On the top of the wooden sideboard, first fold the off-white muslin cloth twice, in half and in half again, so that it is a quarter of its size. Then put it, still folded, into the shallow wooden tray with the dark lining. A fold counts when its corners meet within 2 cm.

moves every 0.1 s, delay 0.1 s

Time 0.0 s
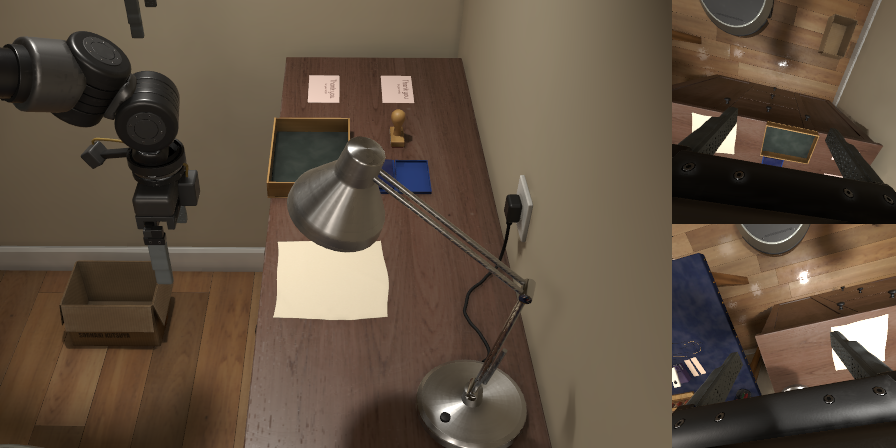C541 R450676444500600500500500600110e394585408 L419656572500600500500500600110e355580577

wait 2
L500499502
L499499505499502499500
L498498508498503498500
L496498511497504497500
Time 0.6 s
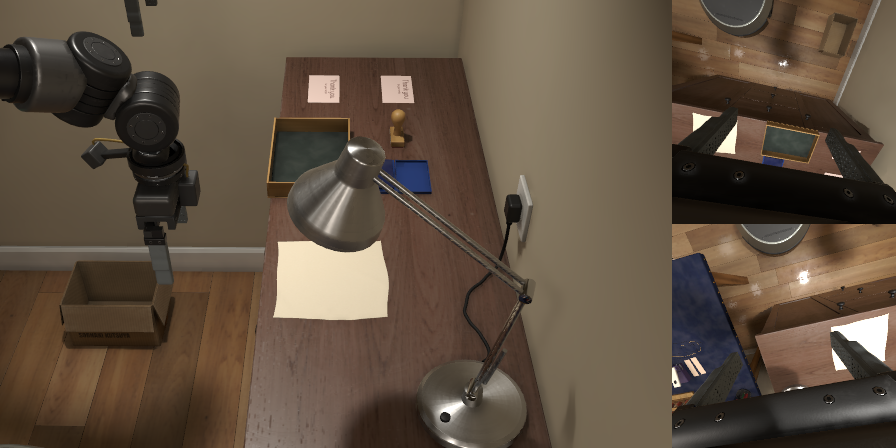C541 R450676444500600500500500600110e394585408 L419655573501600499502501600110e355580577

L495497514497505496500
L494497517497507495500
L494498520496508495500
L493499521496509494500
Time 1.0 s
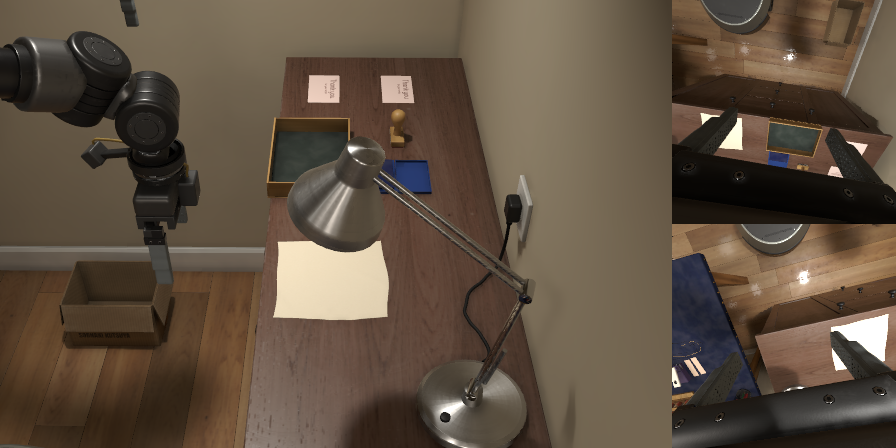C541 R450676444500600500500500600110e394585408 L417654580507600494510505599110e349582582

L492500523496510493500
L491502525495512492500
L490505526495513491500
L490508526495515490500
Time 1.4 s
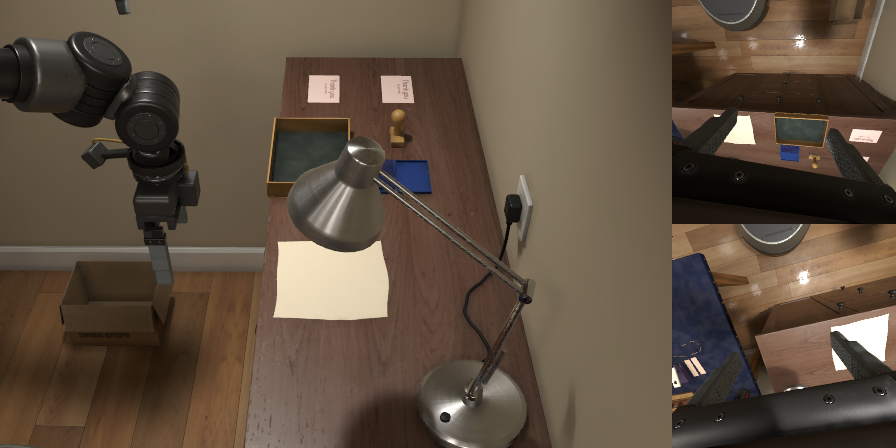C541 R450676444500600500500500600110e394585408 L414655590516598485527510596110e340587590

L491511525495516489500e477528524
L492514524495518487500
L493518522496519486500
L495522519497520485500e482538523
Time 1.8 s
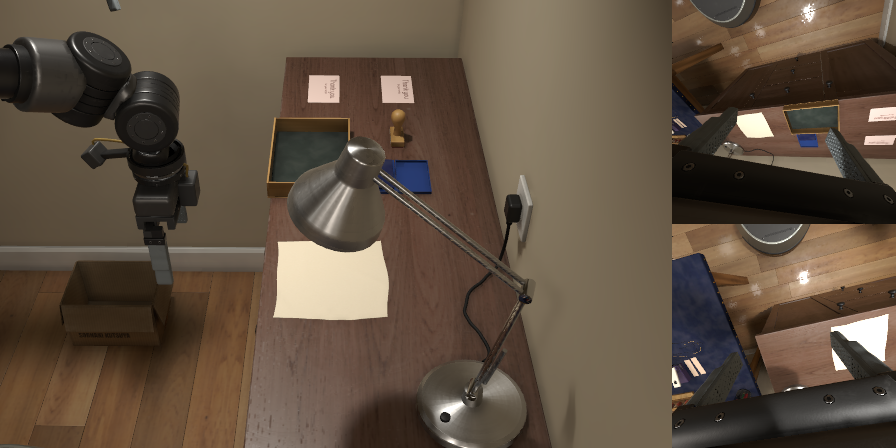C541 R450676444500600500500500600110e394585408 L410660600527592473551510585110e330599600

L498526515498521484500
L502529511498523482500e490546521
L506532506499525480500e495549520
L511533500500526479500e501550517
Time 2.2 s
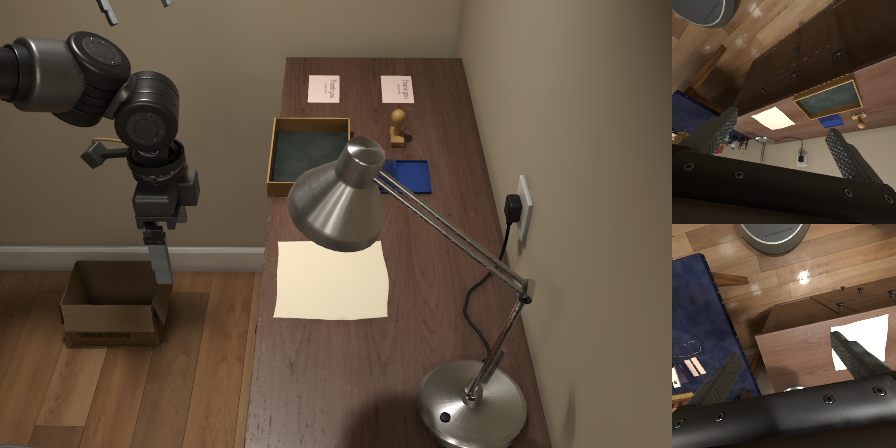C541 R450676444500600500500500600110e394585408 L410671606538583459576497565110e324615609

L516534494501527478500e508549514
L521534487502528477500e514549511
L526531481503528475500e519546508
L530530474505529474500e526545505
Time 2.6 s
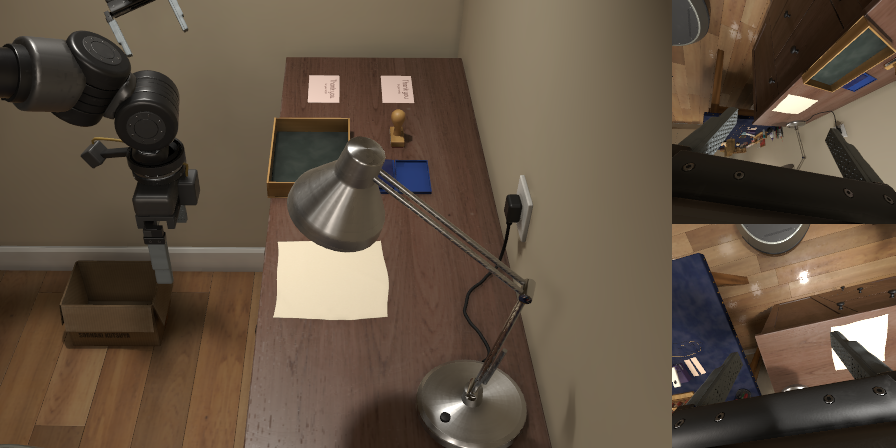C541 R450676445500600500500500600110e394585408 L417685603544570444590468531110e326636615

L534525468506529472500
L538523462507530471500e537537498
L540517457508530470500
L542510452509531468500e546524491
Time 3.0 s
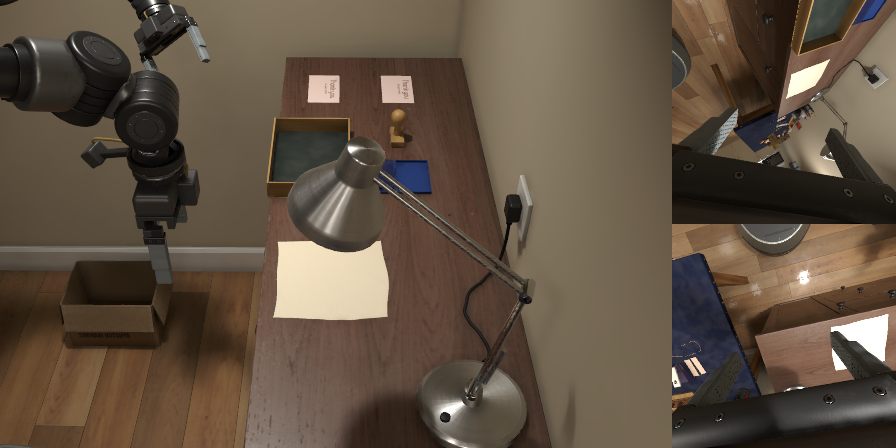C541 R450676445500600500500500600110e394585408 L431696589542558430574433490110e339654616

L541507448510531467500
L541500446511531466500e549510484
L539496444511530466500
L536493444512530466500
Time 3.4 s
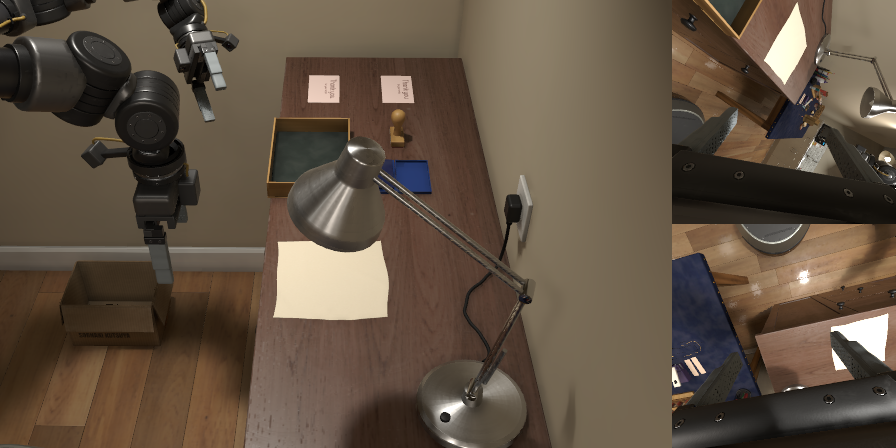C541 R450676445500600500500500600110e394585408 L449698567534550420523414455110e359662611

L533492443512530467500e549491476
L530491444513530468500
L525493446513530470500
L519497450514530473500e543476468
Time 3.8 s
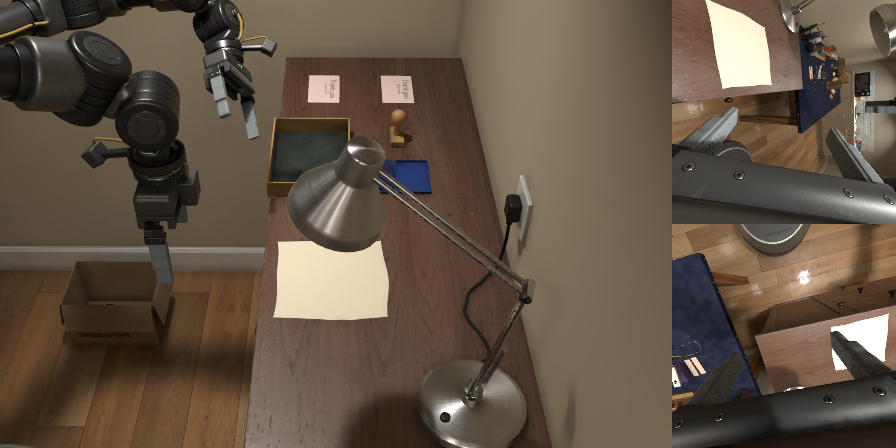C541 R450676445500600500500500600110e394585408 L462695544521552417461427444110e380659601

L514501459514528477500
L510504468514525481500
L507507478513522486500e527473471
L506506486512520488500
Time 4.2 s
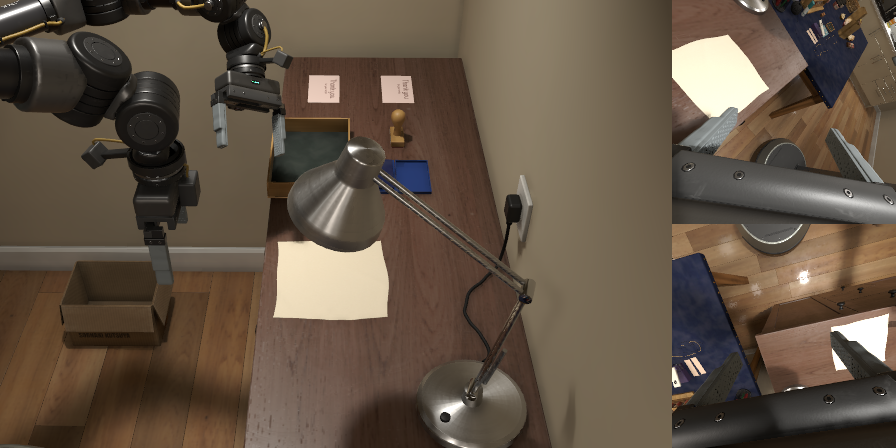C541 R450676444500600500500500600110e394585408 L468696528507564423422456456110e397649587

L506503492512518489500
L506501496512516490500
L506499499512515490500
L506497502512514491500e509474479
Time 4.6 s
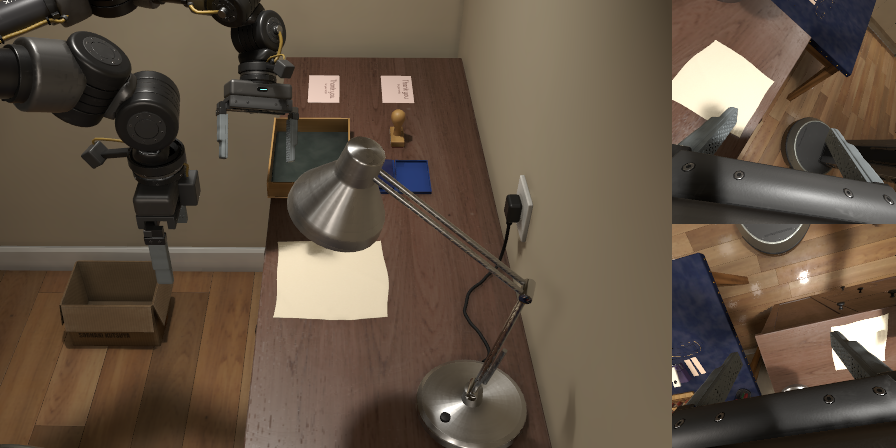C541 R450676444500600500500500600110e394585408 L471697525500575434407475472110e405638576

L506494505511513492500
L506492506510511492500
L506492507509510493500
L506492507508509494500
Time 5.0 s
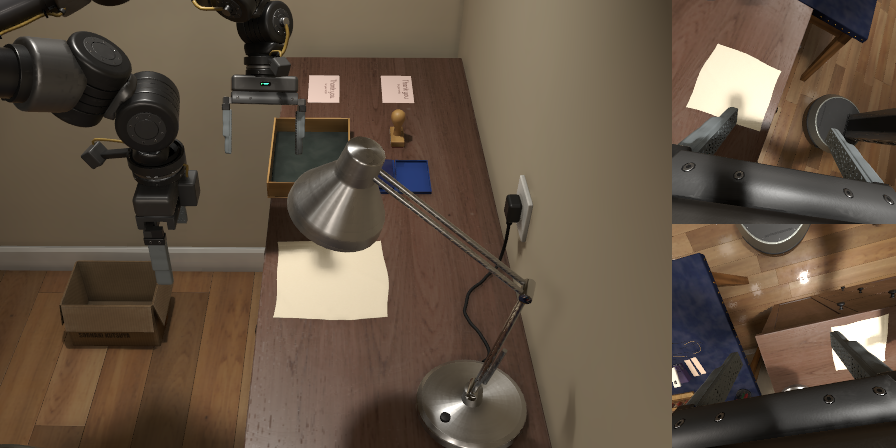C541 R450676444500600500500500600110e394585408 L473694527499585447401490487110e409628567

L505491507507508495500
L504492506506506496500
L503493505505505496500
L502495503504503497500
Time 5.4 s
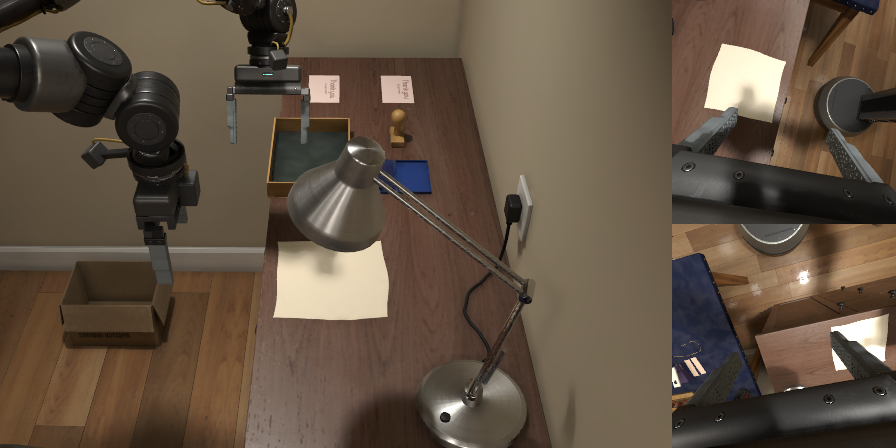C541 R450676444500600500500500600110e394585408 L476691530499589455400498497110e410623561

L501496503503502499500
L501498501
hold
hold
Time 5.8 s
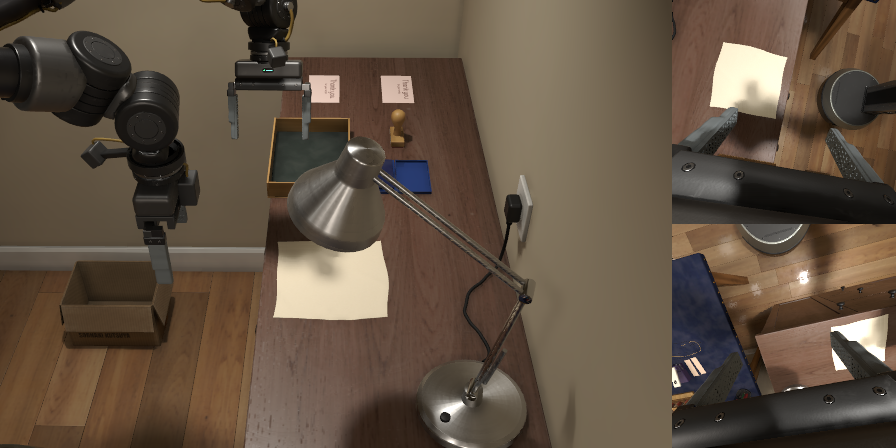C541 R450676444500600500500500600110e394585408 L476690531500591458400500500110e410620559

hold
hold
R499503500e499504500 L499503500e498503502
R500509500e499510500 L500509500e498509502
R500516500e500516500 L500516500e499516502
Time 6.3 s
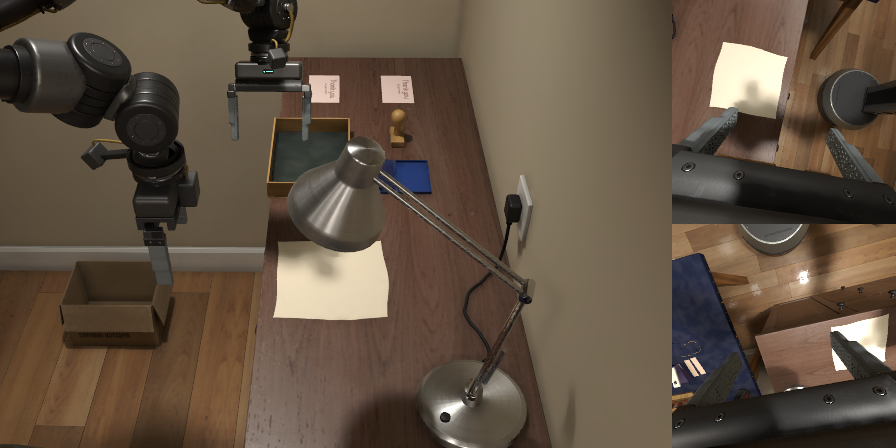C541 R450677444500600500500500600110e394585408 L476691530500591458400499500110e410621559

R501521500e501519500 L501520500e500520502
R500525500e502522500 L500525500e500523503
R500524500e501522499 L500525500e500523502
R499522500e500521499 L500522500e500522501
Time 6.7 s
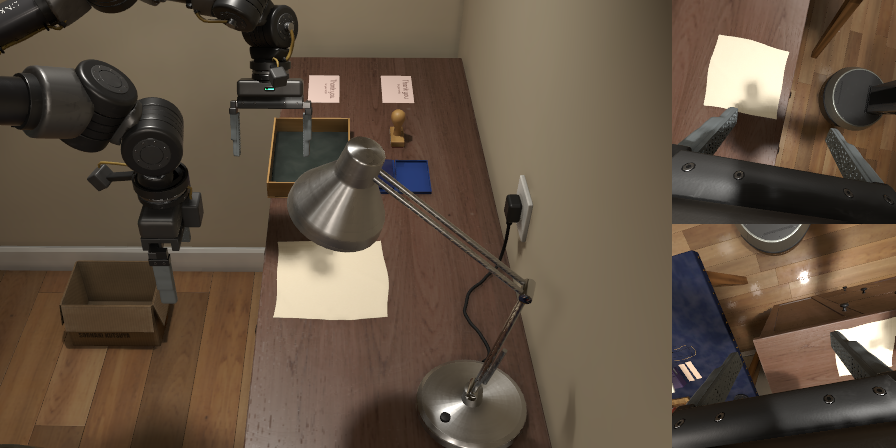C541 R450686445500600500500500600110e395593408 L476700531500591458400500500110e410629560

R499521499e500521500 L499520499e500522501
R500521499e500521500 L499520499e500522501
R500520500e500521500 L500520500e500521501
R500520500e500521500 L500520500e500520501
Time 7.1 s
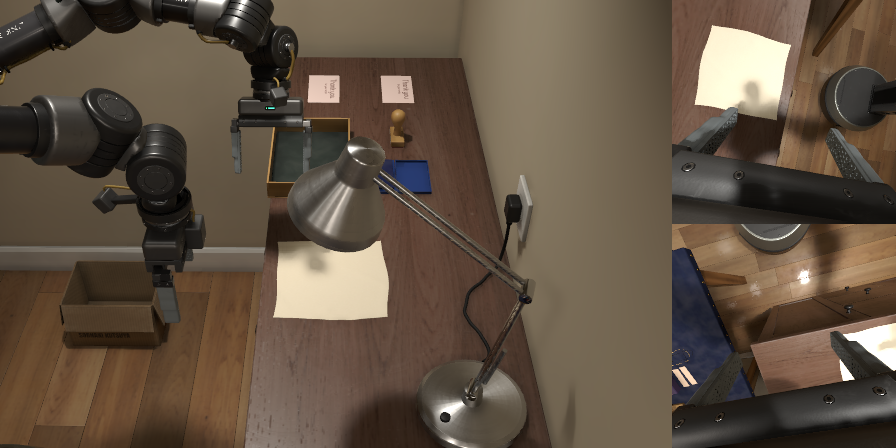C541 R450695444500600500500500600110e395602408 L476709530500591458400500500110e410638560

R500519500e499520500 L500519500e499520500
R500521500e500521500 L500521500e500521501
R499519500e499520500 L500519500e500520501
R499520500e499520500 L500520500e500521501
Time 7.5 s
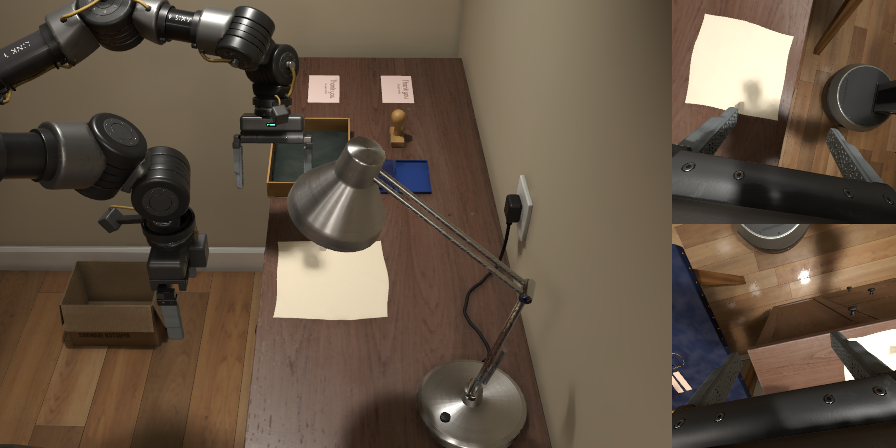C541 R450704444500600500500500600110e395611408 L476718531500591458400500500110e410646560

R500520500e500521500 L500520500e500521501
R500521500e500521500 L500521499e500522501
R500519500e499520500 L500519499e499520501
R500516499e498519500 L500516500e499519499
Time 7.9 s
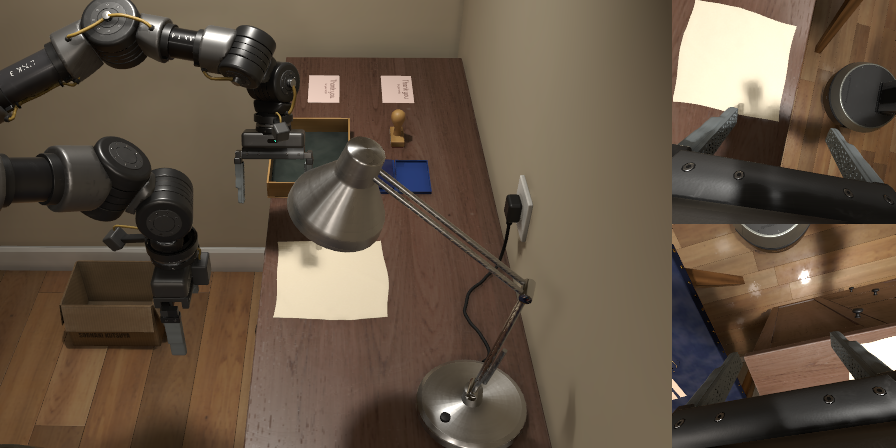C541 R450712444500600500500500600110e395619408 L476726530500591458400500500110e410655560

R500510500e498515500 L500510500e499513499
hold
hold
hold
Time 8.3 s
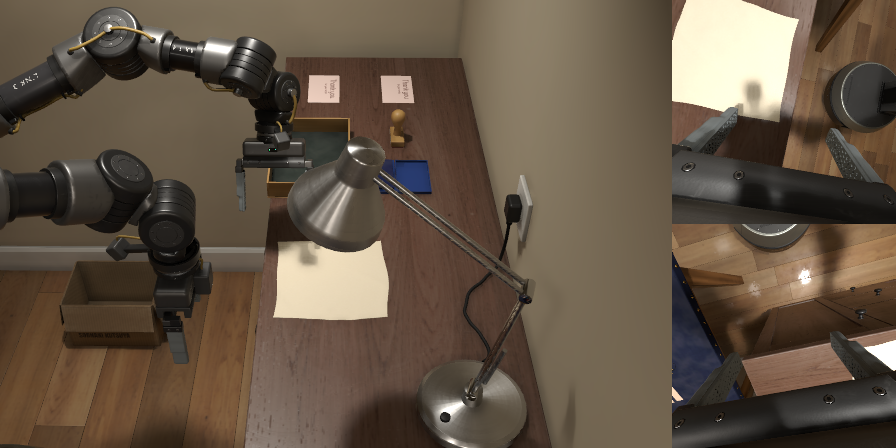C541 R450716445500600500500500600110e394625408 L476730530500591458400500500110e410660559

L500501500500500500500
L500501500
R500501500500500500460 L500500500500500500460
R500502502501502500460 L500500500500500500460
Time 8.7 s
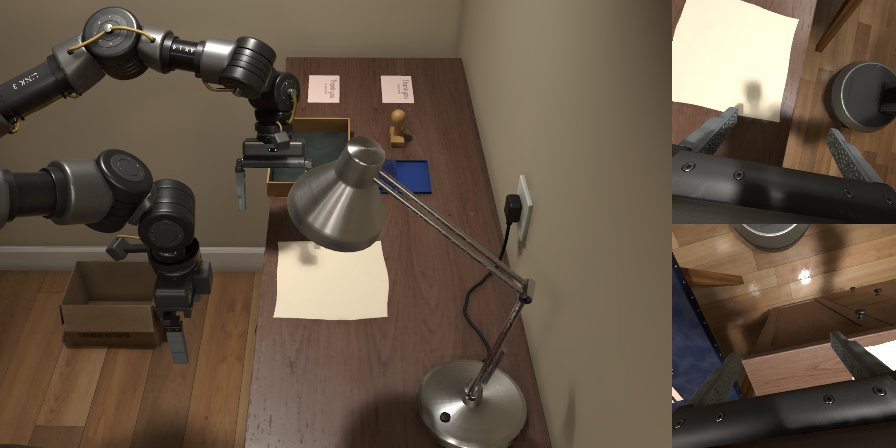C541 R450716445500600500500500600110e394625408 L476730530500591458400500500110e410660559

R500504504502505501460 L500502499500500500460
R501505507503508502460 L501503498500500500460
R502507508504510502460 L502503498500500500461
R503507509504511502461 L502503499
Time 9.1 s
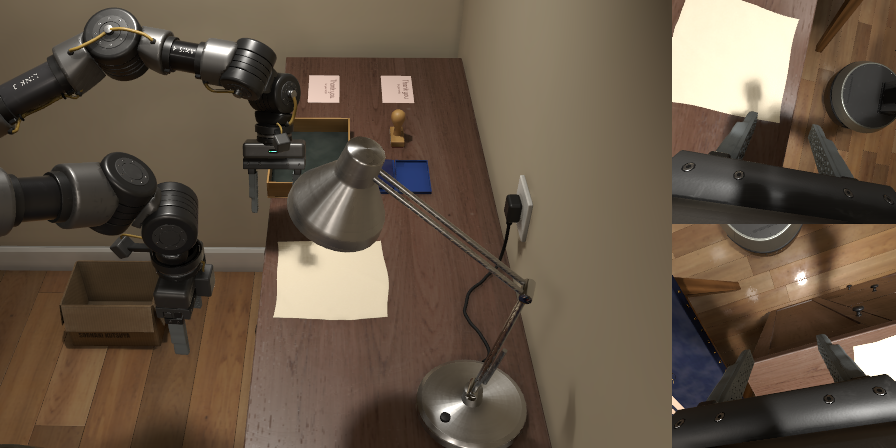C541 R450717447498600503508497600072e396627407 L476730530500591458400500500057e410661559

R504508510504512502500 L502504499
R505508512505512502500 L502505499
R506509513505513502500 L502505499
R507509513505514503500 L502505498
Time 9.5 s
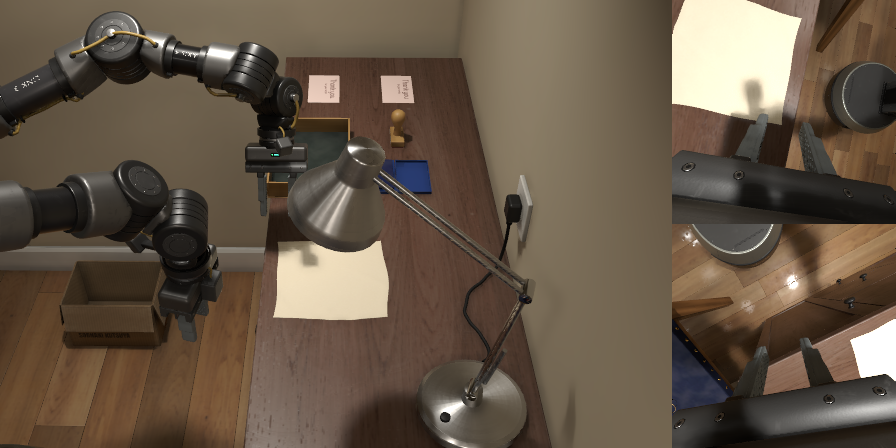C541 R452721451496599510525491596040e400631405 L477732530500591458400500500040e411662558

R507510513506514503500 L502505498
R508510514506515503500 L502505498
R509511514506515503500 L502504498
R509510515506516503500 L503505498
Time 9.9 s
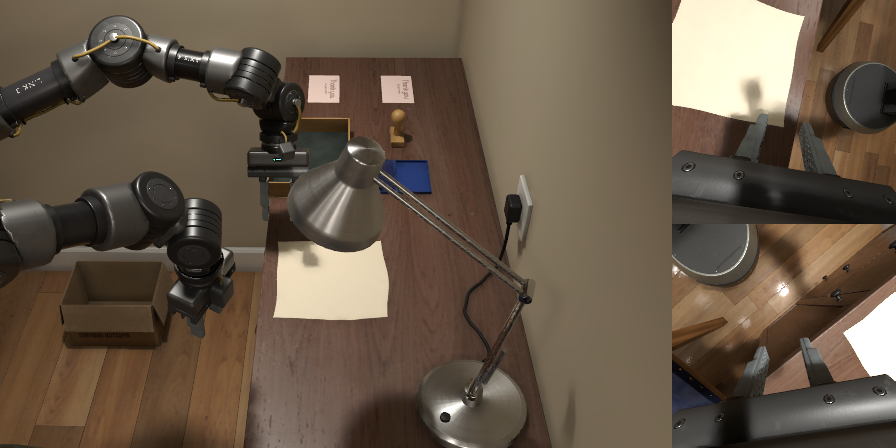C541 R456725457495598519546486588040e405637403 L478734529500591458400500500040e412663557

R510509515506516502500 L503505498
R511509516507517502500 L502506497
R511510515507517503500 L502506497
R511511514507517503500 L503506498
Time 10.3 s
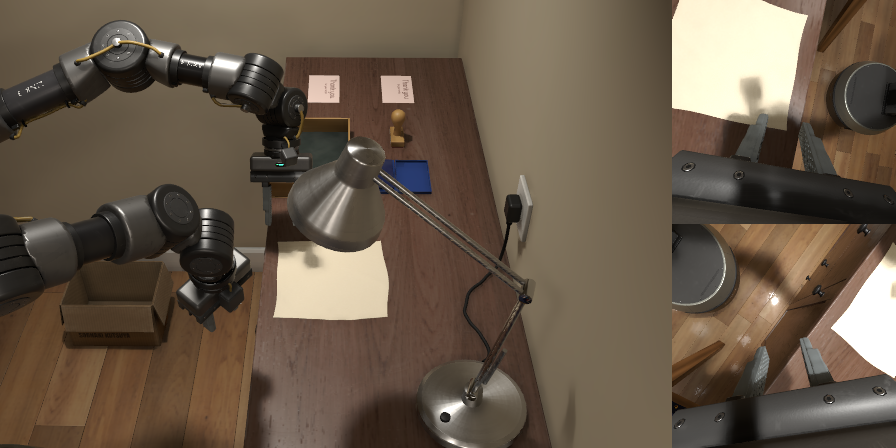C541 R460729463497596528566481573040e410644402 L479737528500591458400500500040e413665556

R512511515506517503500 L504506499
R512511515506516504500 L503506499
R512510517505515505500 L503506498
R513510516505515505500 L502505497
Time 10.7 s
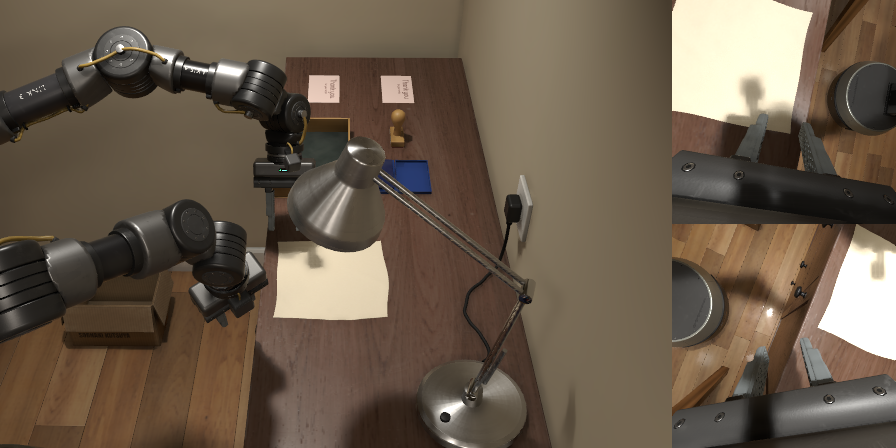C541 R465734470499593537582480553040e415653401 L481739527500591458400500500040e414667554

R515510515504515506500 L502505498
R516510514504514506500 L502504498
R516509515503513506500 L503504498
R516509514503513506500 L503504498
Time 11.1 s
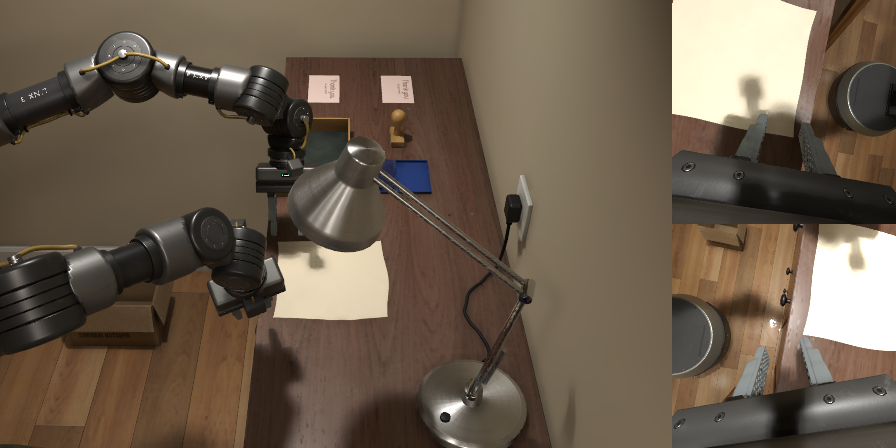C541 R471738476499591542593485534040e417661406 L482741526500591458400500500040e415668553

R516508513503512506500 L502505498
R517508512503512505500 L502504498
R517508512503511505500 L502504498
R516507512503510505500 L502503499
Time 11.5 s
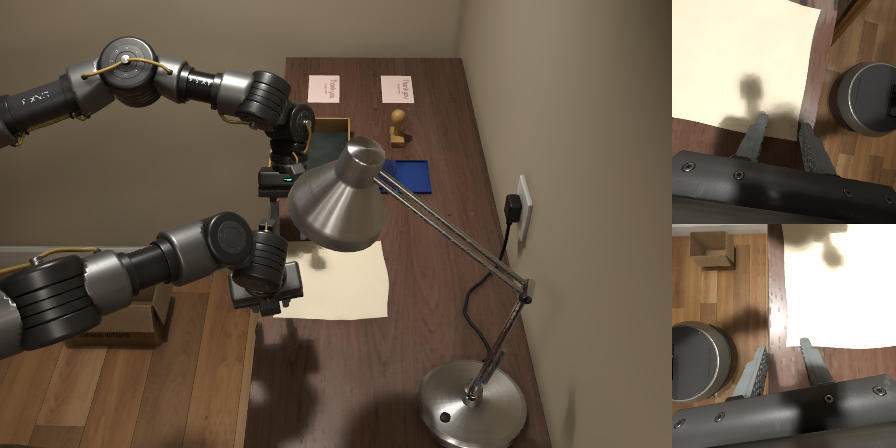C541 R478741481499589546598493517040e418671416 L483743526500591458400500500040e416670552

R515506511503510504500 L501504499
R514506510502509503500 L501503499
R512505509502508503500
R507502506501505502500
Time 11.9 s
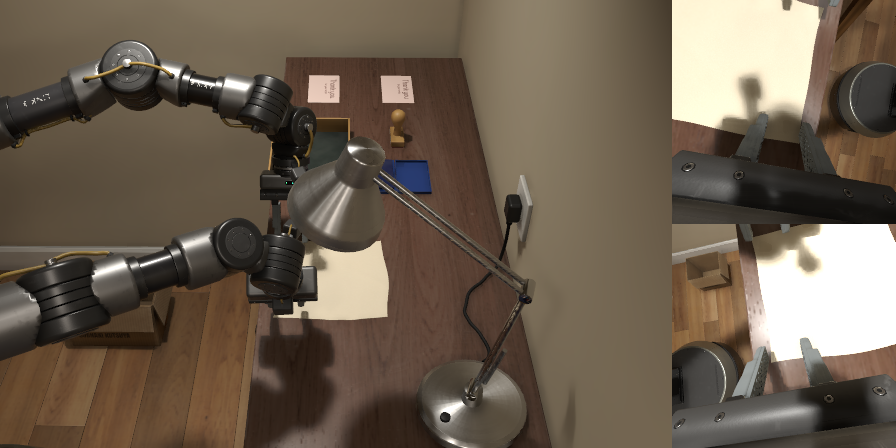C541 R484744486499587549600499503040e416683427 L484744525500591458400500500040e416671551

L500500500
hold
R500500500 L500500499
hold
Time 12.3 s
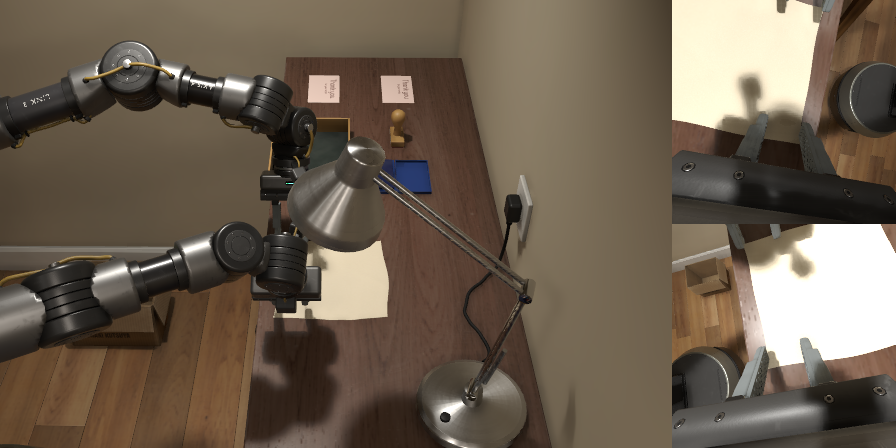C541 R485744487500587550600500500040e415688430 L484744525500591458400500500040e417671550

hold
R500501500
R500502500 L500502500
R500504500e502499496 L500504500
R500505500 L500505500
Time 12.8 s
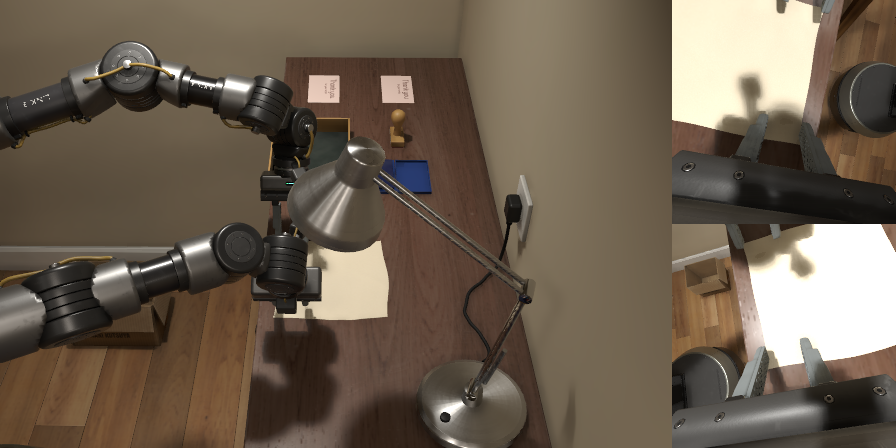C541 R485744487500587550600500500040e415688430 L484745525500591458400500500040e417671550

R500505500 L500504500
R499504500e502497494 L500504500
R499504499 L500504500
R500504499 L500504500
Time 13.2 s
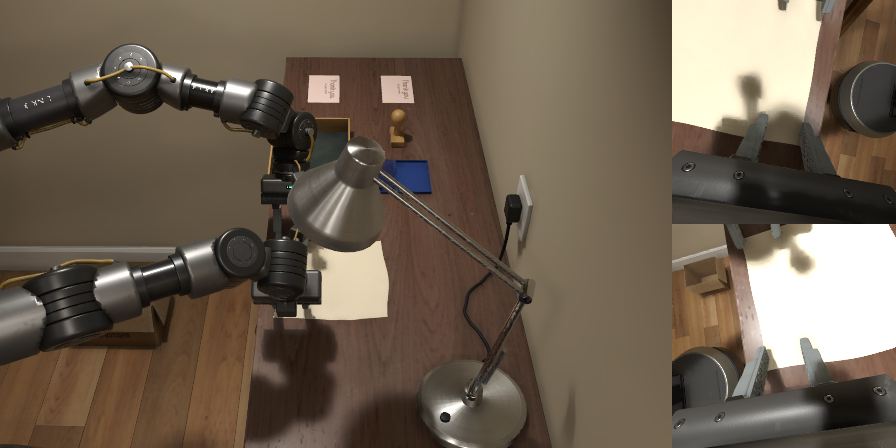C541 R485746487500587550600500500040e416688429 L484747525500591458400500500040e417673551

R499505500e502499496 L500503499
R499505501 L500504500
R500504500 L500504500
R500500500 L500500500
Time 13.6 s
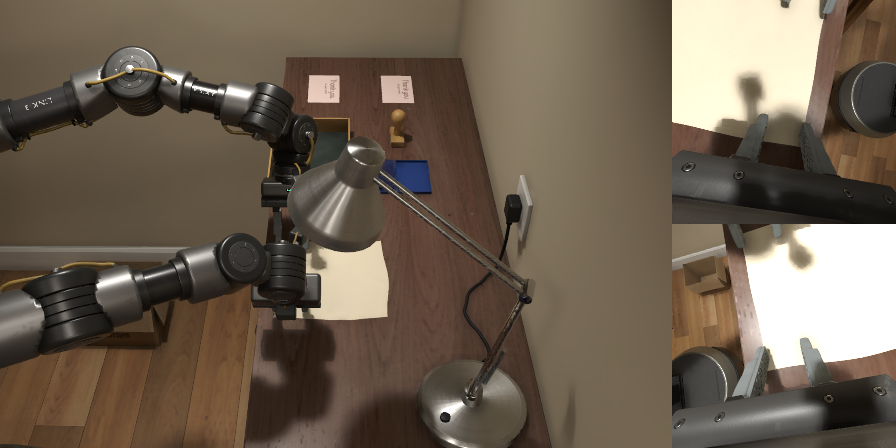C541 R485748487500587550600500500040e417687427 L484748525500591458400500500040e417674551

hold
hold
hold
hold
hold
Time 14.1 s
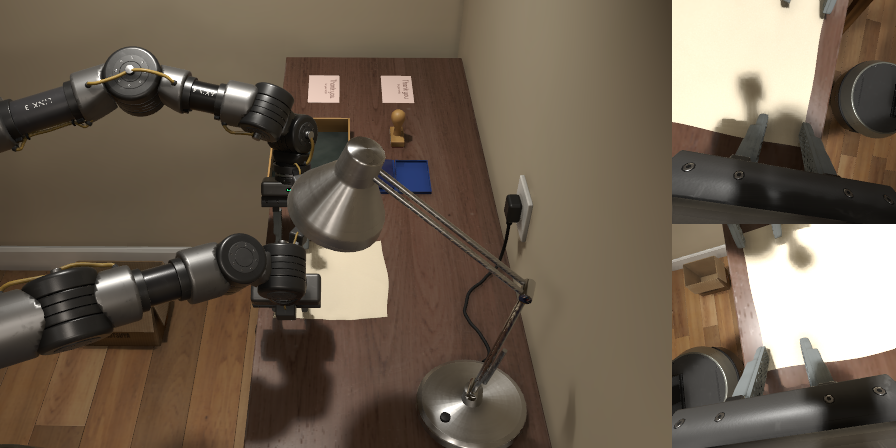C541 R485748487500587550600500500040e417687427 L484748525500591458400500500040e417674551

hold
R500501500 L500501499
R500502501 L500502499
R500503502 L500503498
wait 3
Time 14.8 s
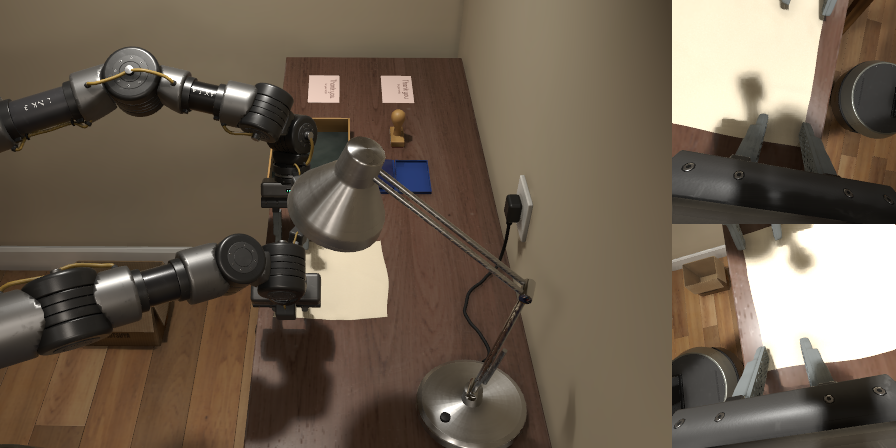C541 R485748487500587550600500500040e416688428 L484748525500591458400500500040e417674550

R500504501
L500504499
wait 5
R500504501500500500494 L501504500500500500494
hold
hold
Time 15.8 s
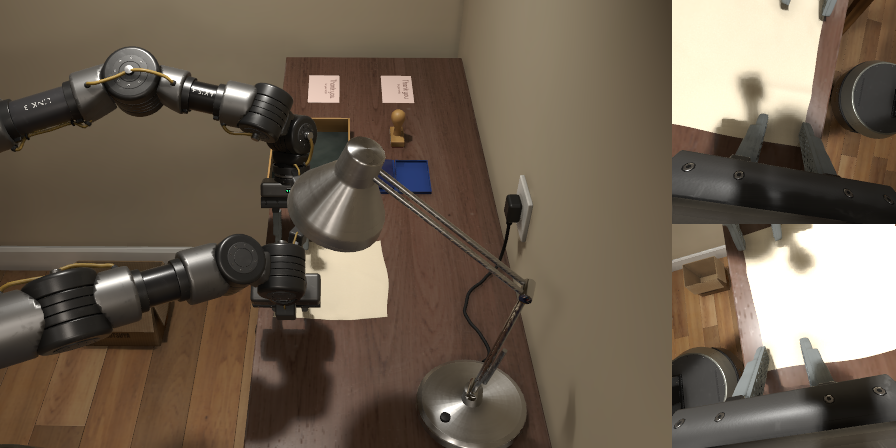C541 R485748487500587550600500500040e417688427 L484748525500591458400500500039e417674550

L500504500500500500494
R501504501500500500494
L501504500500500500494
R501504501500500500494
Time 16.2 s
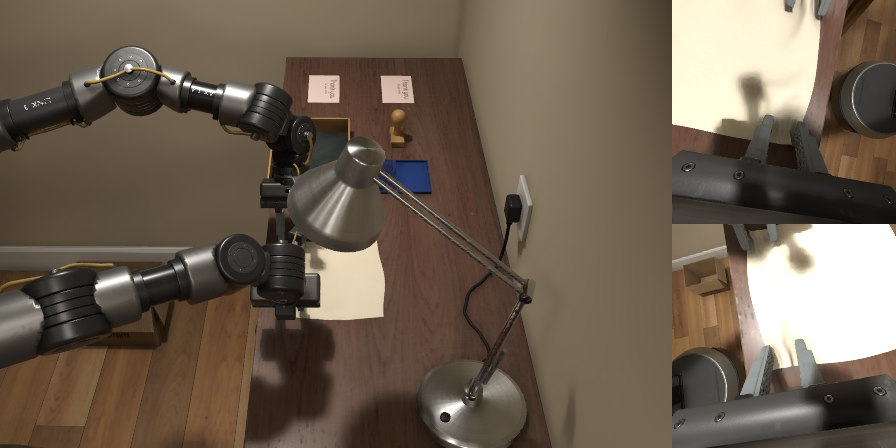C541 R485748487500586550600500500028e417688427 L484748524500591458400500500022e417674551

L501505500500500500494
R501504501500500500494
L501505500500500500494
R501504501499500501494
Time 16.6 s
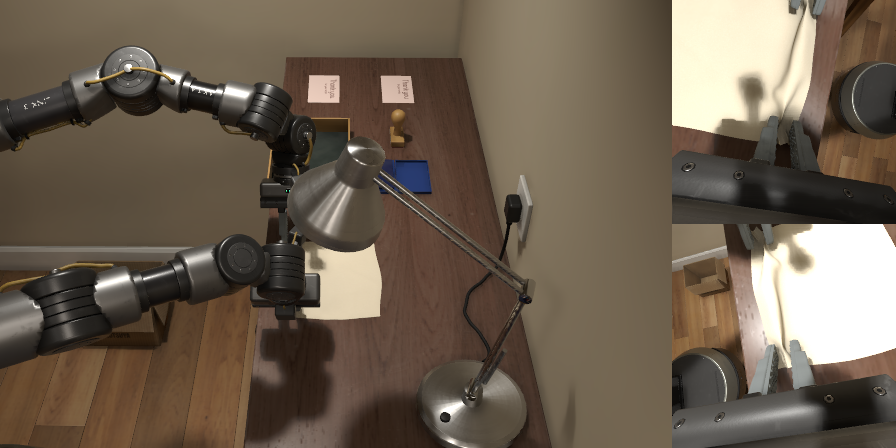C541 R485748488500586550600500500016e417688427 L484748524501590457400500500011e417674551

L501504500500500500497
R500504501500500500497
L501505500500500501497
R500505500500500500497
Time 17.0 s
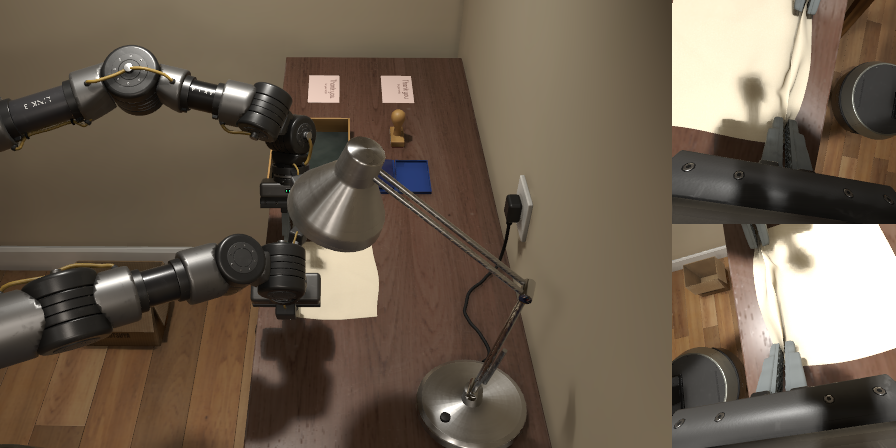C541 R485748488500586550600500500005e416689428 L484748524501590457400501500002e417674551

L501505500501500500500
hold
hold
L501505500500500501504
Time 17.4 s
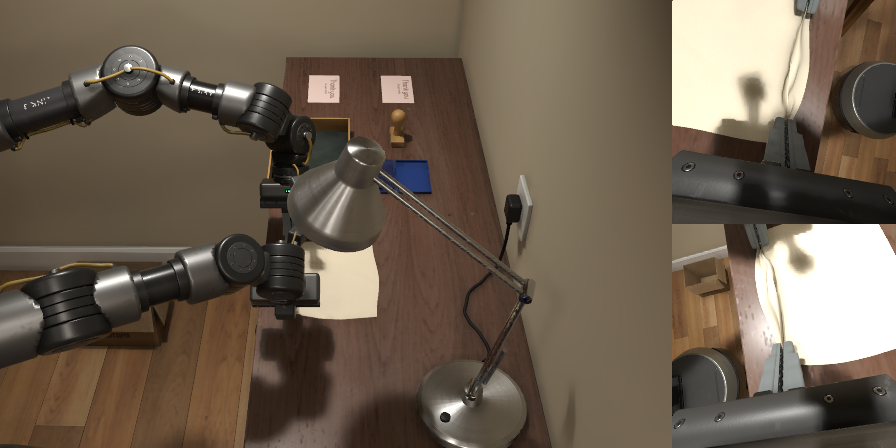C541 R484748488500586550600499500002e417688427 L484748524501591458400501500002e417674551

R501504500499500501504
hold
R501505501
hold
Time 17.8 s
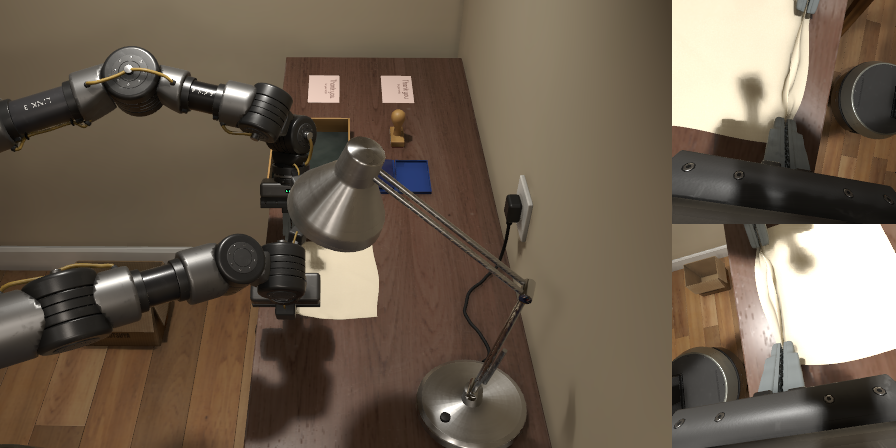C541 R485748488500587550600500501002e416689428 L484748524500590457400500500002e417674551

L501504500
hold
R501504500 L501505500
hold
R501505501
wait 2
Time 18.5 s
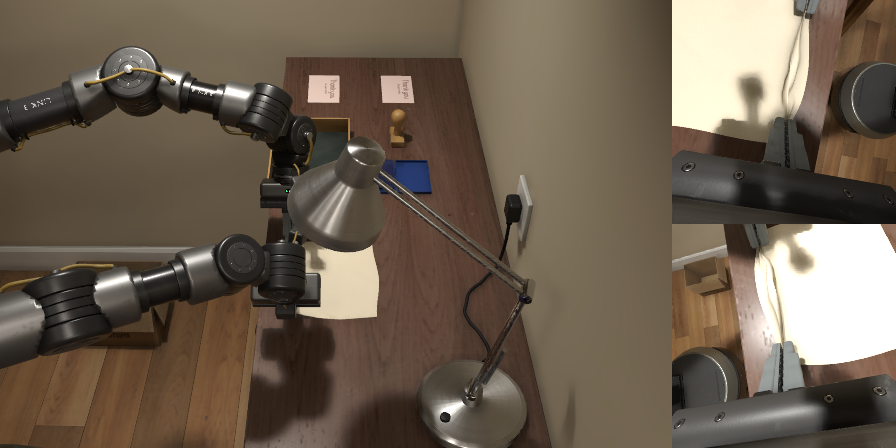C541 R485748488500587550600500501002e416689428 L484748524500590457400500500002e417674551

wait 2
R500502500500501499500 L501502500500500498500
R500500500500501497500 L501499500500500497500
R499497500500500495500 L500496500500500496500
R498493499500500495500 L498492500500500495500
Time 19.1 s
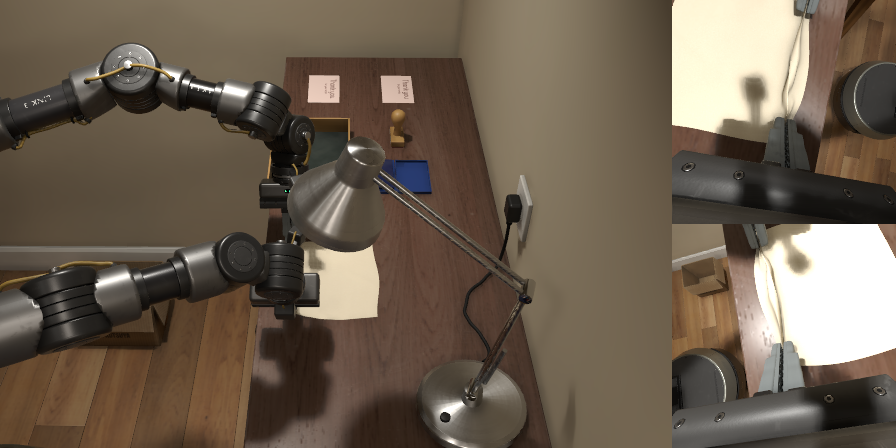C541 R485748488502586550600498500002e417685426 L484748524502590457400502500002e416674553

R498489498500500495500 L497489500500500494500
R497487499500500494500 L497488499500500494500
R497487499500500493500 L497488499500500494500
R497487499500500493500 L497488499500500493500
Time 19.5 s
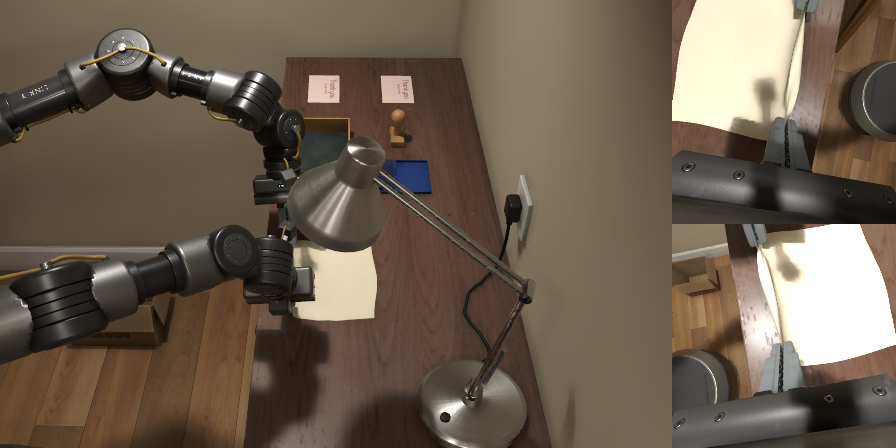C541 R484745487509586550600490500002e418676419 L483745524509590458401510500002e412671561

R498486498500500493500 L497488499500500492500
R498485498500500493500 L497487500499500493500
R498485499500500494500 L497486500499500494500
R499485499500500495500 L497486499500500495500
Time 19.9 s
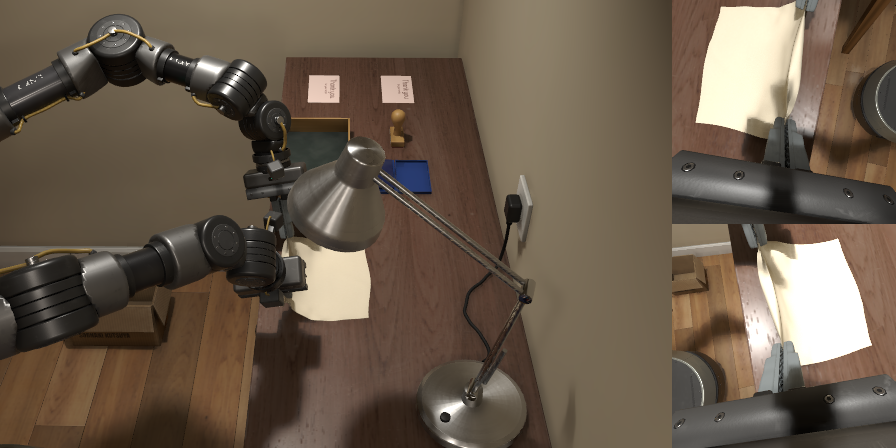C541 R483739487518585550598480500002e418668413 L482739524519589458402520500002e407668569

R498486498500500495500 L498486499500500495500
R497486498500500496500 L498485499500500495500
R497485498500500496500 L497484499500500496500
R497485498500500496500 L497484499500500496500
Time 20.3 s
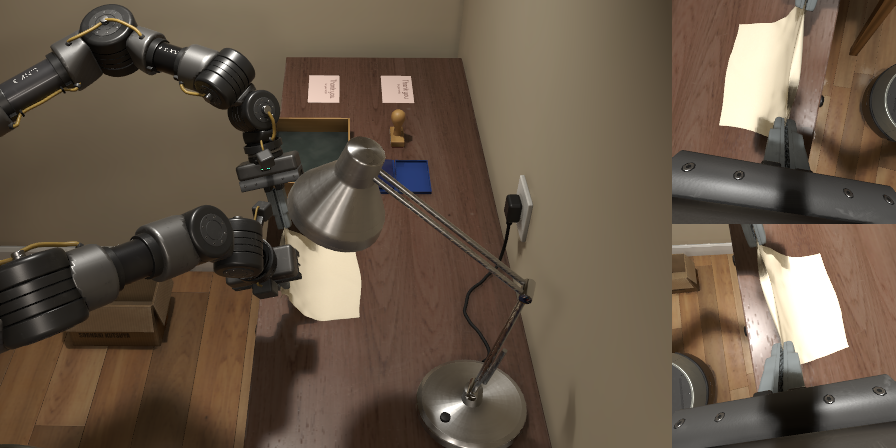C541 R482733486524583550596473500002e417662409 L481734524525587458404528500002e403666574

R497485498500500495500 L497484499500500496500
R497485497500500495500 L497485499500500495500
R497484498499500496500 L497485499500500495500
R497484498499500496500 L497485498500500496500
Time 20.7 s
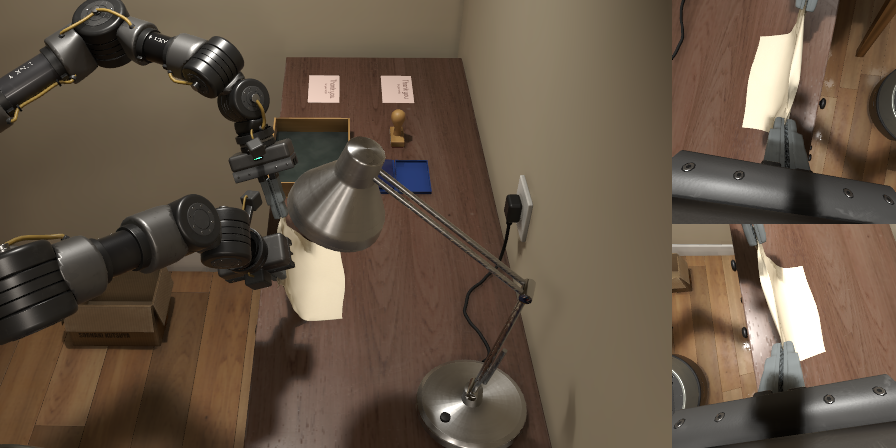C541 R481727486529581550594466500002e415656406 L480727523530585458406533500002e400663577

R497484498500500496500 L498485498500500496500
R497485497500500496500 L498485498500500496500
R497485497500500496500 L498485497500500496500
R497486498500500496500 L498486498500500496500
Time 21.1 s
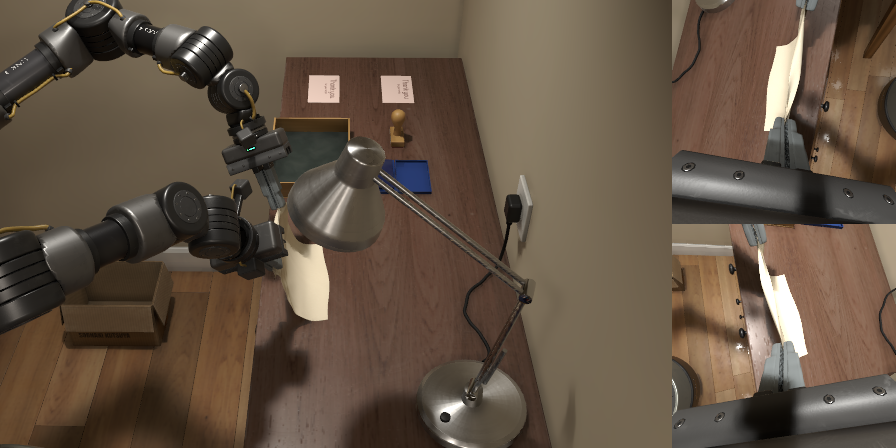C541 R480720485534580550592461500002e413651404 L479721522536583457408539500002e397661579

R497487499500500496500 L497487499500500496500
R497487500500500496500 L497487499500500496500
R497488500500500497500 L497488499500500497500
R497488499500500497500 L496488498500500497500
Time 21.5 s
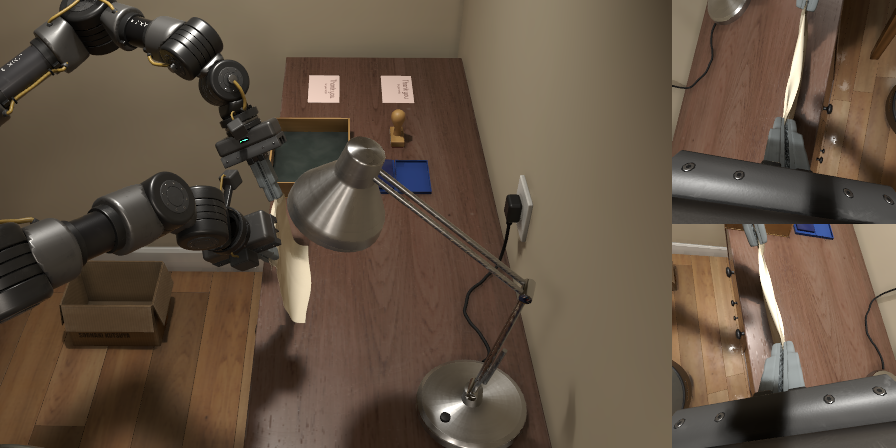C541 R479715484538578550590456500002e411647402 L478715522540581458410545500002e394659581

R497489498500500497500 L497489498500500497500
R497490498500500497500 L498489498500500497500
R498491499500500497500 L498490498500500497500
R499493500 L498492499
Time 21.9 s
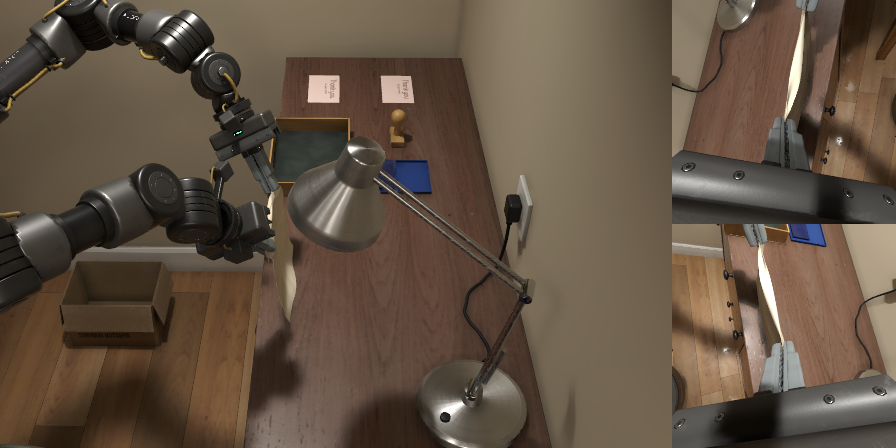C541 R477710484542576550588452500002e410644400 L477710521544579458412548500002e392658583

R500496500500500499500 L499495499500500499500
R500498500
hold
hold
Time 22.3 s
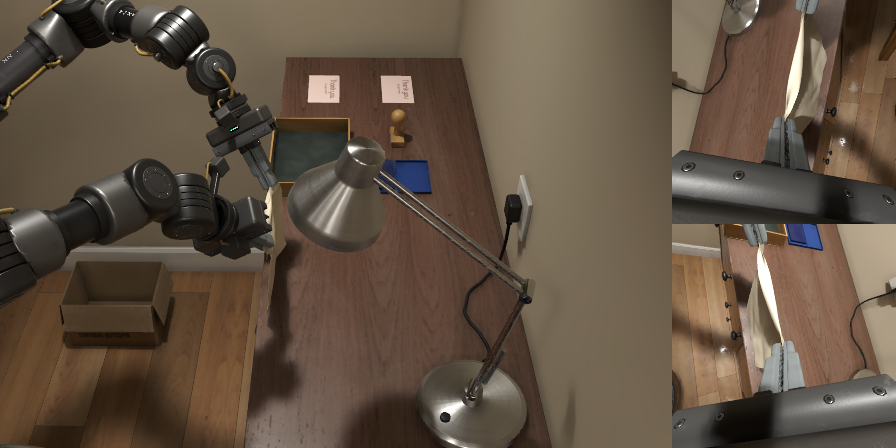C541 R477708484543575550587450500002e409642400 L476708521545578458413550500002e391657583

hold
hold
hold
hold
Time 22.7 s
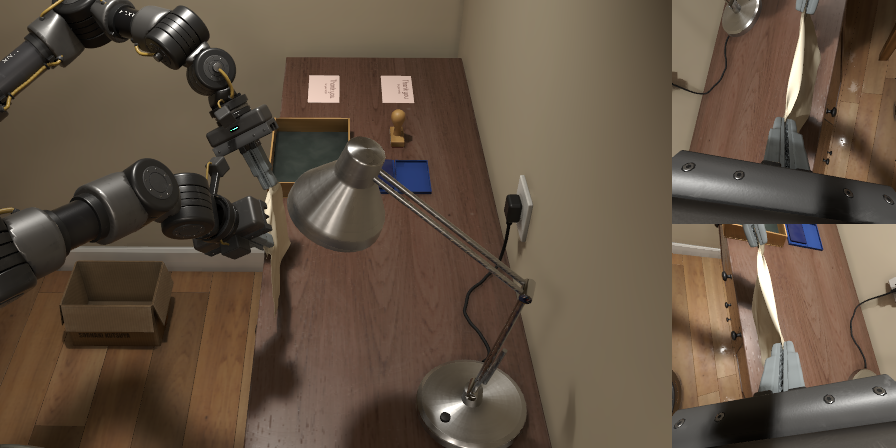C541 R477708484543575550587450500002e409642400 L476708521545578458413550500002e391657583

hold
hold
hold
hold
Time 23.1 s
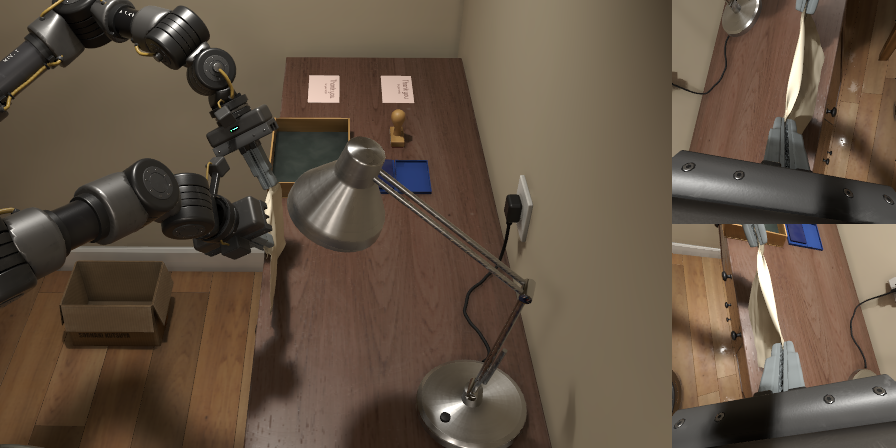C541 R477708484543575550587450500002e409642400 L476708521545578458413550500002e391657583

hold
hold
hold
hold
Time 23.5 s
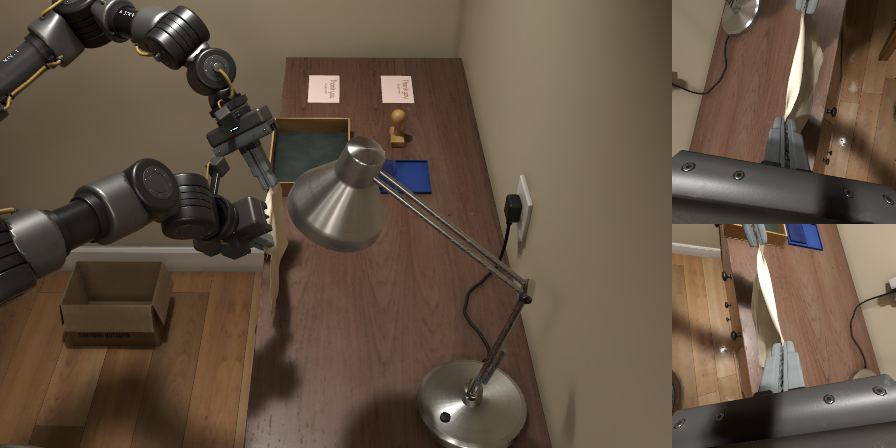C541 R477708484543575550587450500002e409642400 L476708521545578458413550500002e391657583

hold
hold
hold
hold
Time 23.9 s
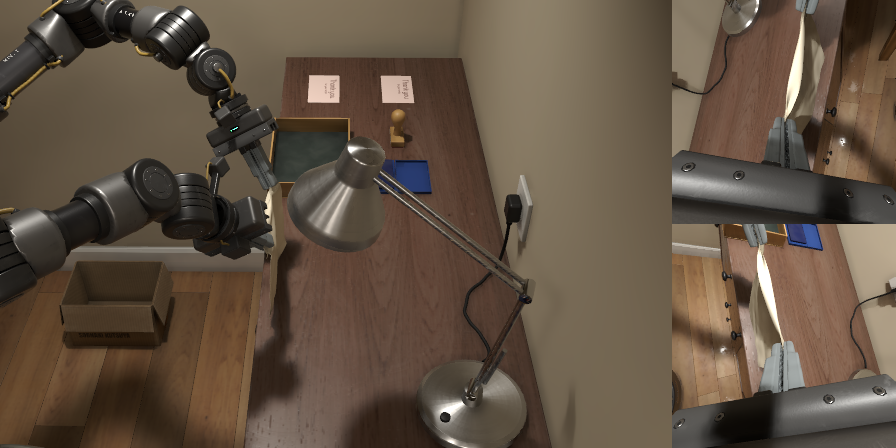C541 R477708484543575550587450500002e409642400 L476708521545578458413550500002e391657583

R497500500 L498499500
R495499499 L496498501
R493498499 L494498501
R493498500 L492498500
R492498500 L492498500
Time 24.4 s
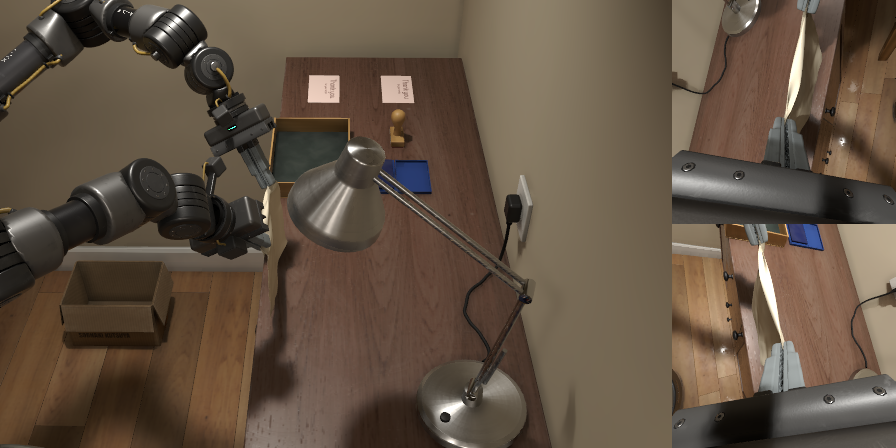C541 R476708484543575550587450500002e408641399 L475708521545578458413550500002e390657584

R492499499 L493498501
R492499499 L493499501
R492499500500499500500 L492499500
R492499500 L492500499501500500500
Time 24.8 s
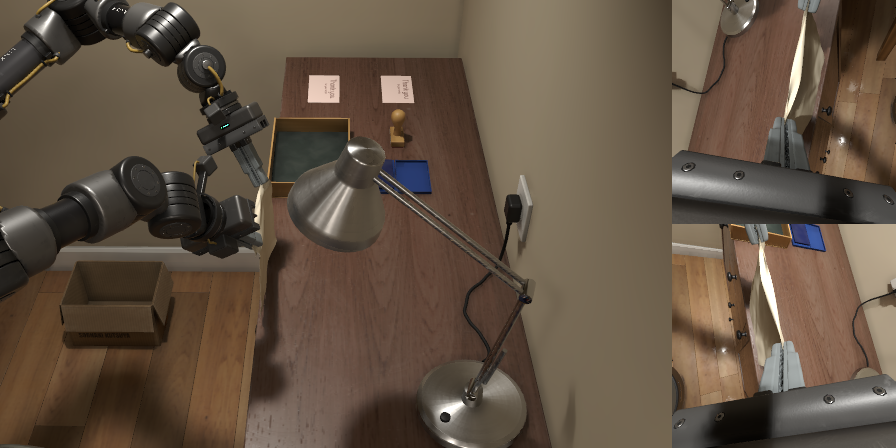C541 R472707484543575550587450500002e407640398 L472707521545578458413550500002e388657586

R492500500 L492500500
R491502500 L490501500
R491503500 L489502500
R489504499 L489505500
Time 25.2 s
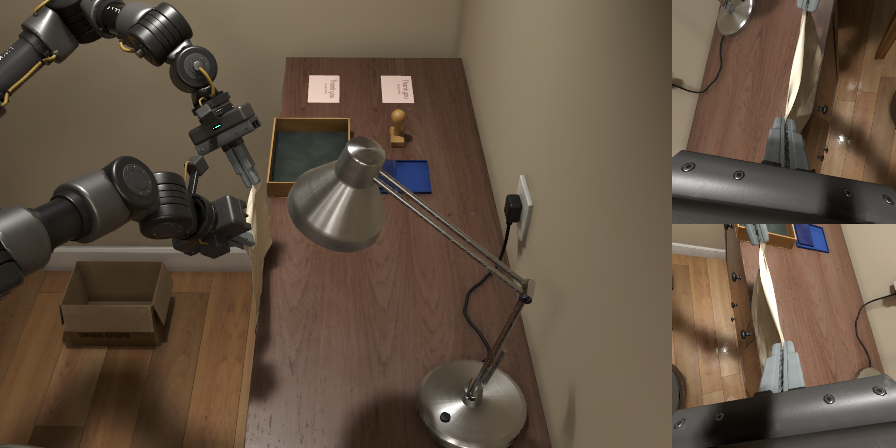C541 R470707484543575550587450500002e407639397 L469707521545579458413550500002e387657587

R489506499 L490507499
R492507499 L493508499
R496509500 L496508499
R501509500 L501509500
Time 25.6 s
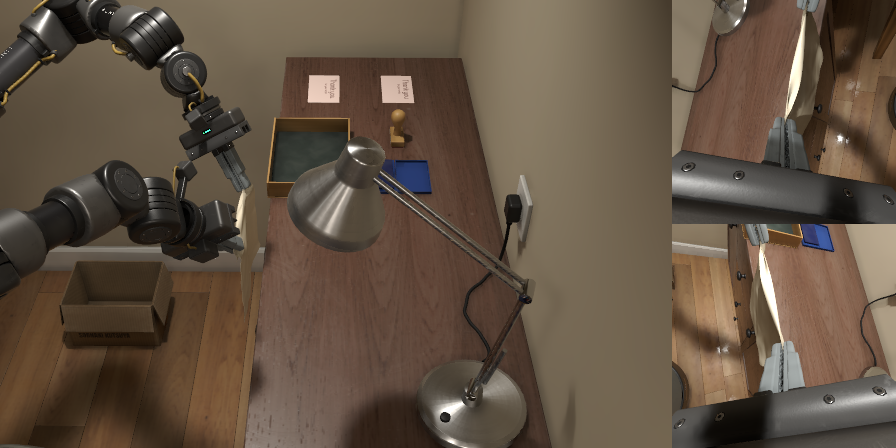C541 R465710483543575550587450500002e407639395 L464710521546579458413550500002e385658590

R504509500 L505509500
R508508500 L508508500
R510508500 L510507501
R511506500 L511506501
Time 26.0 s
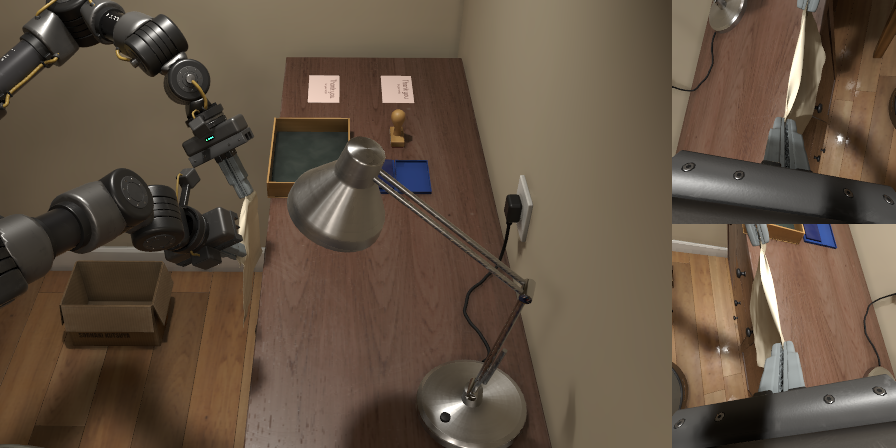C541 R466713483543575550587450501002e408641396 L466714521545579458413550500002e386660589

R510504500 L511505500
R511502500 L511503499
R511501500 L511502500
R511501500 L511502500
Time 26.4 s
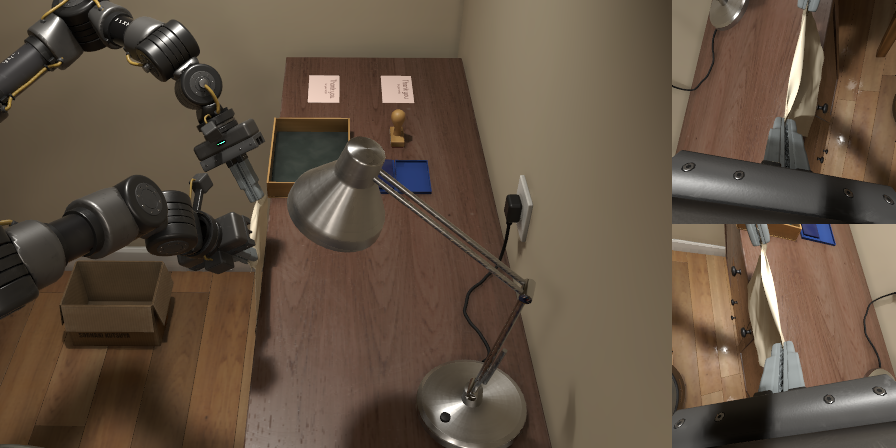C541 R471715484542575550587451501002e410644397 L470716521545579458413550500002e389661587

R510501500 L511502500
R511502500 L511501499
R511502500 L511501500
R509503500 L510501500
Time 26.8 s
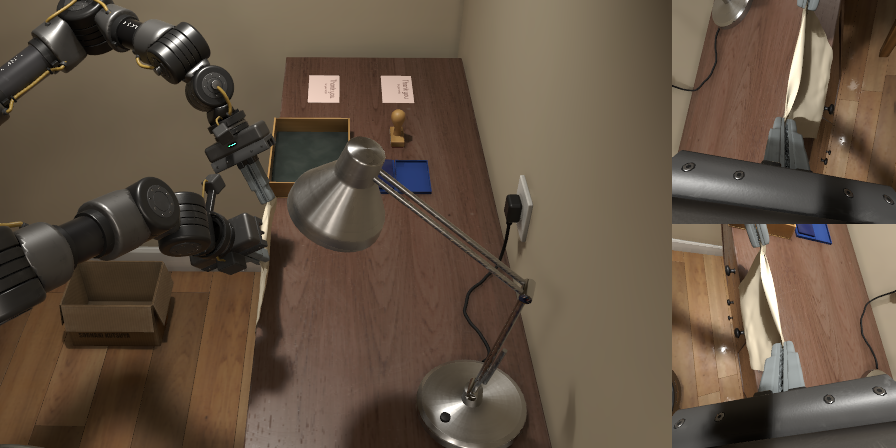C541 R476716484543575550587450500002e411646399 L475717521545579458413550500002e392662585

R508503500 L509502499
R509504500 L507503499
R509504499 L506504499
R508505499 L507504500
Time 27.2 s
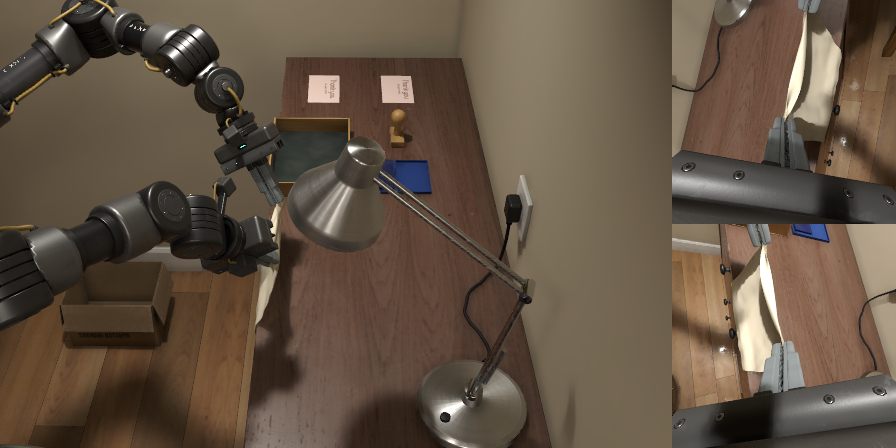C541 R479717484543575550587450501002e412649400 L479718521545579458413550500002e394662583

R507505500 L507504499
R506505501 L506504500
R505504501 L506505501
R505504500 L505504501
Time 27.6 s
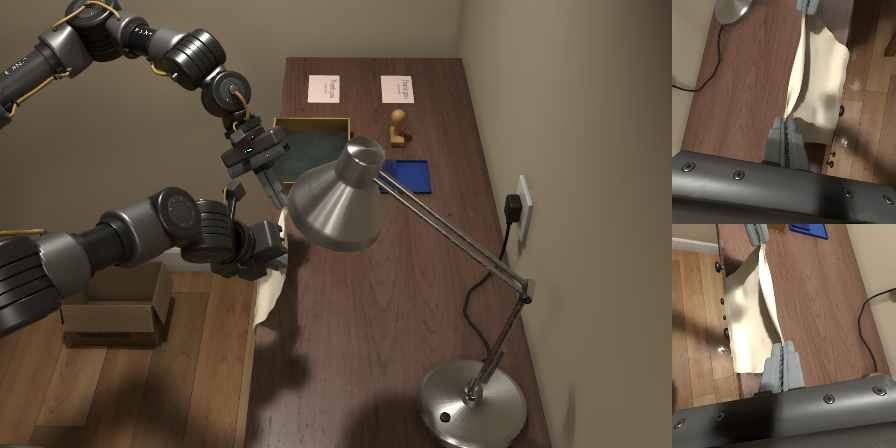C541 R483720484543575550587451500002e414651402 L482719521545579458413550500002e396663581

R505504499 L505504500
R504503499 L505503499
R504502499 L505503499
hold
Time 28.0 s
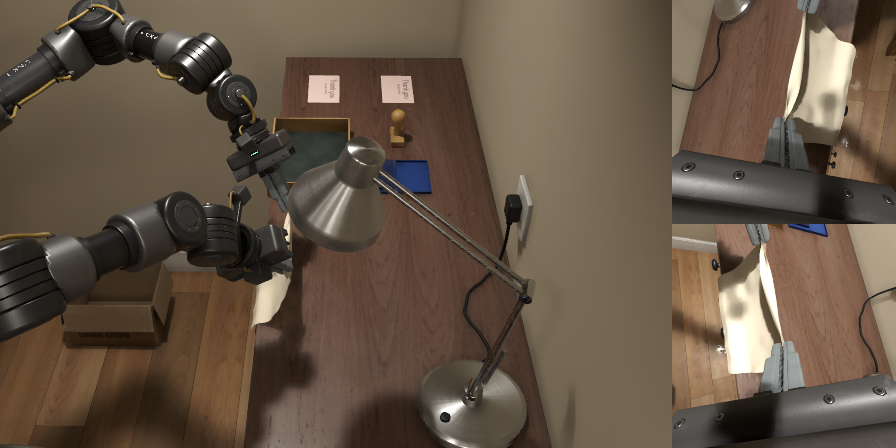C541 R485721484543575550587450501002e414653402 L484721521545579458413550500002e398664580

R501501500
hold
hold
hold
L500500500
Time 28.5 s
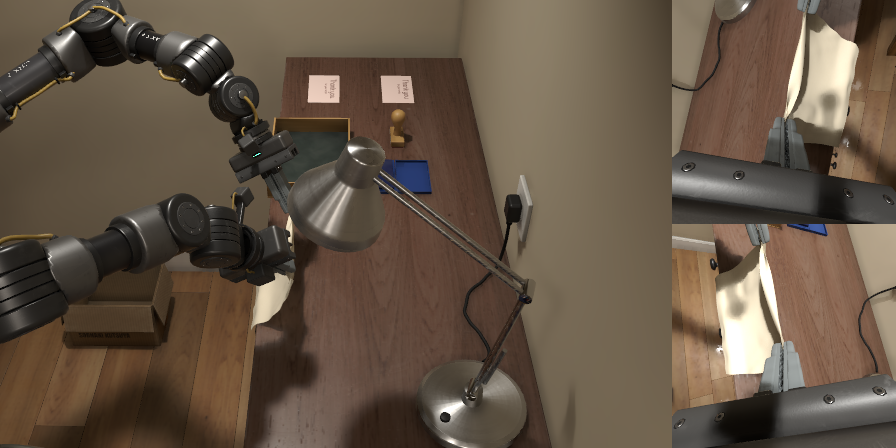C541 R485722484543575550587450500002e415654403 L485722521545579458413550500002e398664580

R501500500 L501500500
R503499499 L503501500
R505500499 L505501500
R506500499 L506501499
R507500500 L506500499
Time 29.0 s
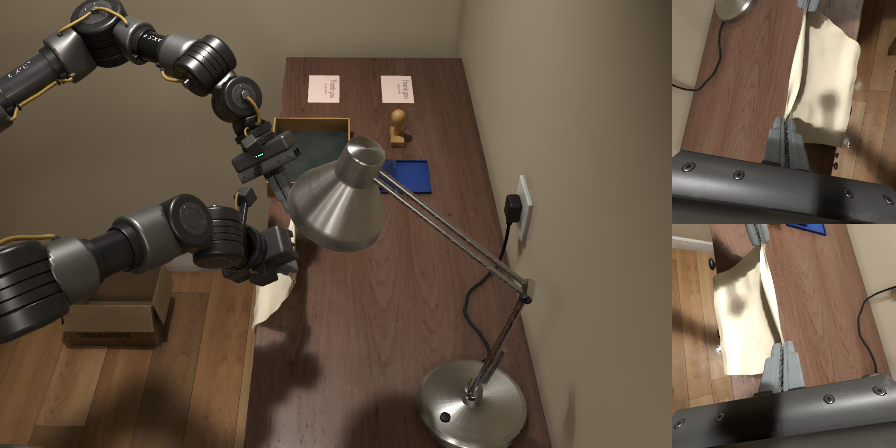C541 R487722484543575550587451500002e415654403 L486722521545579458413550500002e399665579

R507500501500500499500 L506500499
R508500500 L507500499
R508501500 L507500500
R508501499500501500500 L507500499499500500500
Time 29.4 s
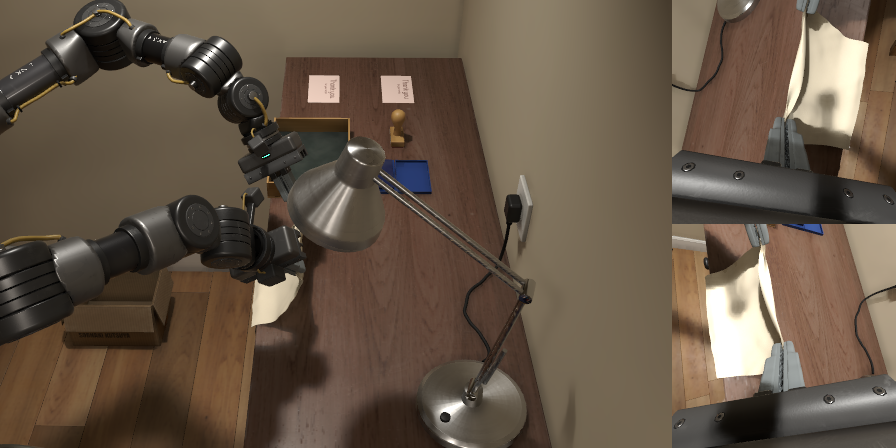C541 R490722484543575550587450501002e415656405 L489722521545579458413550500002e400665577

R508502499 L507501499
R507502499 L506502499
R505503499 L506502501
R505504500 L506504501
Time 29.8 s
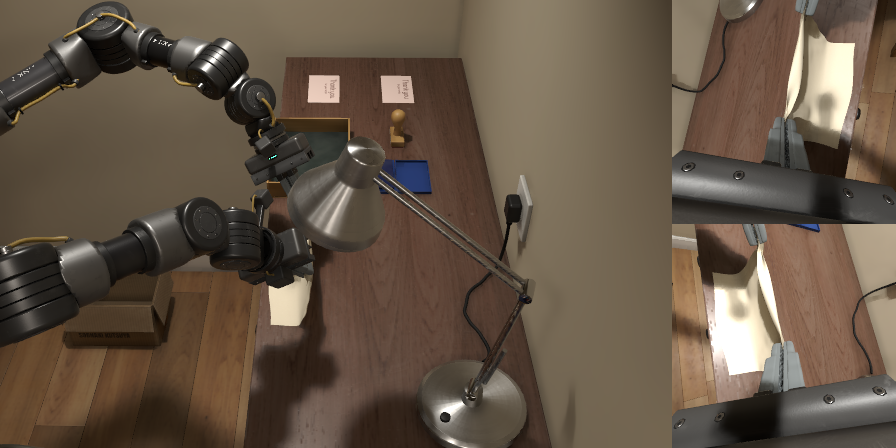C541 R493723483543575550587450500002e416658406 L492723520545578457413550500002e402666575

R506506500501500500500 L506506500
R506508500501500501500 L505508500500500501500
R506509499 L506508501
R505508499500499501500 L506509501
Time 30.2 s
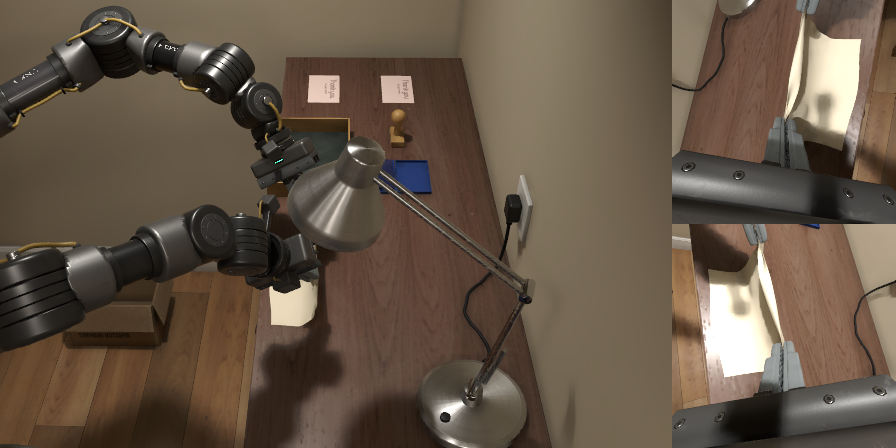C541 R495726483543575551587451500002e417661407 L494725521544579457413549500002e404667573

R505509499 L505510500500500501500
R505511500 L504511500
R504511501501500501500 L503511500
R502511501e504513501 L502511500500500501500
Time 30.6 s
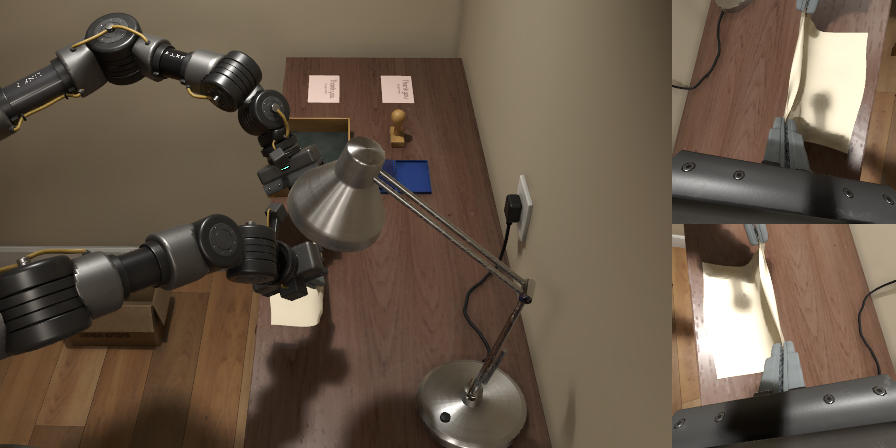C541 R498730483541575551588452500002e418665409 L496730521543579457412548500002e406669571

R501510500501500501500 L500510500
R500510499500500502500 L499510500500500503500
R499509499500500505500 L499509500500500505500
R498509500500500507500 L498510500501500506500
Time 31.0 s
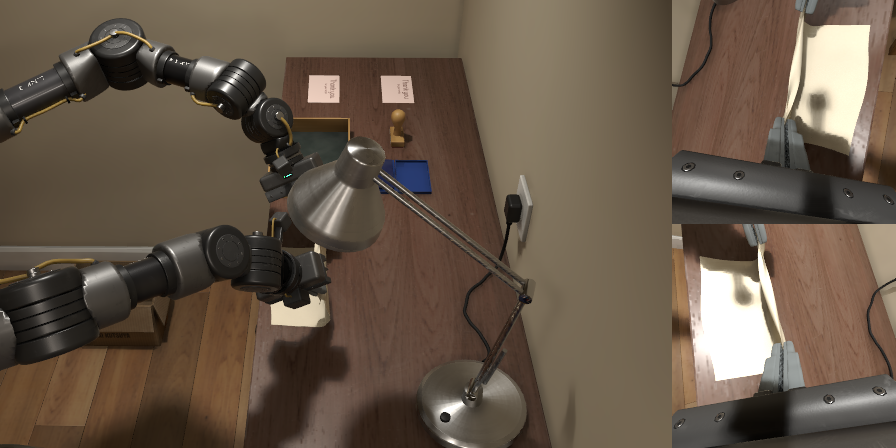C541 R498734483539576552589454500002e419670409 L496734521541581457411545500002e407671570

R497510500501500507500 L498510500501500507500
R497510500501500507500 L497510501500500507500
R496509500501500506500 L496509500500500507500
R496508500500500507500 L495508500500500507500
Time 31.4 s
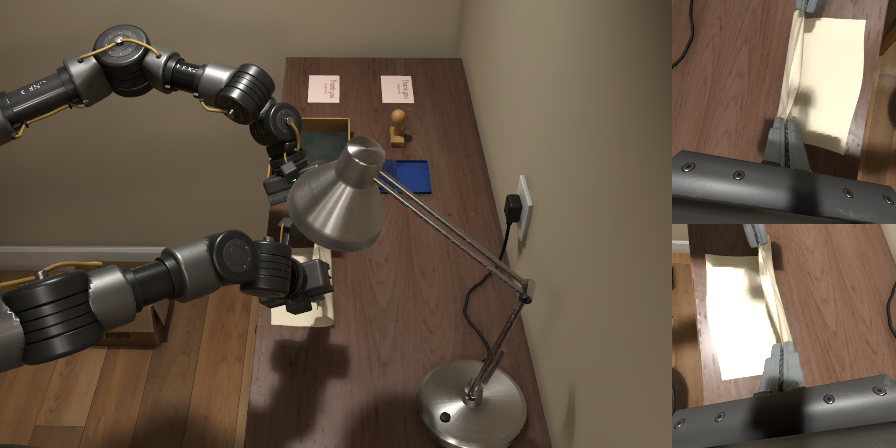C541 R497738483531579553593464500002e419674412 L496738521533584457407536500002e410672565

R496507500500500507500 L496506500500500507500
R496506499501500507500 L496506500501500507500
R495507500501499507500 L496506500501500507500
R494506499500499507500 L495506499500500507500
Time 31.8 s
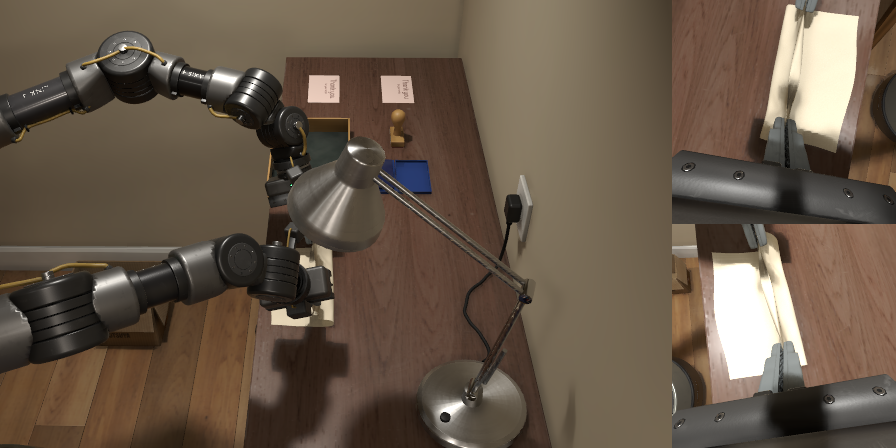C541 R495741483523581553596473499002e419678416 L494741521524587458404527500002e413672560

R494505499500500507500 L494506499500500507500
R493504499500500507500 L493505499500500507500
R493504500501500506500 L493504500500500507500
R494503500501500506500 L494504500500500506500
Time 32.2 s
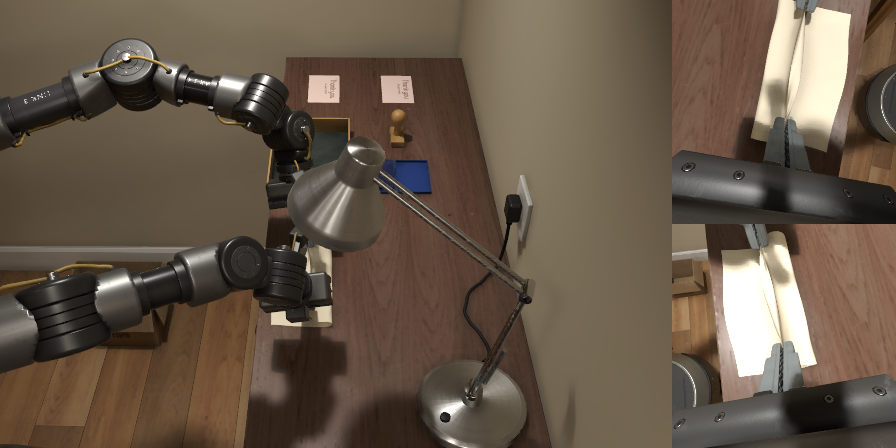C541 R493743483514583554599483500002e419681419 L491744521515589457401517500002e415673555

R494504500500500506500 L494504500501500505500
R495504500500500505500 L494504500501500505500
R494503500500500504500 L495502500500500505500
R495502499500500503500 L496502499
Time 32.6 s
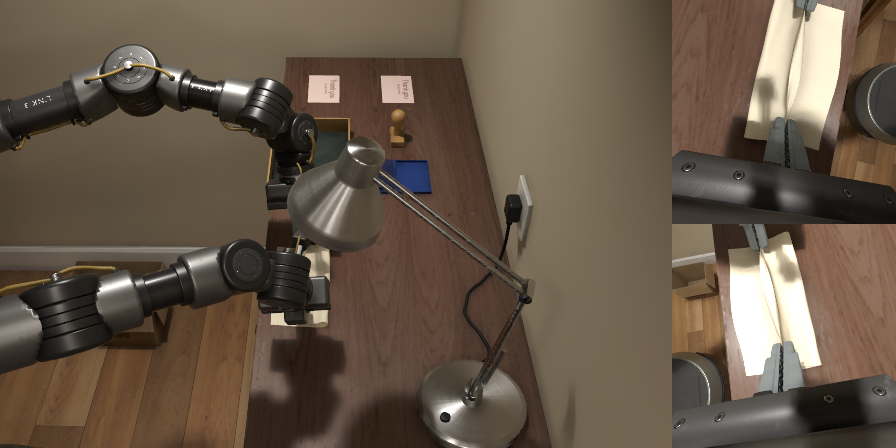C541 R490745484508584554600491500002e418684422 L489745521508590458400509500002e417674551

hold
hold
hold
hold
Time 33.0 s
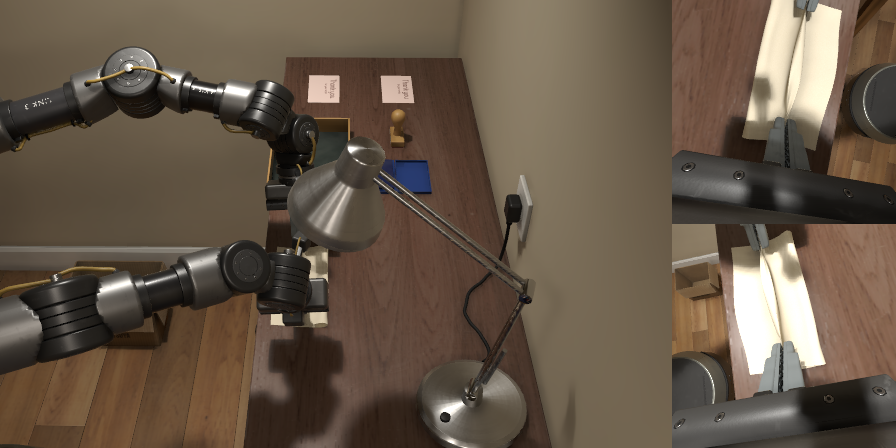C541 R489745483506584554600493500002e418685422 L488746521507590458400508500002e417674549

hold
R498499500501500501500 L498499500500500501500
R495499500 L496499500500500502500
R494499499500500502500 L496499500500500502500
R494499499500500502500 L496500500500500502500
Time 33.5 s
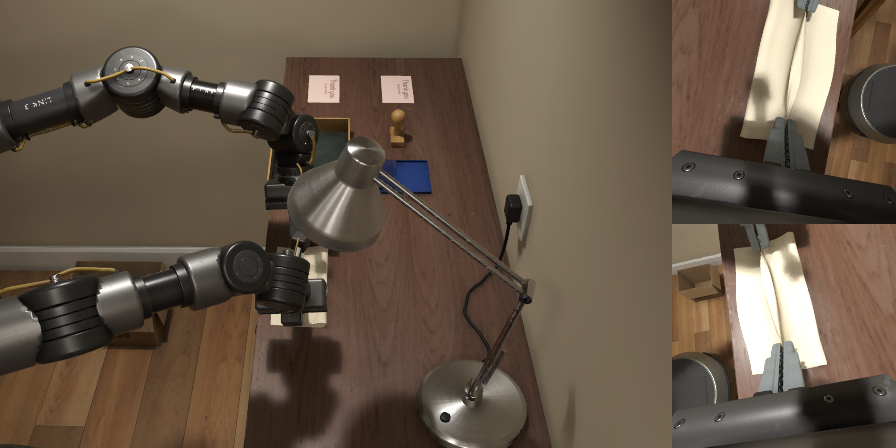C541 R488745483506583555600494500002e419684420 L488745521505590457400506500002e417674549

R495500499500499503500 L497500500500500503500
R496500499500499503500 L497500501500500503500
R497501500500500503500
L500500500500500502500
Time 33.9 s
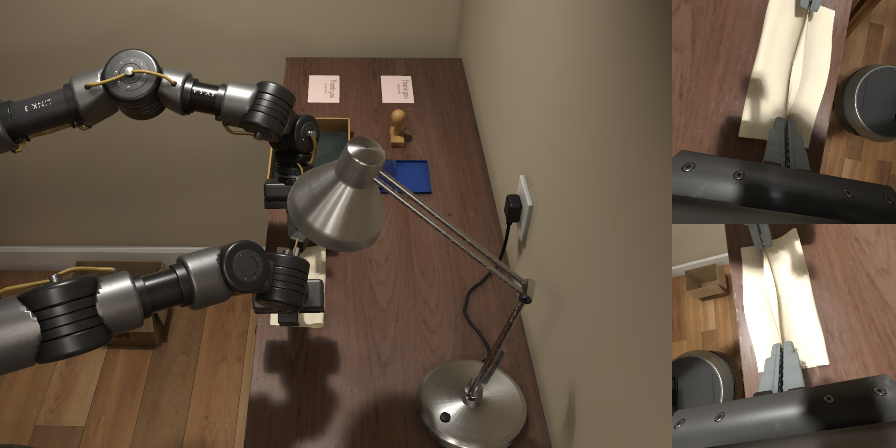C541 R486745483502584555600498501002e419683420 L486745521502590457400502500002e418674548

R499501501500500501500 L500501501
R501501500500500501500 L501502500
R502503500 L502503500501500501500
R502504500500500501500 L502504500
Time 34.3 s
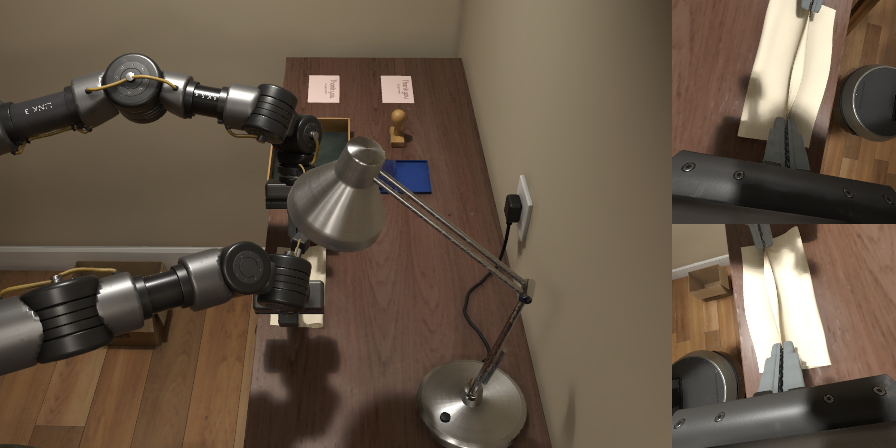C541 R486746483500584555600499500002e418685422 L487746521501590457400501500002e419674546

R502505500 L503504500
R503504500 L503503500
hold
hold
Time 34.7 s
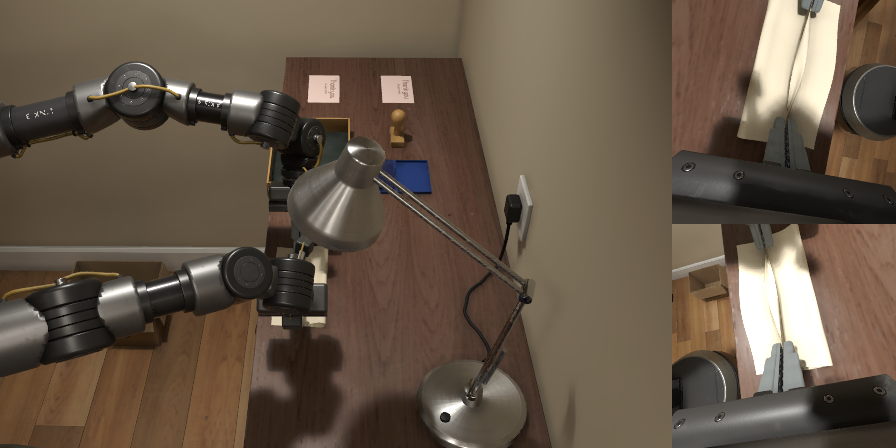C541 R488748483499584555600500500002e418690425 L488748521500591458400500500002e420676542

hold
L499500500
R500501500 L500501500
L500502500
R500502501 L500502499500500501500
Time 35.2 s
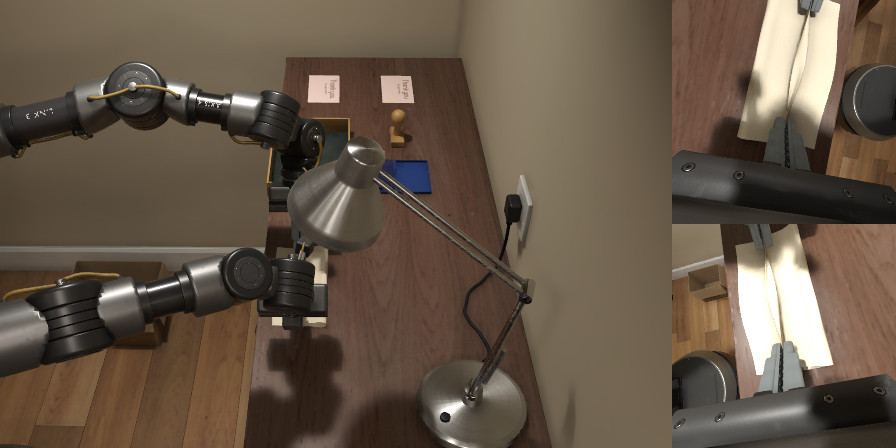C541 R488748484500584555600500500002e418690425 L488748521500591458400500500002e420676542

R500502501 L500502499
R499503502 L500503498
hold
hold
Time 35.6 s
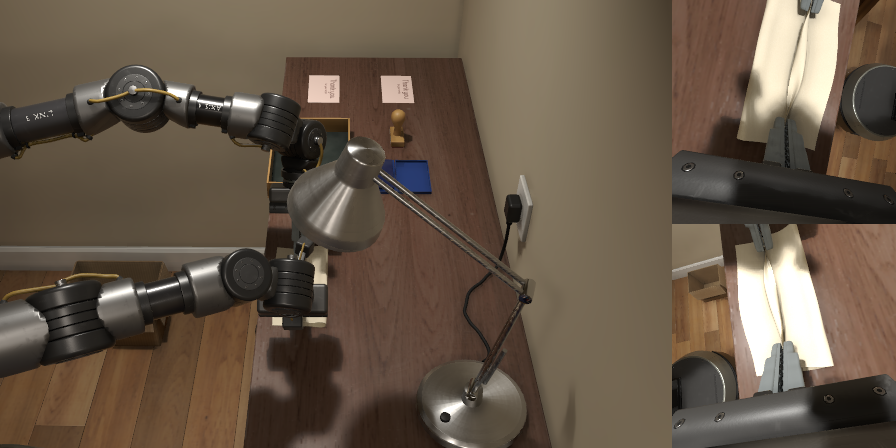C541 R488748484500583555600500500002e417691425 L488748520500591458400499500002e420677541

hold
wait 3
R497503501500500501519 L497503500500500500519
R493503501 L493503500
R492502501 L492502500
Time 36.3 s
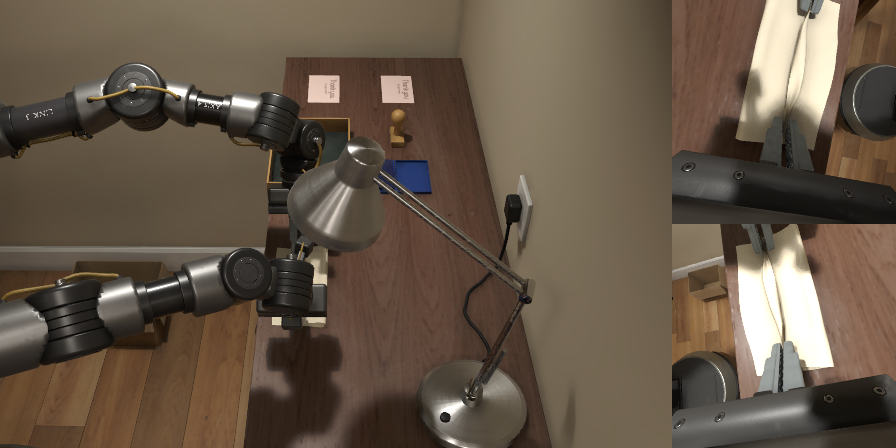C541 R487748484500583555600500500002e418690425 L487748520500591458400500500014e420677542

R494502500
hold
hold
hold
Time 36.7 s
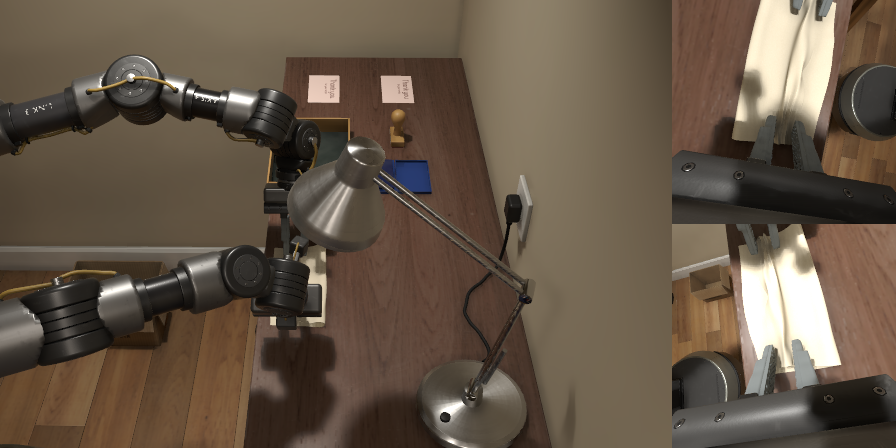C541 R485748484500583555600500500021e419686421 L485748520500591458400500500021e419675546

R497502500500500500521 L497502500500500500521
R492503500 L492502500
R491502500 L491502500
hold
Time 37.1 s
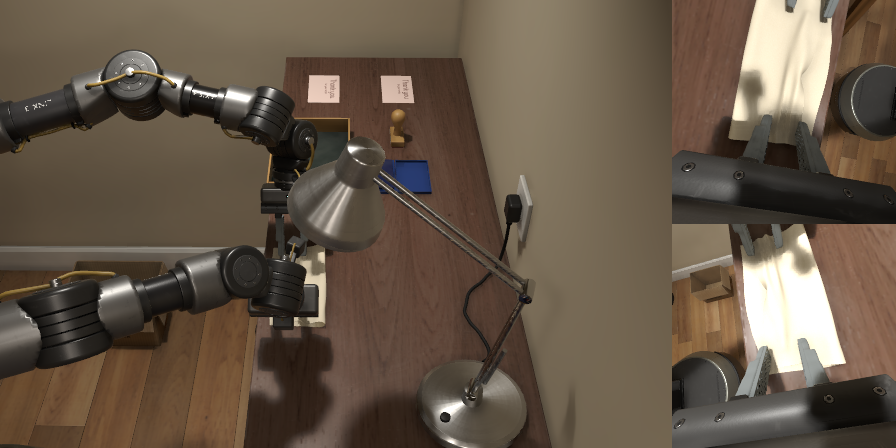C541 R483748484500583556600500500041e419684419 L483748520500591458400500500038e418675549

R498502501
hold
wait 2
R500499501 L500499500
R500495500 L500495500
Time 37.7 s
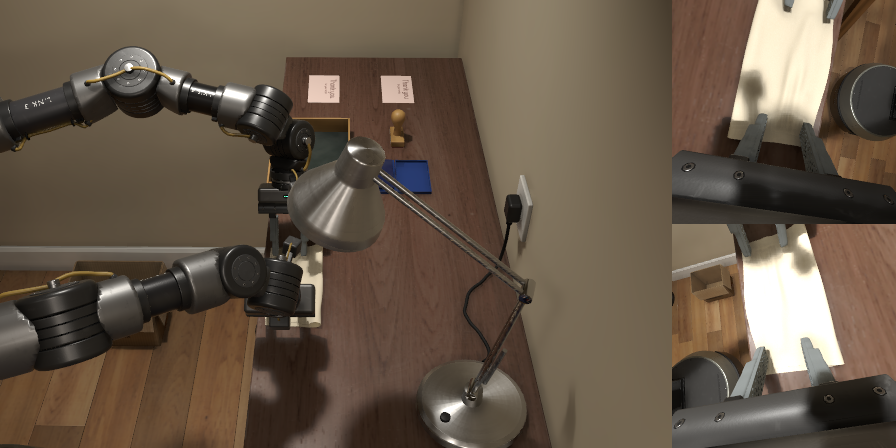C541 R482748484500583555600500500042e420682417 L483748520500591458400500500042e417674550

R499491500 L500491500
R499488499 L499490500
R499491499 L499492499
hold
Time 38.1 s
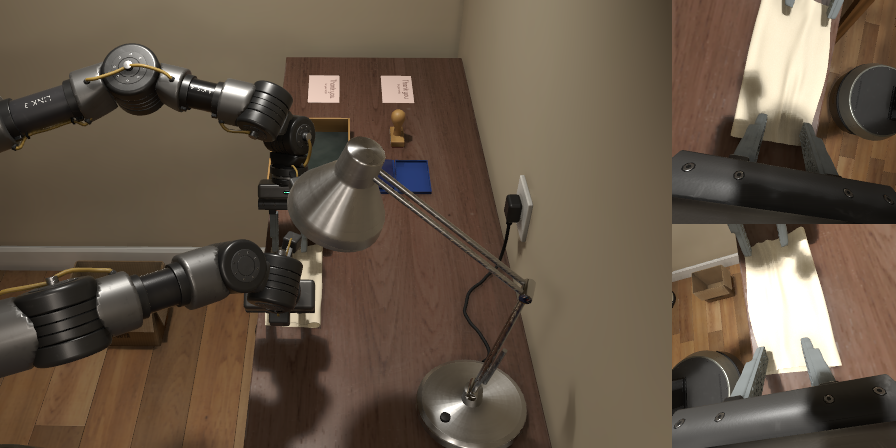C541 R482745484500583555600500500042e420680417 L483746521500591458400500500042e417672550

hold
hold
R499500500500500500494 L502499496499500500494
L505497491498500500500
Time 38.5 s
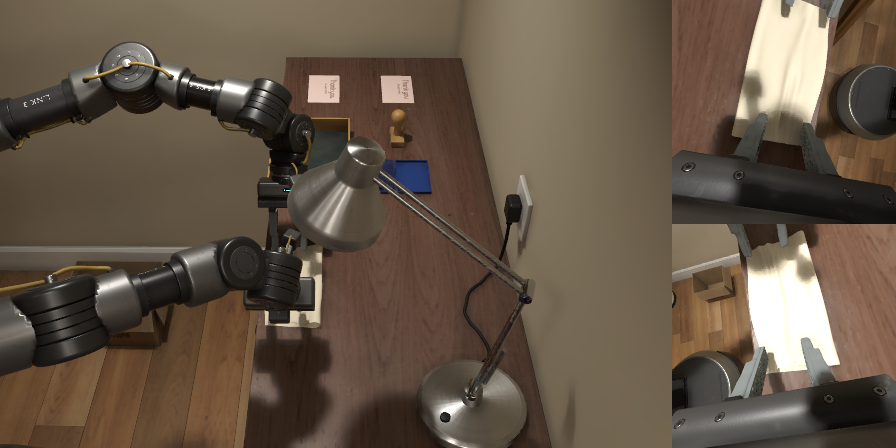C541 R482744484500583555600500500042e419680416 L483745520500591458400500500042e417672550

R500499500501500500500 L507495488497500500500
R500499500502500500494 L508495487497500500500
R499500500502500500500 L509495486497500500494
R499500500502500500494 L509495484497500500500
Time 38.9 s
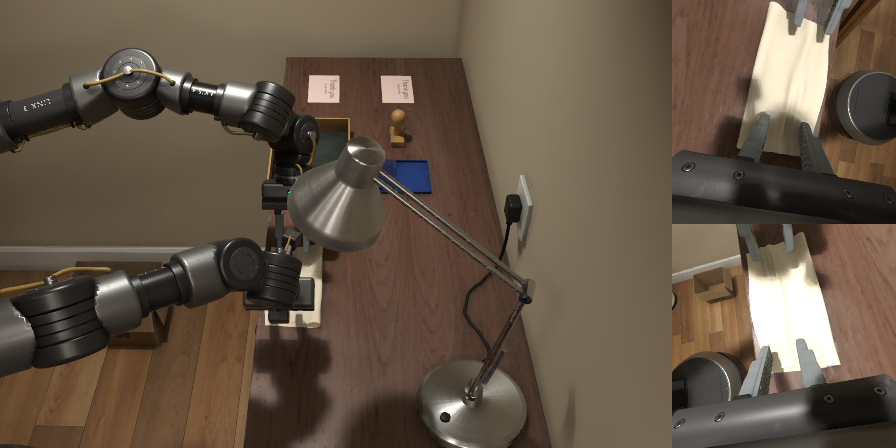C541 R482744484500583556600500500030e420679415 L485743516500589455400499500036e418673546

R499500499502500500500 L509495482496500500494
R498500499502500500500 L508495480496500500500
R498500499502500500500 L508496479496500500500
R497499499502500500500 L507497478496500500500
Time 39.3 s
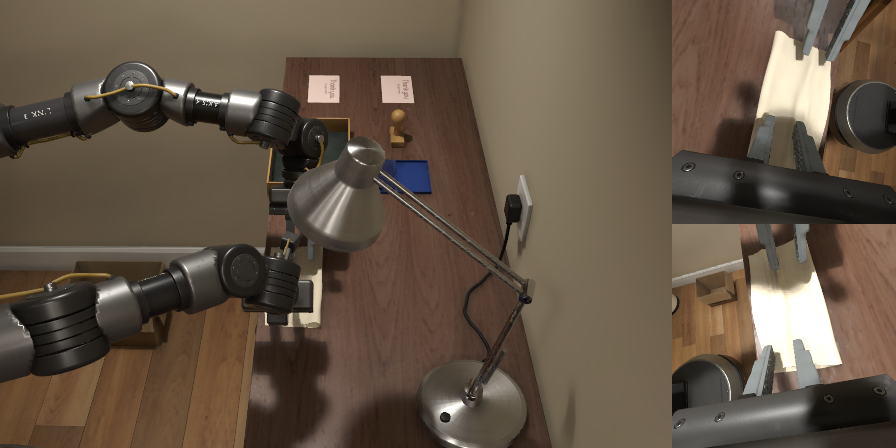C541 R482744484500581559600500500024e420679412 L489741509499587450400499500024e420675538

R498499499503500500500 L506498477496500500500
R498499499503500500503 L504499476496499499500
R498500499502500500500 L503500477497499499503e502506488
R498499499502500500500 L503501479498500500500
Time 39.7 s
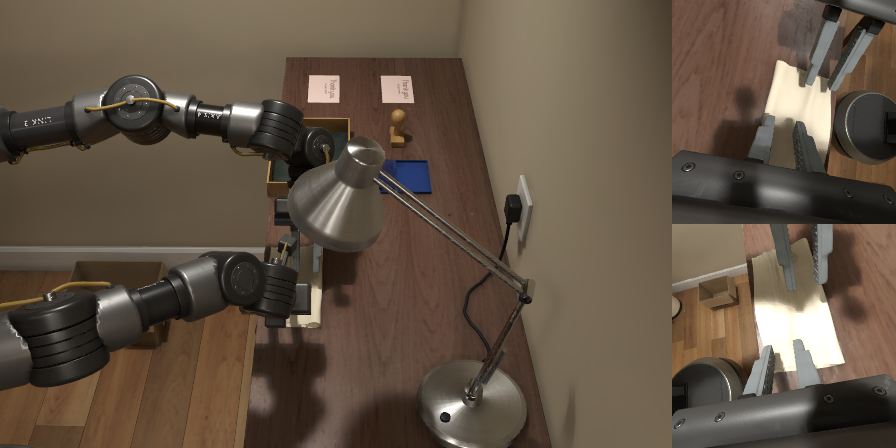C541 R481744483500579561600500500024e421679408 L492740499500584445400499500024e422677533

R499499499502499500495 L502501478498500500500
R499500498502500500500 L502502477498500500495
R499499499502500500500 L501502478
R499499500502500500500 L501502480499500500500
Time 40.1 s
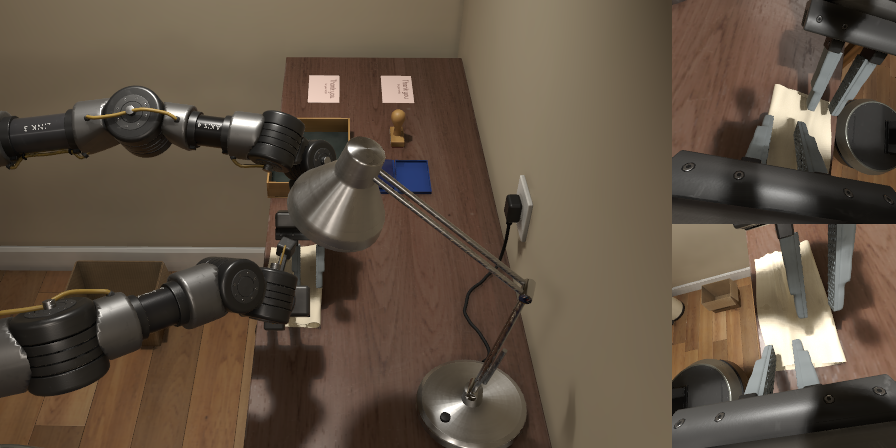C541 R480744483499577564600500501022e422680406 L493741490500582443400499499023e422680527

R499499499502500500500 L501502482
R498499499502500500500 L501504482499500500500
L501504484
R499499499501500500500 L501503487499500500500
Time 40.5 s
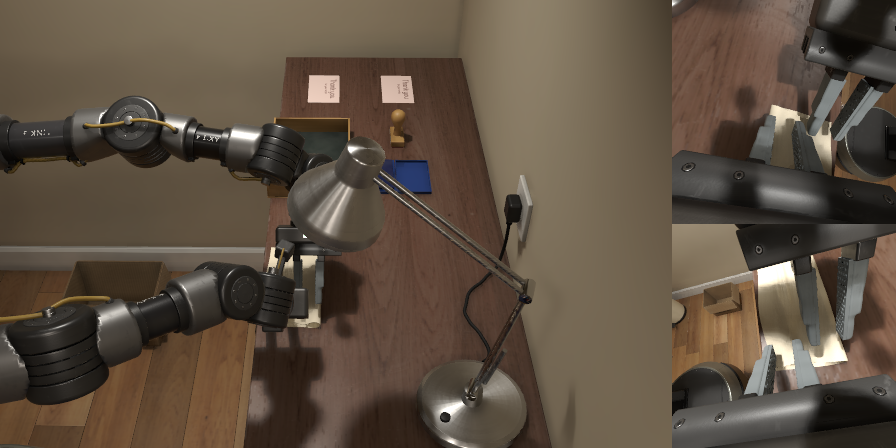C541 R480743483499575566600500500022e422680403 L493742482500581442400499499022e423682522

L501502492
hold
hold
hold
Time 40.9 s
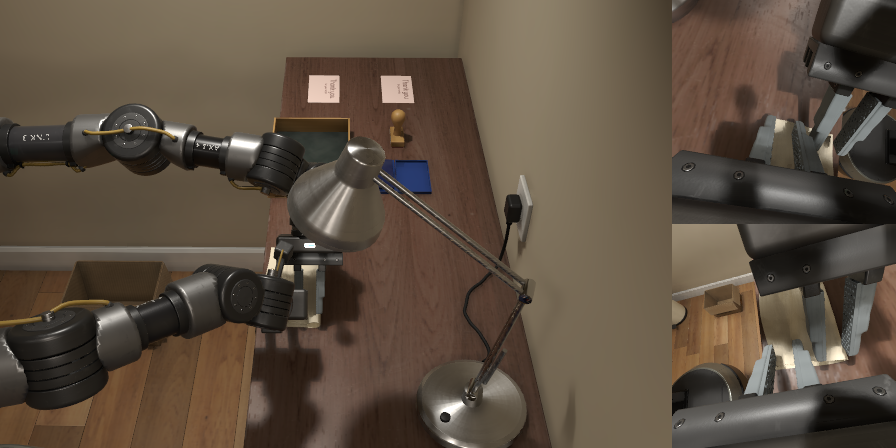C541 R480743482499575566600500500022e422680402 L494743479500581441400499499022e423683519

R500501500 L500500500
R500503500 L501502500
R499504500 L501504501
R499504500 L500506501
R500504500 L500506500
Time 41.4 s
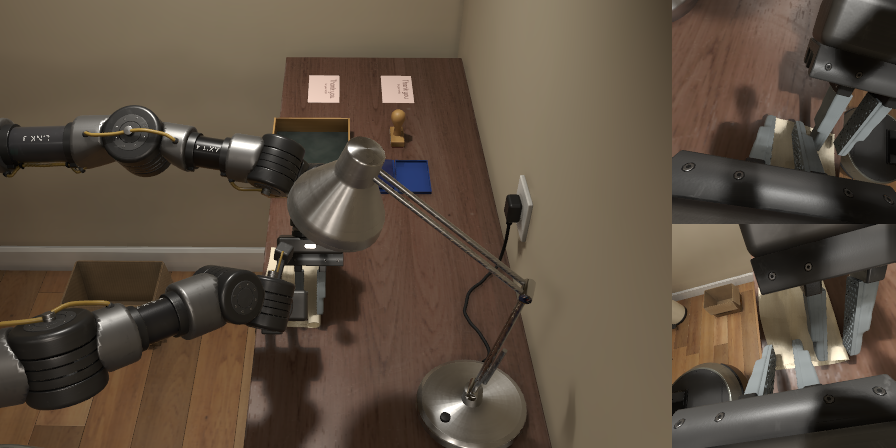C541 R480744482499575566600500501022e422681402 L494744479500581441400499499022e423684519

R500504500 L500505499
R500504500 L500504499
R500504499 L500504500
R500504499 L500504500
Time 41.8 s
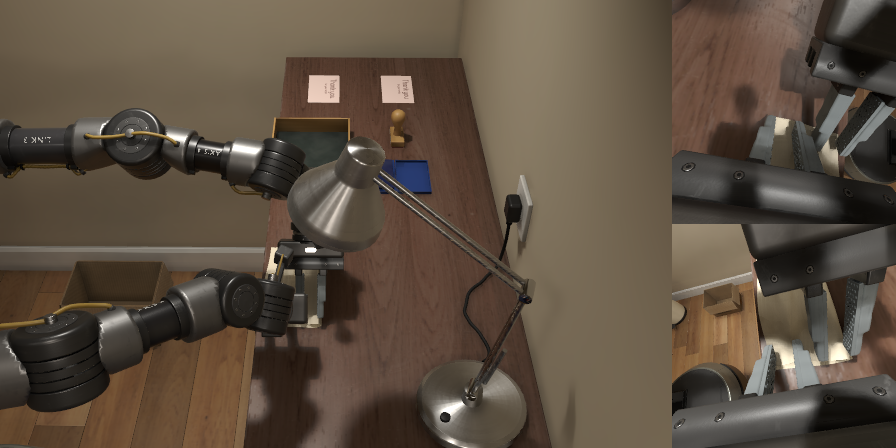C541 R480746482499575566600500500022e423682402 L494746479500581441400499499022e423685519

R500503499 L500504501
R499502500 L500503500
L500501500
hold
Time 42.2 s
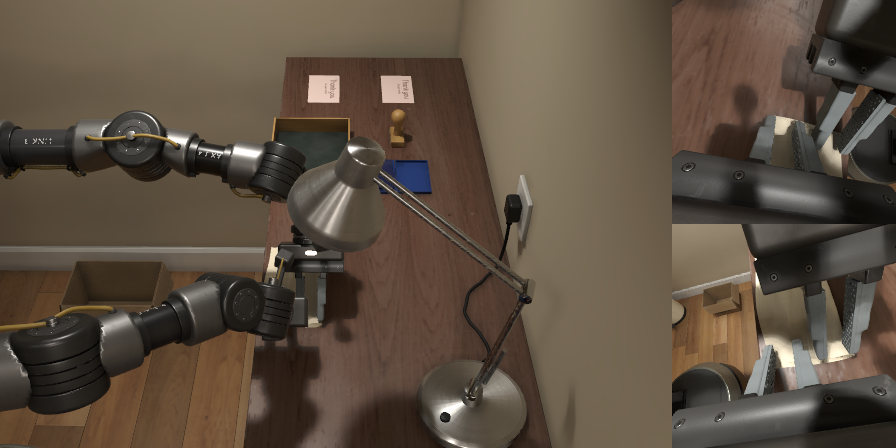C541 R480747482499575566600500500022e423683402 L494748479500581441400499499022e423686519

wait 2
R500500500 L500500500
R500501501 L500501499
R500502502 L500503498
R500503503 L500503498
R500504503 L500504498
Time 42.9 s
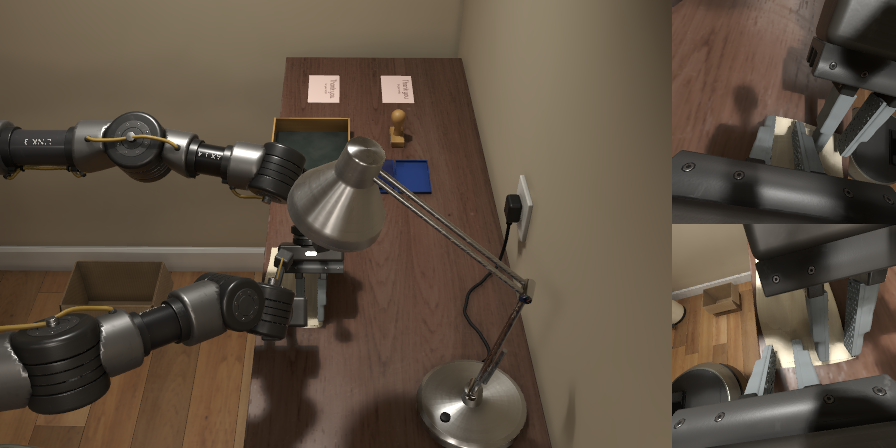C541 R479748483499575566600500500022e423683402 L494748479500581441400499499022e423687519

hold
hold
L500504499
hold
hold
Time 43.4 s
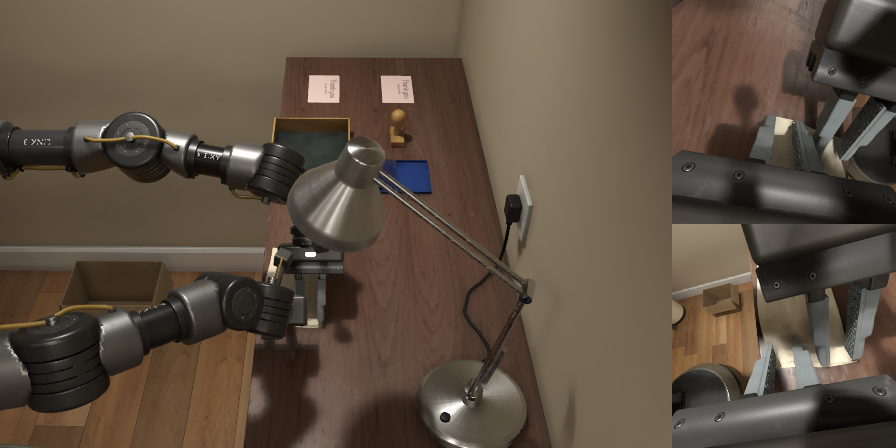C541 R479748483500575567600500500022e423683403 L494748478500581441400500499022e423687519

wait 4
R500504501500500500494 L500504499500500500494
hold
R501504501
R501505501500500501494 L500504499500500501494
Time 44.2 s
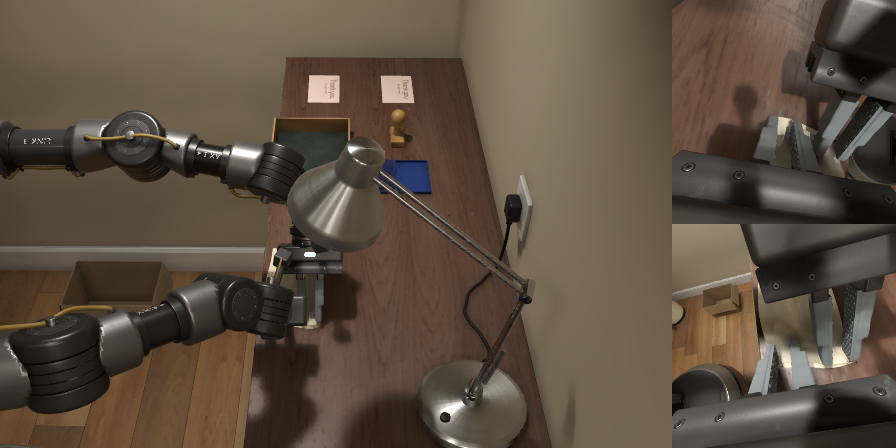C541 R479748483500574567600500500016e423683402 L494748478500581441400500499016e423686519

hold
R500505500500500500497 L501505499500500500497
hold
R499505500499500501497 L501505500500500500497
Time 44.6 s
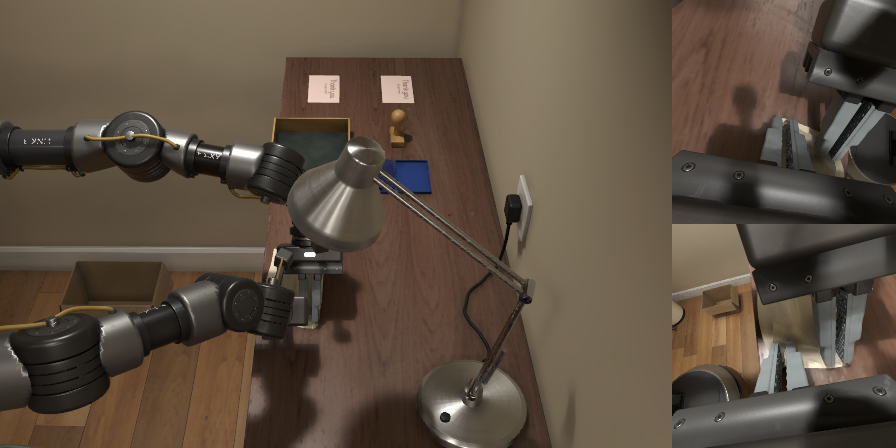C541 R480748483500574567600499500007e423684403 L494748478500581441400500499007e423687519

R499505501
hold
L502504500
R498506502500499501497 L502504500501500500497
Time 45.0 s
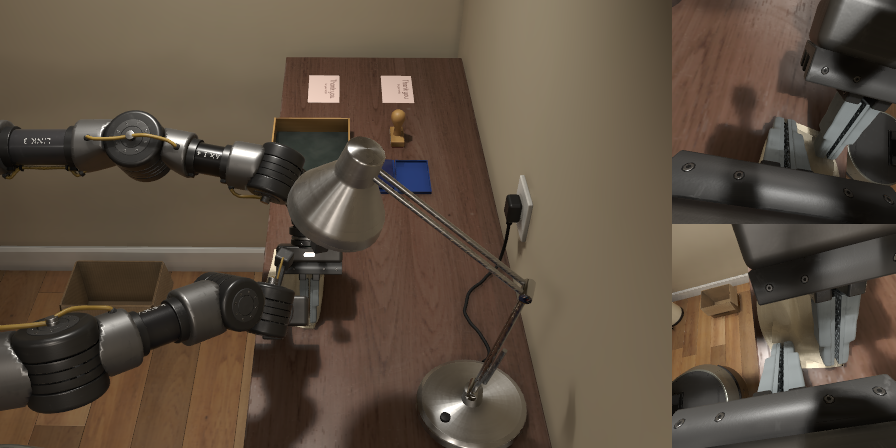C541 R480748483501574567600499500003e423684403 L493748478500580440400499500003e423687519

hold
R499505501 L502505500
R499506501499499502504 L501505500500500499504
R500506501
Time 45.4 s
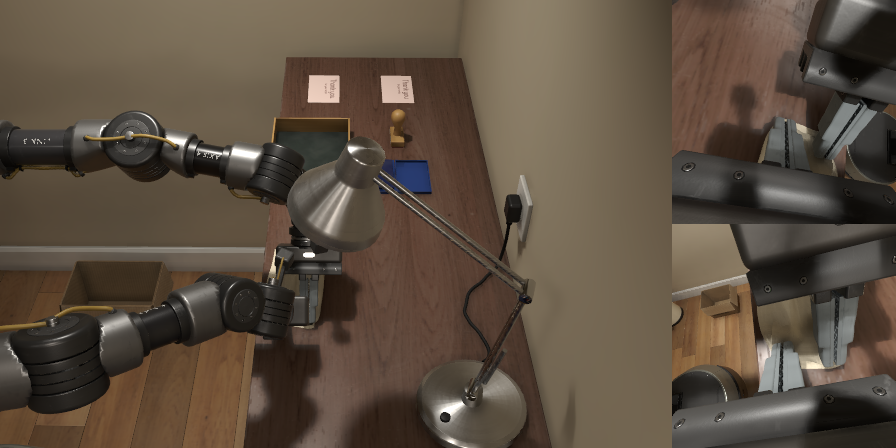C541 R480748483501574567600499500002e423684403 L493748478499581441400499500002e423686519

R501506501 L500505501
R502506501 L499505501
R502506501
R502506501 L500505501
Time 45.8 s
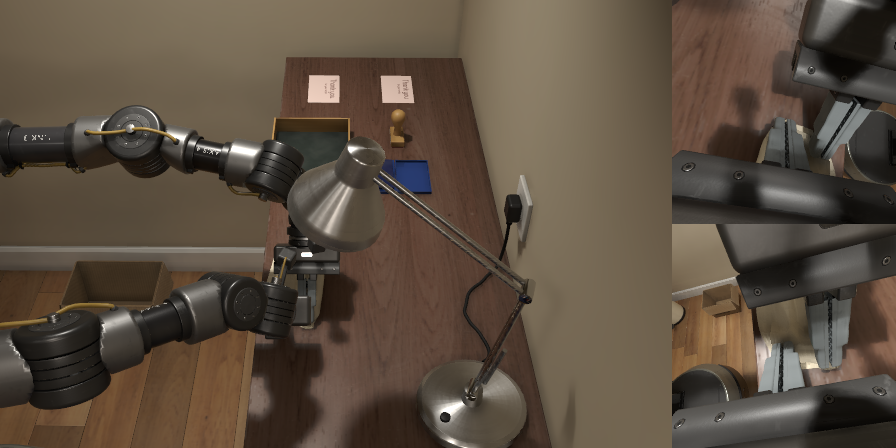C541 R481748483500574567600500501002e422684405 L492748478500580441400500500002e423686521

L499505500
hold
R501505500
hold
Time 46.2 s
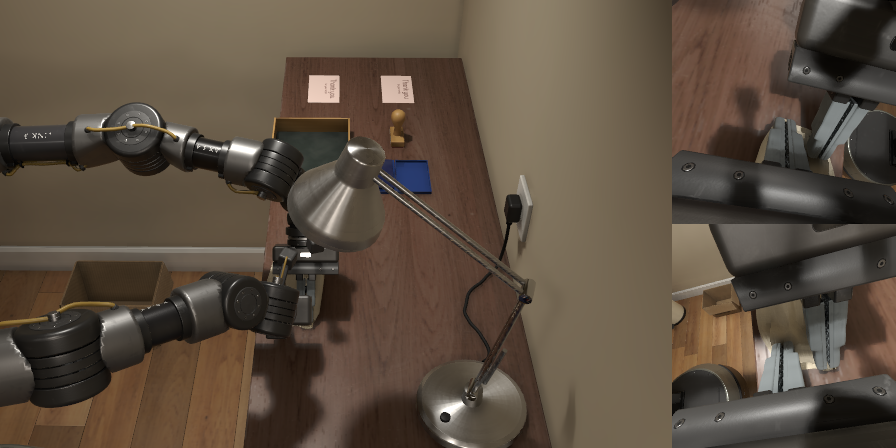C541 R481748484499574567600500501002e422684405 L492748478500580441400500500002e423685522

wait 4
R501503500500500499500 L500503500
R501500501500501498500 L501500501
R501497501500501497500 L501496501500500500500
R501493501499500496500 L500493501
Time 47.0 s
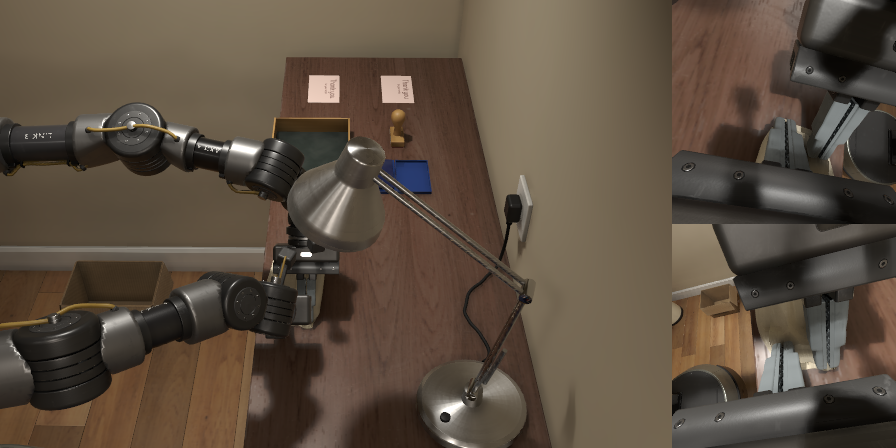C541 R481748484501574567600498500002e422684404 L492748478500581441400500500002e423685522

R501490501500500495500 L499490502
R500488502500500495500 L499489504500500499500
R500490502500500496500 L500490504
R500491503500500495500 L501490503499500499500
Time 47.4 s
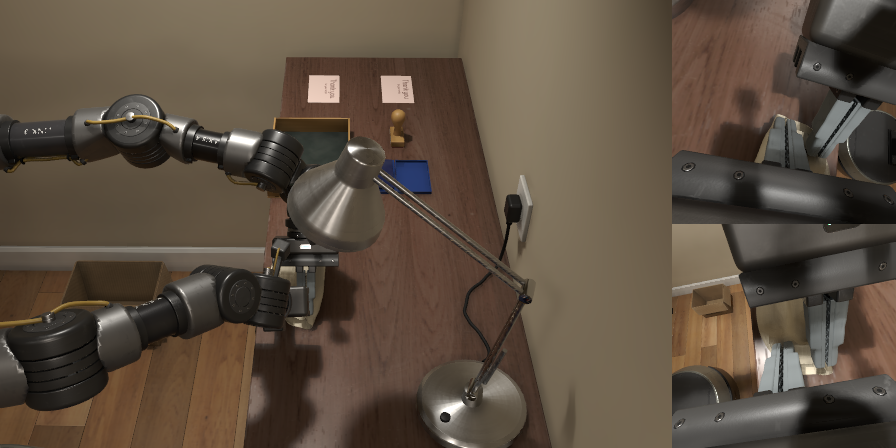C541 R482743484506574567600492500002e422680402 L492744479501580441400501500002e423682524

R500491503500501495500 L500490504498500499500
R499490503500500495500 L499490505498500498500
R499491504500500495500 L499491506498500498500
R499492505500500495500 L500491505498500498500
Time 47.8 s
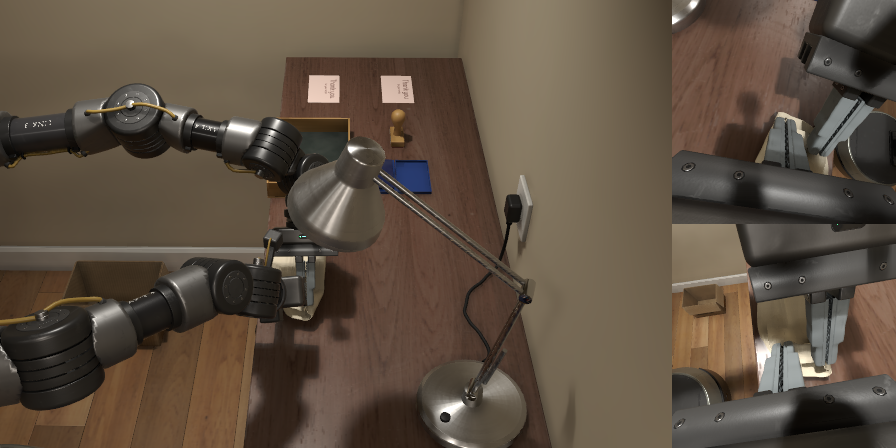C541 R481740486512574567599485500002e422677400 L492740481502579439400503500002e422679528

R500492505500500495500 L500492505498500498500
R499492505500500496500 L499493504
R499494504500500496500 L500494505499500499500
R499496504500500497500 L499495505499500499500
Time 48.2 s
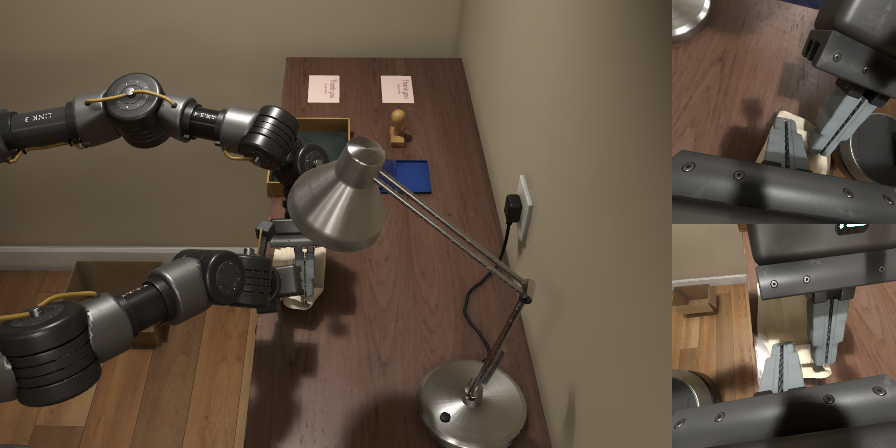C541 R481736488516573567598478500002e422674399 L492736483504578437400505500002e422678533

R500497502 L500497504499500499500
hold
hold
L499500499
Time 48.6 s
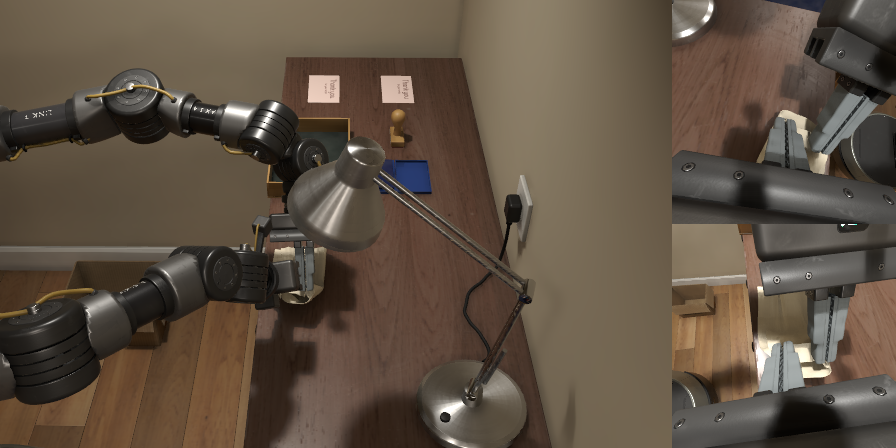C541 R481736489518572567597476500002e422673399 L492735484505577436400506500002e421677535

hold
hold
hold
hold
R500499501500500498500 L500498501499500499500
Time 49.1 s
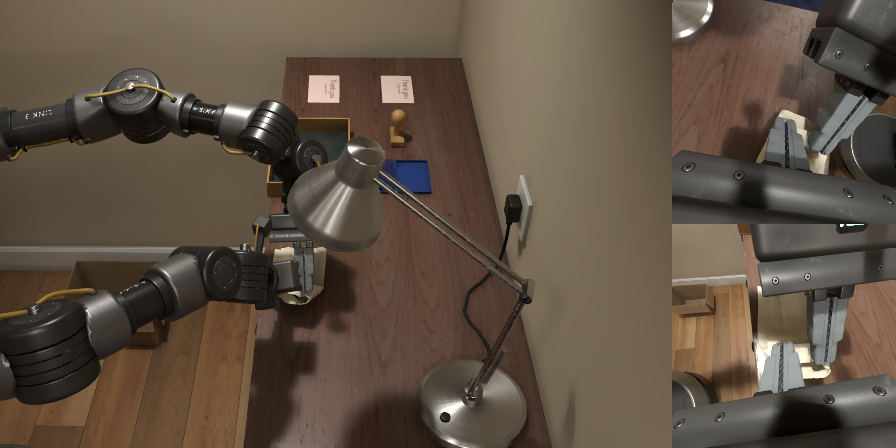C541 R481736489518572567597476500002e422673399 L492735484505577436400506500002e421677536

R500497502500500497500 L500496503
R500495504500500497500 L500496506499500498500
R500495505500500497500 L500496507498501498500
R500495506500500496500 L500495506498501498500
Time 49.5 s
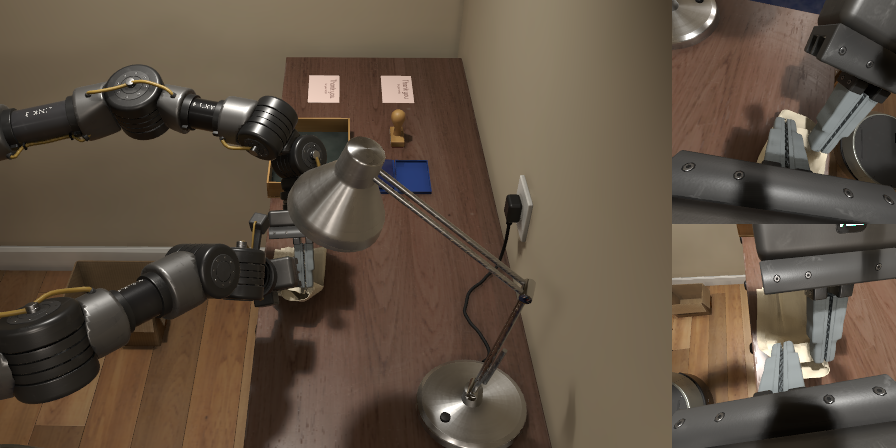C541 R481734490521572567596473500002e421673399 L492734486507576435400508500002e421677538

R500495506500499496500 L501495506498500498500
R501495507500499495500 L501494507498500497500
R501496508500500495500 L500495508498500497500
R501497509500500495500 L500496508497500497500
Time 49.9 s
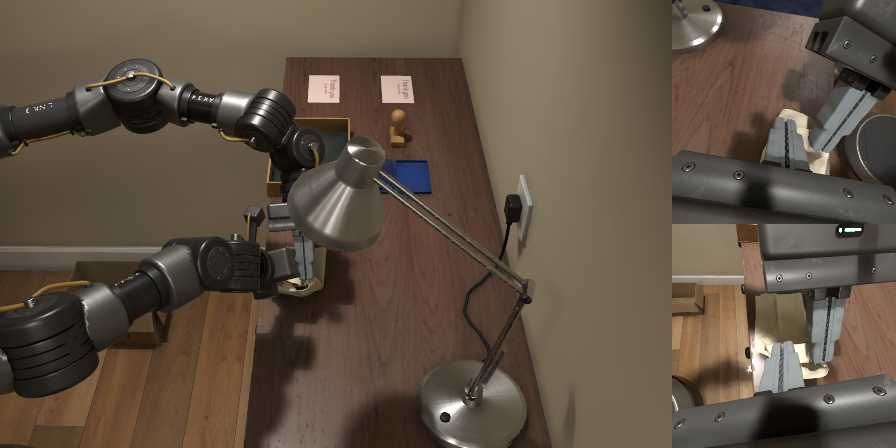C541 R482732492525570567594467500002e421671400 L492732488509574433401512500002e420676543

R501497508500500495500 L500497509497501497500
R500497509500500495500 L500497510498501498500
R499496511501500496500 L499497510498500498500
R499497512501500495500 L500497511498500498500
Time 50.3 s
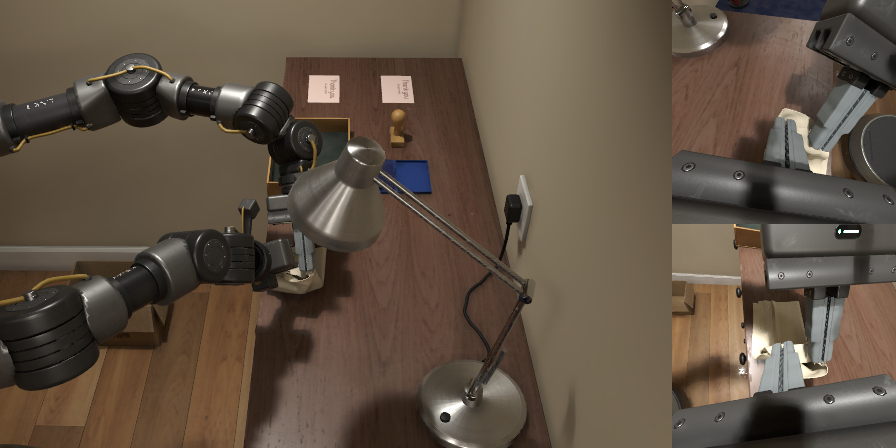C541 R482731496529568567592460500002e421671402 L492731492511571430401515500002e418677548

R500498512500500495500 L501498512497500498500
R500500512500500496500 L501500512497501498500
R501500511500500496500 L500502513498501498500
R500502512500500497500 L500503514499500498500
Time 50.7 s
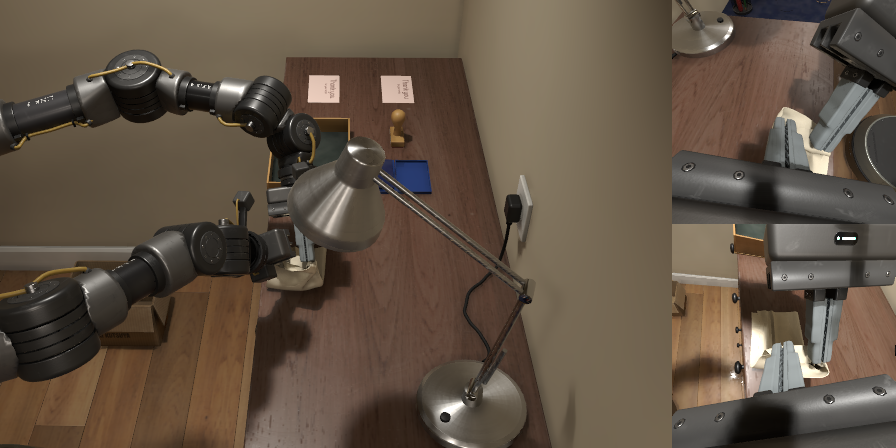C541 R482731501533566567589455500002e420671405 L493730497513568428402518500002e417678553

R500503512501500497500 L499503514498500499500
R500504512501500497500 L500504512498500499500
R499506512501499497500 L501506511
R500506510 L500507511499500499500
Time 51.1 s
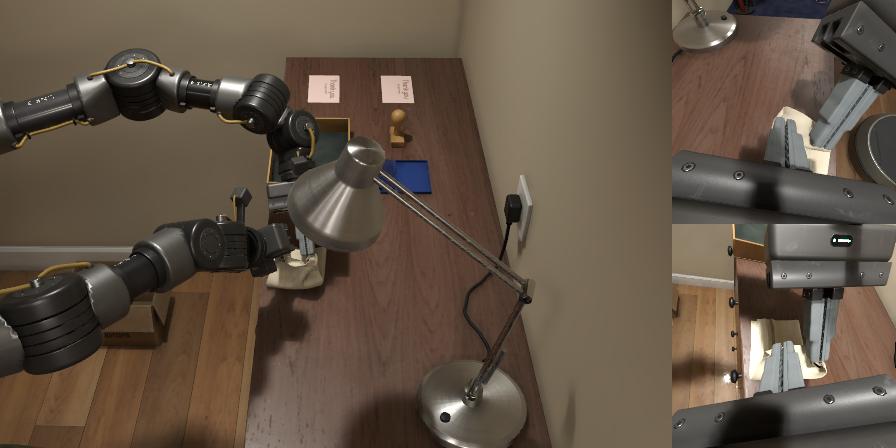C541 R482732506536564568587451500002e420673409 L493732503514566426402520500002e415680558

R500505509501500498500 L499506511
R500505509 L500506510498501500500
R500506509 L501506509
R501507507501499499500 L501507507498500500500
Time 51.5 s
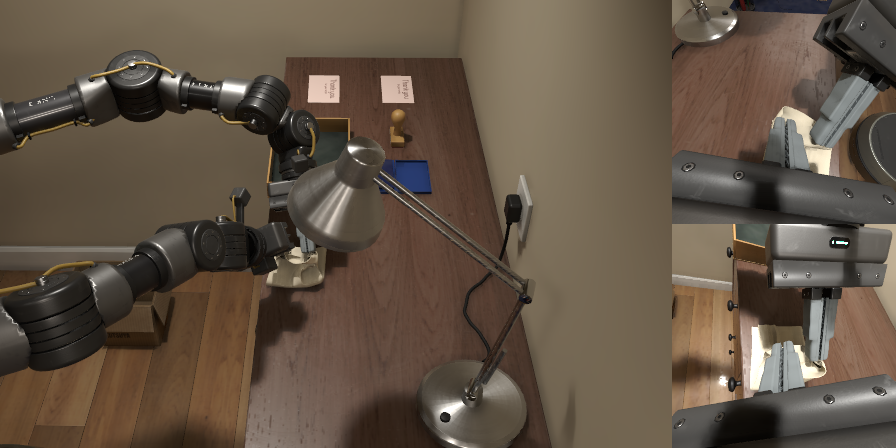C541 R482735510537563569586449500002e420676412 L492735507513565425402521500002e415682560

R500508507 L501508507
R499508507 L500508507499500500500
R500508506 L499507506499501500500
R500508505 L499507506
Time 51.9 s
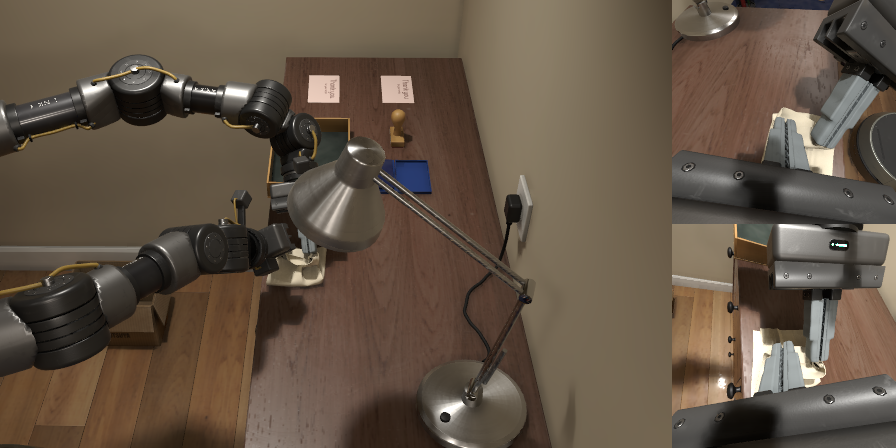C541 R482738514537562569586448500002e420679415 L493738510513563424402521500002e415684560

R499508504 L500506505499500500500
R499507504 L500506504e501507498
R500506504 L500506504
R501506503 L500507503
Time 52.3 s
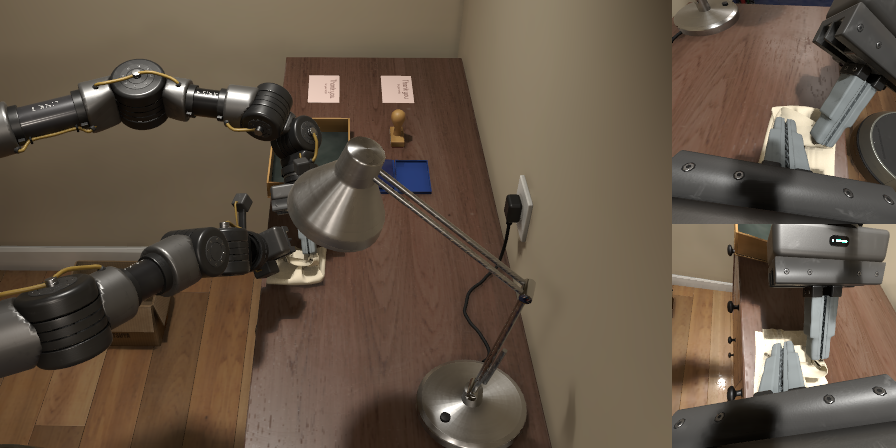C541 R482741515537562569586448500002e419682418 L493741512513562423402521500002e415686560

R501506502 L500506503499501500500
R500505502 L500506503
R499504502 L500505503
hold
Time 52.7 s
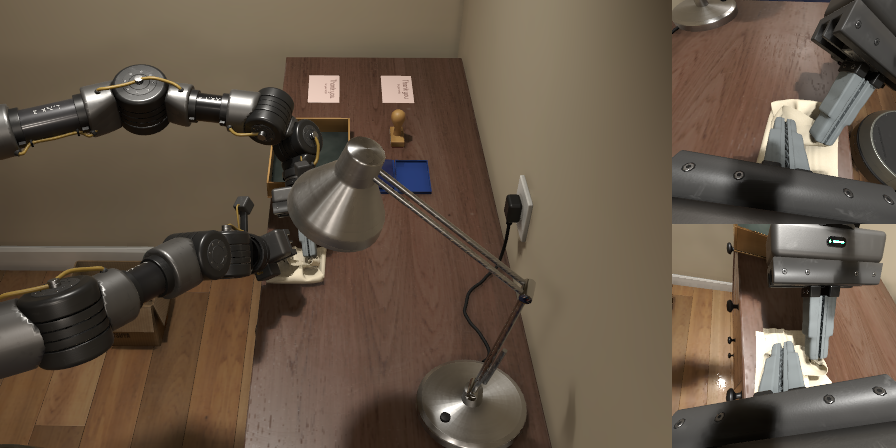C541 R482743516537562569586448500002e419684419 L493743514512562422402520501002e415689559

hold
hold
R500500501501500500500 L500501501
R500500502501500501500 L500502503500499501500
R500501503501499502500 L500502504
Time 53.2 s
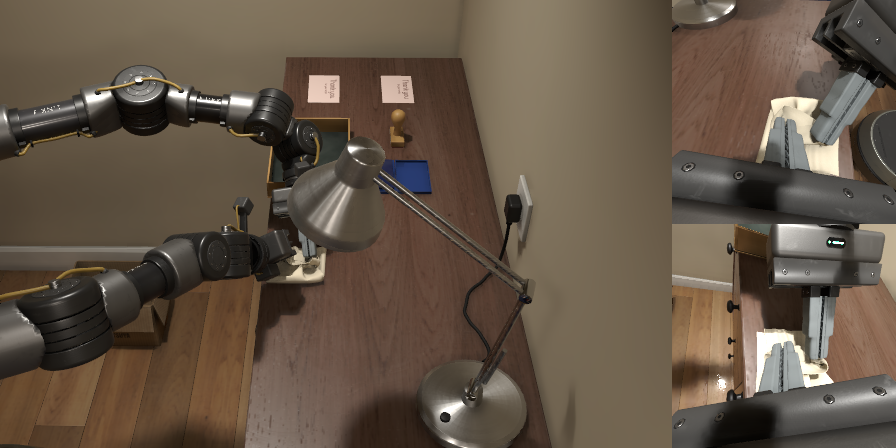C541 R482744517537561570586449500002e419684420 L493744514512562422402520500002e415689559

R499501504501499503500 L500502504500499501500
R499501504501500503500 L500502503500500502500
R499500503501500502500 L500502502
L500501501
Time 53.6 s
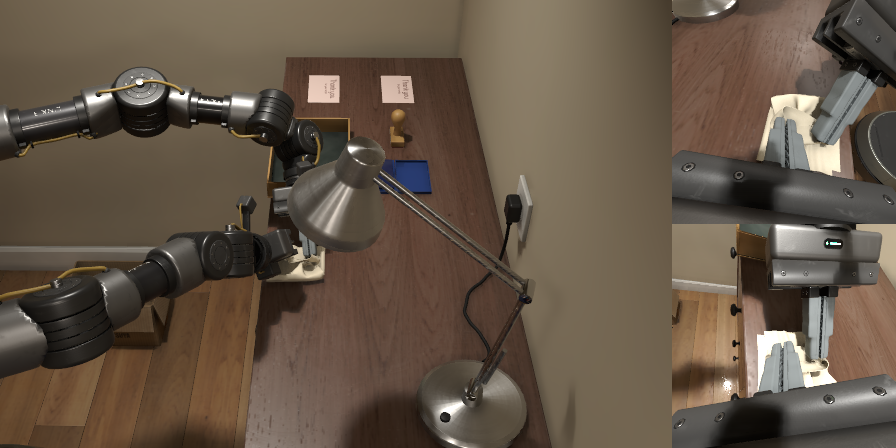C541 R482744519534562571588452500002e419686421 L493745516512562422402518499002e416689559

hold
hold
R499500500500500501516 L501500500500500500516
R497500500 L503500500
R496500499 L504500499
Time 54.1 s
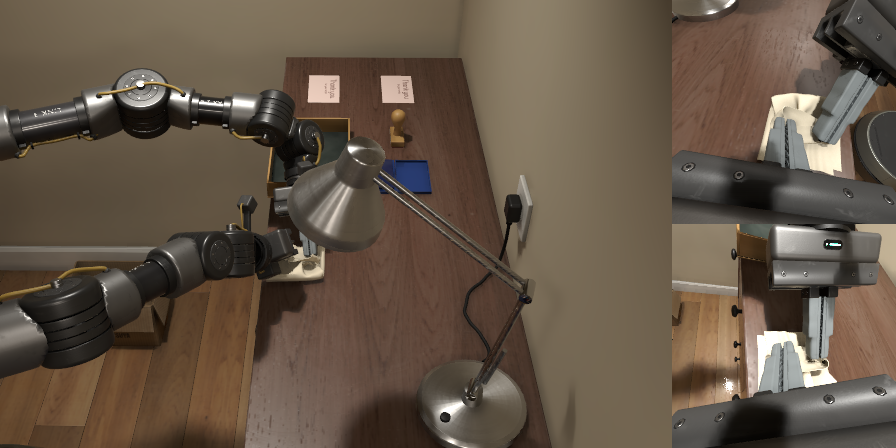C541 R481744519533562571588453500002e419686422 L493745516511562422402518500002e416690558

R496499499 L503500499
hold
hold
L501500500
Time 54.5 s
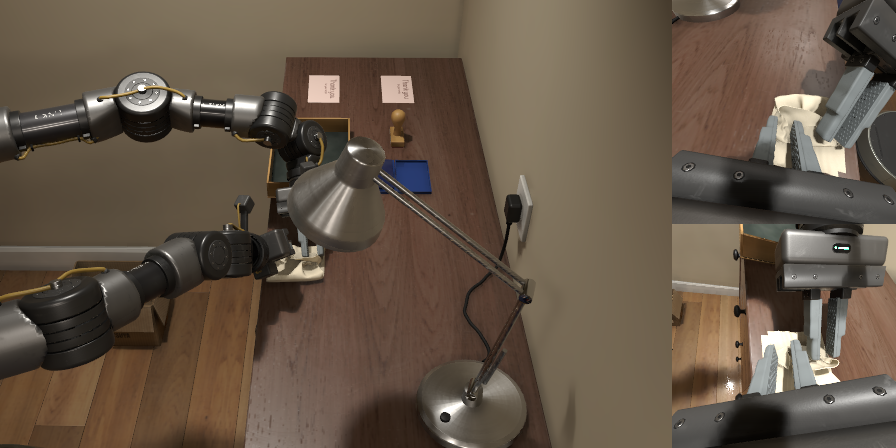C541 R480744519533562571588453500018e419685421 L494745516511562422402518500018e417690556

hold
R500500499
hold
hold
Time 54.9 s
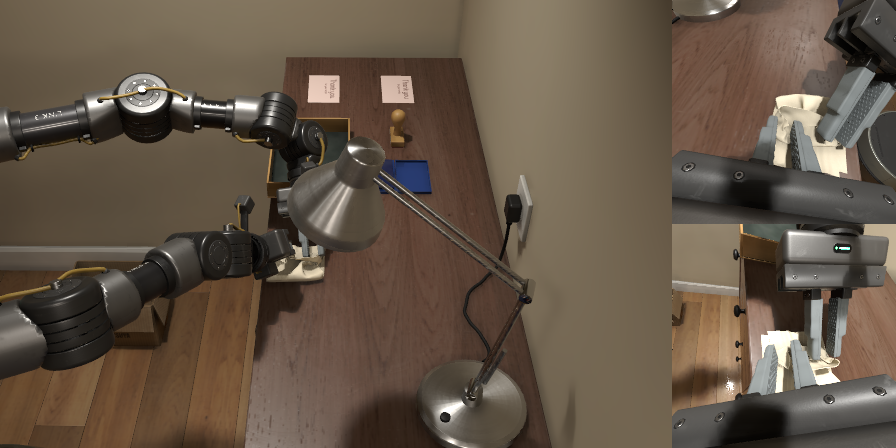C541 R480744518533562571588453500018e419685421 L494745516511562422402518500018e417690555

hold
R500500501 L500500502
R499499503 L500499504
R499498504 L500499506
R499497503 L500498507501500500500
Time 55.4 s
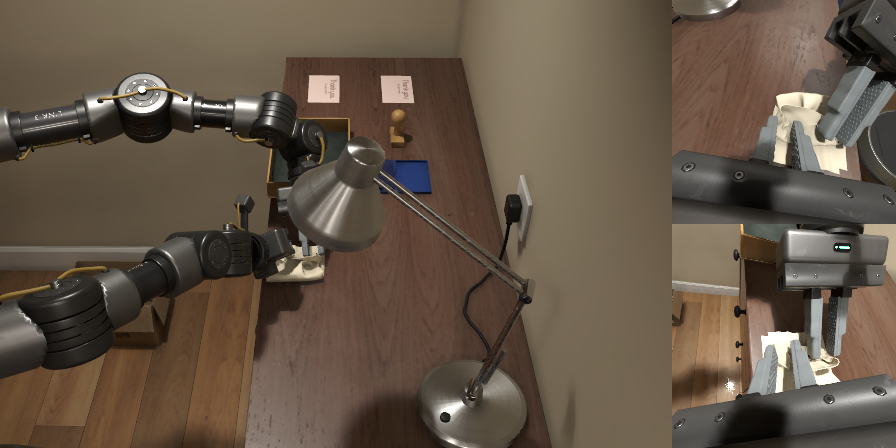C541 R480744519533562571588453500018e419686421 L494745517511562422402518500018e417690555

R499497503499500500500 L500498508
R499496502 L500497508501500500500
R499495502 L499495510502499500500
R498493500500500499500 L499493512503499500500
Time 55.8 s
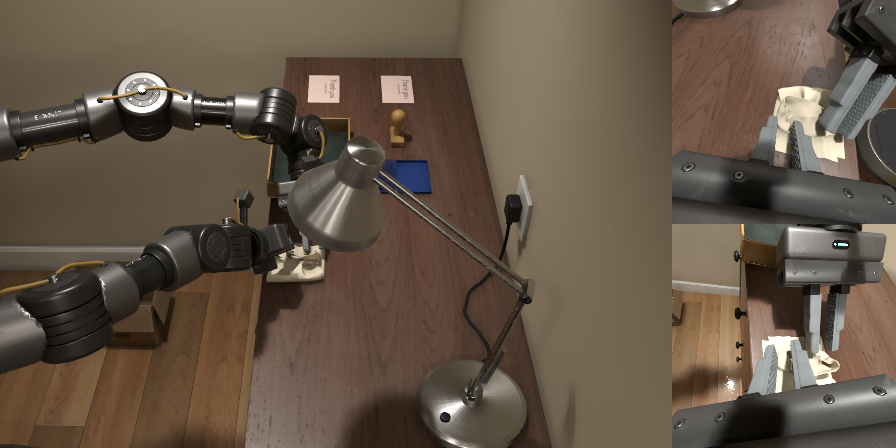C541 R480743520533563571588453500018e418685423 L494744520511563423402517500018e417690555

R497491500 L498491513503499500500
R497489500500500499500 L498490512504500500500
R495488500500500499500 L498489511504500500500
R495489499 L498489510505499500500
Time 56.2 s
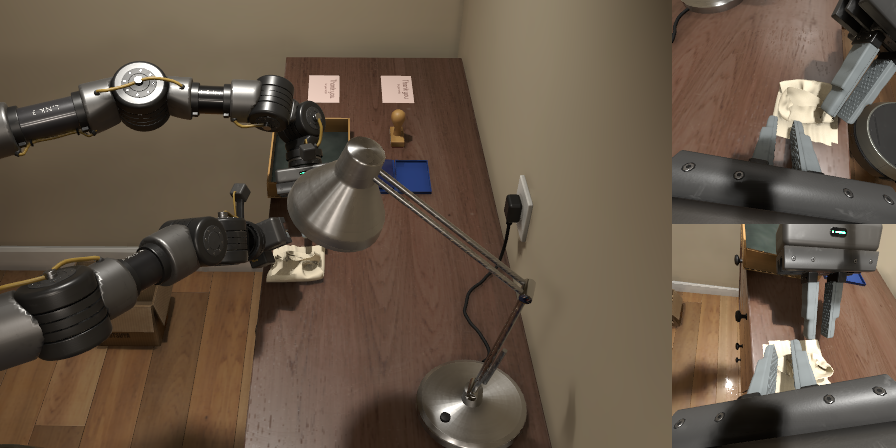C541 R479739521534562571588452500018e418682422 L494740526512567427402518500018e416686557

R494489497 L498489509505499500500
R494489494499500500500 L498489506505499500500
R493490492 L497490504505499501500
R493491492 L496491503505499500500
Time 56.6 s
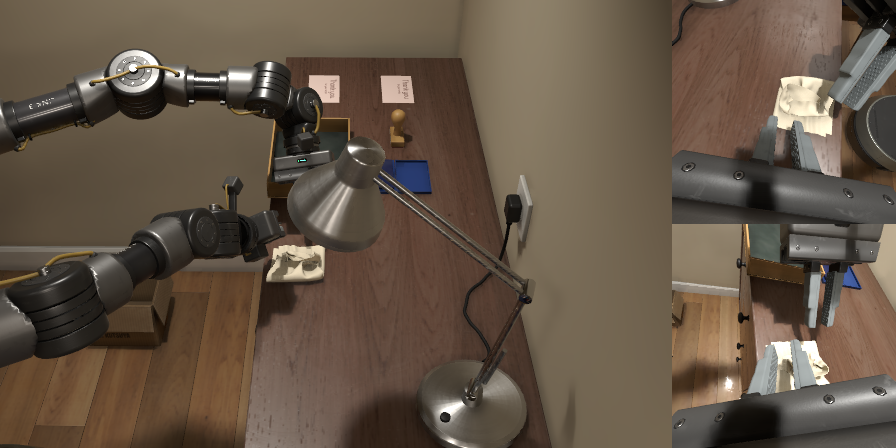C541 R476735519534563570587451501018e418678419 L493736529513572431402517499018e415680559

R494491492 L496491502504500500500
R494492492499501500500 L497492503503500500500
L499494502
R499498498500500500500
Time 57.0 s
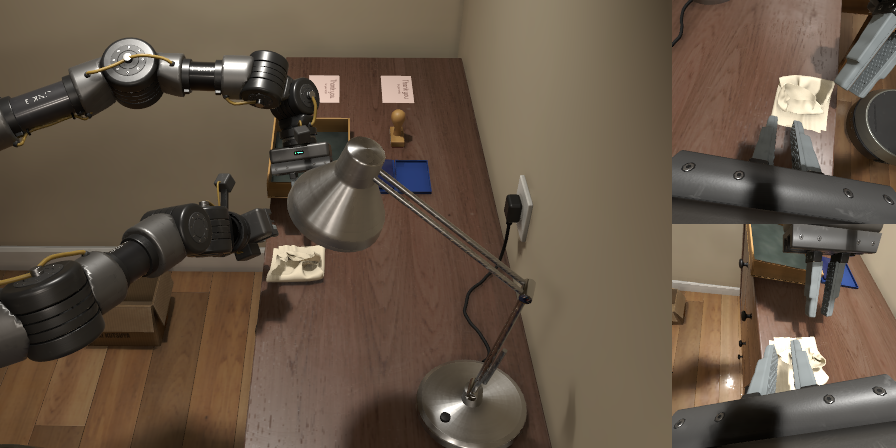C541 R474731516535563569587451500018e419673414 L492733530514575435402517500018e414675560

hold
hold
R499500496 L498500496502500501517
R497500492500500501500 L496500492505499502500
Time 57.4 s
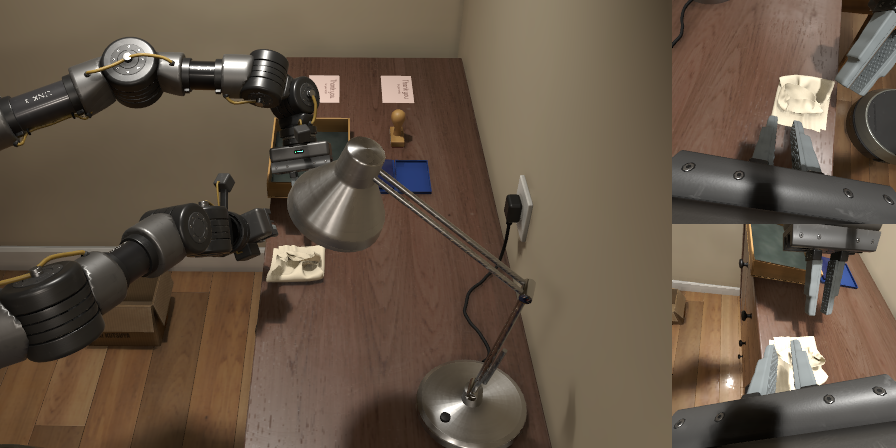C541 R474731515535563569587451500018e419673414 L492733530513575436401517500018e414675560

R497500488500500502500 L496499488507499502500
R496500487501500502500 L497499487507499502500
R497500486501500502500 L498500487508499503500
R497501486501499503500 L498501487508499504500
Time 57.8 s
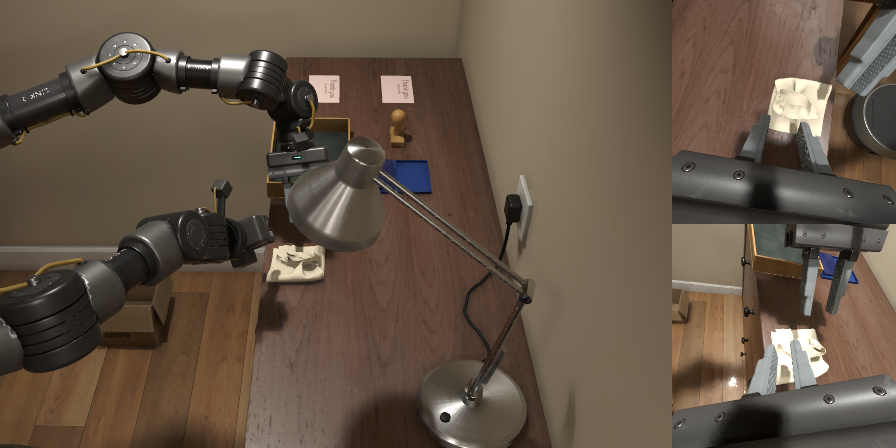C541 R472731511533563570588453500018e420672409 L490733526512581443401514500035e414671558

R497501486500499503500 L498501485509499503500
R497501485500500503500 L497502485510499503500
R498500486500500503500 L497501484510499504500
R499501486501500503500 L497501484510499504500
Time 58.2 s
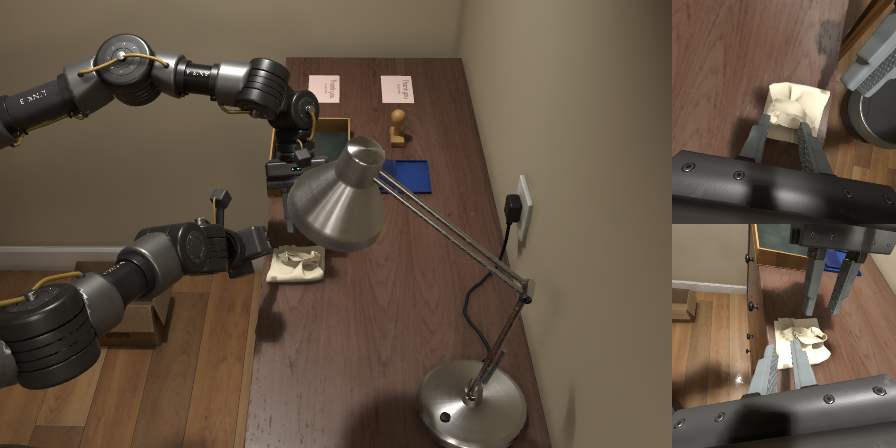C541 R471732505530564570590457500018e421672403 L489733520508589454400509500035e416668550

R499502487501499503500 L497502483510499503500
R500503487500499503500 L496503483509500503500e506498472
R499503488500500503500 L497504484508500503500
R499505487500500503500 L498506484508500502500
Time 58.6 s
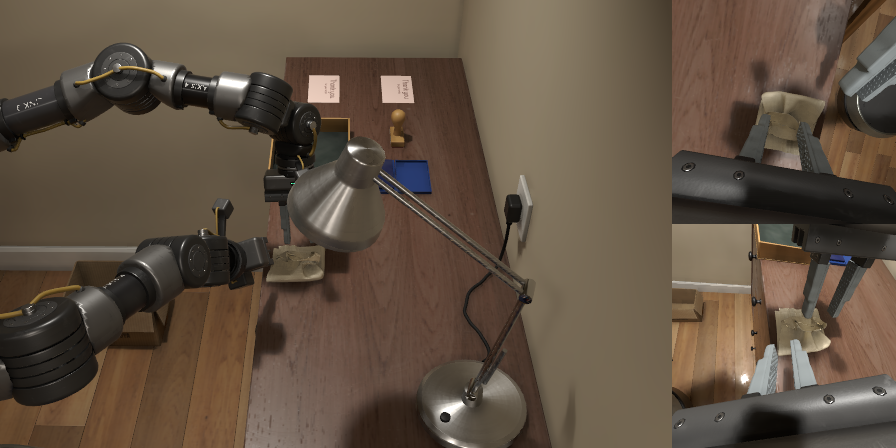C541 R471732499527565571592461501018e421672397 L488734513504594467400504500035e418665538

R499507487500500503500 L498508485508500502500
R499506489500500503500 L498508488507500502500
R499505492 L498508492505500502500
R499504494500500502500 L499508496504500501500
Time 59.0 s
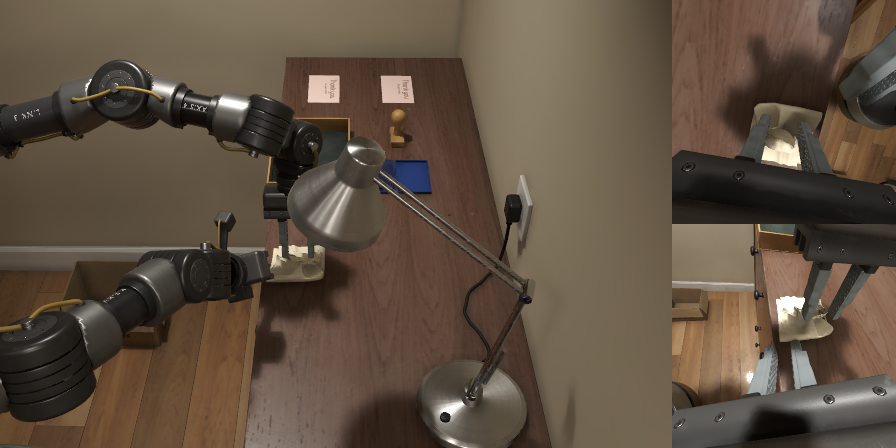C541 R471735494525566571594465500018e422673393 L488737507501597477400501500035e420666527

R499503496 L500508499
R500502497 L500508499
R500502498 L500509499
L500509499
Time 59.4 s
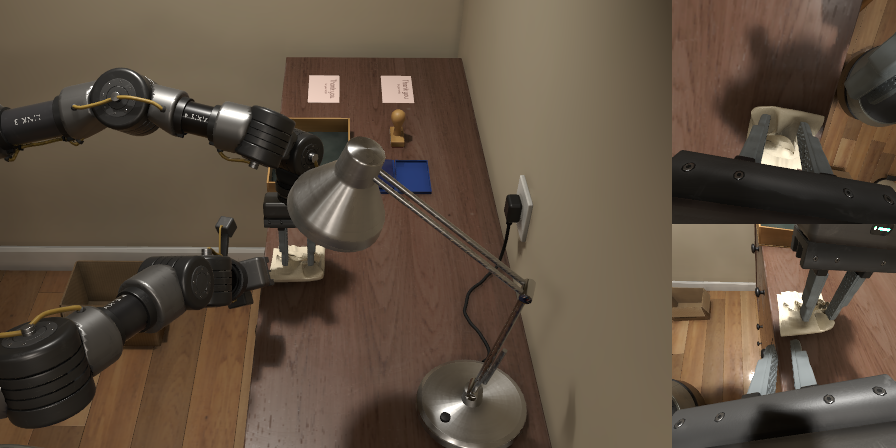C541 R471736493524566571594466500018e422674391 L488741506500598479400500500035e420668525

R500501499 L500508500
R500501499 L500506500
hold
R499501500
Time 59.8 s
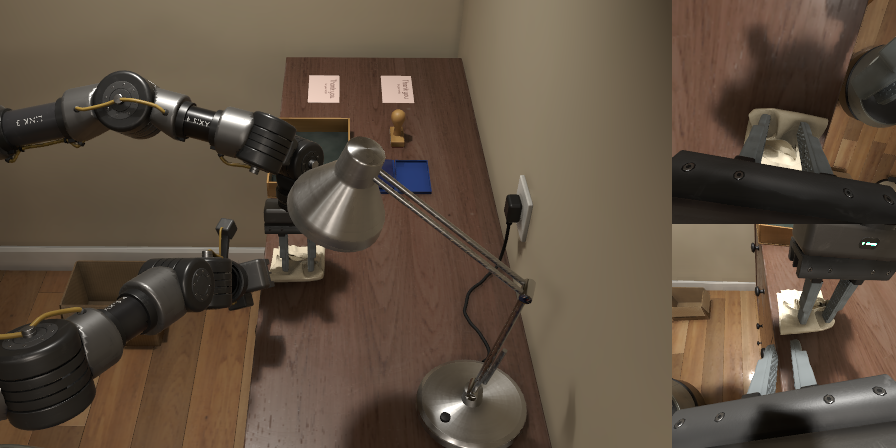C541 R471737492524566571594466500018e422674391 L488744506500598479400500500035e421670525

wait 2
L500500500
hold
L500501502
L501502504
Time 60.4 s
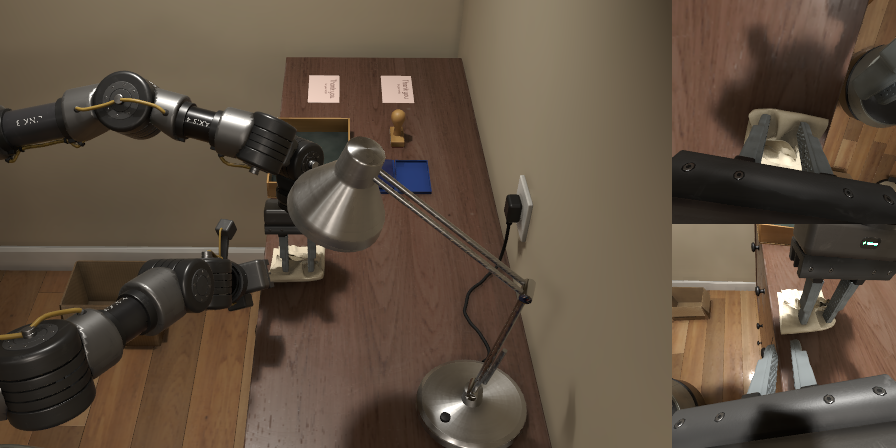C541 R471737492524566571594466500018e422674391 L488744506500598479400500500035e421670525

L501502506
L500503506
L500503506
L500503506
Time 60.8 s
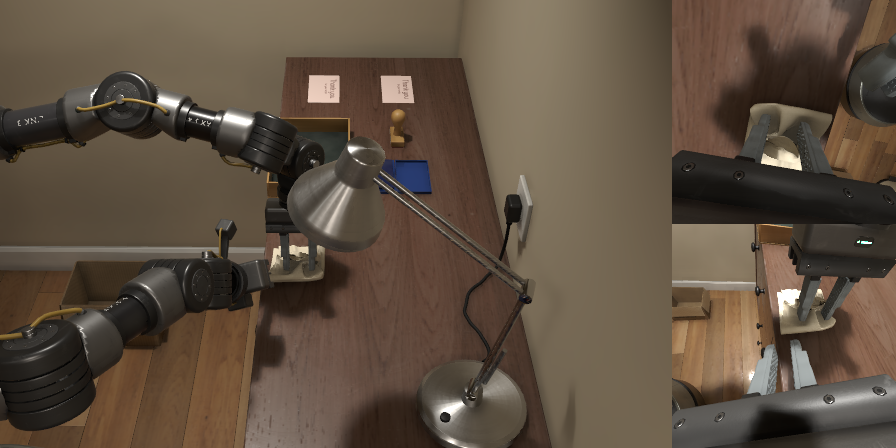C541 R471737492524566571594466500018e422674391 L488745508500598479400500500035e421671526

L500503507
L499504507
L499503507500500501500
L499502507499500501500
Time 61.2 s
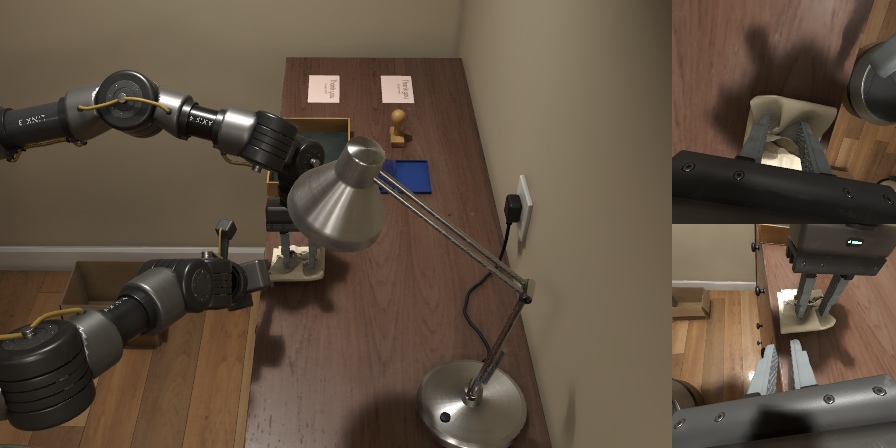C541 R471737492524566571594466500018e422674391 L488747511500598479400500500035e421672528

L500501506499500500500
L500501507
L500500507499500500500
L500500507
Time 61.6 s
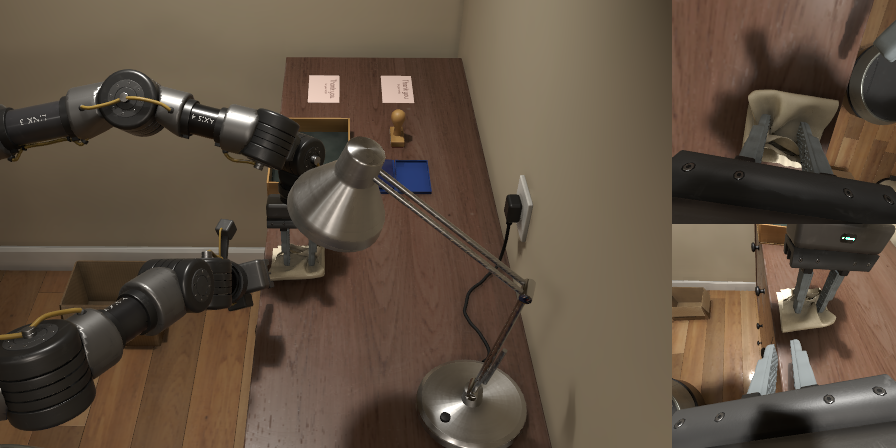C541 R471737492524566571594466500018e422674391 L488747514500598478400500500035e421672530

L500500506499500500500
L500500505499500500500
L500499504
L500499503499500500500
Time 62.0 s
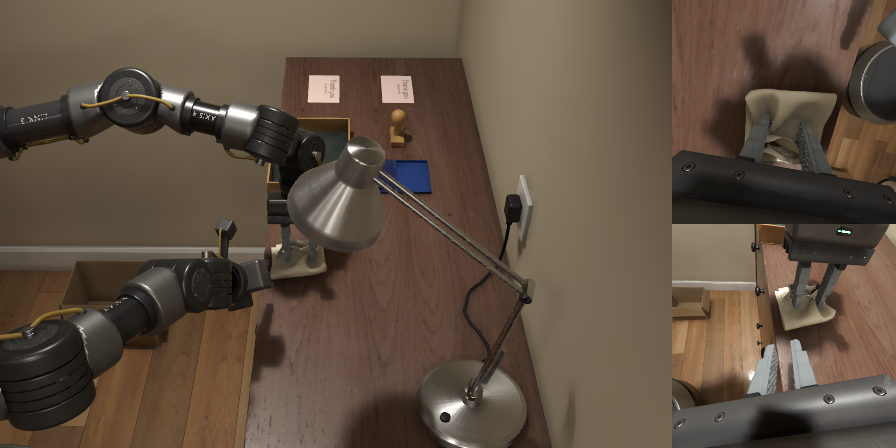C541 R471737492524566571594466500018e422674391 L488747517500597477400500500035e421672532

hold
hold
hold
R503499503500500500494
R505499506
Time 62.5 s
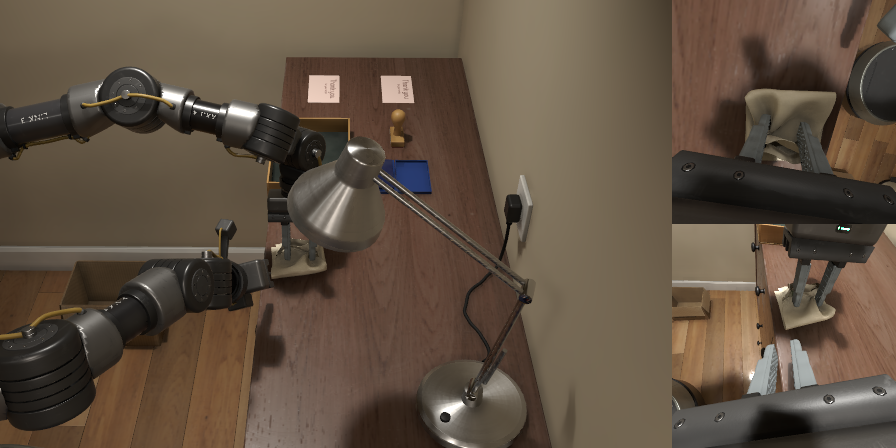C541 R471737492524566571594466500018e422674391 L488747517500597476400500500035e421672533

R506499508
R507499509500500500496
R508500510
R509501511500500499500
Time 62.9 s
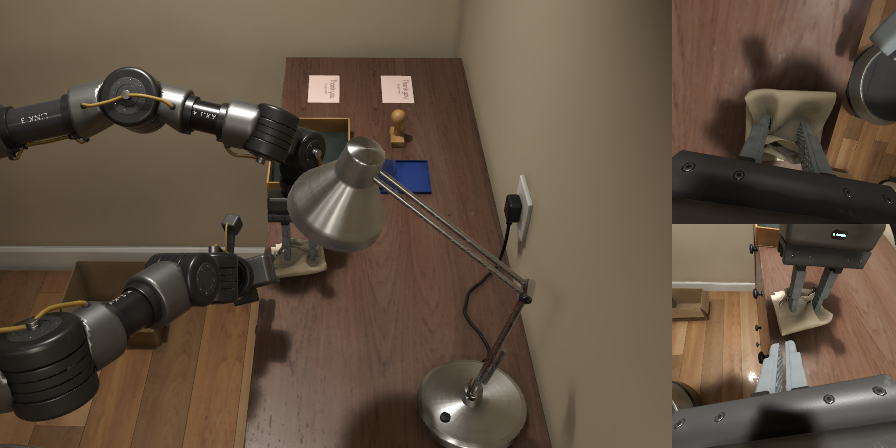C541 R473737495523566571594466500006e422675395 L488747517500597476400500500035e421672533

R510502512
R511502512
R510502511
R510502511500501500504
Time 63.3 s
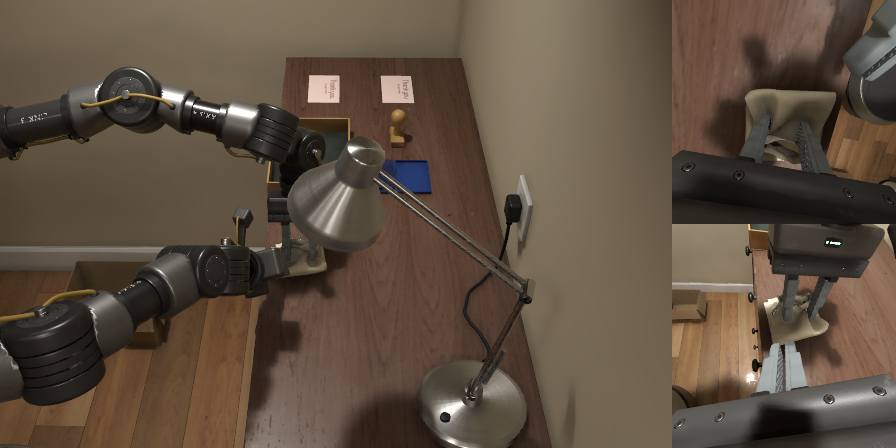C541 R477737500524566571594466501006e422677402 L488747517500597476400500500035e421672533

R510503511500501500504
R510504512500500500503
R510504512500500499497
R509505511
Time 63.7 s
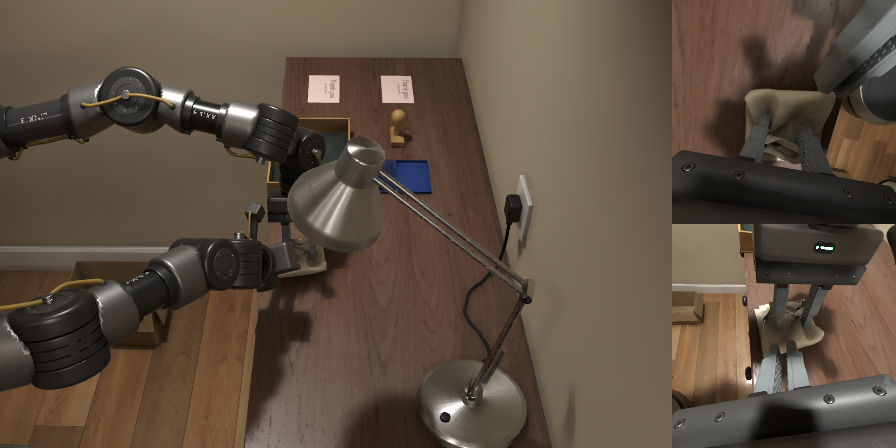C541 R482739505524567571594466500009e421680410 L488747517500597476400500500035e421672533

R507507510
R506509508
R504509505
R502509503
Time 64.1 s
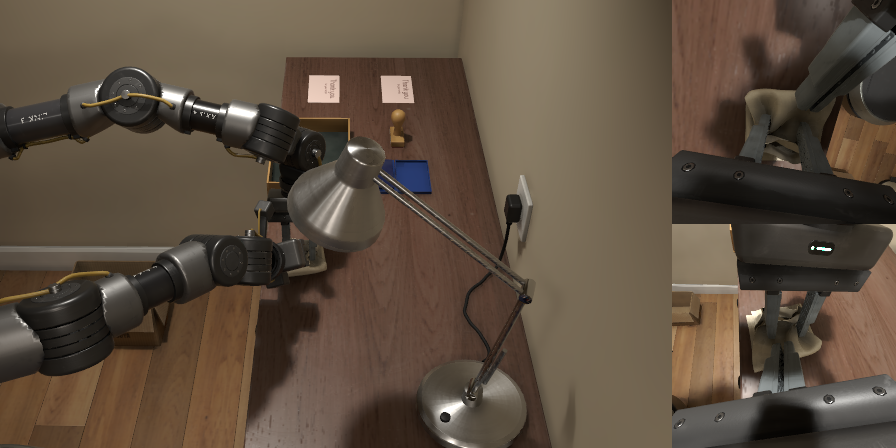C541 R485742509524566571594465500003e420684418 L488747517500597476400500500035e421672533

R501508501
R500508501
hold
R499502500
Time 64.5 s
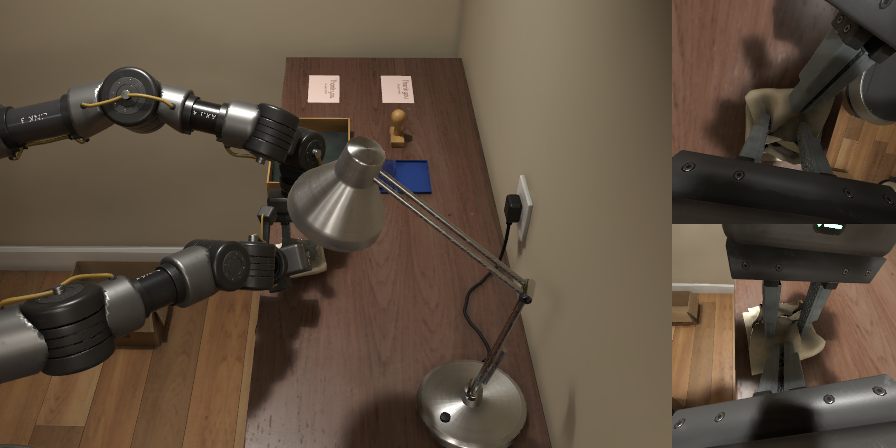C541 R485745510524566571594465500003e419687420 L488747517500597476400500500035e421672533

hold
hold
R500500500
hold
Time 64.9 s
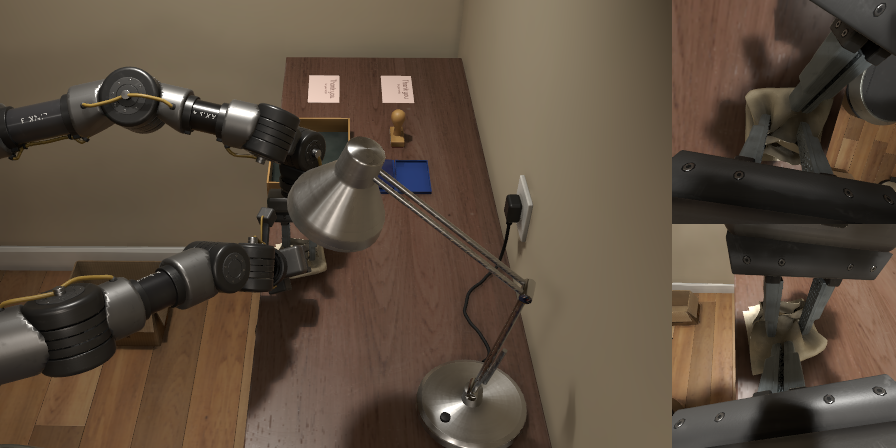C541 R485746510525566571594465500003e419687419 L488747517500597476400500500035e421672533

R500501501
hold
R500500501
R500500501
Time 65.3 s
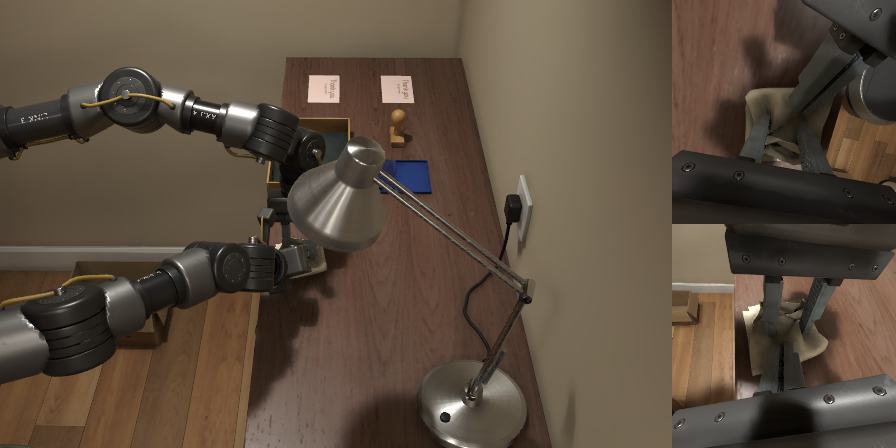C541 R485746510524566571594465500003e419688420 L488747517500597476400500500035e421672533

R500501501
hold
R501500500
R501500500
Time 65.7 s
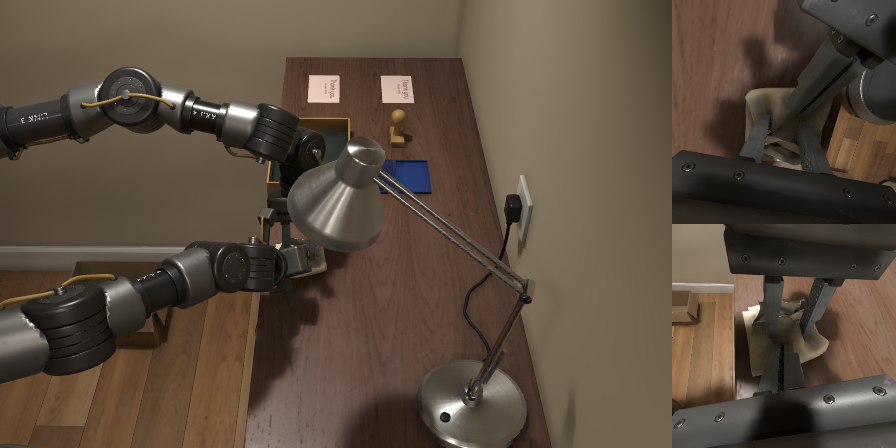C541 R485746511524566571594465500003e419688420 L488747517500597476400500500035e421672533

R500501501
hold
R500501501
hold
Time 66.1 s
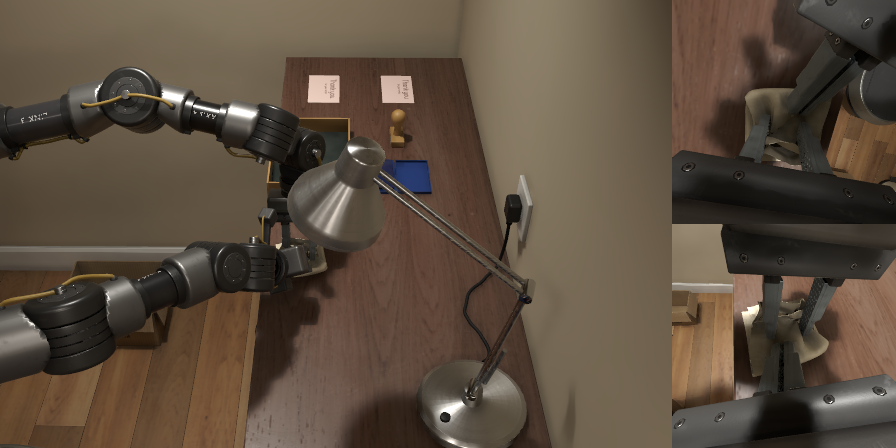C541 R486747511525566571594465500003e419688421 L488747517500597476400500500035e421672533

hold
hold
L500501502
R500501501 L499501504
L499501506499500500500
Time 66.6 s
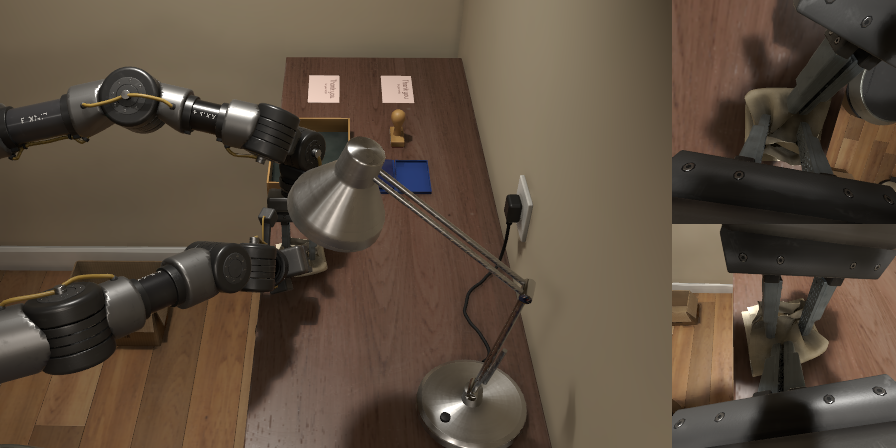C541 R486747511525566571594465500003e419689421 L488748517500597476400500500035e421672533

L499500506
L498500506498500500500
L498500507
L498500508
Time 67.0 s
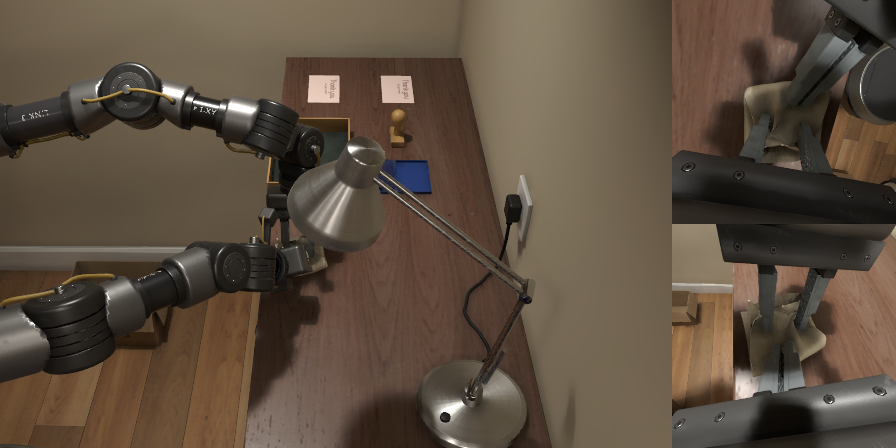C541 R486747511525566571594465500003e419689421 L487748520500597474400500500035e420672536

L498501508499500500500
L498501508498500500500
L498501509
L498500508499500500500
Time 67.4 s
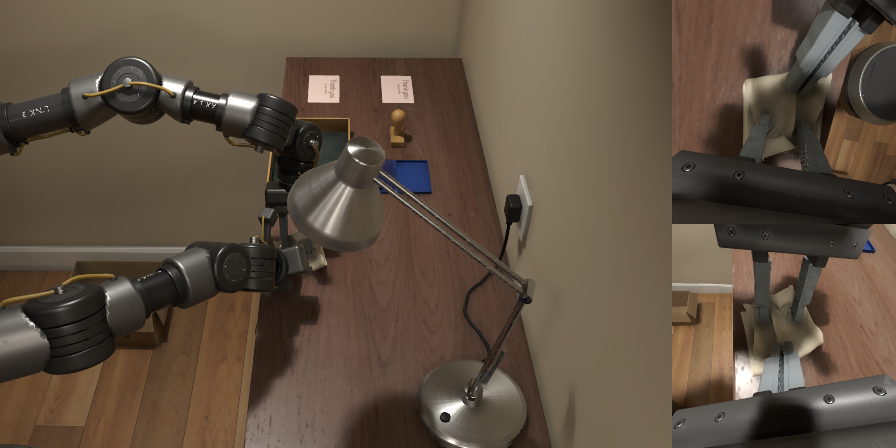C541 R486747511525566571594465500003e419689421 L486748523500596472400500500035e419672540

L499499507499500500500
L499500508499500500500
L498501508499500500500
R500501501 L498501507499500500500
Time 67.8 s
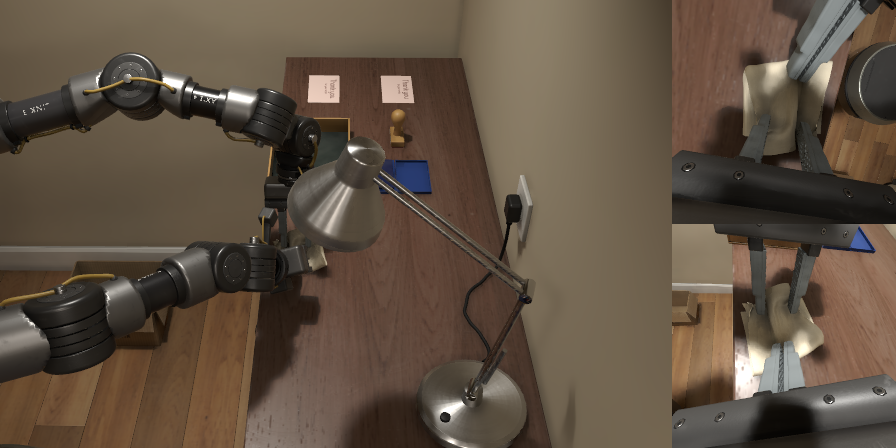C541 R486747511525566571594465500003e419689422 L486748527500596471400500500035e419672543

L499500506499500500500
L500500506
L500500505499500500500
hold
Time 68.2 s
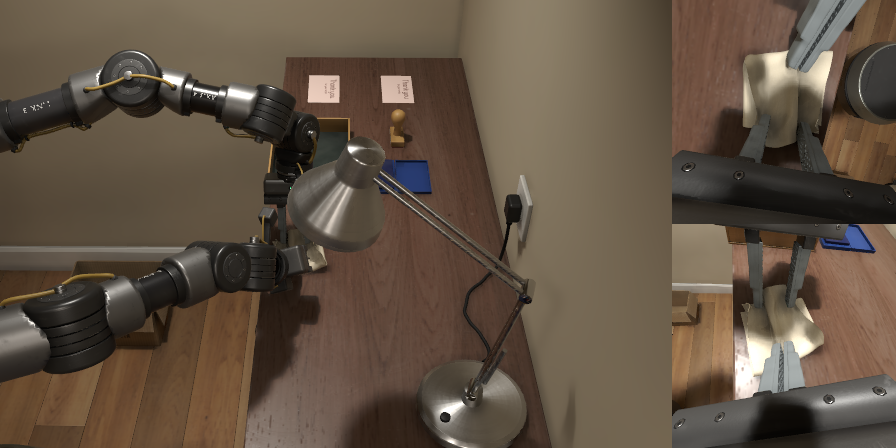C541 R486747511525566571594465500003e419689422 L485748529500595470400500500035e418672545

hold
hold
L500500499
L500500498
L500501497
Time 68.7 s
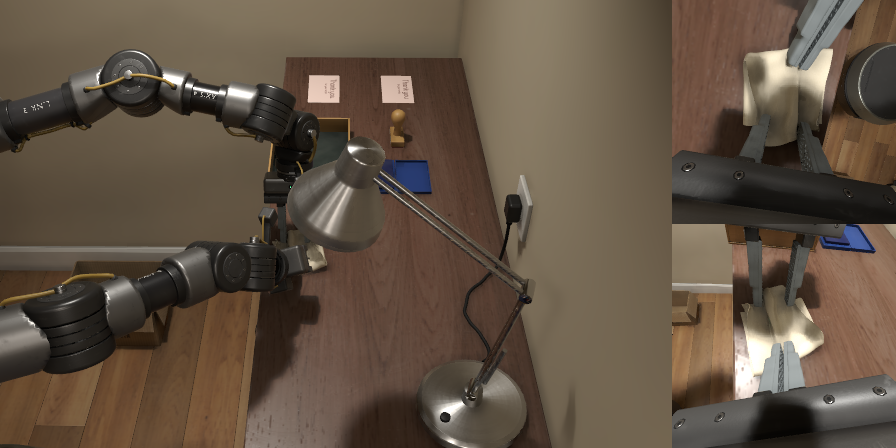C541 R486747511525566571594465500003e419689422 L485748530500595469400500500035e418672546

L500501496
L499501496
L499501497
hold
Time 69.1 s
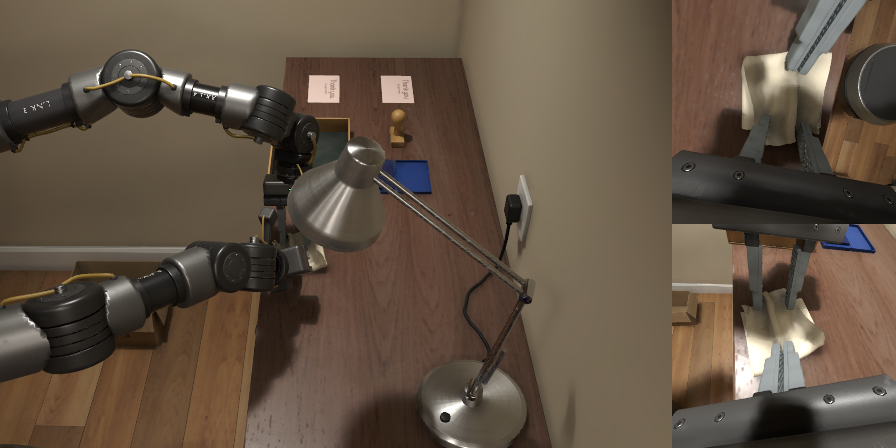C541 R486747511525566571594465500003e419689422 L485748528500595469400500500035e418672545

hold
hold
hold
L500501500
hold
hold
L500501499
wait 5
L502501500500500500520
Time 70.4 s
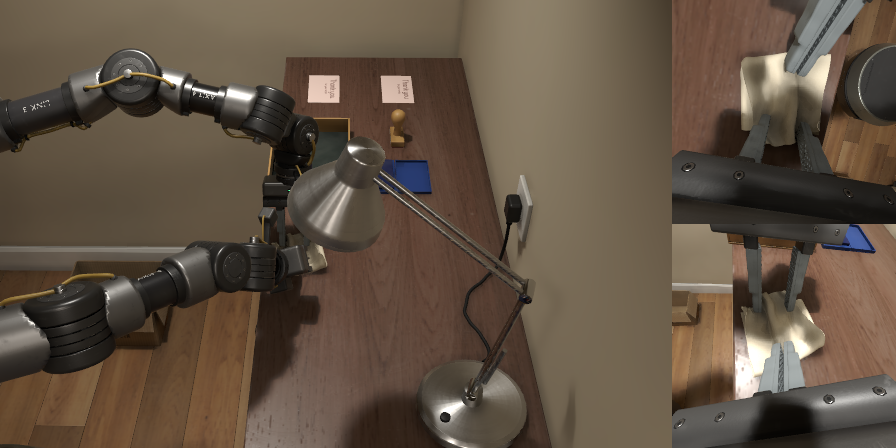C541 R486747511525566571594465500003e419689422 L485748528500595469400500500035e418672546

L506501500
L507501500
hold
R500502501
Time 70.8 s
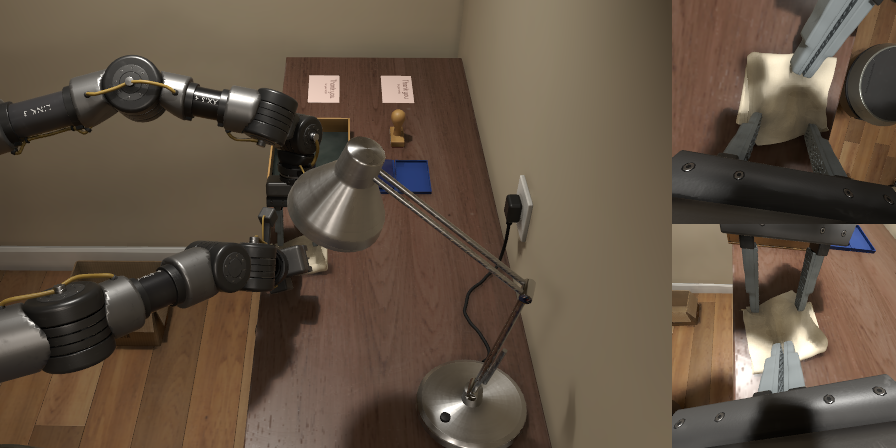C541 R486747511525566571594465500003e419689422 L487748528500595469400500500055e419673543

R500502501
hold
hold
L500497500
L500494500
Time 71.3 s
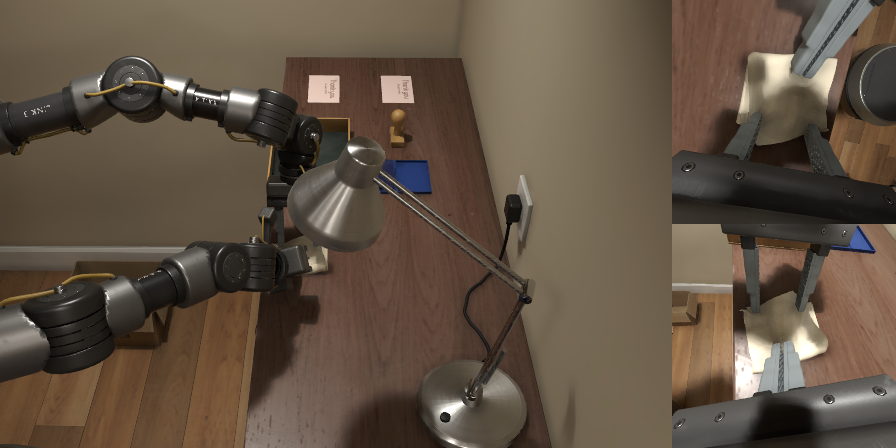C541 R486747511525566571594465500003e419689422 L487748528500595469400500500055e419673543

R500501500 L500491501498500500500
L500490502497501500500
L500490504496500500500
L500490506495500499500
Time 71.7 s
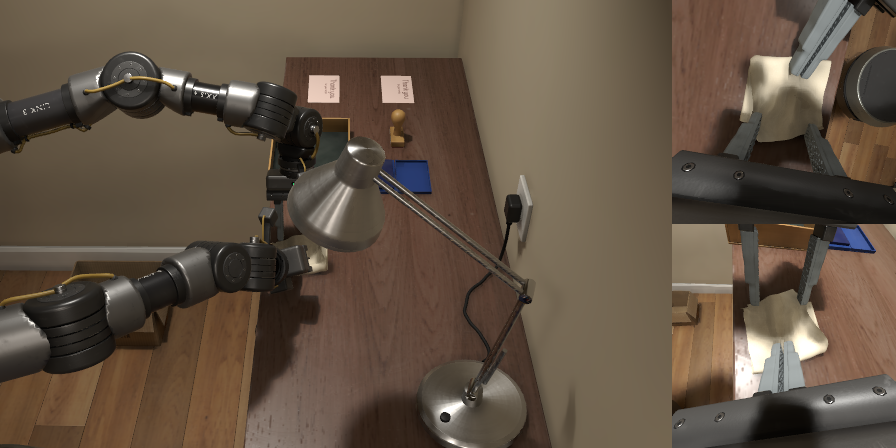C541 R486747512525566571594465500003e419689422 L486745528500594466400500500055e419672544

R500502500 L500491508494500498500
L500492510494500498500
L500493511494500498500
L500493512495500498500
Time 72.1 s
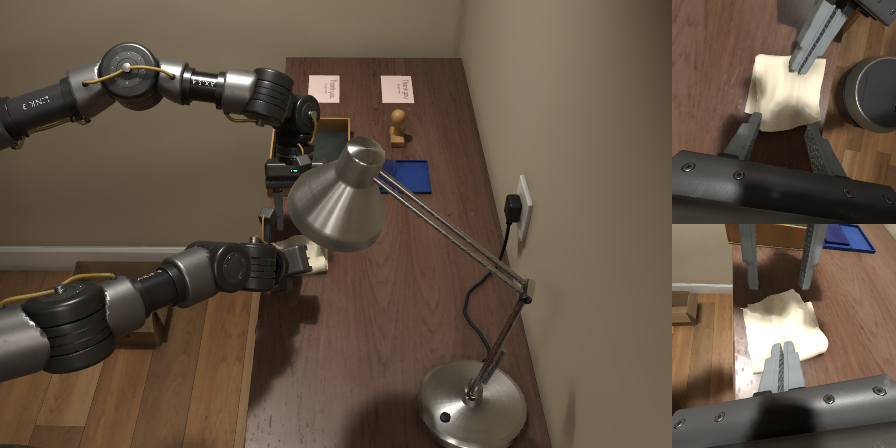C541 R486747512525566571594465500003e419689422 L486741532503591459400503500055e417671549

L501494512496501499500
L501496511496501499500
L501499507
hold
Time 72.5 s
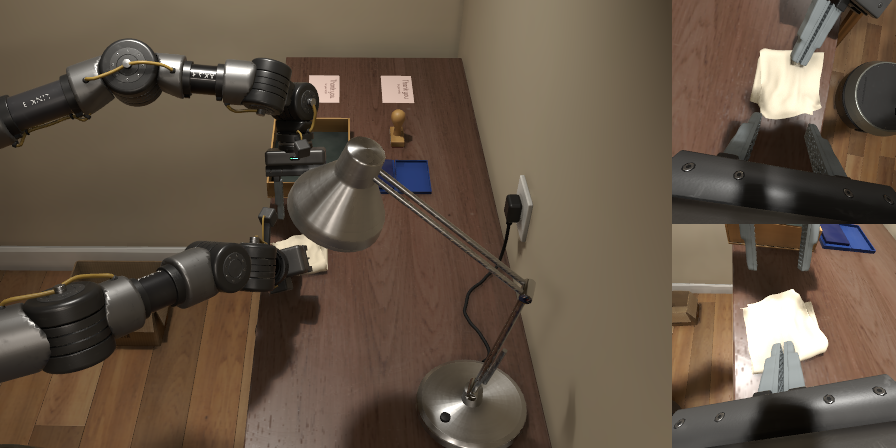C541 R486747511525566571594465500003e419689422 L487739536504588454400505500055e416671553

L500500500
hold
hold
R500497500
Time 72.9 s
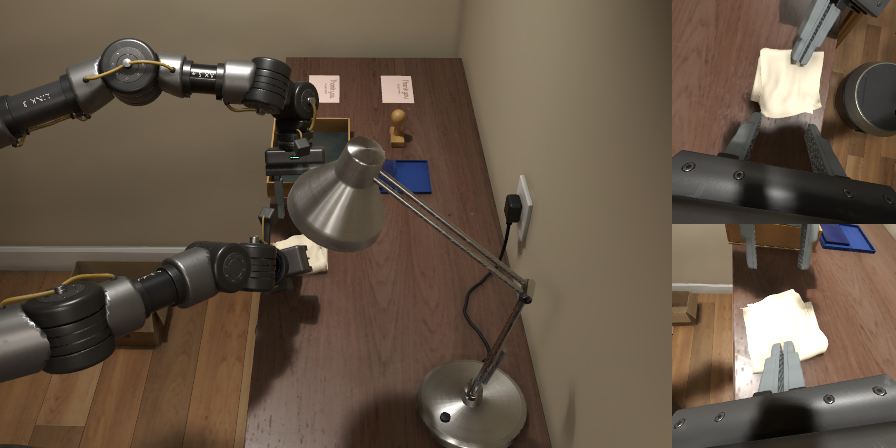C541 R486747511525566571594465500003e419689422 L486739537504588453400505500055e415671553

R500494500
R500491499500500499500
R498490498
R497490498500500499500
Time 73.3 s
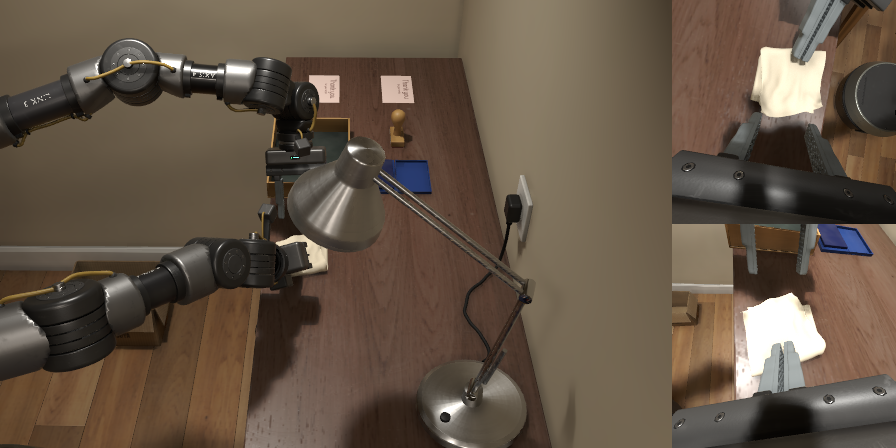C541 R486744511525566571594465500003e419687421 L487739537504588453400505500055e415671553

R497492499499500498500
R495494499499500494500
R493496498498501489500
R491497497498502485500
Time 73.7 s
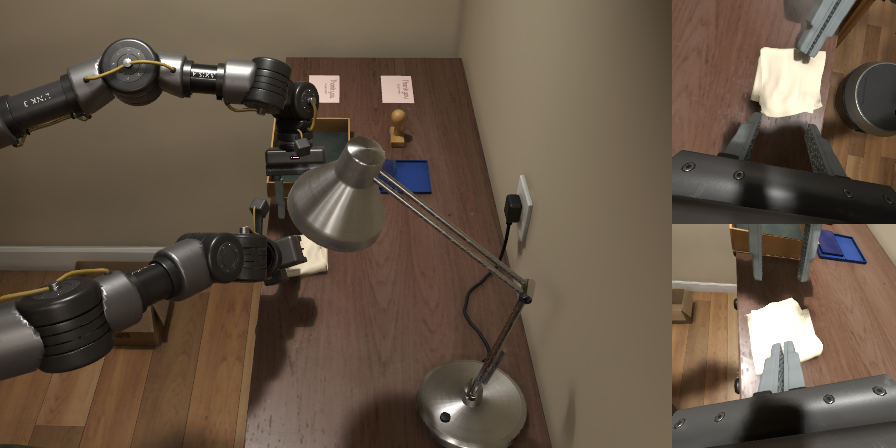C541 R484742511529565570591459500003e420684418 L487739537504588453400505500055e415671553

R488496498498502483500
R485497498497502483500
R484497499497502482500
R484498500497502482500
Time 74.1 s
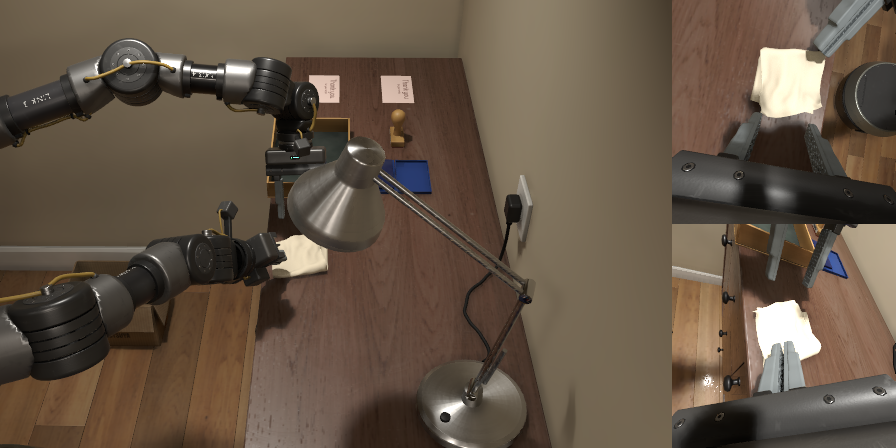C541 R479740510546558567579438500003e421678411 L487739537504588453400505500055e415671553

R484498500498502482500
R486499500498502483500
R487501500498502484500
R489503500499502485500
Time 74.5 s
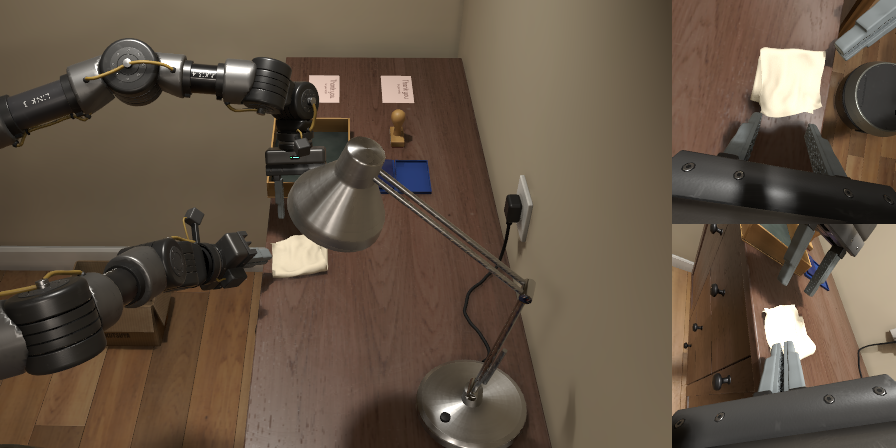C541 R473739510562547563560420500003e420675410 L487739537504588453400505500055e415671553

R490504500499502486500e501510504
R491507500499502486500e502517503
R491508501499502486500
R492509500499502487500e500516507
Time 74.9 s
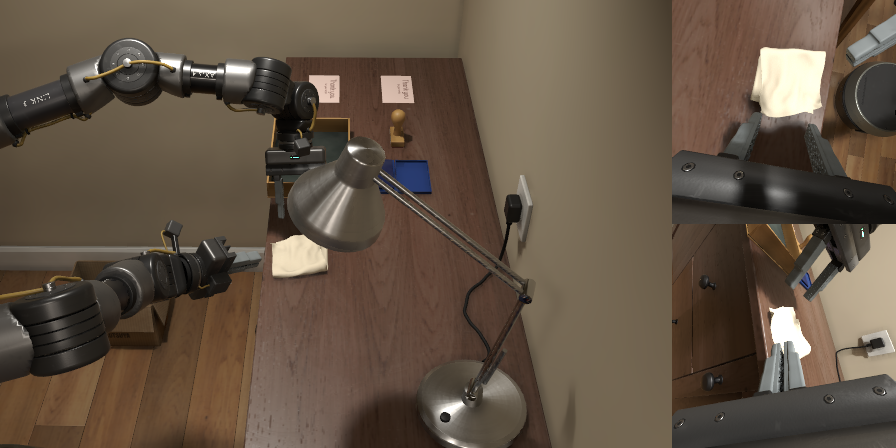C541 R468742510572534561543410500003e420679412 L487739537504588453400505500055e415671553

R492508501499502488500e501520506
R494508500499502489500e500519506
R495508501500502490500e499516509
R495509501500501491500
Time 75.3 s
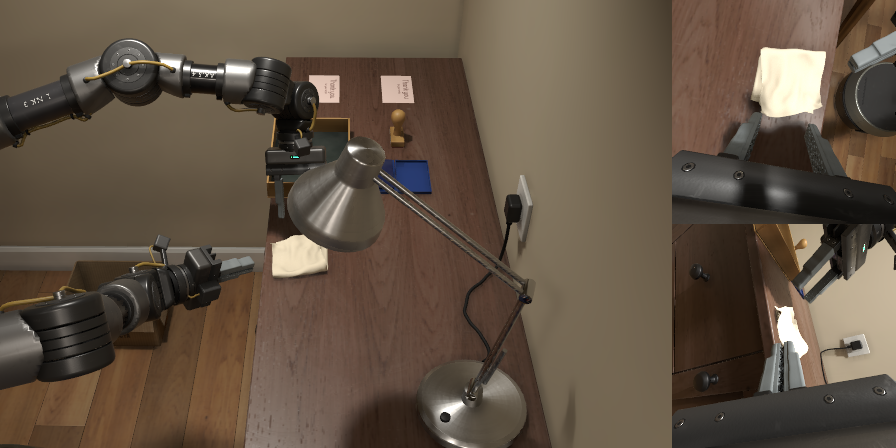C541 R465745510578522558527404500003e420686415 L487739537504588453400505500055e415671553

R496506501500501492500
R497505501
R499501501500500498500
hold
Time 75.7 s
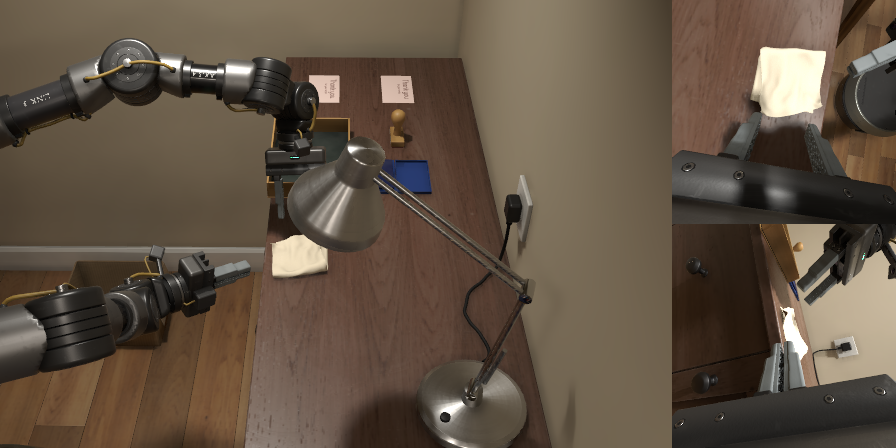C541 R464748511581515557518402500003e419688420 L487739537504588453400505500055e415671553

hold
hold
hold
L500498499499493503500
L499497497499486507500
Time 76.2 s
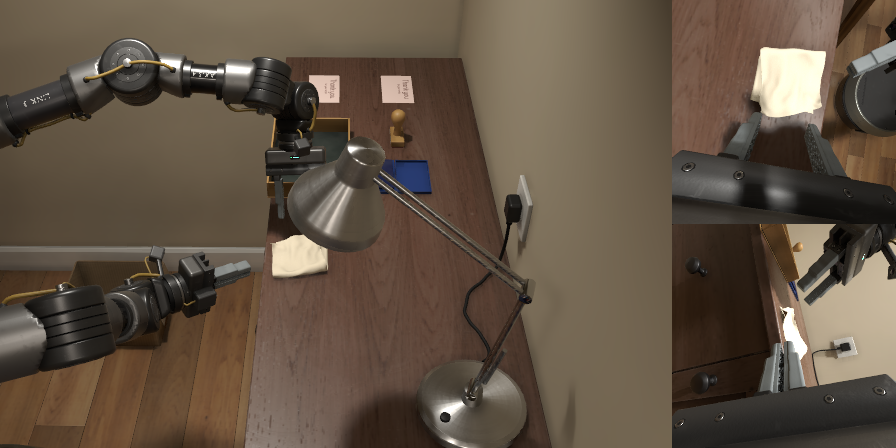C541 R464748511581515557518402500003e419688421 L487739537504588453400505500055e415671553

L499497496498483509500
L499497495498483508500
L499498496498483508500
L499498496498483508500
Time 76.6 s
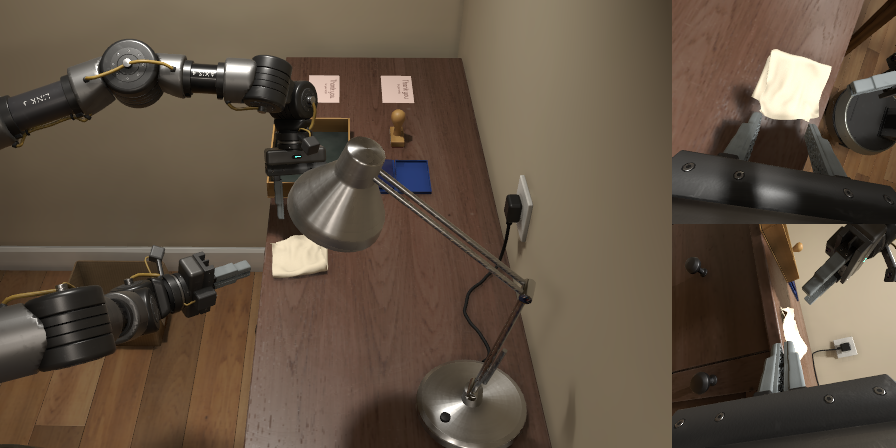C541 R464748510580515558518402500003e419688421 L486738535505588452403494478055e416671553

L499497496498483509500
L499497496498483509500
L499498495498483509500e503504495
L499498496498483508500
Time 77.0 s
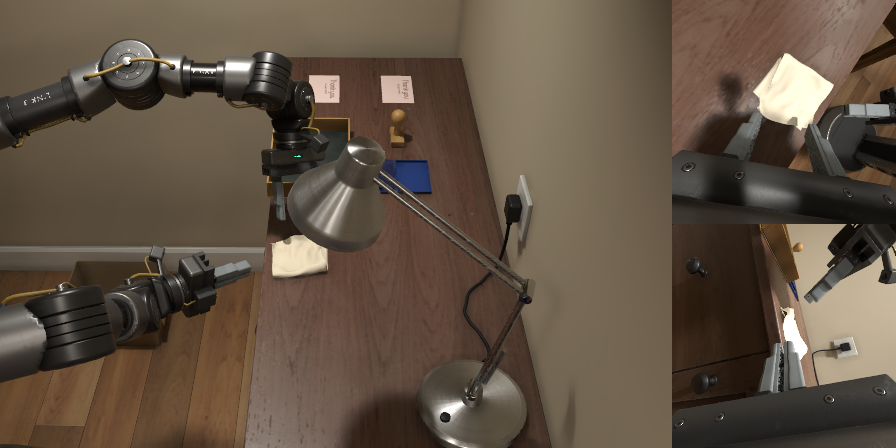C541 R464748511580515558518402500003e419688421 L486737534506587451412481456055e416672553

L500498496498483508500
L500498497498484508500e498499503
L500498496499484509500e498498505
L500498496498483509500
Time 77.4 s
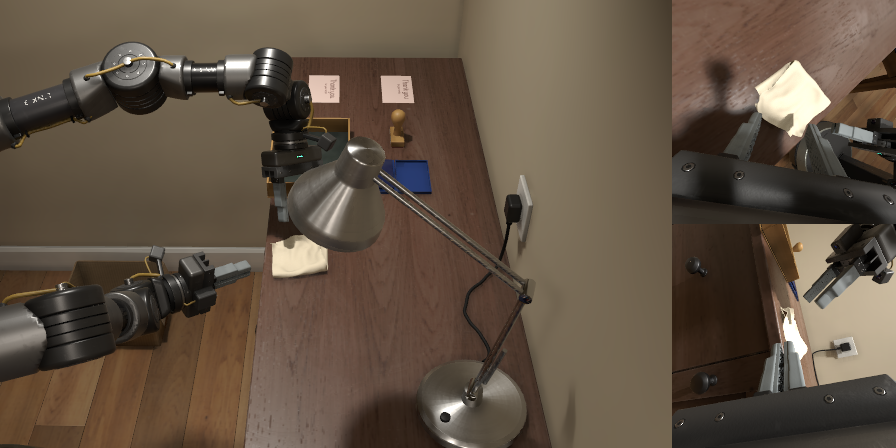C541 R464748511580515558518402500003e419688421 L486736532508586450428470437055e416673553

L500499495498483509500e498500505
L500498495497484509500
L500498495496484509500e500500501
Re501502499 L500499495496484510500e501501500
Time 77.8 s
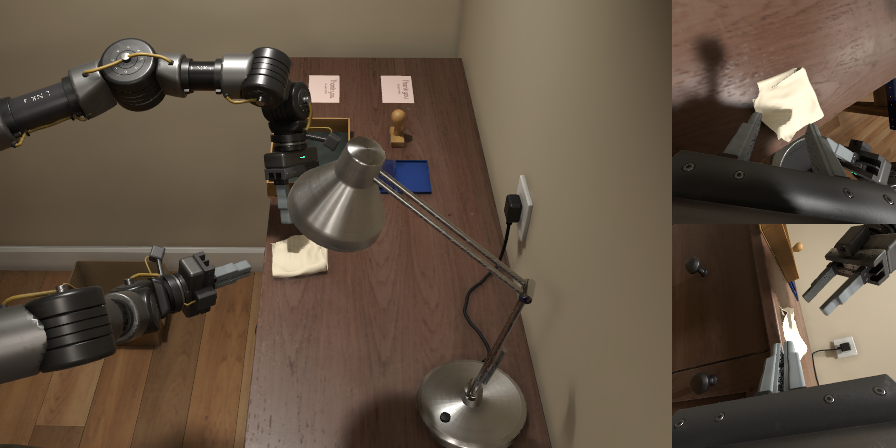C541 R464747510581515557518402500003e419688420 L486736530509586449450460423055e415673554

L500499495496485510500
L499500494496485510500e499502501
L500499494496484510500e498501504
L499499495496484510500
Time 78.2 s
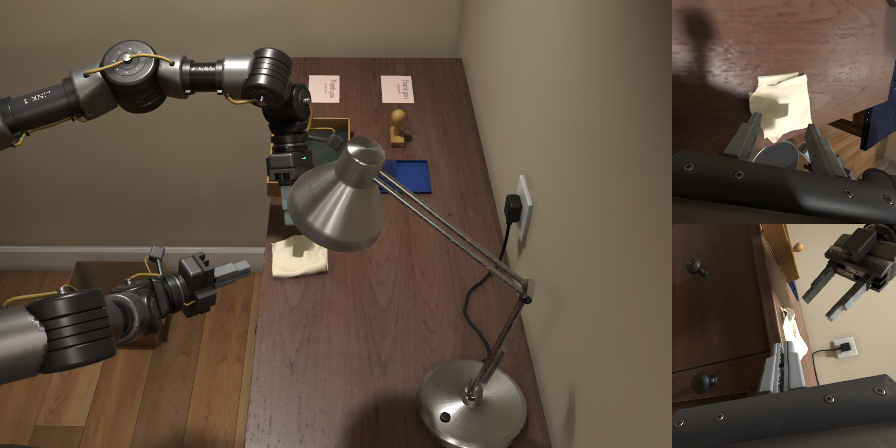C541 R464748511580515558518402500003e419689420 L486735528508584447472451418055e416674554

L499499495495485510500e499503503
L500500495495485510500
L500500495496484510500e498503503
L500500496496484510500e498503505
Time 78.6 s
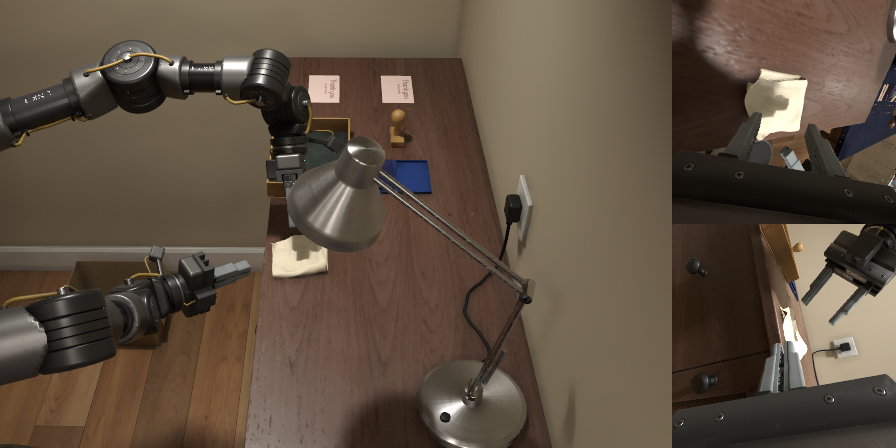C541 R464748511580515558518402500003e419689420 L486735526509582443502442418055e415675556

L499500496496485510500e498503507
L500500496496485510500e497503509
L500500495495485511500
L499499494495485511500
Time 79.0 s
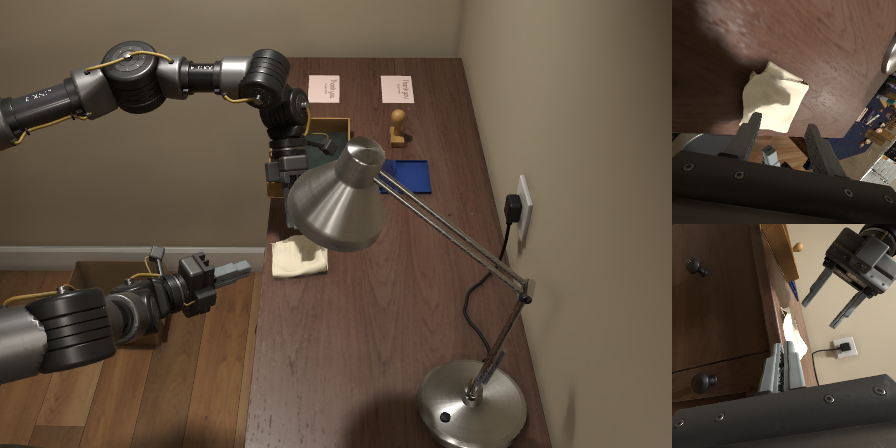C541 R464748511580515558518402500003e419689420 L486735524510580440529440425055e415676558

L499499494495486511500e499504503
L499499495495487511500
L499500495494488512500e502503497
L500501494494488513500
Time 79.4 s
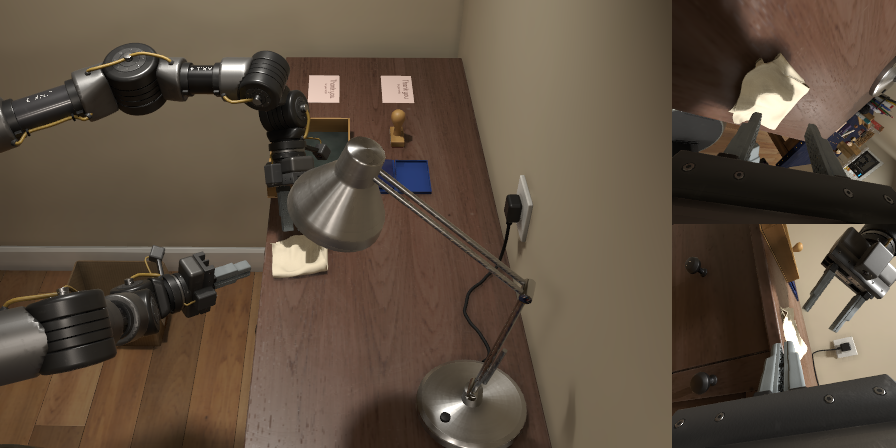C541 R464748511580515558518402500003e419689420 L486735522510577437552442438055e414678559

L501501495494488513500e503503495
L501501495494488512500
L500501496494488512500
L500501495494488512500
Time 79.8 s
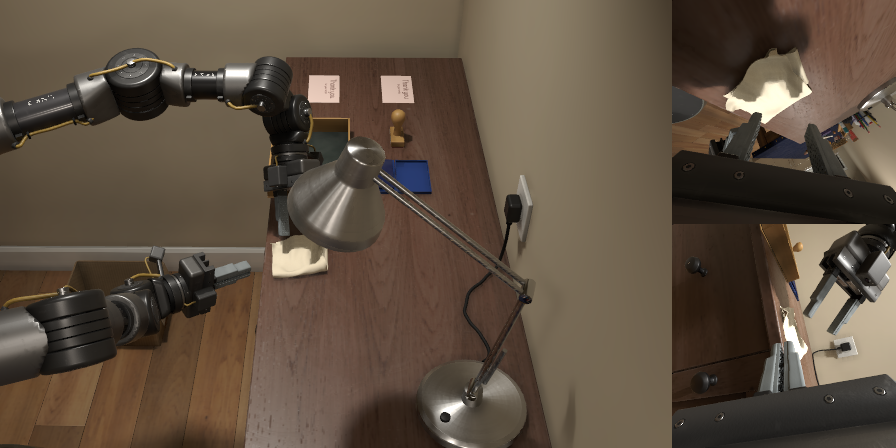C541 R464748510580515558518402500003e419689420 L486736520508572432572448454055e416680557

L500502495494488513500e500507501
L500502495494488512500
L499502496494488512500
L499502496494488512500e499508506
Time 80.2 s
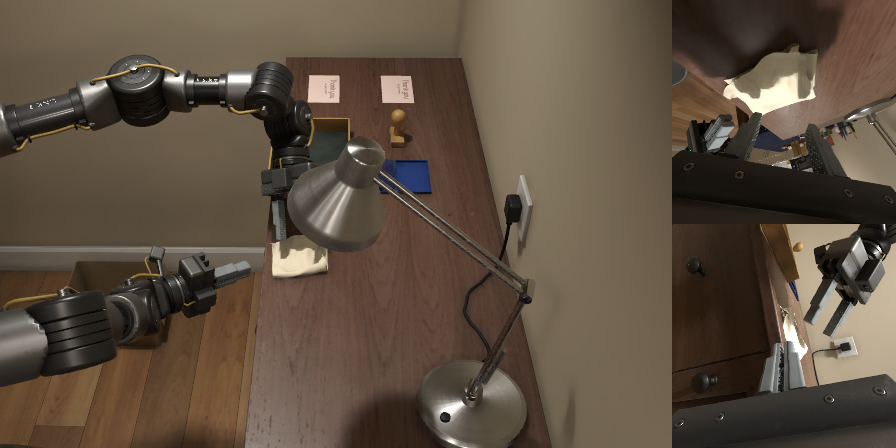C541 R464748510580515558518402500003e419690420 L486736518508568427587460472055e416683557

L499503495494490512500e499506505
L500502495492492511500
L500504495491494511500
L501504495491495510500
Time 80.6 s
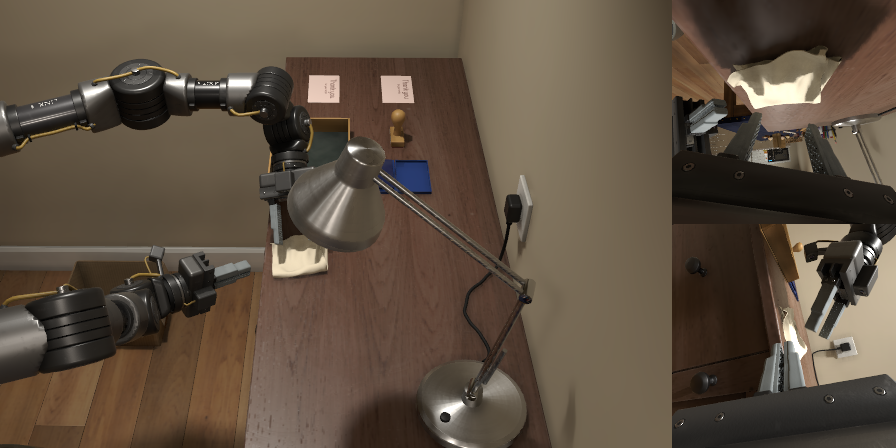C541 R464748510580515558518402500003e419689420 L486737516508562422596474489055e416686558

L500504495490495510500
L499504497490495509500
L499503498494497505500
L500501499
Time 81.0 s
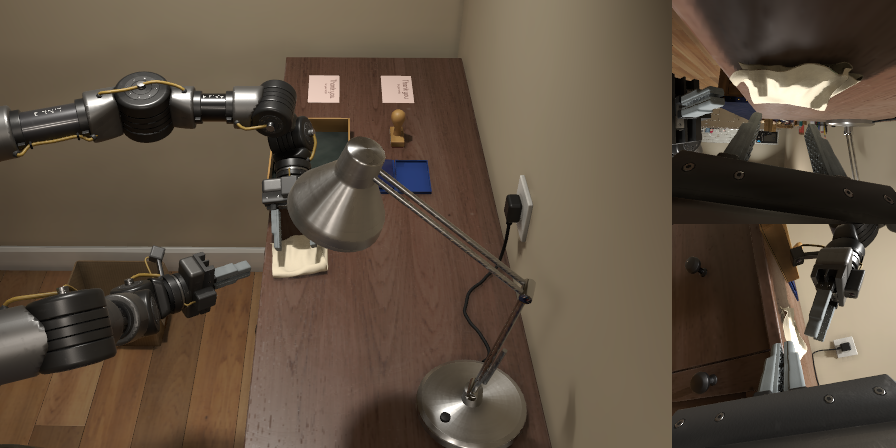C541 R464748510581515558518402500003e419689420 L486739515506551414599487499055e417690555

hold
L500499500500500500500
hold
hold
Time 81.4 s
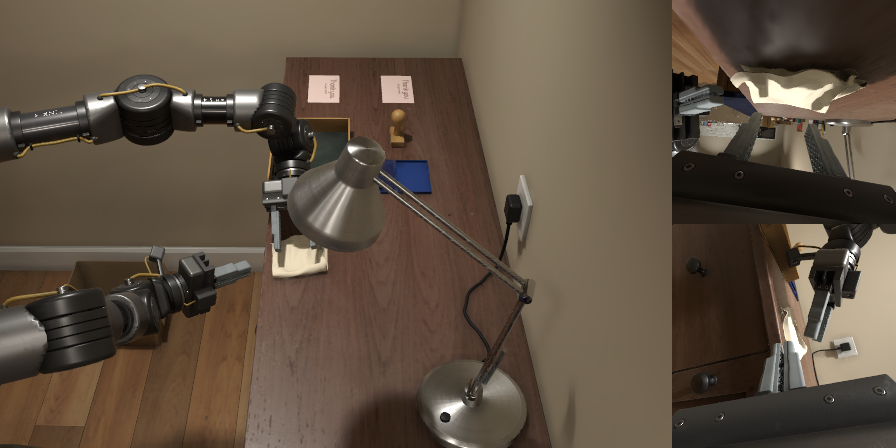C541 R464748510581515558518402500003e419689420 L486739514506550413599488500055e417691555

L501499501503500499494
L501498502507501498500
L501498502509501497500
L502498503510501497494
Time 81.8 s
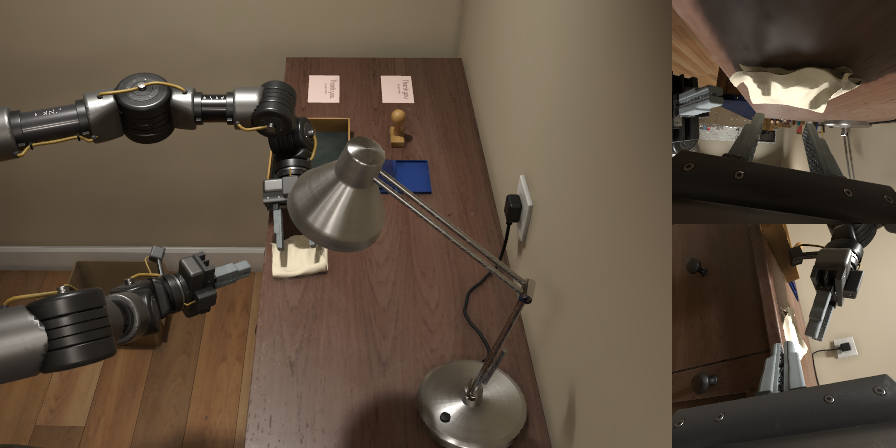C541 R464748511580515558518402500003e419689420 L487739515506553416599487499049e417690555

L502497504510502497500
L501497504511502497494
L501498505513502496500
L501498506514502496500e498486502
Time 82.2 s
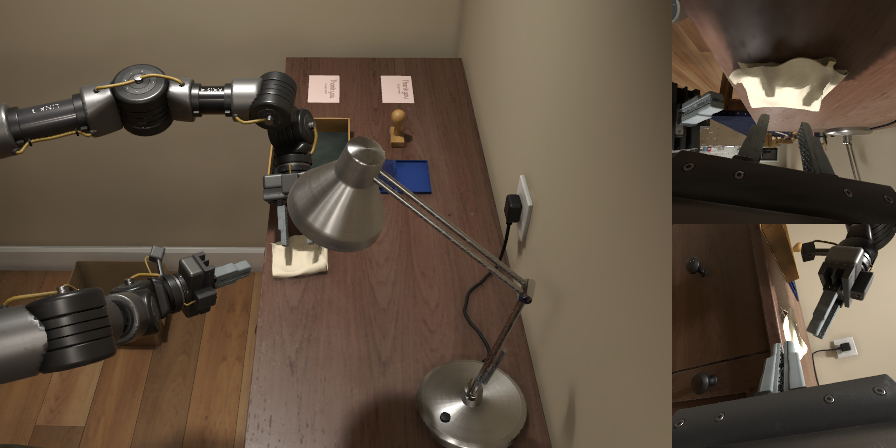C541 R464748511581515558518402500003e419689420 L487738516507565424598483495037e418685554

L502498506514502496500
L503498507514501496500
L503498506515502496500
L502499506515502496500
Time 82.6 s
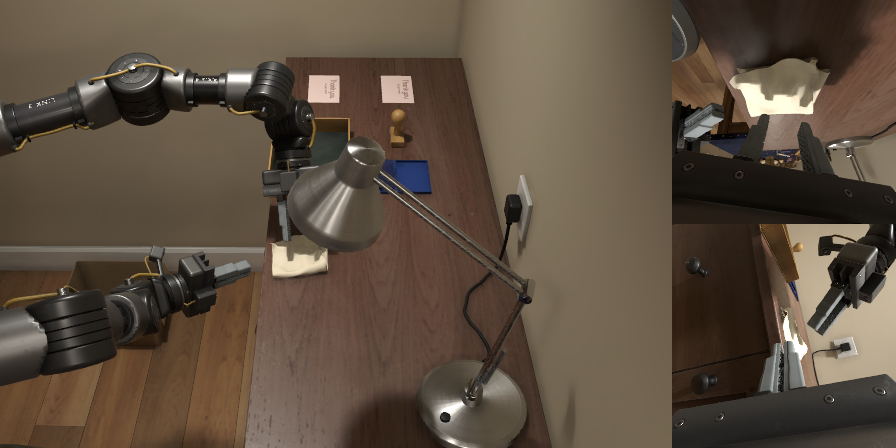C541 R464748511580515558518402500003e419689420 L488737519510578438597479489037e417679554

L503499506516502495500
L504499507516502495500
L504500507517503496500
L504500507517504497500
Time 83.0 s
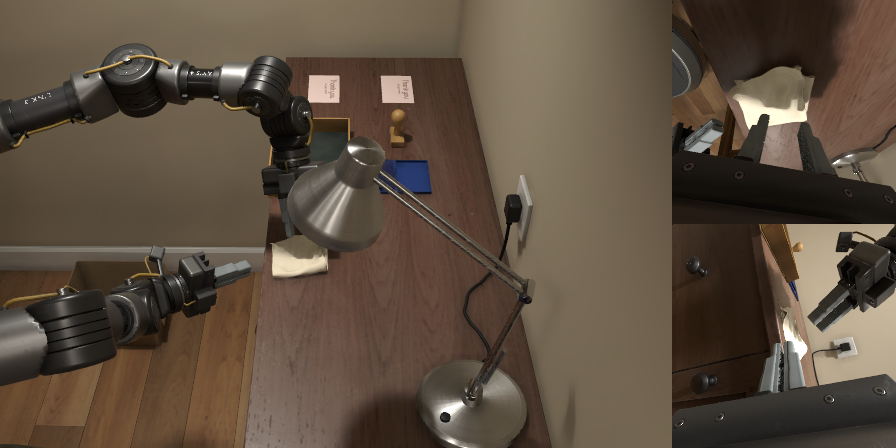C541 R464748511581515558518402500003e419689420 L489737522513589457595476481037e416674552

R500500499 L505501507518505498500
L506501508519505498500
L506502508519506498500
L506503509519506498500e504495471
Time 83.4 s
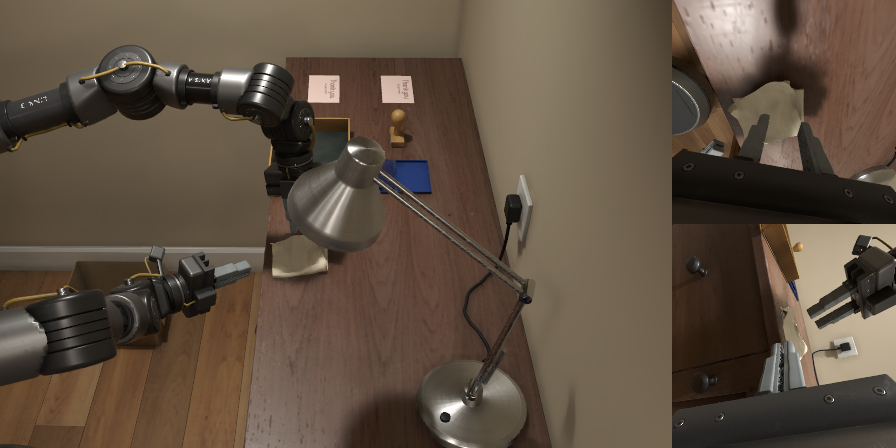C541 R464748510581515557518402500003e419689420 L491738525514597479593480469037e418669541

L506503509519505498500
L506503508518505498500
L505504506518505498500
L505504506517505499500
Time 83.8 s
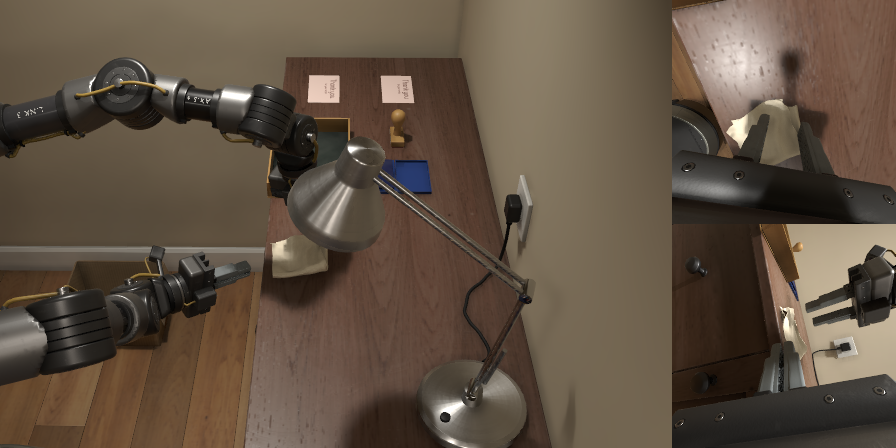C541 R464748510580515558518402500003e419689420 L494739529516599504589487457037e420669530

L504503505517505499500
L503503503515504498500
L501503501511503498500
L500504501507502499500
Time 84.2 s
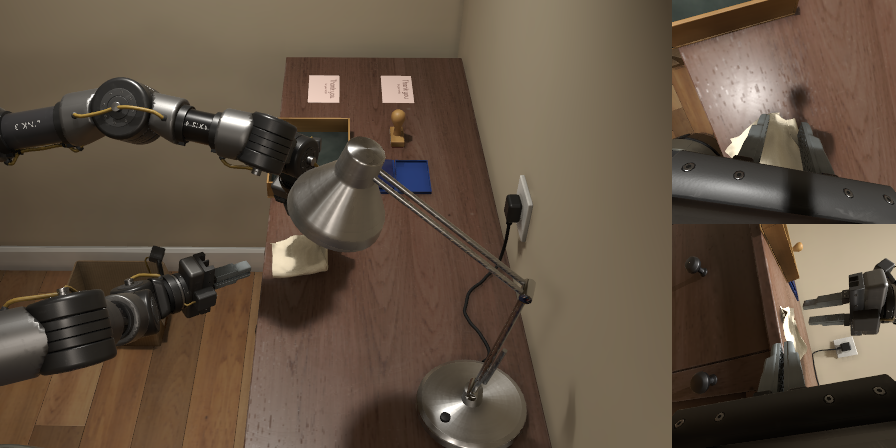C541 R464748510581515558518402500003e419689420 L496740531519595526586497449037e421670521

L500504501
L500506501
L500506501501500500500
L500505501
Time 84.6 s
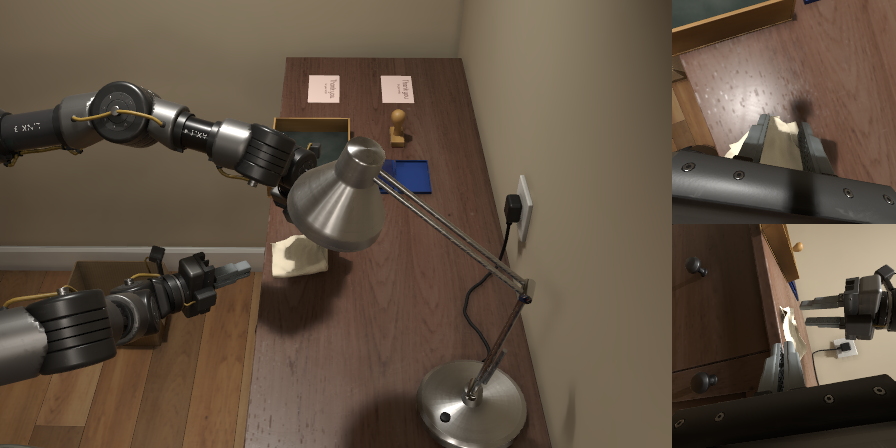C541 R464748510580515558518402500003e419689420 L496742531520593531585499447037e421671520

L501503500
hold
hold
hold
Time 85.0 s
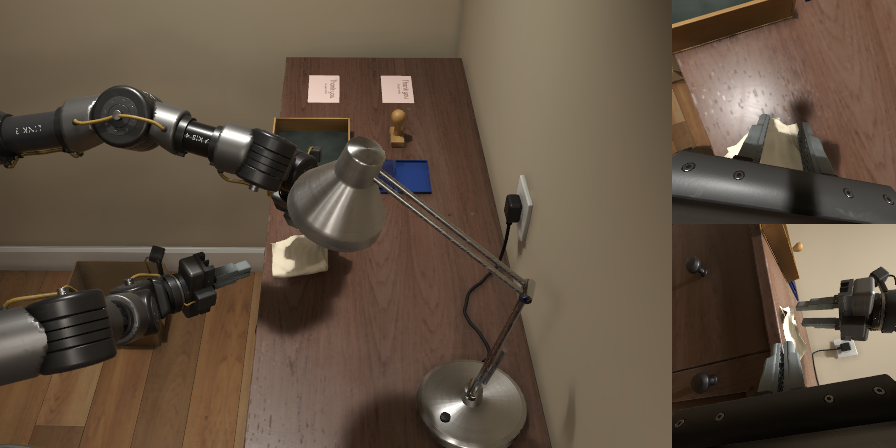C541 R464748510580515558518402500003e419689420 L496744531520593532585500447037e421673519

L500500500
L500502499
L500504499
L500505499
L500505499
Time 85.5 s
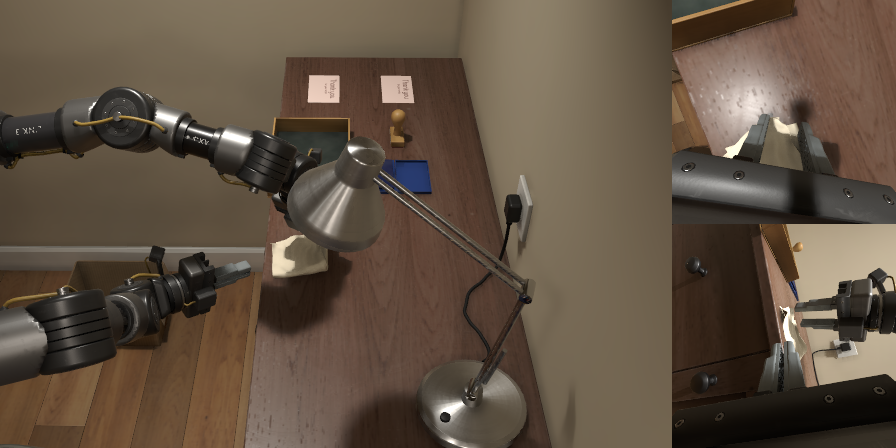C541 R464748510580515558518402500003e419689420 L496745531520593532585500447037e421673519

L500505500
L500505500
L500505500
L500504500
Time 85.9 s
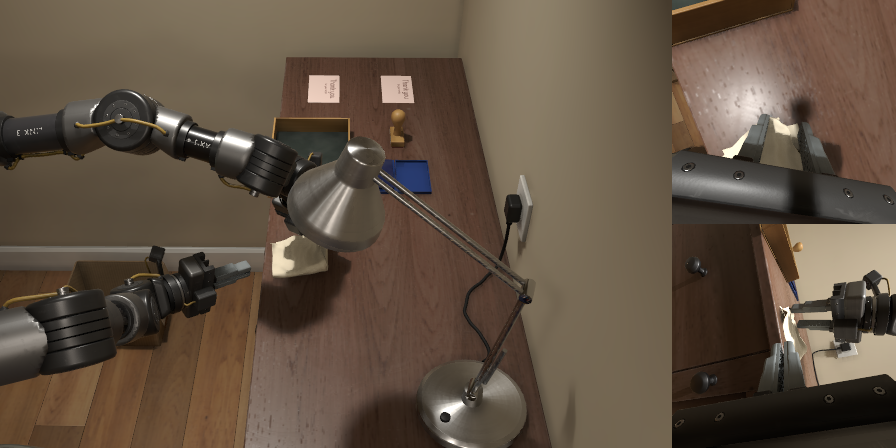C541 R464748510580515558518402500003e419689420 L496747531520593532585500447037e422674519

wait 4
L500500500
L500501501
L500502501
hold
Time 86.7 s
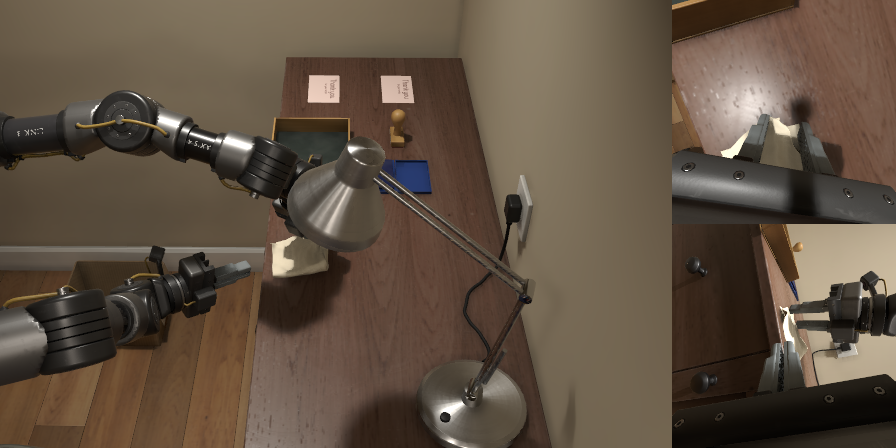C541 R464748510580515558518402500003e419689420 L496748531520593532585500447037e422675519

L500502500
hold
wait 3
L501502500500500500494
L502501499
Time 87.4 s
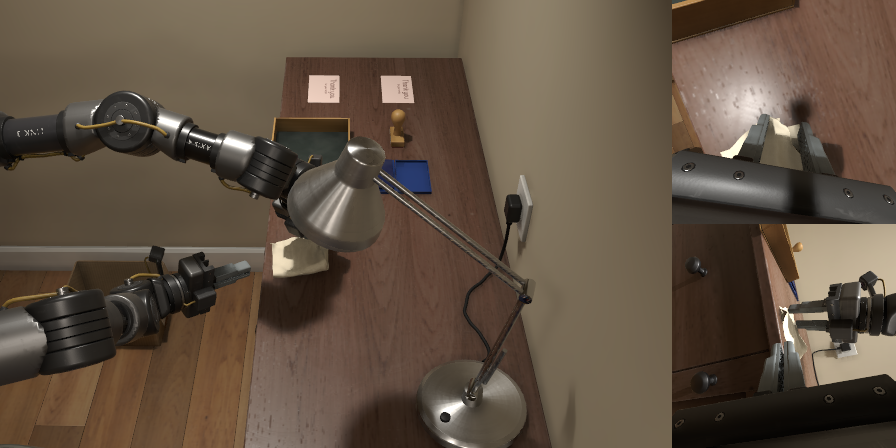C541 R464748510581515558518402500003e419689420 L496748531520592532585500447037e422675519

L503502498
L504502498499500500494
hold
hold
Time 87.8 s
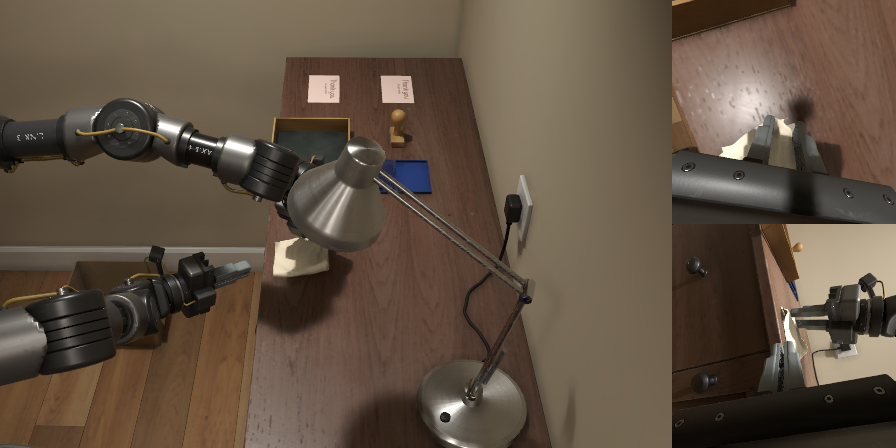C541 R464748510580515558518402500003e419689420 L497748531520593532585499447025e422677517

hold
hold
L500498500
L500495499501500501500
L500492499
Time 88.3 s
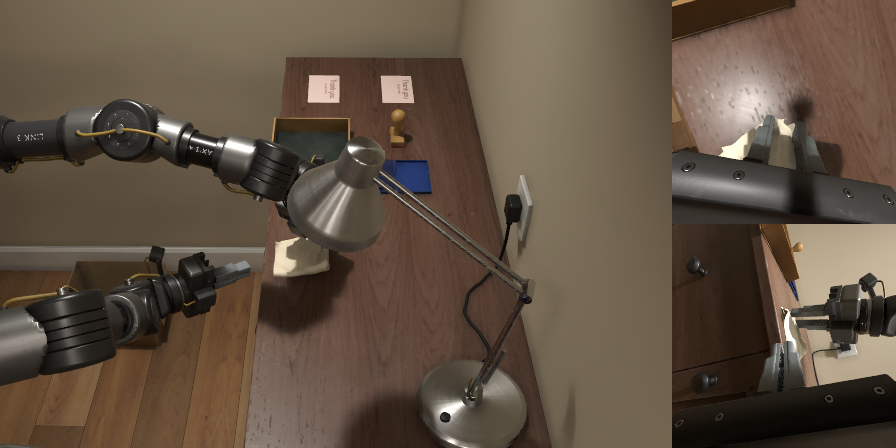C541 R464748510580515558518402500003e419689420 L498748531520593532585499447025e422677517

L499491499500501501500
L498490500500503500500
L496491498500506500500
L495490497500507500500
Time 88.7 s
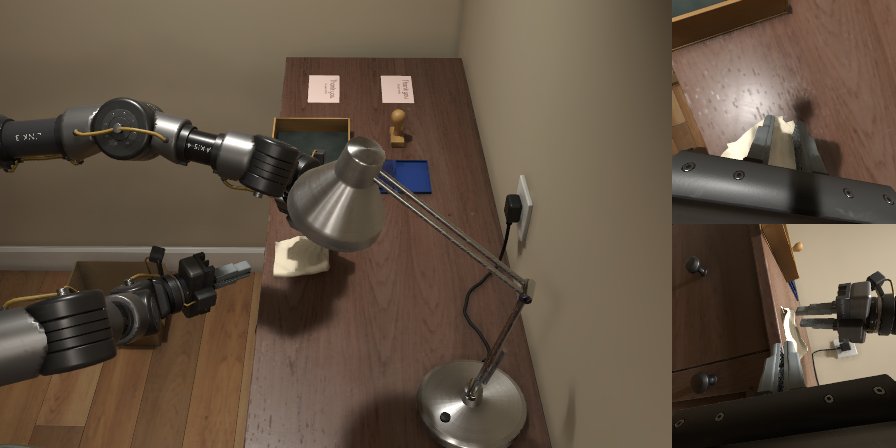C541 R464748510580515558518402500003e419689420 L497744530520593532583501445025e422676516

L493491495500506500500
L492492494500506500500
L491493494500506500500
L491495495500505500500
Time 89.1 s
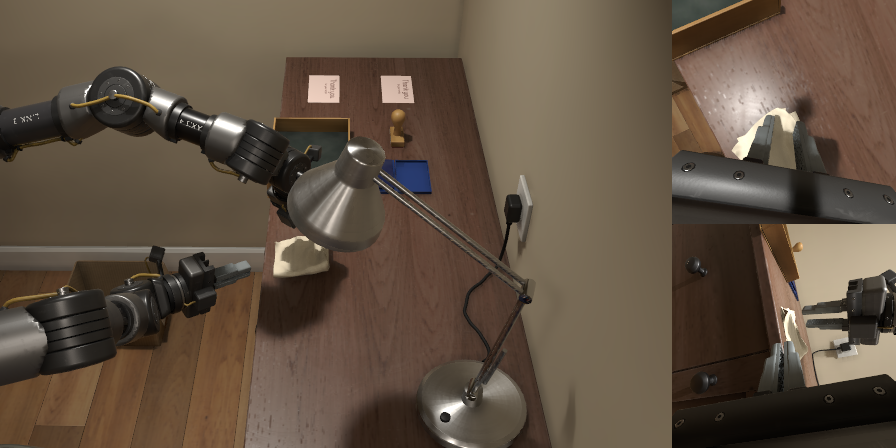C541 R464748510580515558518402500003e419689420 L494741528523593530578501437025e420667524

L492496495500504500500
hold
hold
hold
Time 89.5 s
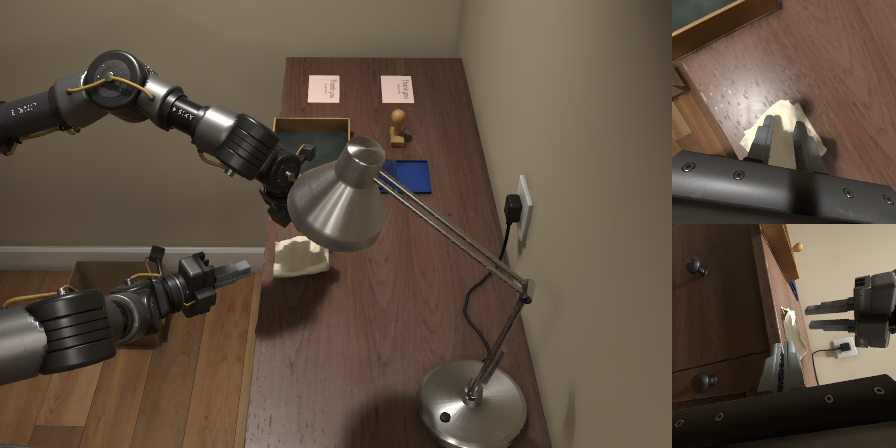C541 R464748510580515558518402500003e419689420 L492740527525592529575501434025e419663528

L499501498500503500515
L498500496500507500500
L498499495500509500500
L497500495500510499500
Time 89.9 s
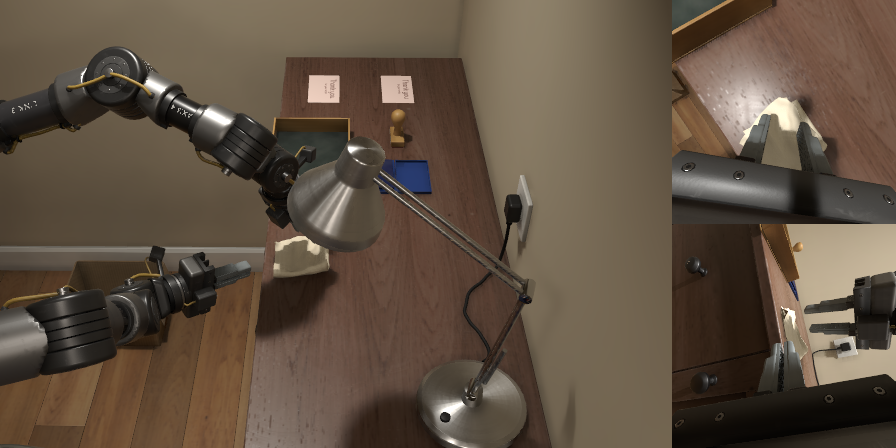C541 R464748510580515558518402500003e419689420 L491740526527592527570501429040e418662530

L497501494500512499500
L497501493500513499500
L497501493500514499500
L497502494500514500500
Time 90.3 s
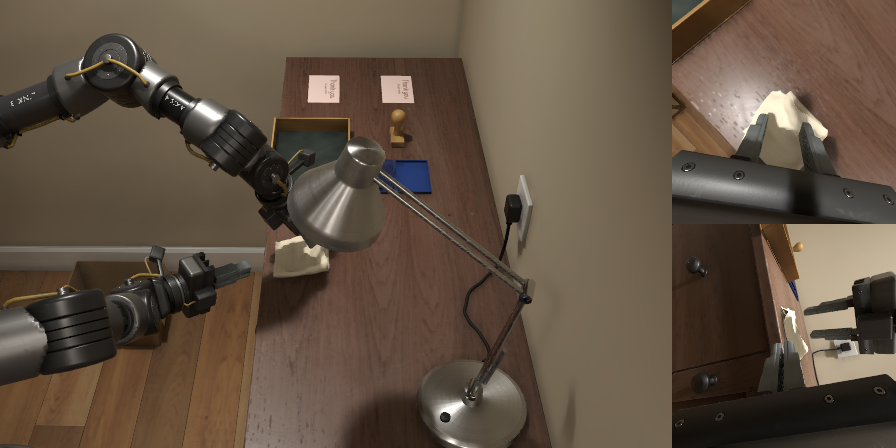C541 R464748510580515558518402500003e419689420 L490740523532592523557500418040e417660535

L498503494500515500500
L499504495500515499500e497502517
L498504496500514499500e498506519
L498504497500513500500
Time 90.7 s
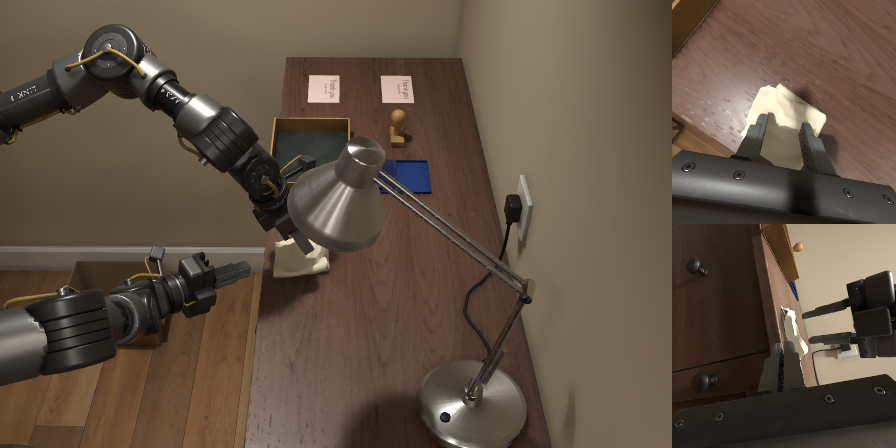C541 R464748510580515558518402500003e419689420 L490741521537592516538500408040e415659541

L498506497500511500500
L499507498500510500500
L500507498500507500500
L500507499499504500500
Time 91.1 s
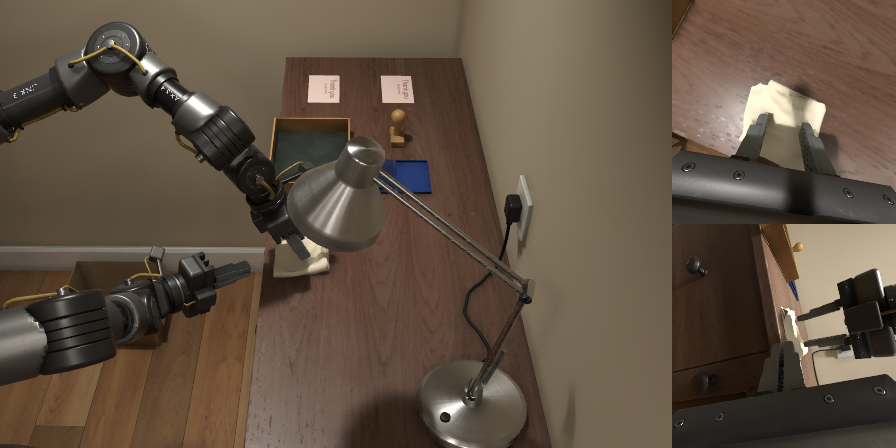C541 R464748510580515558518402500003e419689420 L489744520539592510523500403040e414661546

L500507499499502500500
L499506499500501500500
L499505499
L499504500
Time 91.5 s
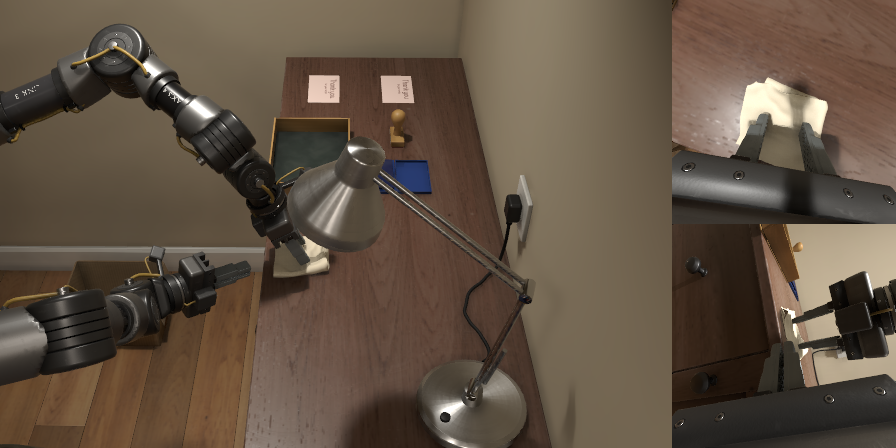C541 R464748510580515558518402500003e419689420 L489747519539592508521500402040e415662548

hold
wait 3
L500500499
L500501500
L500502500
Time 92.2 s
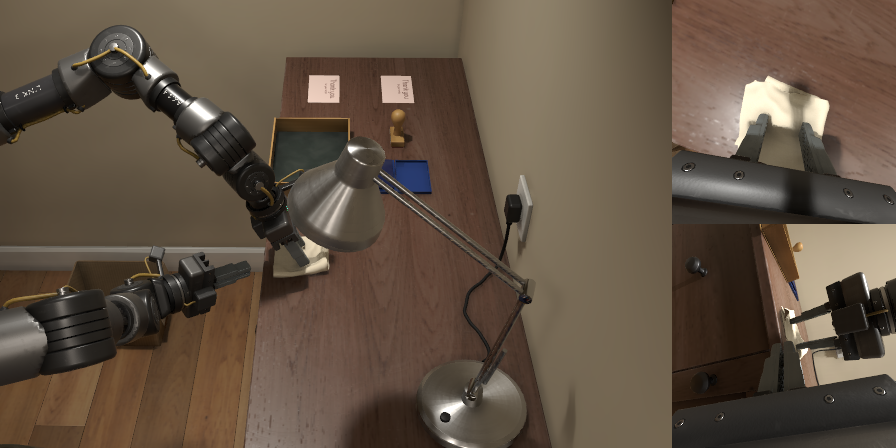C541 R464748510580515558518402500003e419689420 L489748520539592508521500402040e415663548

L501502500
L501502500
L501502500
hold
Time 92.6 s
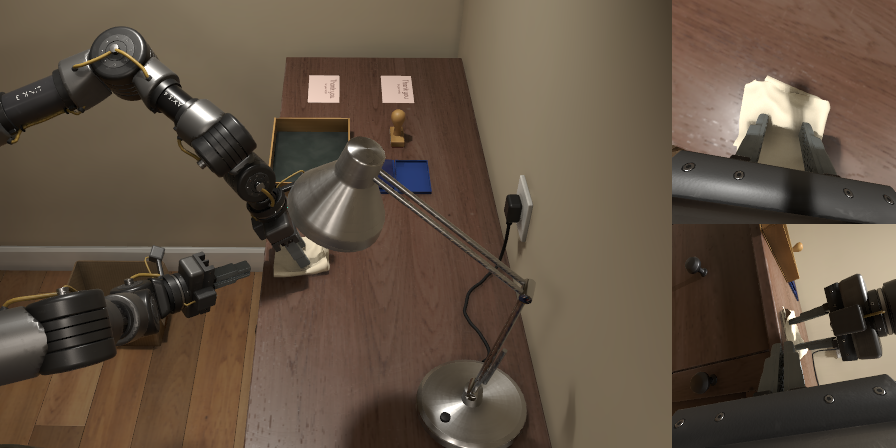C541 R464748510581515558518402500003e419689420 L489748519539592508521500402040e415663547

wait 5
L500502501500499500500
L499502501500497500500
L498503502500494500500
L497503503500493500500
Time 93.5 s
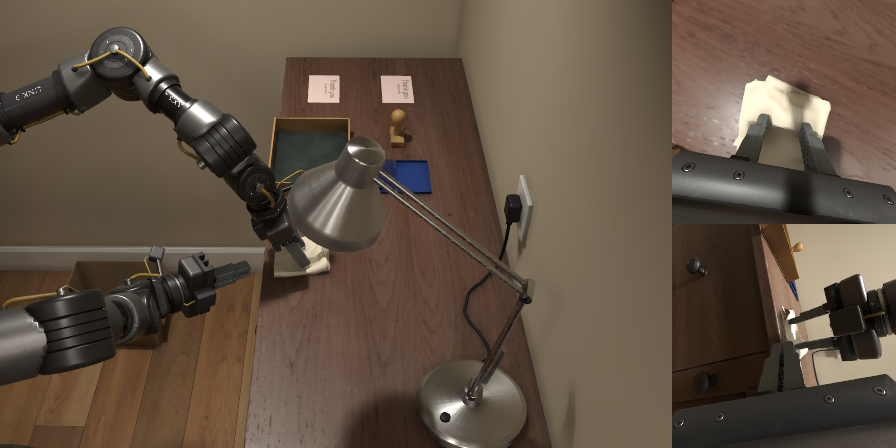C541 R464748510581515558518402500003e419689420 L489748520539591510524500403040e415664547

L497503503500492500500
L496503504500491500500
L496503504500490501500
L496503504500489501500
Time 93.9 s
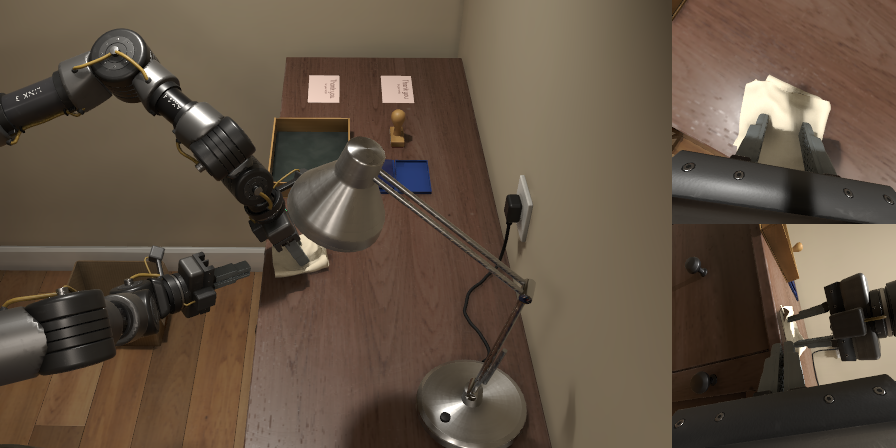C541 R464748510581514558518402500003e419689420 L488748521538591514535500406040e416664546

L496504504500489500500
L495504504500489500500
L494503504500489501500
L494504505500488501500
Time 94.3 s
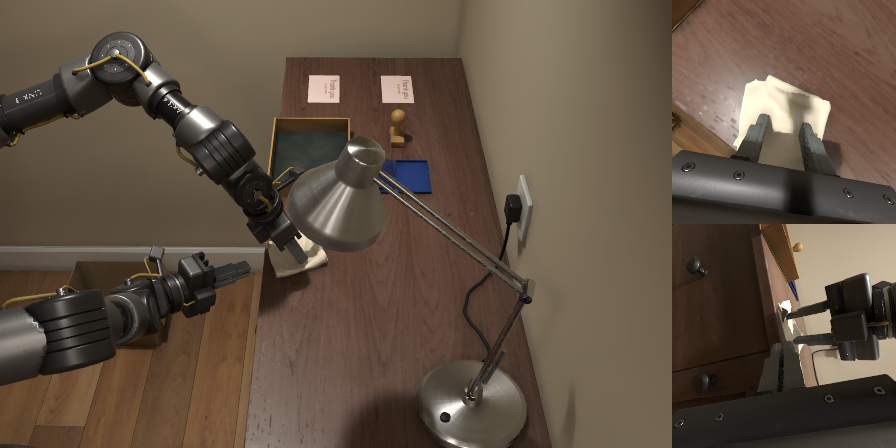C541 R464747510581514558518402500003e419689420 L486748522536591520549500413040e416664544

L495504505500488501500
L495504504500488501500
L495504504500489500500
L495503504500489500500
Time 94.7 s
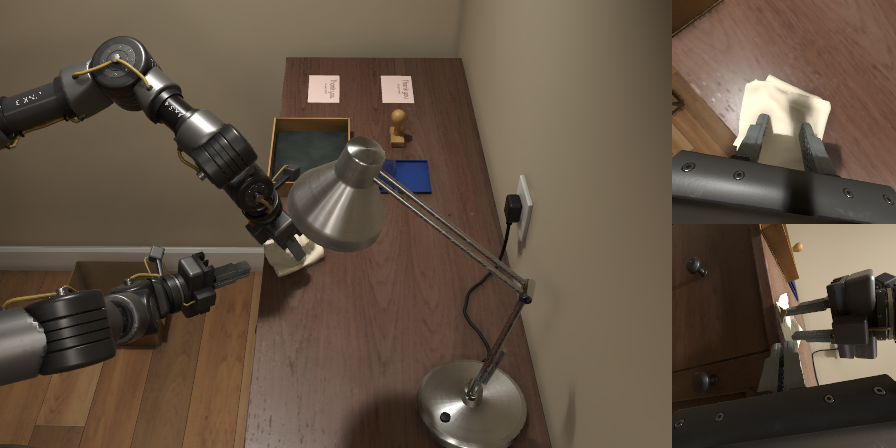C541 R464747510581514558518402500003e419689420 L484748524532591525563500422040e417665541

L495504504500489501500
L495504504500489501500
L495503503500491500500
L495503503500492500500
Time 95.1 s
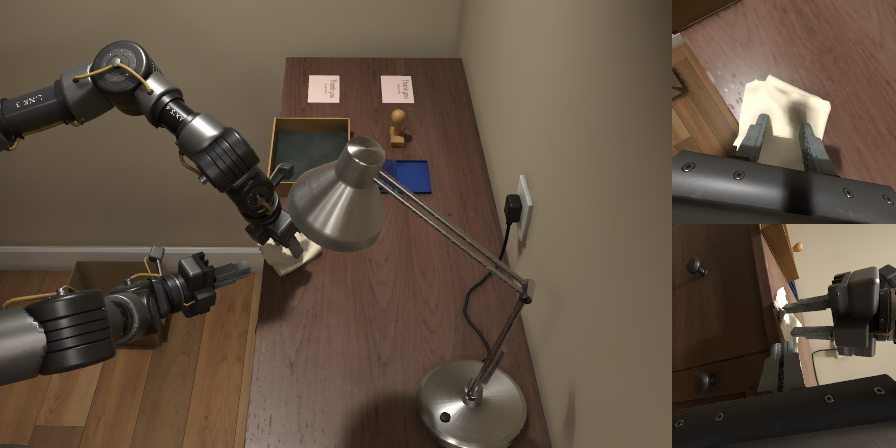C541 R464747510581514558518402500003e419689420 L482748525528591530574500432040e418666539

L496503503500492501500
L497503503500493501500
L498503502500495500500
hold
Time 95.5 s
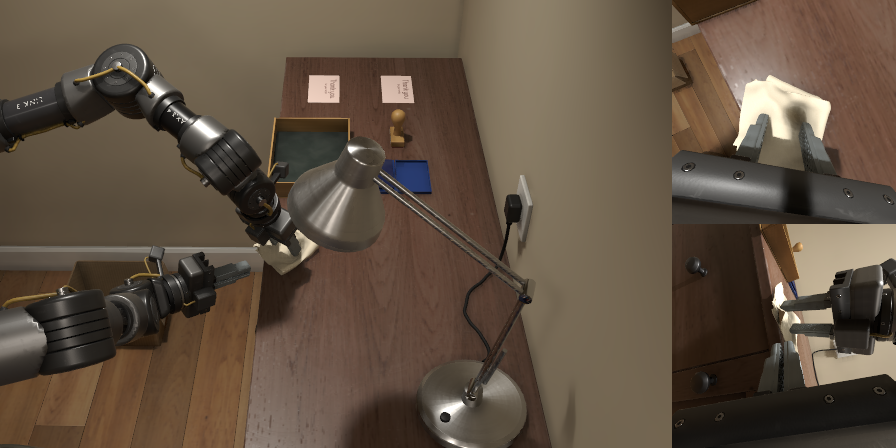C541 R464748510581514558518402500003e419689420 L481748526525591533580500440040e418666538

hold
L499503501
hold
R500500500500500500540
R499500500500500500540 L500501501
R497500499500500500540 L500499501e499495498
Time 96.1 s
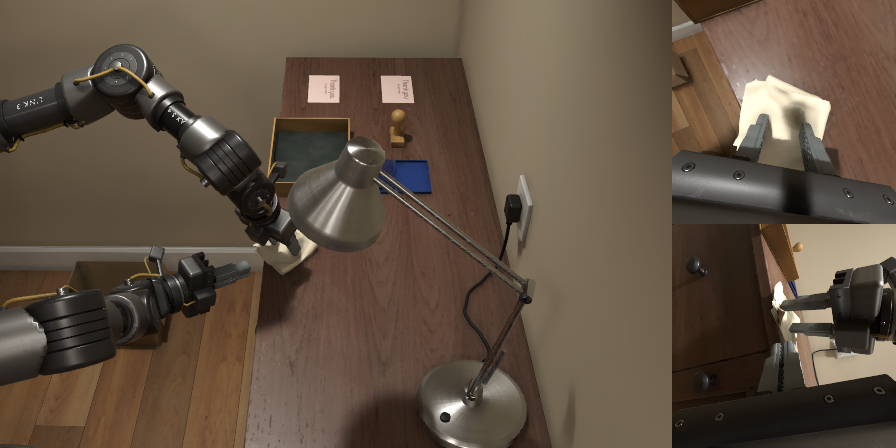C541 R464747510581514558518402500003e419689420 L481748526524591533581500441040e418666537

R497499497500500500540 L500497501
R497498496500500500540 L500495500e498492497
R496498495500500500534 L499494500
R495498494 L499493500
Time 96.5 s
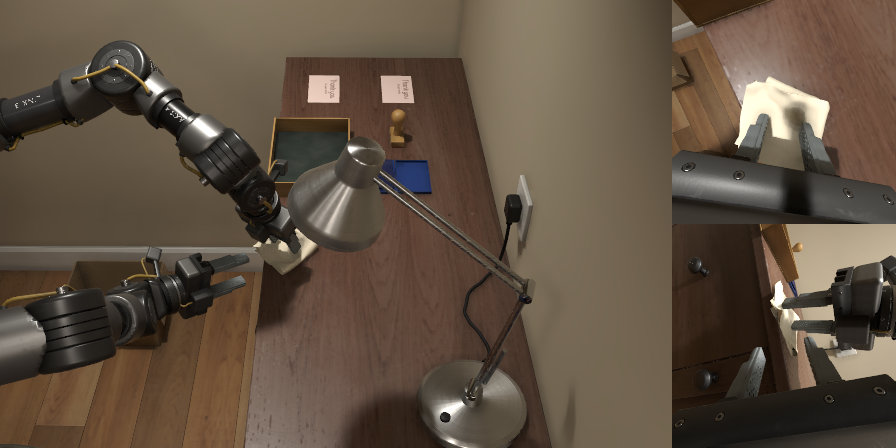C541 R463747509580515558518402500057e419688419 L481747527524591533581500441040e418664537

R495498494 L500492500
R495498494 L500493500
R495498494 L499494499499500499500
R495498494 L498494499499501498500
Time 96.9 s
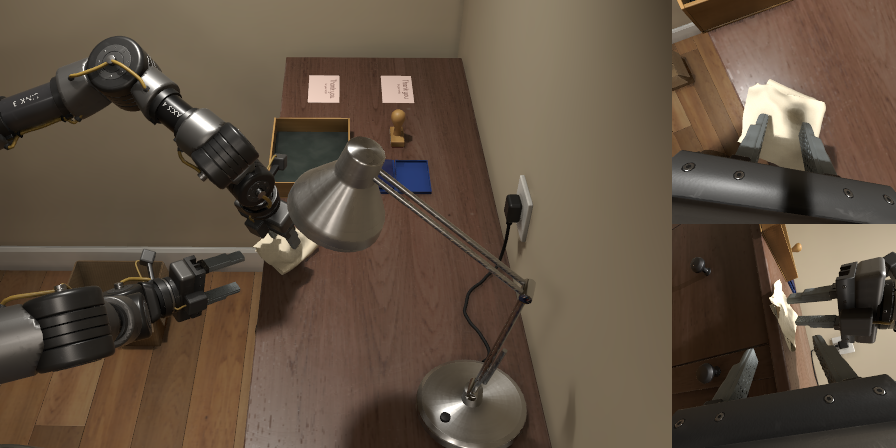C541 R461746507580515558518402500069e420686418 L481744526524591533581500441040e417662537

R494499494 L497494500498502495500
R494498493 L496494501496504491500
R494498492 L495494500495506489500
R493497491 L495494500494506488500
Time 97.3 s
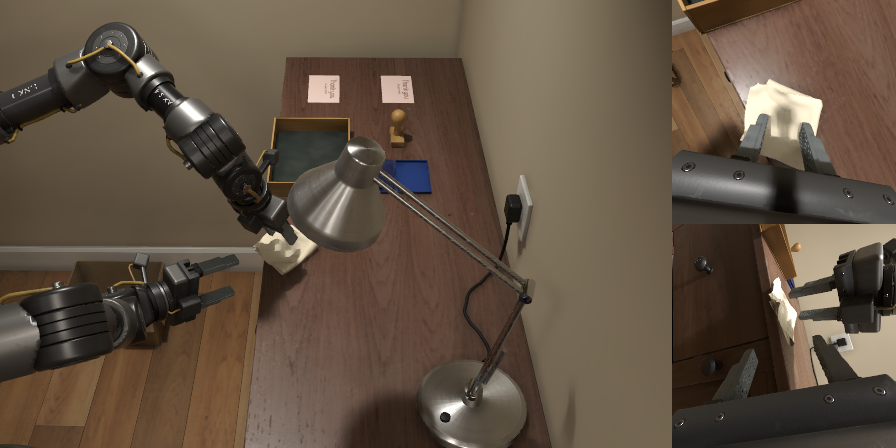C541 R458746504580515558518402500069e420684417 L479742526534590528578490438040e415660543

R493497491 L494494499494506488500
R493497490 L494494499495506488500
R493497490 L493495499495506488500
R492497490 L492496500494506488500
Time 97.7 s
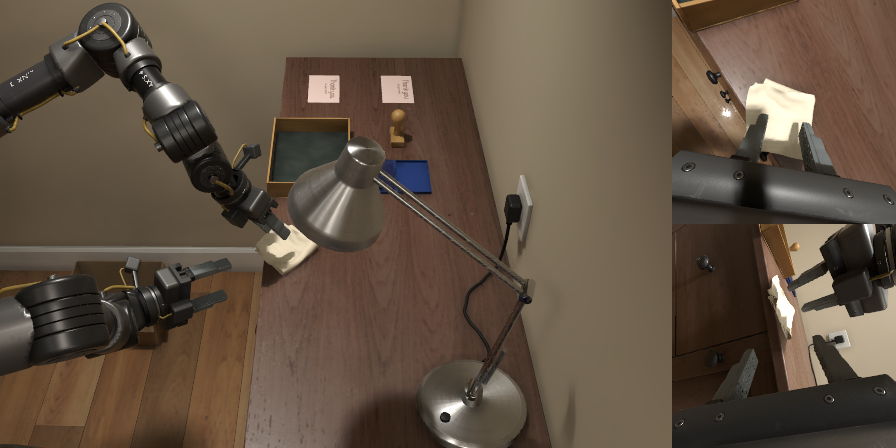C541 R455745500580515558518402500069e419680417 L477739526551584518568472433040e409658558

R493496491 L492497500494506487500
R493496491 L492497500494506487500
R494496492 L492499500495506487500
R495497492 L492499499494506487500
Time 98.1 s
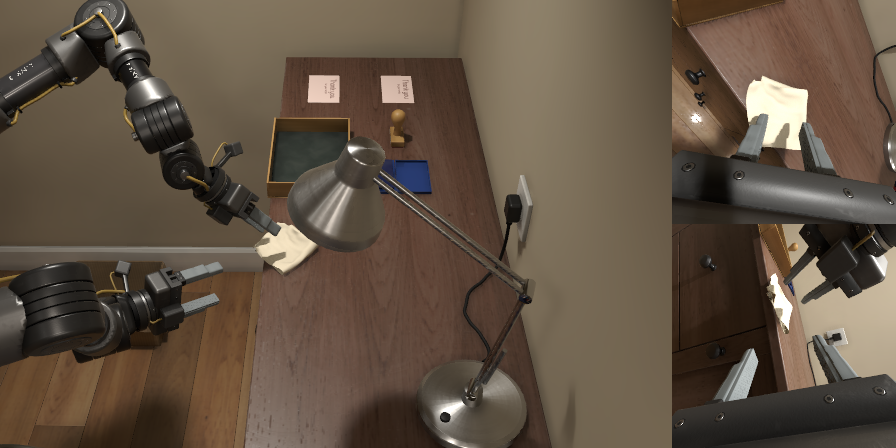C541 R453743496580515558518402500069e419676417 L474738526567574506556455430040e403661570

R495498493 L492500499491501488500
R496498493 L492500500488495489500
R496499493 L491501500487491490500
R496499494 L491501499487491490500
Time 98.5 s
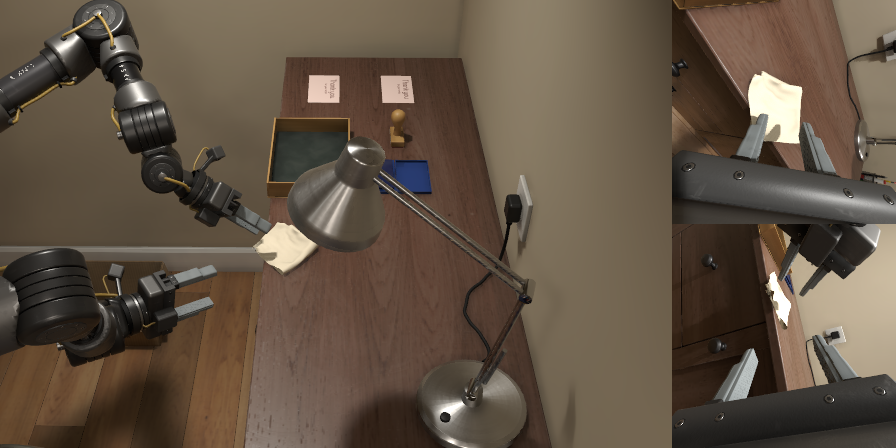C541 R451742493580515558518402500069e417672418 L470738526579561498548437439040e398667581

R495500495e492484513 L492501498487492490500
R496499495e484475523 L492502499487492490500
R498496494e485476522 L491502500488492490500
R498497493e490485513 L490503500488491490500
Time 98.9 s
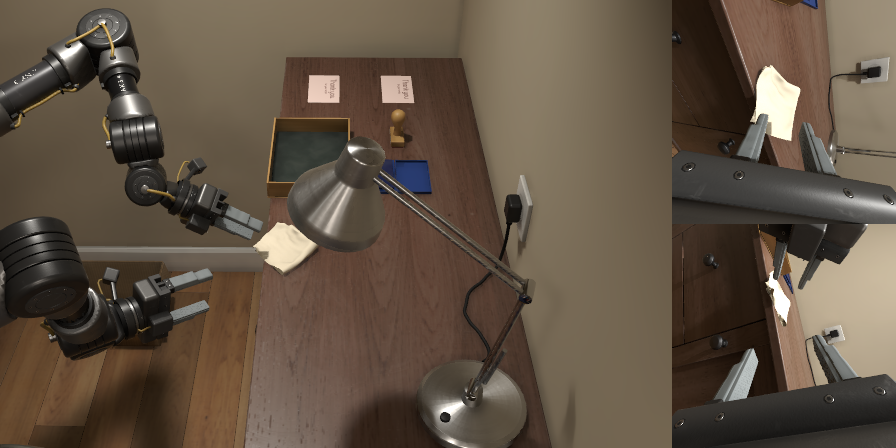C541 R449742491580514558518402500069e413665425 L467738525587549498544421458040e397673584

R499498493e495493506 L492504498488492490500
R500499495e497497503 L494505497489493491500e500517505
R500499497e499498501 L495504498491494493500e498509504
L496503497493496495500e500500500
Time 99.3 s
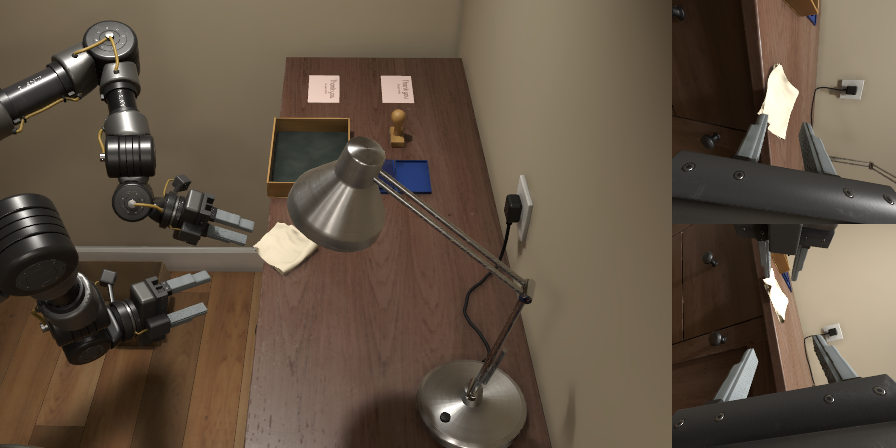C541 R449741488580514558518402500069e409660430 L464740525593537501536410476040e397680586

R499500498e501501498 L495507491493497497500e517473473
R499500498e501501498 L496503495494497496500e531441440
R500499497e501500499 L500497502496496495500e525453448
R499499497 L501498506496495495500
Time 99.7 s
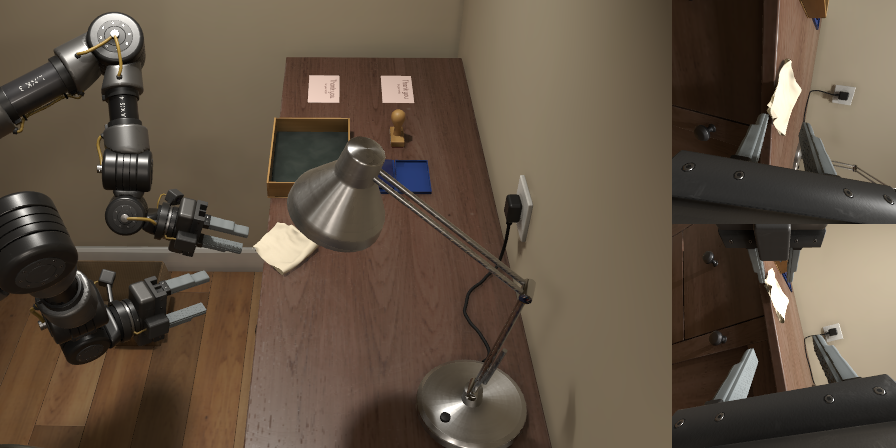C541 R448741488580515558518402500069e409660430 L462742523595531503532406486040e404670575

L499506506495495496500e504515502
R499500503 L498509505495496497500e504519504
R499500500 L499508500496497498500e504517501
L499506496496498498500e504517500
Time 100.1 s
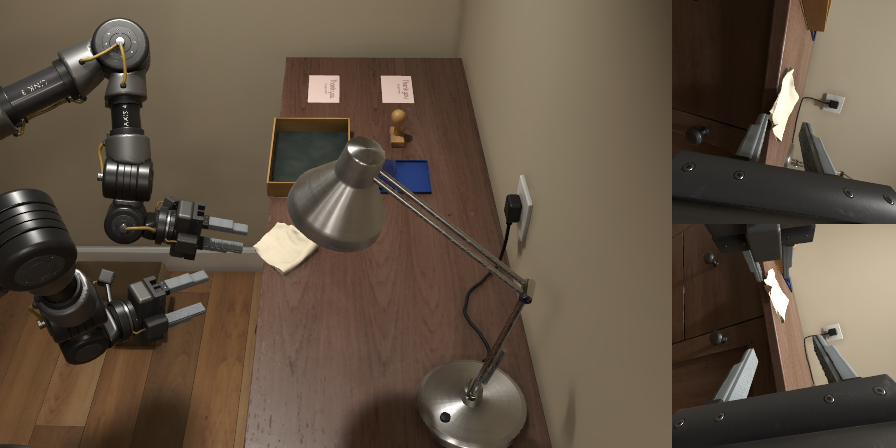C541 R448741488580515558518402500069e409659430 L462744525596527507527404495040e407670570

R498499497 L499507497496498497500
L499508499497498498500
L500508500497498498500e502516501
Re501501498 L500507499497498498500
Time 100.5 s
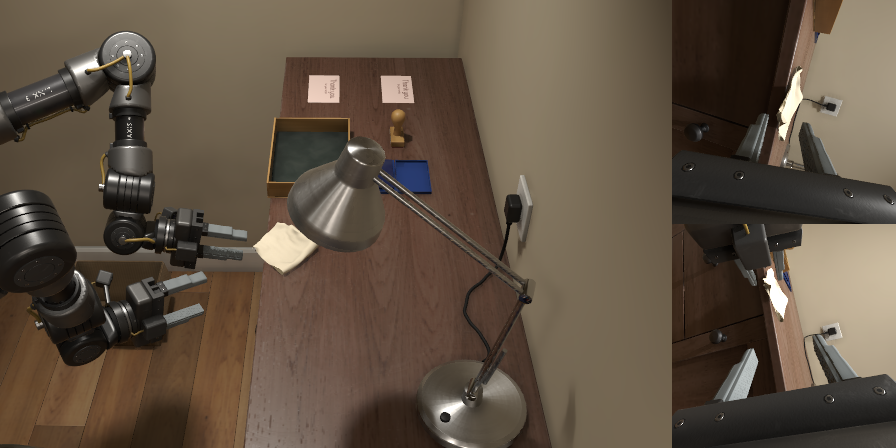C541 R448740487580515558518402500069e409659430 L461747524597524509524403500040e409676569

Re501501499
Re500500500
R499500499e500500501
Re500500500
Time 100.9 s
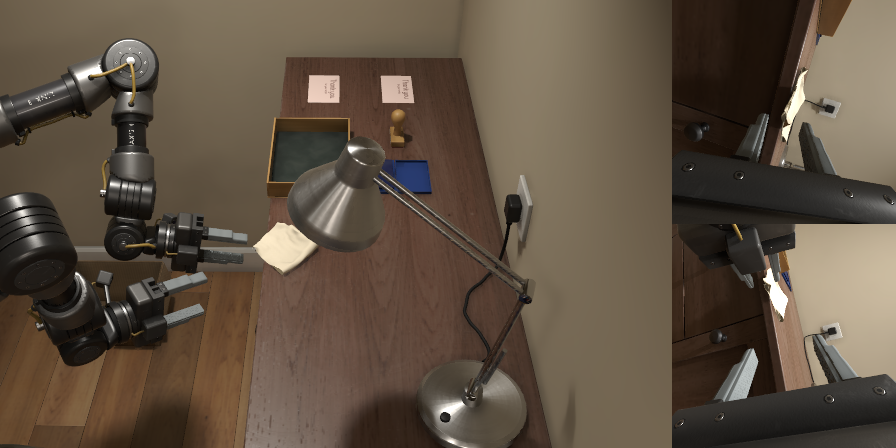C541 R448740487580515558518402500069e409659429 L462748524597523509523403503040e410680569

Re500500500
Re500501500
hold
hold
L502501501
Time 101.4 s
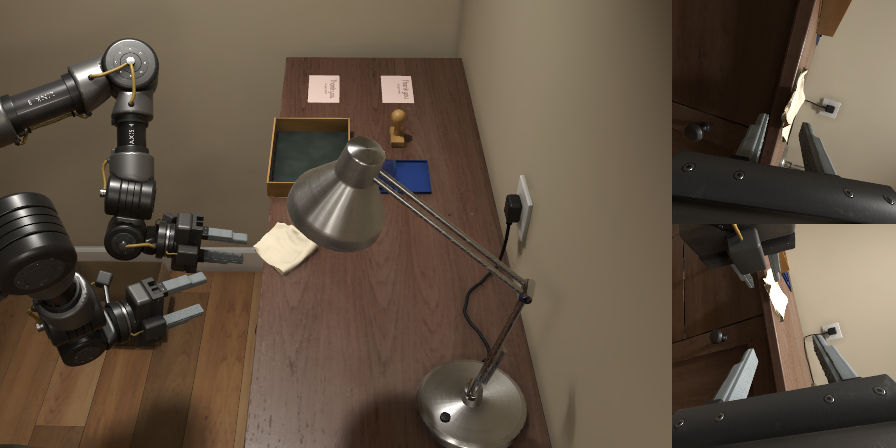C541 R447740487580515558518402500069e409659429 L461748524597523509523403503040e410680569

L505501501500499500500e501503500
L508501501e501504499
L509501502e502501497
L510501502
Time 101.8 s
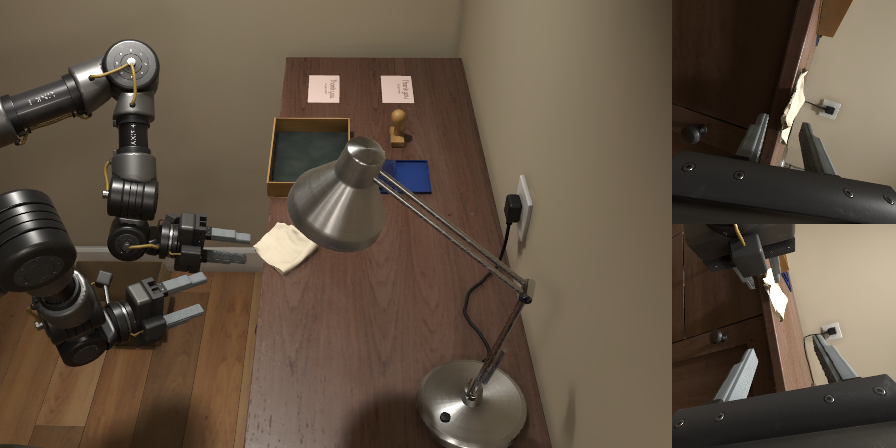C541 R447740487580515558518402500069e409659430 L463748524597523510523403503040e410680569

L511501501e505495489
L510502501
L509502502
L508501502500499499500e504498491
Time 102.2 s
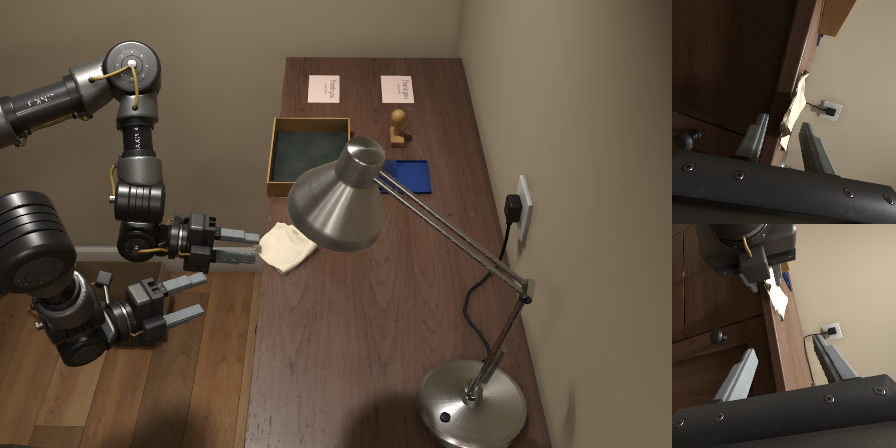C541 R447740487580515558518402500069e409659430 L468749525597523510523403503040e412678564

L507500502e502502496
hold
hold
hold
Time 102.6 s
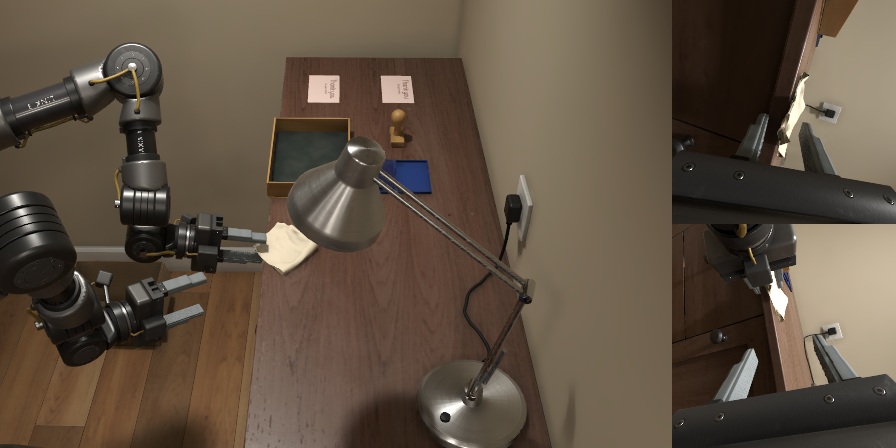C541 R447740487580515558518402500069e409659429 L470749526597522511522402503040e414677560

hold
hold
L500500500500500500494
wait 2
L500500499500500500494
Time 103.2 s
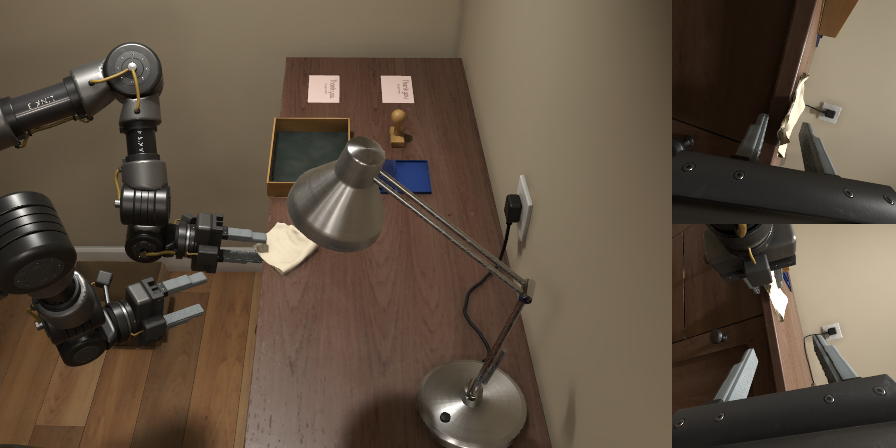C541 R447740487580515558518402500069e409659429 L470749526597522511522402503036e413677561

hold
L500500500500500500494
hold
L500499500500500500494
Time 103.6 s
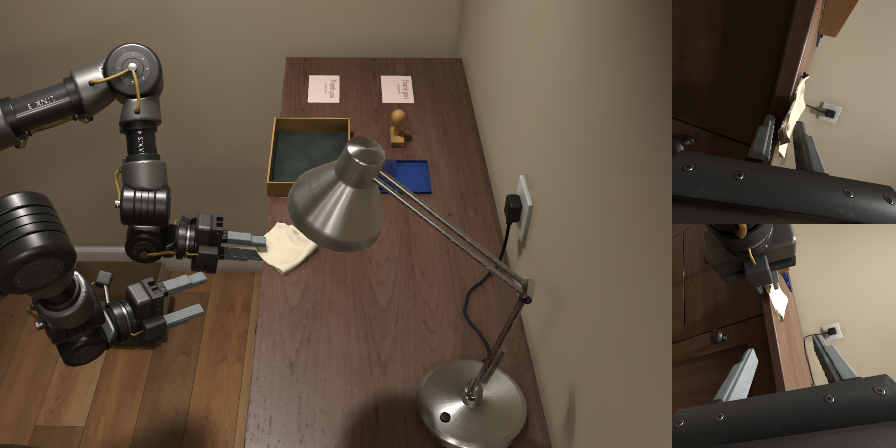C541 R447740487580515558518402500069e409659429 L470749526597522511522402503024e413677561

hold
L500500500500500500494
hold
L500500500500500500496
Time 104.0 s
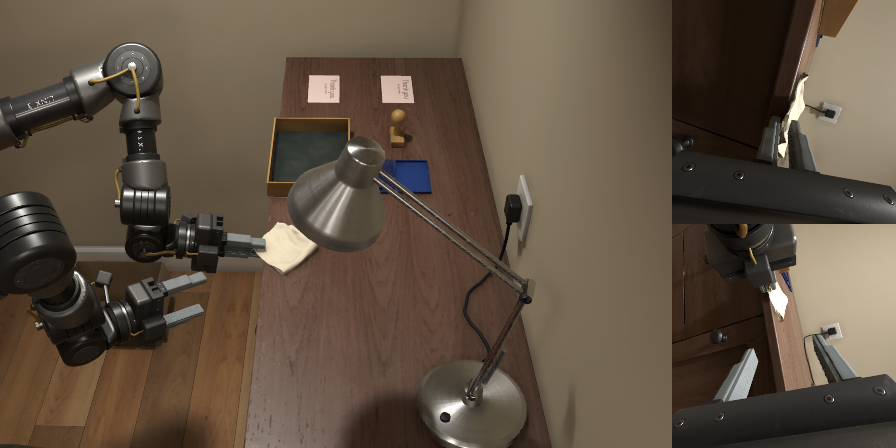C541 R447740487580515558518402500069e409659429 L470749526597522511522402503012e414677561

hold
L500499500500500500497
hold
hold
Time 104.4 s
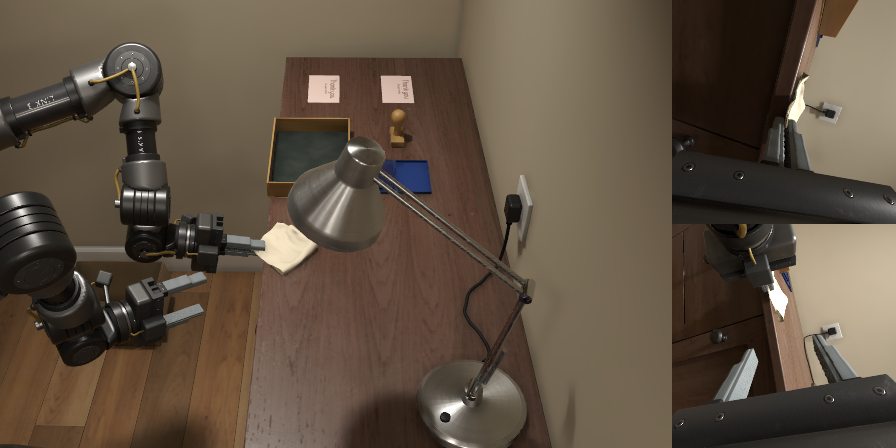C541 R447740487580515558518402500069e409659429 L470749526597522511522402503003e414676561

L500501499
hold
L500501500500500500504
hold
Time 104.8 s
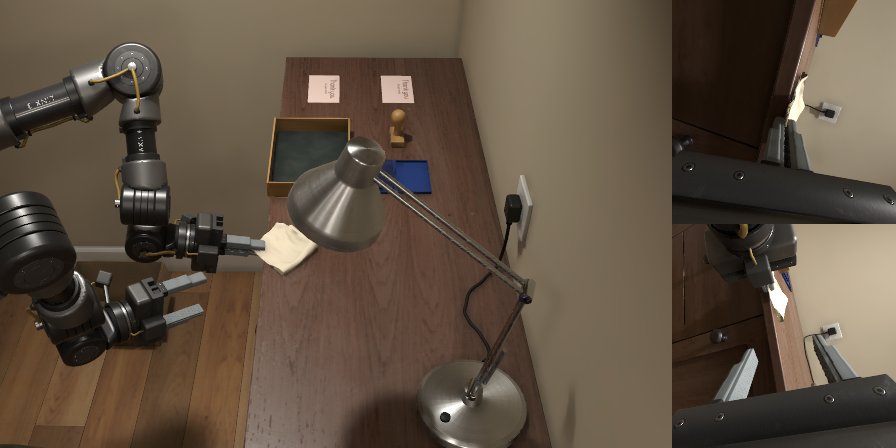C541 R447740487580515558518402500069e409659429 L470749526597522511522402503003e413677561

hold
hold
hold
L501497500500501503500
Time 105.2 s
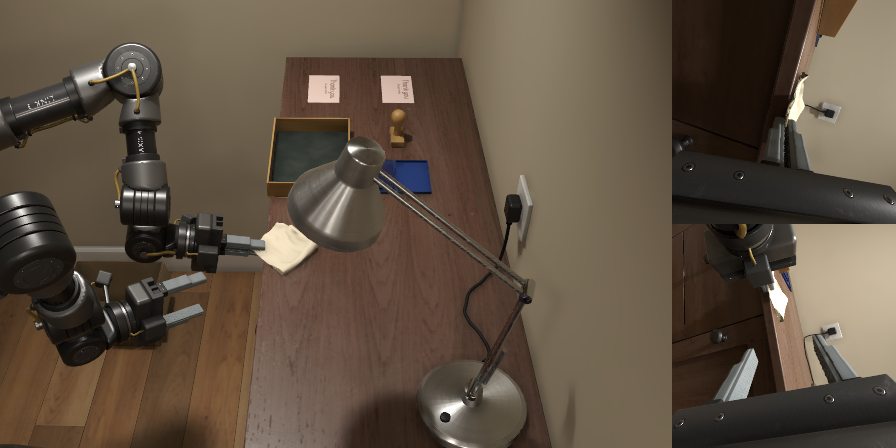C541 R447740487580515558518402500069e409659429 L470749526597522511521402503003e414677560

L502493500500501505500
L504489500500501506500
L505487501500500506500e493470497
L506484500500501506500e487476512
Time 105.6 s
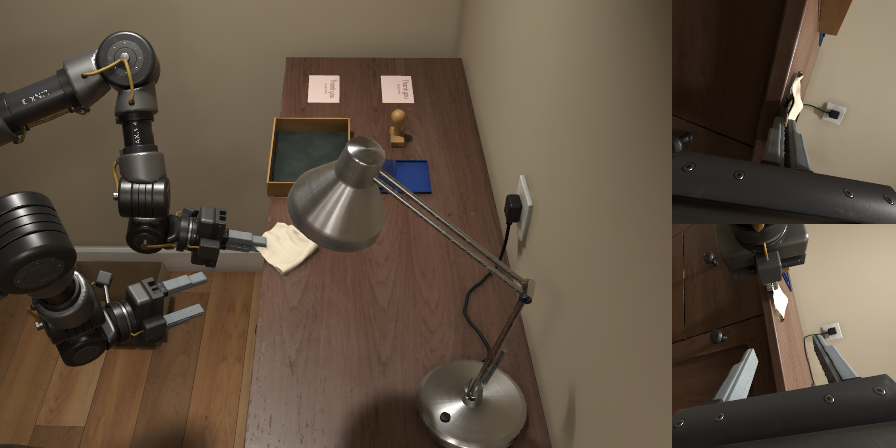C541 R447740487580515558518402500069e409659429 L471746526596528509528404503003e413669557

L505485501500501507500e484485524
L504485500499502507500e485487521
L505483499499502507500e486491521
L506484500500502507500e486496521
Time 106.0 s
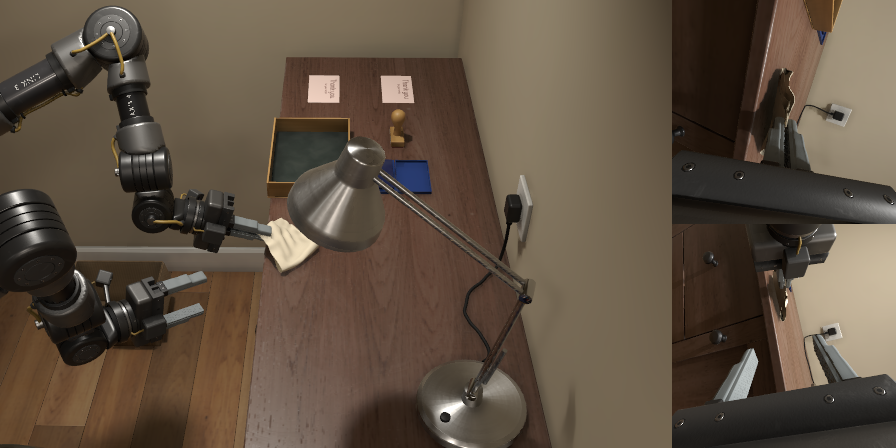C541 R447740487580515558518402500069e409659430 L474740526592537508537407503003e408661563

L507484502500501507500e487498519
L507486502499501506500e489500517
L507487501499501506500e492501514
L507487500500501506500e493500510
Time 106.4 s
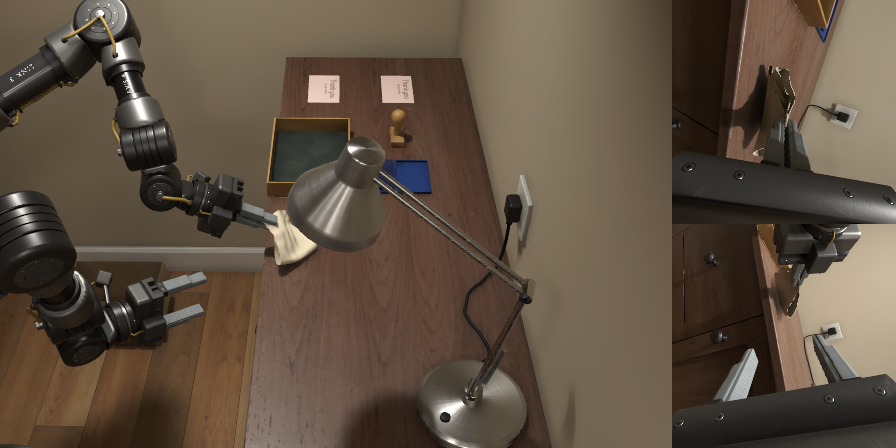C541 R447740487580515558518402500069e409659430 L477734527589546506546411503003e402660571

L506488501500501505500
L506490500500501504500e496499505
L505490500500500503500
L503495500500500502500
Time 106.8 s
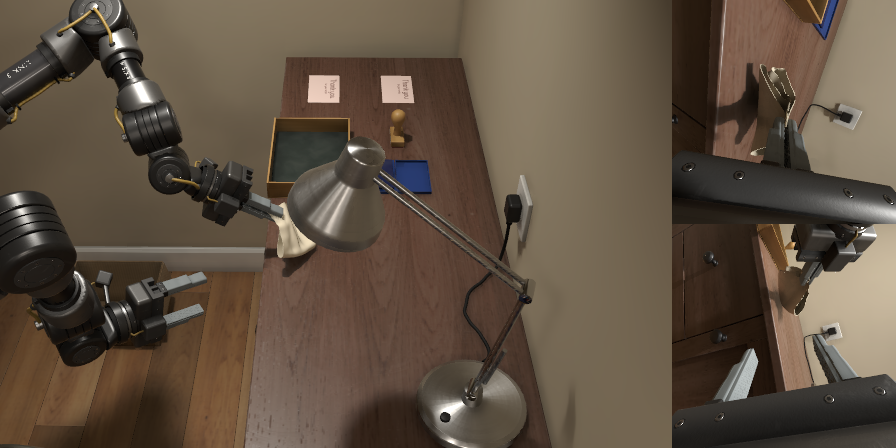C541 R447740487580515558518402500069e409659430 L479729527585552505552415502003e400659574

hold
hold
hold
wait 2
L502492501499499502500
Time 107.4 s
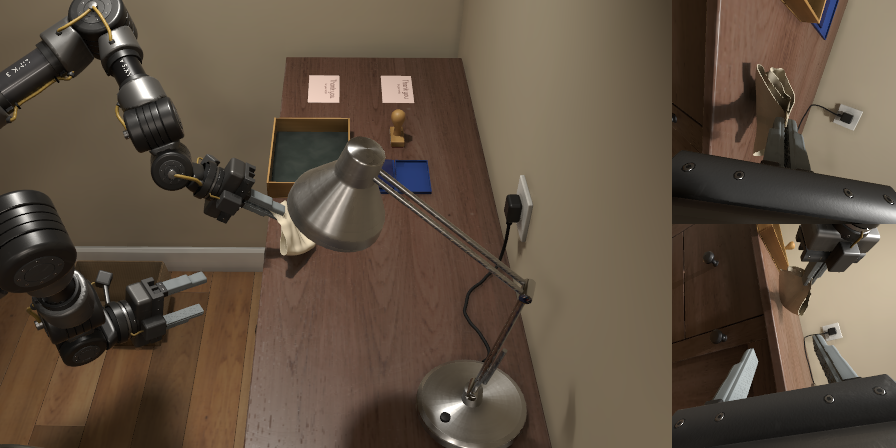C541 R447740487580515558518402500069e409659430 L480728527585553505553415502003e400659574

L504484503499498504500
L505479504500498505500
L505478504500498505500
L507477506499498506500
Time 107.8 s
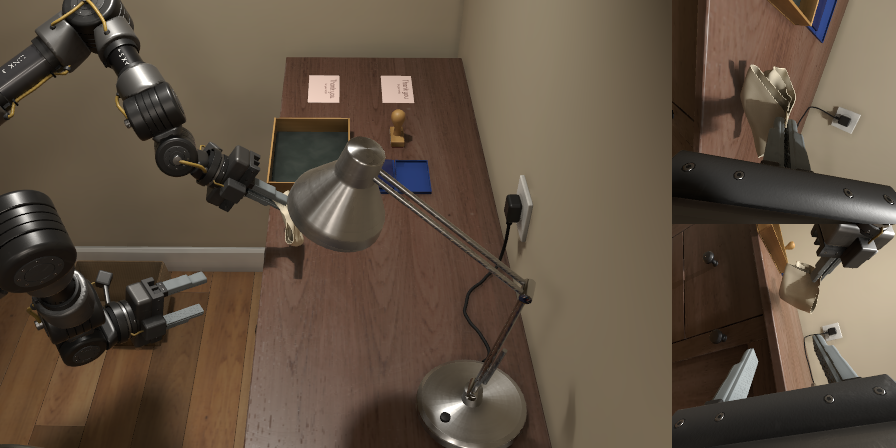C541 R447740487580515558518402500069e409659430 L481722528582557506557418504003e398655574

L507478508499497507500
L508480510499497507500
L509482511499497506500
L509487514500496505500
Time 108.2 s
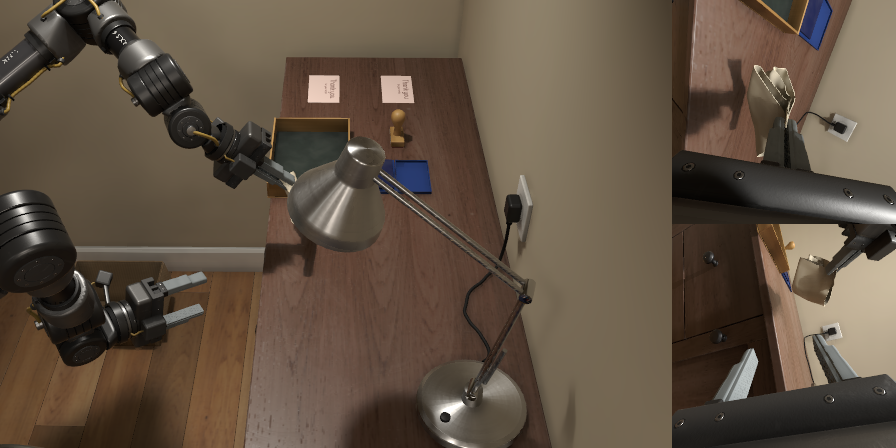C541 R447740487580515558518402500069e409659430 L485714532576565508565424508003e396650572

L508490516500494504500
L507492519500493503500
L506492523499492502500
L506493529499492503500
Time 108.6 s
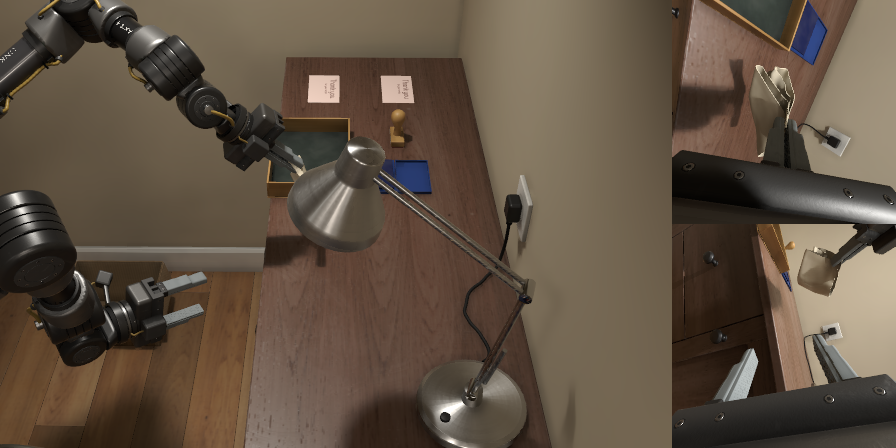C541 R447740487580515558518402500069e409659430 L488709539571569514568428514003e396648571

L507493534499492503500e497498502
L508494536500492503500
L507495536500492502500
L506497535500492502500e502510506
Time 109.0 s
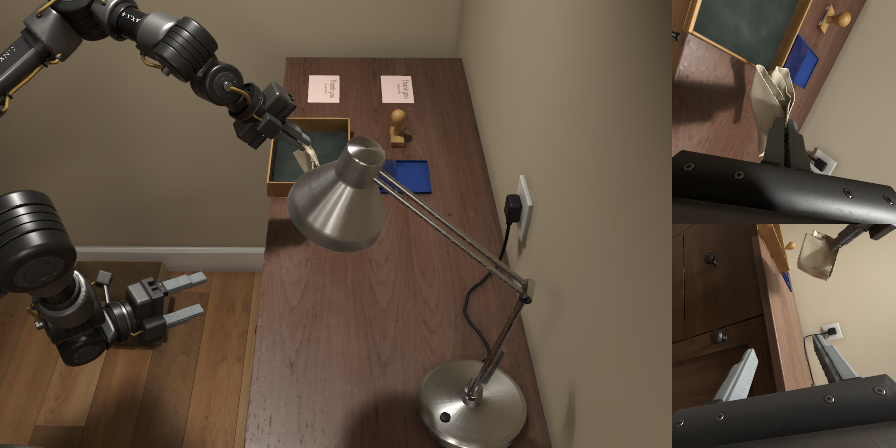C541 R447740487580515558518402500069e409659430 L491707553566572521569431522003e395648572

L506499536499491502500
L507501536499491502500
L507501535500491502500
L506500533500491502500
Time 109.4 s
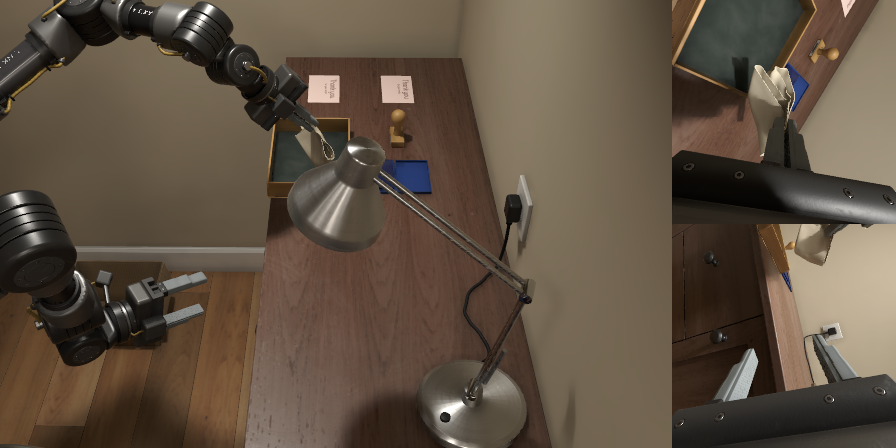C541 R447740487580515558518402500069e409659430 L493707568561574527567433532003e396651574

L505500533500491501500
L504500533500492500500
L504501533500492500500
L504501532500492500500
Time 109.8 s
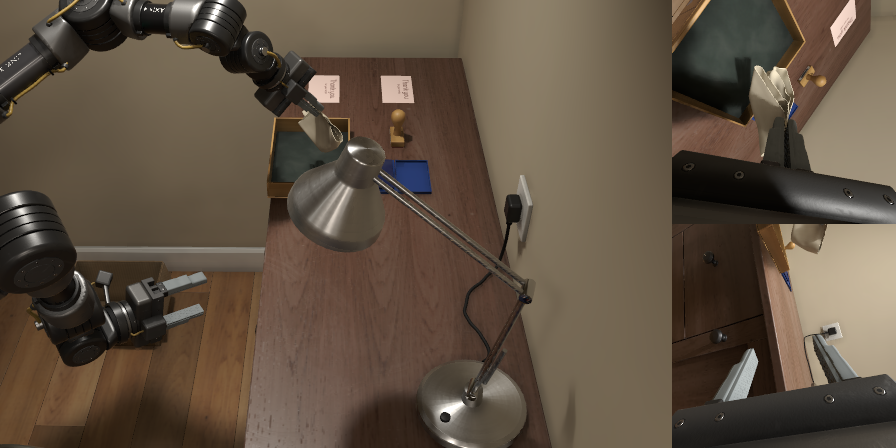C541 R447740487580515558518402500069e409659430 L495707582556576534564434540003e398653573

L505502529500492500500
L505503528500492501500
L504504526500492501500
L503504523500493500500
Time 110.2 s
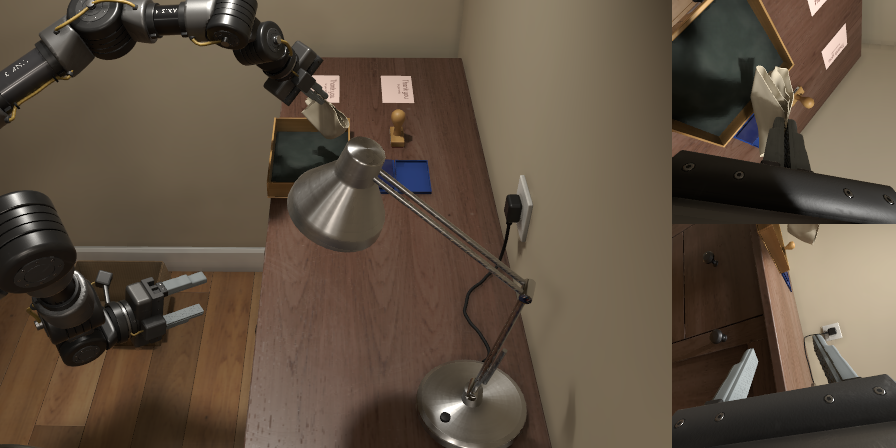C541 R447740487580515558518402500069e409659430 L497708594551576540560436547003e401656570

L502504520500494500500
L502506517499494500500
L503509514499495501500
L503512510499497501500
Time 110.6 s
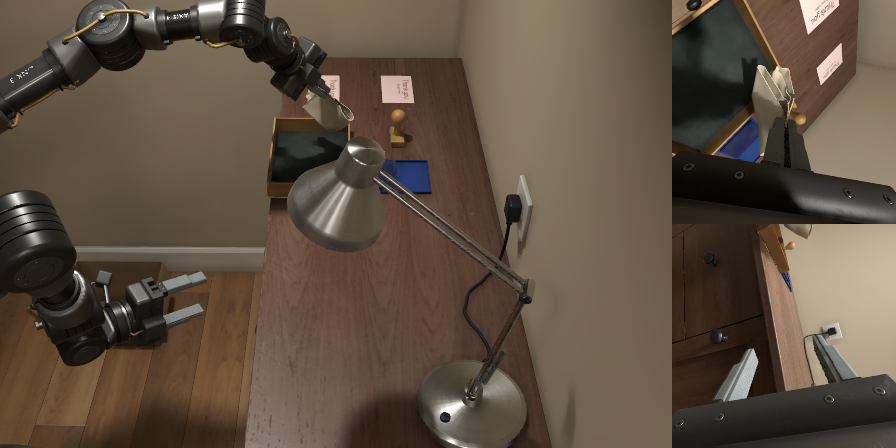C541 R447740487580515558518402500069e409659430 L498711603547577543556436553003e405660567

L501513507500497501500
L500508504
hold
hold
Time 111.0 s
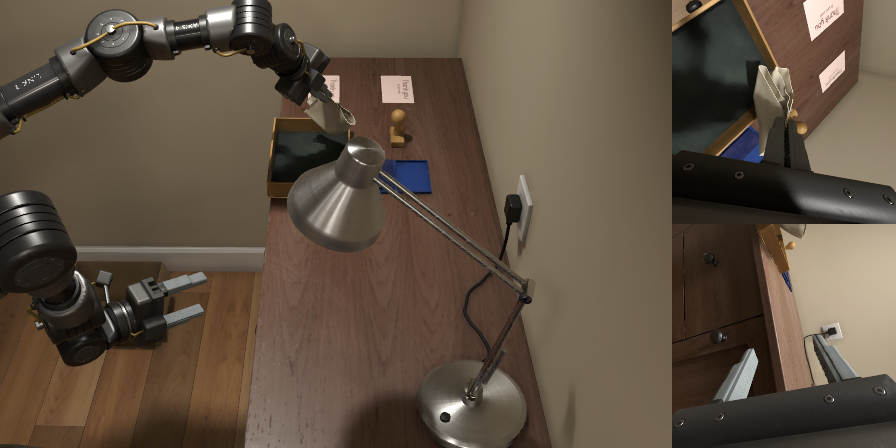C541 R447740487580515558518402500069e409659430 L499715605544578545555437555003e408664564

hold
hold
L500500500
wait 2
L499503500499500500500
L499506501
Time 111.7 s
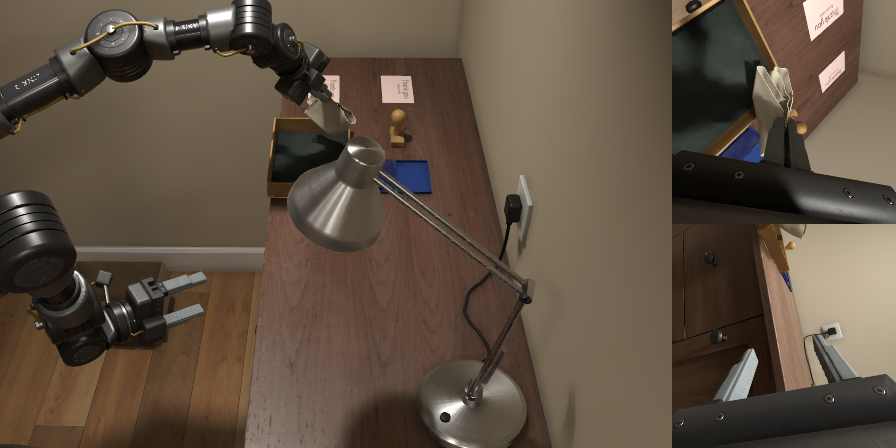C541 R447740487580515558518402500069e409659430 L499715605544578545555437555003e408664564

L498508502
L498509501499501501500
L498510500
L498510500
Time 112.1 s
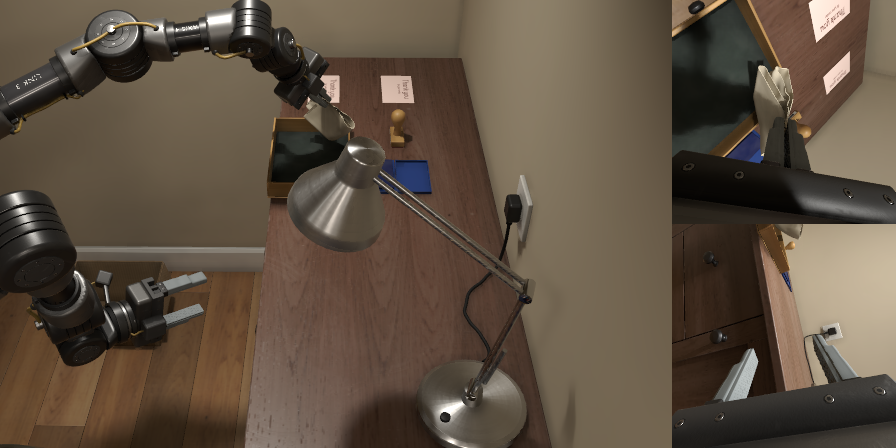C541 R447740487580515558518402500069e409659430 L498718606544579543556438556003e408665566

L498511499499500501500
L497511497499499501500
L495510495499499501500
L494509494498499501500e498506507
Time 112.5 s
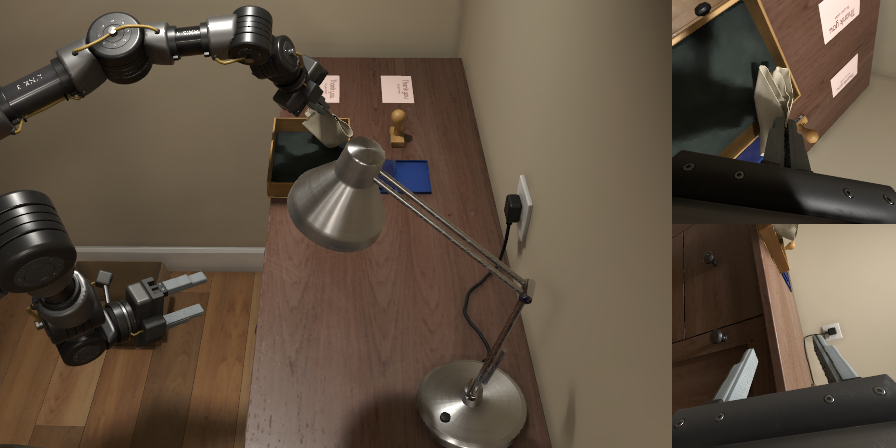C541 R447740487580515558518402500069e409659430 L497723605543580543556440557003e407667568

L493509495498499502500
L493510495498499502500
L493511493498499502500
L492511492498499502500
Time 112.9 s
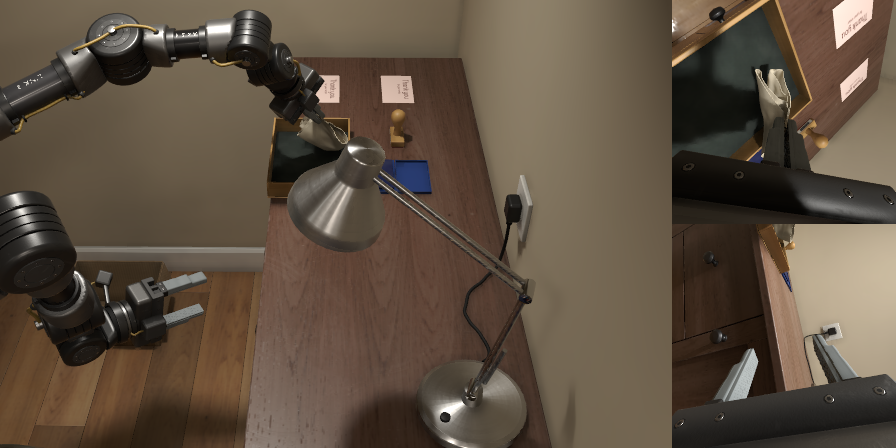C541 R447740487580515558518402500069e409659429 L495727603540582541557442559003e406669570

L491510493498499502500
L491510493498499502500
L493511492497500502500
L494512491497500502500
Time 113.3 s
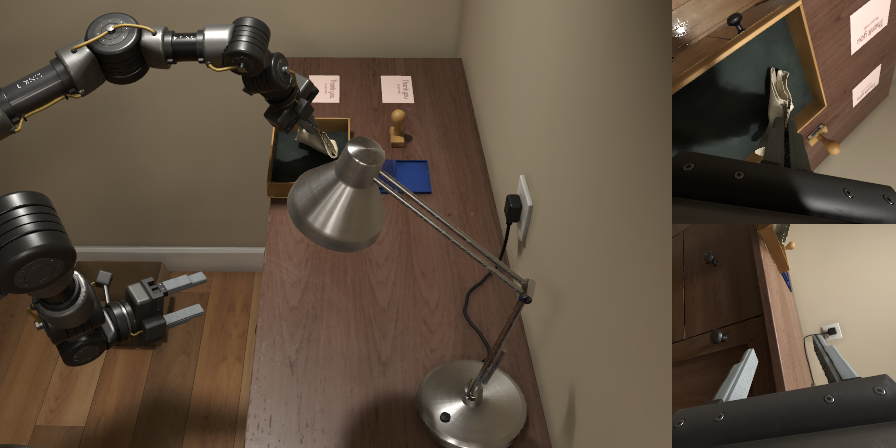C541 R447740487580515558518402500069e409659429 L491732600538584539557446561003e405670573

L493512490498499502500
L492511491499499502500
L492510492498499502500
L493510492e498499503
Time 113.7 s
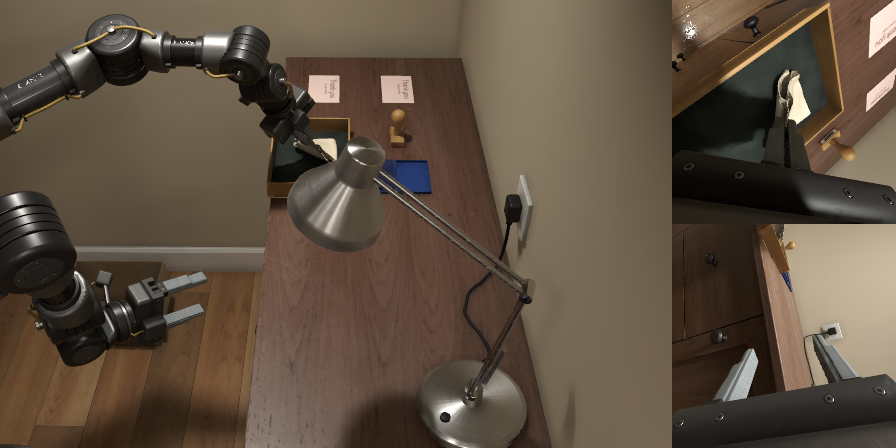C541 R447740487580515558518402500069e409659429 L488737596535586537558449563003e404671574

L494509492498500502500
L494508492
L493507492499499501500
L492507493499499501500
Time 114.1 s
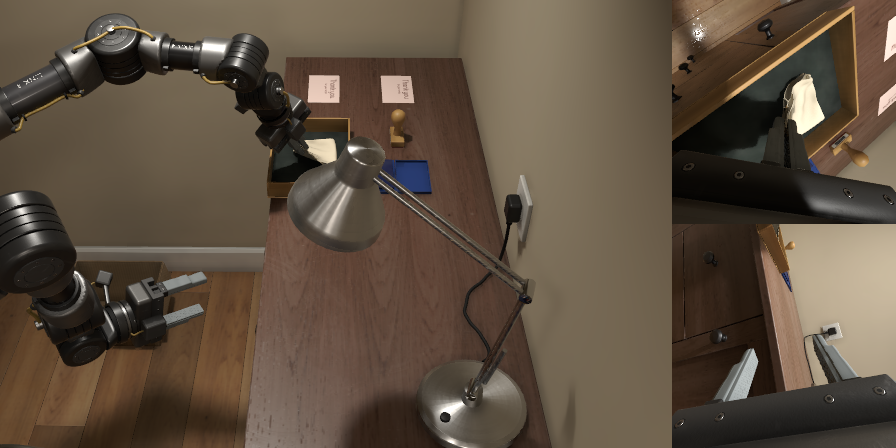C541 R447740487580515558518402500069e409659430 L486740593533587536559451565003e404671575

L493507494
L494507494499500501500
L495506493
L495505493
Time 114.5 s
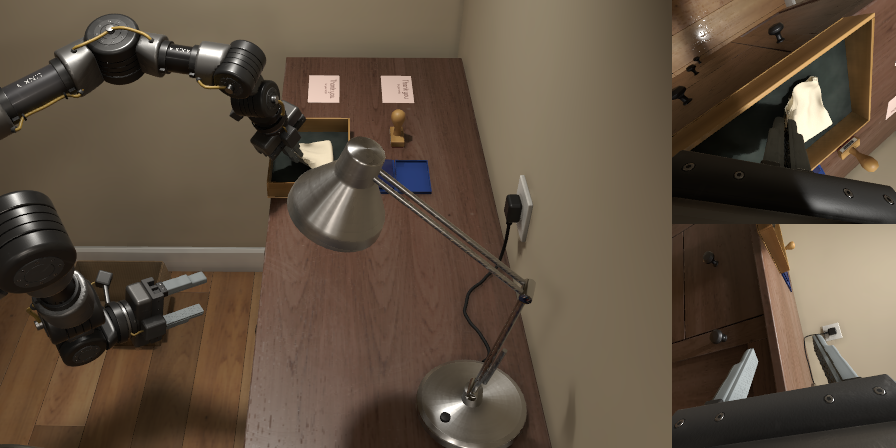C541 R447740487580515558518402500069e409659430 L483743590532588535559453566003e403672577

L495505494
L496504495
L498502497499500501500
hold
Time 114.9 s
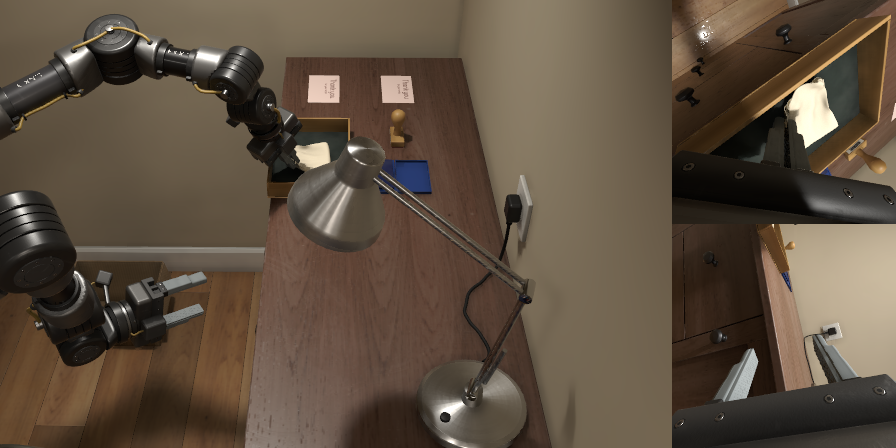C541 R447740487580515558518402500069e409659430 L481745588532588535559453566003e402673578

hold
hold
L500500500500500499514
L500500500500500499512
hold
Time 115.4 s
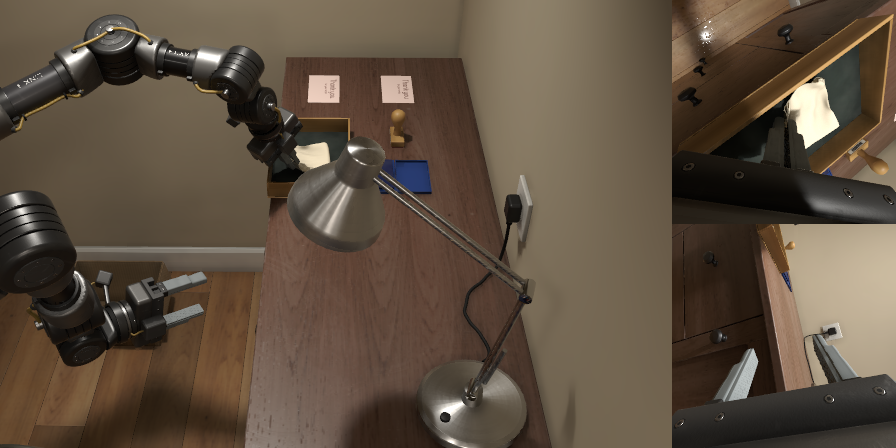C541 R447740487580515558518402500069e409659430 L482745588532589534559454566003e402673578

hold
hold
hold
hold
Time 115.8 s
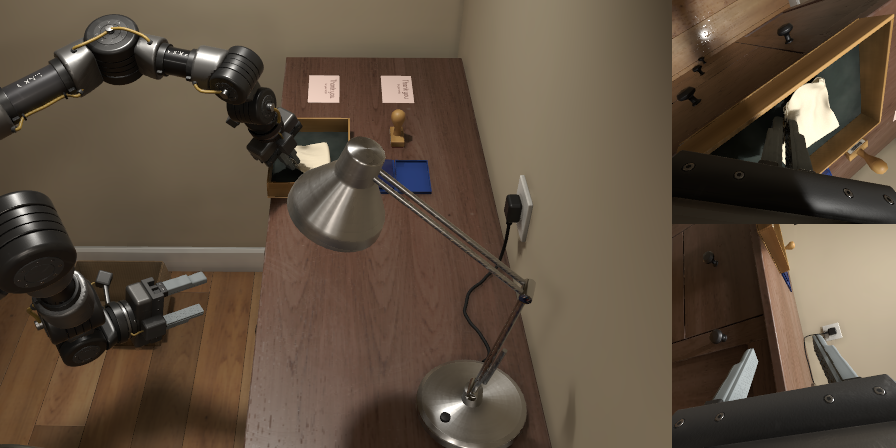C541 R447740487580515558518402500069e409659430 L482745588532588534559453566013e402673578

hold
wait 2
L499499498
L499498496501500500500
L499497495
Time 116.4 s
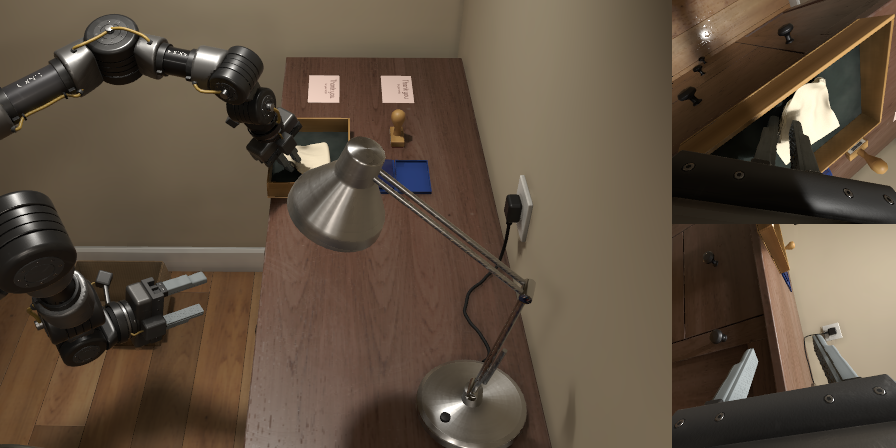C541 R447740487580515558518402500069e409659430 L481745587532588534559453566015e402673578

L499497494
L498496493
L498494492500501501500
L498493492500502501500
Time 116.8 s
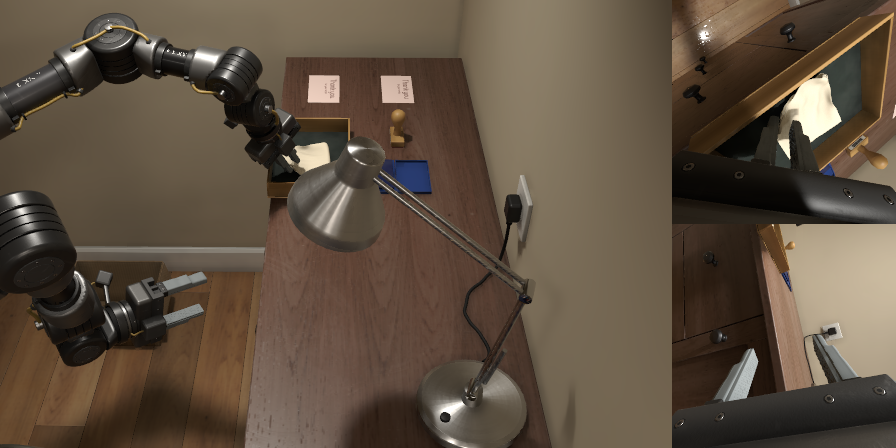C541 R447740487580515558518402500069e409659430 L481744585532588535559453565015e402672578

L497492492499503501500
L496492493499504501500
L496491494498505501500e495491503
L497489494498506502500
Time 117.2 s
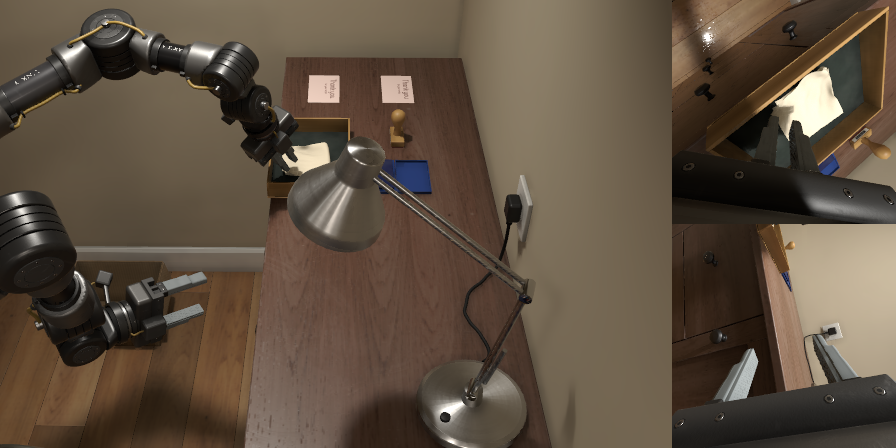C541 R447740487580515558518402500069e409659430 L480741582532589532563454563015e402670578

L498488494498507502500e495487501
L499487495499508502500
L498488496499508502500
L497489497498507502500
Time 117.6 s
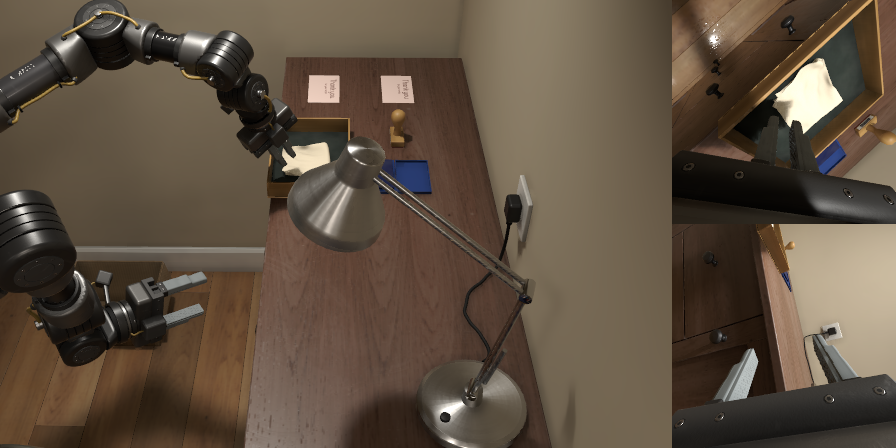C541 R447740487580515558518402500069e409659430 L479736580533591527571458557015e400666579

L498489497498507501500
L499489497499507501500
L499490497500507501500
L499491498500507501500
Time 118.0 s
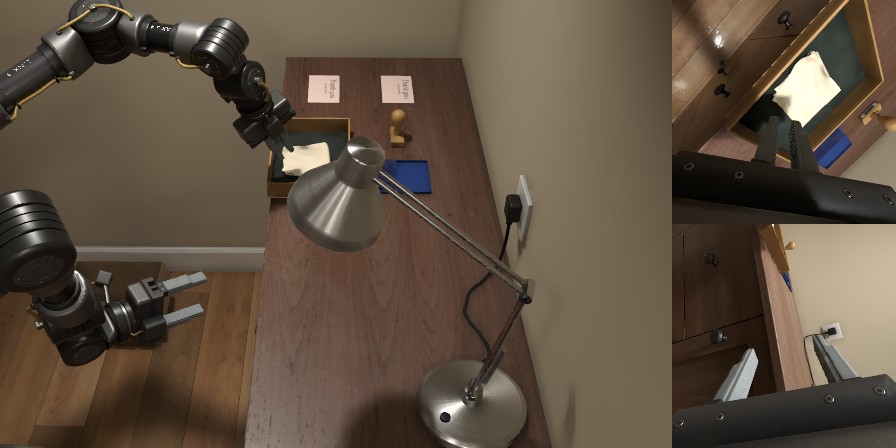C541 R447740487580515558518402500069e409659430 L478731578534592522577460550015e397663580

L500491499499506501500
L500492499499505501500
L499493499499504501500
L499496499500503501500
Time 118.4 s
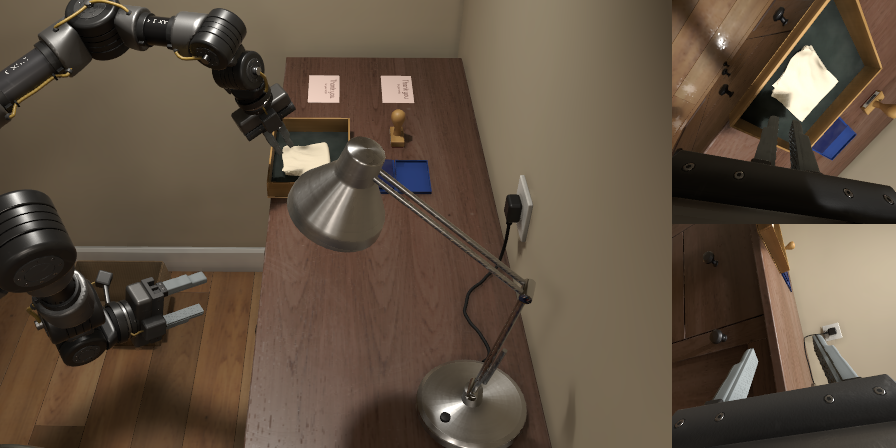C541 R447740487580515558518402500069e409659430 L478728578534592518581462544015e396662580

L499498499
hold
hold
hold
L499497501500502500540
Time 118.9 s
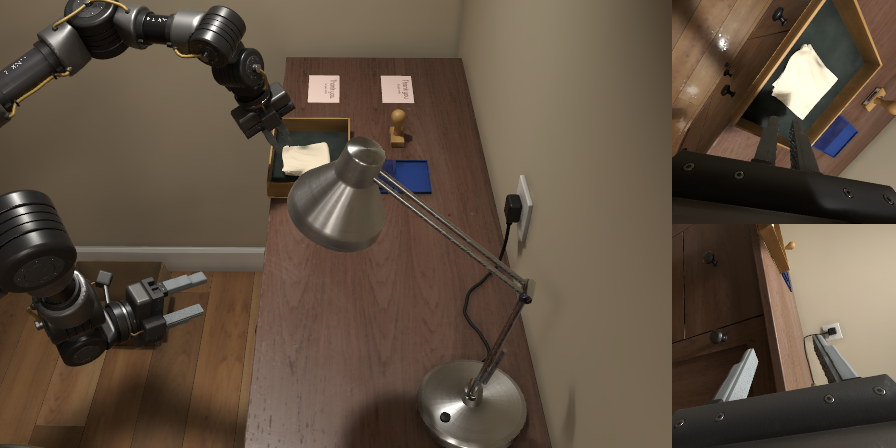C541 R447740487580515558518402500069e409659430 L478727578534593517582462542015e396661580

L497493503500505500540
L495490505500507500540
L494488506500508500540
L494488507500508500540
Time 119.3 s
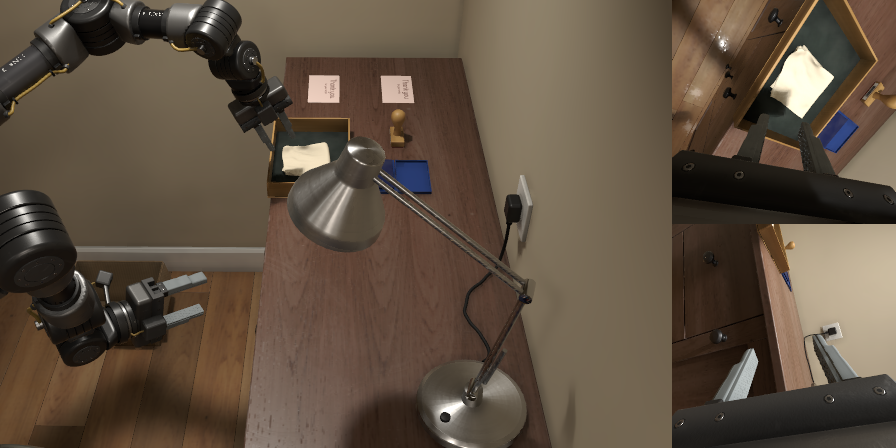C541 R447740487580515558518402500069e409659430 L476724579535593515585462536045e394660582

L493488508500509500540
L494488508500509500540
L494488507500508500529
L494490505499507500500
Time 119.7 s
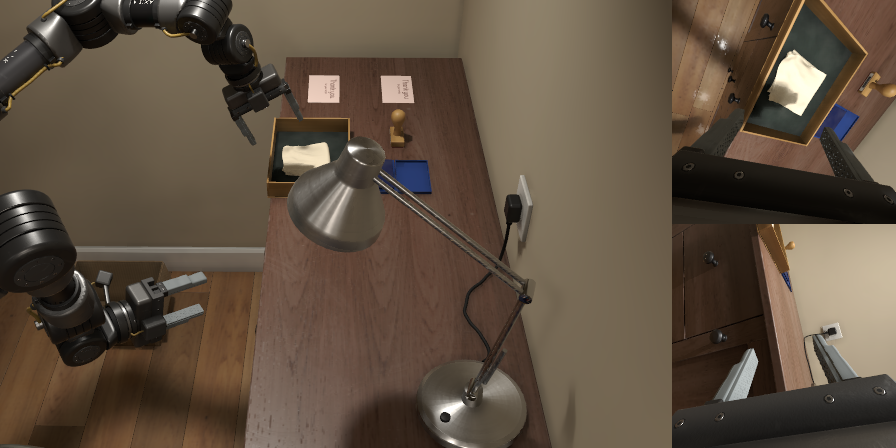C541 R447740487580515558518402500069e409659430 L474719582536593510589462525102e390658585

L495492504500505500500
L497496502500503500500
hold
hold
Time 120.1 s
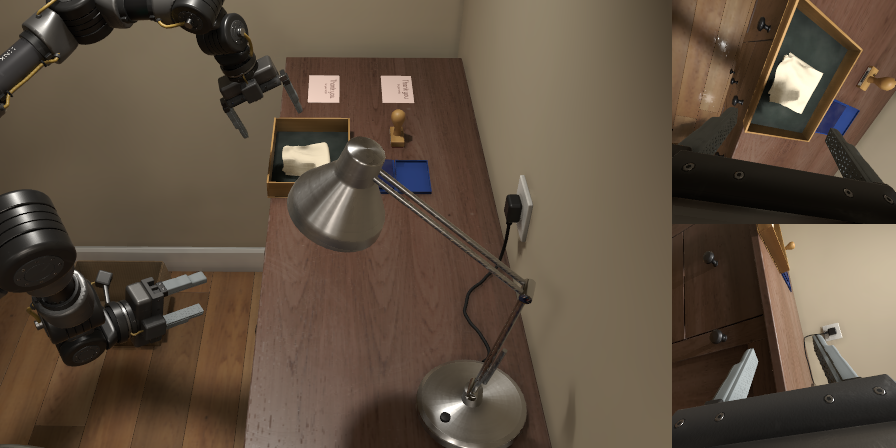C541 R447740487580515558518402500069e409659430 L472717584537593508591462519110e387657587

L496496498500501500500e494493501
L491493496500502499500
L486490494501504498500e484490507
L484489494500504498500
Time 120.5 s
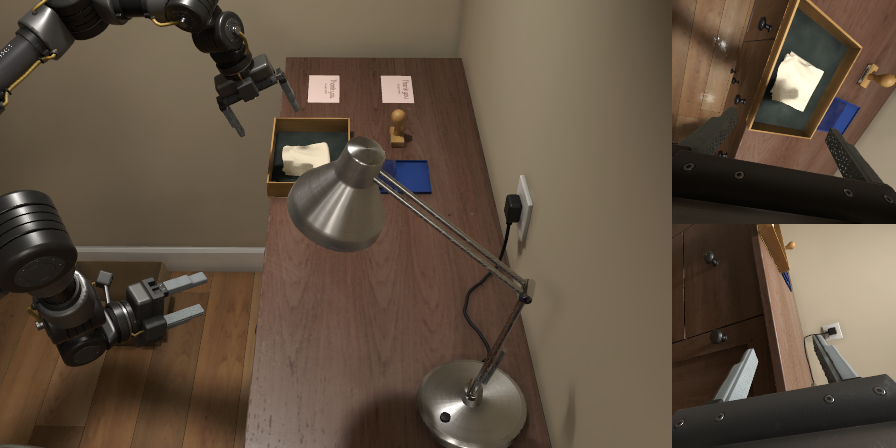C541 R447740487580515558518402500069e409659430 L470715583538592507591461517110e385656588

L483488495500504498500
L483489495500504498500
L483489495500505498500
L483490495500505499500e483494508
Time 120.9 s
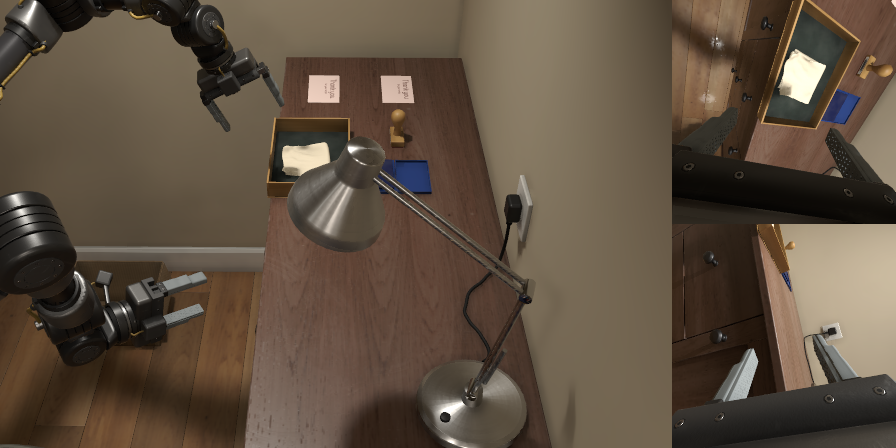C541 R447740487580515558518402500069e409659429 L463710580541591505590458512110e377654593

L485491495501504499500
L489493495501503499500e488493504
L494496497
hold
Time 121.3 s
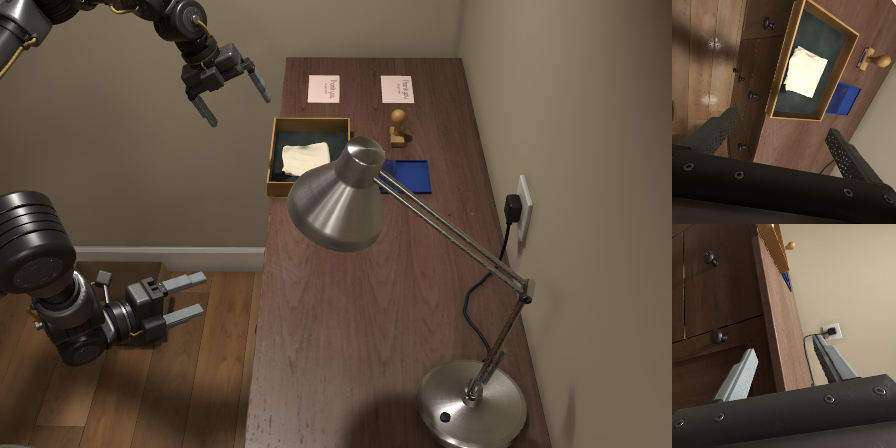C541 R447740487580515558518402500069e409659430 L457707578543590504590456506110e371652596

hold
hold
hold
hold
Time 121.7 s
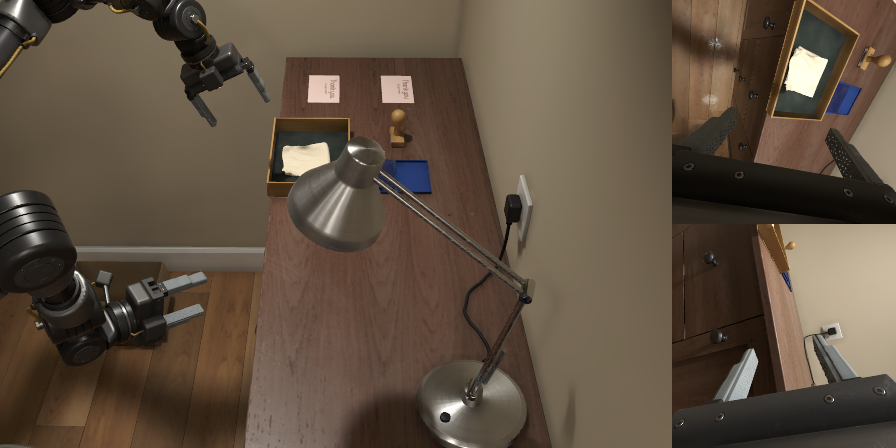C541 R447740487580515558518402500069e409659430 L457707579543590503590457506110e371651596

hold
hold
hold
hold
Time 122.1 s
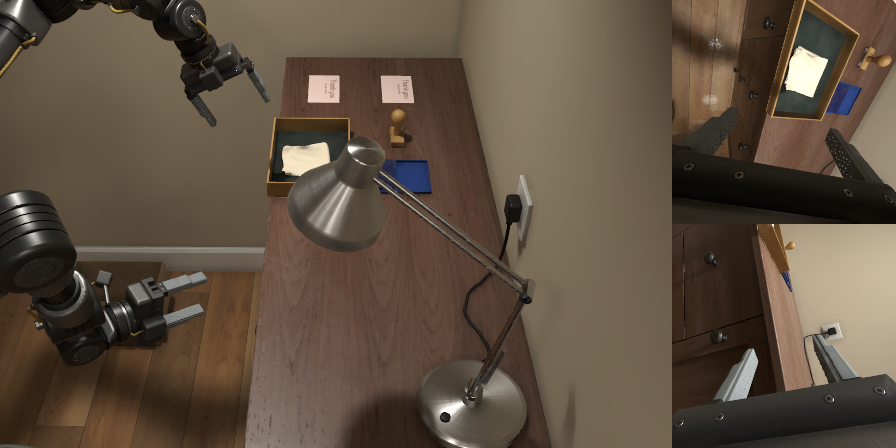C541 R447740487580515558518402500069e409659430 L457707579543590503590457506110e371651596

hold
hold
hold
hold
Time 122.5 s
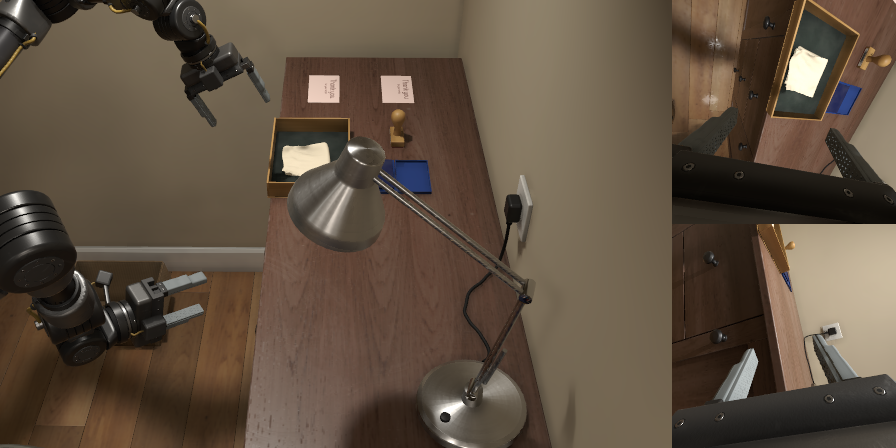C541 R447740487580515558518402500069e409659430 L457707578543590503590457506110e371651596

done
